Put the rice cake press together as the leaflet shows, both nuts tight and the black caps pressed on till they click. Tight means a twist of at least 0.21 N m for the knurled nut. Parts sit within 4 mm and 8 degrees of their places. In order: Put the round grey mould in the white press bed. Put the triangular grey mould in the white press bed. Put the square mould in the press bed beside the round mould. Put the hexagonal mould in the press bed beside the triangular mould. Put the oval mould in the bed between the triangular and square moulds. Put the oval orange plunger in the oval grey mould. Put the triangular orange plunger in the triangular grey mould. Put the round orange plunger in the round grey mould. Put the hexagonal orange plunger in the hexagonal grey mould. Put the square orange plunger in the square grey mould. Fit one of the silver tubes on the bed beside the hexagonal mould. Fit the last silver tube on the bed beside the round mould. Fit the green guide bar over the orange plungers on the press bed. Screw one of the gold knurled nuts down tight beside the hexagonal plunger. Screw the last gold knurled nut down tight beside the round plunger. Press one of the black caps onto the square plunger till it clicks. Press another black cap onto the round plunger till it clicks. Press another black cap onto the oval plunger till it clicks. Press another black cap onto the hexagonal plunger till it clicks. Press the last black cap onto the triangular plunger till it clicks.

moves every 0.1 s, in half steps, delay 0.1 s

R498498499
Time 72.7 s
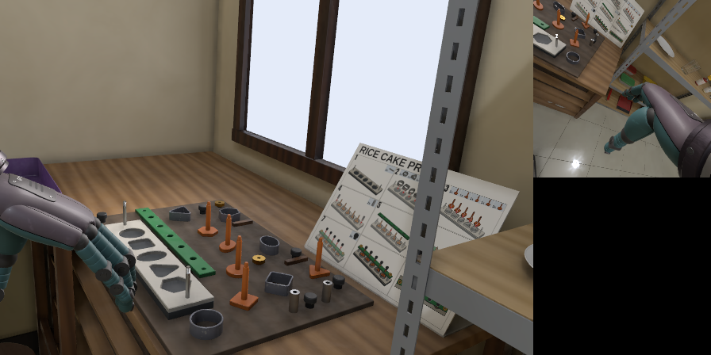C516 R451566347500600500591500542096t515488623i521606624m504606625r487607622l472604602e362465364

B502502500
B509508500
B518515500
B527523500
B534529499
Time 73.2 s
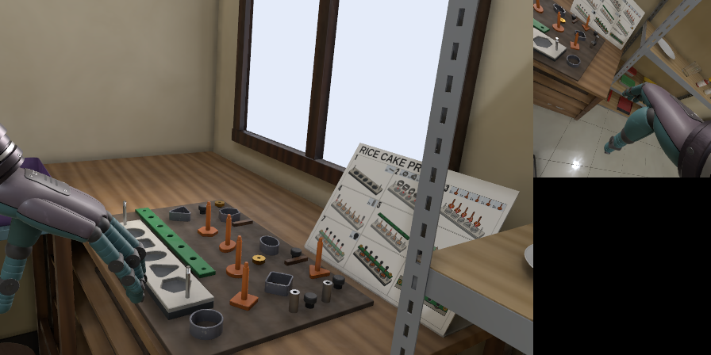C516 R455566355500600500591500542096t515488623i521606624m504606625r487607622l472604602e365465372

B541534499
B545538500
B548541500
B550543499
B550542499
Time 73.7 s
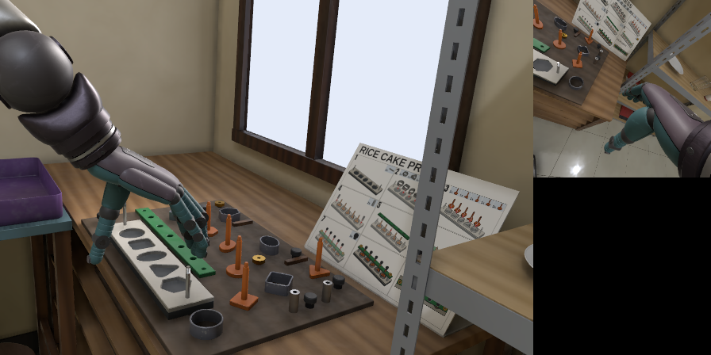C516 R467566381500600500591500542096t515488623i521606624m504606625r487607622l472604602e376465394

B548540500
B544538500
B539534499
B533528499
B525521500
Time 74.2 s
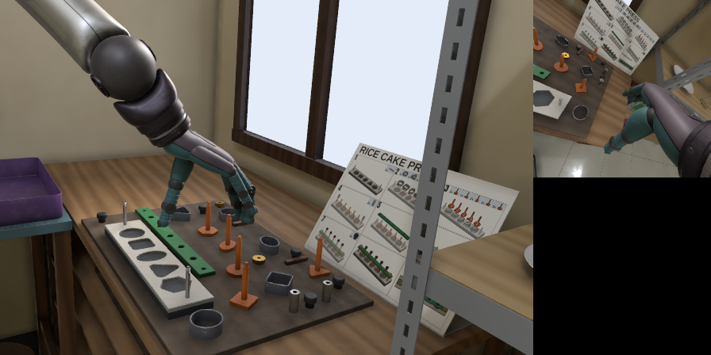C516 R482566412500600500591500541096t515488623i521606624m504606625r487607622l472604602e392465428

B517514500
R498500495 B508507500
hold
hold
hold
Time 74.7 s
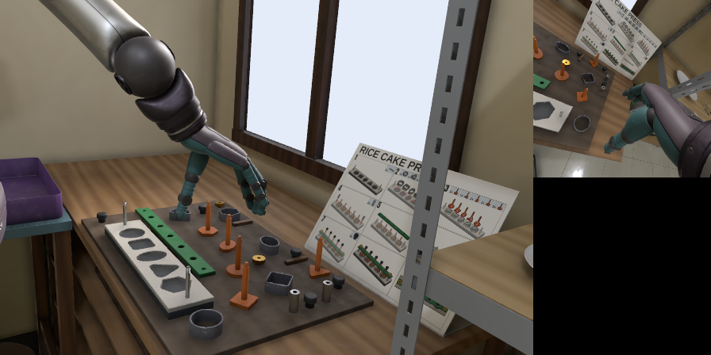C516 R484566417500600500591500541096t515488623i521606624m504606625r487607622l472604602e394465434

hold
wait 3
R498500499
hold
Re509490499
Re515482500
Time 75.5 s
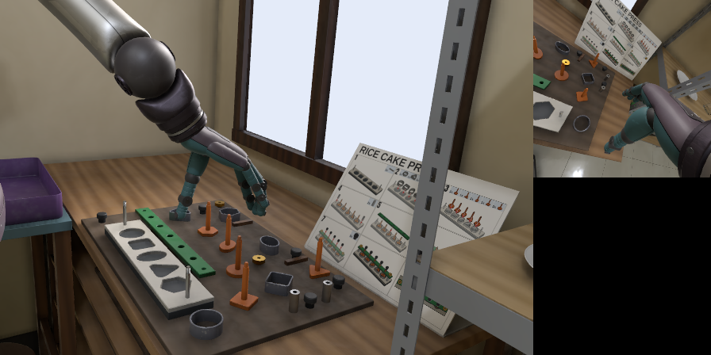C516 R484566417500600500591500541096t515488623i521606624m504606625r487607622l472604602e395465434

Re522474500
Re524472499
Re527468496
Re532466496
Re534464496
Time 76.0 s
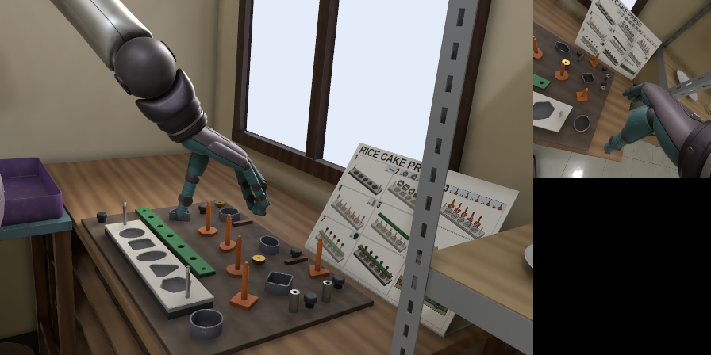C516 R485566417500600500591500541096t515488623i521606624m504606625r487607622l472604602e401458433

Re534466496
Re533468494
Re531470493
Re528474494
Re524478494
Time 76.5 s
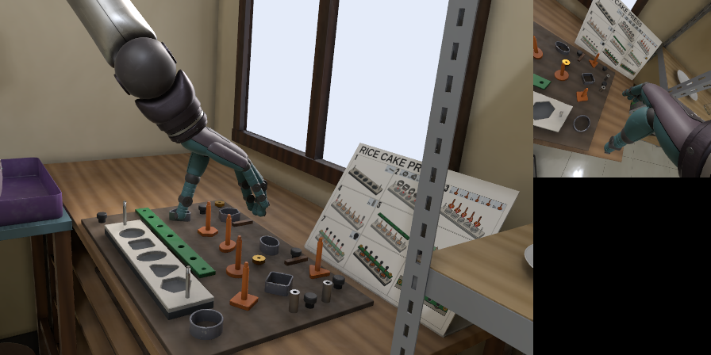C516 R485566417500600500591500541096t515488623i521606624m504606625r487607622l472604602e408451432

hold
Re510488497
hold
hold
hold
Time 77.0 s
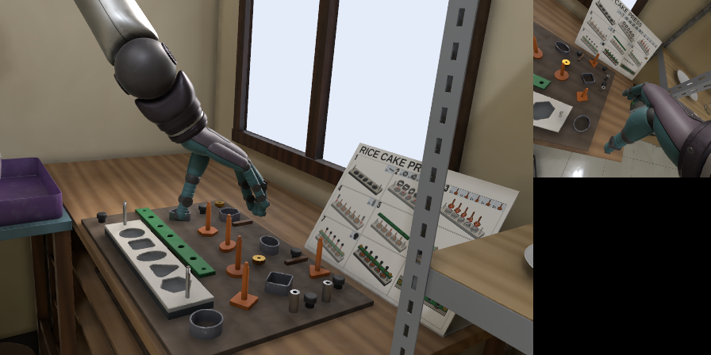C516 R485566417500600500591500541096t515488623i521606624m504606625r487607622l472604602e410449432

hold
R498496499
Rr500498500
Ri501500500m501500500r500475500l501490505
Ri502500500m502500500r501445484l504460505
Ri502500500r502441458l507438483
Rr502463446l506449456
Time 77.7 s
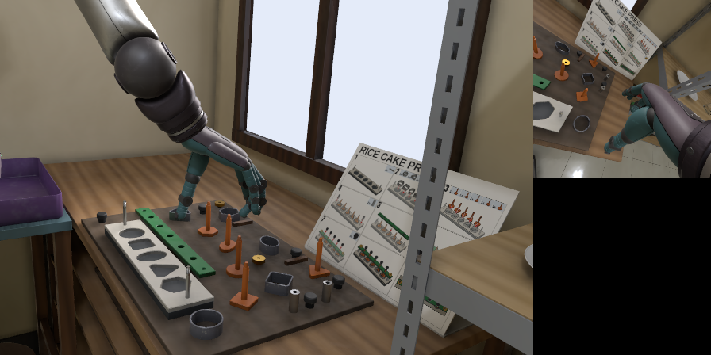C516 R485566417500600500591500541096t515488623i523605624m506606625r488551604l476561606e410449432

Rr501488463l503477457
Rl500498475
Rr500501497l500500494
R496504499t500506501i500491501m500493500l500501496
R495524502500496500500t500512501i500485501m500488500
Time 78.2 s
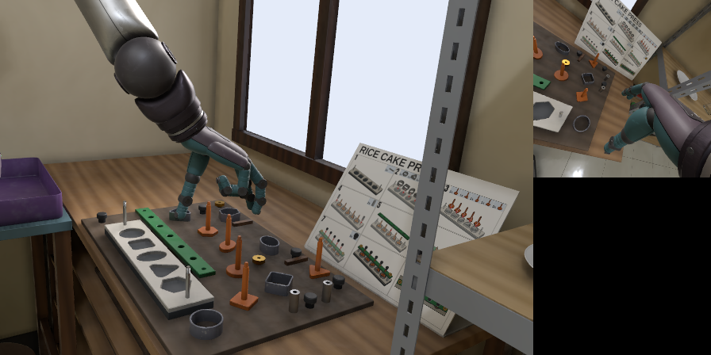C516 R485566417500600500591500541096t515489623i523603625m506604625r490540567l478538562e410449432

R494550509500492500500t500514501m500488500
R492582514500490500500t500506500i501496500m500495500
R489606517500488500500t500504500i501499500m500495500l501500500
R484626517500488500500t500506500i500496500r500500499l501500499
R483634521501486498500t500501500i499500500m501500500l501500500
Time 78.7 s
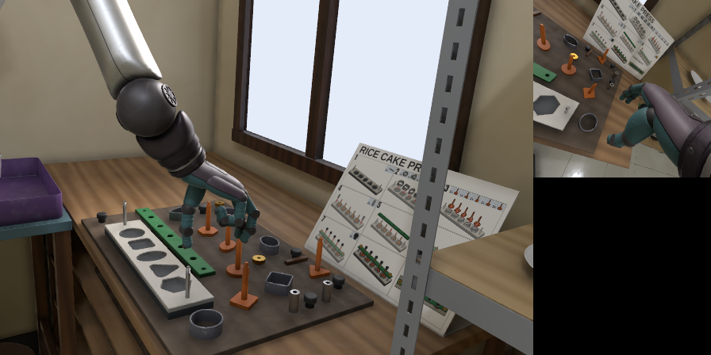C516 R483585420499600500588501548072t515503624i524590625m506591625r490541566l479539560e423458429

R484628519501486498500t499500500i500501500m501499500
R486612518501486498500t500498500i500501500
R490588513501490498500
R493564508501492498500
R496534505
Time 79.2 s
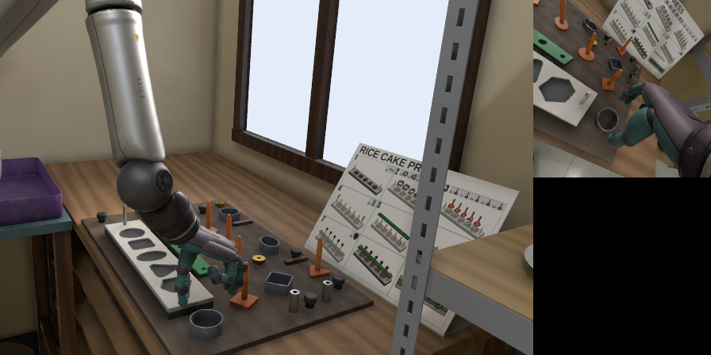C516 R481609424500600500583500556072t515503624i524590625m507591625r490541566l479539560e439475427

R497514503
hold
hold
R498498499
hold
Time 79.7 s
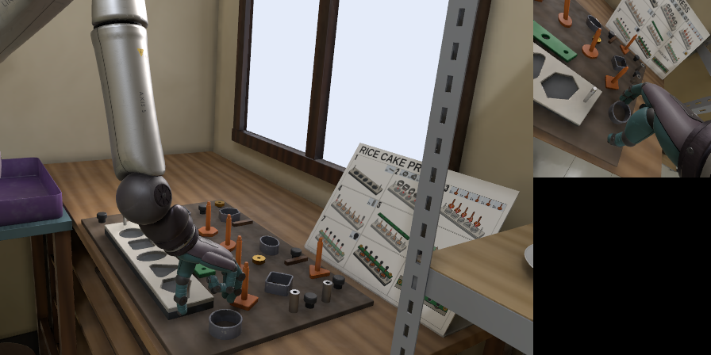C516 R480611424500600501582499557072t515503624i524590625m507590625r490541566l479539560e441476427

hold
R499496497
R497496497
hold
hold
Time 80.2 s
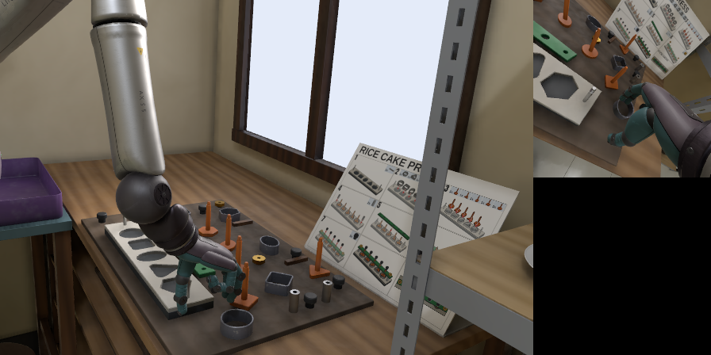C516 R480610424500600501582499557072t515503624i524590625m507590625r490541566l479539560e440476427

hold
R514498503
R531500504
R549500507
R556500505
R552498506
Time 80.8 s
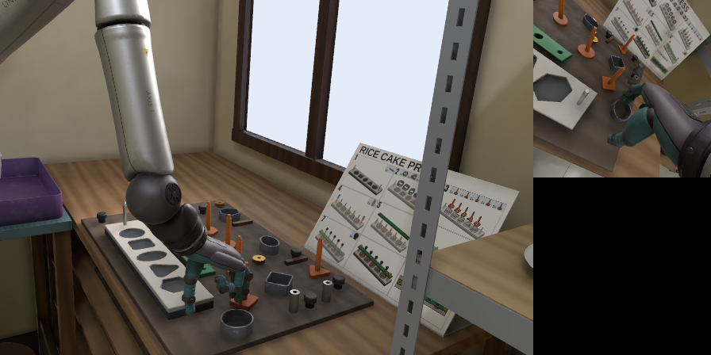C516 R486611425500600501582500557072t515503624i524590625m507590625r490541566l479539560e442478427

R541498506
R525498503
R510498502498500499500
hold
hold
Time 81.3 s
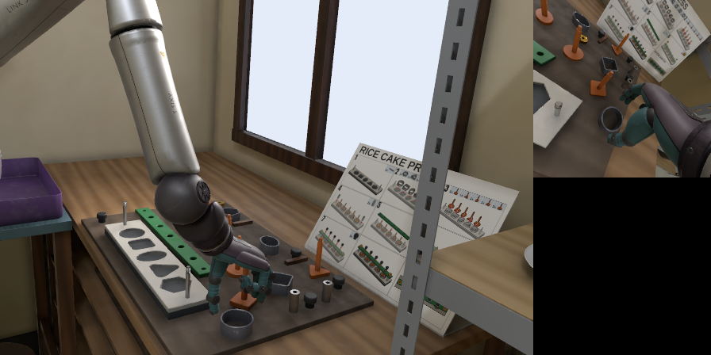C516 R494611426500600500582500557072t515503624i524590625m507590625r490541566l479539560e442479428

hold
R498518499
R499536497
R498546499
R498542499
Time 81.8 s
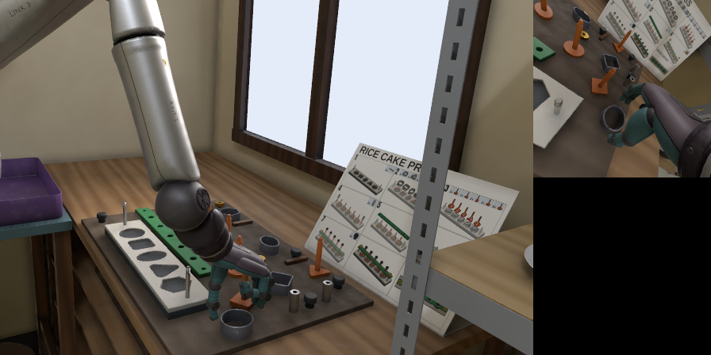C516 R494616425500600500582500557072t515503624i524590625m507590625r490541566l479539560e445483427

R497528501
hold
hold
hold
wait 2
R500498500t500512500i500488500m500488500
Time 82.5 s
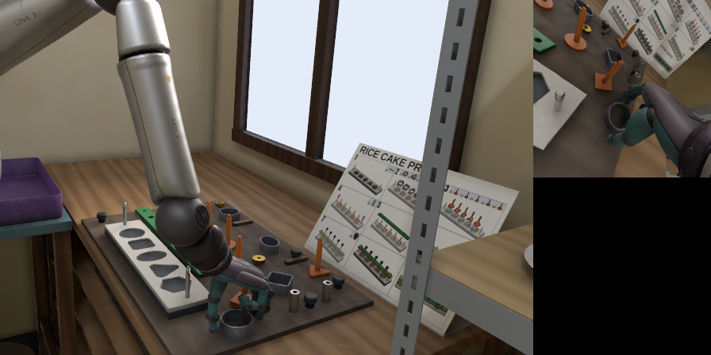C516 R494619426500600500582500557072t515503624i524590625m507590625r490541566l479539560e446486427

hold
Rt500511500i500489500m500488500
Rt500503500m500498500
Rt500505500i500498500m499498500
R498496499t501517498i499494499m499493498r500500498l500500498
R498474499500496500500t502527495i499488498m499487496r500500497
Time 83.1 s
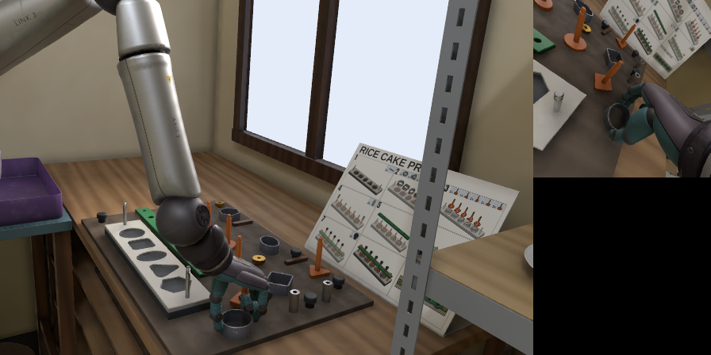C516 R494619426500600500582500557052t515512625i524579626m506580626r490541565l479539559e446486427

R497446501500494500500t502529494i499487498m500486496l501500497
R493410506499492497500t502530493i499484497m500484496r500500497
R485388516499490497500r500500497l501501498
R467382540496490499500l500500498
R445394568496490499500r500500497l500500498
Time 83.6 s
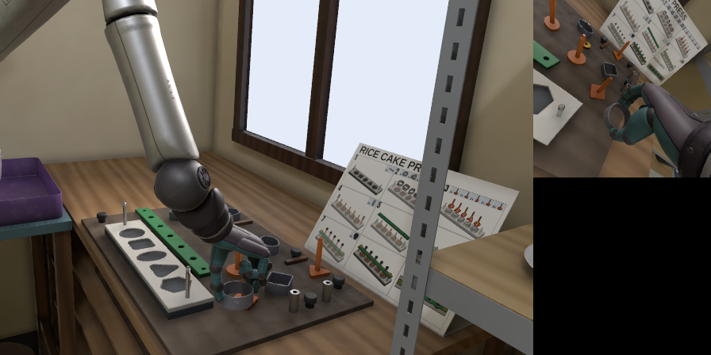C516 R492600428502600499579499562050t515514624i524578625m506579625r490540561l479540555e436471429

R420426597498490499500
R405456613498488499500r500501497l500501498
R398482619498488499500e444458559
R400496621498488499500e451472569
R401508622498490499500t501530493r500501498l500501498
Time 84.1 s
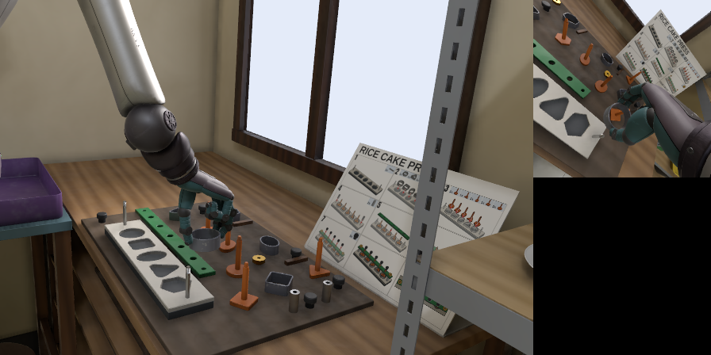C516 R472590453503600497573500568050t515514624i524578625m506579625r490541558l478541553e421457442

R401516622498490499500
R402520620499488497500
R400522619497488497500
R403526618497488497500
R404528616499490497500
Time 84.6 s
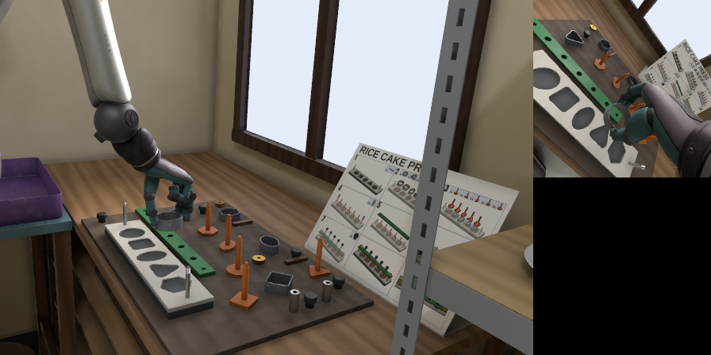C516 R450595480505600495567500574050t515514624i524578625m506579625r490542556l478541551e411458463

R404534615499490497500e431530612
R404538610499490497500e421536611
R414542601499488497500e425542601
R428544583499490497500e439546583
R452548556499490497500
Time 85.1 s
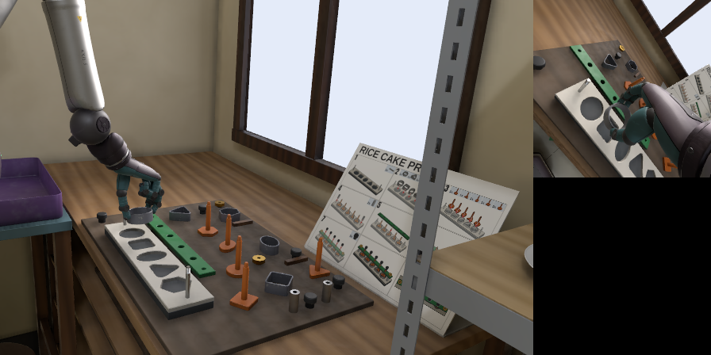C516 R431604505508600494560500580050t515514624i524578625m506579625r490542556l478541551e396466486

R470548531
R488534513500496500500
hold
hold
hold
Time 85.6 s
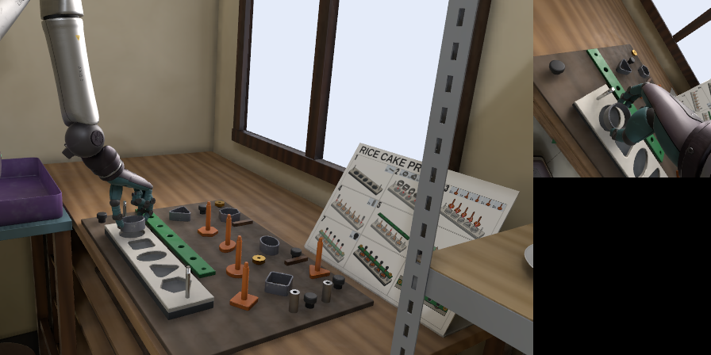C516 R427610509508599494558500582050t515514624i524578625m506579625r490542556l478541551e394472492

R496510499
R496520500498500499500
R495520502
R494510504499500502500
R496504500504500506500
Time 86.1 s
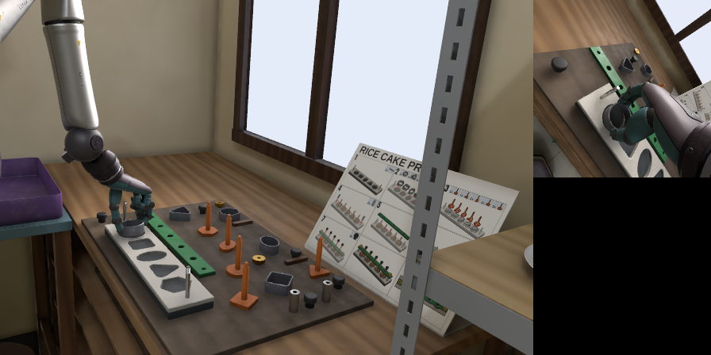C516 R426613510508599493558501582050t515514624i524578625m506579625r490542556l478541551e394475494

R501504498508500512500
R504506495510500513500t504529493i498484497r500501499
R504508495508500512500
R503506497506500507500
R501506496
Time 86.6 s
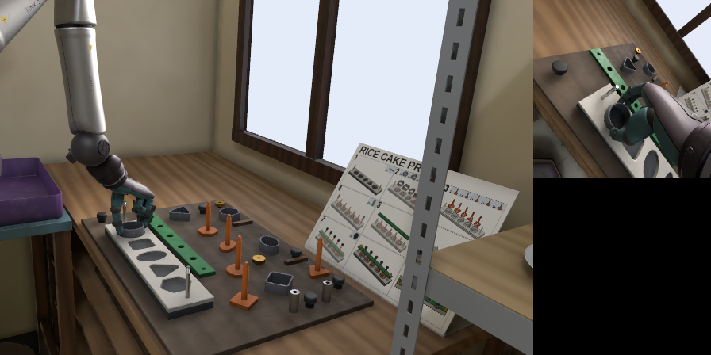C516 R427615509500600498558501582050t515513624i524578625m506579625r490543555l478541551e403476491

hold
hold
R501500498
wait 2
Rt501516498i499492499m500492498
R499498497t500501500i500501500m500500501
Rt500498500i500502500m500502500
R499496497t500497500i500504500m500504500
R501480503t500491499i500510500m500510499r500499502l500499501
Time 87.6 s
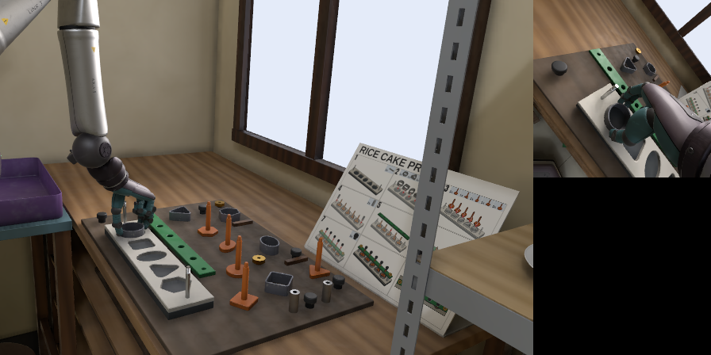C516 R427615509500600499558501582054t515511624i524580625m506580626r490543555l478541551e404476491

R506460513t500491500i500511500m500511500r500498506l501497503
R519446538t500495500i500507500m500506500r500499504l501498505
R532448565500496500500i500502500r500499503
R547462592500482500500t500502500r500499505
R556480609500468500500l500500502
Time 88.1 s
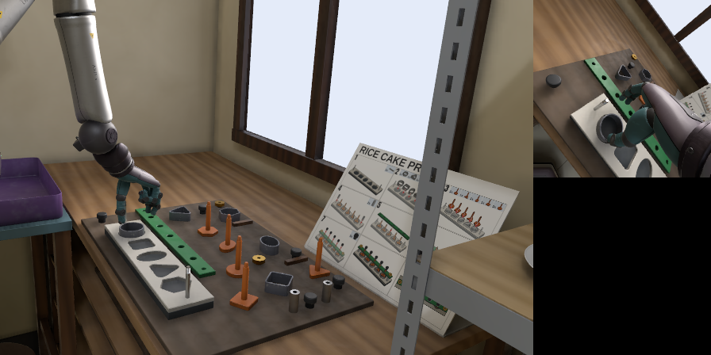C516 R431607518500600499556501583072t515503624i524590625m506590625r490541561l479539556e403469485

R561498615500456500500r500500504
R560510613502450501500l500500502
R552514596502450501500
R542516577503454499500l501500502
R535512564504460500500
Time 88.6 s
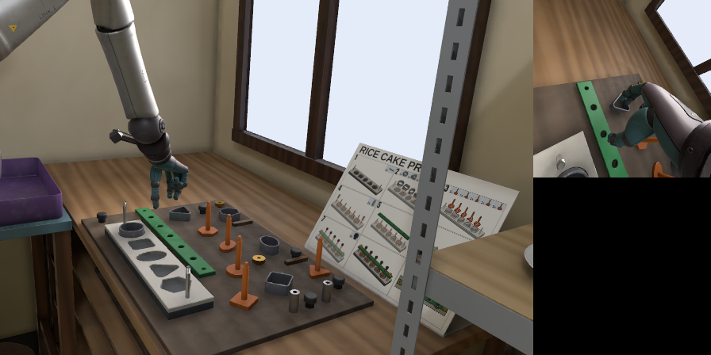C516 R442608540500600498528502596071t515504624i524590625m506590625r490540566l478539558e423477476

R531510556504464500500
R530504542504472500500
R519500523
R508498507
hold
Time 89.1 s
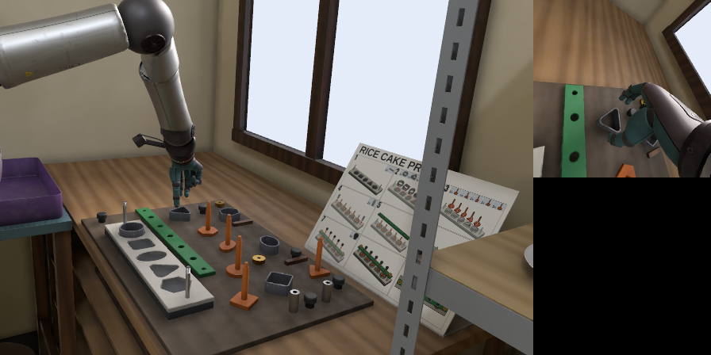C516 R449610552501600499503501600071t515504624i524590625m506590625r490540566l479539559e447502457

hold
hold
R499518497t500504500i499498500m500499500
R498536499t500509501i499495501m500496500r500500499l500500499e509538506
R498548499t500504500i500498500m500498500r499500500l500500501e508542507
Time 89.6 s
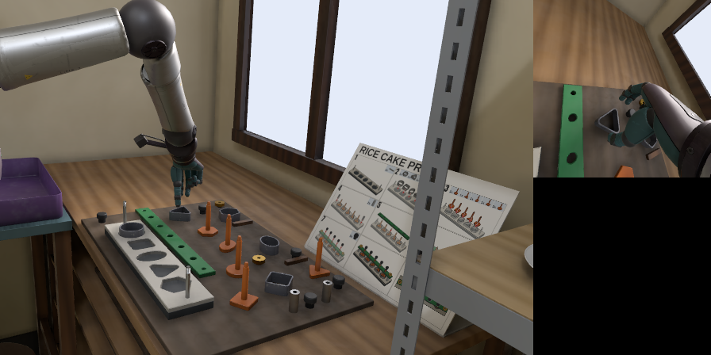C516 R449612552500600500503500600068t515506624i524589625m506590625r490540566l479539559e448504457

R498544499t500499500i500499500m500498500r500500501l500500501e505536509
R499528497r500500501e501520507
Re500510504
hold
hold
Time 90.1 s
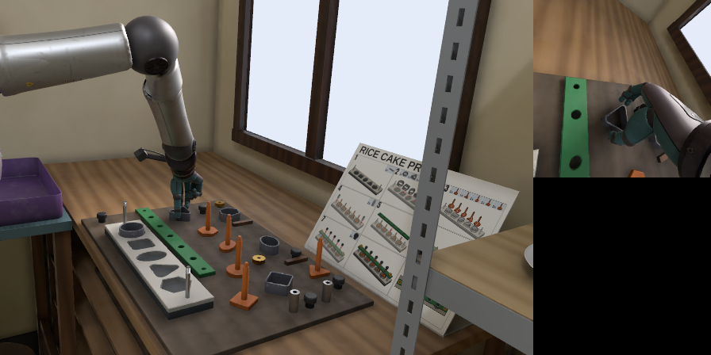C516 R449619553500600500503500600065t515507624i523587625m506587625r490540566l479539560e449509458

Rt500506500i500494500m500494500
R499500497t500512500i500488500m500488500
Rt500512500i500488500m500488500
Rt500511500i500489500m500489500
Rt500505499i500499499m500498499r500500499l500500499
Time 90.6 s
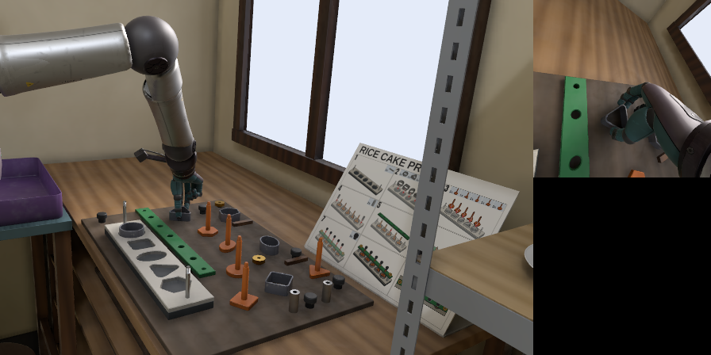C516 R449619553500600500503500600046t515515625i524576626m506576626r490540566l479539560e448509459

R500496496t501517497i499495499m500494498r500500497l500500497
R501484481t502528494i498490498m500489496l501500497
R501466460t502527494i498488498m500488496r500500497
R505456424t502528493i498483497m500484495r500500497l501501497
R507456393r500500497
R510462368500504500500r500500497l500500498
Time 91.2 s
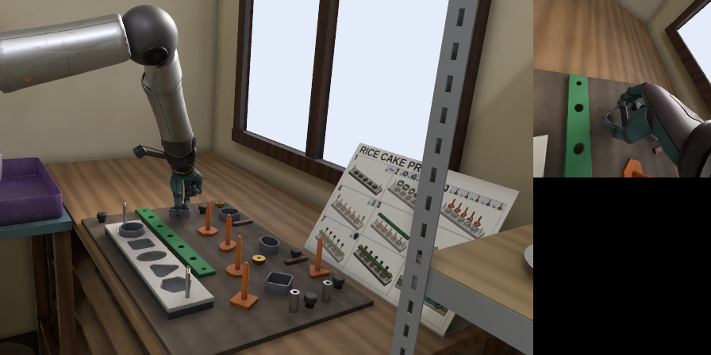C516 R450614544501600500503500600043t515518624i524576625m505577625r490540562l479540556e449500449

R510468357500510500500i498485497r500500497l500500498
R505478364500524500500
R501486373501536498500t502529492r500501497l500501498e430382539
R504486379501546496500e419392567
R509486366500556494500e426416554
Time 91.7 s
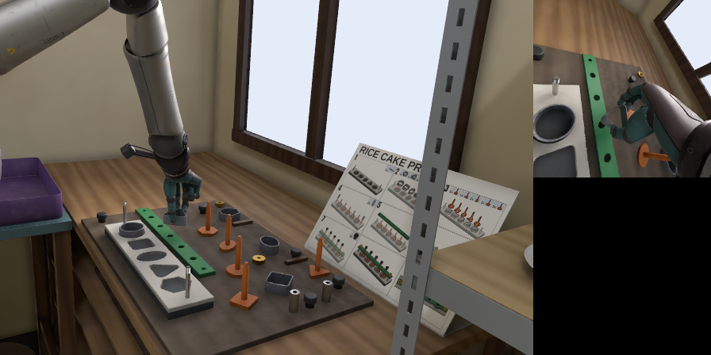C516 R452609517501600501515499599043t515518624i524576625m505576625r490540558l479540553e442482444

R513484350500562494500m501485496r499501499l500501499
R510490340499566493500
R506496345497566492500
R504506361497566492500r500502499
R503514385497562492500
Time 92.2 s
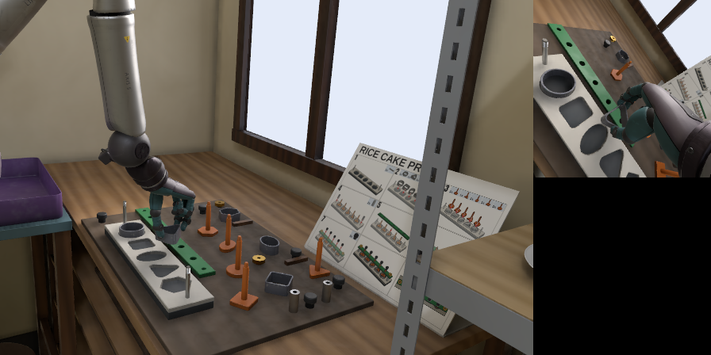C516 R454606482506600499563496578043t515518624i524576625m506576625r490542556l478542551e430468451

R502524415496554494500
R501526444497540497500
R500518472499522497500
R500508489
R499502497498502499500
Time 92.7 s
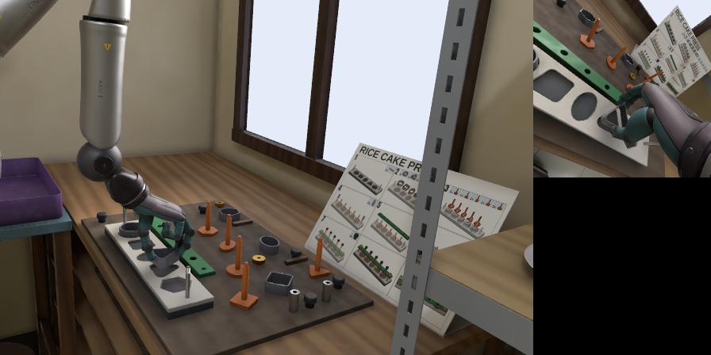C516 R455610467509599496584495554043t515518624i524576625m506576625r490543556l478542551e433473455

hold
R498500499
hold
R499502497
R499512497501498498500
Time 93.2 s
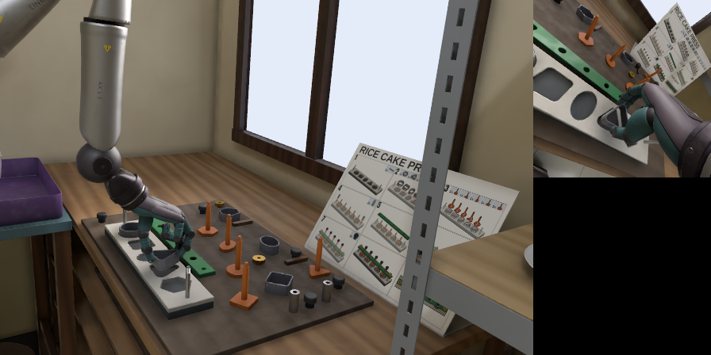C516 R455611467509599495584495553043t515518624i524576625m506576625r490543556l478542551e433473455

R497520497
R494516500
R493510501504500501500
R496506500505500509500
R501506496507500514500
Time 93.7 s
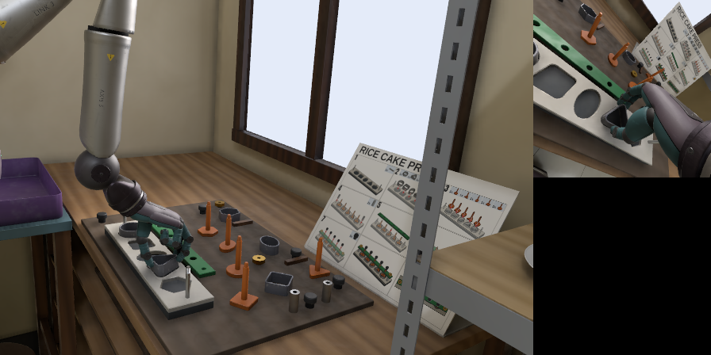C516 R454614467508600496584495554043t515518624i524576625m506576625r490543556l478542551e435476455

R504508495507500514500
R504508495506500511500
R504506495504500506500
R503504497
hold
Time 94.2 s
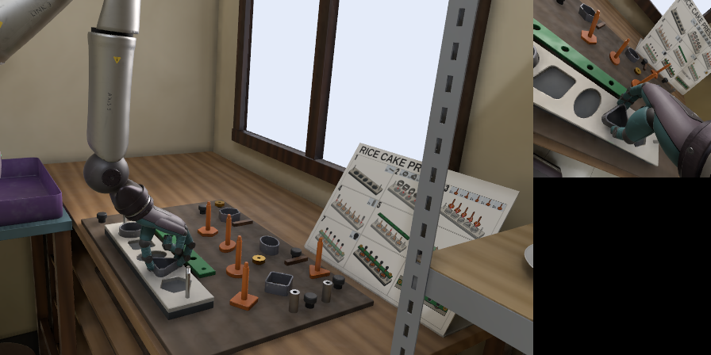C516 R455615466501600500584499554043t515518624i524576625m506576625r490543556l478542551e437476449

hold
R501500498t502525494i498487497m500488497
Rt501510498i499494499m500495499
Rt500499500i500501500m500501500
R501496498t500497500i500503500m500503500
R503480497500510500500t500496500i500505500m500505500
R512458496500522500500t500489500i499512500m501512500r500498504l500499501
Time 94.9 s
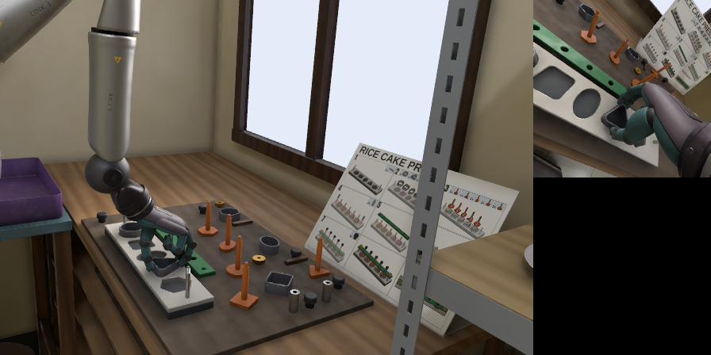C516 R456615466501600500585499552050t516514624i525579625m505579625r490543556l478542551e437476449

R538440498500532500500t499491500i499510500m501509500r500499503l501498505
R567436495500538500500t499495500i499505500m501505500r500498507l500499504
R597450494500542500500l500499503
R617470493500544500500i500499500m500499500r500500504l500500502
R629490491500542500500i500499500r500500502
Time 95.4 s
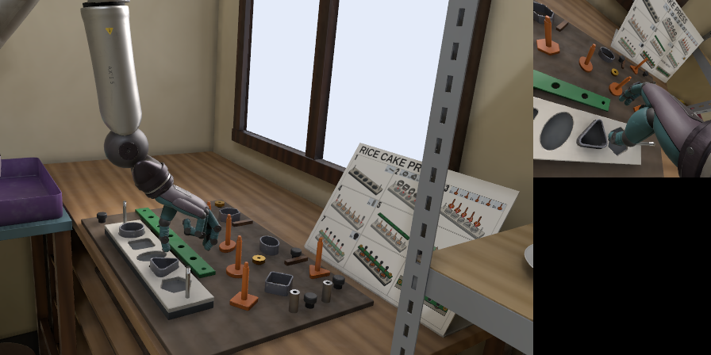C516 R469604465500600500596499529066t515506624i524588625m507588625r490541563l478540556e429466450

R633502491500542500500r500500502l500500502
R634514487500542500500
R633520486498544499500l500500502
R620524490498544499500r500500501
R604524494498542499500l501500501
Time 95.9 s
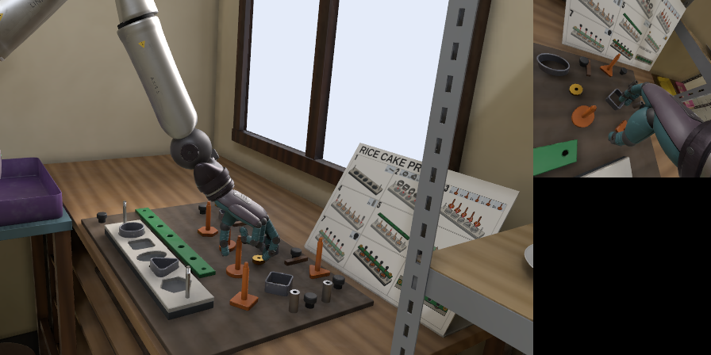C516 R501607463499600500600501492066t515506624i524587625m506587625r490541565l478540559e431478465

R581520498499536497500
R562516497499528497500
R536508497499518497500
hold
hold
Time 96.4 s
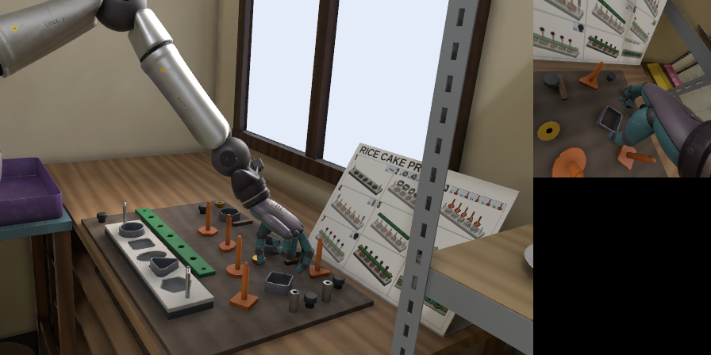C516 R514610463500600500596500473066t515506624i524587625m506587625r490541566l479540559e430492481

hold
R499500497
hold
R501500498
hold
R499500497
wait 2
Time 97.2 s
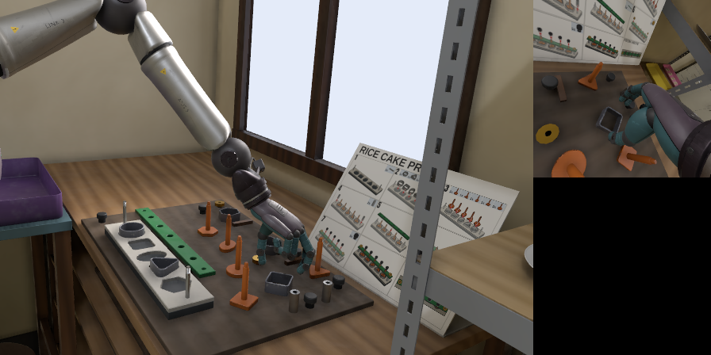C516 R514610463500600500596500472066t515506624i524587625m506587625r490541566l479540559e429493481

R497518497
R496536499
R496546499
R498544499
R499528497
hold
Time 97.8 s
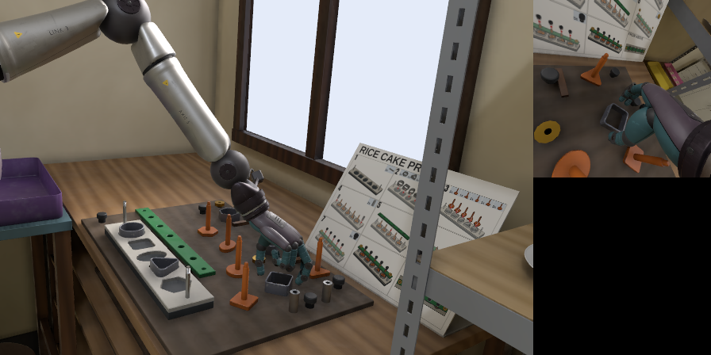C516 R514617463500600499596500472066t515506624i524587625m506587625r490541566l479540559e432498481

hold
hold
R498500499t500512500i500488500m500488500
R498502499
Rt500512500i500488500m500488500
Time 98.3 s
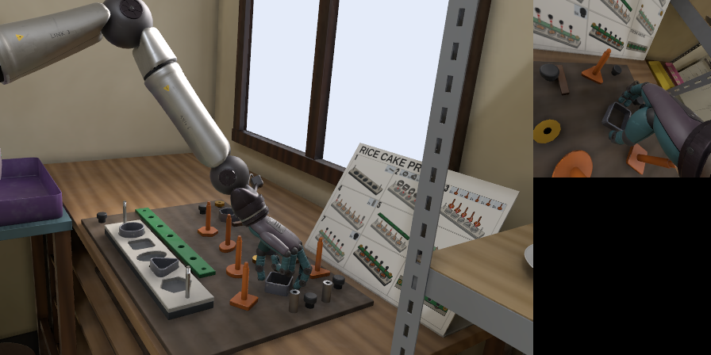C516 R514619463500600500596500473048t515514624i524578626m506578625r490541566l479540559e432499481

Rt500501500i500498500m500498500
Rt501509499i499496499m500496498r500500499
R498496499502498501500t502520496i499491498m500491497r500500497l500500498
R498474499499490502500t502529493i499486497m499487496
R498446499499480502500r500500497l501500497
R494412500499470502500t502528493i499484497m499484496r500500497
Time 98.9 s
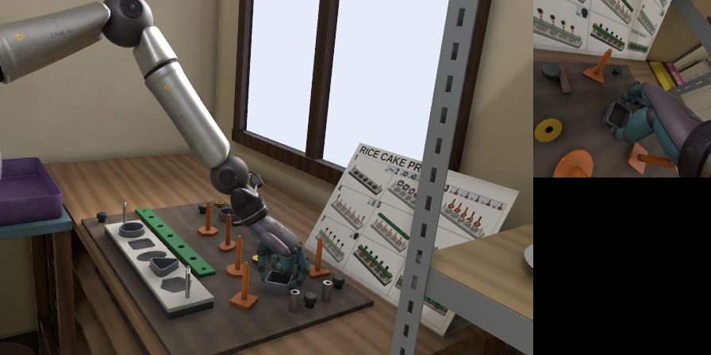C516 R514619463500600500597500474045t515517624i524576625m506576625r490541564l479540558e433498480

R487390501499464504500l501501498
R463382511499462504500r500500497l500500498
R435392523496460505500
R403424538497460503500t502529493r500500497l500500498
R383456550497460503500
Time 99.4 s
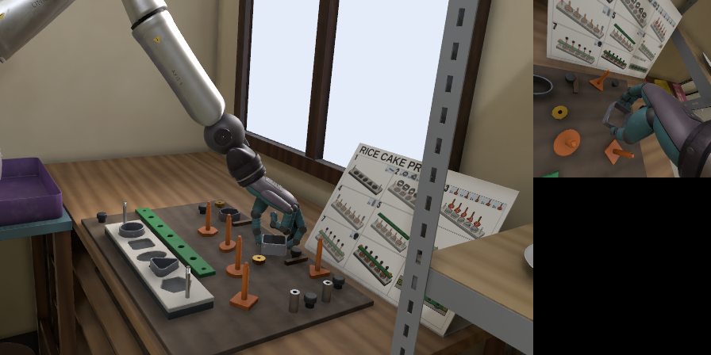C516 R506594466498600497600502504044t515516624i524575625m506575625r490540560l479540554e426469462

R370486555496460505500
R365500556496460505500i498485497r500501498l500501498
R364510555496460505500
R363516557497460503500
R363522557497460503500m500486496r499501499l500501499
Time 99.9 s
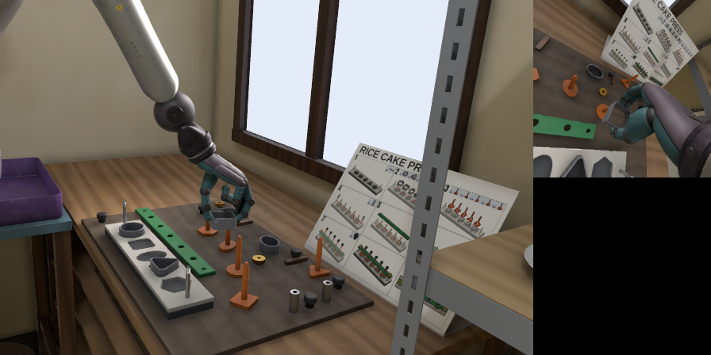C516 R477592478497600492594505534044t515516624i523575625m506575625r490541557l478541551e416459459

R363526557497462503500
R364534553497474501500
R367540552
R381548543
R402554534
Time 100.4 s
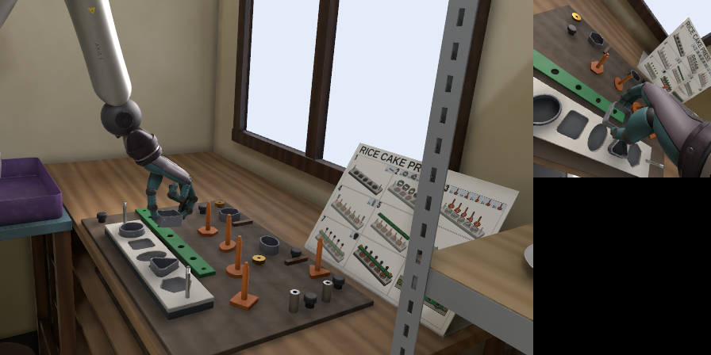C516 R447600491498599490585507553044t515516624i523575625m506575625r490542556l478542551e408461471

R436556520501500503500
R465554507
R487536499
R494516498
hold
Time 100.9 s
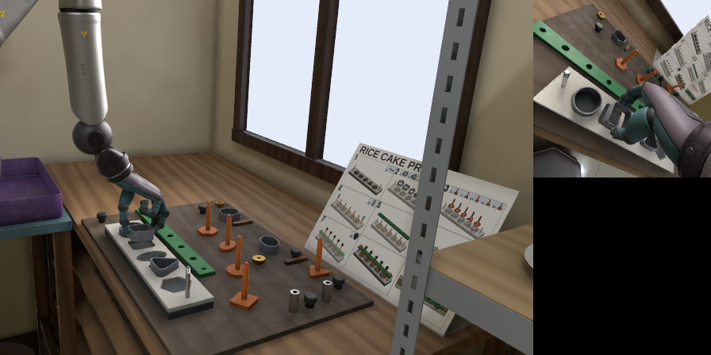C516 R436610495497599490585508553044t515516624i523575625m506575625r490542556l478542551e410469480

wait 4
R501498498
hold
hold
hold
R500498496504498491500
R500498496509498482500
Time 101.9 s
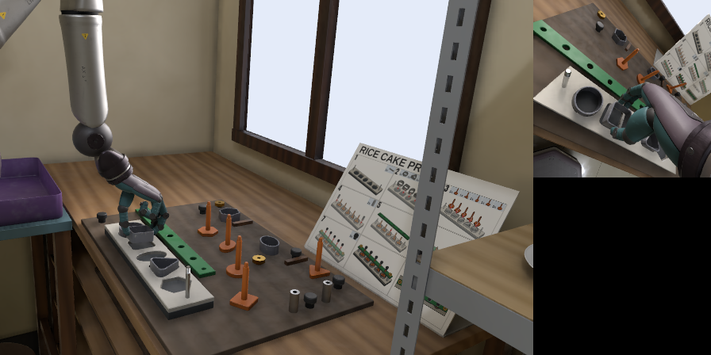C516 R436610495498599490585507553044t515516624i523575625m506575625r490542556l478542551e410469480

R500500496512498477500
R500502496513498477500
R500510496509498484500
R498516495
R499516497
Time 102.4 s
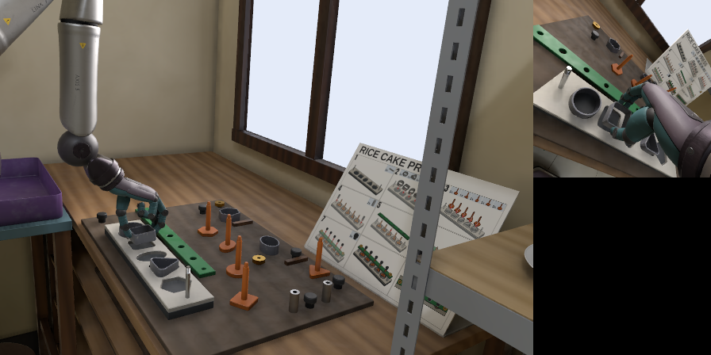C516 R437611495512599498584491554044t515516624i523575625m506575625r490542556l478542551e412476485

R496510499
R494504500
R489502500502500501500
R494504500503500508500
R500506500503500514500
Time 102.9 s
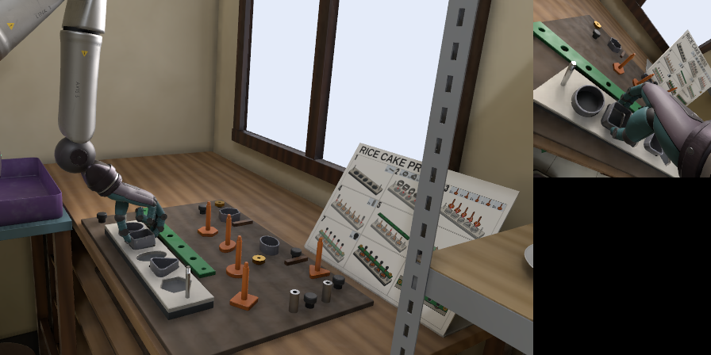C516 R436613495513599498583490554044t515516624i523575625m506575625r490542556l478542551e413478486

R505506498504500517500
R506506496504500512500
R506506496503500508500
R503506497
hold
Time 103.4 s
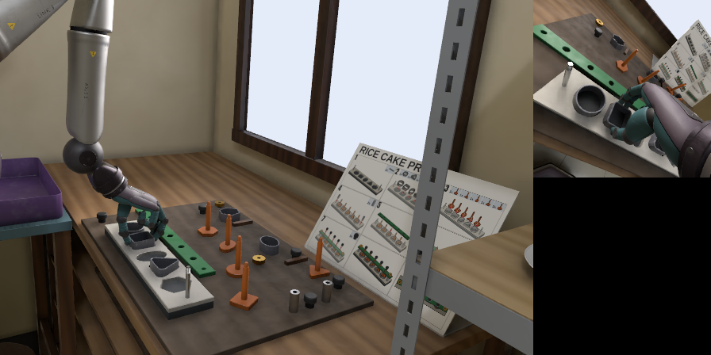C516 R436615495503600501584497554044t514516624i523575625m506575625r490542556l478542551e418477481

hold
Rt502522495i499489498m500489497r500501500
R499498497t500508499i500496499m500496499
Rt500499500i500501500m500501500r500499500
R499496497t500497500i500503500m500503500r500499500
R504480501t500496500i500505500m500505500
R510460508t500488500i500514500m500514500r500500503l500498504
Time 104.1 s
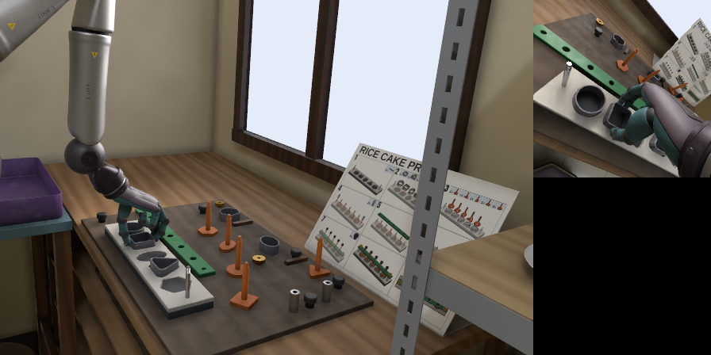C516 R436615495503600501584497554050t514513624i524578625m506578625r490542556l478542551e418476480

R525440529t501491500i500510500m500511500r500499504l500499503
R540430551t501495500m500506500r500499507l501498505
R558430575l501499503
R569436590r500500502
R574446601500504500500r500500502l500500502
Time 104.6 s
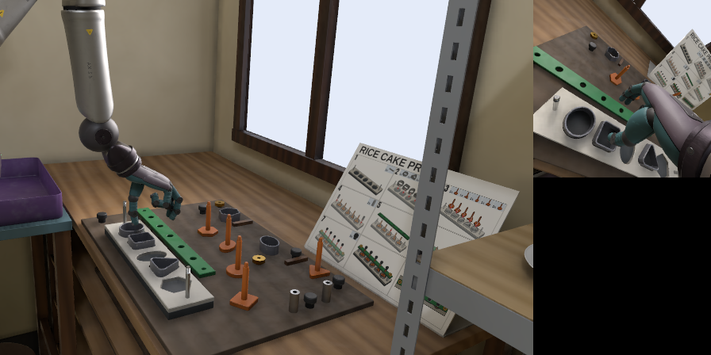C516 R443604503503600501584497554069t515504624i524588625m507589625r490540563l479539556e410466476

R577454602500508500500r500500502
R580466606499512502500l500500502
R584476607499514502500r500500502l500500502
R585488610500514500500
R583498609500514500500l501500501
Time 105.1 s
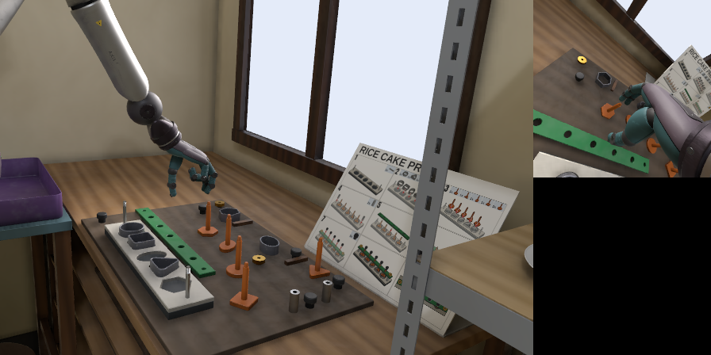C516 R461595527501600500588499548069t515504624i524588625m507589625r490540565l478539559e399468486

R582516606500514500500
R578532600500514500500
R562552581501514498500
R544566561503514499500
R525568534503512499500
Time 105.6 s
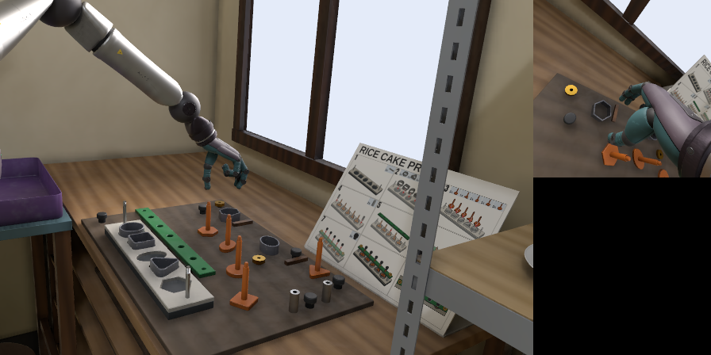C516 R480601552500600499593500538069t515504624i524588625m507589625r490540566l479539559e390500509

R512558513502510501500
R504536501
R501516498500504500500
hold
hold
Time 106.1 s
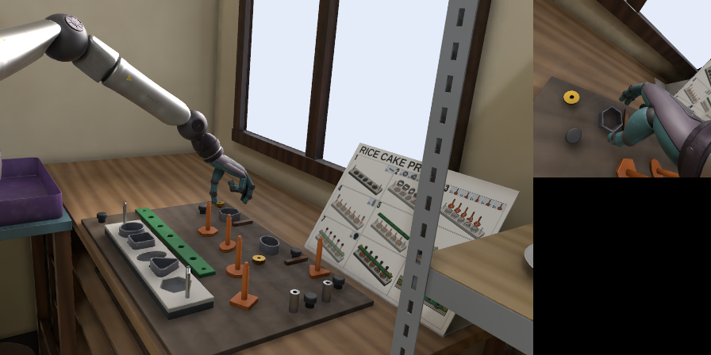C516 R482610555500600500595501532069t515504624i524588625m507589625r490540566l479539559e391510511

hold
R500516496501502498500
R500534496
R499544497
R501540498502502501500
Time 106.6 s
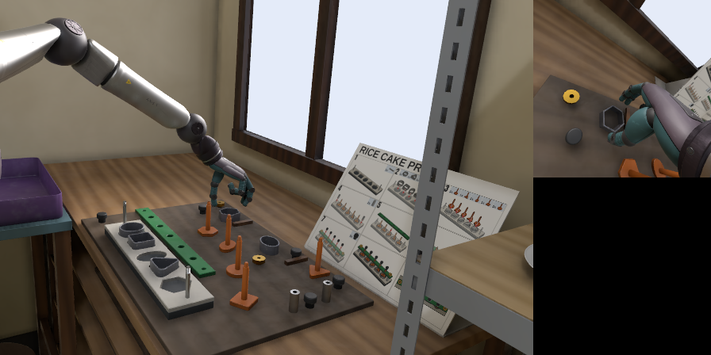C516 R482614555500600500595500531069t515504624i524588625m507589625r490540566l479539559e391514511

R499526497
hold
hold
hold
hold
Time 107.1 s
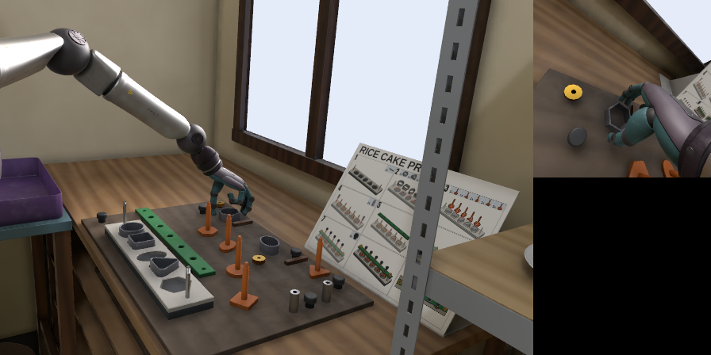C516 R482619555500600500595500531069t515504624i524588625m507589625r490540566l479539559e392517512

hold
R501500496t500512500i500487500m500488500
hold
R500502496500502500500t500511500i500488500m500488500
R499500497t500498500i500499500
Rt500509499i499496500m500496499r500500499l500500499
R499494497500498500500t501521497i499491499m499492497r500500497l500500497
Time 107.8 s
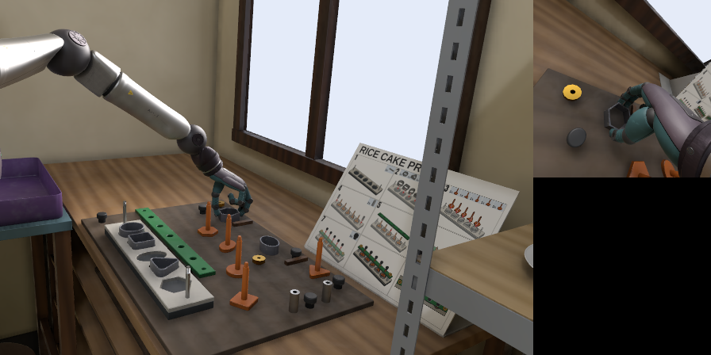C516 R483619555500600500595500530051t515511625i524578625m507577626r490540566l479539559e392517512

R499472497498490499500t502531494i499487498m499488496
R501444498498482499500t502529494i499487497r500500497l501500497
R499410493496474499500t502530493i499484497m500485496r500500497l501501498
R497388480496470499500l501501498
R490382449496468499500r500500497l500500498
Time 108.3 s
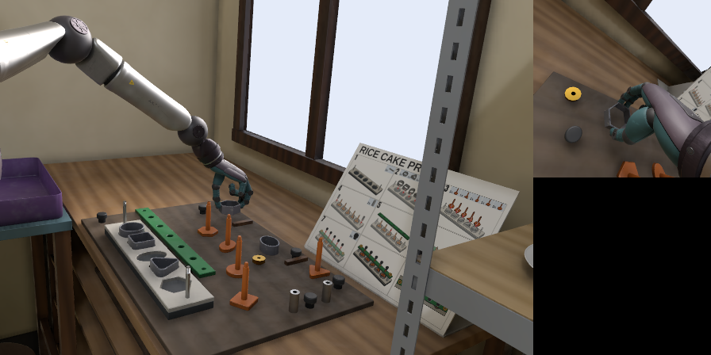C516 R483609555501600498591500541048t515514624i524577625m506577625r490540562l479540555e395502507

R486396412496468499500
R477426381496466499500r500501497l500500498
R473458364496466499500
R469482356496466499500
R469496356496468499500t503530493r500501498l500501499
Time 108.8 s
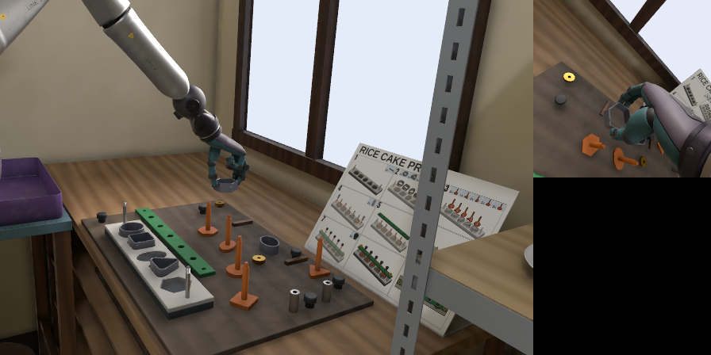C516 R479591532503600496578500562048t515514624i524577625m507577625r490541558l479540553e413470479

R471504353497468497500
R471510348499468497500e586482313
R472516344499466497500r499501499l500501499
R470520344498466499500
R472524344498470499500
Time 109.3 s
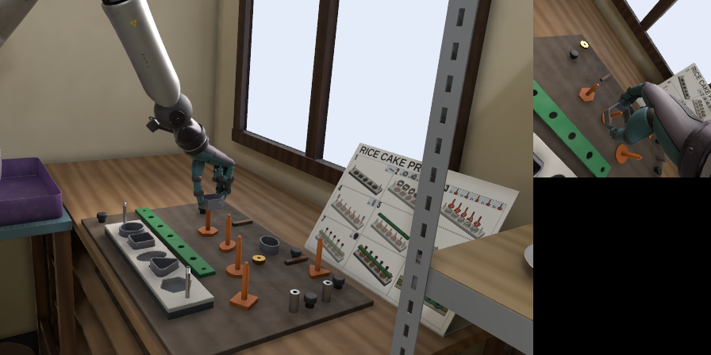C516 R473593499508600494560500580048t515514624i524577625m507577625r490542556l478542551e431465438

R472528344500474500500
R472532344500482500500
R469536345
R470540361
R472544383
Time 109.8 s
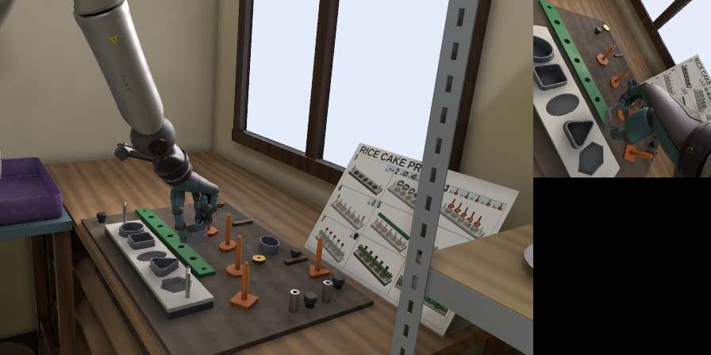C516 R467600465510599495546500589048t515514624i524577625m507577625r490542556l478542551e432473398

R481550419
R488550454
R495538481
hold
R498506499
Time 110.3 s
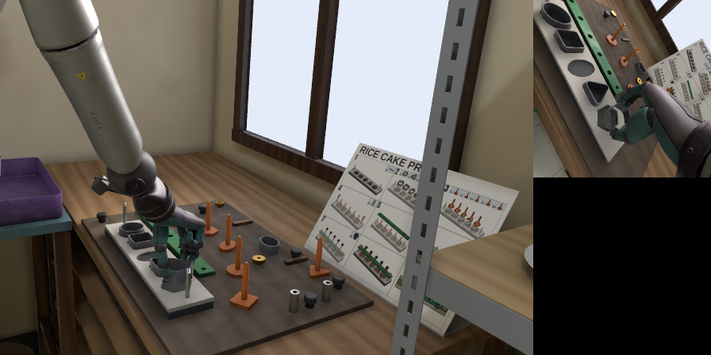C516 R464610451509599495547500589048t515514624i524577625m507577625r490542556l478542551e432482386

hold
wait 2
R498498499
hold
R496498500
hold
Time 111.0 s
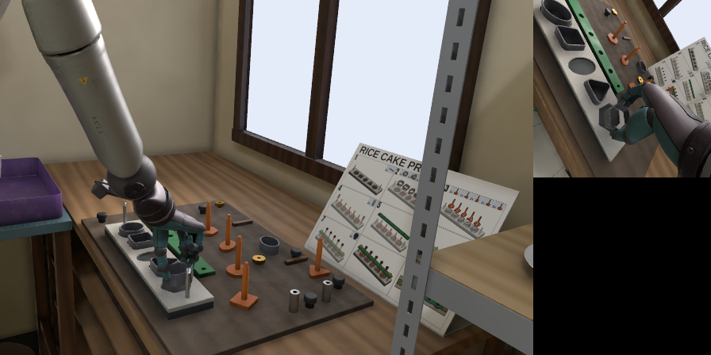C516 R464610451509599495547500588048t515514624i524577625m507577625r490542556l478542551e432482386

R497498501
hold
hold
R497510503502500501500
R496522505
R491522505502500501500
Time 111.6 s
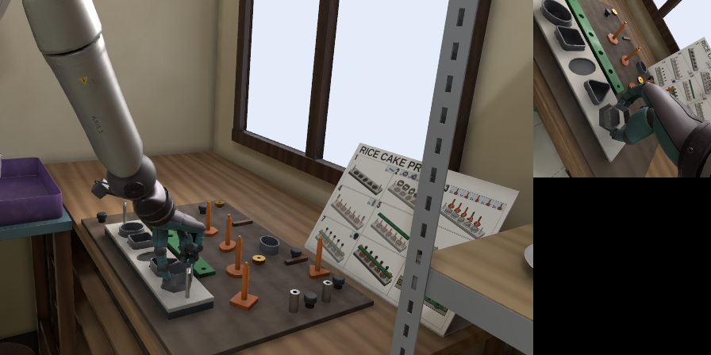C516 R464610451509599495547500588048t515514624i524577625m507577625r490542556l478542551e432483386

R490512504502500501500
R492506503504500506500
R498506499508500512500
R503508497507500514500
R503508497507500514500
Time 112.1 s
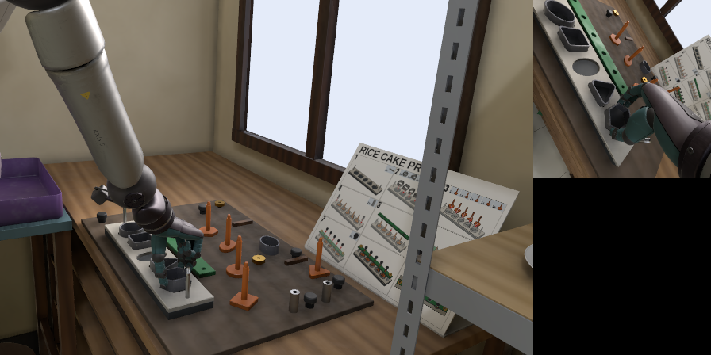C516 R462614452504600499547499588048t515514624i524577625m507577625r490542556l478542551e433490381

R503506499
R503506499
hold
hold
hold
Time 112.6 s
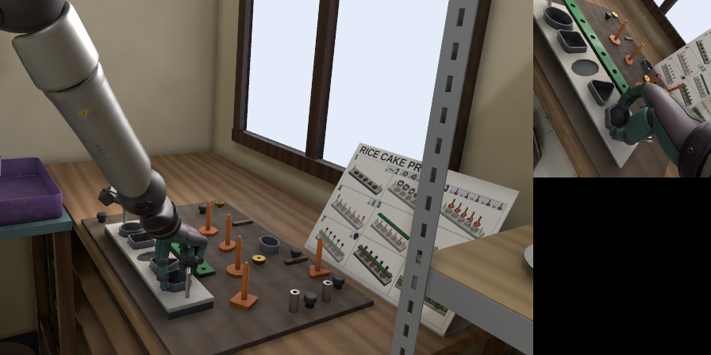C516 R463615452499600501547499588048t516514624i524577625m507577625r490542556l478542551e432493377

Rt501515498i499492499m500492499
R501502498t499500500i500500501m500499500
Rt500498500i500502500m500502500
R501498498t500496500i500504500m500504500
R501478503t500491500i500510500m500510500r500499502l500499501
R508452512t500487500i500514500m500514500r501497503l500500503
R525430534t500491500r500499506l500499503
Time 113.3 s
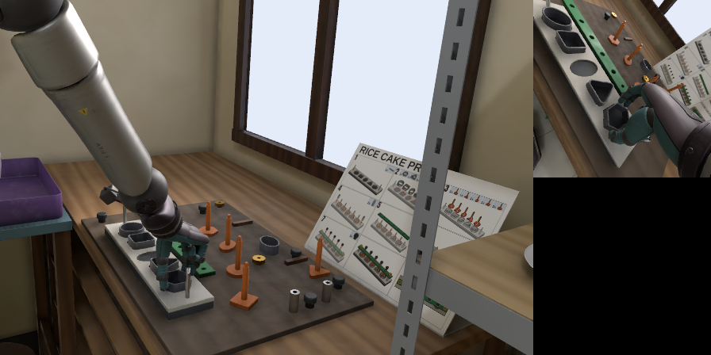C516 R464612452499600501547499588069t516504625i524588626m507588626r490541558l478541552e431491378

R546422557500498500500t499496500i500505500m499505500r500499504l501498506
R568426583500496500500t499500500i500501500r500500503
R583438600500490500500r500500502l500500503
R591454612501474498500t500501500r500500502l500500502
R594468615499458497500r500500502
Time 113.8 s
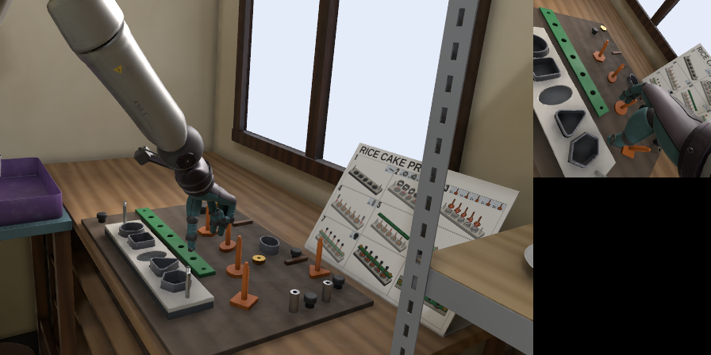C516 R479598470499600501540499591077t515500625i524593626m506593626r490540563l478540558e436485390

R593486617499446497500r500500502
R593498617499444497500r500500502
R593516617501444496500
R588530613501444496500
R575544597501444496500
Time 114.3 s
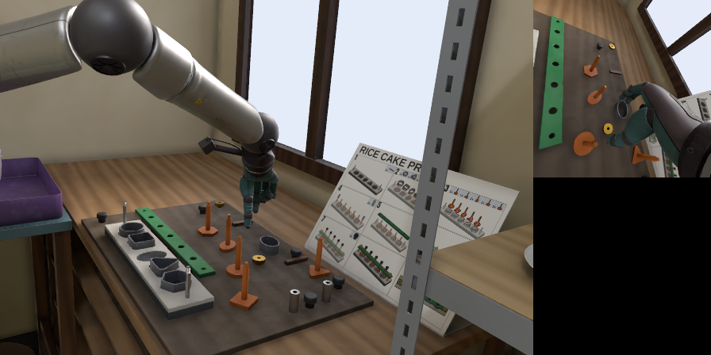C516 R501598497501600501498499600077t515501625i524593626m506593626r490540566l478539559e452511408

R559554578500446496500
R539556548500452496500
R522554526501462496500
R510536508501476498500
hold
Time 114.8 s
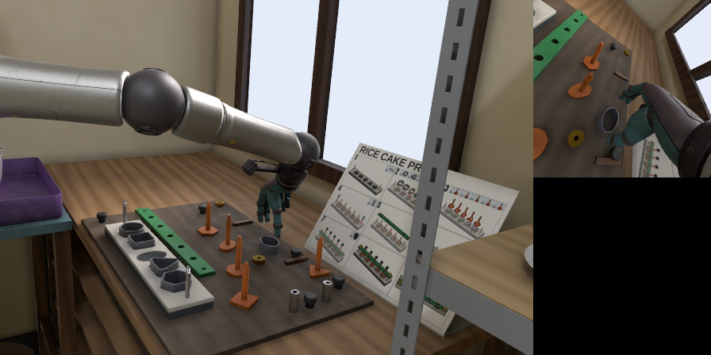C516 R510610509502600502465499594077t515501625i524593626m506593626r490540566l478539559e456531432

hold
hold
hold
R499516497499502502500
R497536497499504504500
R497548497
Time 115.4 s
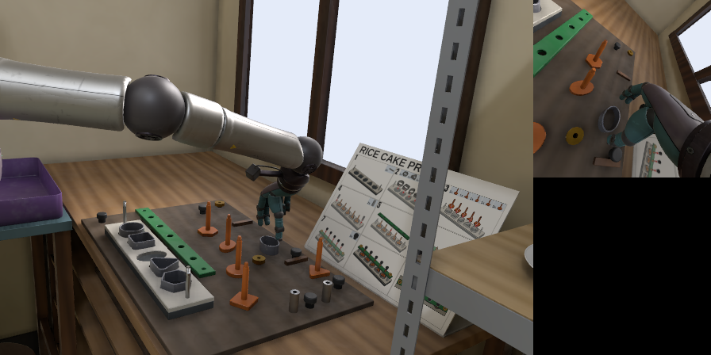C516 R510612508502600501464500593077t515501625i524593626m506593626r490540566l478539559e455534434

R496542499
R496526499
hold
hold
hold
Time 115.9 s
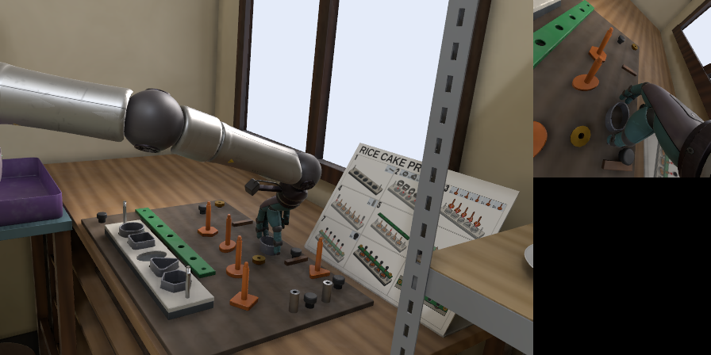C516 R510619508500600501465500594077t515501625i524593626m506593626r490540566l478539559e455537436

R498500499500502500500t500505500i500496500m500494500
R499500502t500511500i500490500m500488500
R500500500500502500500t500511500i500490500m500488500
Rt500510500i500490500m500490500
Rt500499500i499500500m500499500
R498494499500502500500t500509499i499498499m500495498r500500499l501500499
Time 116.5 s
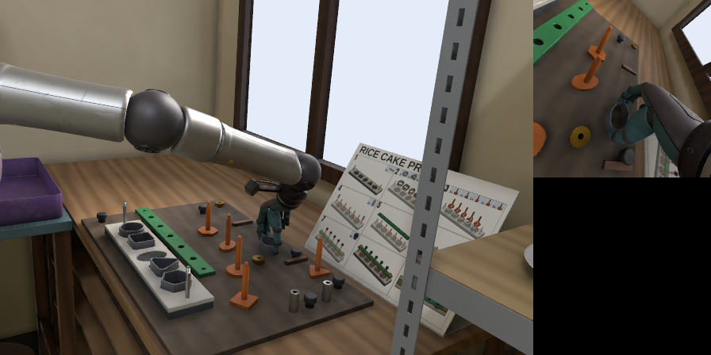C516 R510620508500600500466500594057t515509625i524582626m506581626r490540566l478539559e455538436

R496474499501512498500t501522497i499493499m500491497r500500497l501500497
R494448498501524496500t502529495i499488499m500487497
R485416490501538496500m500486497r500500497
R469398481501546496500t502529494i499484498m500482496r500500497l500500498
R443394471501550496500t501529494l500500498
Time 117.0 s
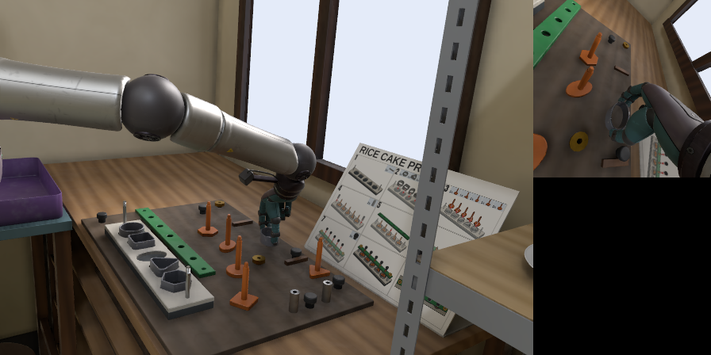C516 R509610508502600501482500598055t516512624i524583625m506581625r490540562l479540556e456523422

R416402462500550496500r500500497l500501498
R391422454499550497500r500501497l501501498
R376444450501552498500
R366470446501552498500i498486498r500501498l500501498
R361490444501552498500
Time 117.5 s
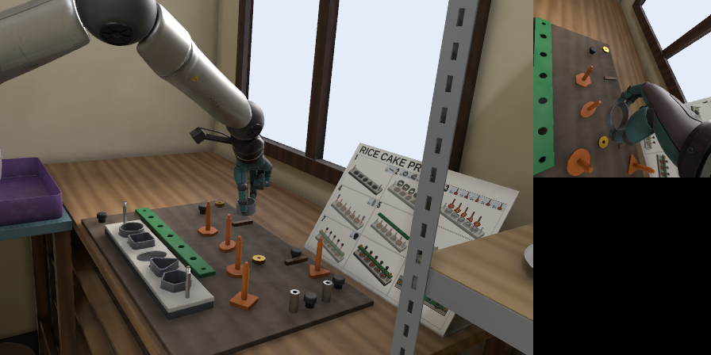C516 R489591499506600499522500598054t515512624i525581625m506580625r490541558l479541553e443484411

R363508445498552499500
R366520446498552499500t502530494m500484496r499501499l500501499
R375534447499554497500
R382548450497554497500
R401562456495554496500r500501499
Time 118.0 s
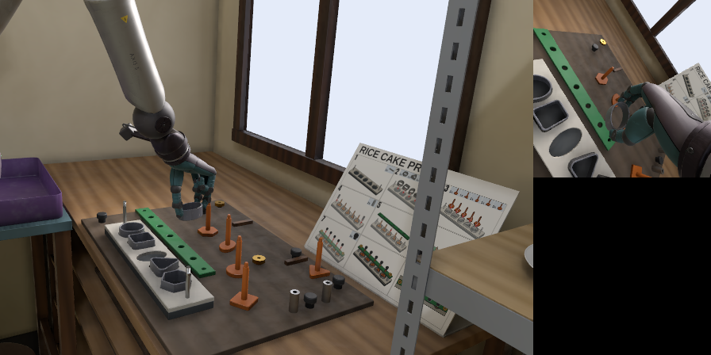C516 R461594488506600497556499583054t515512624i525581625m505580625r490542557l478542551e429462432

R422570464494552498500e508542620
R448570473494544498500e522558595
R468562483494536498500e524560574
R484542491496522499500
hold
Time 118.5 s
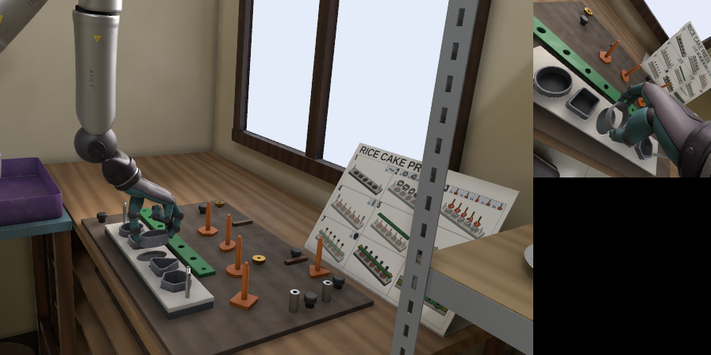C516 R446609480506599492584500555054t515512624i525581625m505580625r490542556l478542551e430471458

hold
hold
R499510497
R499522497
R497520501
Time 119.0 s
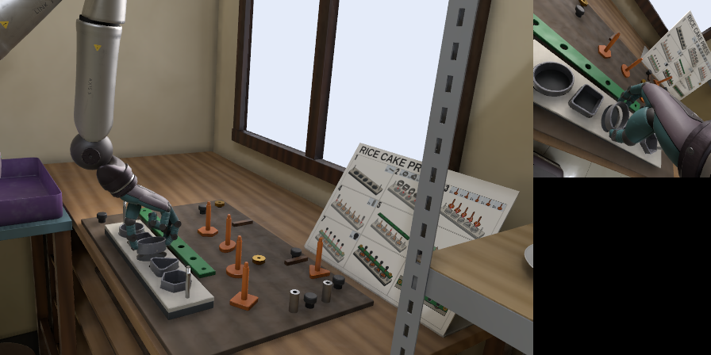C516 R445612480506599491585500553054t515512624i525581625m505580625r490542556l478542551e431474460

R494512504499500502500
R495506502505500504500
R499506497512500507500
R500506494513500510500
R500508494512500507500
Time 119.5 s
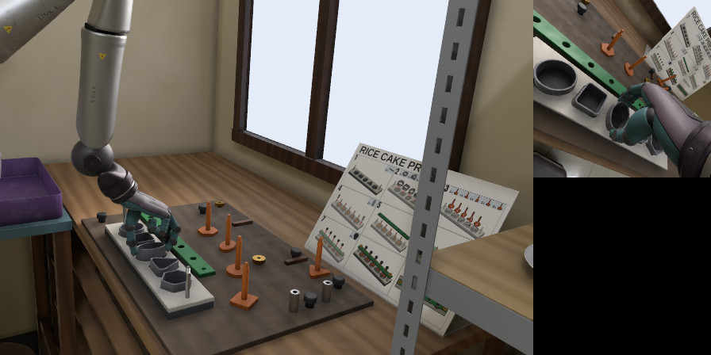C516 R445615481503600495585500553054t514512624i525581625m505580625r490542556l478542551e435477456

R500506496509500506500
R501506496
hold
hold
hold
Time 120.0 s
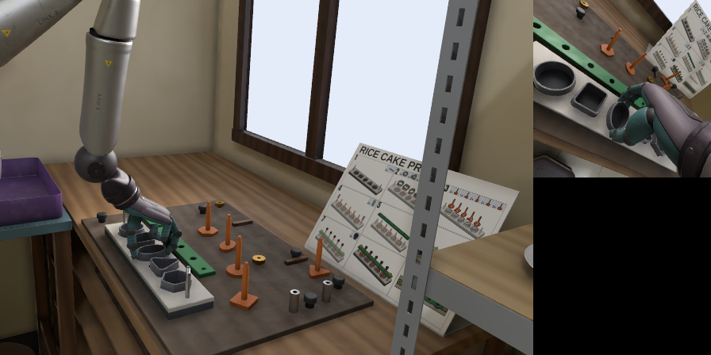C516 R445616480500600500585500553054t515512624i525581625m505580625r490542556l478542551e437478452

R499498497t501516499i498493500m501492499
Rt500501500i500500501m500499500
Rt500498500i500502500m500502500
R498494499500498500500t500496500i500504500m500504500
R501478503500488500500t500490500i500510500m500510500r500499502l500499501
R509456506500476500500i499510500m501511500r500497503l501498505
R529436518500466500500t500495500i499505500m501507500r500499506l500499503
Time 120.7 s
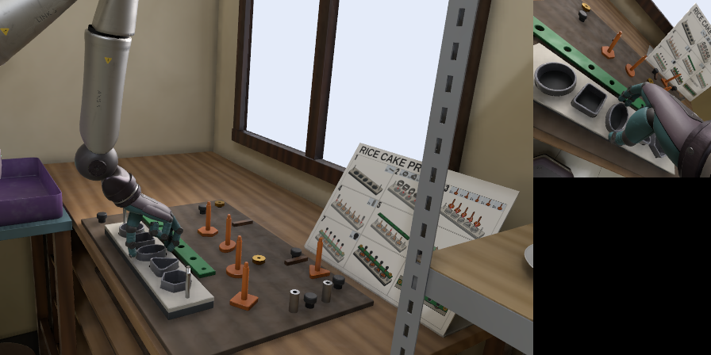C516 R445614481500600500583500556070t515504625i525590626m505588625r490542557l478542552e437477452

R552426532500458500500m501502500r500499504l500498505
R581432552500456500500t500501500i500499500r500500503l500499504
R599444566500454500500r500500502l501499503
R610456574502454501500r500500502l501500502
R614466576502456501500r500500502
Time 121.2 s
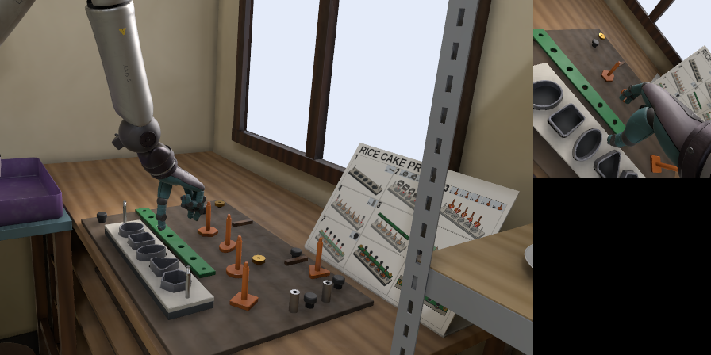C516 R463599493500600499557501582076t514501625i524592626m506592625r490540563l479539558e433468435

R609476567503468499500r500500502l500500501
R597488558503480499500r500500502
R574502547
R550510535
R528508522
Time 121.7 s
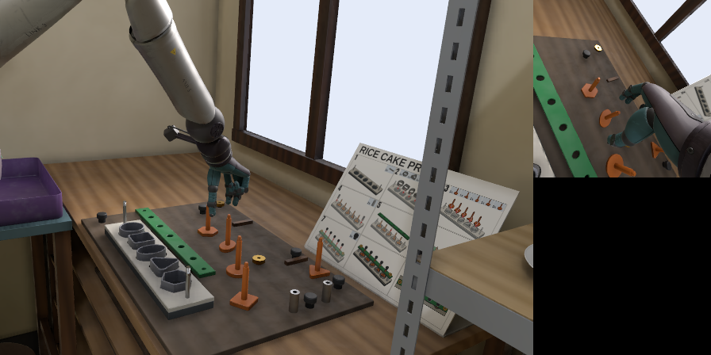C516 R483597506500600500543501590076t514501625i524592626m506592625r490540566l478539559e444482426

hold
hold
hold
hold
R499502497t501511500i500490500m500488500
R499510497
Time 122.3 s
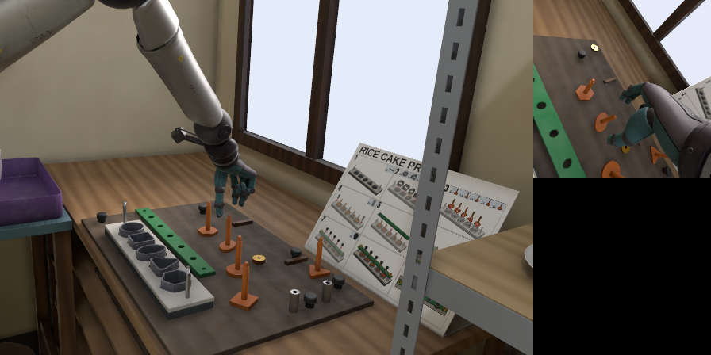C516 R484598507500600500543500590071t515504625i524590626m506589626r490540566l478539559e445483426

R499532497t500510500i500490500m500488500
R498552499t500510500i500489500m500488500
R498566499t500510500i500488500m500488500
R498566499t500509500i500492500m500494500
R498546499t500504500i499494500m500496500
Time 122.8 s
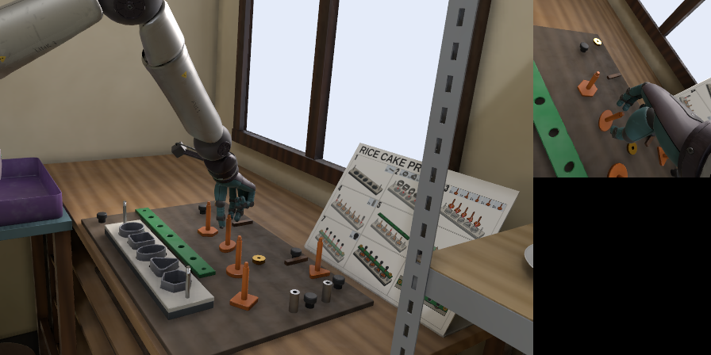C516 R485609507500600500543500590035t515520625i524571626m506570626r490540566l478539559e449491429

Rt500505499i499495499m500495499r500500499
Rt500504500i500497500m500498500r500500501
Rt500508499i500496499m500497499r500500499
Rt501515496i499493498m500494497r500500497l500500497
Rt500504500i500495500m500495500r500501500l501500500
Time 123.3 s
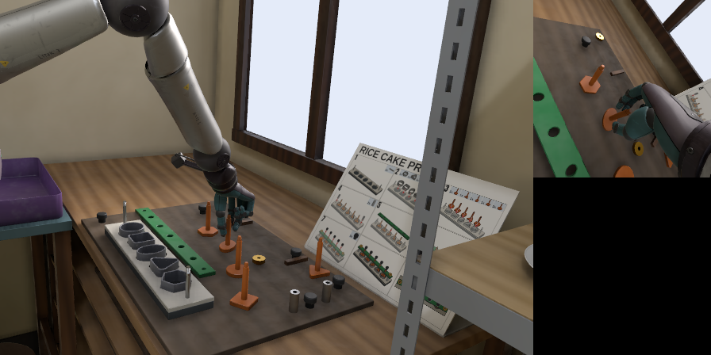C516 R484612507500600500543500590018t516531623i523564625m506565624r490540565l478539559e449493430

Rt499500501r500500501
R496500499t499498502i501499501m500499502r500500502l500500502
Rt500502500i500496500m500496500
Rt500504500i500495500m500495500
R499500497t500504500i500495500m500495500
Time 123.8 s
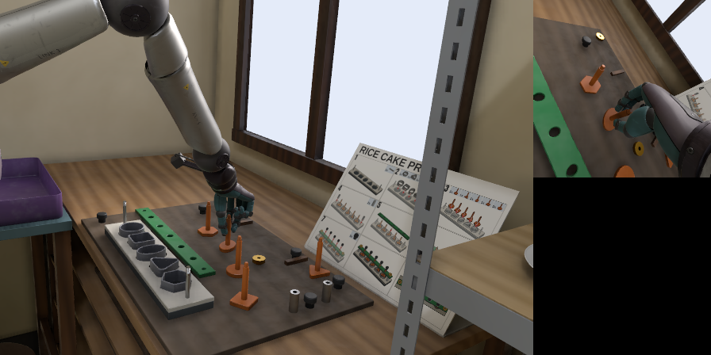C516 R484612507500600500543500590010t515534624i524559625m506559625r490540566l478539560e449493430

Rt500503500i500495500m500495500
Rt500504500i500495500m500495500
Rt500499500i500494500m500501500
Rt500503499i499499499m500499499
R498498499t501508497i499498498m500496497r500500498l501500498
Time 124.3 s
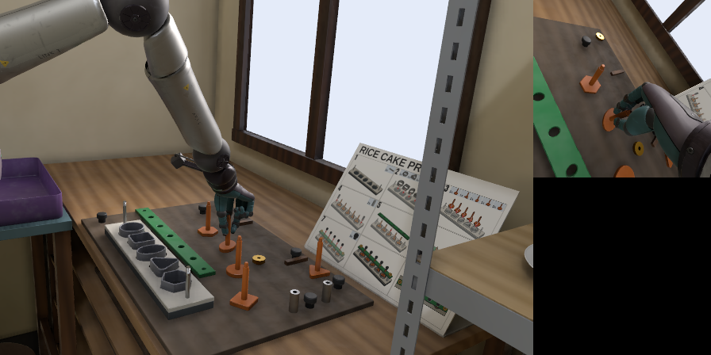C516 R484612507500600500543500590005t515535624i524553626m506556626r490540566l478539560e449493430

R498488499t501509497m500495498r500500497
R496474499r500500497l501500497
R493462495499510497500i499496499r500500497
R484456491499520497500r500500497l500500498
R465448480497530497500r500500497l500500498
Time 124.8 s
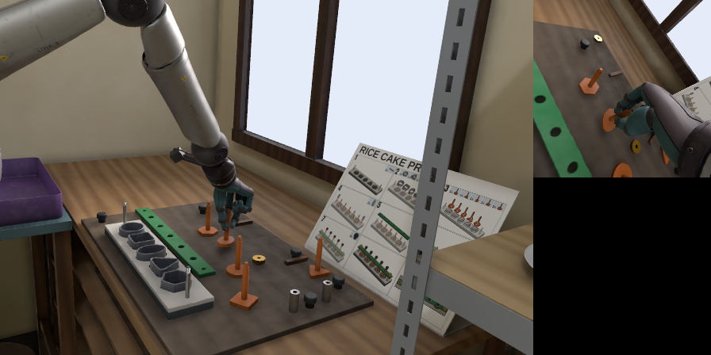C516 R483607506501600500548500588003t515537624i524554625m506556625r490540562l479539556e446485433

R442446462497536497500
R417450443498540495500t501508498m499495498r500500497l501501498
R397458428498542495500i499496498m499494497l501501498
R388470420496542494500t501510497i499495498r500501498l500501498
R384482419495542496500l500501498e407444570
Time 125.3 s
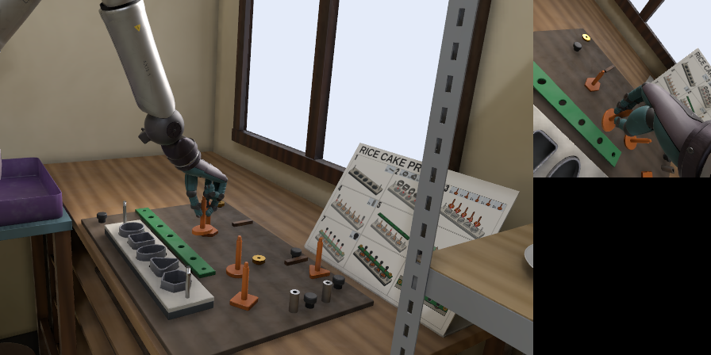C516 R465597495504600498572499570003t515537624i524554625m506555625r491540558l479540553e424463452

R392496426495542496500r499501499e424466564
R405506436495542496500r499501499l500501499
R427514451494536498500
R448518464494528498500
R470516479496518500500r500501499
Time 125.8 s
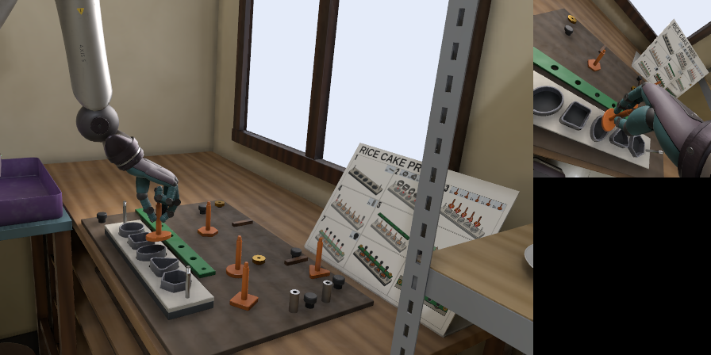C516 R446598482505600494589498546003t515537624i524554625m506555625r490541557l478542551e412459465

R486508488t500506498i499496499m500496499
Rr500502499
Rr500501500
Rt500507498
R498502499501500498500
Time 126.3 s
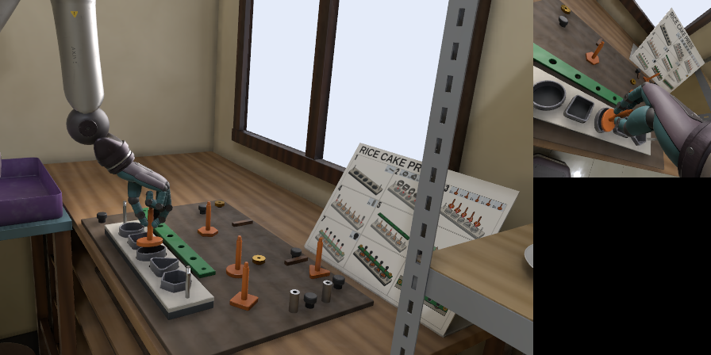C516 R444599480504600492591499542003t515536624i524554625m506555626r490543556l478542551e411460467

R498510499499498493500
R497520501498496488500
R497520501
R499512502
R497504501
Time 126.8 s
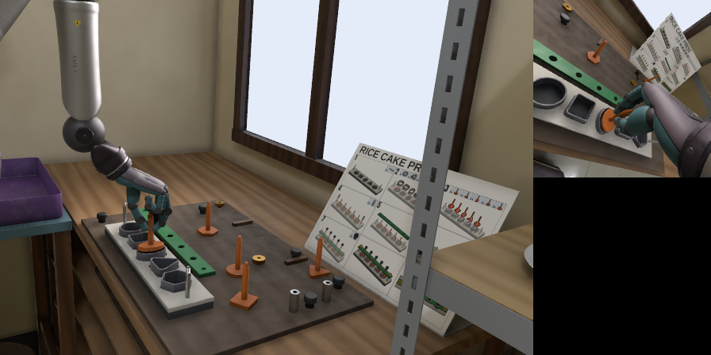C516 R444602481510599492590495544003t515536624i524554625m506555626r490543556l478542551e413464471

R496502499504500501500
R499506497507500505500
R503510493510500506500
R504516491510500506500
R504522491509500506500
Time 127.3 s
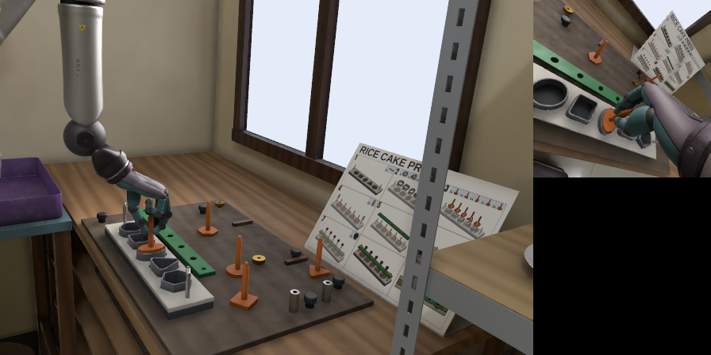C516 R444604481507600496590496544003t515536624i524554625m506555626r490543556l478542551e418466468

R500522494
R498520495
R497512497
hold
hold
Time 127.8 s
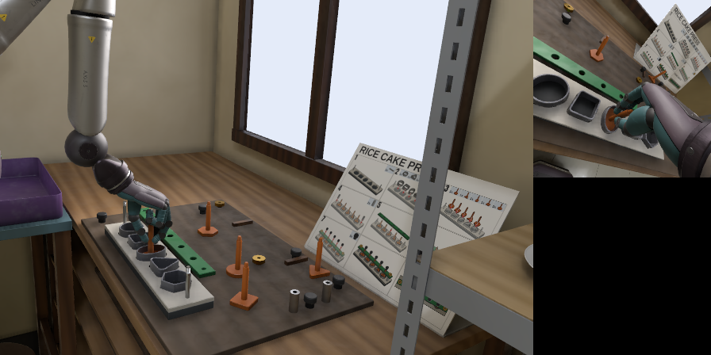C516 R444608480505600498590496544003t515536624i524554625m506555626r490543556l478542551e422470468

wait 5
Rt501504499i499498499m500498499
R501496498t500499500i500499500m500499500
Rt500498500i500502500m500502500
R501494498t500496500i500504500m500504500
R501478498502502501500t500490500i501514500m500513500r500499502l500499501
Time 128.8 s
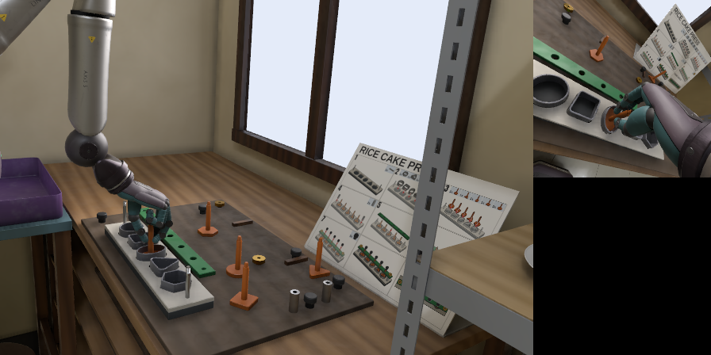C516 R445608480505600498590496544006t515534624i524555626m506556626r490543556l478542551e422470468

R503454499502504501500t500488500i500516500m500514500r500498504l500500503
R510424497502506501500t500493500i500511500m500510500r500499503l500499504
R522404498500506500500i499504500r500499507
R557406497499506502500l501497504
R593424499501506503500l501498503
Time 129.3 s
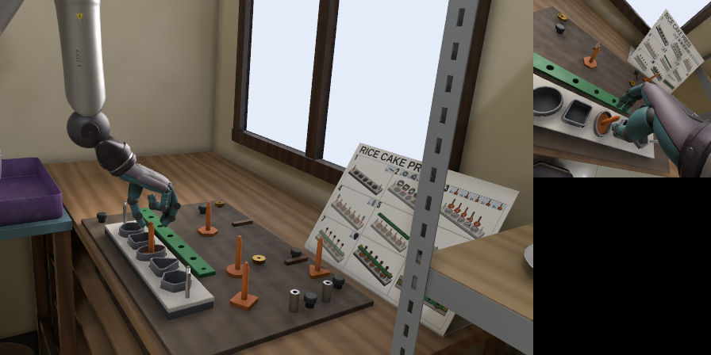C516 R447594480505600499591496541031t515524624i524570626m506570626r490541563l478541555e410455459

R623452500501506503500r500500502l501499503
R636476501501506503500
R638496500499506502500
R639506498500508500500l500500501
R638514495500508500500
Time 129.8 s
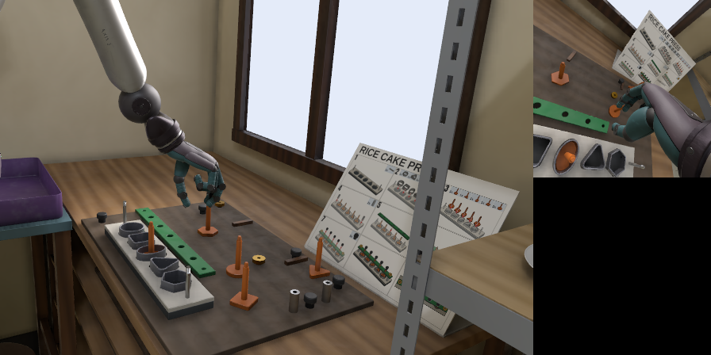C516 R475587481502600499593498536031t515524624i524570626m506570626r490540566l479539559e416457454

R640516496502508501500
R640520494502506501500
R639524493502506501500
R637528492503506499500
R634528494503508499500
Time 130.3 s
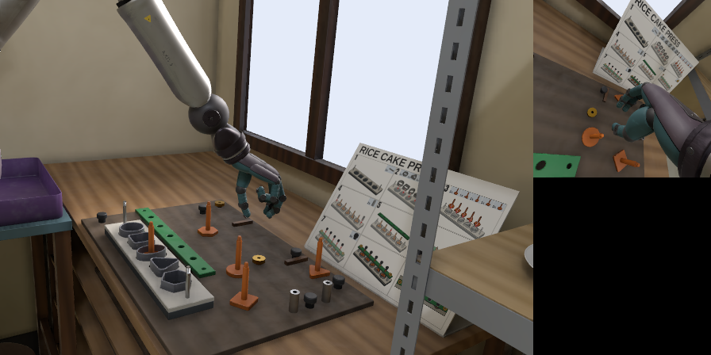C516 R504591480501600499595499532031t515524624i524570626m506570626r490540566l479539560e429468452

R624526496500508500500
R608524498500506500500
R584518501500506500500
R563514499
R536506502
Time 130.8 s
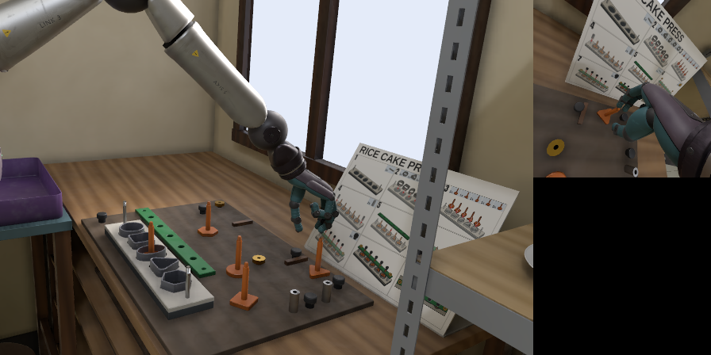C516 R532597480499600499597501526031t515524624i524570626m506570626r490540566l479539560e443487453

hold
hold
hold
hold
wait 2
R498528499t500503500i500498500m500498499
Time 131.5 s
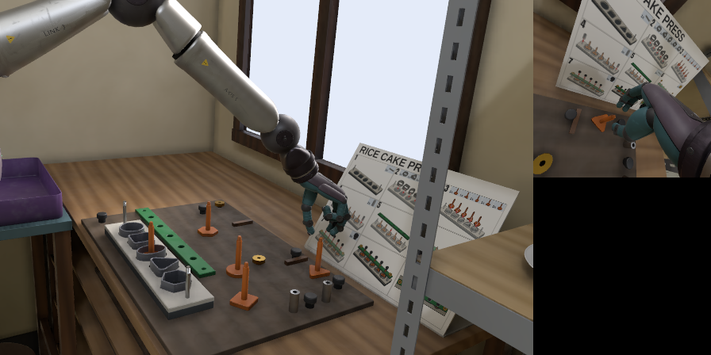C516 R535598480500600500597500526031t515524624i524570626m506570626r490540566l479539560e443489454

R500556500t501507499i500496499m500496498r500500498l500501498
R499574502t500502500i500498500m500498500r500499500l500501500
R499566502t500505499i500497499m500497499r500500499l500500499
R498542499t500497501i500501501m501500501r500500501l500500501
R498518499i500501500
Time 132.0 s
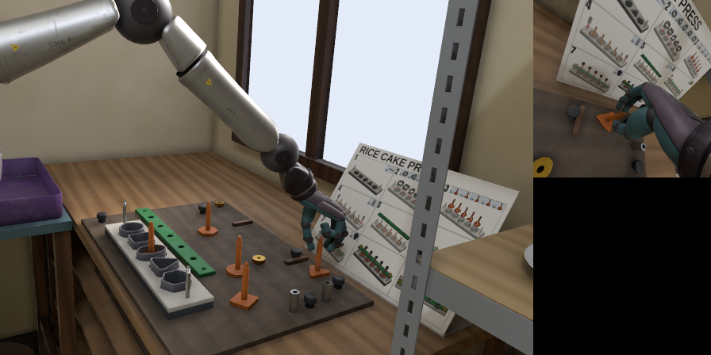C516 R535610481500600499597500526022t515529624i524566625m506567624r490540565l478539559e447498455

hold
Rt500499500
hold
Rt500506500i500496500m500495500
R499500497t500505500
R497502497t500505500i500496500m500494500
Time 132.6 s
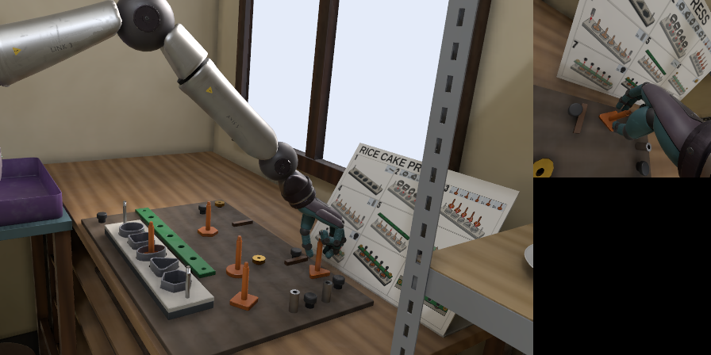C516 R535611481500600500597500526022t515529625i524566625m507565626r490540566l478540559e447499455

Rt500505500i500496500m500494500
Ri500496500m500494500
R498498499t500505500i500496500m500494500
Rt500505500i500495500m500494500
Rt500505500i500495500m500494500
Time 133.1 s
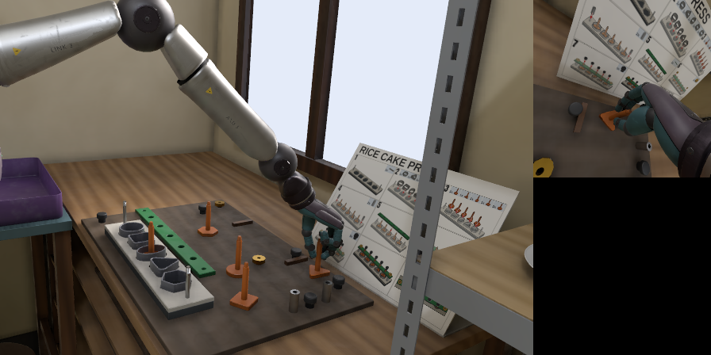C516 R535612480500600500597500526007t516535625i524559625m507556626r490540566l478540559e447499455

Rt499500499i500495500m499499499
Ri500495500
R498498499t500507498i499499499m499495498
R498488499t501513497i499498499m500493498r500500497l501500498
R498474499
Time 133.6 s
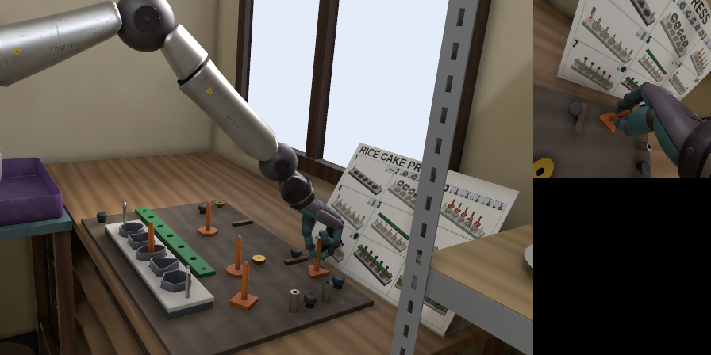C516 R535612481500600500597500526004t515536625i524556626m506554626r490540565l479540559e447499455

R498458499500494500500t501510497i499496498r500500497l501500497
R493446497500488500500i499495498r500500497
R481428494498482499500r500500497l500500498
R464410492499478497500r500500497l500500498
R434400488499476497500
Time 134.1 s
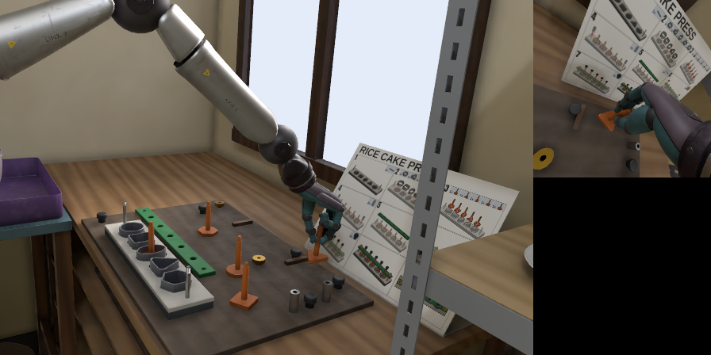C516 R533598480501600499594500535003t515537624i524557625m507554626r490540560l479540555e444487448

R402404480496476499500r500501497l500501498
R375426473496476499500t501511497i499495498m499494497l500501498
R357450470498474499500t501512497i498494498m499493497l500501498
R346474470498474499500t501512496r500501498l500501498
R343490473498474499500
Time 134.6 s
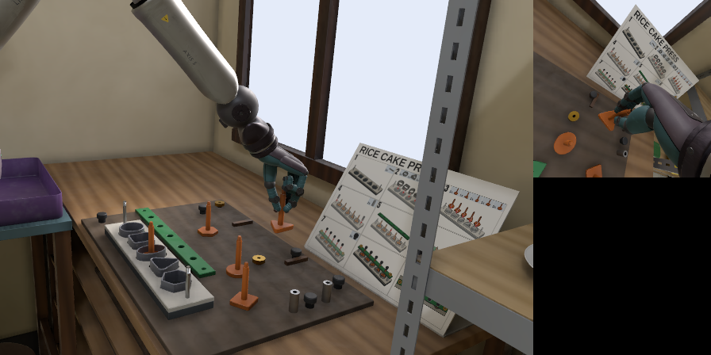C516 R506583475504600497586498552002t516538625i523557625m506553626r490541557l478541552e431465432

R339508476498474499500r499501499
R339522476498474499500t500512496i499493497r499501499
R343534473498476499500
R348544471498476499500
R364548473498476499500
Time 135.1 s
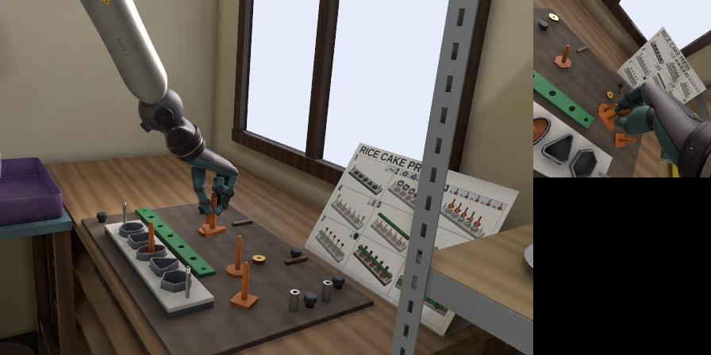C516 R474587470506600496575498566002t516538625i524556625m506553626r490542556l478542551e424458422

R385550475498476499500
R416548484498478499500t499510497i499494498m500495497r500501500e532532470
R442544488500482500500t499508498i499495499m500495498e534536475
R470528494500488500500e526528484
R486514497t499509497e511514494
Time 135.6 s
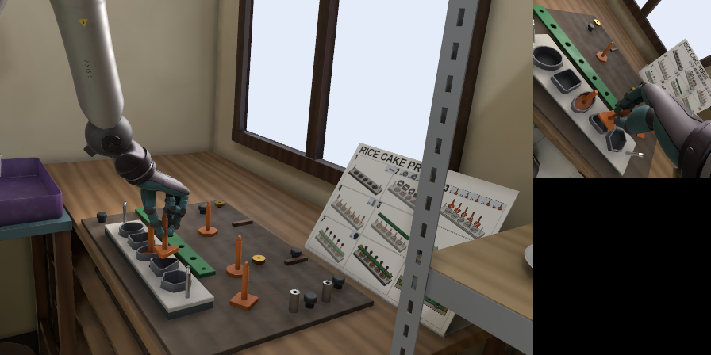C516 R453598466508600496563498578003t515537625i524556625m506553626r490543556l478542551e429464415

Re503504497
hold
hold
R499508497499498493500
R497516497499496487500
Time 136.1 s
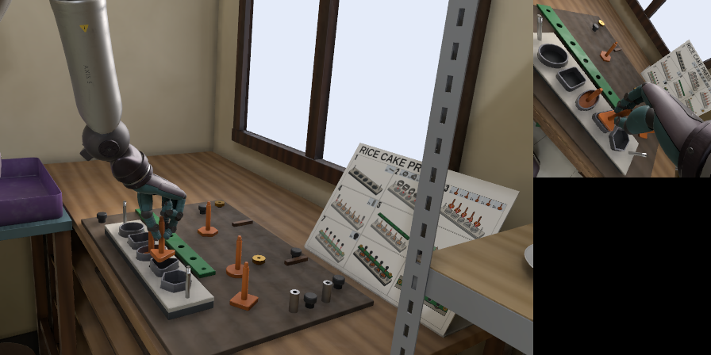C516 R453599465509600496562498579002t515537625i524556626m506553626r490543556l478542551e430465415

R496518499499496487500
R496512500
R495506502501500498500
R496504500501500503500
R499506497503500508500
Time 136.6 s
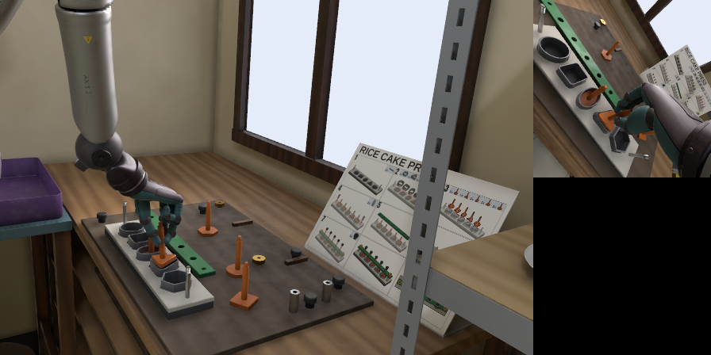C516 R453602466514599496560495580002t515537625i524556626m506553626r490543556l478542551e434468417

R502512494504500510500
R505518493505500509500
R505524493505500509500
R503524497
R501520498
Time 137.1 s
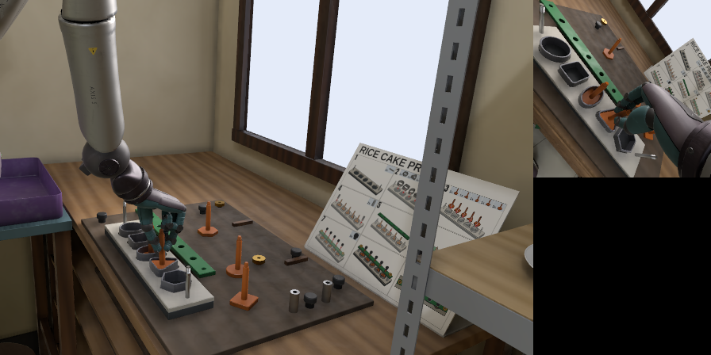C516 R454606465507600499561496579002t515537625i524556626m506553626r490543556l478542551e436473411

R498512499
hold
hold
R498498499t499506498i499496498m500497498
Rt500502499i500499499m500499499
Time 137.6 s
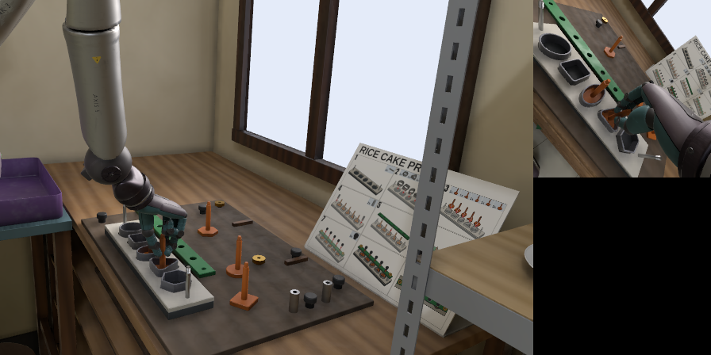C516 R454608465507600499561496579002t515537625i524556625m506553626r490543556l478542551e437475411

Rt500499500i500501500m500501500
R498494499t500497500i500503500m500503500
R500474500t500495500i500505500m500505500
R502450501t500485500i501515500m500517499r500498503l500499501
R516420502t500489500i500512500r500498506l501498505
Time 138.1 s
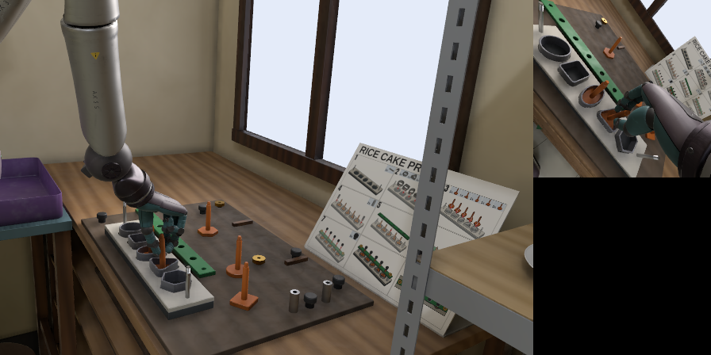C516 R454604465507600499561496580017t515530625i524564625m506561626r490542557l478541552e434471410

R534404507i499507500m500510500r500500505l500499504
R567408516501504503500m500502500r500500503l500499502
R595430527500508504500i500499500r500500502l500500502
R617468536500512504500i500499500r500500502
R622504540501512507500t500501500r500500502
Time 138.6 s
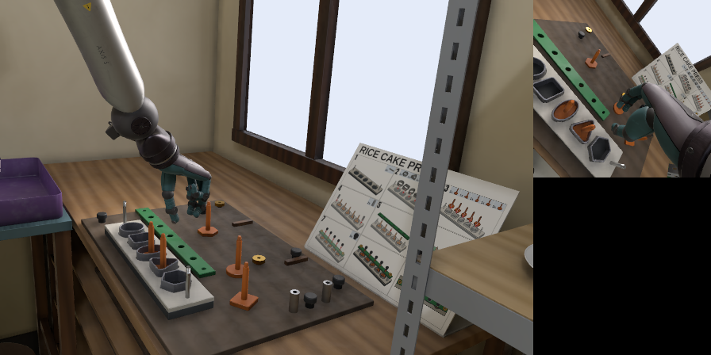C516 R467588468506600499563497578032t515523625i524570625m506570626r490541562l478540556e424461408

R612532538501512507500r500500502l500500502
R596546530502512505500
R571546522501512503500
R546540514501510503500r500499501l501500501
R523526507
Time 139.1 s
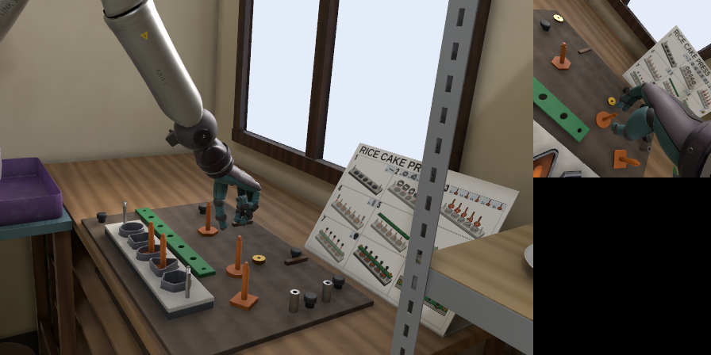C516 R489595476500600500570500571031t515524625i524570625m506570625r490541565l478540559e436471415

Rr500499501
hold
hold
hold
R500528500t500504499i500499500m500498499
R500556500t500508498i500497499m500496499r500500498l500500499
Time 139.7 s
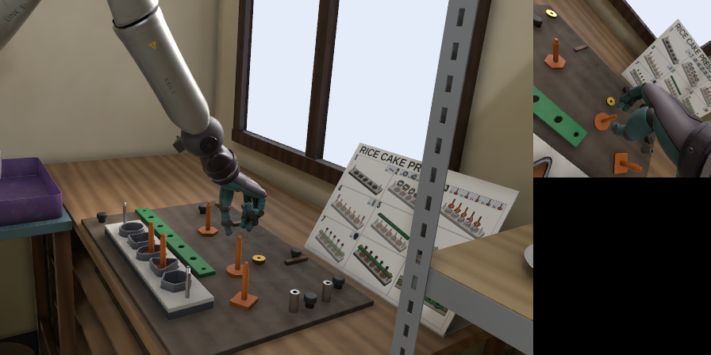C516 R491598477500600500571500570031t515524625i524570625m506570625r490540566l479540559e439475418

R502574501t500503500i500499500m500499500r500501500l500499500
R503568499t500505499i500498499m500498499r500500499l500500499
R501544498t499496501i500500501m500500501r500500501l500500501
hold
Rm500501501
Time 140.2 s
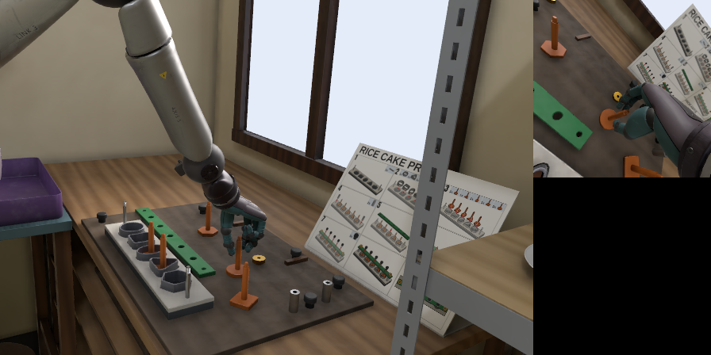C516 R492611477500600500571500570024t515528624i524568625m506568625r490540565l478539559e445484419

hold
hold
R498500499
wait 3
R497500501t500506500i500493500m500494500
hold
Rt500506500i500493500m500494500
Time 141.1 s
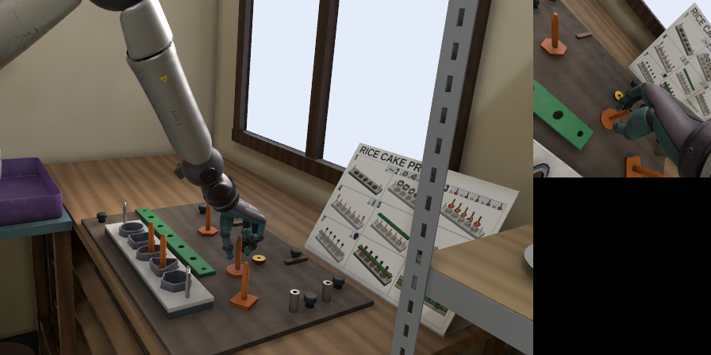C516 R491612477500600500571500570018t515530625i524563626m506564626r490540566l478539560e445485419

R500500500t500505500i500493500m500494500
Rt500504500i500493500m500494500
Rt500505500i500493500m500494500
Rt500505500i500493499m500494499
Rt500501500i500497499m500494499
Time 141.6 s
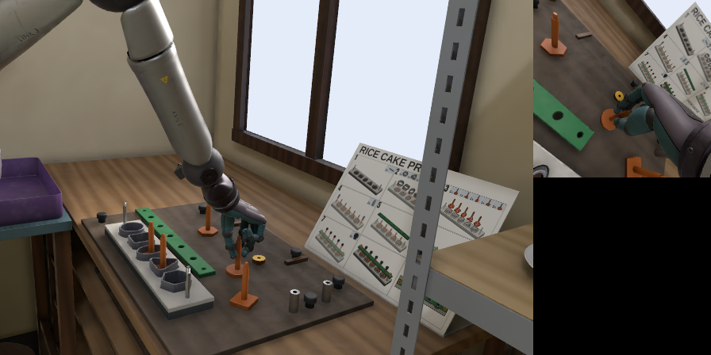C516 R492612477500600500571500570005t515535625i524554626m506556626r490540566l478539560e445485420

Rt501505498i499496498m500498498
R499498497t501510496i498495498m500497498r500500498l501500498
R498490499t501512496m500497498r500500497
R496478500m500496498l501500497
R490468504i499494498m500495498r500500497
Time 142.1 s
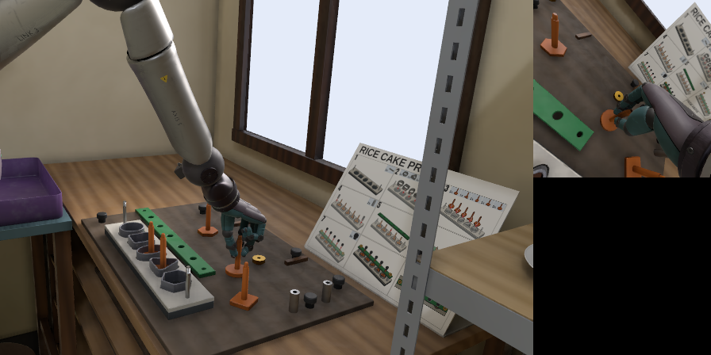C516 R492611477500600500571500570003t515536624i524553626m506556626r490540563l479539557e445484419

R477462508499500497500r500500497l501500498
R455458521497500497500r500500497l500500498
R430458534
R405460548496500499500t502511497i498495498m499494497r500500497l500500498
R390462555496500499500l500501498
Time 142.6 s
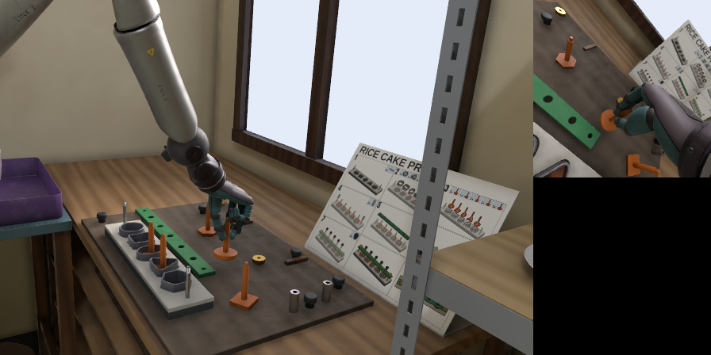C516 R481602483502600499571500570003t515536624i525552626m507556626r490540560l479539554e437472430

R382466558497500497500t502511496r500501497l500501498
R380472557497500497500i498494498l500501498
R380478557497500497500e431460595
R379484559r499501499l500501499e429468592
R375488560496500499500e422476592
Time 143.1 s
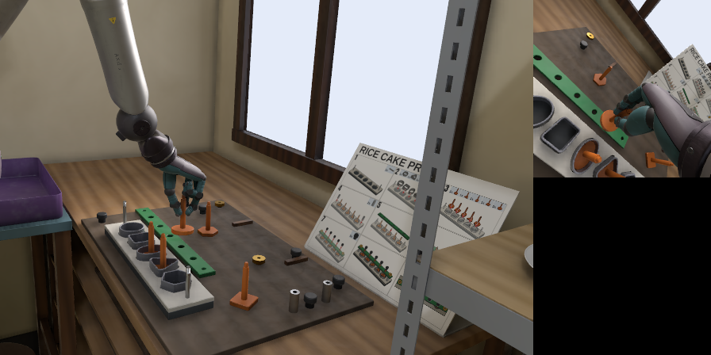C516 R454596496504600497571499570002t515537624i524553626m506555625r490541557l478541551e422461452

R372492561496500499500
R381498554497500497500r500502499
R398506545497500497500
R425518532
R448524522498500499500
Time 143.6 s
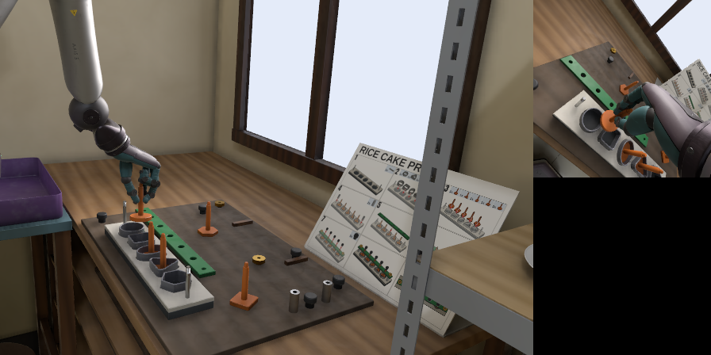C516 R430596508506600495571499570002t515537624i524553626m506555625r490543556l478542551e407459470

R472520510498500499500
hold
hold
hold
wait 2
R499510497507500494500
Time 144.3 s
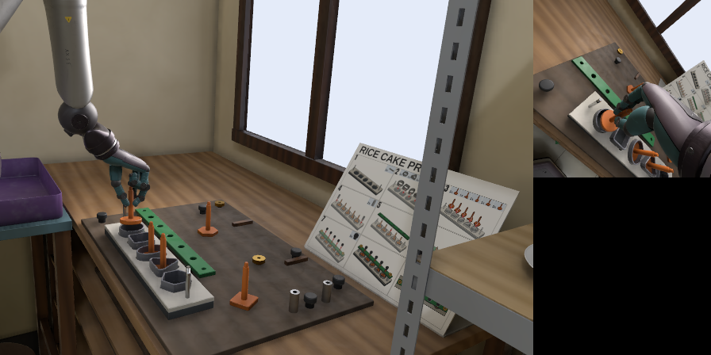C516 R426599510506600494571500570002t515537624i524553626m506555625r490543556l478542551e406461474

R497520497512500487500
R494520498511500489500
R496512500
R497504501504500500500
R498502499506500502500
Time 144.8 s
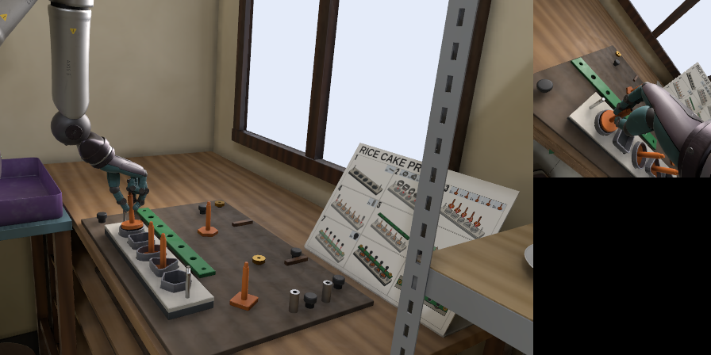C516 R426603510512599499571492570002t515537624i524553626m506555625r490543556l478542551e410466477

R500506496507500505500
R503512493508500507500
R506518491508500507500
R506522491508500507500
R503522493
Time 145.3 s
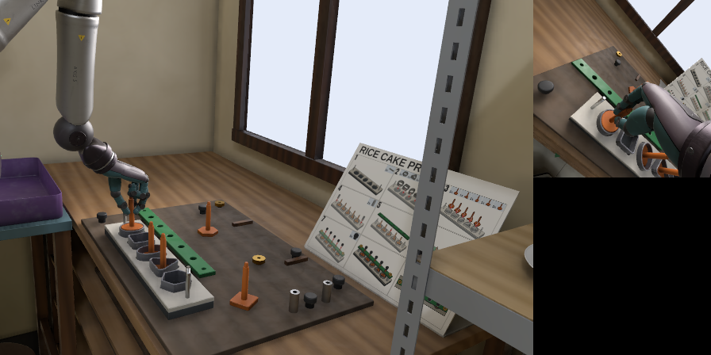C516 R427606510507600505571492570002t515537624i524553626m506555625r490543556l478542551e416470475

R501518496
R499512497
hold
hold
hold
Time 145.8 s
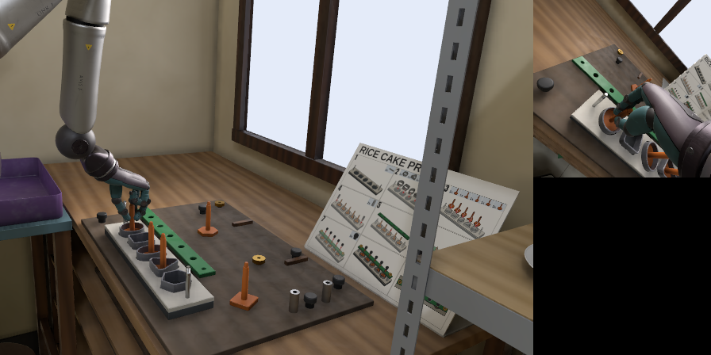C516 R427608509506600506572492569002t515537624i524553626m506555625r490543556l478542551e419473476

R498498499t500505499i499497499m500497499
Rt500499500i500499500m500499500
Rt500498500i500502500m500502500
R499496497500498500500t500496500i500505500m500504500
R499480497500494500500t500490500i501517501m500511500r500499502l500499501
R500458500499490502500t500487500i500519499m500515499r500496503l500499504
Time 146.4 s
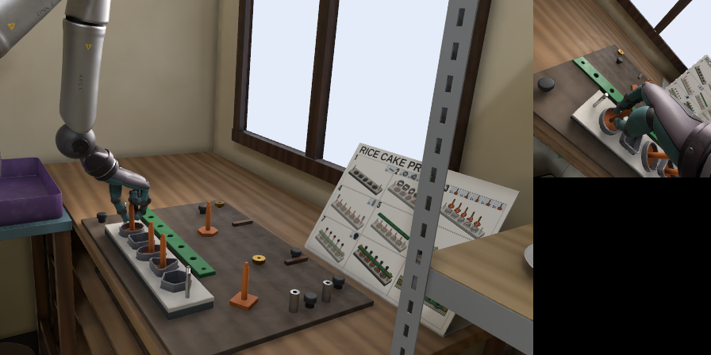C516 R427608509506600506571492570009t515533624i524556626m506559625r490543556l478542551e419473476

R502430501499488502500t500492500i499512499m500510500r500499505l500499503
R511414504497484503500i499503499m500504500r500499504l501499505
R542426519497482503500r500501505l501499504
R577452533497482503500l500500503
R607484541497482503500r500500503l500500502
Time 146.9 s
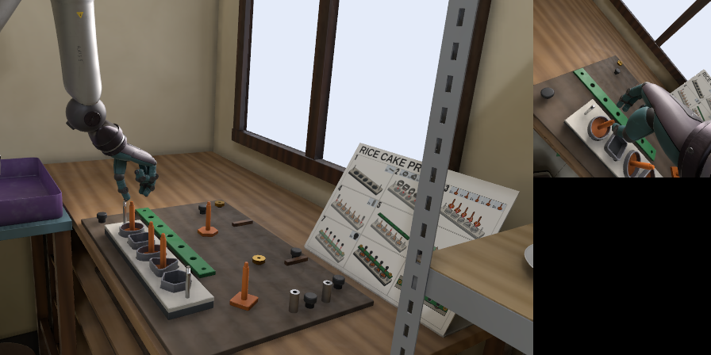C516 R433593513504600504562495578032t515523624i524570625m506570625r490541563l478540558e413459462

R617504543497482503500r500500502
R619514541497482503500
R615518542497482501500r500499501l501500501
R605518540497482501500
R593518537497484501500
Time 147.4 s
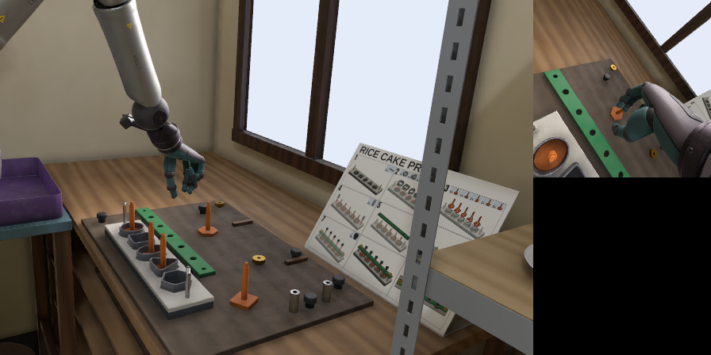C516 R459596523501600501550499587032t515523624i524570625m506570625r490540566l479540559e428468456

R575512528499486502500
R555508520500488500500
R530502510
hold
hold
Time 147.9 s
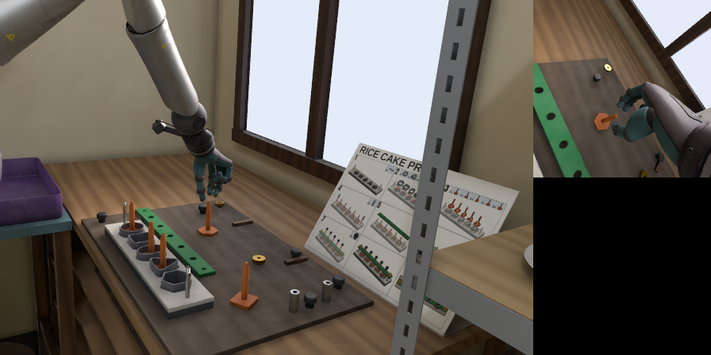C516 R470598528500600500543500590032t515523624i524570625m506570625r490540566l479540560e437477452

R498498499500500500500
hold
hold
R501528498i500499500
R501558498t501504499i500497499m500498499l500500499
R501576498t500502500i500498500m500498500l500499500
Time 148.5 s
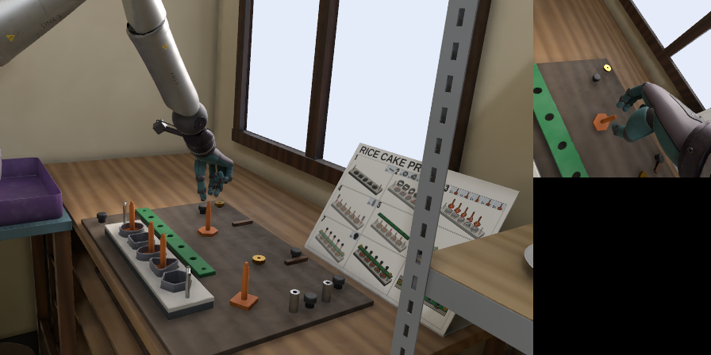C516 R470600528500600500543500590032t515523624i524570625m506570625r490540566l479540560e439480453

R501568498t500503500i500498500
R497544497t500506499i500497499m500497499r500501498l500500498
Rt500500501i500499500m500499500r500501500l500501500
Rt500498501i500501501r500500501l500500501
Ri500502501m500501501
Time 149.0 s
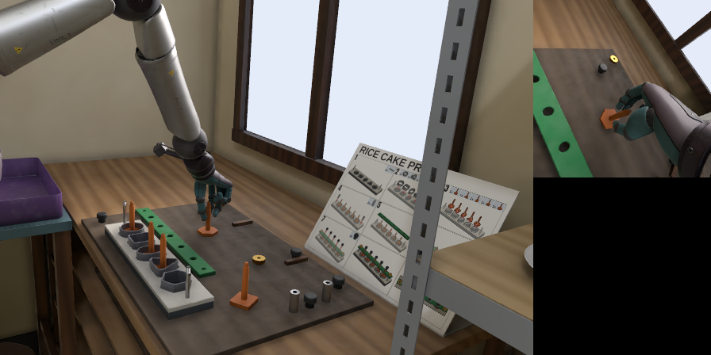C516 R470612528500600500543500590023t515529624i524566625m506567624r490541565l479539558e442487455

Rt500499500
hold
hold
hold
R501496498
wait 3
R499500497t500505500i500494500m500495500
hold
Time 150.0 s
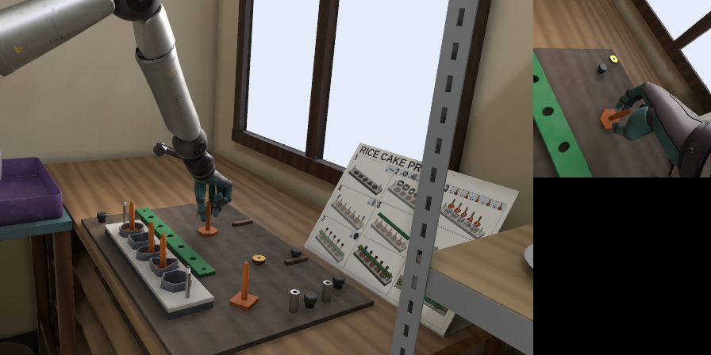C516 R471611528500600500543500590025t515527624i524567626m506567625r490540566l478539560e442487455

R498500499t500505500i500494500m500495500
Rt500504500i500494500m500495500
Rt500504500i500494500m500495500
Rt500504500i500494500m500495500
Rt500505500i500493500m500495500
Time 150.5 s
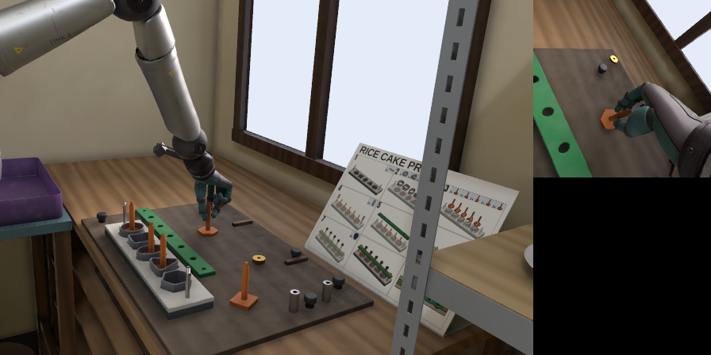C516 R470612528500600500543500590009t515534624i524557626m506558626r490540566l478539560e442487456

Rt500505500i500493500m500495500
Rt500500499i500498499m500494500
R499498497t500504499i499496499m500498499
R499490497t501509497i498495498m500497498r500500498l501500498
R497478497t501511497r500500497
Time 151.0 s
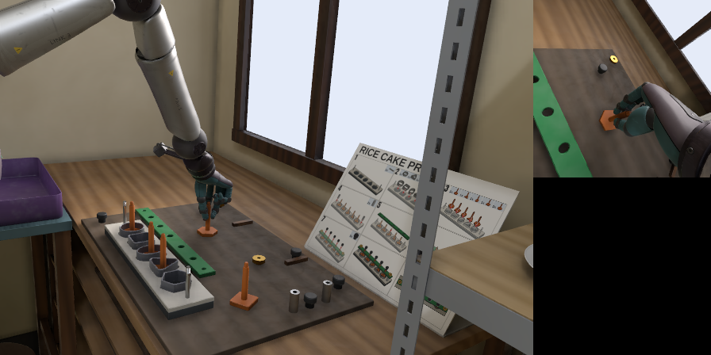C516 R470611528500600500543500590004t515535625i524553626m506555626r490540566l479539560e442487455

R499462493m500497498r500500497l501500497
R497450486r500500497l501500497
R494440461r500500497
R491434432i499495498m500496498r500500497l500500498
R490432397r500500497l500500498
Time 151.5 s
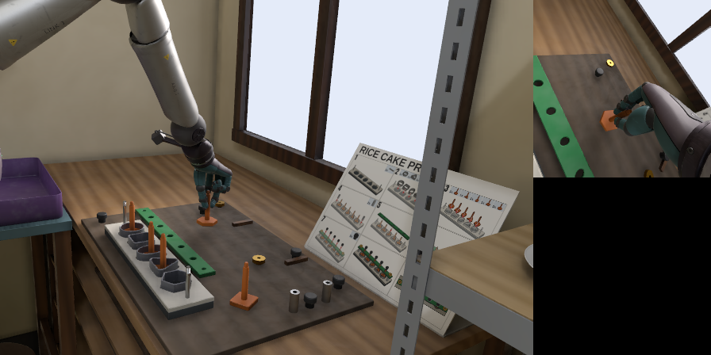C516 R470601522500600500543500590003t515536624i524553626m507556626r490540561l479539555e439478448

R486432374t502510497i499494498m499495498l500500498
R486436358500510500500t502511497r500501497l500501498
R484440351501518498500t502512496m499494497l500501498
R485444350501526498500i498494498
R486448348500530496500m500493497r499501499l500501499
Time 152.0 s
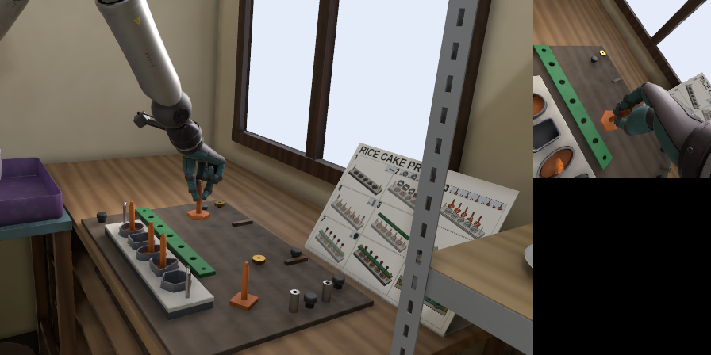C516 R467586492502600500551499586001t515537624i524552626m506555625r490541557l479540552e429463421

R485454350500532496500
R482466351498534495500
R482494353497534497500t501511497r500502499l500501499
R483526366497532497500
R489564403499532497500e526522483
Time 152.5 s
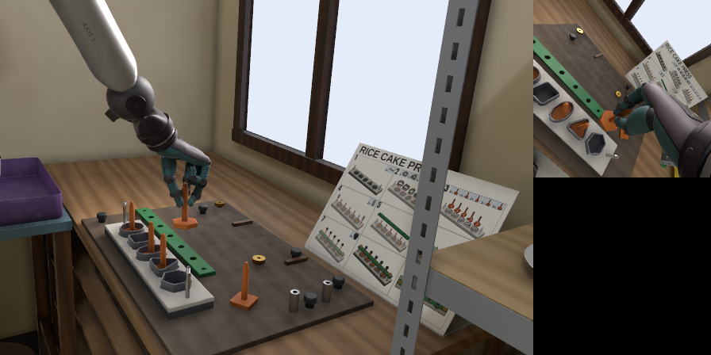C516 R464582459506600499571497570001t516537624i524552626m506555626r490543556l478542551e414455405

R494588446500532496500e570544519
R498590478497528497500e584552542
R499574493495522496500
R499544497497514497500
hold
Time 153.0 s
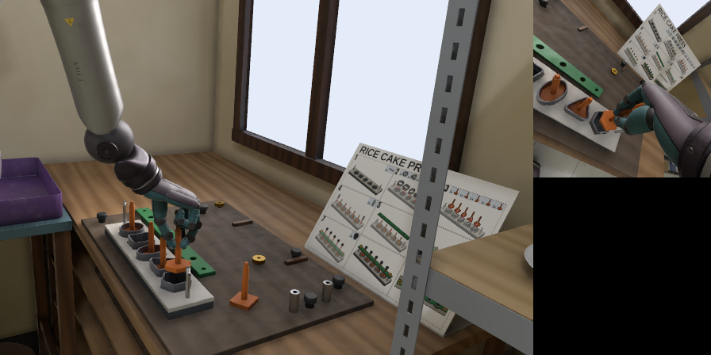C516 R463599452507600497583496555001t516537624i524552626m506555626r490543556l478542551e428465410

hold
hold
hold
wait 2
R496508500504500495500
R494514500508498490500
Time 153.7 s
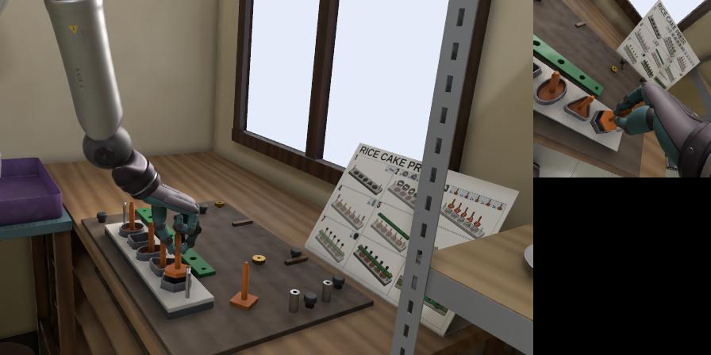C516 R463599451508600496584495554001t516537624i524552626m506555626r490543556l478542551e430466410

R491516501
R493510501t500511496m500493496
R493504501502500501500
R495502502503500503500
R498506499504500506500
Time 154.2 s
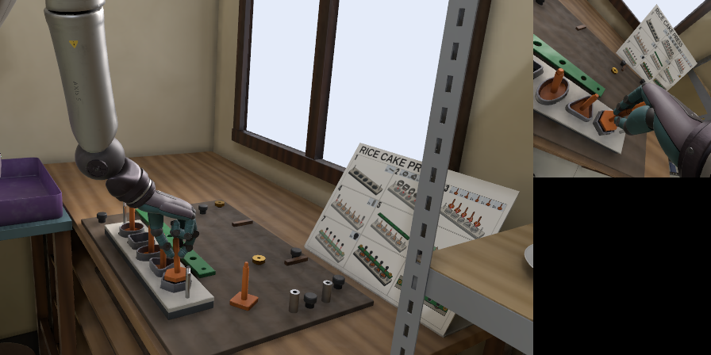C516 R462602452511599500583490554001t515537624i524552626m506556625r490543556l478542551e432470406

R503510497505500509500
R505518493504500510500
R507522494505500509500
R501522496
R501518498
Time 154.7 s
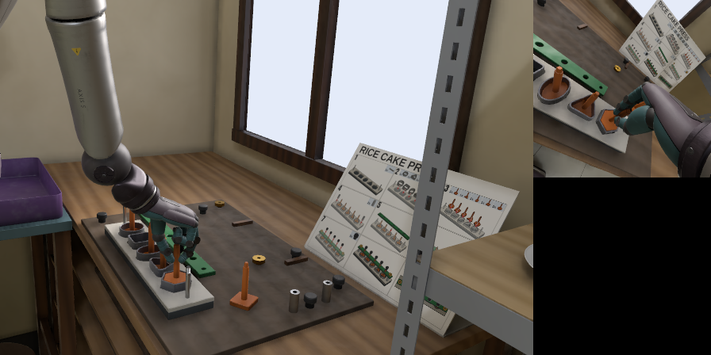C516 R463605451505600503584494554001t515537624i524552626m506556625r490543556l478542551e433473403

R498512499
hold
hold
hold
hold
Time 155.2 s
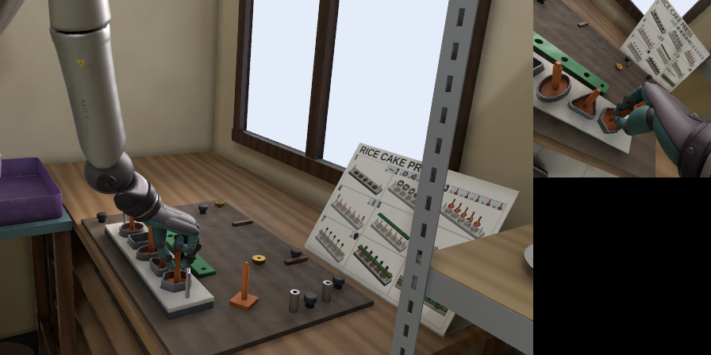C516 R463608451505600504584494554001t515537624i524552626m506556625r490543556l478542551e435475402

hold
hold
R497500501
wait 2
R498498499t500508498i499496499m500495498
R498496499t500503499i500499499m500498499
Rt500499500i500501500m500501500
R498494499t500497500i500504500m500503500
R498478499499506502500t500495500i500505500m500505500
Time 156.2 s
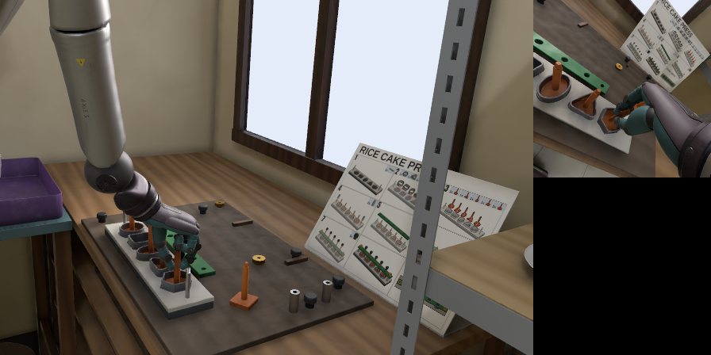C516 R463607451505600504584494554004t515536624i525553626m506557626r490543556l478542551e435475402

R500458500499514502500t500485500i499519499m500515499r500498503l500499504
R508432501497522501500t500489500i499520498m500516499r500498506l500499503
R520418497497528501500t500493500i498518498m500513499r500498506l501498506
R548418493497530503500i499503500m500502500r500500502l501499503
R575434489499530504500i500496501m500497501r500500502l500500503
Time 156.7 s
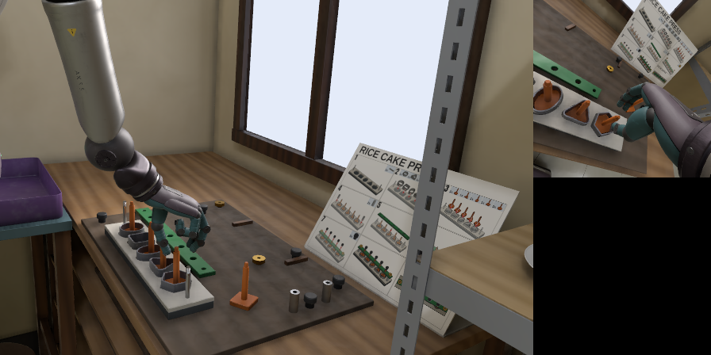C516 R466595451504600502591495542037t515523624i523576624m506575625r490541562l478540556e424460411

R600468488499530504500m500495501r500500502l500500502
R609500486499530504500m500497500
R602526487499530504500r500500502
R588536490499528502500r500500502l501500501
R566536492497524501500
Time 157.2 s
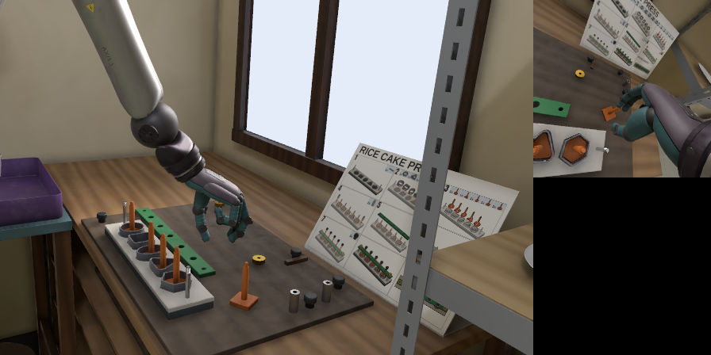C516 R487593448501600501598499519032t515523624i524570625m506570625r490541564l478539558e428462424

R546530493497520501500
R526518495
hold
R501500498501502498500
hold
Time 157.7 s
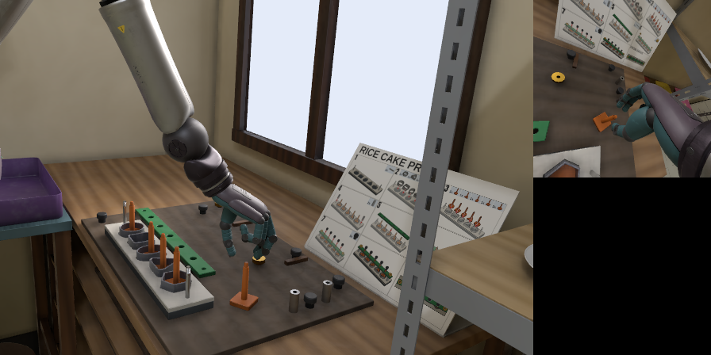C516 R496598448500600500600500509032t515523624i524570625m506570625r490541566l479540559e433466430

hold
R499530497t500501500
R500558496t500505499i500498500m500498500
R499576497t500502500
R498568499t500504500e542558487
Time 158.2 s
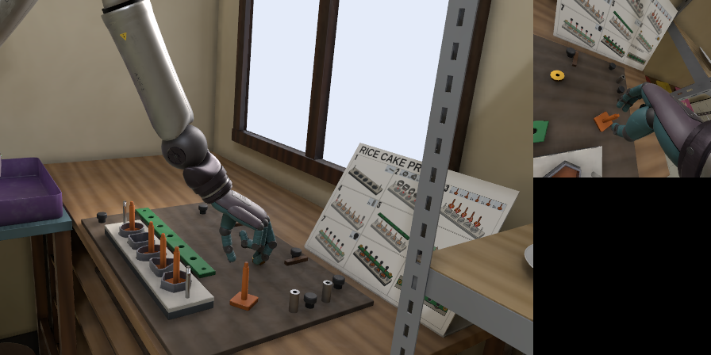C516 R496604447500600500600500508028t515526624i524569625m506569625r490541566l479540559e438472428

R497544501t500499500i500501500e528538490
R496520499i500499500e513520494
Ri500499500e505506498
hold
hold
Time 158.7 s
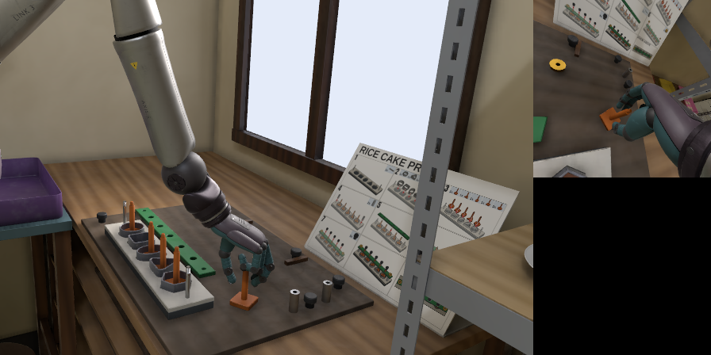C516 R495612447500600500600500508027t515525624i523568625m506568625r490541566l479540559e441477427

R500500500t500504500i500496500m500495500
R502502501
Rt500504500i500495500m500495500
Rt500503500i500495500m500495500
Rt500503500i500495500m500495500
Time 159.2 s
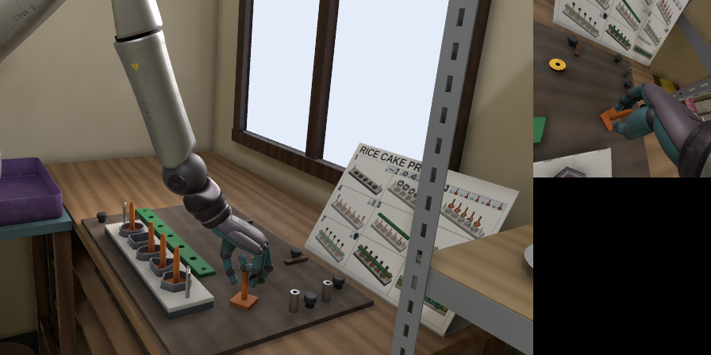C516 R496612447500600500600500508018t515529624i524563625m506562625r490541566l479540559e442478427

Rt500503500i500495500m500495500
Rt500503500i500495500m500495500
Rt500504500i500495500m500495500
Ri500495500m500495500
R498496499t499504500i500495500m500495500
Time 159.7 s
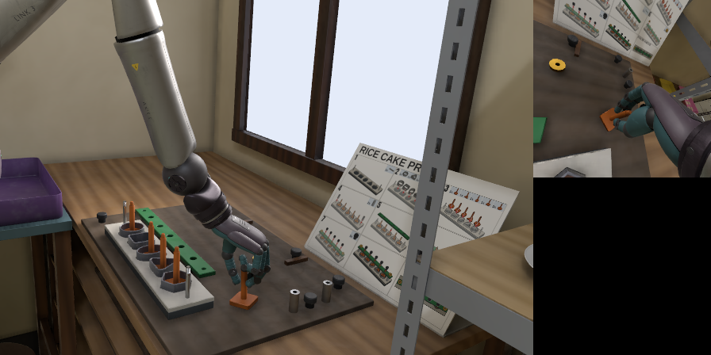C516 R496612447500600500600500508007t516534624i524556626m506555626r490541566l479540559e442478427

R498488499t500503499i500498499m500498499
R498478499t500508497i499498498m500497497r500500498l500500499
R498464499498492499500t501512496i499496498m499496497r500500497l500500497
R495452502498482499500
R482436512498474499500i499494498m499495497r500500497l501500498
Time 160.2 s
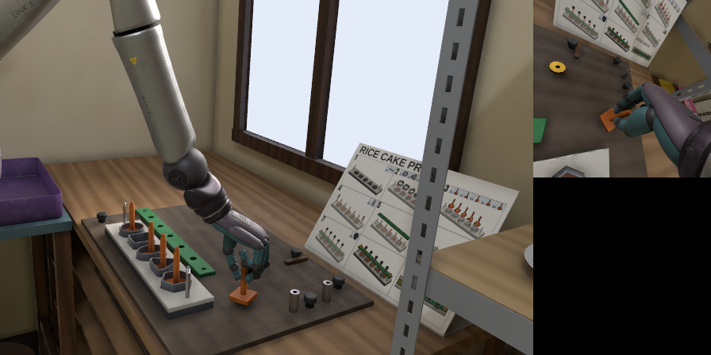C516 R496608448500600500599500511003t515536624i524554625m506554625r490541563l479540557e439473426

R464424526498468499500m500494497r500500497l501501498
R440422547498466499500l501501498
R418428564498464499500i498494498m500495498r500500497l500500498
R403436575498464499500l500500498
R399442580496464499500
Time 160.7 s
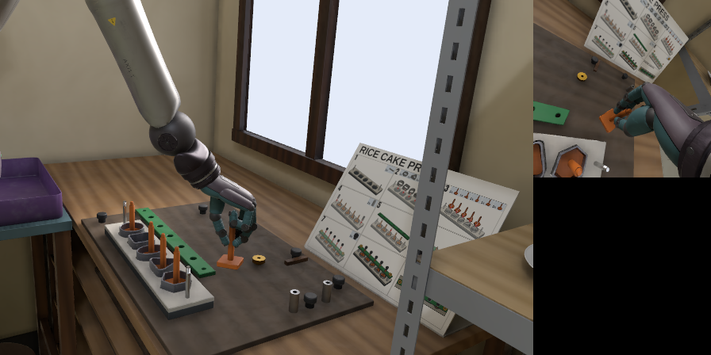C516 R485592457501600498594499535003t515536624i524554625m506553625r490540559l479540554e426459424

R396448581498466499500r500501498l500501498
R394452582498466499500
R390460581498466499500
R388466580499464497500r499501499l500501499e444468521
R387474582499464497500e452476524
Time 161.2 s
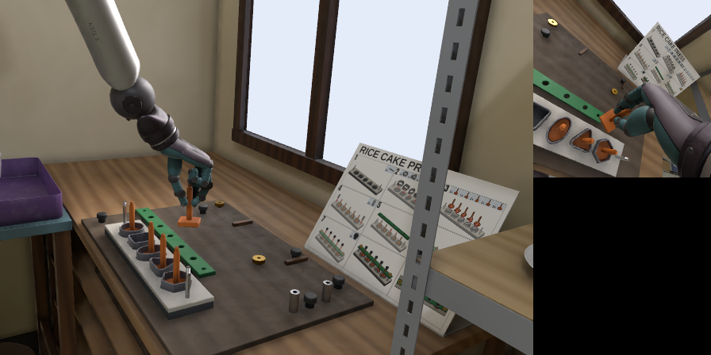C516 R461581475504600497581499559003t515536624i524554626m506553625r490541557l479541552e411449431

R390484581499464497500
R398514576499464497500r500501499
R409548565498464499500
R437576544500466500500
R466588525501466498500
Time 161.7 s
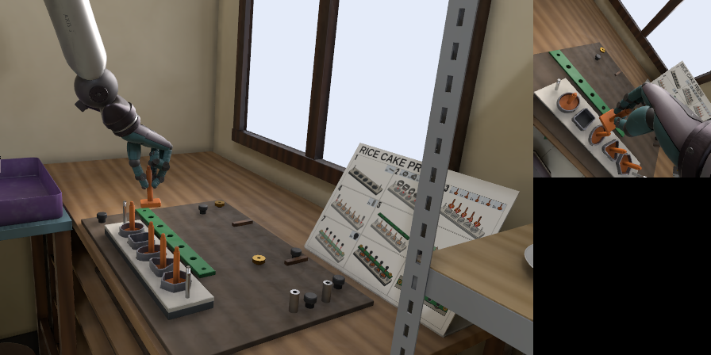C516 R438584492507600496561499579003t515536624i524554626m506553625r490543556l478542551e414452440

R487582510501470498500
R495566502501476498500
R498538499501486498500
R499516497
hold
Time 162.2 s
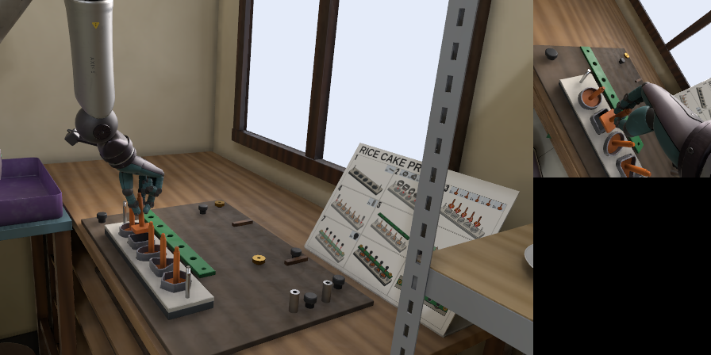C516 R436599495509600498545498589003t515536624i524554626m506553625r490543556l478542551e429464442

hold
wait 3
R499498497
Rt501510497i498493497m500496498
hold
hold
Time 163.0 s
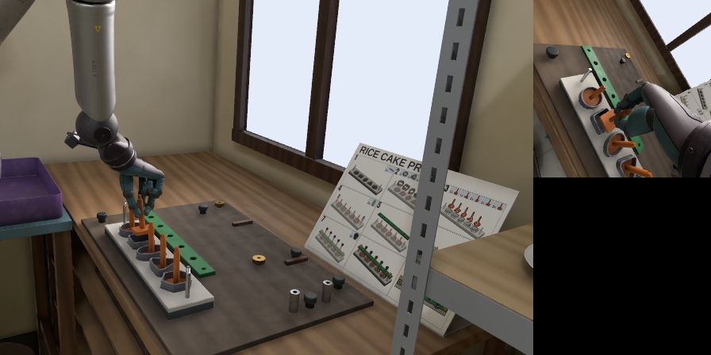C516 R436599494509600498545498589003t515536624i524554625m506553625r490543556l478542551e429464442

R500512496506496500500
R497522497511492500500
R497524497511492500500
R494514500
R493506501504500501500
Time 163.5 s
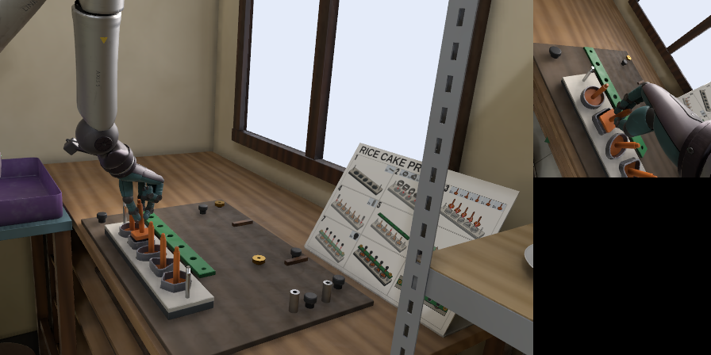C516 R436602494509600503542494591003t515536624i524554625m506553625r490543556l478542551e435469438

R494504500503500503500
R501506498503500508500
R506512496503500510500
R508518497502500512500
R505522498503500510500
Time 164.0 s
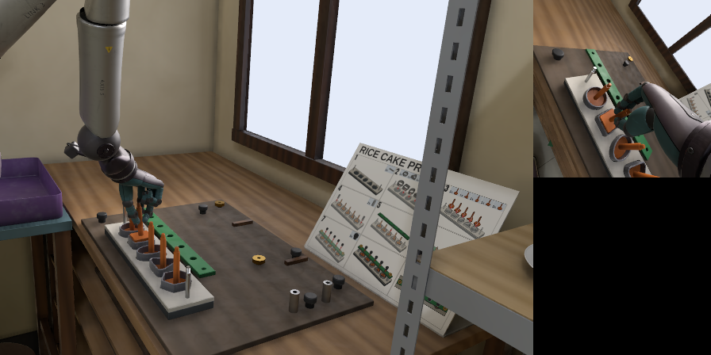C516 R436604495504600505542494591003t515536624i524554625m506553625r490543556l478542551e438474434

R503522499
R499520497
hold
hold
hold
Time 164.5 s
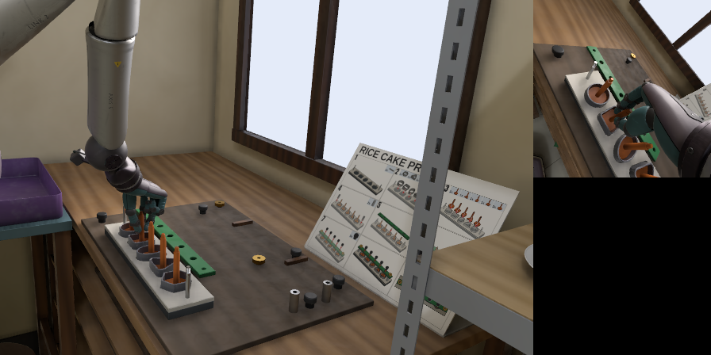C516 R436608495501600506542494591003t515536624i524554625m506553625r490543556l478542551e441478433

R498500499t501507498i499495498m500497499
R498498499t500502499i500498499m500499499
Rt500499500i500501500m500501500
R498496499500504500500t500497500i500503500m500503500
R499480497500520500500t500495500i500505500m500505500
R505458493498540499500t500486500i500515500m500517500r500500503l501498502
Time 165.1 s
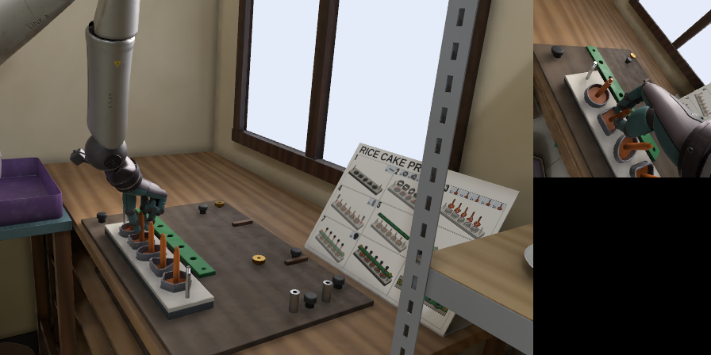C516 R436607495501600506545494589009t515533624i524557625m506556625r490543556l478542551e440477434

R522434483497562501500t500490500m500514500r500499504l500499503
R544420472497574501500t500495500i499509500r500498507l501498506e411406533
R569422457497582501500m500502500r500499504l500499504e407412521
R589432445497584501500r500501503
R603450436497584501500r500500502l500500502
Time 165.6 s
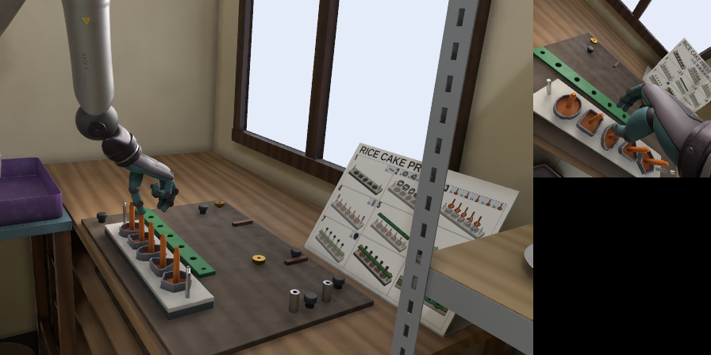C516 R447592488502600503585496552031t515524624i523570625m506570625r490541563l478540557e423459441

R612466431497584501500r500500502
R613482427497584501500
R616492426497584501500r500499501l500500501e494506543
R616502426497584501500r500499501e516522541
R616512426499584502500r500499501
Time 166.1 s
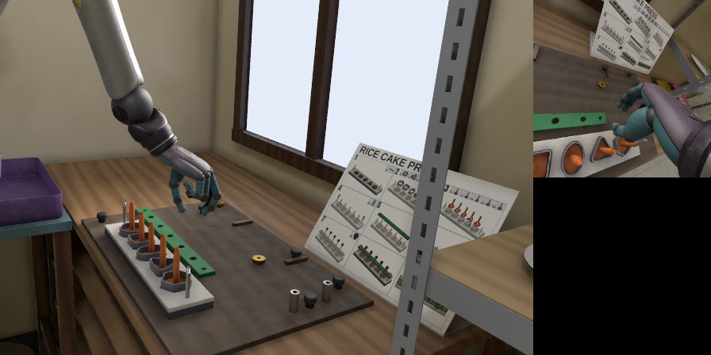C516 R473588472502600501599498489031t515524624i523570625m506570625r490540565l478539559e418456448

R613520427499584502500r500500501l501500501
R613526427499582502500
R611532428499574502500
R607538431499564502500
R605544432499540502500
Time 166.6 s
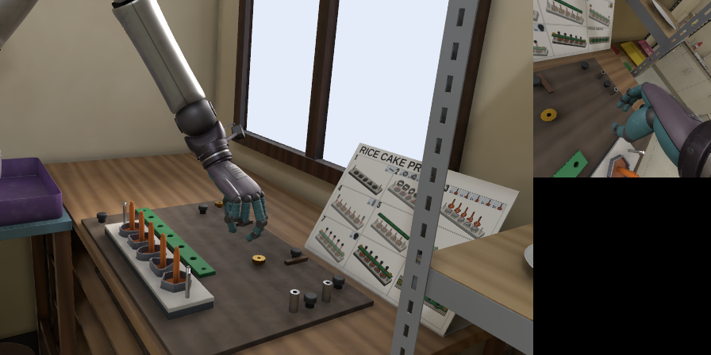C516 R499595457500600500576500435031t515524624i523570625m506570625r490540566l479539560e432469449

R600548434500520500500
R588550443
R575550453
R554548468
R534542479
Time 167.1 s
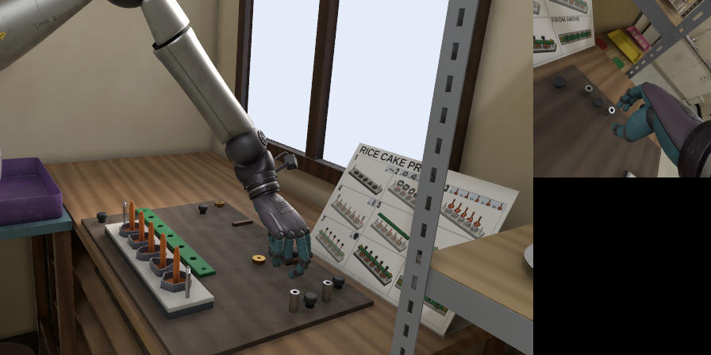C516 R518606445499600500570500428031t515524624i523570625m506570625r490540566l479539560e444485443

R515528491
hold
hold
hold
hold
hold
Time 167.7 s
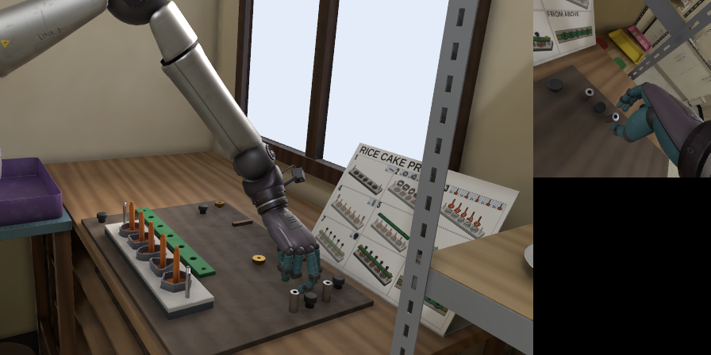C516 R520610444500600500570500429031t515524624i523570625m506570625r490540566l479539560e446489443

R499520497
R497540497
R497554497
R501548498
R499532497
hold
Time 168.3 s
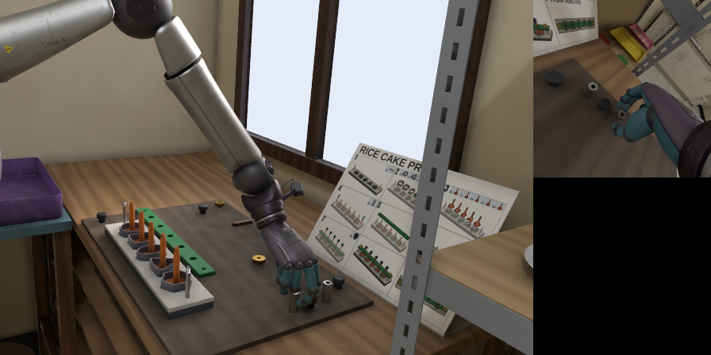C516 R520619443500600500570500429031t515524624i523570625m506570625r490540566l479539560e449496444

hold
hold
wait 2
R500500500t500504500i500495500m500495500
R500502500
Ri500495500m500495500
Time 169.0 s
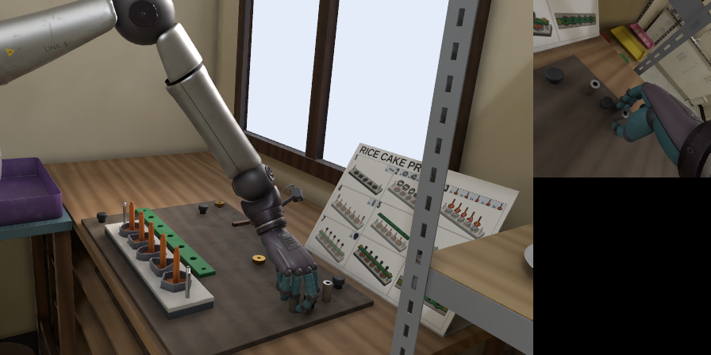C516 R520620443500600500570500429025t515527624i523566625m506566625r490540566l479539560e449496444

Rt500503500i500495500m500495500
Ri500495500m500495500
Rt500503500i500495500m500495500
Rt499503500i500495500m500495500
Rt499503500i500495500m500495500
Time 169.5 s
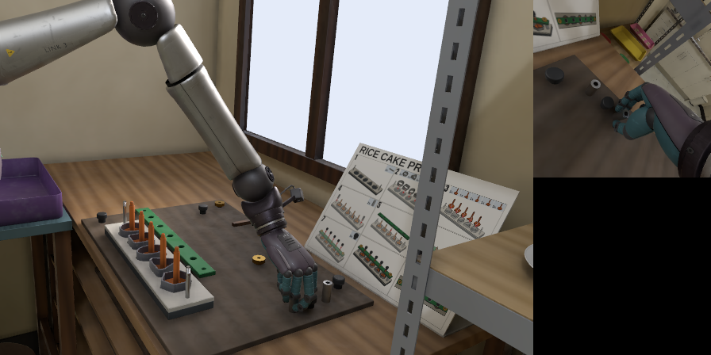C516 R520620443500600500570500429014t515530624i524560626m506559625r490540566l479539560e449496444

Rt500503501i500499500m500499500
R498498499t500499500i500498499m500499499
R498488499t501506498i499495498m500496498r500500499l500500499e496494505
R498476499t501512496i499492497m500493497r500500497l500500497
R497462501t502517495i498491497m499492497
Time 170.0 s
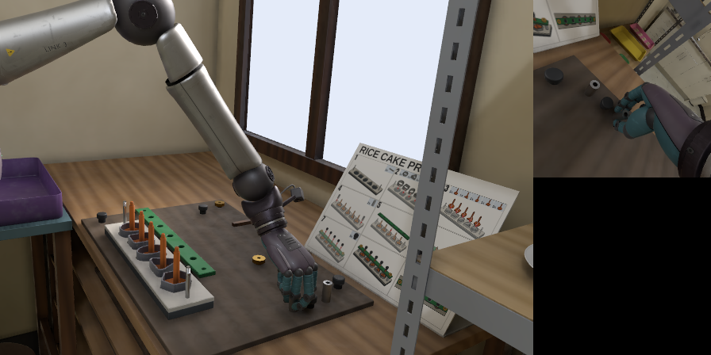C516 R520618443500600500570500429010t515532624i524557625m507557625r490540565l479540558e449495445

R496454500500498500500t501515495r500500497l501500497
R483454500500484500500t501515495i498491497m499492496r500500497
R467456497500468500500l501501498
R439454495500452500500r500500497l500500498
R414452494500446500500m500493497l500500498
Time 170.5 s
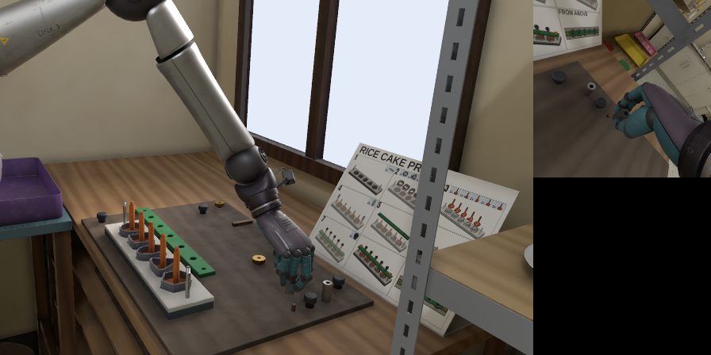C516 R515609443500600500581499441008t515533624i524557625m506556625r490540561l479540555e443483444

R400456492500446500500r500501497l500500498e446418506
R396464491501450503500e457428457
R395468488501452503500r500501498l500501498e468438403
R388464489501448503500e463442373
R383460492500440500500r499501498e455446370
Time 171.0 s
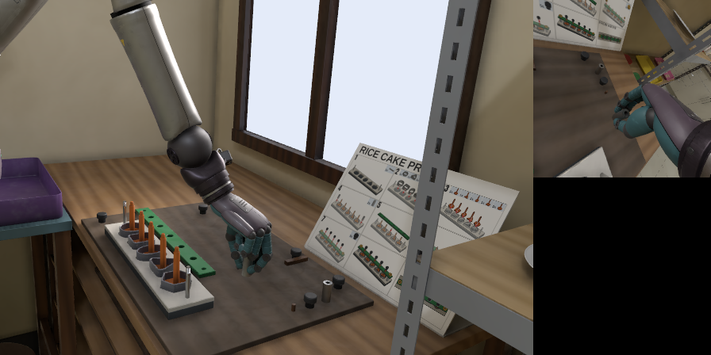C516 R495601441500600500596500473008t515534624i524557625m506557625r490541557l479541552e435470438

R386464495501436498500
R398474496503438499500
R422490497502446501500
R448498496502458501500
R473502498
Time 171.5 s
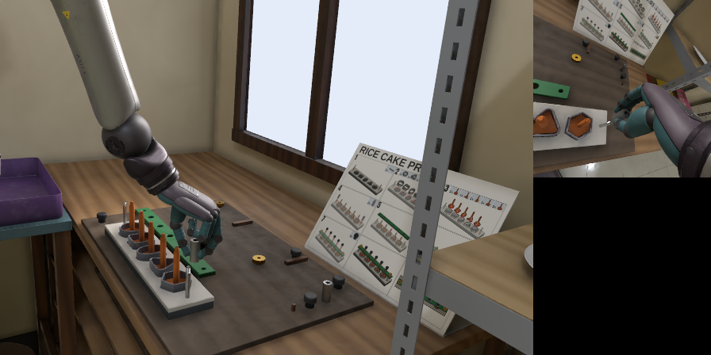C516 R471595440500600500598500521008t515534624i524557625m506557625r490542556l478541551e425461409

R487500499
R496500500500498500500
hold
Rt500515495r500501499l500501499
R501502498501500498500
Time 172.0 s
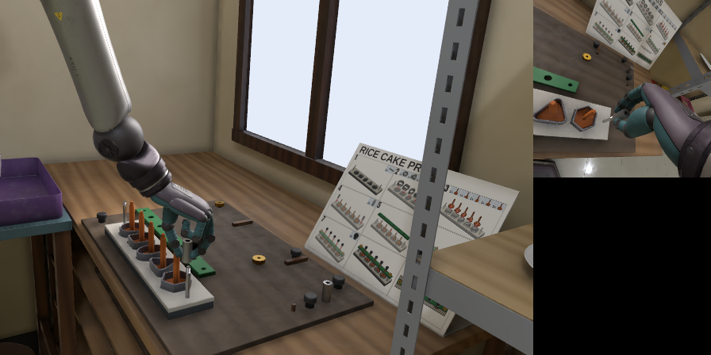C516 R470596440500600500597500525008t515534624i524557625m506557625r490542556l478541551e424462407

R501510498501500496500
R501518498
R501522498501500496500
R499518497
R499510497
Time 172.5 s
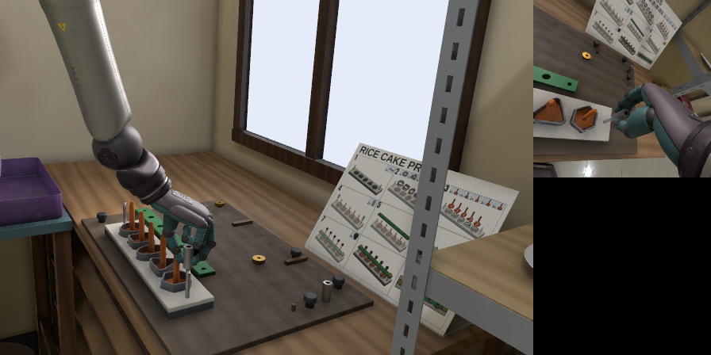C516 R470599440502600501597498525008t515534624i524556625m506557625r490543555l478542550e428466404

hold
R498500499
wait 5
R497498501
hold
hold
hold
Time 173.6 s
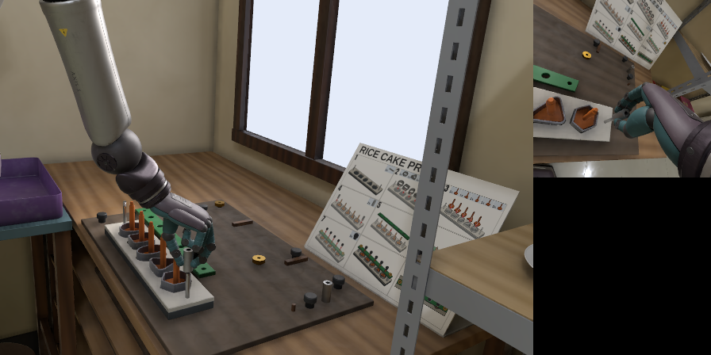C516 R470600440502600501597498525008t515534624i524556625m506557625r490543555l478542550e428466404

R498524499
R498548499
R498566499
R498564499
R498550499e532554485
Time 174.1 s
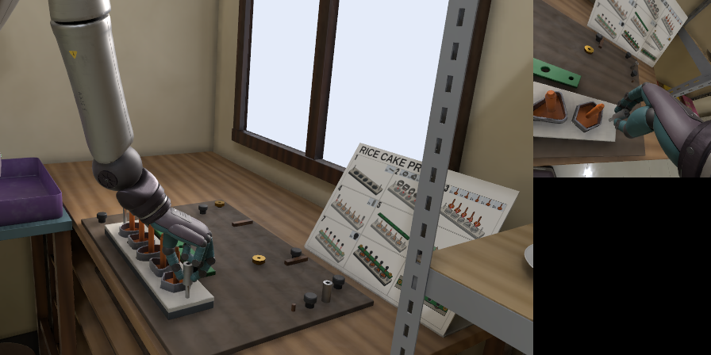C516 R470610440502600501597498525008t515534624i524556625m506557625r490543555l478542550e436476402

R496532499
R498514499
R498504499
Rt499515495
hold
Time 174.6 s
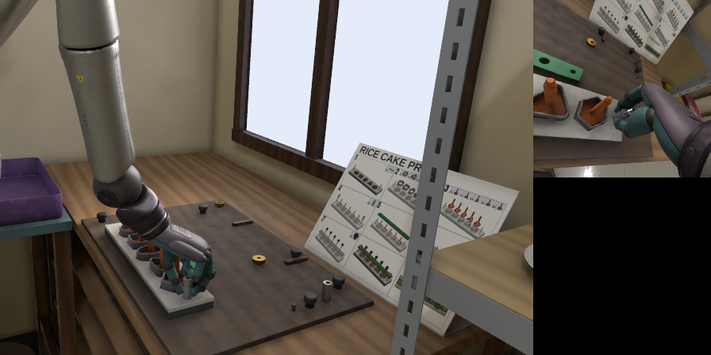C516 R470614440502600501597498525008t515534624i524556625m506557625r490543555l478542550e438480400

hold
Rt500507498i499496499m500496499
R498498499t501500500i500501500m500499500
Rt501498500i500502500m500502500
R498494499t500496500i500504500m500504500
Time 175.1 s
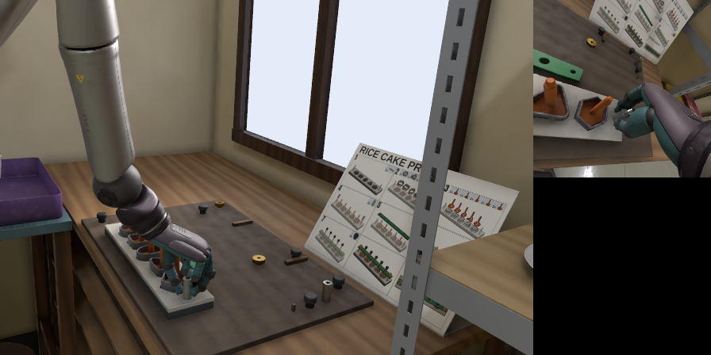C516 R470614440502600501597498525011t515532624i524558625m506558626r490543555l478542550e438480400

R498476499500506500500t500490500i501513500m500513500r500499502l500499501
R498452499500514500500t500489500i500514499m500514499r500498506l501498505
R501422498499520502500t500494501i500510500m500509500r500499505l500499504
R506400500499524502500t500499500i499503500r500499503l500500504
R531396504499528502500t500501500r500499505l501499504
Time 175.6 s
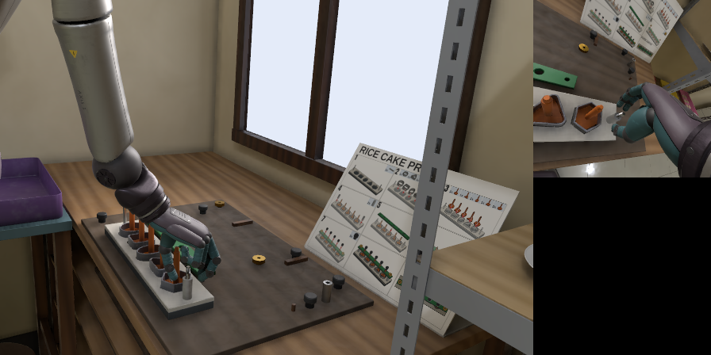C516 R471605440501600501599499516035t515521624i524572625m506572625r490541560l478540555e434472404

R557408514500528500500l501499504
R592446522500528500500r500500504l501499503
R614488527500528500500e522508600
R627520527499528502500e550540606
R623532526499526502500
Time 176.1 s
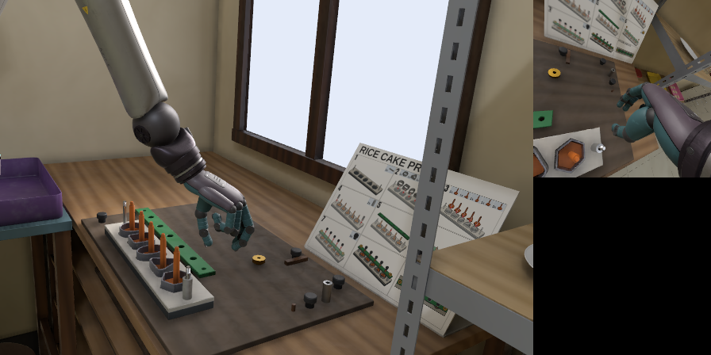C516 R491593444500600500600500492034t515522624i523572625m506572626r490540566l479539559e428461429

R597528522500520500500
R567520516499514497500
R548516509498512499500
R543516506498510499500
R542516508500510500500e507542578
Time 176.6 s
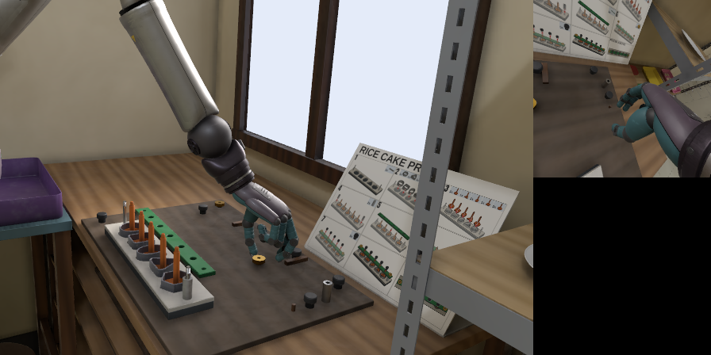C516 R508598448500600500598500480034t515522624i523572625m506572626r490540566l479539559e434471449

R550516509501510498500e516542545
R569524515501508498500e541548484
R589532519500508500500e562562437
R598538518e567576425
R597536517e559584440
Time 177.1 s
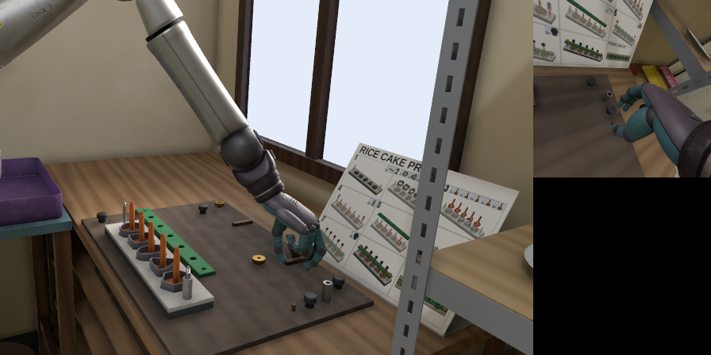C516 R524604451499600500597501474034t515522624i523571625m506572626r490540566l479539559e443483445

R581530513e545576458
R561520509e533562472
R535512505e519540486
R514504502e508520497
Re504508501
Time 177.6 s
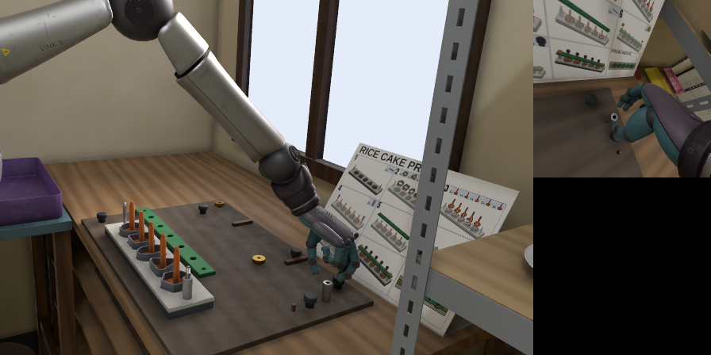C516 R537609454499600500596501474034t515522624i523571625m506572626r490540566l479539559e449495439

hold
hold
R497522501
R495544502
R495560502
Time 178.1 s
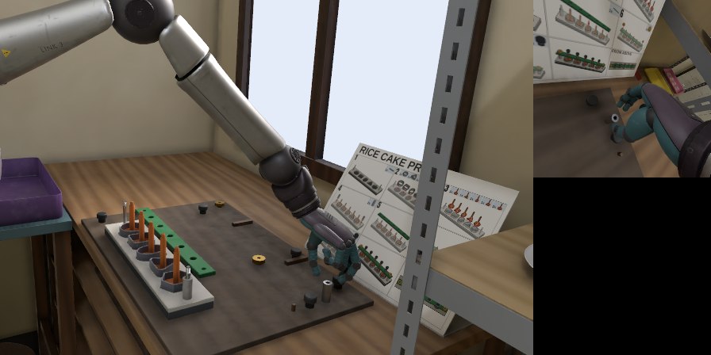C516 R537612454499600500596501474034t515522624i523571625m506572626r490540566l479539559e450497440

R496554500
R499534497
R499514497
hold
hold
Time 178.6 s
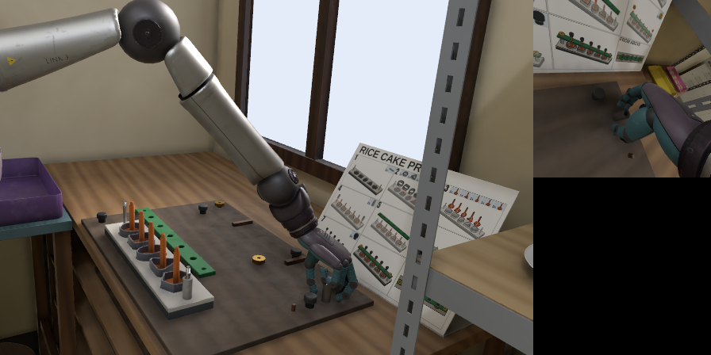C516 R537620454500600500596500474034t515522624i523571625m506572626r490540566l479539559e452503442

hold
R498500499t500504500i500496500m501495500
R496502499
Rt500504500i500496500m500494500
Rt500504500i500496500m500494500
R498498499i500496500m500494500
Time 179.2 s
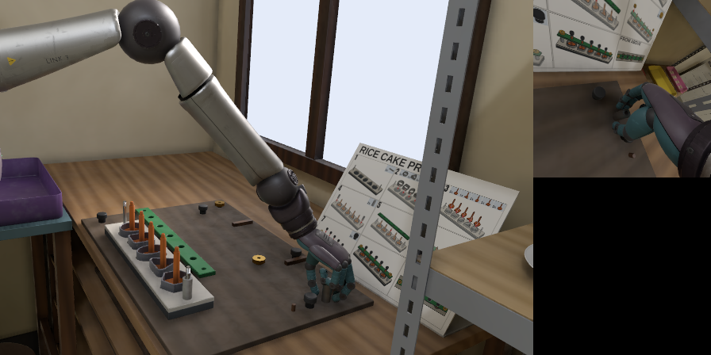C516 R537620454500600500597500474023t515527624i523567625m506565626r490540566l479539559e452503442

Rt500504500i500495500m500494500
Rt500504500i500495500m500494500
Rt500504500i500495500m500494499
Rt500504500i500495500m500499499
R497496501t500499500i500495500
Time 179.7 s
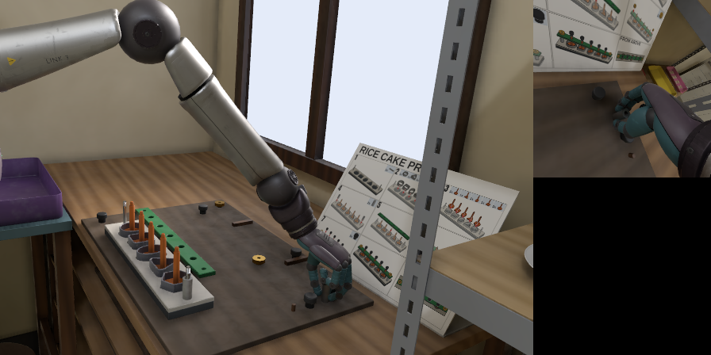C516 R537620454500600500596500474013t515531625i524560626m507559626r490540566l479539559e452503442

R497488501t500503499i500499499m500497499
R497476501t501509497i499497498m499493498r500500498l500500499
R496464499t501511497r500500497l500500497
R496454500t501511497i499496499m499493497l501500497
R485448505t500511497i499495499m500492497r500500497
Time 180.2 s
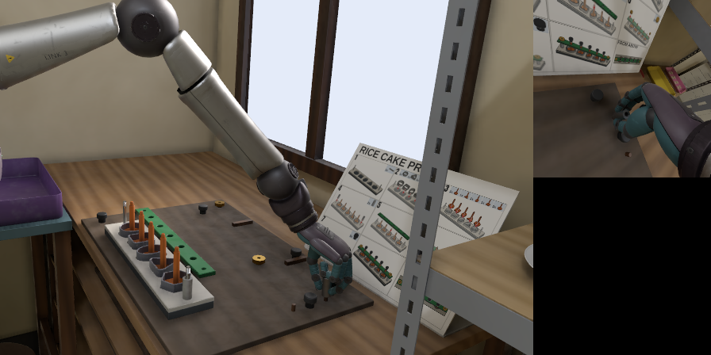C516 R537615454500600500597500474010t516533624i523559625m506558626r490540563l479539557e451499441

R469448513r500500497l501501498
R441448528m500493497l500500498
R417450544500498500500r500500497l500500498e451424562
R393452558500486500500t500512496i499495498l500500498e436418580
R381456564498474499500t500514496i499494498m500492496r500501497l500501498e423422590
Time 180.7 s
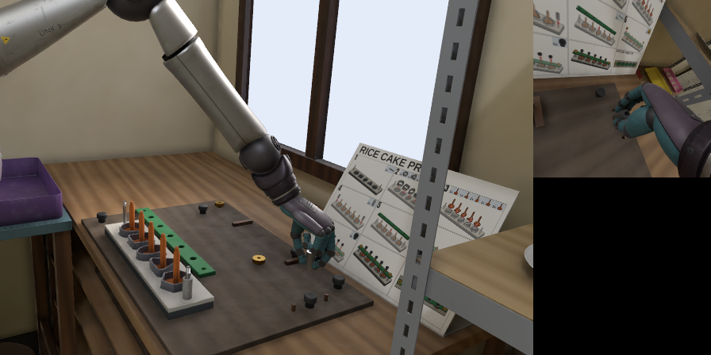C516 R523604461500600500597500476010t516533624i523558625m506558626r490540559l479540554e442483450

R391466557498468499500t500515495i499493497m500491495l500501498
R405476548499468502500t500516495
R419484541501470503500r500501499l500501499
R413484540501468503500t499511497i499496499m499493497l500501499
R397478551502462501500r500501499
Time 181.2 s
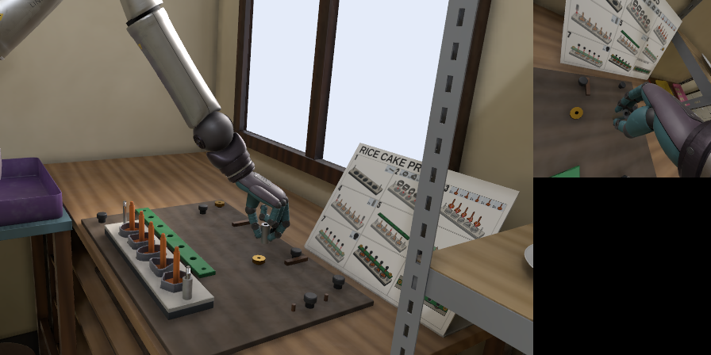C516 R502598473500600500600500500010t516533624i523558625m507558625r490541557l478541551e430471457

R381472566500454500500t500513496r499501499
R371472575500450500500t500511496r499501499
R368474576500450500500t500513496i499495498r500501499
R369478574502450501500t500514495i499494497m499491496
R370480573502450501500t500516495i499493498r500501500
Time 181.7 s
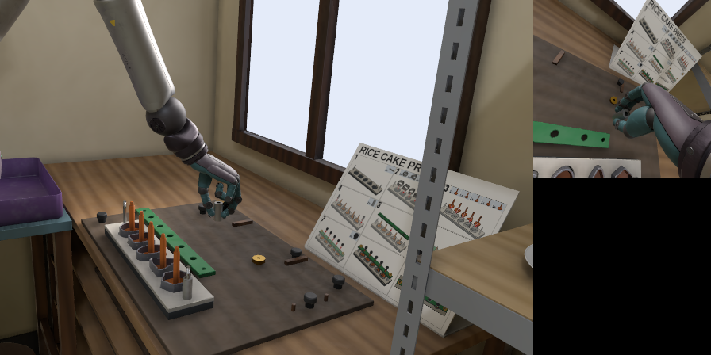C516 R474592489500600500593500537010t515533624i523558625m506558626r490543556l478542551e425461447

R370486573502450501500
R369490574499452502500
R368492576499452502500t500513496i499494498
R366494576499450502500t499511497m500492497e489496522
R368498572502450501500t499510497i499495498m500493497e495504524
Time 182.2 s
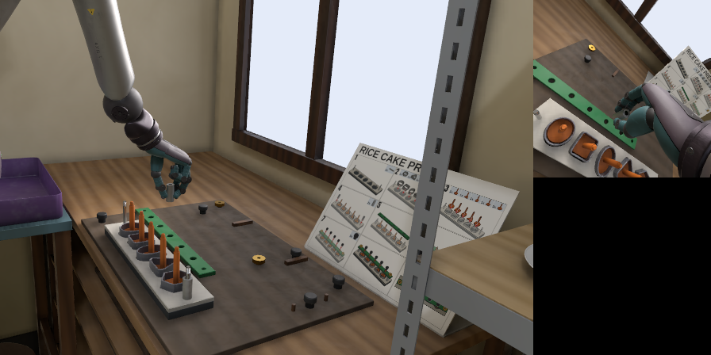C516 R444590507500600499573500569009t515533624i524558625m506558626r490543556l478542551e420458450

R377504565502450501500t499511497e501510529
R388512558502452501500e509520532
R410522548502458501500
R437530533502470501500i499496499
R462526519502484501500t500513496i499495498
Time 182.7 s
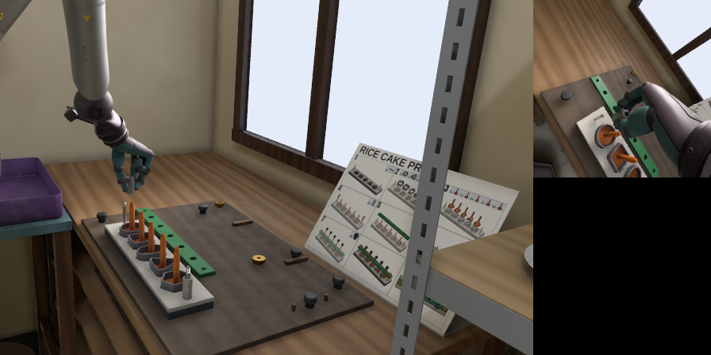C516 R423593519500600500547500588010t515533624i524558625m506558626r490543556l478542551e421461455

R482516508t499511497i499496499
R493504501500498500500
R499500497
hold
hold
hold
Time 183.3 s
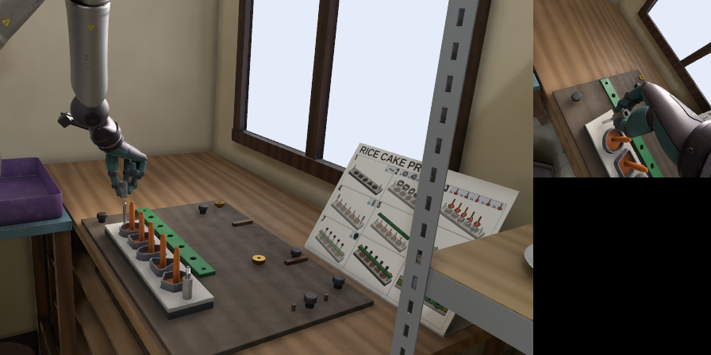C516 R419596521500600500543500590010t515533624i524558625m506558626r490543556l478542551e423465458

hold
R501498496
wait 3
R501508498499500502500
R503516499499500504500
R503522497
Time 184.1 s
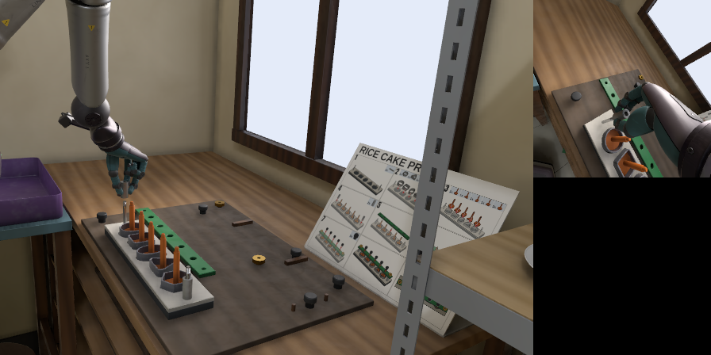C516 R420597521500600500543501590010t515533624i524558625m506558626r490543556l478542551e425466459

R501520496
R497514497
hold
R499500497
hold
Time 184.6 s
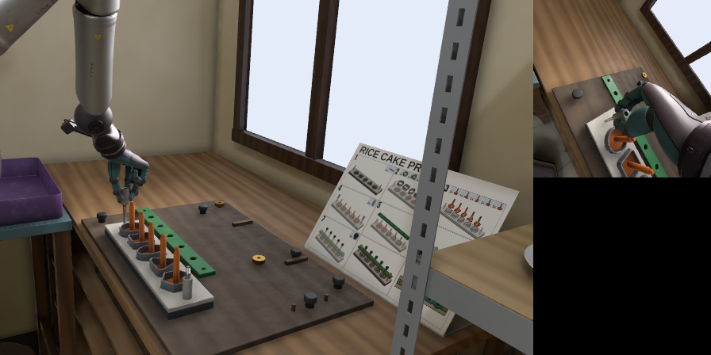C516 R420600521499600499543501590010t515533624i524558625m506558626r490543556l478542551e427469460

Ri499495498
R499502497
R499522497
R499546497
R501564498
R501566498
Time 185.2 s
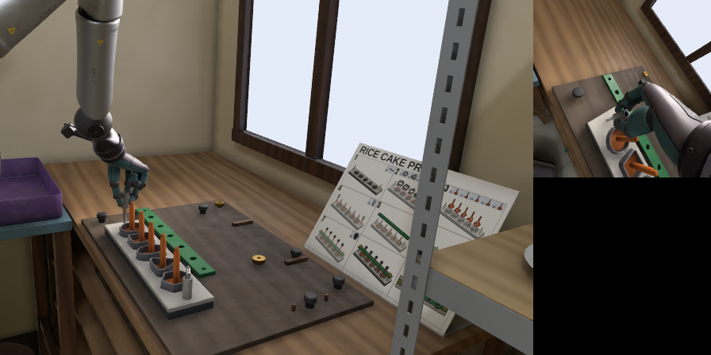C516 R420605521498600499543502590010t515533624i524558625m506557626r490543556l478542551e431475462

R499550497
R500532496
Rm501495498
hold
Rt499512496i499495498
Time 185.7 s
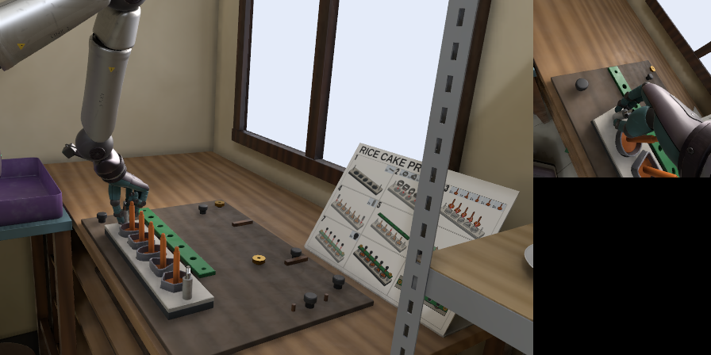C516 R420614520499600499543501590009t515533624i524558625m507557625r490543556l478542551e435483464

Rt499513495i499494497m500494497
R499500497t499515495i498493497m499493497
Rt500512496i499494498m499494497
Rt500504499i500498500m500498499
R499498497t500499500i500501500m501501500
Rt500496500i500503500m501503500
R498494499502502501500t500495500i500505500m500505500
R501478498502510501500t500483500i500518500m500519499r500498503l500499504
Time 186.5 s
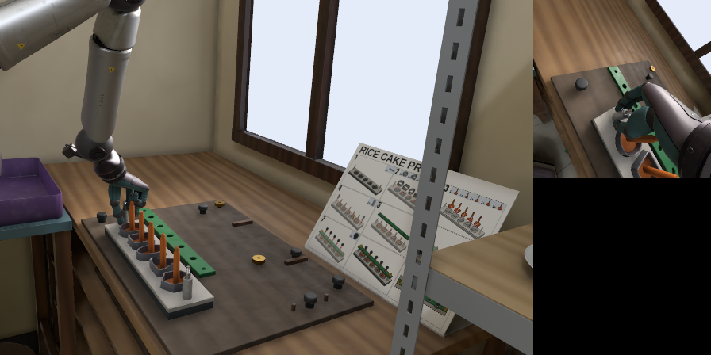C516 R420614520499600499543501590014t515530624i524560625m507559625r490543556l478542551e435483464

R503456497500520500500t500485500m499519500r500497504l500499503e471458497
R510428497501528498500t500490500m499513500r500499505l501498506
R522410498501534498500i500504500r500499503l500500503
R546404497501538498500l500500503
R574414498500540500500r500500502l500500502
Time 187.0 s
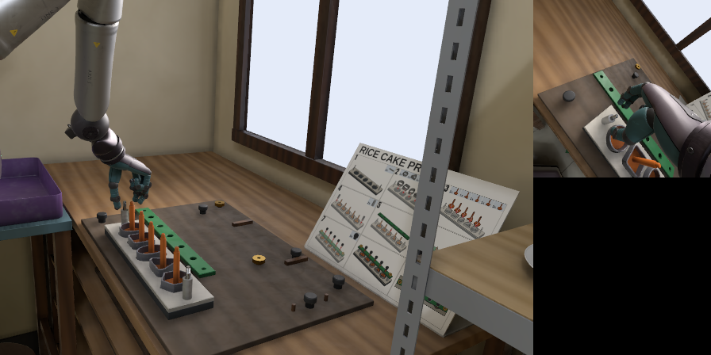C516 R424599520499600500561500579048t514515624i524578625m506578625r490540562l478540557e424468462

R600448499500540500500r500500502
R615488499498540499500r500500502
R612532495498538499500r500500502l501500501e528536522
R600562493499534497500r500500502
R577578492501524498500r500500502
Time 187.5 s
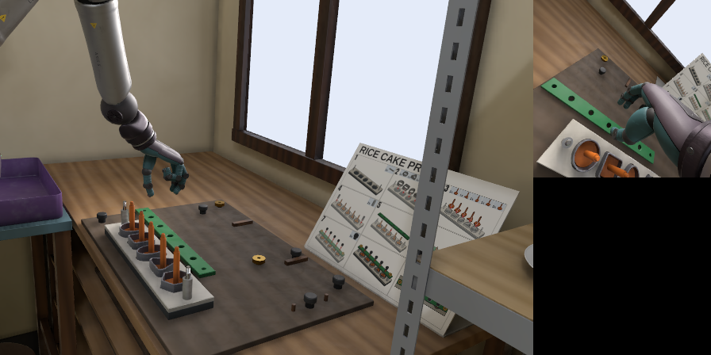C516 R445596521499600500580501560048t515515624i524578625m506578625r490540564l479540559e420464462

R552580493l500499501
R527572496
R512558496
R503534499
hold
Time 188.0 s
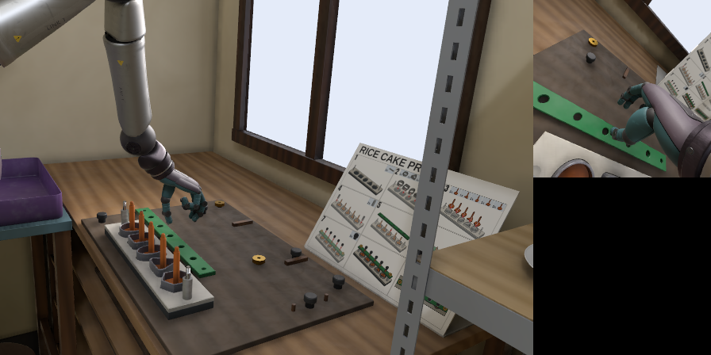C516 R455613520499600500585500553048t515515624i524578625m506578625r490540566l478539560e433481466

hold
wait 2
R499500497t500497501i499504501m500495498
Rt500489502i496513502m499480488
Rt501480501i495519501m499468468
Rt500478498i494522498m500474459
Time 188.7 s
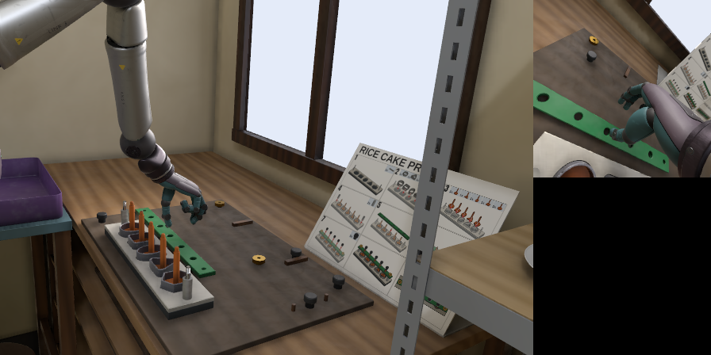C516 R455614520500600500585500553053t514508626i522588627m505564617r490540566l478539560e433481466

Rt501484497i495514497m501487468
Rt500492498m501499484
Ri498502499m501499492
hold
Rt500506501i499495501m500499497
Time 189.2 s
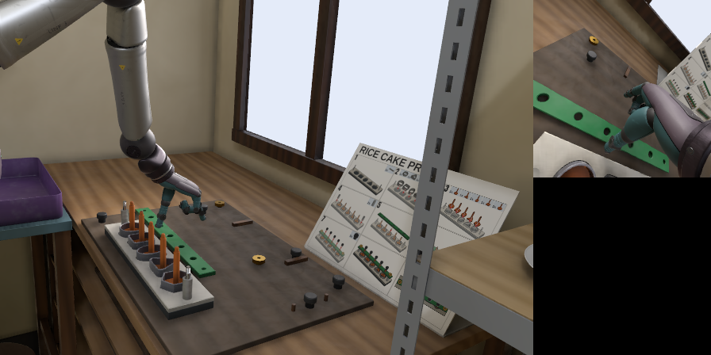C516 R455614520500600500585500553071t515488623i516605624m506545577r490540566l478539560e433481466

R499500497t500511501i500484500
R500504496t500514500i500484498
R500512496t500512496i500487492
R501520496t500511490i501488484
R501526498t500512484i500493490
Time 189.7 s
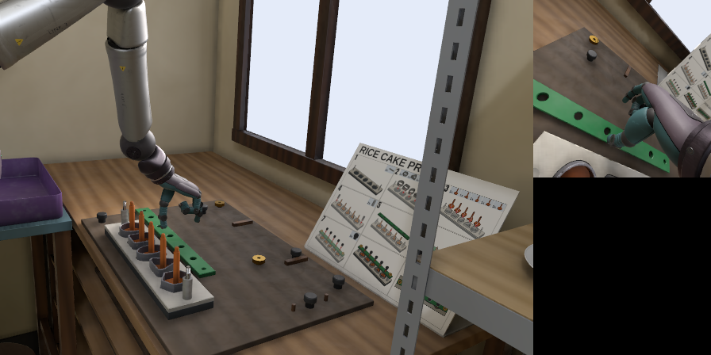C516 R455615520500600500585500553044t515505622i515585619m506544574r490540566l478539560e434483467

R501528498t500508488i500497493
R499528497t500504492i500499496
R501524498t499501500i500498499l500500499
Rt500501499i500499499
hold
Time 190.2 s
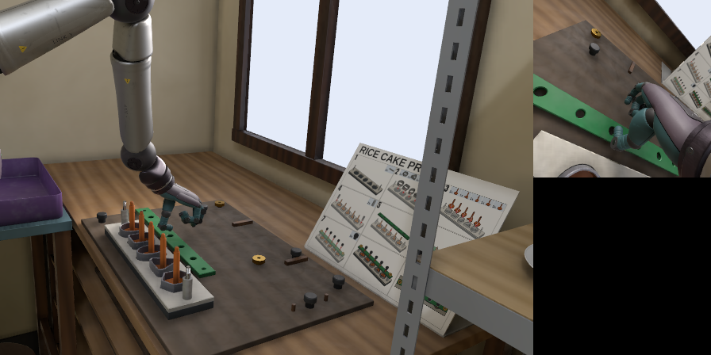C516 R455621520500600500585500553030t515515609i516578609m506544574r490540566l478539560e437489468

Rl501500500
hold
hold
R499508497
R499516497
R499518497
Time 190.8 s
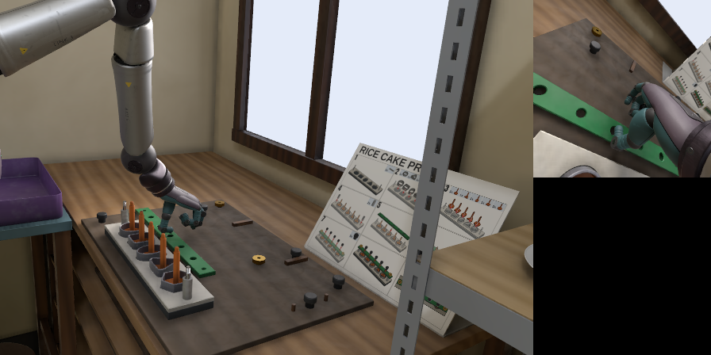C516 R455622520500600500585500553029t516516607i516578608m506544574r490540566l479539559e437489468

R501512498
R507504503
R517500507
R523500512
R524500514
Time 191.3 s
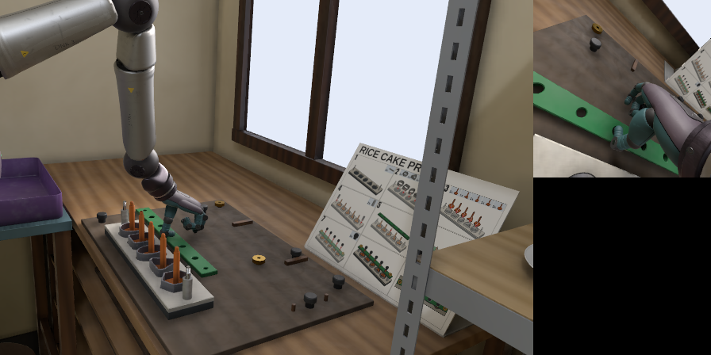C516 R458625521500600500585500553030t516515608i516578608m506544574r490540566l479539559e438492469

R524500514t500501499e500508504
R523498513e500506504
R516496509e501504503
R506492502t500501499e500500500
R497482497
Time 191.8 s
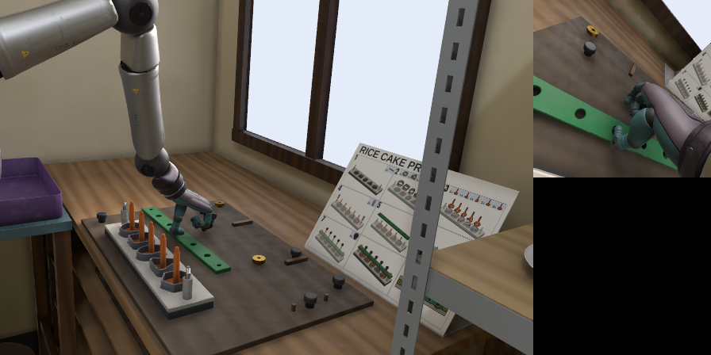C516 R462624524500600500585500553029t516516607i516578608m506544574r490540566l479539559e438492470

R493474495
R486474488
R477482482t500499500
R468494472
R466500471
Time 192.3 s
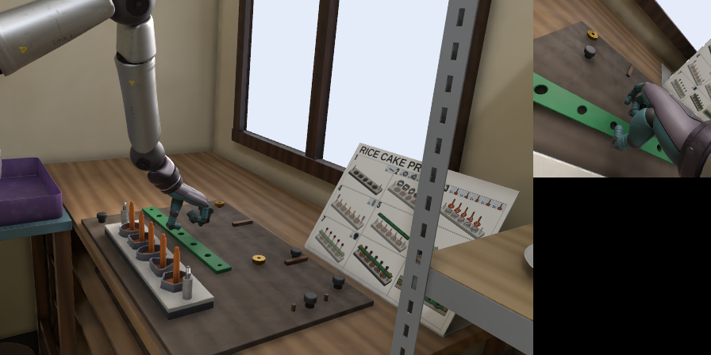C516 R458620521500600500585500553029t516516607i516578608m506544574r490540566l479539559e437488468

R474500479
R487500488
hold
hold
hold
R503510499500494500500
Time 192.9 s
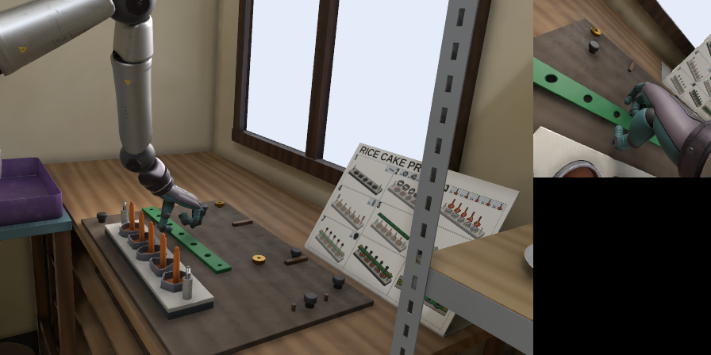C516 R455621518500600500585500553030t516516607i516578608m506544574r490540566l479539559e437488467

R503524499500490500500
R503528497
R500524496500496500500
R499512497
hold
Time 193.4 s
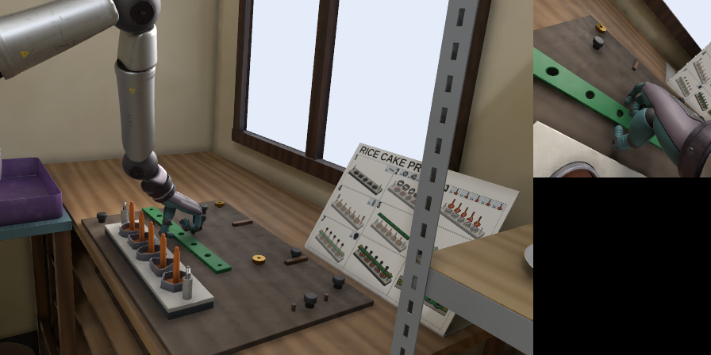C516 R456626518500600500582500557030t516516607i516578608m506544574r490540566l479539559e440493466

R499500497
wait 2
Rt501505500i501496500
hold
Ri501495500
Rt500503500i500495500
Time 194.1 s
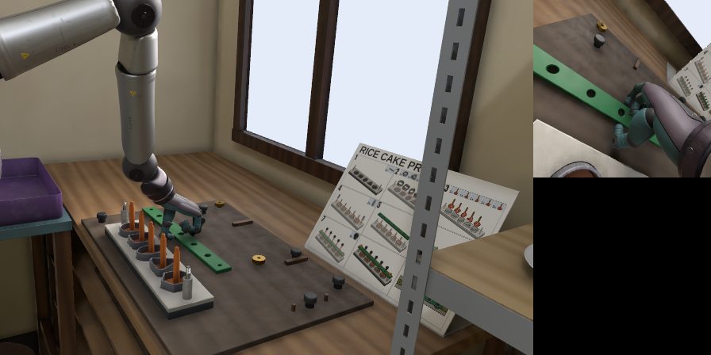C516 R456626518500600500582500557024t517520607i517574608m506544574r490540566l479539559e440493466

Ri500495500
Rt500502499i500500499
R499500497t500501499i501496498
Rt500507498i501491496m500500497r500500497l500501498
R499502497t501512496i503485494l500500497
Rt501514496i503486494m500500497r500500497
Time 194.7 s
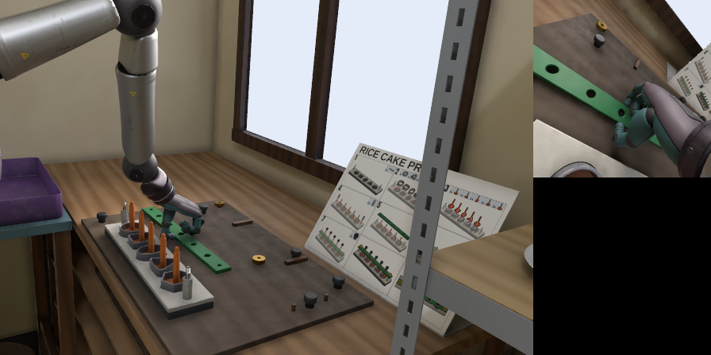C516 R456626518500600500582500557020t517522606i517570607m506544572r490540564l479539558e440493466

R499502497t501516495i503484494m500500497r500500497l501500498
Rm500500497r500500497l501501498
Rm500500497r500500497l501501498
Rm500500497r500500497l500500498
hold
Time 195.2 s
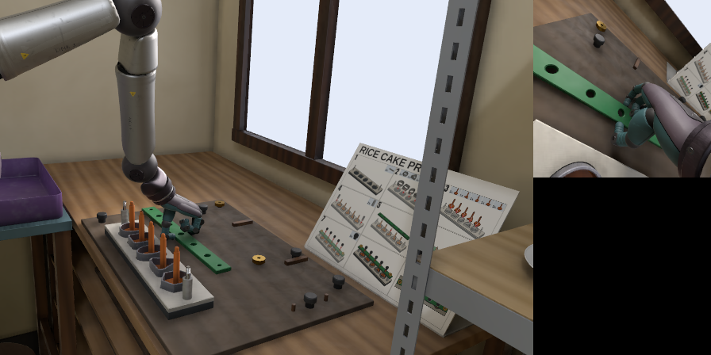C516 R456626518500600500582500557020t517522606i518570607m506544568r490540560l479540554e440493467

Rm500500497r500501497l500500498
hold
Rm500500497l500501498
R499490497
R499476497m500501498r499501499l500501499
R497452492
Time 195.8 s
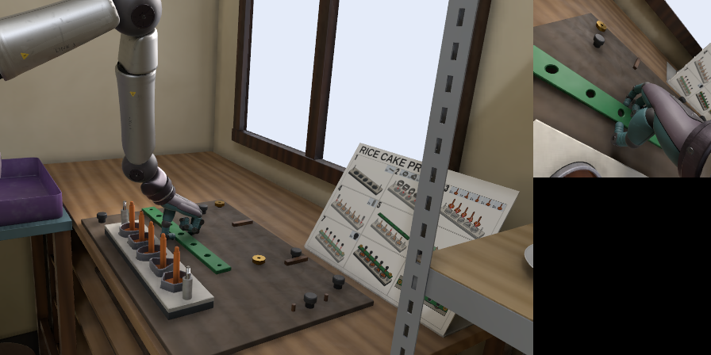C516 R456626518500600500582500557020t517522607i518570608m506544563r490541557l478541551e439492466

R494428483500502500500
R492408467r500502499l500501500
R489400448
R483400429500502500500
R477408413500504500500
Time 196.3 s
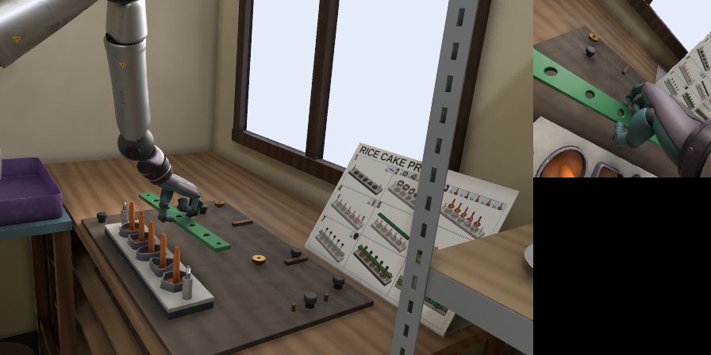C516 R454608512500600500583500556020t517522607i518570608m506545562r490543556l478542551e431473458

R474422399e462422413
R470436387
R472456387500502500500
R473474394
R479496414499502502500
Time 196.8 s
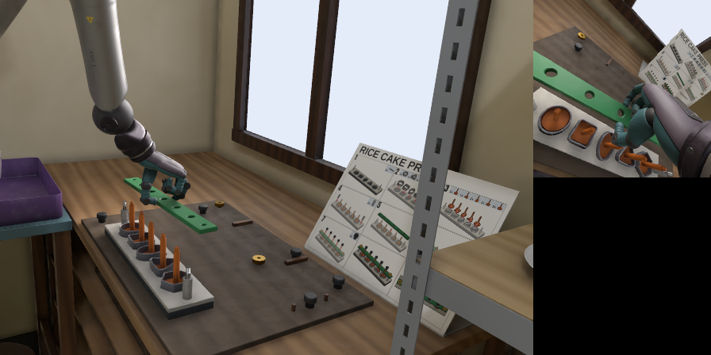C516 R448593489501600500584499554020t517522607i518570608m506545562r490543556l478542551e424459439

R486514438499502502500
R493520465
R496514483
hold
hold
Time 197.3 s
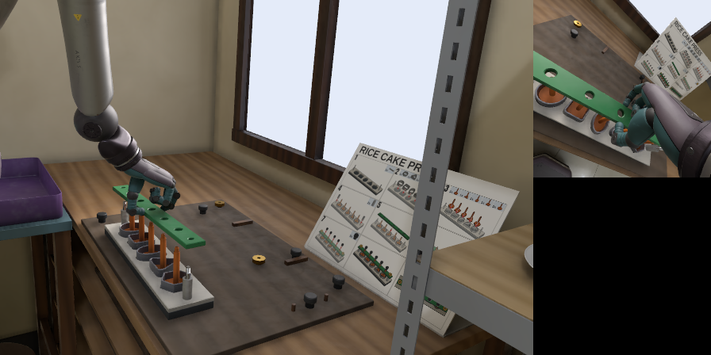C516 R446596479500600500585500553020t517522607i518570608m506545562r490543556l478542551e427461433

hold
Rt502516494
R499504497504502501500
R501516498509504504500
R501520498510504506500
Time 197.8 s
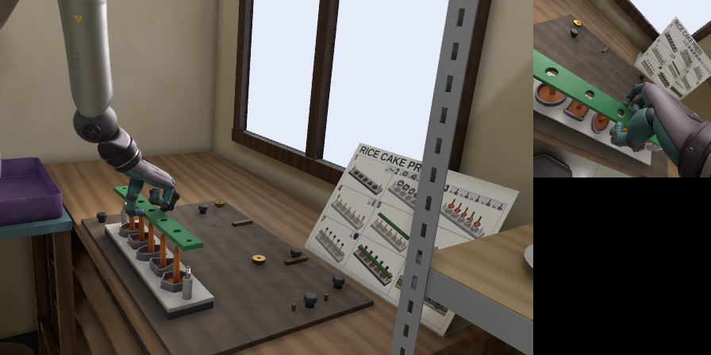C516 R446597479499600502585500552020t517522607i518570608m506545562r490543556l478542551e429462432

hold
hold
hold
hold
hold
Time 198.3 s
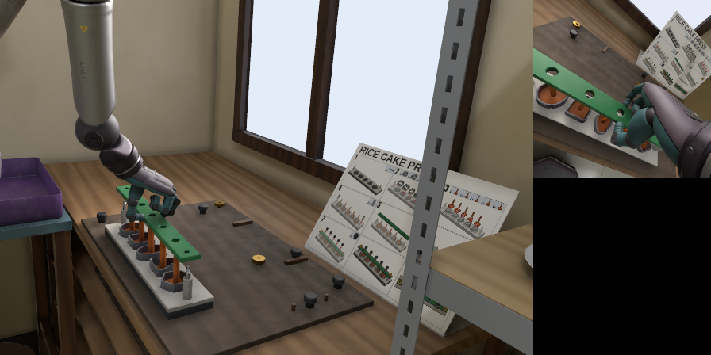C516 R446599479497600505586500552020t518522607i518570608m506545562r490543556l478542551e431465429

R498498499
R498498499499498497500
R496500499
R496506499
R496510499500498500500
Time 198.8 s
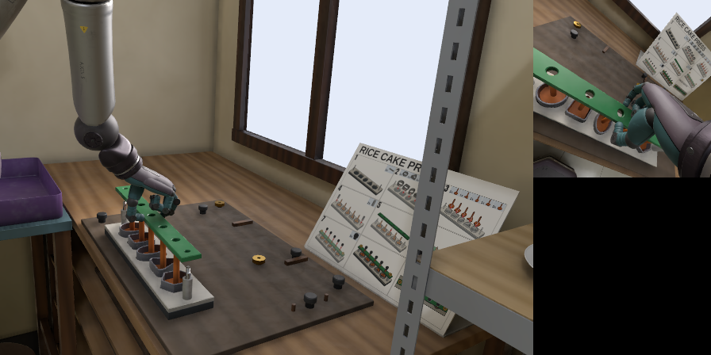C516 R446599479498600504585500552020t518522607i518570608m506545562r490543556l478542551e432465430

R498512499
R500512500
R498512499
R499512497
R497510497
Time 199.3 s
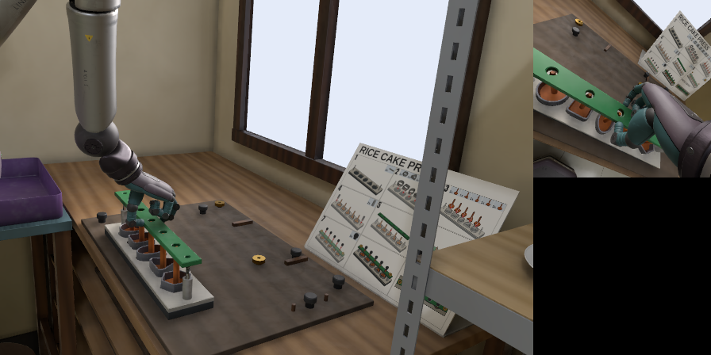C516 R446602479498600504585500553020t518522607i518570608m506545562r490543556l478542551e435469430

R499512497
R498512499
R498512499
R498512499
R499512497
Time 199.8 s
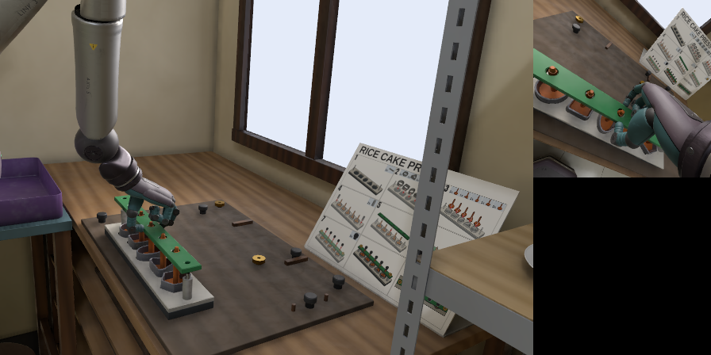C516 R446605479498600504585500553020t517522607i518570608m506545562r490543556l478542551e437472431

R499512497
R498512499
R498512499
R498512499
R498512499
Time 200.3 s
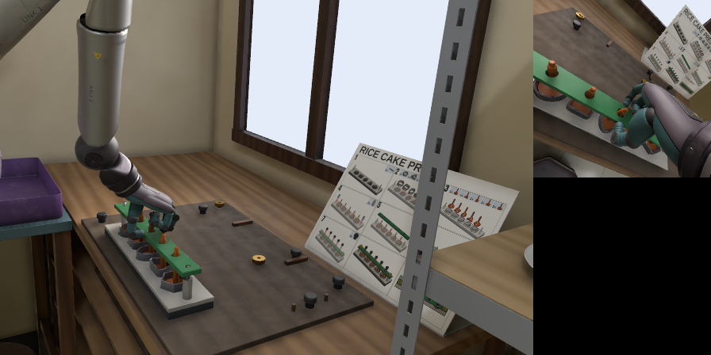C516 R446609479498600504585500553020t517522607i518570608m506545562r490543556l478542551e440475431

R496512499
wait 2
Rt502515495i502485494
Rt501507498i501492498
R499500497t500499500i500500501
Rt500497500i500502500
R501496498t498495500i500504499
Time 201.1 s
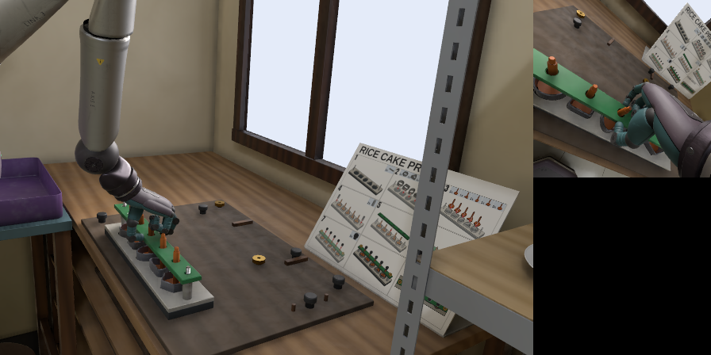C516 R446610479498600504585500553021t518522607i518570609m506545562r490543556l478542551e441477431

R506480500t497492502i499508499m500499503r500498502l500499502e487480495
R516460504498500499500t499496500i498508499m500499506r500499504e470458494
R543450511498498499500i498504500m500500507r500498507l501498505e458446496
R575452517m500500506l501499503e461452500
R608466522498498499500i500499500m500500506r500500504e477472504
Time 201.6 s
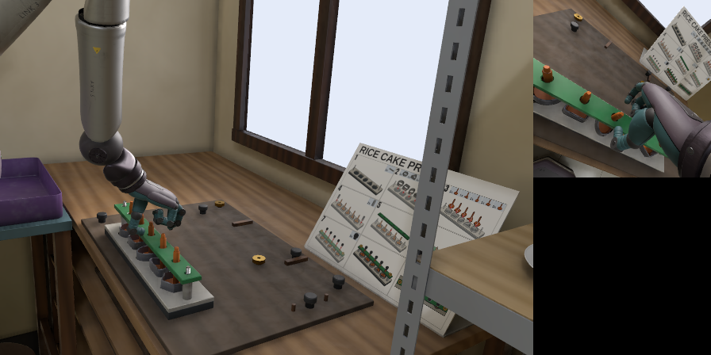C516 R451604480498600503584500553031t516515607i516579608m506544569r490541561l478540555e435469430

R626480525499498497500r500500502l501499503e496496509
R632498525499496497500r500500502
R635510524
R631522523498498499500r500500502l500500502
R628532519499498497500r500499501
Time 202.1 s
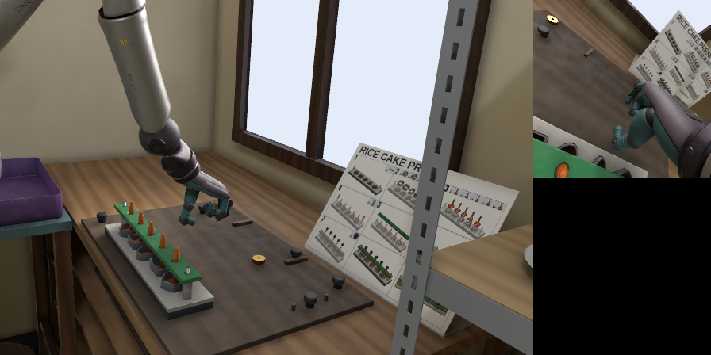C516 R476602485498600502583500555031t516515607i516579608m506544574r490541565l479539558e436471433

R614540518497498497500
R595544515
R566542512499498497500
R542538508
R520526504
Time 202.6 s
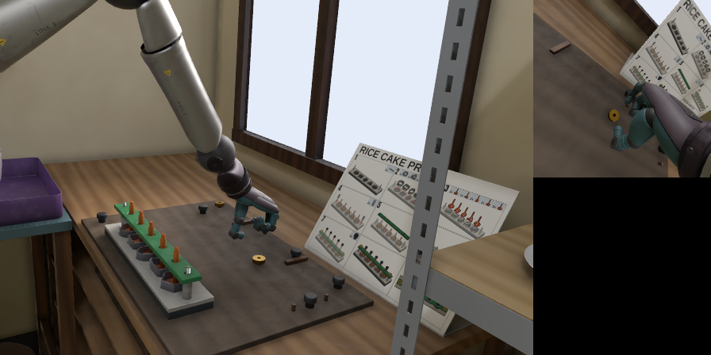C516 R502611490499600500582501557031t516515607i516579608m506544574r490540566l479539560e446486439

hold
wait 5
R498498499
hold
hold
Rt500500501i500501502m500500501
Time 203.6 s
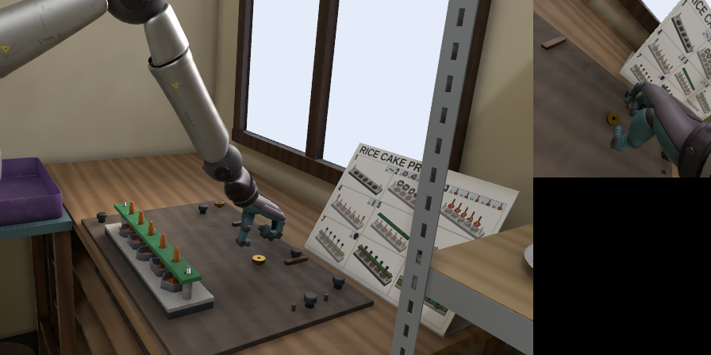C516 R503614490500600500582500557031t516515607i516579608m506544574r490540566l479539560e447488439

R498498499t501496508i500507510m499501512
Rt502487515i502517516m499514535
Rt499478514i506522513m499537546
Rt498479508i507517506m501557536
Rt499487502m501543515
Rt499495500i503503500m501526502
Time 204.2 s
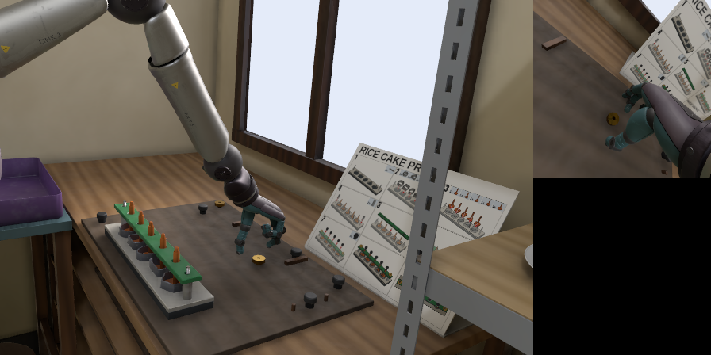C516 R503614490500600500582500557090t516492624i522605624m505589626r490540566l479539560e446488440

Rt499497499m501511499
hold
Rt500512501i500489501m500488500
R501500498t500516501i500488500m500487500
R501508496t500514501i500489500m500488500
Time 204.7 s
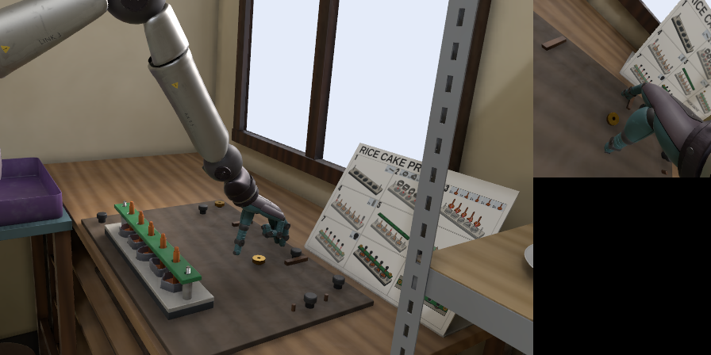C516 R503614490500600500582500557088t515495624i523598626m506598625r490540566l479539560e447488439

R501522496t500511500i500490500m500488500
R499532497t500513500i500487500m500488500
R499536497t500512500i500488500m500488500
R499528497t500504500i500495500m500495500
R499516497t500502500i500496500m500495500
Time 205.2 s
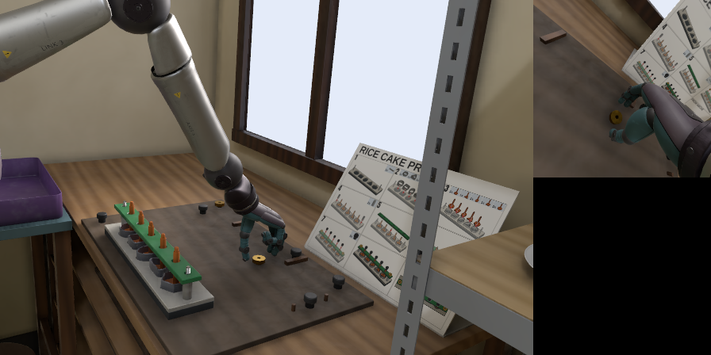C516 R504620490500600500582500557050t515515625i524580625m506580625r490540566l479539560e449494439

Ri500498500m500499500
Rt500510498i500494499m500495499r500500498l500500498
Rt500503500i500498500m500498500r500501500l501500500
Rt501511498i500494499m500494499r500500498l500500499
Rt500508501i500490501m500490501r500500501l500500501
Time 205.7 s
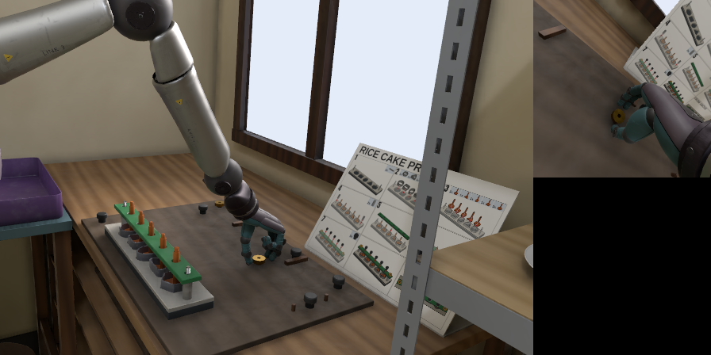C516 R504621490500600500582500557040t515520624i523575625m506575625r490540565l479539559e449494439

R497500501t500509500i500489500m500489500
Rt499501501i500490500m500490500
Rt500500499i500502499m500502499
R496500499t501507498i499502499m500502499r500500498l500501498
Rt502514496i499500499m500500498r500500497l501500497
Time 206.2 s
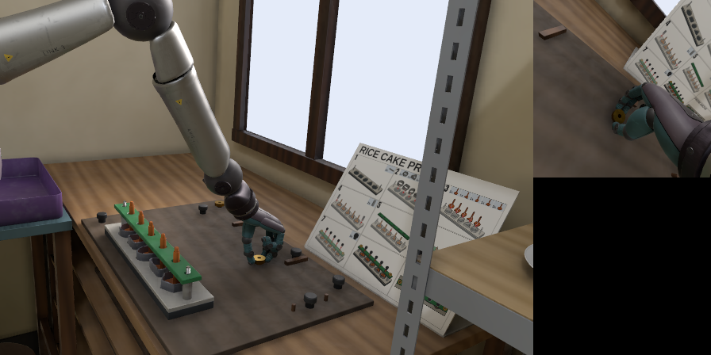C516 R504621490500600500582500557025t515526624i524566625m506566625r490540566l479539559e449495439

R495492491500492500500t501511497i499496499m500496498l501501497
R487476480500476500500t501510497i499491498m499492497r500500497l501501498
R474462457500460500500m499491498r500500497l500500498
R461450435501448498500t500511497i499491498l500500498
R449444417501440498500t500512497r500500497l500500498
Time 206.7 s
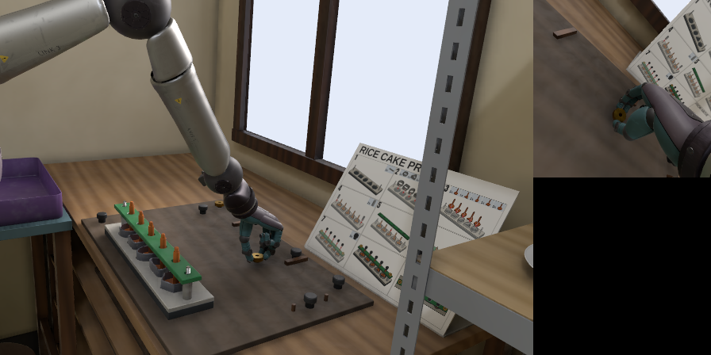C516 R500617486500600500572501569022t516529623i523566625m506566624r490540561l479540555e449493423

R439438406500436500500t500514497l500501498
R431438399502434501500r500501497l500501498
R428444396502434501500e438506344
R424450394502434501500e432508363
R423454396502434501500m500493497r499501499l500501498e430506385
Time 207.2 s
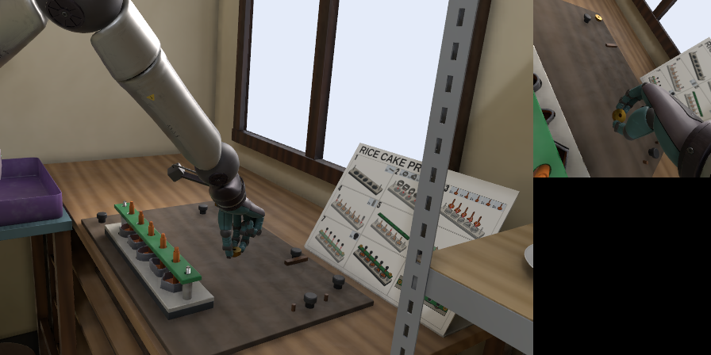C516 R488606467501600500536500593022t515529624i523565625m506566625r490541557l478541552e441492392

R426458399499436502500e433508404
R436462407499436502500e444508426
R447472423499440502500r500502499
R459484441501448503500
R473496461501462503500
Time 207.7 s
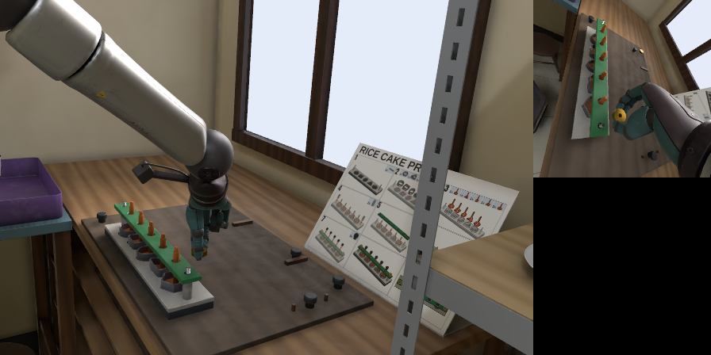C516 R472597444501600500483500599022t515529624i523565625m506565624r490543556l478542551e426494370

R485500479
R492500493
hold
hold
hold
hold
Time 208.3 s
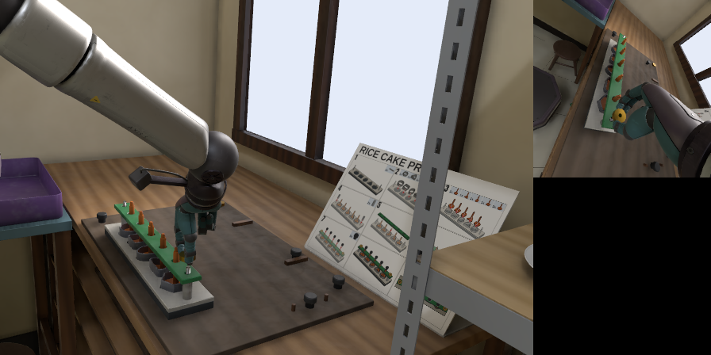C516 R470597440500600501471499596022t515529624i523565625m506565624r490543556l478542550e425495369

hold
R497498501
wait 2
R497508501497500501500
R498516499
R498520499
R500518500
hold
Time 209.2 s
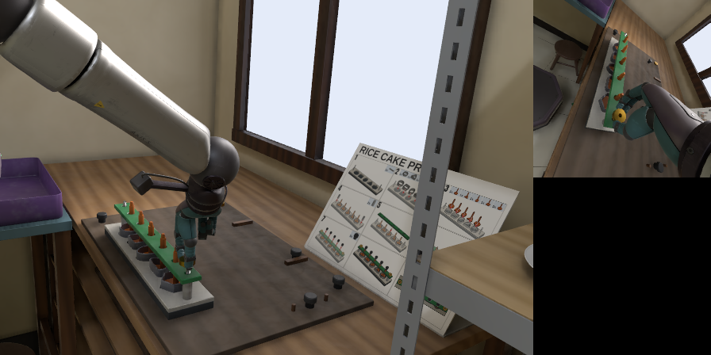C516 R470600440499600500471500596021t515529624i523565625m506565624r490543556l478542550e427497369

hold
R498506499
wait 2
R500504496500500506500
R503504493498500510500
R505504493498500510500t499514496
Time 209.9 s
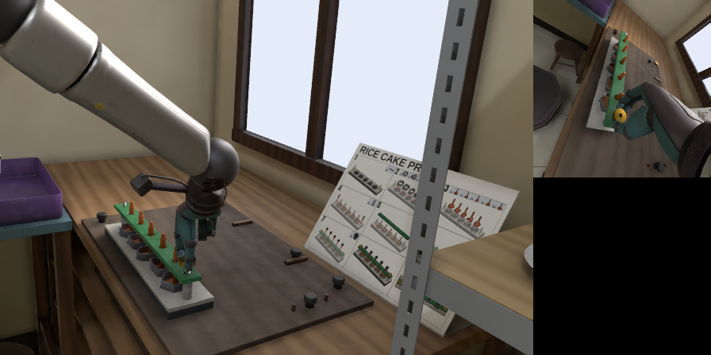C516 R470600440497600499471500596021t515529624i523565625m506566624r490543556l478542550e428497370

R505504498
R503502503
R500498506
R497498507
R493498506
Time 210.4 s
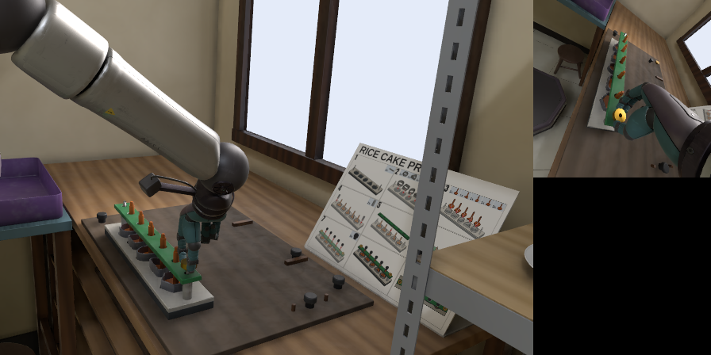C516 R471601440494600499471500596022t514529624i523565625m506566624r490543556l478542550e429498371

R492498503
R491498501
R492498499t502515496m500493498
R495498496
R498500499
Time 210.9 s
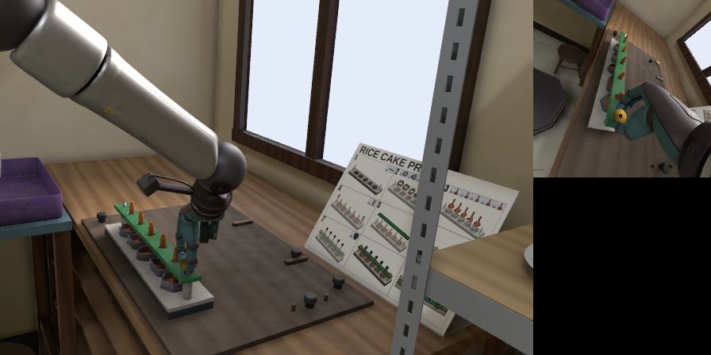C516 R470601440494600499471500596021t513529624i523565625m506566625r490543556l478542550e429498371

R500502500
R499502502
hold
hold
R497502501500500494500
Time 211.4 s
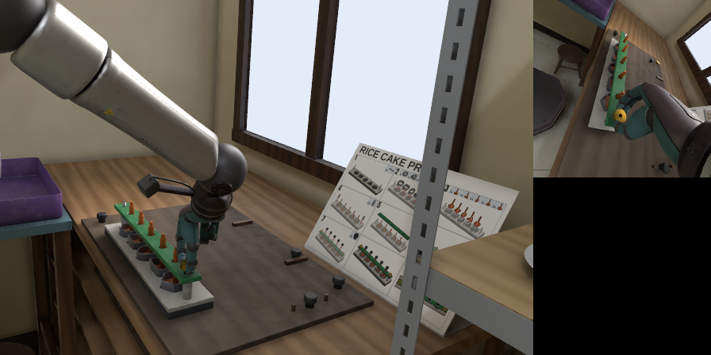C516 R470601440494600499471500596021t514529624i523565625m506566625r490543556l478542550e429498371

R495506502503504488500
R495504502503530488500
R495502502501560492500
R497502501501580498500
R497502501500586500500
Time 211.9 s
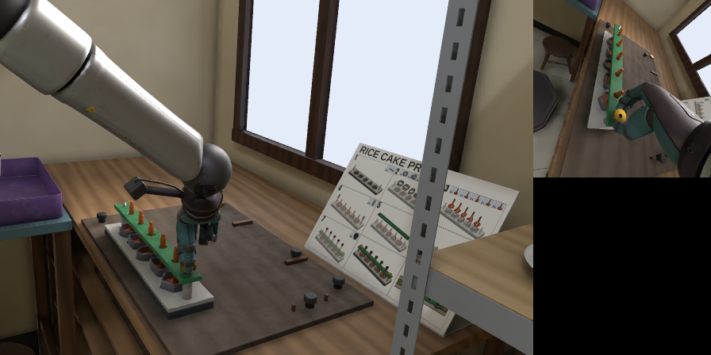C516 R470602440500600500487500599021t514528624i523564625m506565625r490543556l478542550e425496368

R497502501500588500500
R497500501501584498500
R497496501501560498500
R497492501
R499492502500510500500t503515496
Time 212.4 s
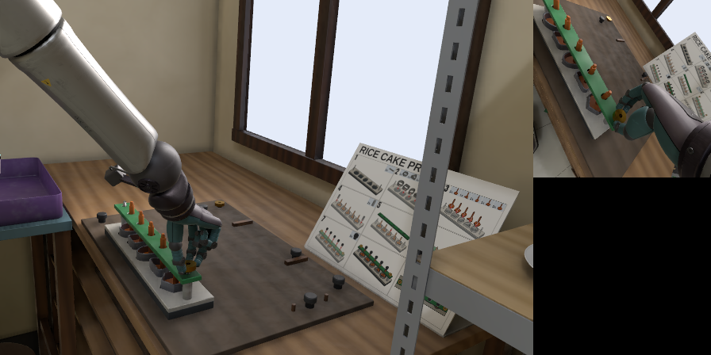C516 R470602440500600500548500587021t514529624i523564625m506566625r490543556l478542550e420484371

hold
hold
R499498502t502512497i500496499m500494498
R496500500498500499500t500504499i500498499m500498499
R473498498494500504500t500499500i500501500m500501500
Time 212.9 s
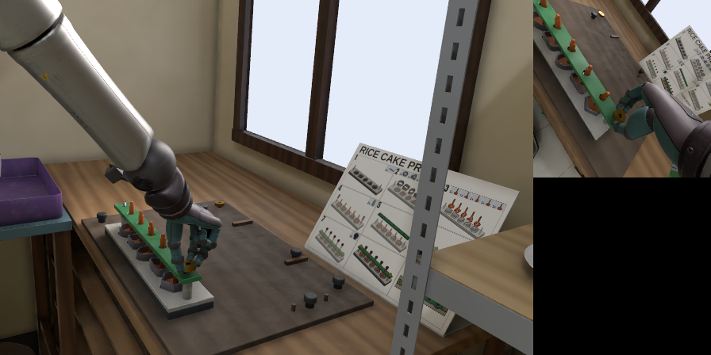C516 R470601440500600500550500586022t514528624i523564625m506565625r490543556l478542550e421483372

R447496492489500506500t500497500i500503500m500504500
R444494479486500507500t500494500i500505500m500504500
R457496468486500507500t500483500i500517500m500511498r500498503l500498504
R495496464t501474500i500527501m500520497r500499503l500499503
R529498464m499520497r500498506l501498506
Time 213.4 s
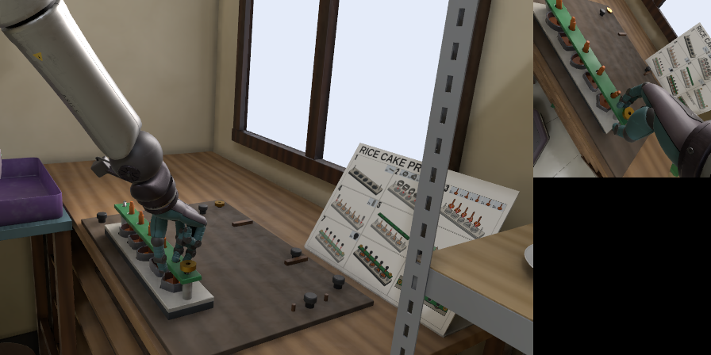C516 R462601437496600492550509586049t514517624i524577625m507585626r490542558l478541552e419475377

R545500464m499513498r500499503l501499503
R538502464
R526500461m500497501r500500502l500500502
R511500461i498494501m500493502
R487500467i498491501r500500502
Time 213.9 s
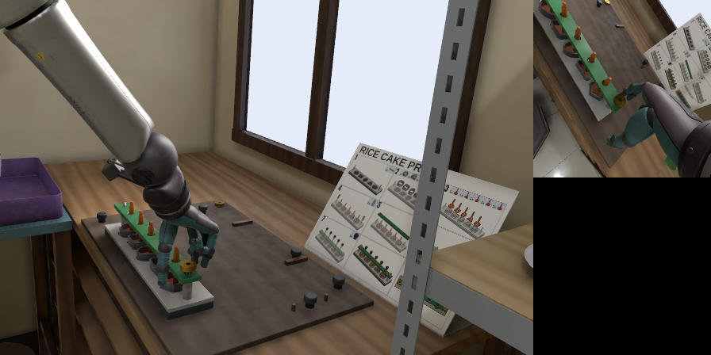C516 R470601430495600491550510586087t515499624i525602624m506600624r490541562l478539557e418478373

R467500476i499489502m500496501r500500502l500500502
R451502493499500502500i500488501r500500502
R442502511i502488502
R439502529r500499501
R447502541i506499501l501500500
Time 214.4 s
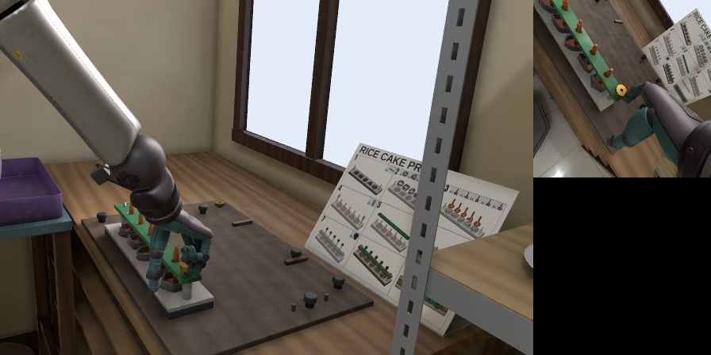C516 R464601426495600491552510585076t515499624i520587626m504593625r490541565l478539559e413476371

R468502548i503503500m502504500
R488502547i502505499m503511500
R514504536i501506499m503516500
R533504520m503518500
R547504502m501516500
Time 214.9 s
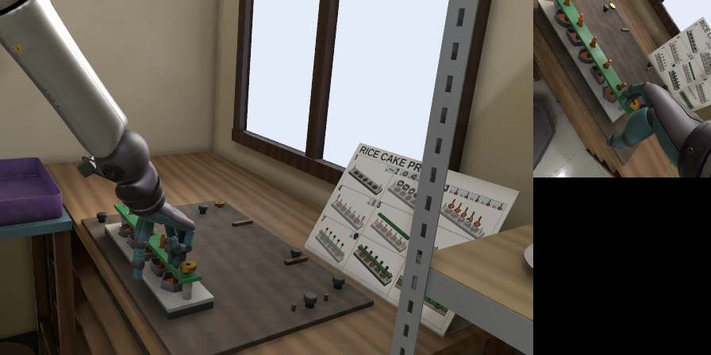C516 R460601434495600491550510586078t515499624i524593625m508591625r490540566l479539559e418475376

R552502484
R544500470m498502500
R532498463m498495500
R516500459i497497501m498493500
R498500462i497493501m499493500
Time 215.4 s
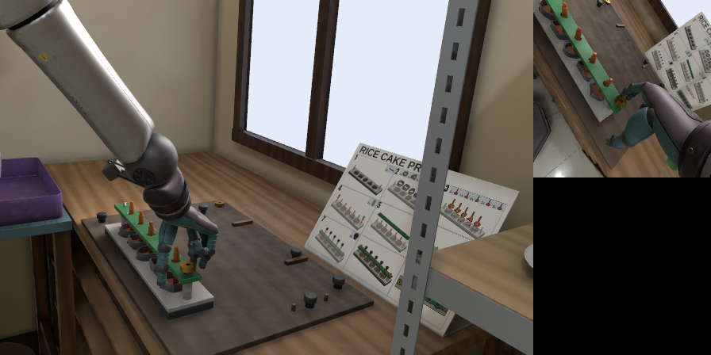C516 R469601430494599491550510586086t515499624i526601624m507600625r490540566l479539559e419478374

R474500472i498490502
R458500487i499488502
R445500504i501488502
R439502523i503491502
R444502538i505496501
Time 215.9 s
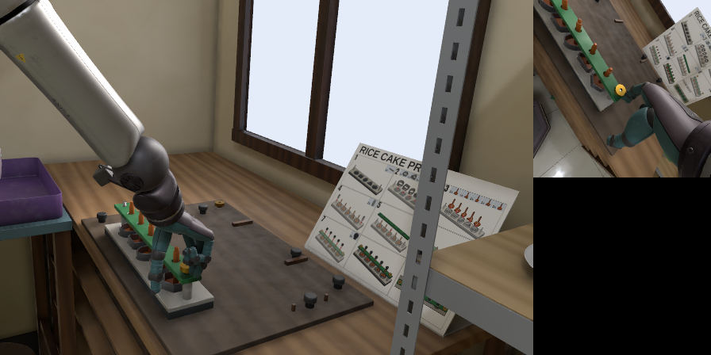C516 R465601425495599491552510585077t515499624i519588626m506594625r490540566l479539559e414476371

R463502543i503503500
R479504548i502505499m502507501
R500504543i501505499m503514501
R525504529i500504499m503518501
R545504512i500502500m502521501
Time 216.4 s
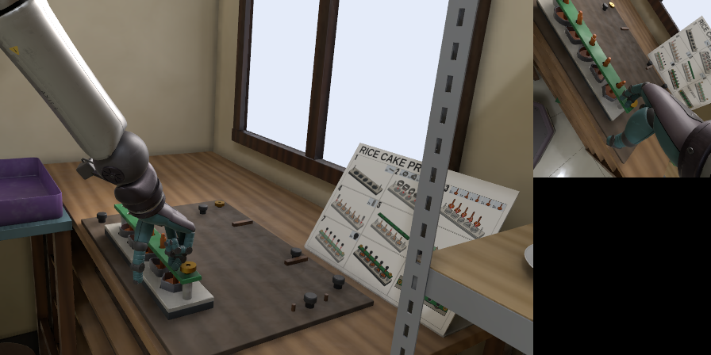C516 R459601433495600492550510586074t515499624i524593625m507583624r490540566l479539559e417475375

R555504492m500518500
R553502476m499508500
R535500467m498498500
R522498461i499498500m498492500
R500498461i498495500m498491500
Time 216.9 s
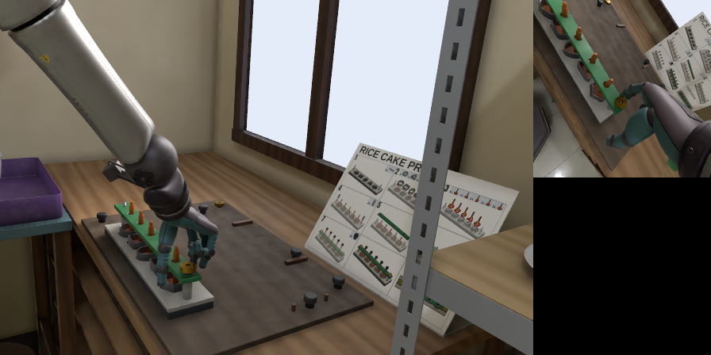C516 R469602432494599491550510586087t515499624i525599625m508604625r490540566l479539559e420478375

R483498467i498492501
R464498483i499491501
R450498501i501490502
R442498520i502491502
R438498536i506494501
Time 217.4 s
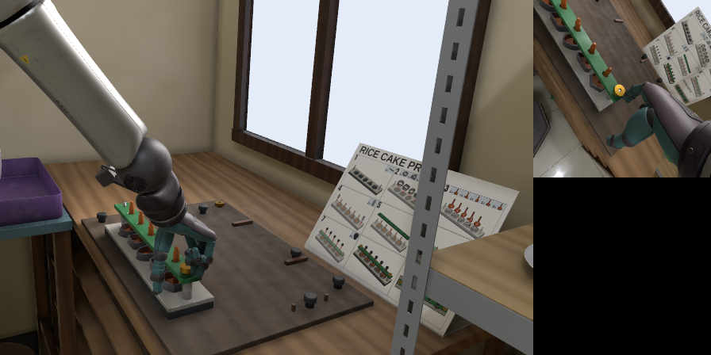C516 R466601425495599491552510585078t515499624i518591625m506595625r490540566l479539559e414477371

R452500543i506503500
R471502546i503504500
R494504543i501505500m502512501
R514504534m503516501
R536504517i499503499m502518501
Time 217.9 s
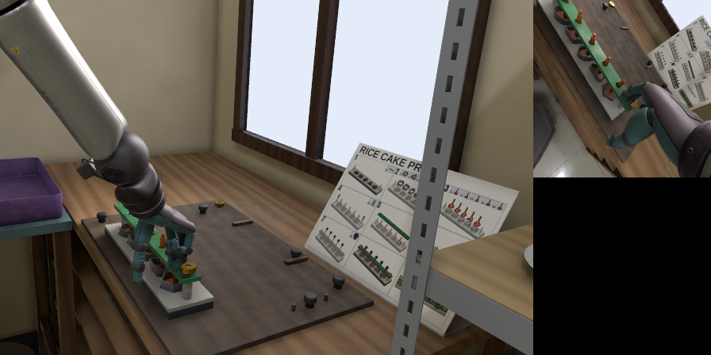C516 R459601432495600491551510586073t515499624i524591626m506583624r490540566l479539559e416475374

R552504499m500519500
R556502479m499511500
R545498469m498502500
R528496462m498494500
R515498463501500498500i498496501m498491500
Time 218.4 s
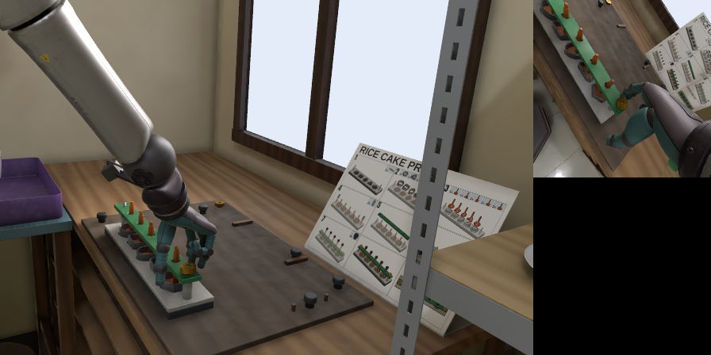C516 R469601431494599491550510586087t515499624i525599624m508603625r490540566l479539559e419478375

R518504492509500493500i498494501
R525510523517500490500i499492502
R521510532517500490500
R511504520i501500500
hold
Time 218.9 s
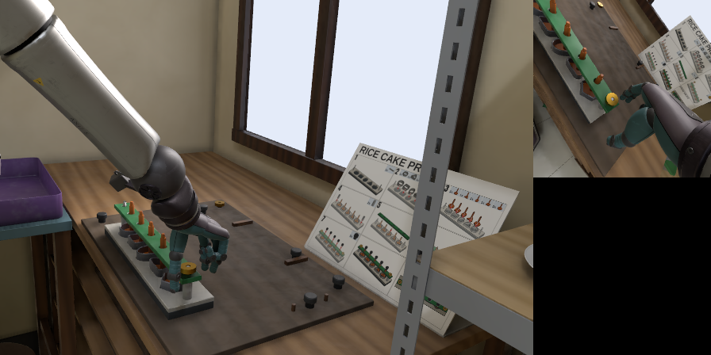C516 R474603432499600500550501586079t515499624i523592626m506595625r490540566l479539559e418487367

hold
Ri500501500
R493500506t500507500i500494500m500494500
R481500531t500514500i500488500m500488500
R468498554t500513500i500488500m500488500
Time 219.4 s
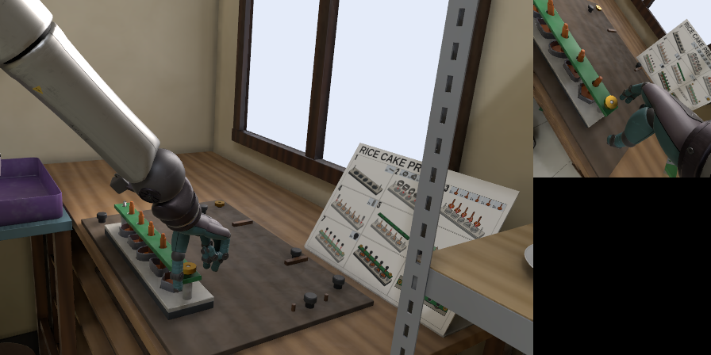C516 R474603434500600500550500586067t515506624i524588625m506589625r490540566l479539559e419487368

R471498551t500512500i500488500m500488500
R482498527t500511500i500488500m500488500
Rt500510500i500488500m500488500
R497498501500506500500t500509500i500488500m500488500
R497498501500540500500t500509500i500488500m500488500
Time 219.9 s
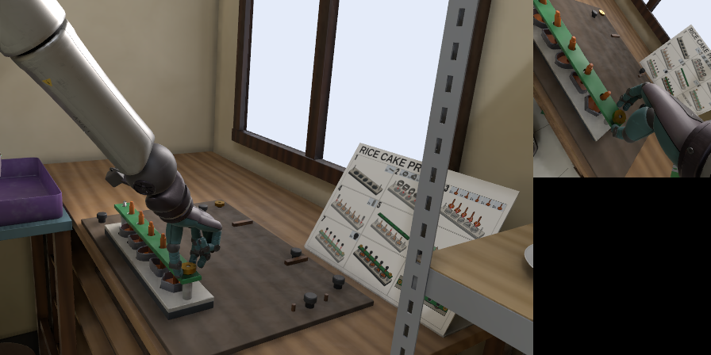C516 R470603440500600500551500586031t515523624i524568626m506570625r490540566l479539559e421484372

R497498503500576500500t500509500i500494500m500490500
R497498503500600500500t500497500i500497500m500495500e529442589
R496498500500610500500t502507498i499496498m500497498
R494500498500612500500t505522493i498490496m500492495r500501498l500500498e543468601
R495500496498614499500t505534488i497485495m499486493r500500497e547480603
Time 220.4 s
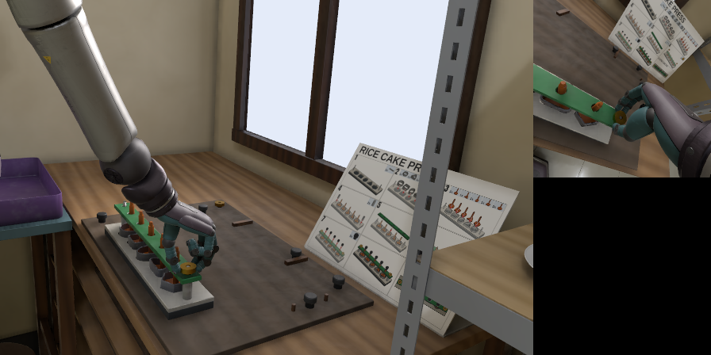C516 R470603441500600501595500532021t514527624i524560625m506564625r490540565l479539559e428474389

R496498494497614501500t504533487i497485494m499483492r500500497l501500497
R496498494497614501500i498483494m499482492r500500497e543504593
R496498494497612501500i498482493m500481491r500500497l501501498
R493500495497612501500t503528489i498484494m500483492r500500497l500500498e538524565
R493500497497612501500t502523492i497488496m499485494r500500497l500500498e538530556
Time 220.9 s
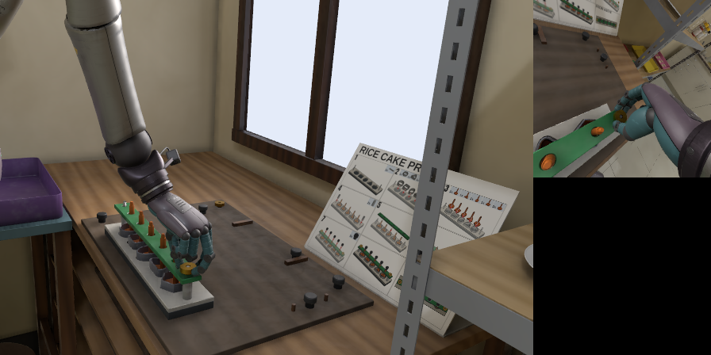C516 R471603441501600501585500448018t515528624i525560625m508564625r490540561l479540555e437475408

R491498496497612501500t503526490i496487495m497484493l500500498e535536542
R490498498499612502500t503528489i496485494m498482492r500501497l500501498
R490498498501612503500t503529489l500501498
R492498499501612503500
R493498501501612503500t503528489r499501499l500501499
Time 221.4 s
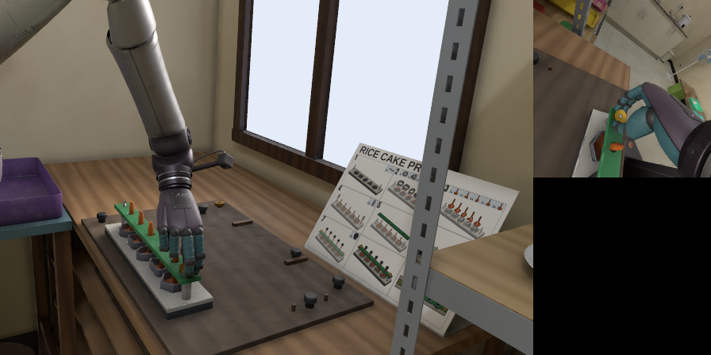C516 R470603440501600500515500401018t513529624i525559625m508565626r490541557l479541552e444483415

R493500501501614503500
R492500503501614503500t507526490i496487495r500502499l500501499
R492498503502614501500e515544474
R493498506502608501500t512525491i496489496m496480491
R493498506502588501500
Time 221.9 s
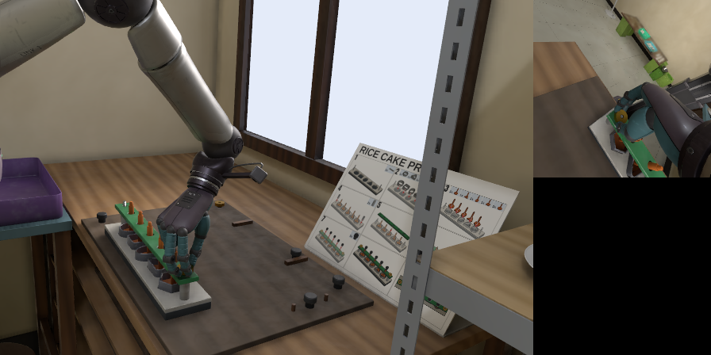C516 R470603439500600499435499424018t508529623i525557624m509567626r490543556l478542551e447492411

R497498503500470500500t515525491i497490496m496479490
hold
Rt516526491
Rm501481491
hold
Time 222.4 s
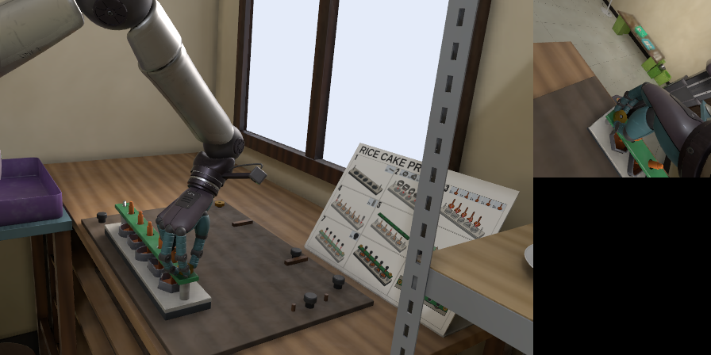C516 R470603439500600498445499416019t514528624i525559625m505565626r490543556l478542551e447491413

Rt505515496i498493498m500490496
Rt500502500i500499500m499498500
R502496501t500498500i500502500m499501500
Rt500496500i500504500m499503500
R500490504501492498500t501492500i501512500m499508499r500499502l500499501
R500472515501474498500t501489500i501517499m499512498r500498504l500498504
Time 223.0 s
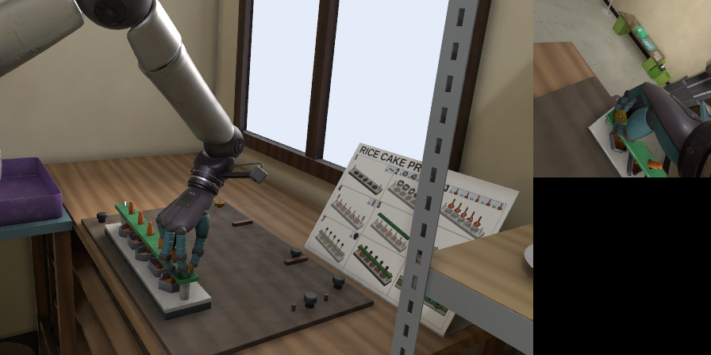C516 R470602439500600498446499416029t514524624i526565625m505570626r490543556l478542551e447490413

R500458537501456498500t501493500i498513499m500508499r500499503l501497504
R500450569499440497500i498505500m501502500r500499506l501499505
R501456600499430497500
R502464624499426497500r500499504l500500503
R500476638498426499500i499499500
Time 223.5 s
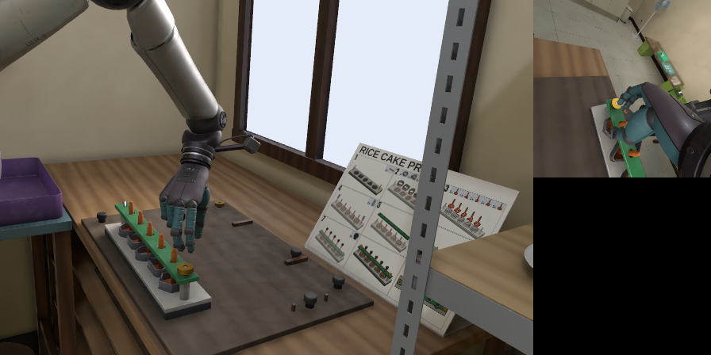C516 R471594453502600499483499402045t515517624i524577625m506577625r490541563l479540557e445484420

R500486644499426497500r500500502l500500502
R499494646499426497500
R500500644501424496500
R500502644501424496500
R501506643501426496500
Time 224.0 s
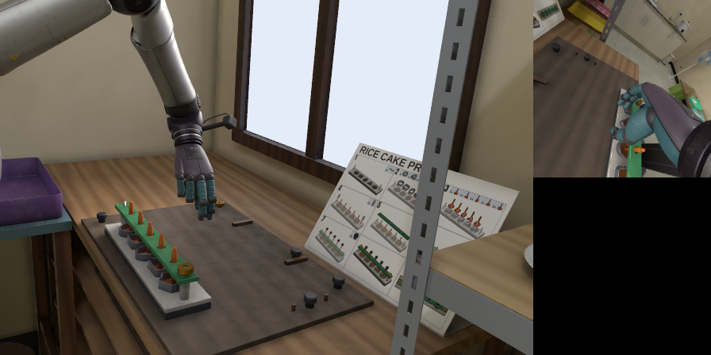C516 R471592485504600500540498408045t515516624i523576625m506577625r490540566l478539559e445485440

R502508641501426496500
R502512641501426496500
R502514641503426499500
R502514641503426499500
R505518638503424497500
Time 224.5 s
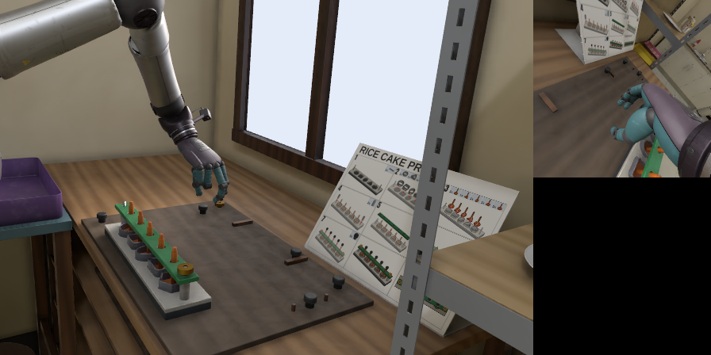C516 R472595521504600503587498450045t515516624i523576625m506577625r490540566l478539559e442492460

R508520637503424497500e497542544
R506526636503436497500
R506526636503458499500
R504530635503480499500
R504532635503492499500
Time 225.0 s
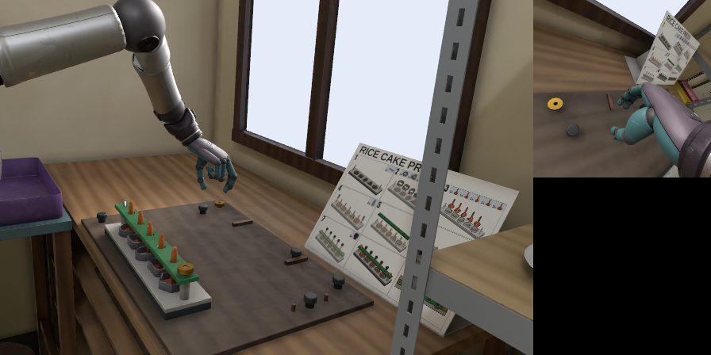C516 R473600553504600505599497490045t515516624i523576625m506577625r490540566l478539559e439504474

R503536631
R503538616
R502542591503502499500
R503544562
R504536534
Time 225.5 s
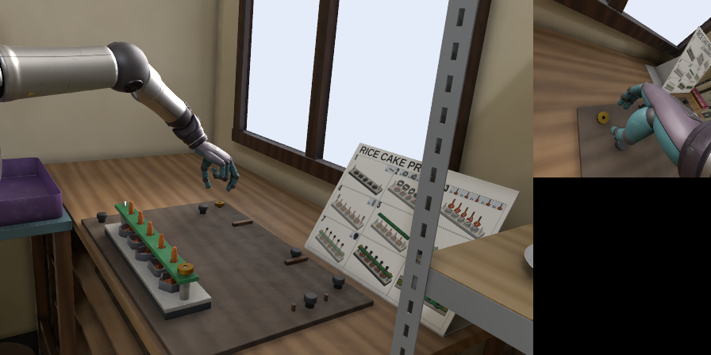C516 R473609578503600505600497491045t515516624i523576625m506577625r490540566l478539559e426525494

R504522512
hold
hold
hold
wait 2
R500496496
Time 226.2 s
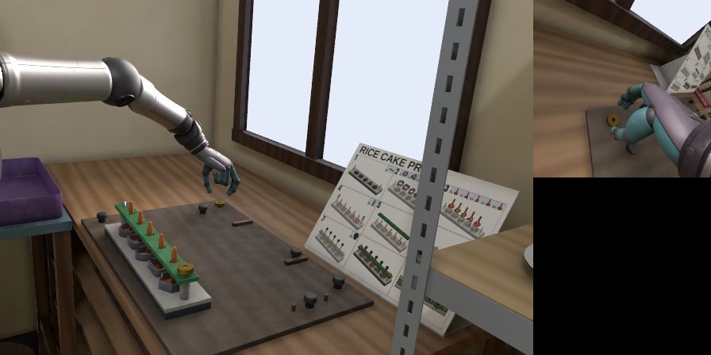C516 R474612580504600506600497491045t515516624i523576625m506577625r490540566l478539559e423529496

R500496494
R501496492
hold
hold
hold
R499516497
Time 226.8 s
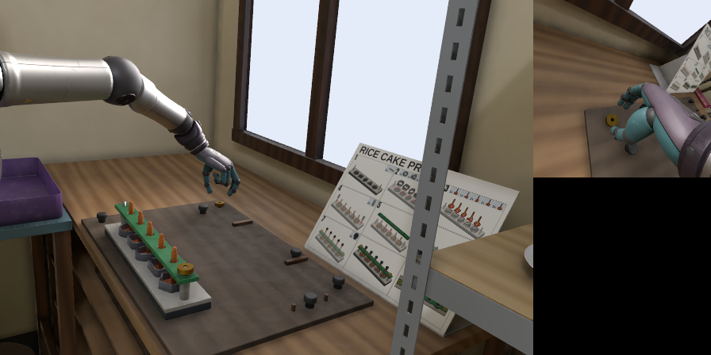C516 R474612579504600506600497491045t515516624i523576625m506577625r490540566l478539559e424529495

R500534496
R500548496
R500544496
R500528496
hold
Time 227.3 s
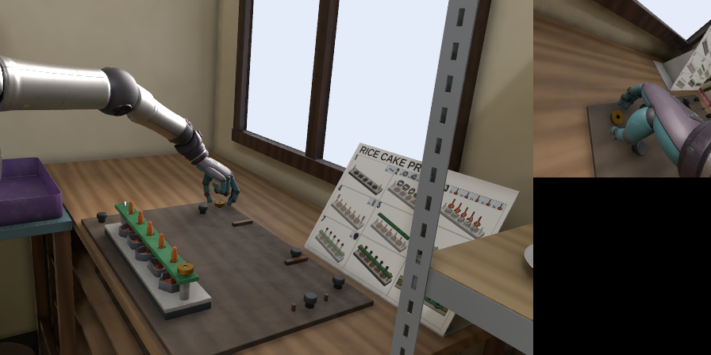C516 R474620579504600506600497491045t515516624i523576625m506577625r490540566l478539559e422534497

hold
R499498497
hold
hold
R497498497t500506500i500495500m500494500
R497500497t500512500i500488500m500488500
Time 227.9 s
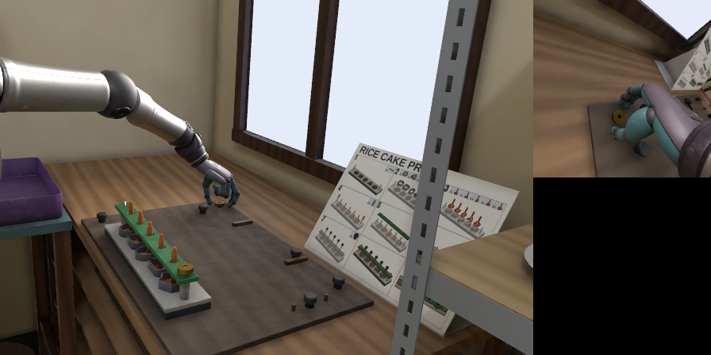C516 R474621579504600506600497491045t515517624i523576625m506576625r490540566l478539559e421536497

Ri500489500m500488500
Rt500510500i500489500
Rt500497500i500495500m500494500
R497494497500498500500t501502499i500499499m500498499
R495478491500480500500t502510497i499497498m500496497r500500498l501500498
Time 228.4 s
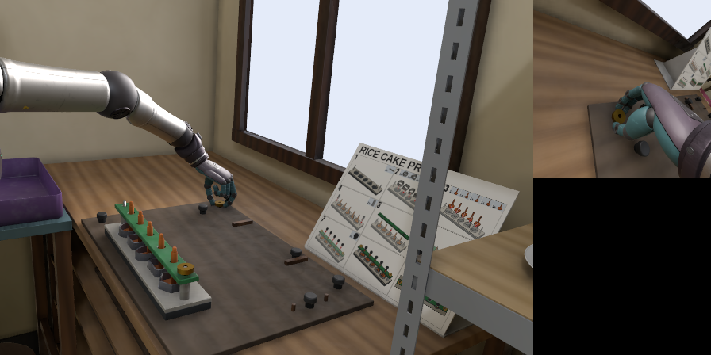C516 R474621579504600506600497491024t514524624i524564626m506563626r490540566l478539559e421536497

R490460483500460500500t502518495i499495498m500495497r500500497
R477448465500444500500i499493498l501500497
R462448450500438500500i499491498m500493498r500500497
R446450437500432500500r500500497l500500498
R431450425500426500500l500500498
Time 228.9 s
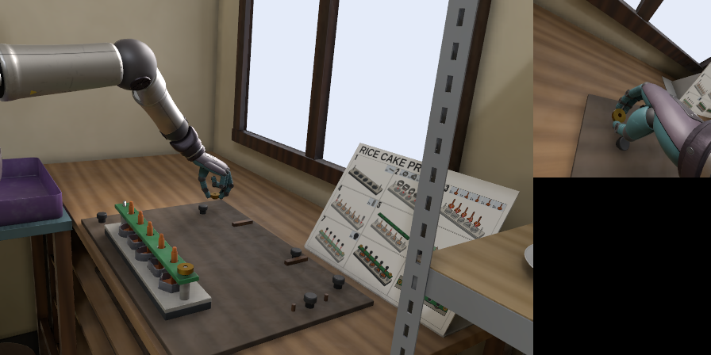C516 R468612572502600507595496530021t515528623i524565625m506563625r491540561l479540556e436514482

R420452416499420502500r499500497l500500498e548402392
R416454408499418502500e540414389
R414458407499418502500t501515496r500501497l500501498
R414462407499416502500
R412468408499416502500
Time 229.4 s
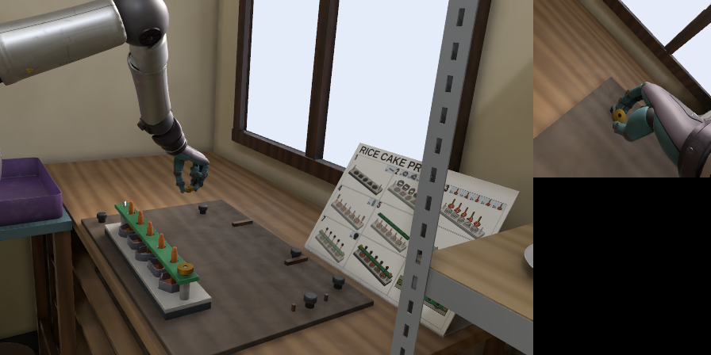C516 R452603555499600506564496576021t515528623i524564625m506563625r490541558l479540553e443497463

R411472406499416502500r499501499l500501498
R411474404501418503500
R411474404501418503500
R416480408499416502500t502515496r500501499
R423486417499416502500e452436511
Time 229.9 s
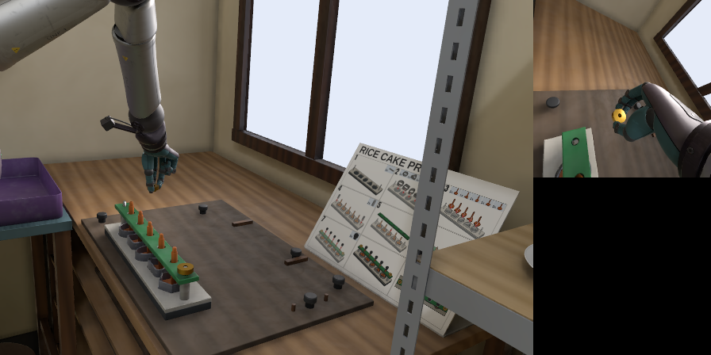C516 R430597532495600504499496600021t514528623i524564625m506563625r490542556l478541551e440478446

R437494432499422502500e461456521
R452500448499434502500
R467504465500452500500
R483504483500474500500
R494502493
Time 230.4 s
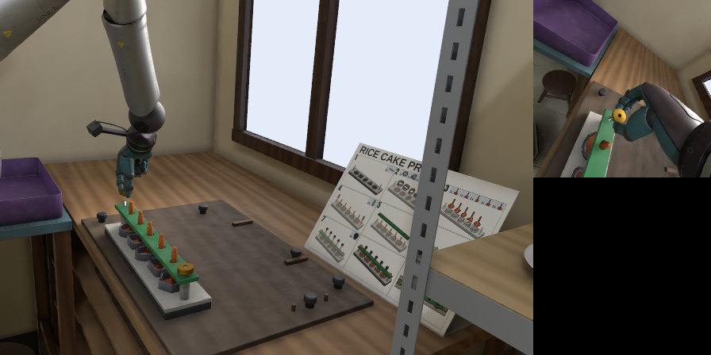C516 R420597521494600501455497589021t514528623i524564625m506563625r490542556l478541551e435473449

hold
hold
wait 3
R500498500t503515496i498491497r500501500
hold
R498498499
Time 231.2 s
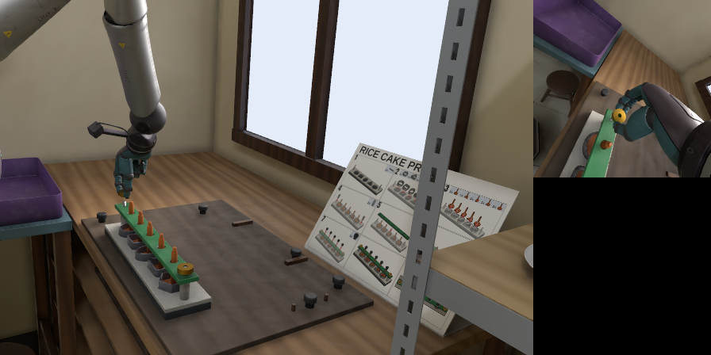C516 R420597521493600500455497589021t515528623i524564625m506563625r490543556l478541551e435473449

hold
hold
R499508497502500501500
R500516496504500500500
R500520496
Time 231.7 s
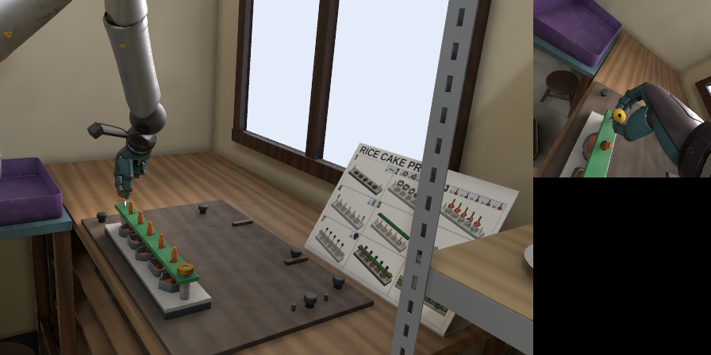C516 R420598521493600501455496589021t515527624i523564625m506563625r490543556l478541551e436475449

R500518496
hold
R498504499
hold
hold
hold
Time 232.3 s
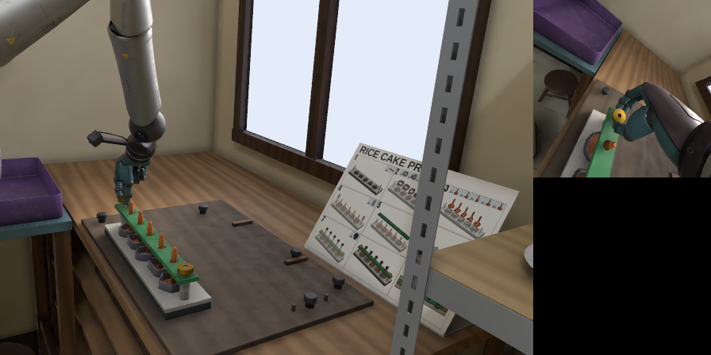C516 R420601521494600502455495589021t515527624i523564625m506563625r490543556l478541551e438477448

R497504497497500492500
R496508499494506487500
R496508500496530488500
R496504499499560493500
R498504495499580497500
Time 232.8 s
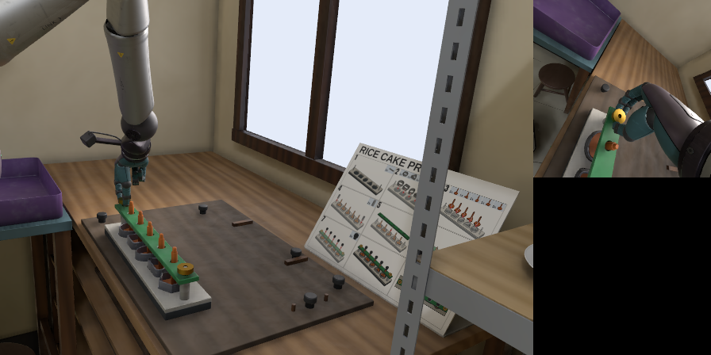C516 R420602521500600500470500595021t515526624i523563625m506562625r490543556l478541551e440479445

R498502495498588499500
R499502497500590500500e564632420
R499500497502586501500
R499496497502560501500e526576483
R499492497
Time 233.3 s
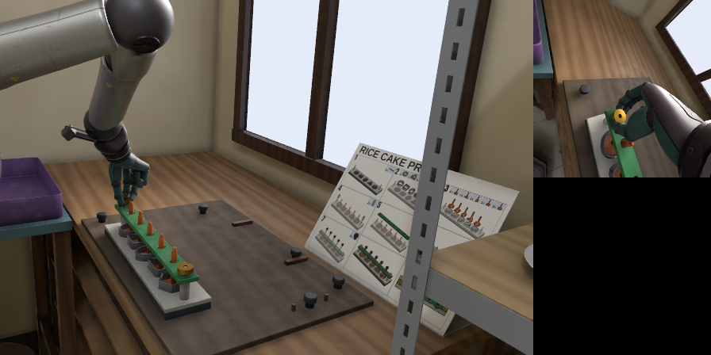C516 R420602521500600500531500595021t514527624i523563625m506562625r490543556l478541551e452501430

hold
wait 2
R497498497t502508498i500496499m500497499
R491500494498502499500t500499500i500499500m500499500
R471500486493502501500t500498500i500502500m500502500
R451498476488500504500t500496500i499504500m500504500e494484526
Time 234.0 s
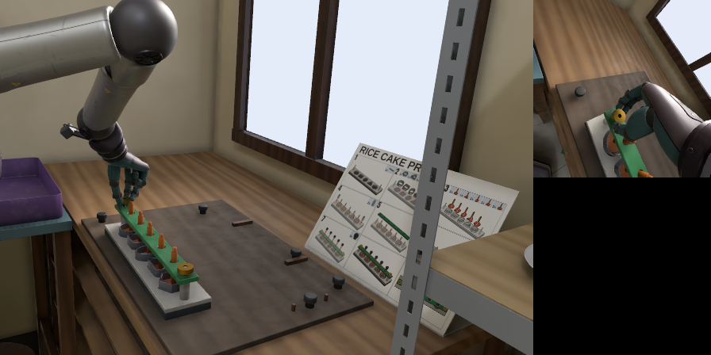C516 R420602521500600500535500594023t514526624i524565625m506564626r490543556l478541551e453502431

R450496465484500507500t500490501i500510500m500511499r500499502l500499501e491476518
R467496454484500507500t501479501i500523500m500518497r500500504l501498505e491472501
R506496459t501477501i500525500m499521496r500499504l500499504
R533498470m499517496l500499503
R547500474m498508497r500497504l500499504
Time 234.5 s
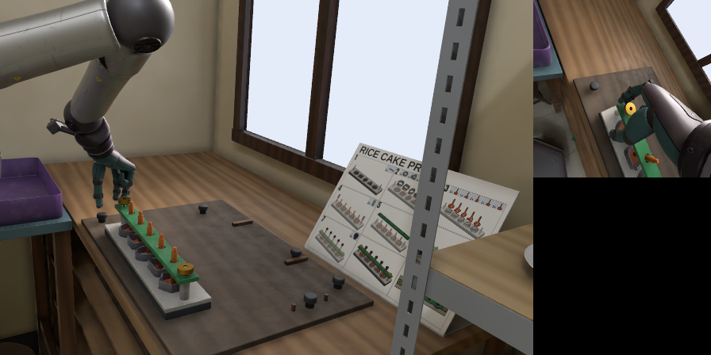C516 R414601514497600491535510593076t515504625i524591626m507599624r490542560l478540555e451497431

R544500472m499501499l501499504
R534500464m500494502r500499504e493486458
R518500460i497493501m501492503r500500502e495492459
R494500461i498490502r500500502l500500501e499500470
R473500470i499488502e502506484
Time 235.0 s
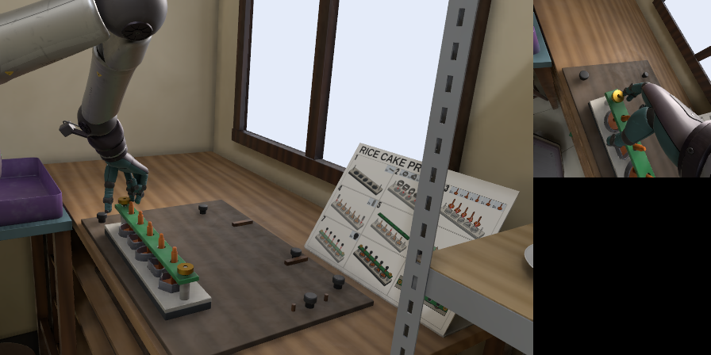C516 R422601508497600491535510593085t515499625i523601624m506597625r490540565l479539559e450494423

R455500484i501488502e507514505
R442500498i502491501m500499500e508522523
R438502516499496502500i503494501e509524542
R449502529i503501500e507520552
R461502538i502505500m502504501e504514553
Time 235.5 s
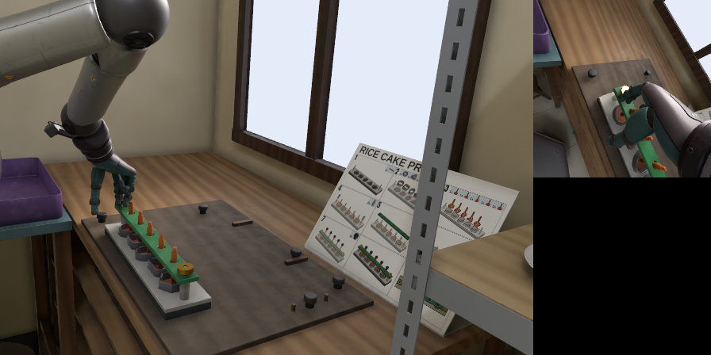C516 R414601506497600491537510592074t515499625i522588626m502588625r490540566l478539559e451498426

R479504541i501506499m505511501e503508546
R509506536m503515501e500500528
R533506524m503517501e497492507
R549504507i500501500m500513499e495486485
R556500490m499508499e495482470
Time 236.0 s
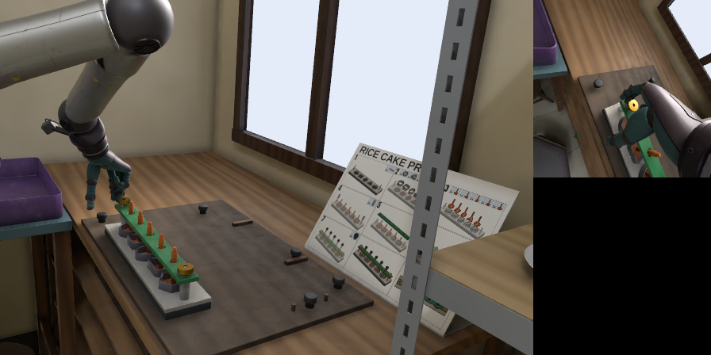C516 R412601514496599490535510593082t515499625i523594625m510598626r490540566l478539559e451498432

R551498475e495482459
R538498466m498496500e494484457
R522500461i498495501m498493501e495490459
R503500460i498491502e496496466
R481500467i499489502e499504480
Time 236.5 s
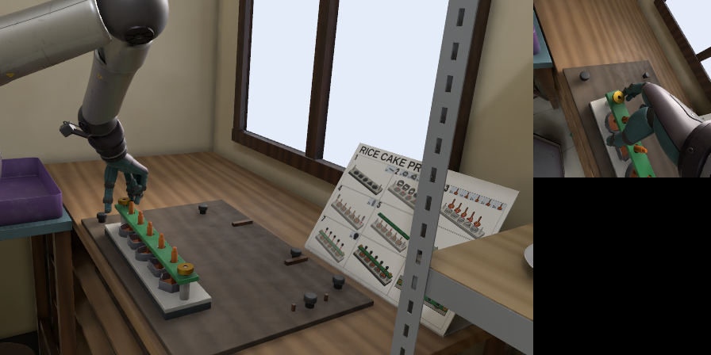C516 R421601509496599490535510593085t515499625i524602624m507597625r490540566l478539560e450495423

R461500478i500488502e504512495
R447500494i501489502m500499500e509520516
R436500509i504492502e509524538
R438500525i506497501e507522552
R454500535i504502500e507518552
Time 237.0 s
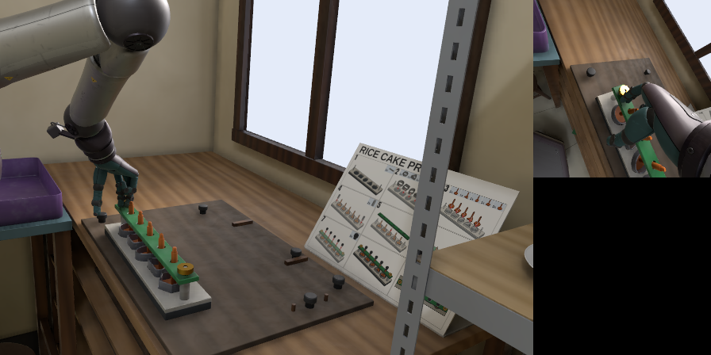C516 R414601506497600491537510592075t515499625i522588627m503590625r490540566l478539560e452499426

R473502541i501505499m503509500
R497504540i500506499m503515500
R523504529m503517500
R542502515m501515500
R552500495m500510499
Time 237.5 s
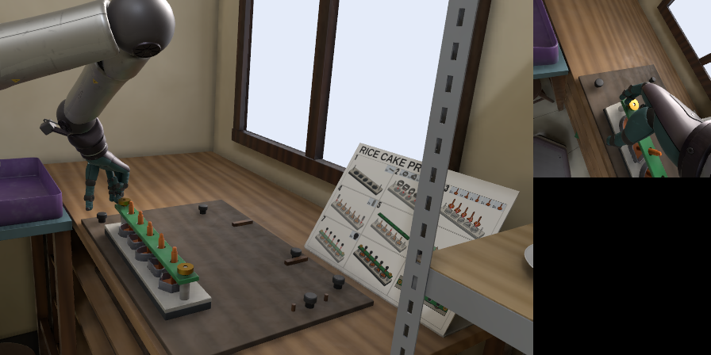C516 R410601513496599491535510593079t515499625i524593626m508593625r490540566l478539560e452500432

R553498480e495482459
R544498470m498498500e495486455
R533498461m498493500e495488455
R514498460i496493501m498493501e496492462
R492498462i497490502m499495501e497500471
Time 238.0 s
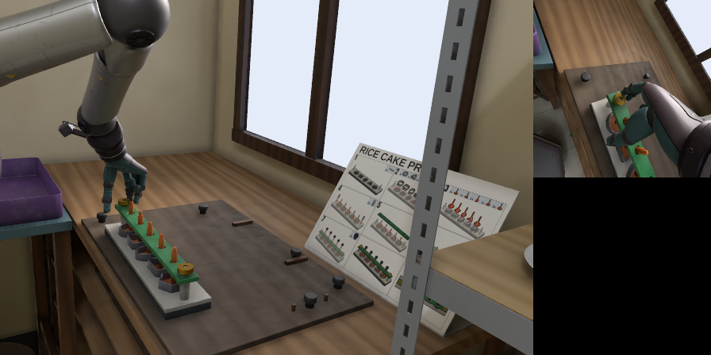C516 R421601509496599490535510593086t515499625i525602624m507598625r490540566l478539560e450495423

R467500474i499488502e502510490
R451500487i501488502m500499500e506518507
R440500504i501491501
R441500519
R453500531i502503500
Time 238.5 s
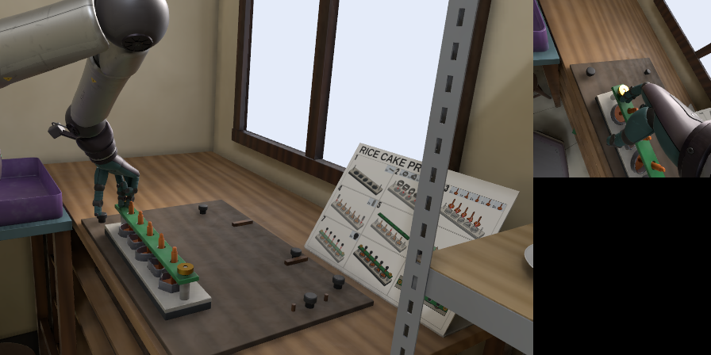C516 R415601506497599490537510593075t515499625i521588626m503591625r490540566l478539560e452499424

R465502540i502505499m502506500
R486504540i502505499m503512500e503510542
R510504534i501504500m503516501e503504520
R535504521m502518500e498496499
R552502506m500515499e497486480
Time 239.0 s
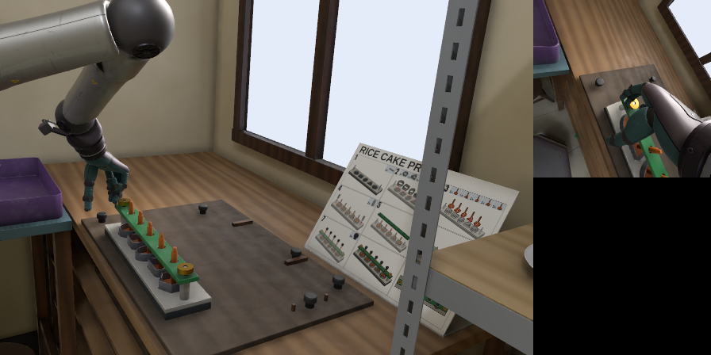C516 R410601513496599491535510593079t515499625i524594625m509592625r490540566l478539560e452500432

R556500488m499508500e494480467
R551498475m498501500e493480458
R533498466m498494501e493484458
R524498467501502498500i497494500m498492500e497494460
R520502493510500496500i497491501
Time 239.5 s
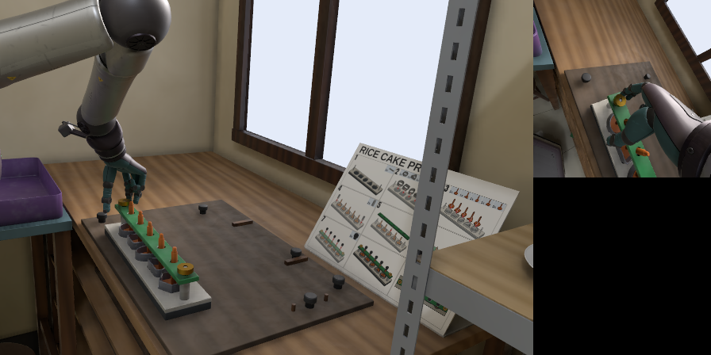C516 R421602510496599490535510593086t515499625i525602624m507600625r490540566l478539560e451497423

R521504523520500493500i498490501m500497500
R515504532517500494500i499493501
R507502520510500496500i501500500
Ri501502500
Ri501503500
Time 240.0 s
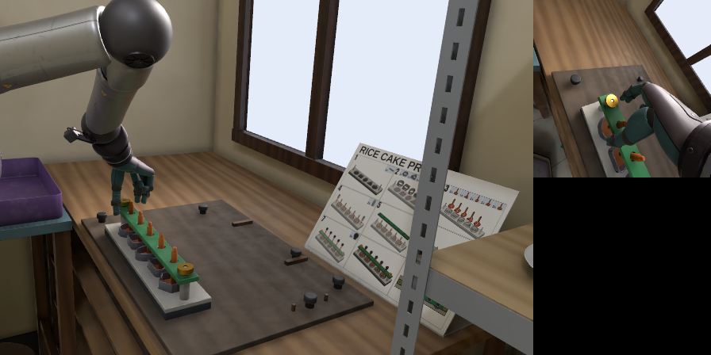C516 R425603514500600500535500594079t515499625i523592625m507595625r490540566l478539560e453504420

hold
R497498503t500503499i500494500m500494500
R480500524t500509499i500488500m500488500
R464500546t500510500i500488500m500488500e507520559
R468500543t500512500i500488500m500488500e506518554
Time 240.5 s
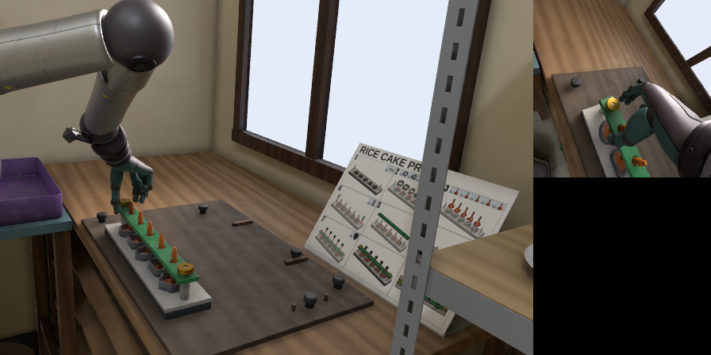C516 R422603518500600500535500594062t515507624i523583625m506584625r490540566l478539560e453505425

Rt500512500i500488500m500488500e504512527
R494498504t500510500i500488500m500488500
R498498499500506500500t500510500i500488500m500488500
R498500499500538500500t500510500i500488500m500488500
R498500499500576500500t500510500i500494500m500493500e508554549
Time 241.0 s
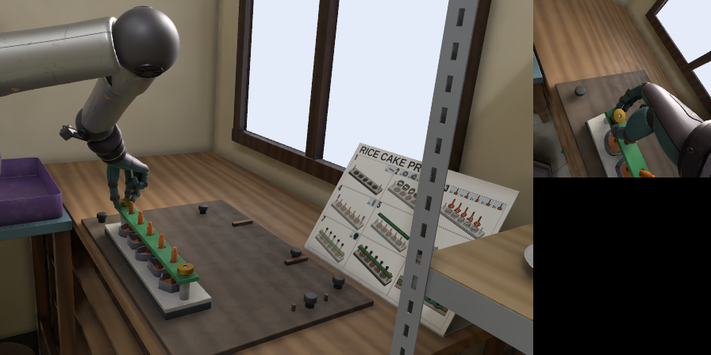C516 R420603521500600500542500591027t515523625i524565626m506566625r490540566l478539560e454508430

R497500497500602500500t500511500i500500499m500495500
R497500497500608500500t501505498i499495498m500497498e497566594
R497500497501600498500t503517494i498488496m499490495r500501498l501501498
R499502497499590497500t505529488i497481494m499484492r500500497e485556587
R497500497499584497500t506532487m499484492r500500497l501500497
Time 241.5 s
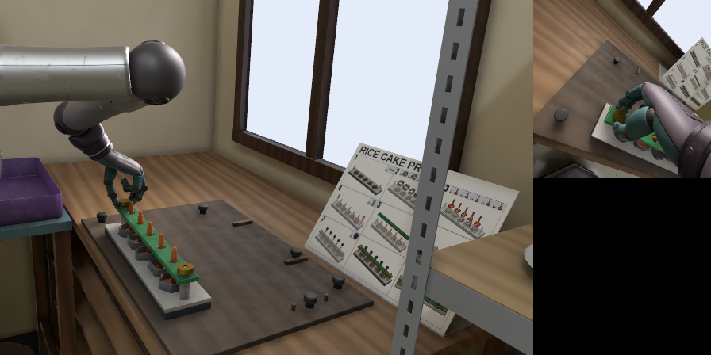C516 R420603521499600501590500543021t513527624i524563625m506563625r490540565l479539558e454519444

R497500497498580499500t506533487i497481494m499483493r500500497l501500497e479530574
R496500499498580499500t506532487i497481493r500500497
R496500499500578500500i497480493r500500497l500500498
R496500499500578500500r500500497l500500498
R496502499500578500500
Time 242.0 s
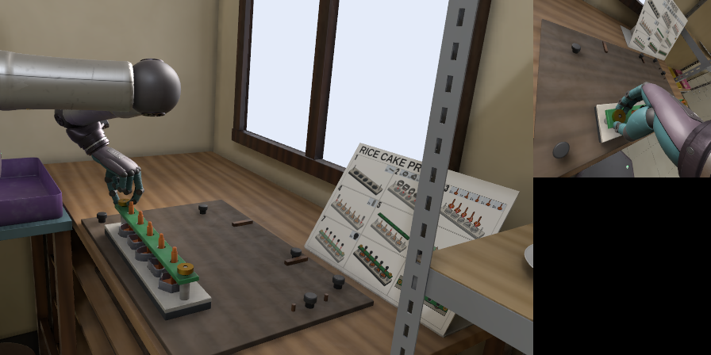C516 R420603521500600500597500477020t514528624i523563626m506562625r490540560l479539554e449529461

R496502499499580502500t506530488i498481493m500485493r500501497l500501498
R498500499499580502500
R498500499499580502500
R500500500500580500500t506529489i496482493r499501499l500501499
R500500500500580500500t506528489
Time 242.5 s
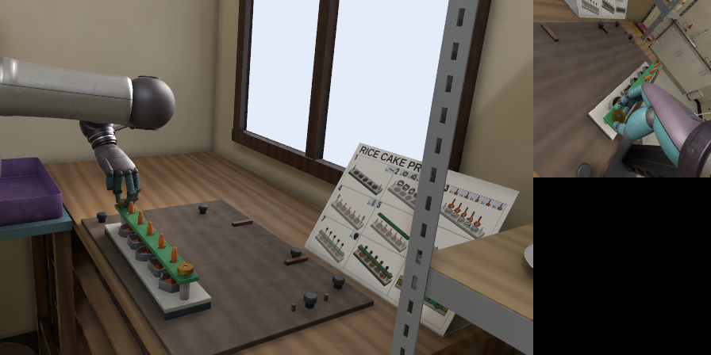C516 R420603520500600500566500425020t514528624i525562626m507562625r490541557l479541552e446535467

R500500500500578500500m499486493r500501499l500501499
R500502500502578501500t506528490r500502499
R500502500502580501500
R500500500502580501500
R500500500500580500500t506529489m499485493
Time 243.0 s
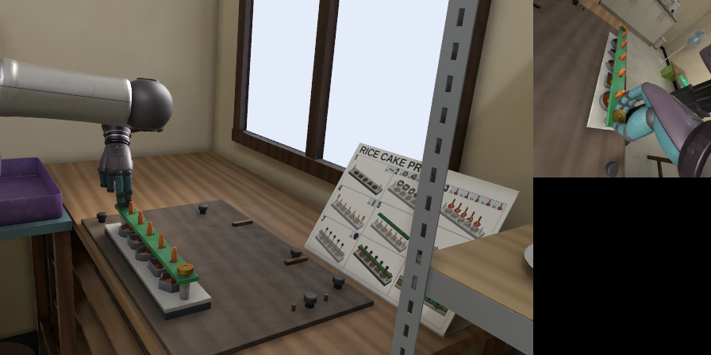C516 R420603520500600500512500401020t513527624i524562626m506562625r490543556l478542551e445537468

R500500500502580501500
R500500500502580501500e512398498
R500500500502580501500t508530489
R500500500502582501500
R500500500502584501500
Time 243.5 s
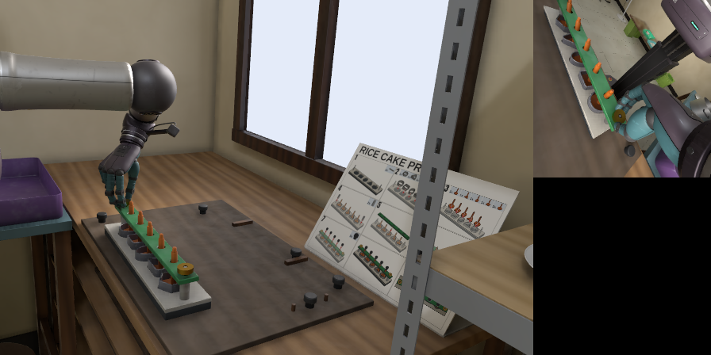C516 R420603520501600499453500412020t511528624i524562625m506563625r490543556l478542551e447527465

R500500500502578501500t510530488i497482493
R500500500502564501500
R500500500502546501500t514530488m499483492
R499498497500494500500
hold
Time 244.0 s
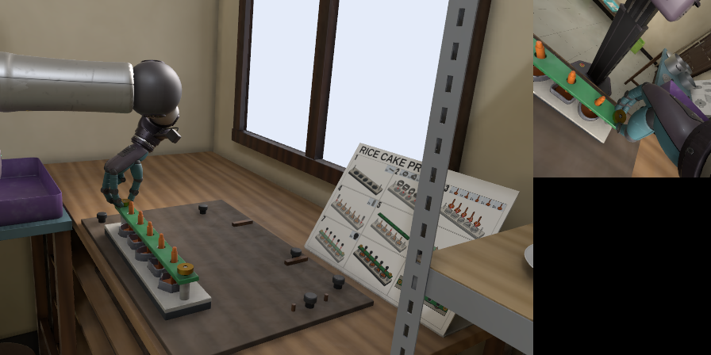C516 R420603520500600499422500437019t508528623i525561625m507564625r490543556l478542551e450527458

Rt517531488
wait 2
Rt513526491i497486495m498486494
R499498497t505510498i499495498m499495498
Rt499499500i500501500m500501500
R499494497t499497500i500503500m501503500
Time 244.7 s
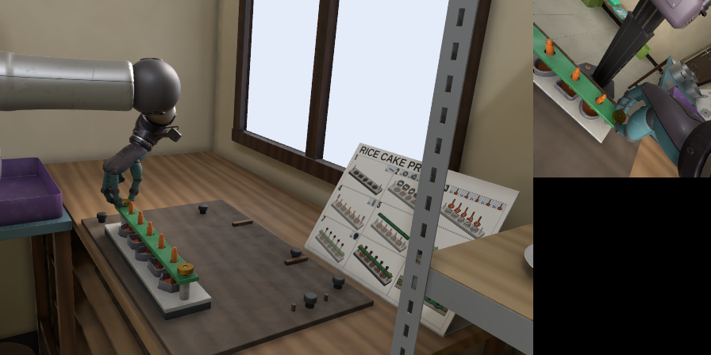C516 R420603520501600499429500429021t511526624i525561625m506564625r490543556l478542551e450527460

R499478497t500496500i500505500m501504500
R501458496t503489500i500515500m500513500r500499502l500499501
R520440493t504492500i499513500m499511500r500498506l501498505
R546434488500496500500t504496500m499507500r500499504l500499504
R578452482500472500500i499502500r500497504l500499503e498448495
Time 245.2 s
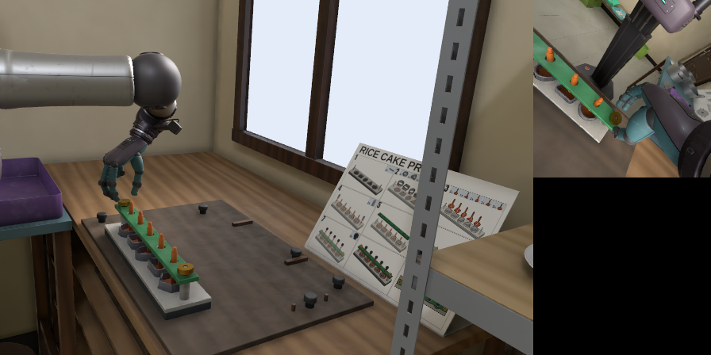C516 R422595520501600499429500430045t513516624i525576625m507576625r490541560l479540554e450521458

R601476478500444500500i499500500r500498504l500500502e485432520
R616498473500420500500e473412534
R620510470500408500500l501500502e471420534
R623518468501402498500r500500502
R623522468501400498500r500501501l500500502
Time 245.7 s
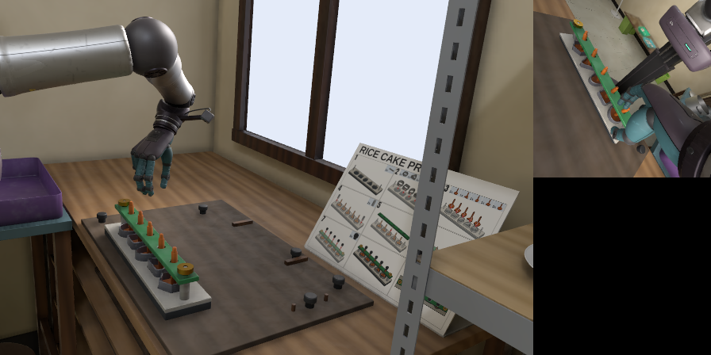C516 R445593515500600500471500404045t515517624i524577625m506577625r490539564l479540557e446506462

R625524468499400497500r500501501
R623524468499400497500r500501501
R620526469499400497500
R618526470501400498500l501499501
R618528470501400498500
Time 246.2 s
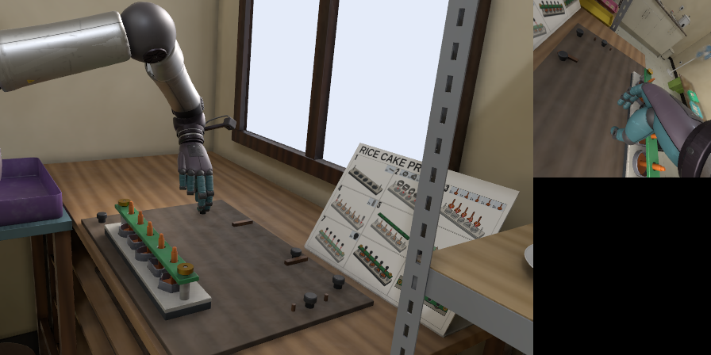C516 R470598509500600500539500408045t515517624i524577625m506577625r490540566l478540559e448503457

R619530468501400498500
R619532468501400498500
R619532468501400498500
R620534470501400498500
R617534472501400498500
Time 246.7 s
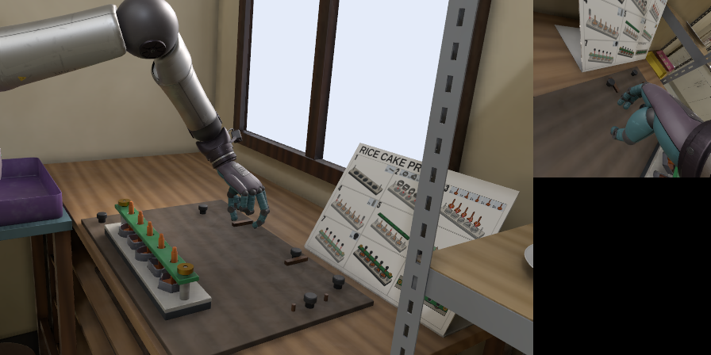C516 R500605502499600500595501468045t515517624i524577625m506577625r490540566l479539560e452502438

R607530474501400498500e515540420
R591526476503404499500e512540434
R575518480503426497500e508538454
R559512487503452497500
R537506493
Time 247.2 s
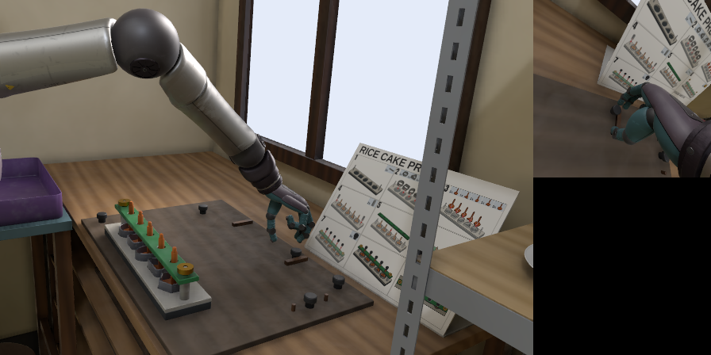C516 R522611497499600499594501534045t515517624i524577625m506577625r490540566l479539560e454510425

hold
R503500499503498499500
R498498499
hold
hold
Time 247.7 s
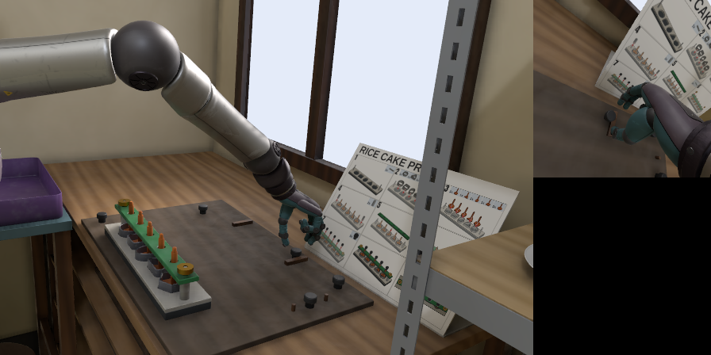C516 R525612496500600501591500541045t515517624i524577625m506577625r490540566l479539560e455512424

R497500507498498499500
R497504514
R497514514
R498526506
R497532501
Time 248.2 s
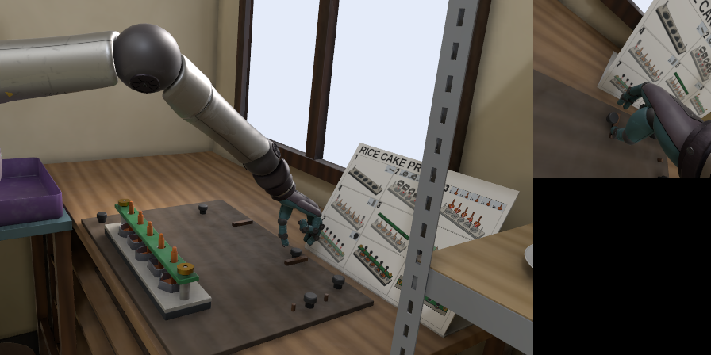C516 R525614498500600500591500541045t515517624i524577625m506577625r490540566l479539560e455513426

R497532501
R497520501
R498510499
hold
hold
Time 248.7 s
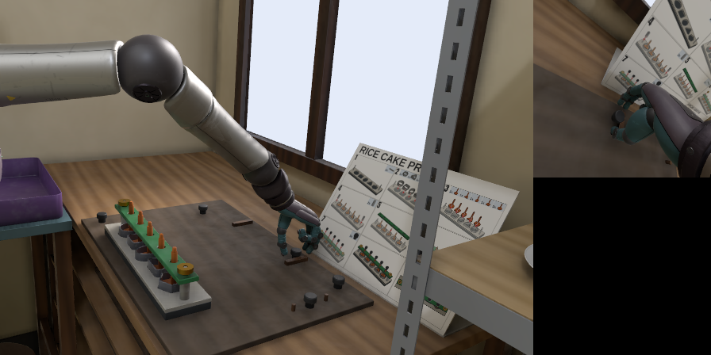C516 R525619499500600500591500541045t515517624i524577625m506577625r490540566l479539560e455516428

R498498499
hold
hold
hold
R496498500
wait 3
R499498497t500505501i500494500m500494500
R501500496500498500500t500512501i500488500m500488500
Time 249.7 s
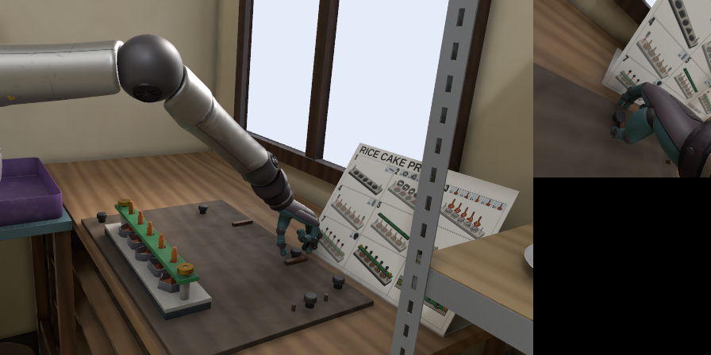C516 R525619499500600500591500541043t515518624i524575625m506575625r490540566l479539560e455516428

Ri500488500m500488500
Rt500512500i500487500m500488500
Rt501503499i500498499m500498499
R496496500t501509497i499497498m500497498r500500498l500501498
R478484500t502517494i499494497m499494496r500500497l500500497
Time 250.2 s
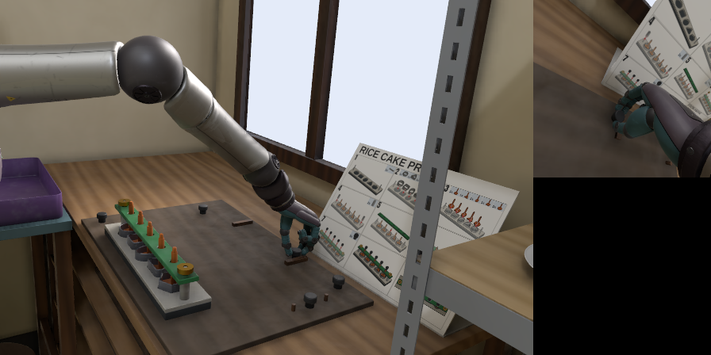C516 R525619499500600500591500542020t515529624i524564625m506564625r490540566l479539559e455517428

R459470501t502519494i499491498m499491497
R432456498r500500497l501500497
R409452496i498490497r500500497e486430475
R386450493t501518494m500491496r500500497l501501498e481426467
R372450492r500500497l500500498e479432461
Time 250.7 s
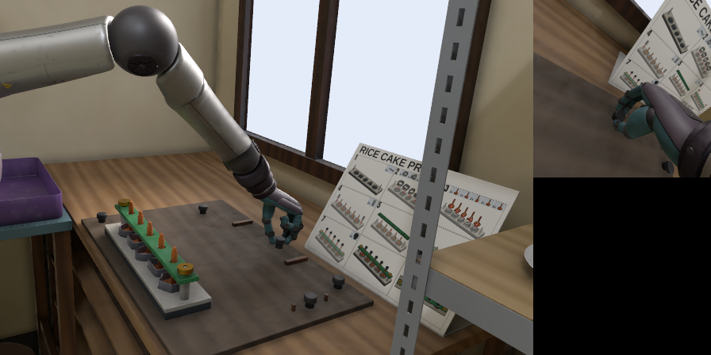C516 R510611498501600500591499542017t515531624i524563625m506563625r490540561l479540555e453503423

R364450490e476436462
R363450492r500501497l500500498e476442469
R362454494e477448478
R363456497e478454485
R361458496r499501498l500501499e480458492
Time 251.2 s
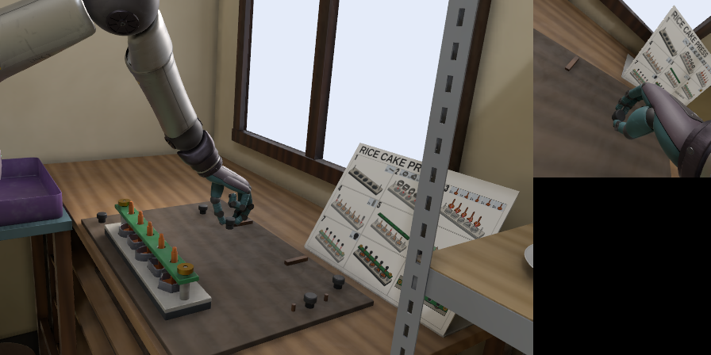C516 R479600497501600500591499542017t515531624i524562625m506563625r491541558l479540552e447490416

R361458496e481460499
R359462493e483462506
R359466491t501518494r500502499l500501499e486468514
R370472491e487474521
R389478492e492482525
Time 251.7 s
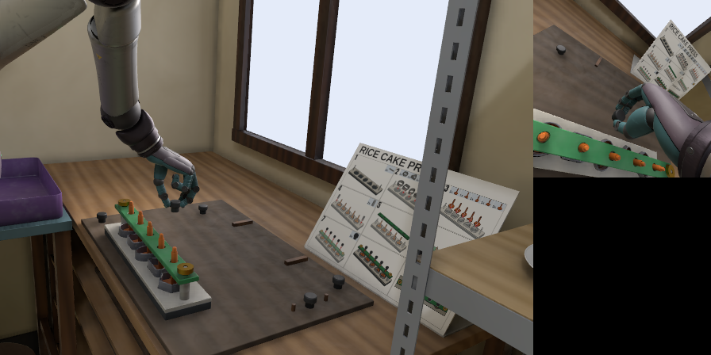C516 R451592496501600500591499542017t515531624i524562625m506563625r490543556l478541551e444484416

R412486495e498492525
R435494495
R460500497
hold
hold
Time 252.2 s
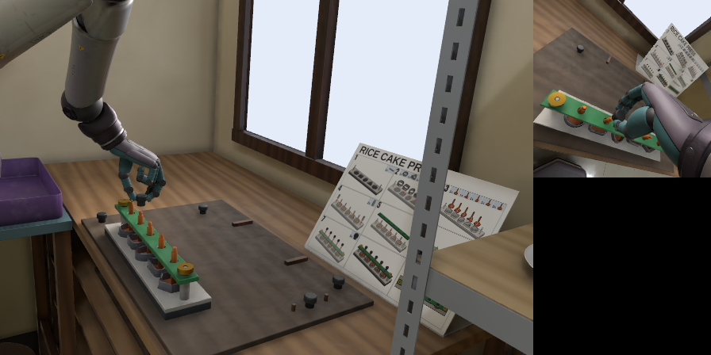C516 R436590495501600500591500542017t515531624i524562625m506563625r490543556l478542551e444482421

hold
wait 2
R501502498
R501506498
R500510500
R498512499
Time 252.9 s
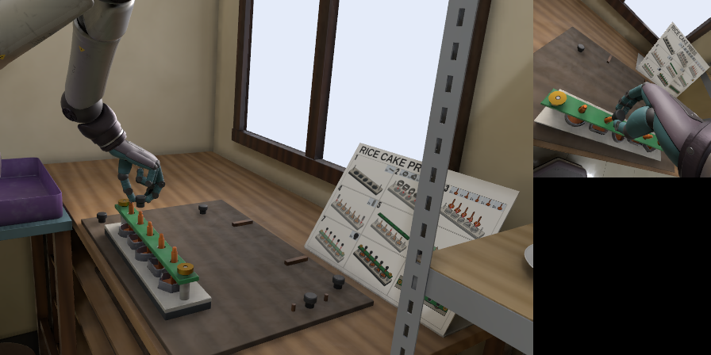C516 R436591495500600500591500542017t515531624i524562625m506563625r490543556l478542551e444483422

R498514499
R501514498
R501514498
R498514499
R496512499
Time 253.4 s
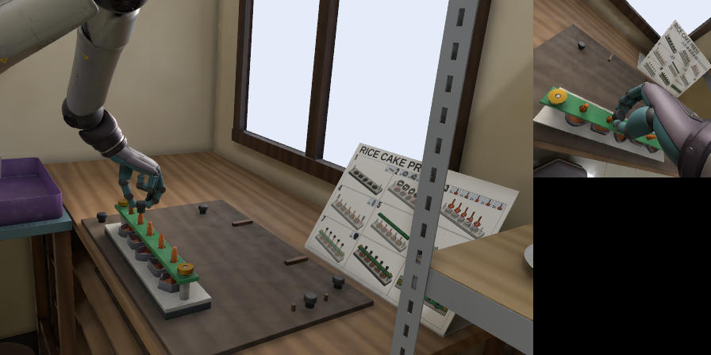C516 R436595495500600500591500542017t515531624i524562625m506563625r490543556l478542551e446486423

R498510499
R501510498
R501510498
R499508497
R498498499
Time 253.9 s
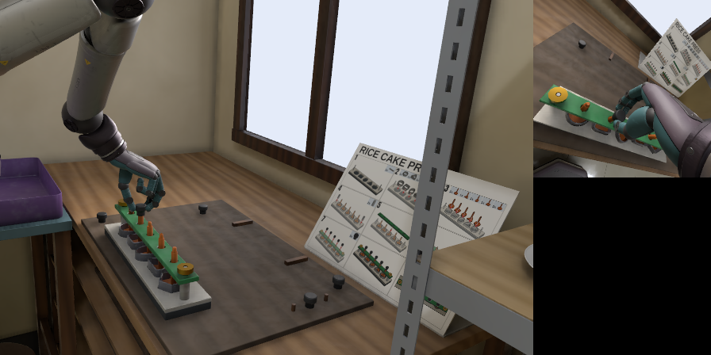C516 R436596495500600500591500542017t514530624i523562625m506562624r490543556l478542551e447487424

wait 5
R499498497t500511497i499495499m500495499
Rt500502500i500499500m500499500
Rt500498500i500502500m500502500
R498496499502498501500t500496500i500503500m500504500
R491482505502494501500t500493500i500508500m500508500r500499501l500499501
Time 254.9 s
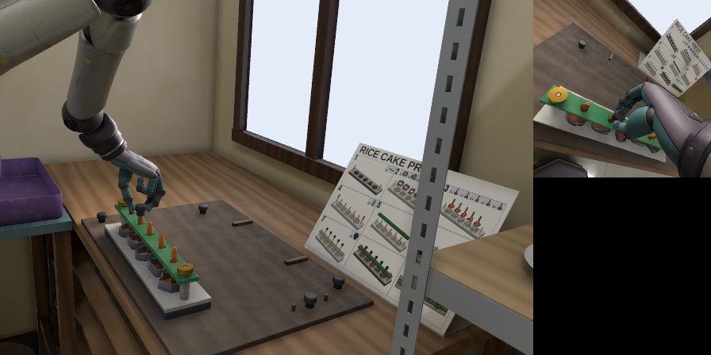C516 R436596495500600500591500542021t514528624i524564625m506564625r490543556l478542551e446486424

R483468517500488500500t500490500i500511500m500511500r500499502
R462464541500482500500m500508500r500498506l501498505
R442472565500478500500t501496500r500499504l501499504e495490556
R425490584500476500500r500499506e504514586
R419506595500476500500r500499505l500500502e509532607
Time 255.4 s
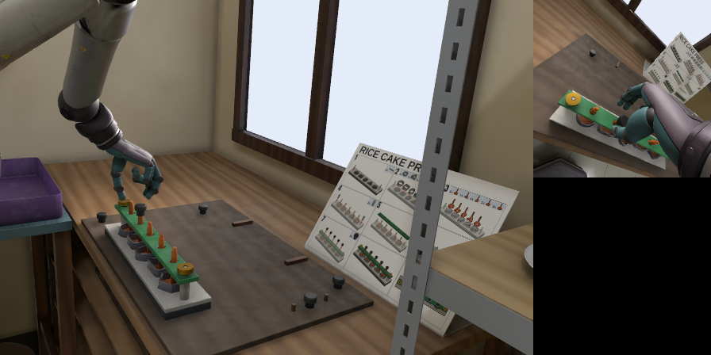C516 R429590503500600500585500553042t515518624i524575625m506575625r490541561l479540555e445483432

R416524596500476500500e506546619
R416536596500476500500l500500502e501558621
R417548594502478501500r500500501e491566624
R420554591502480501500l500500502e488572616
R430560577502486501500
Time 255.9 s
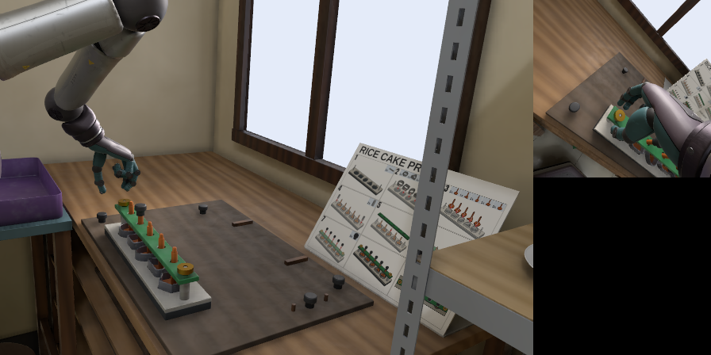C516 R410597525500600500574500567042t515518624i524575625m506575625r490540566l478539558e444495459

R445562562
R465558540l501500501
R478548523
R490530509
hold
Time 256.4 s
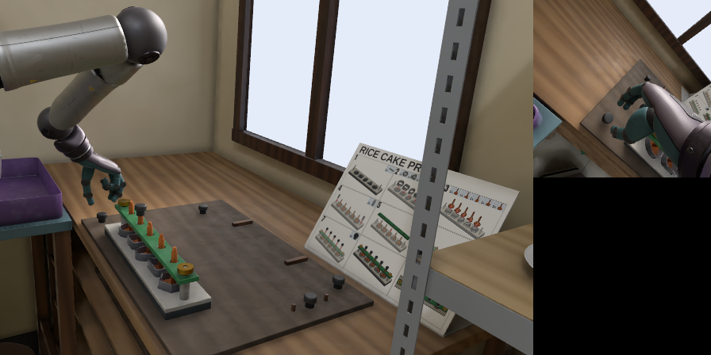C516 R401610537500600500571500570042t515518624i524575625m506575625r490540566l479539559e441507473

hold
hold
hold
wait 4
R499518497
R499534497e501534509
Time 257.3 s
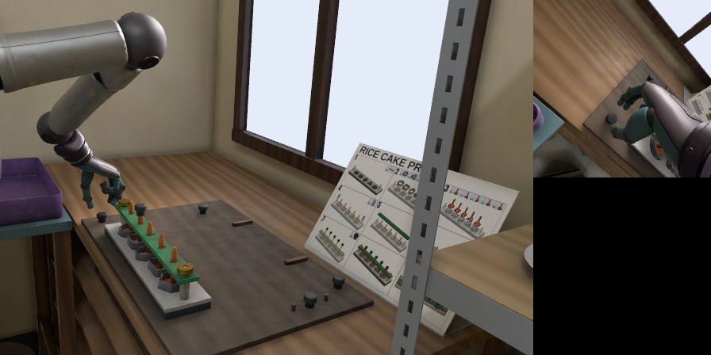C516 R400612537500600500571500570042t515518624i524575625m506575625r490540566l479539559e441508474

R499544497
R498538499
R499524497
hold
hold
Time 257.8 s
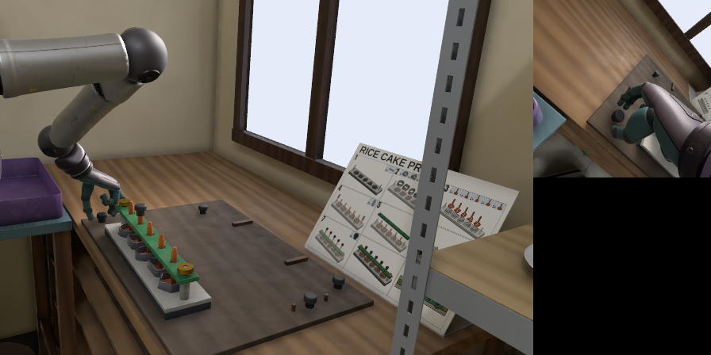C516 R400619537499600500571500570042t515518624i524575625m506575625r490540566l479539559e441514475

hold
R498500499t500506500i500495500m500495500
R498502499499500497500t500512500i500489500m500489500
Rt500512500i500489500m500489500
Rt500511500i500489500m500488500
R501498498500500500500t500502500i500499500m500499500
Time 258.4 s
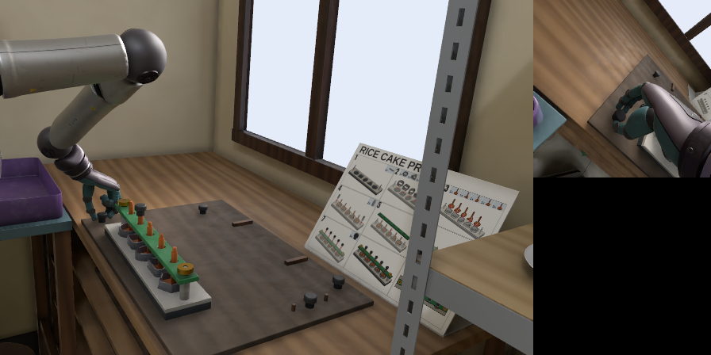C516 R400620537500600500571500570020t515529625i524564625m506564625r490540566l479539559e440515476

R501494498t501508497i499498499m500498498r500500498l500500498
R501474496t501516494i499495497m500495496r500500497
R502448494t501518493i499492497m500492496l501500497
R514418486i499490498m500490497r500500497e512436460
R526400472t501516495i498490498r500500497l501500498e516418438
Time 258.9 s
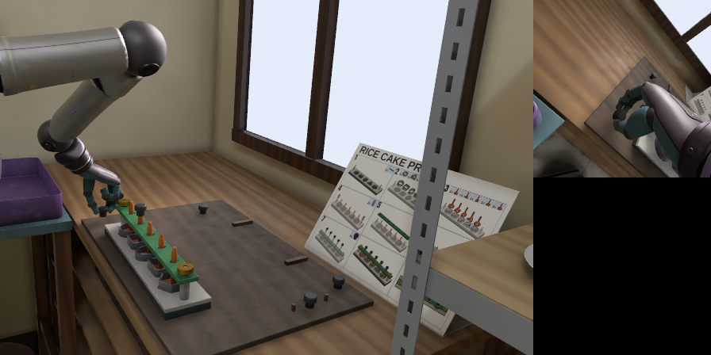C516 R401612537500600500571500570017t515532623i524564625m506564625r490540563l479539556e441508473

R545390451r500500497l500500498e520404407
R559394433r500500497l500500498
R572410417
R579430407t502518494i499492497r500501497l500501498e505414353
R580456407e501438358
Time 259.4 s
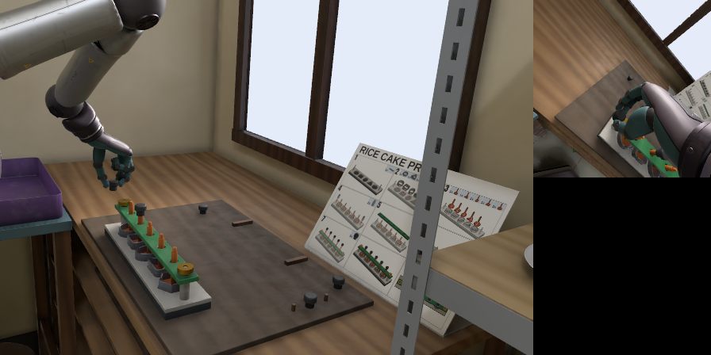C516 R415591522500600500571500570017t515531624i523563625m506563625r491540559l479540554e444486447

R575478416e498460376
R556504436r499501499l500501498
R537520457
R518522477
Rt501517495r500501499
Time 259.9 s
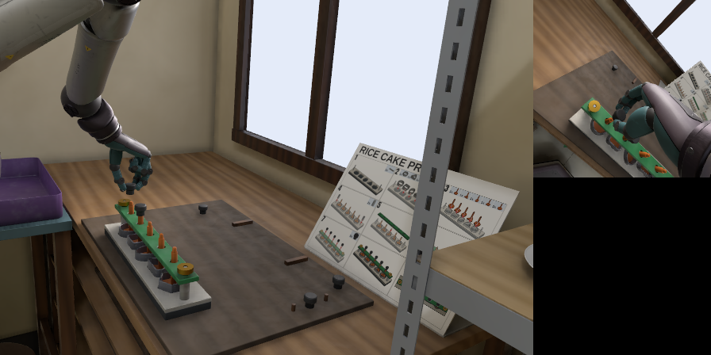C516 R427591509500600500571500570017t515531624i524563625m506563625r490542557l478541551e445483429

hold
hold
hold
R498502499
R498508499
R498512499497500501500
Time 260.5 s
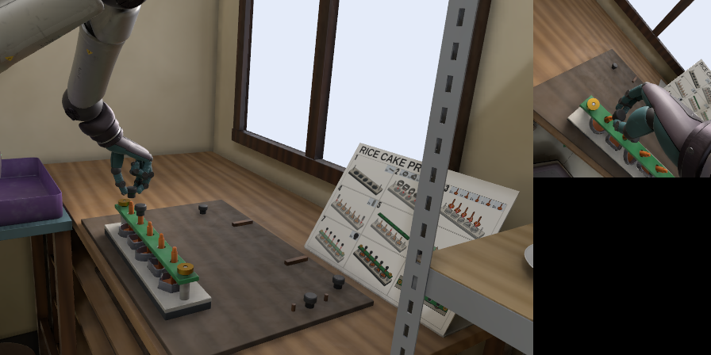C516 R427592509500600500571500570017t515531624i524563625m506563625r490542556l478541551e445484430

R498512499
R498512499
R499512497
R499512497
R499512497
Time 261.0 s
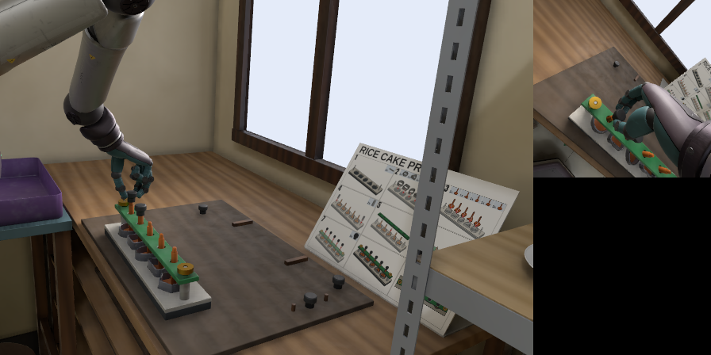C516 R427595509500600498571501570017t515531624i524563625m506563625r490542556l478541551e446486431

R496512499
R498510499
R499508497
hold
R499506497
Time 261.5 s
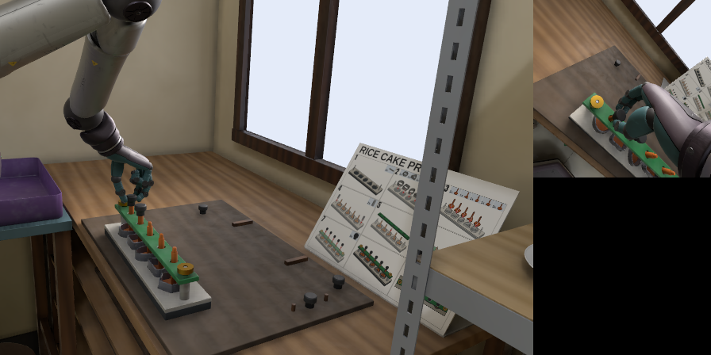C516 R427597509500600499571501570017t515530624i524563625m506563625r490542556l478541551e447488432

R499498497
hold
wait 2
R499500497
hold
Rt501511497i499496499m500495498
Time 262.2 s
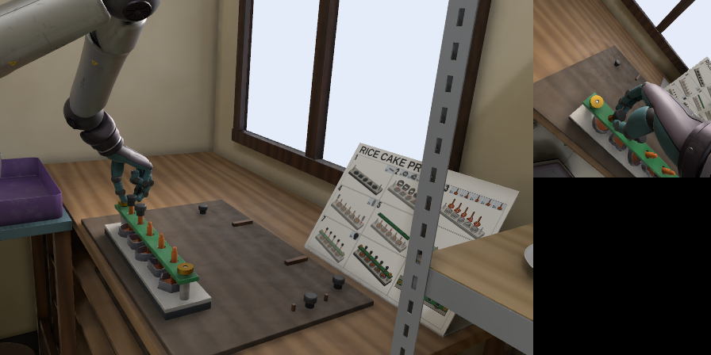C516 R427596509500600499571501570018t515530624i524563625m506563625r490542556l478541551e447487432

R499498497t500502500i500499500m500499500
Rt500498500i500502500m500502500
Rt500496500i500504500m500504500
R500492500t500492500i500508500m500508500r500499501l500499501
R502474505t500490500i500511500m500511500r500497503l501498503
R512456518i500508500m500508500r500499506l500498505
R530448542t500496500r500499505
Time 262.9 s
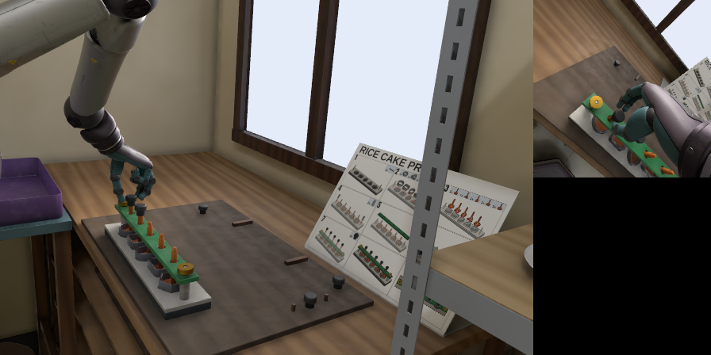C516 R427594510500600498571501570038t515520624i524573625m506573625r490540558l479540553e445483432

R548456569502500501500l500500502e484476519
R560478591r500500502l500501503e500504539
R566502604r500500502e512530556
R571520606r500500502l501500502e515548569
R570532606r500500502l501500501e517558571
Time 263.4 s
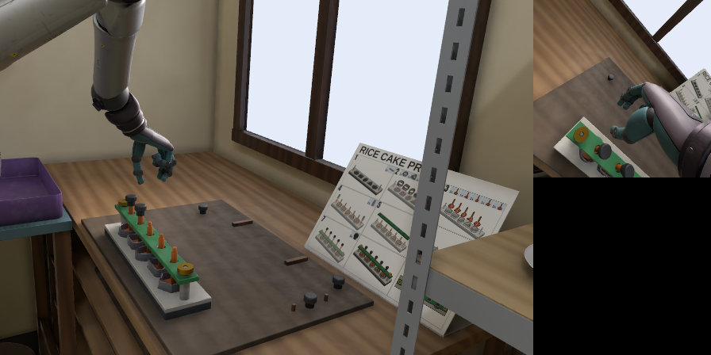C516 R439589528499600499571501570043t515518624i524575625m506576625r490540564l478540558e444484441

R570542604r500500502e513566574
R567550600l500499501e511574575
R569556597503500497500e508578572
R566560589e504582571
R557562579
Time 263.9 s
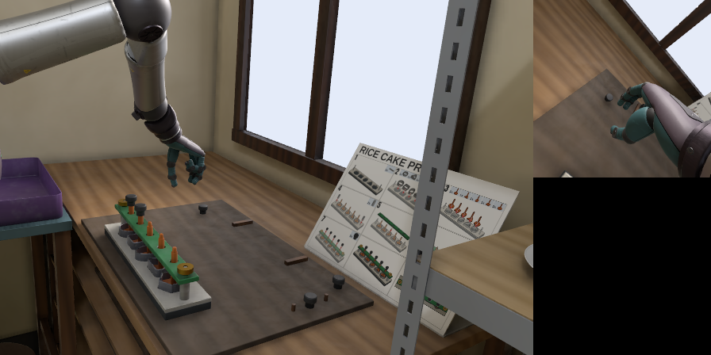C516 R455599551499600499571501571043t515518624i524575625m506576625r490540566l478539559e447500458

R546560564
R531554545
R517540526
R507522509
R502508501
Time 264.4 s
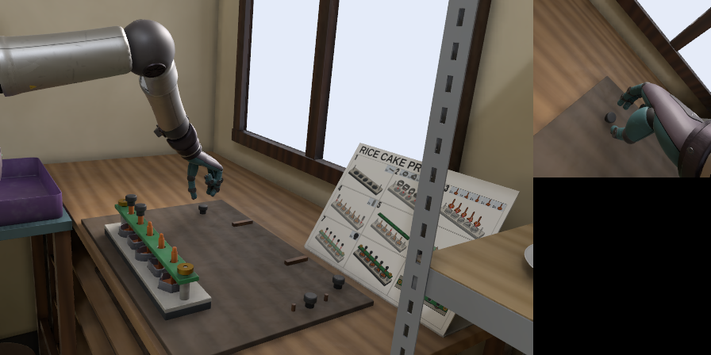C516 R463611563500600500571501571043t515518624i524575625m506576625r490540566l478539559e445512467

hold
hold
hold
R499514497
R497530497
R497540497
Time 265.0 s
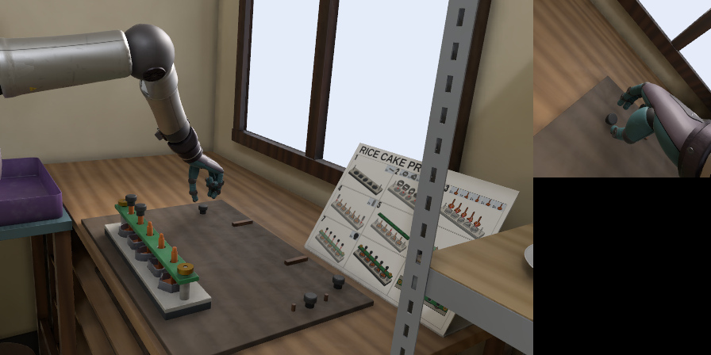C516 R464612564500600500571500571043t515518624i524575625m506576625r490540566l478539559e445513467

R498538499
R498524499
hold
R499500497
hold
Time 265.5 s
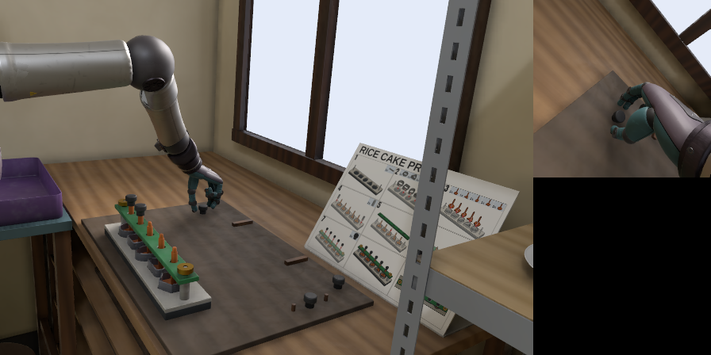C516 R463620564500600500571500571043t515518624i524575625m506576625r490540566l478539559e445517469

hold
R499498497t500512500i500489500m500489500
R499500497
Rt500512500i500489500m500488500
Rt500502500i500498500m500499500
Rt500505498i500498499m500498499r500500499
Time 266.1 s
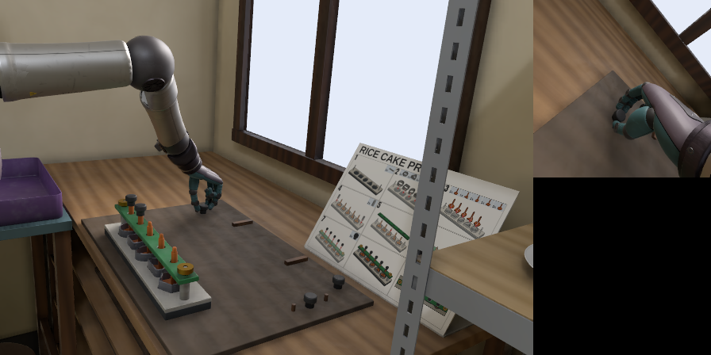C516 R463620564500600500571500570020t515529625i524564625m506564625r490540566l478539559e445517469

R498496495t501513496i499496499m500495498r500500497l501501498
R495484481500502500500t502519494i499492498m499491497
R490468461500504500500t502516495r500500497l501501497e513474467
R484454433500506500500t501517494i499490497m499490496r500500497e519456447
R478448409500506500500m500490496r500500497l500500498
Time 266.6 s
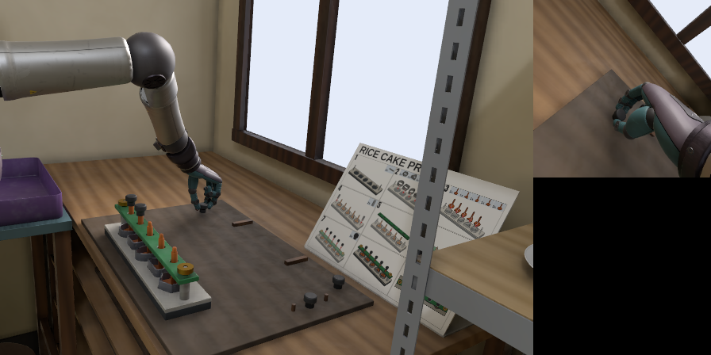C516 R462617560500600500572500569017t516531624i524564625m506564625r490540563l479540557e447513464

R475444391502506501500r500500497l500500498
R473446379500506500500r500500497l500500498
R473446375499506502500e506430403
R472448372499508502500r500501498l500501498e501436401
R472452372499508502500e493436398
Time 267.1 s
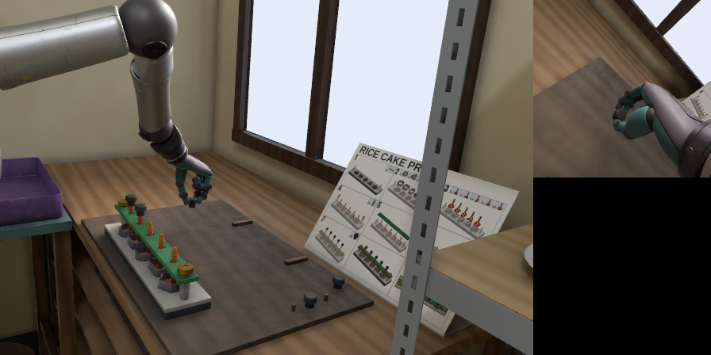C516 R457605535500600501575499566017t515531623i524563625m506564625r490540559l479540554e450497443

R471456370e486440400
R471458370498506499500r499501499l500501498e479440397
R469458369499506502500e471442396
R469460367499508502500e461442394
R469464367t502517495i498491497r500501499e453442393
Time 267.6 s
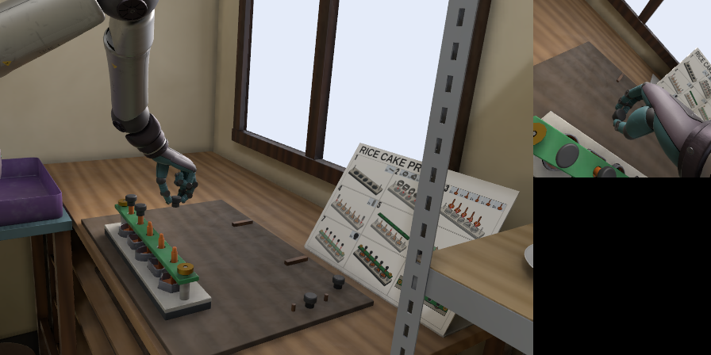C516 R451595506500600501579499562017t515531623i524563625m506564625r490541557l478542551e445483419

R469472378500506500500e452452401
R472482394500506500500e454466415
R479498418499506502500e470486436
R485508442497506501500e486502455
R491510468e497508475
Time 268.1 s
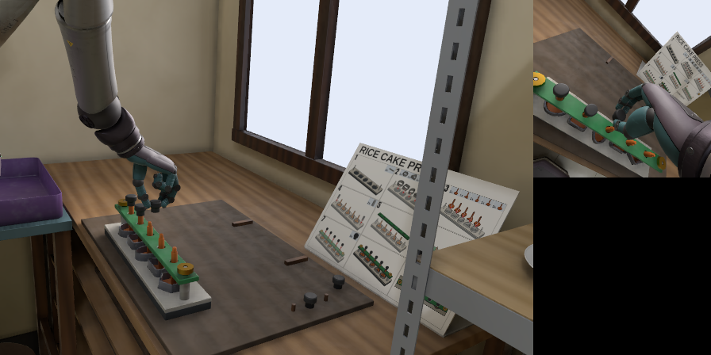C516 R445590482500600501582499558017t515531624i524563625m506564625r490542556l478542551e436477401

R495506485e499506491
R498502495500500500500e499500497
hold
R498498499
hold
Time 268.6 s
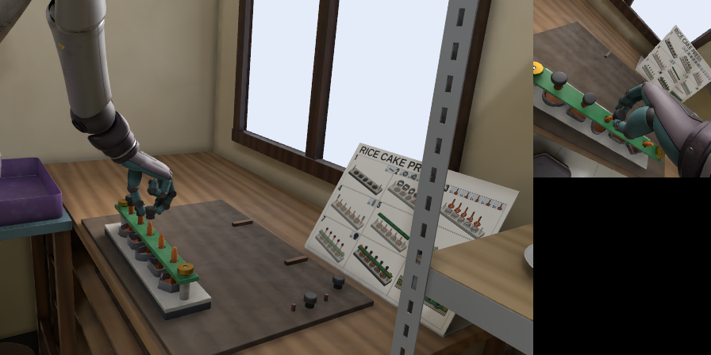C516 R444592480500600500582500557017t515531624i524563625m506564625r490542556l478542551e436478400

R497502501
R497508503
R497512503
R497512501
R498510499
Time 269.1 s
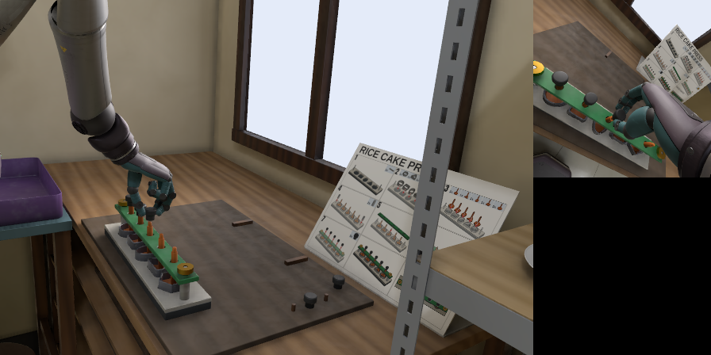C516 R444593480500600500582500557017t515531624i524563625m506564625r490542556l478542551e438480400

R498510499
R498512499
R497512501
R497512501
R497508501
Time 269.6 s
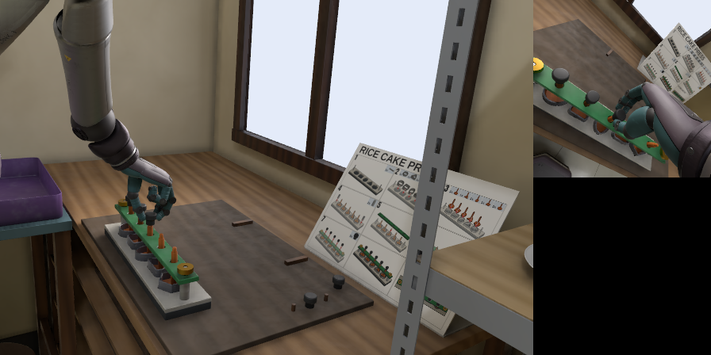C516 R444596480500600500582500557017t515531624i524563625m506564625r490542556l478542551e440483401

R498506499
hold
R498500499
hold
hold
R498500499
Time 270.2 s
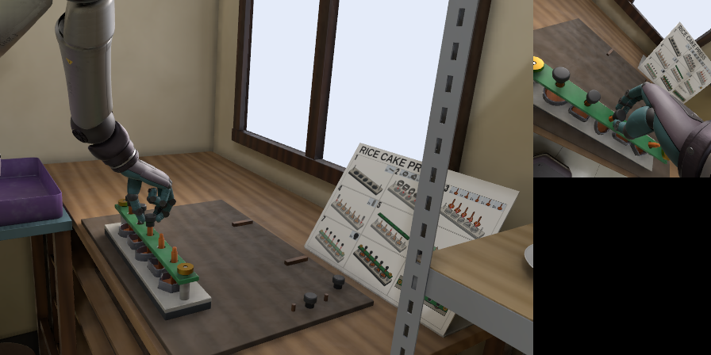C516 R444596480500600500582500557017t515530624i524563624m506563624r490542556l478542551e440483401

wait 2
Rt501517495m500492497r500501500
R498498499t500508498i499496499m500496499
Rt500499500i500501500m500501500r500499500
R496498499t500498500i500503500m500502500r500499500
R499494497t500496500i500504500m500504500
R501476496500504500500t500489500i500511500m500511500r500499502l500499502
R510460496500508500500i500509501r500499504l500499503
R542456493500514500500t500493500l501498506
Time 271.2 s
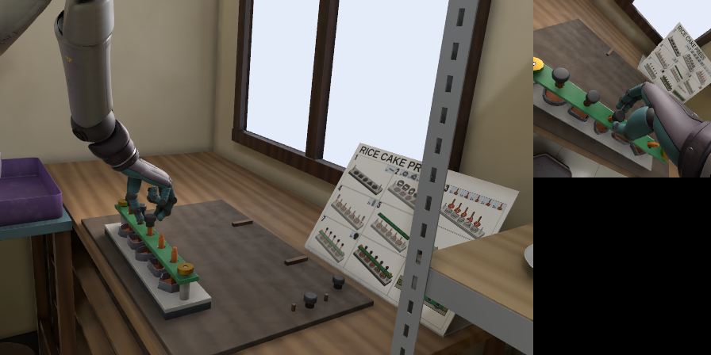C516 R444594480500600500583500556034t515522624i524571625m506571625r490541557l478541552e437479401

R580466489498516499500t500498500m500502501r500499506l500500504e470458501
R614488485500516500500i500501500l500500502e487482499
R630506483500516500500r500500504l500500502e506506502
R639520481500516500500r500500502e519520507
R640524479500516500500r500500502e525528512
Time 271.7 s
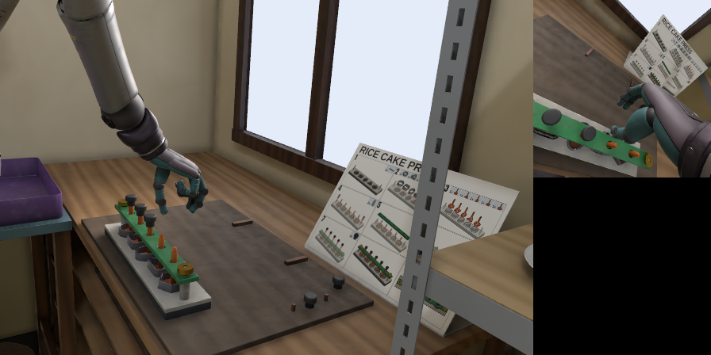C516 R462590478500600500588500547042t515518624i524575625m506575626r490540564l478540557e434474401

R640528479501516498500l500500501e529534518
R637530480501518498500e533538524
R637534480501518498500e537546530
R639536481499518497500l501499501e540550535
R641538481499516497500e541558538
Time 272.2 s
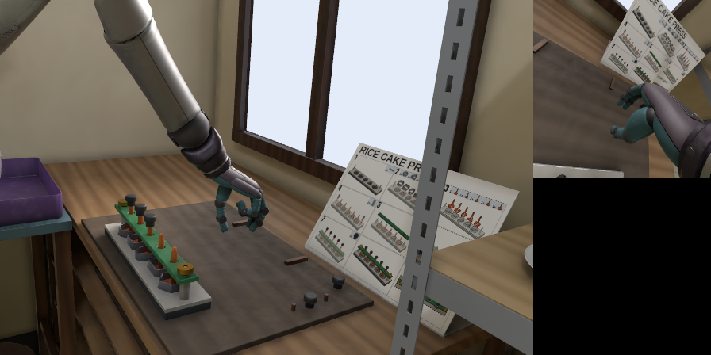C516 R497598473499600500594501533042t515518624i524575625m506575626r490540566l478540559e443484408

R641538481499516497500e541566538
R640538483e541582532
R637538482
R623536483
R607530485
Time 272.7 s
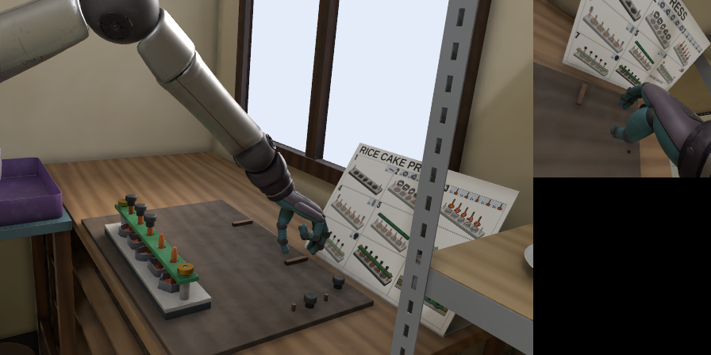C516 R529607469500600499597501525042t515518624i524575625m506575626r490540566l479539559e451502414

R584524489
R562518490
R535512494
hold
hold
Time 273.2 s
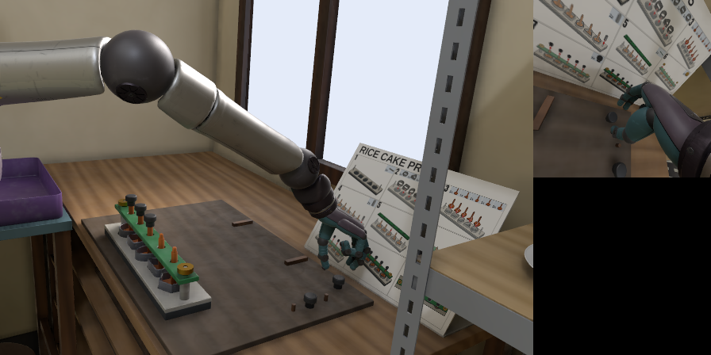C516 R545611467500600499597500525042t515518624i524575625m506575626r490540566l479539559e454516415

R498498499
hold
R498500499
R499514502
R499530504502500501500
R498540506
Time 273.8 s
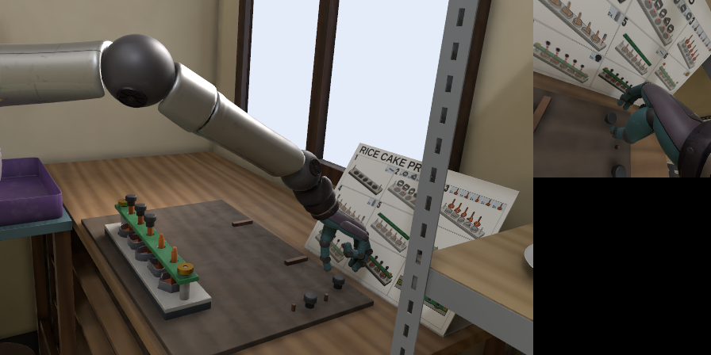C516 R545613467500600500597500525042t515518624i524575625m506575626r490540566l479539559e455518415

R497536503
R497524501
hold
hold
hold
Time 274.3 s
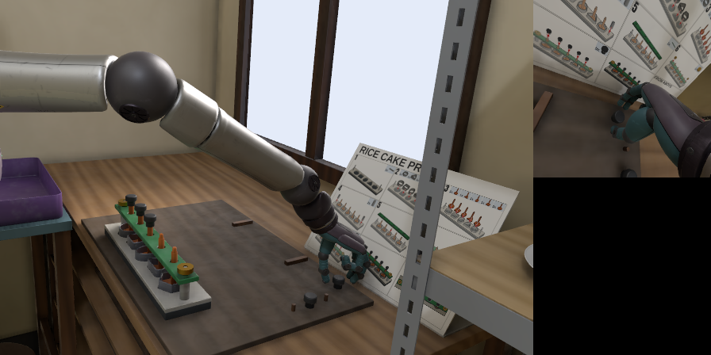C516 R545619468500600500597500525042t515518624i524575625m506575626r490540566l479539559e455522416

hold
hold
R496498500
hold
hold
R497498501
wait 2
Rt500512500i500488500m500488500
R496500499
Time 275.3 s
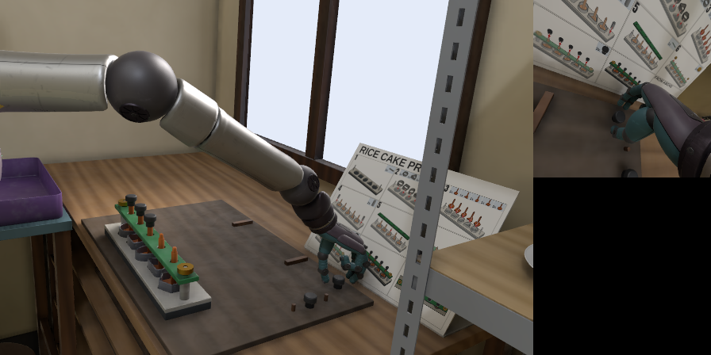C516 R545619468500600500597500525041t515518624i524575625m506575626r490540566l479539559e455522417

Rt500512500i500487500m500487500
Ri500494500
Rt500500499i500499500m500498499
R494498498t500507497i499497498m500496497r500501499l500500499
R480484496t501515495i498494497m500492496r500500497l500500498
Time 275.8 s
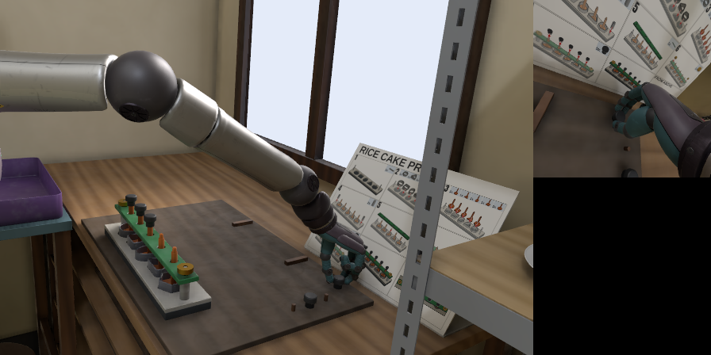C516 R545619468500600500597500525020t515528625i524562626m506564626r490540566l479539559e455522416

R458468492t502520494i498491497m500490496l501500497
R427454484t501516496i499494498m500492497r500500497
R399448477t501512497i499495499m500493498r500500497l501501497
R374442471t501513496m499492497r500500497
R359440469t501515495i499493498m499491496r500500497l500500498e452378464
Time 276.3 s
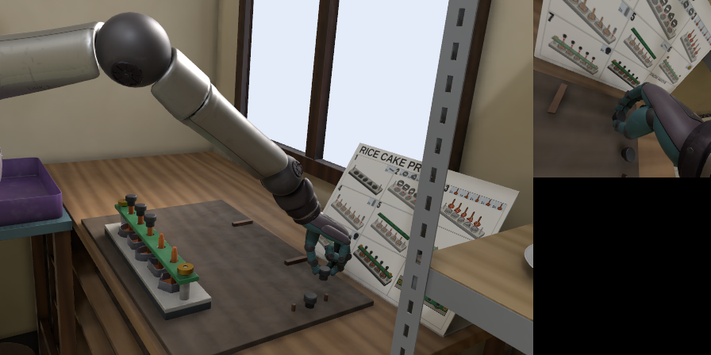C516 R534613466501600500597499525017t515530624i524561625m507563626r490540562l479539556e452506413

R350444470499500502500t501517495m499490496r500500497l500500498e446400442
R350448472t501517494i499492497l500500498e444424430
R349452474r500501498l500501498e442436429
R351452474e438442434
R350454472e436444440
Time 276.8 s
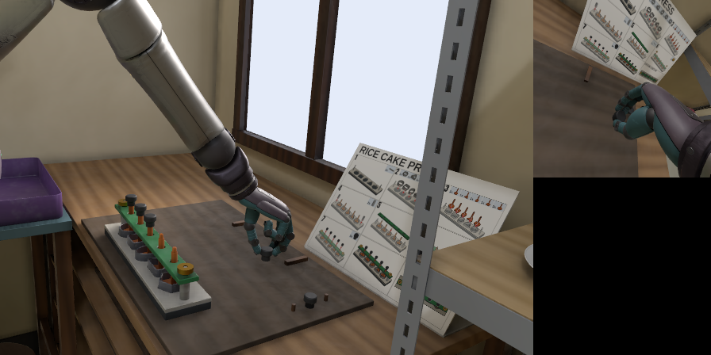C516 R499599458500600500597500525016t515531624i524561625m506563625r491540558l479540552e438482397

R354454472m500490496r499501499l500501499e433446447
R364462473e438452456
R382470478e445464465
R405482483r500501499
R429492489
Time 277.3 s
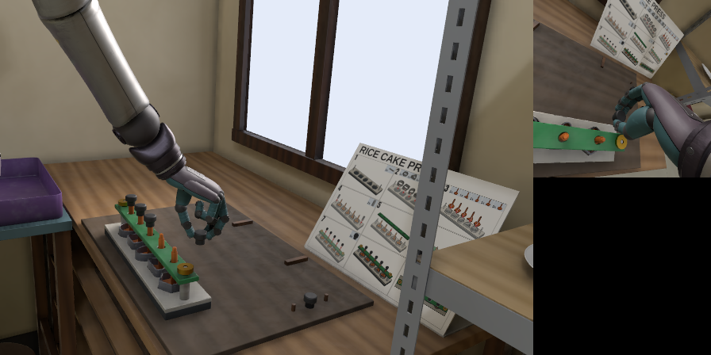C516 R469591453500600500597500525016t515531623i524561625m506563625r490541557l478541551e424472387

R457498494
Rt500511497i499495499m500493497r500501499
hold
R498500499
hold
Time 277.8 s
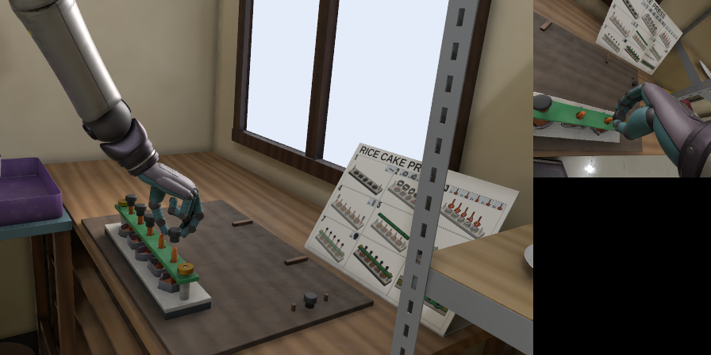C516 R462590452500600500597500525017t515530624i524561625m506563625r490543556l478541551e423472386

R498500499
R498504499
R497508501
R497512501
R497512501
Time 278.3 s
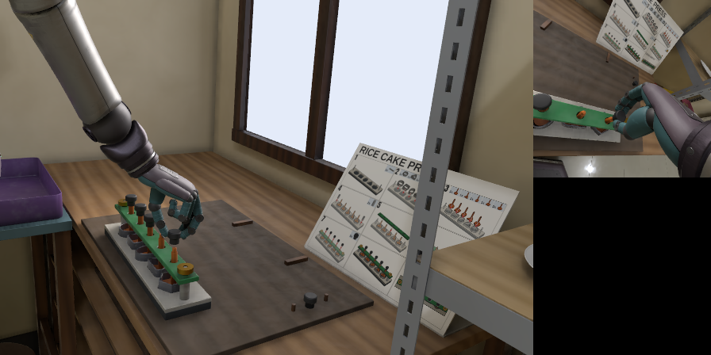C516 R462592452500600500597500525017t515530624i524561625m506563625r490543556l478541551e424473385

R498512499
R499512497
R498512499
R498512499
R497512501
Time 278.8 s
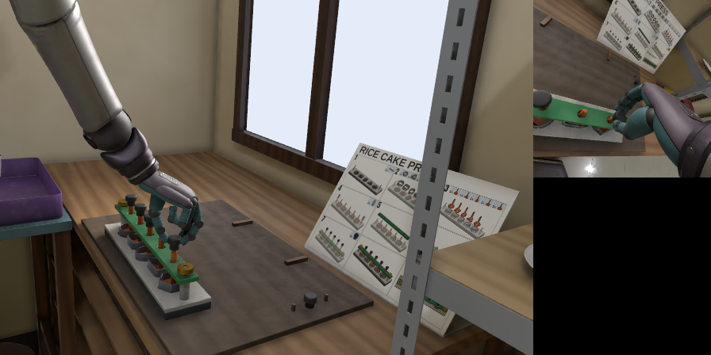C516 R462595451500600500597500525017t515530624i524561625m506563625r490543556l478541551e426477384

R498510499
R498510499
R498508499t500514496i499495498m500492497
Rt500516495i499494497m500491496
R498498499t500518494i499493497m500490496
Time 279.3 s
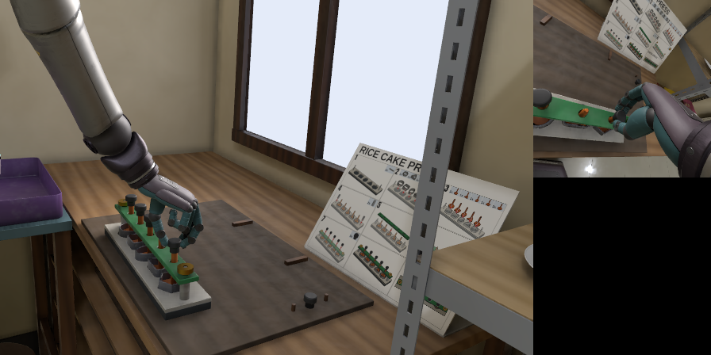C516 R462596452500600500597500526016t515530624i524560625m506563625r490543556l478541551e428478384

Ri499493498
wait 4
Rt500509498i499497499m500495498
R498498499t501500500i499500500m500499500
Rt500498500i500502500m500502500
R498494499t500496500i500504500m500504500
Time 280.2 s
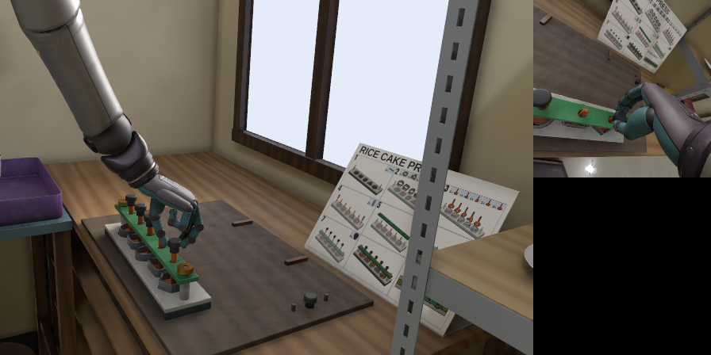C516 R462596451500600500597500525019t515529624i524561625m506564625r490543556l478541551e427478384

R503480499500502500500t500490500i501513500m500511500r500499502l500499501
R512464498500504500500t500489500i500514500m500512500r500497503l501497503
R542456497500506500500t500493500i500509500m500507500r500498506l500498505
R572460497500506500500t500498500r500499504e485458533
R602478493500506500500r500500503l500500502e506484533
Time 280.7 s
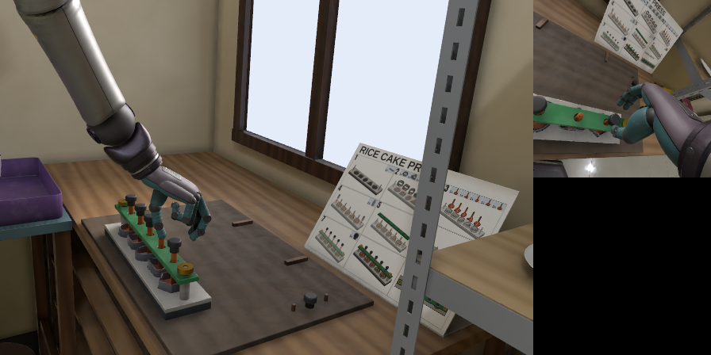C516 R467590451500600500597500523042t515518624i524575625m506576625r490540560l478539555e423470389

R618500491500508500500r500500502l501500502e527510528
R624520492501508498500r500500502
R625534494501508498500r500500502
R623544494501508498500r500500502l500500502
R621550493500508500500r500500502e562562534
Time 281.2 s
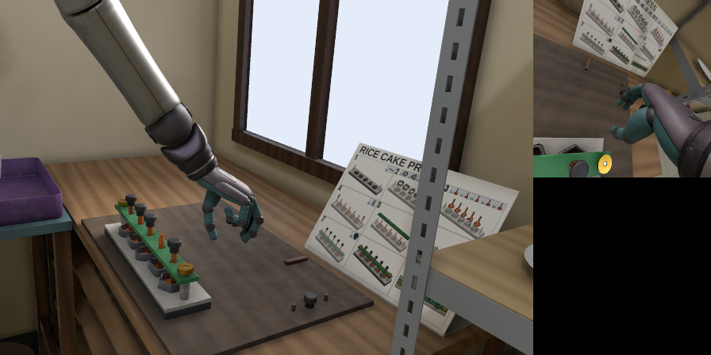C516 R494593450499600500599500517042t515518624i524575625m506575625r490540564l479539557e433476396

R618556489500508500500r500500502
R614558490499508497500l500500501
R603558492499508497500
R588554496499508497500
R565548498501506498500e535564520
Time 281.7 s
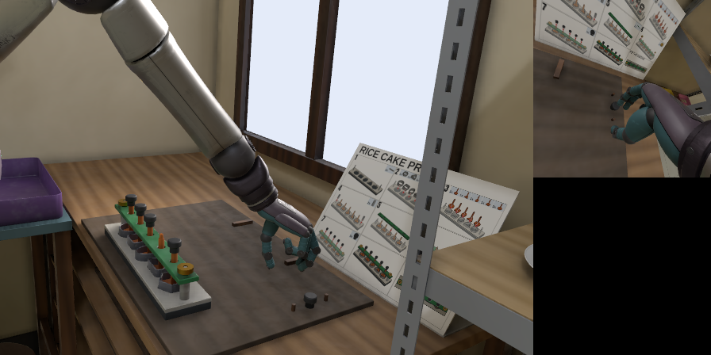C516 R519605448499600500599501511042t515518624i524575625m506575625r490540566l478539559e445491405

R545540496501506498500e526556510
R523526496
hold
hold
hold
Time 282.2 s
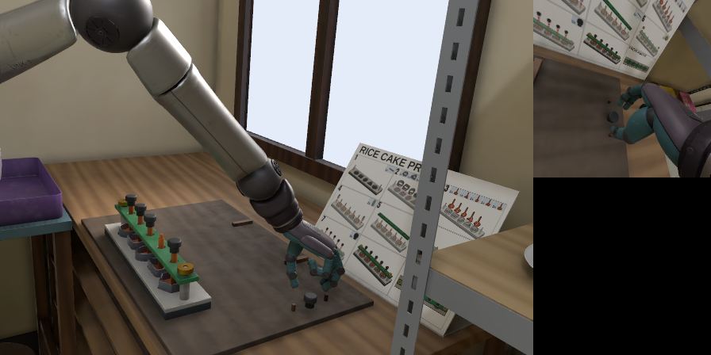C516 R527612448500600500600500508042t515518624i524575625m506575625r490540566l478539559e449498406

R503512499
R506526500
R506534500
R502532501
R500520500
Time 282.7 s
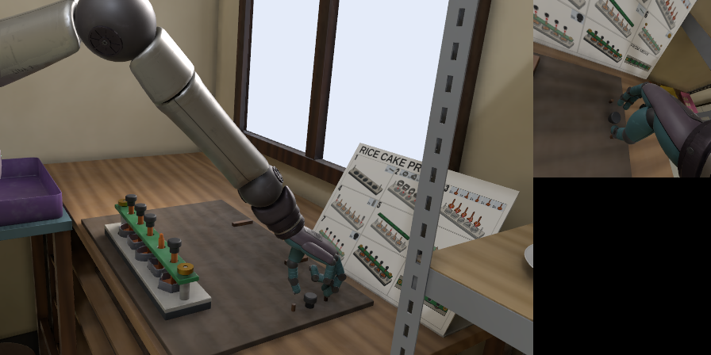C516 R529617448500600500600500508042t515518624i524575625m506575625r490540566l478539559e450502407

hold
hold
R498498499
hold
Rt500505500i500495500m501494500
Rt500511500i500489500m501488500
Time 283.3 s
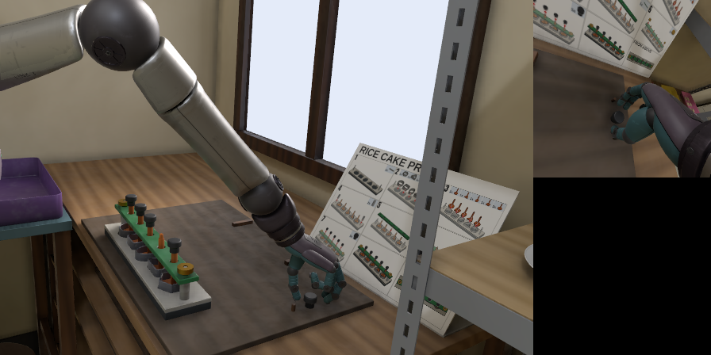C516 R529619448500600500600500508040t515519624i524574625m506574625r490540566l478539559e450504407

R496500500498500499500t500511500i500489500m500488500
Rt500510500i500489500m500489500
Rt500508500i500496500m500495500
Rt500499500i499500500m500499499
R496498500t501506498i499498499m499496498r500500499l500500499
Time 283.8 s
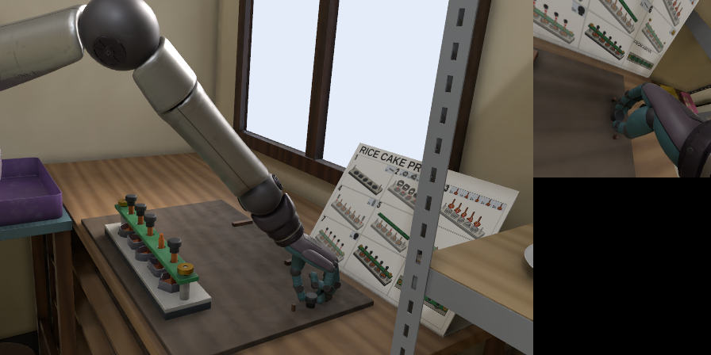C516 R529619448500600500600500508019t515529625i524563626m507563626r490540566l478539559e450504407

R486480503500498500500t502514495i498493498m499492496r500500497l501500497
R469460507500496500500t502519494i499491497m499490496
R441442513500494500500m500491496r500500497l501501497e475442477
R413438519500492500500t501518494i499490497m500490496r500500497l501501497e466434467
R390440527500492500500m500490496r500500497e461434463
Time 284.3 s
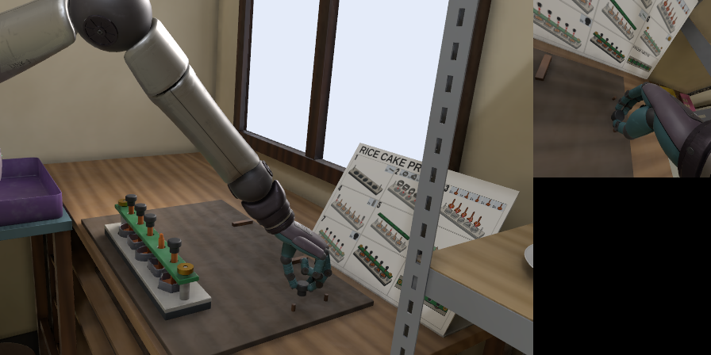C516 R522612449500600500599500511016t515530624i524562625m506562625r490540562l479539556e448498406

R375444532500492500500r500500497l500500498e459436468
R367448537502492501500r500500497l500500498e459440473
R362450537501492503500e461444480
R359452534499492502500e461446484
R358456531499492502500r499501498l500501499e461450489
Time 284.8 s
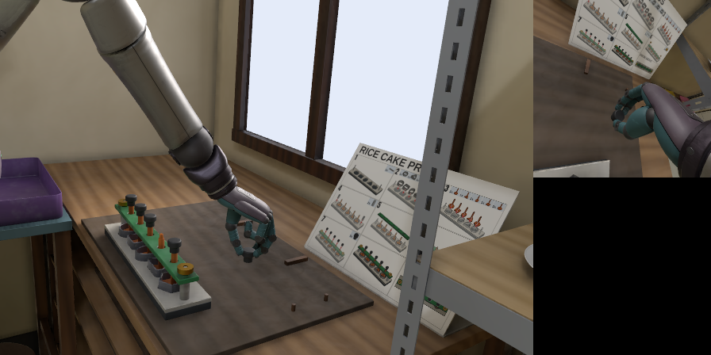C516 R491599457501600500598499517016t515531624i524562625m506561625r491540558l479540553e437481397

R361460530499492502500e465454495
R365462530499492502500e470460501
R377468528500492500500r500502499l500501499e476466506
R391474525500492500500e483472510
R413486519e494486510
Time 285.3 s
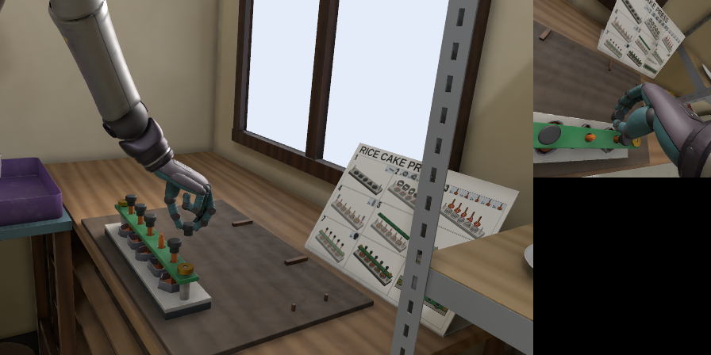C516 R462591464501600500597499523016t515531624i524562625m506561625r490542556l478542551e431473397

R434496514501494503500
R460502508
hold
R494500500
hold
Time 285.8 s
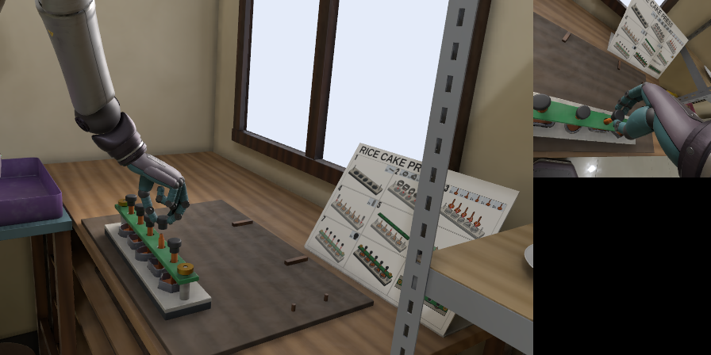C516 R454590466500600500597500526016t515531624i524562625m506561625r490542556l478542551e431472398

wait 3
R498500499
hold
hold
R499502497
R497506497
R498508495
R497510497
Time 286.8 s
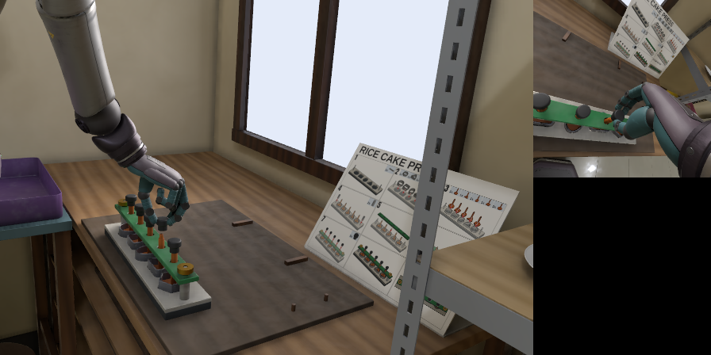C516 R454591465500600500597500526016t515531624i524562625m506561625r490542556l478542551e432473397

R497512497
R497514497
R499514497
R498512499
R497512501
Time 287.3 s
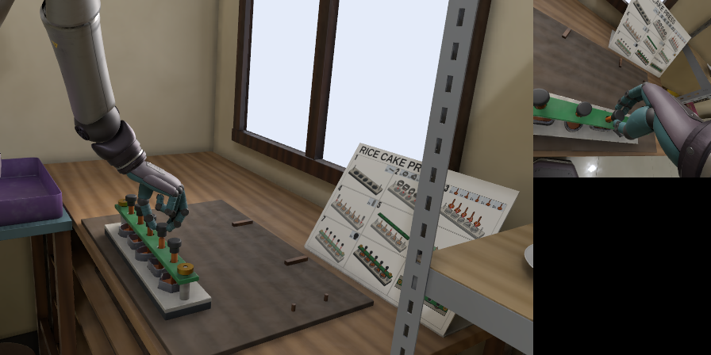C516 R454595465500600500597500526016t515531624i524562625m506561625r490542556l478542551e434477397

R497512501
R498512499
R499510497
R498498499
hold
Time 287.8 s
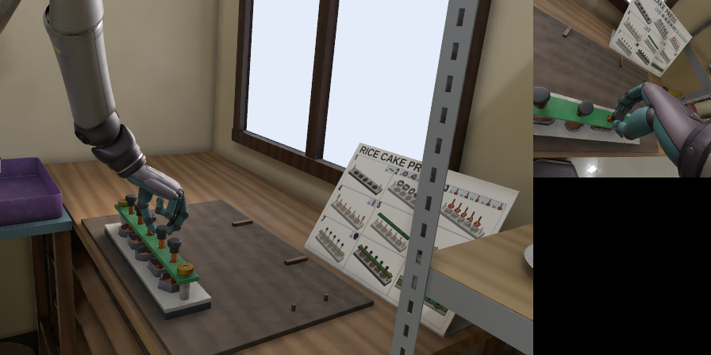C516 R453596465500600500597500526016t515530624i524562625m506561625r490542556l478542551e435478397

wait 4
Rt500512497i498494498m500494498
R498498499t500503500i500499500m500499500
Rt500499500i500502500m500501500
R498496499t500497500i500504500m500504500
R498482499t500494500i500507500m500508500r500500501l500500501
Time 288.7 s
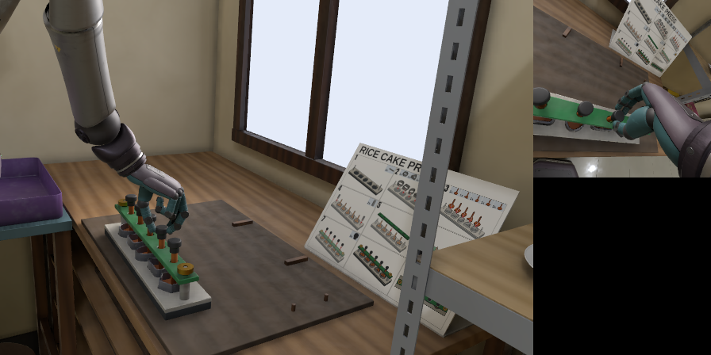C516 R453595465500600500597500526021t515528624i524564625m506563625r490542556l478542551e435477398

R500462500t500480500i500520500m500521500r500500503l500499504
R499436502t500475500i500526500m500526500r500499503l500499503
R501418503m500520500r500498507l501498505e420410515
R503412503l500500503e406406518
R505416504t500497500l500500503e405414522
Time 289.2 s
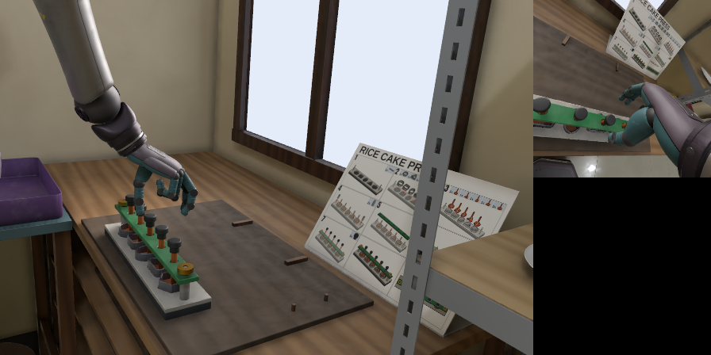C516 R454584466500600500597500526072t515503624i524591625m506590626r490540562l478540556e426466399

R505430504r500500502l500500502e413430523
R504444501i499500500r500500502e428446523
R502466501e455468514
Rl501500501
hold
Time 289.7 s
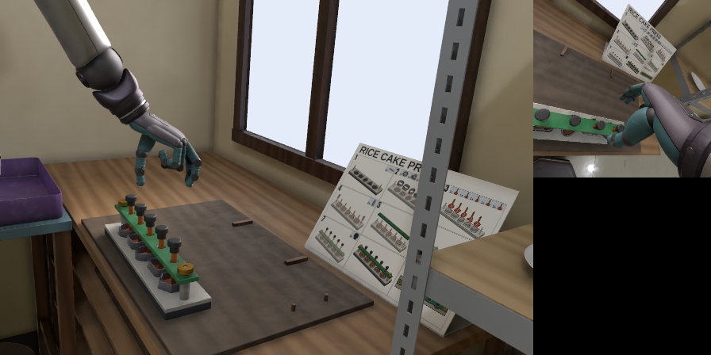C516 R455571467500600500597500526075t515501625i523592625m506592626r490540566l478540559e408451404

Rl500499501
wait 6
R499498497
hold
hold
hold
hold
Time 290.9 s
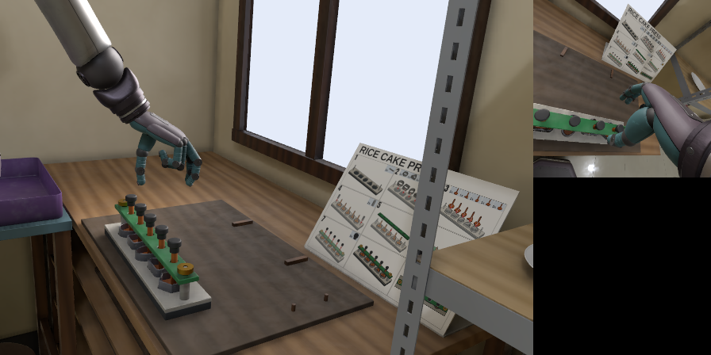C516 R455571466500600500597500526075t515501625i523592625m506592626r490540566l478539560e408451404

hold
hold
hold
hold
hold
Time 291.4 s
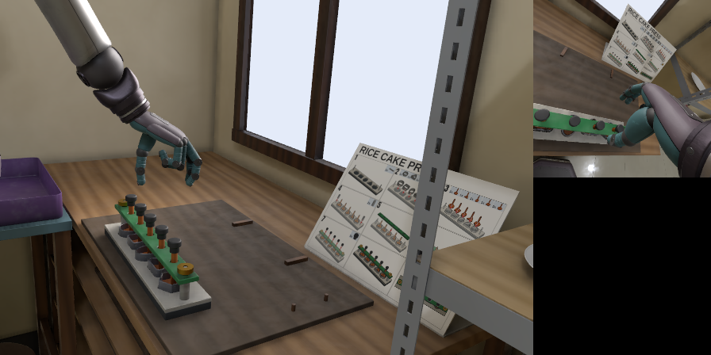C516 R455571466500600500597500526075t515501625i523592625m506592626r490540566l478539560e408451404

done
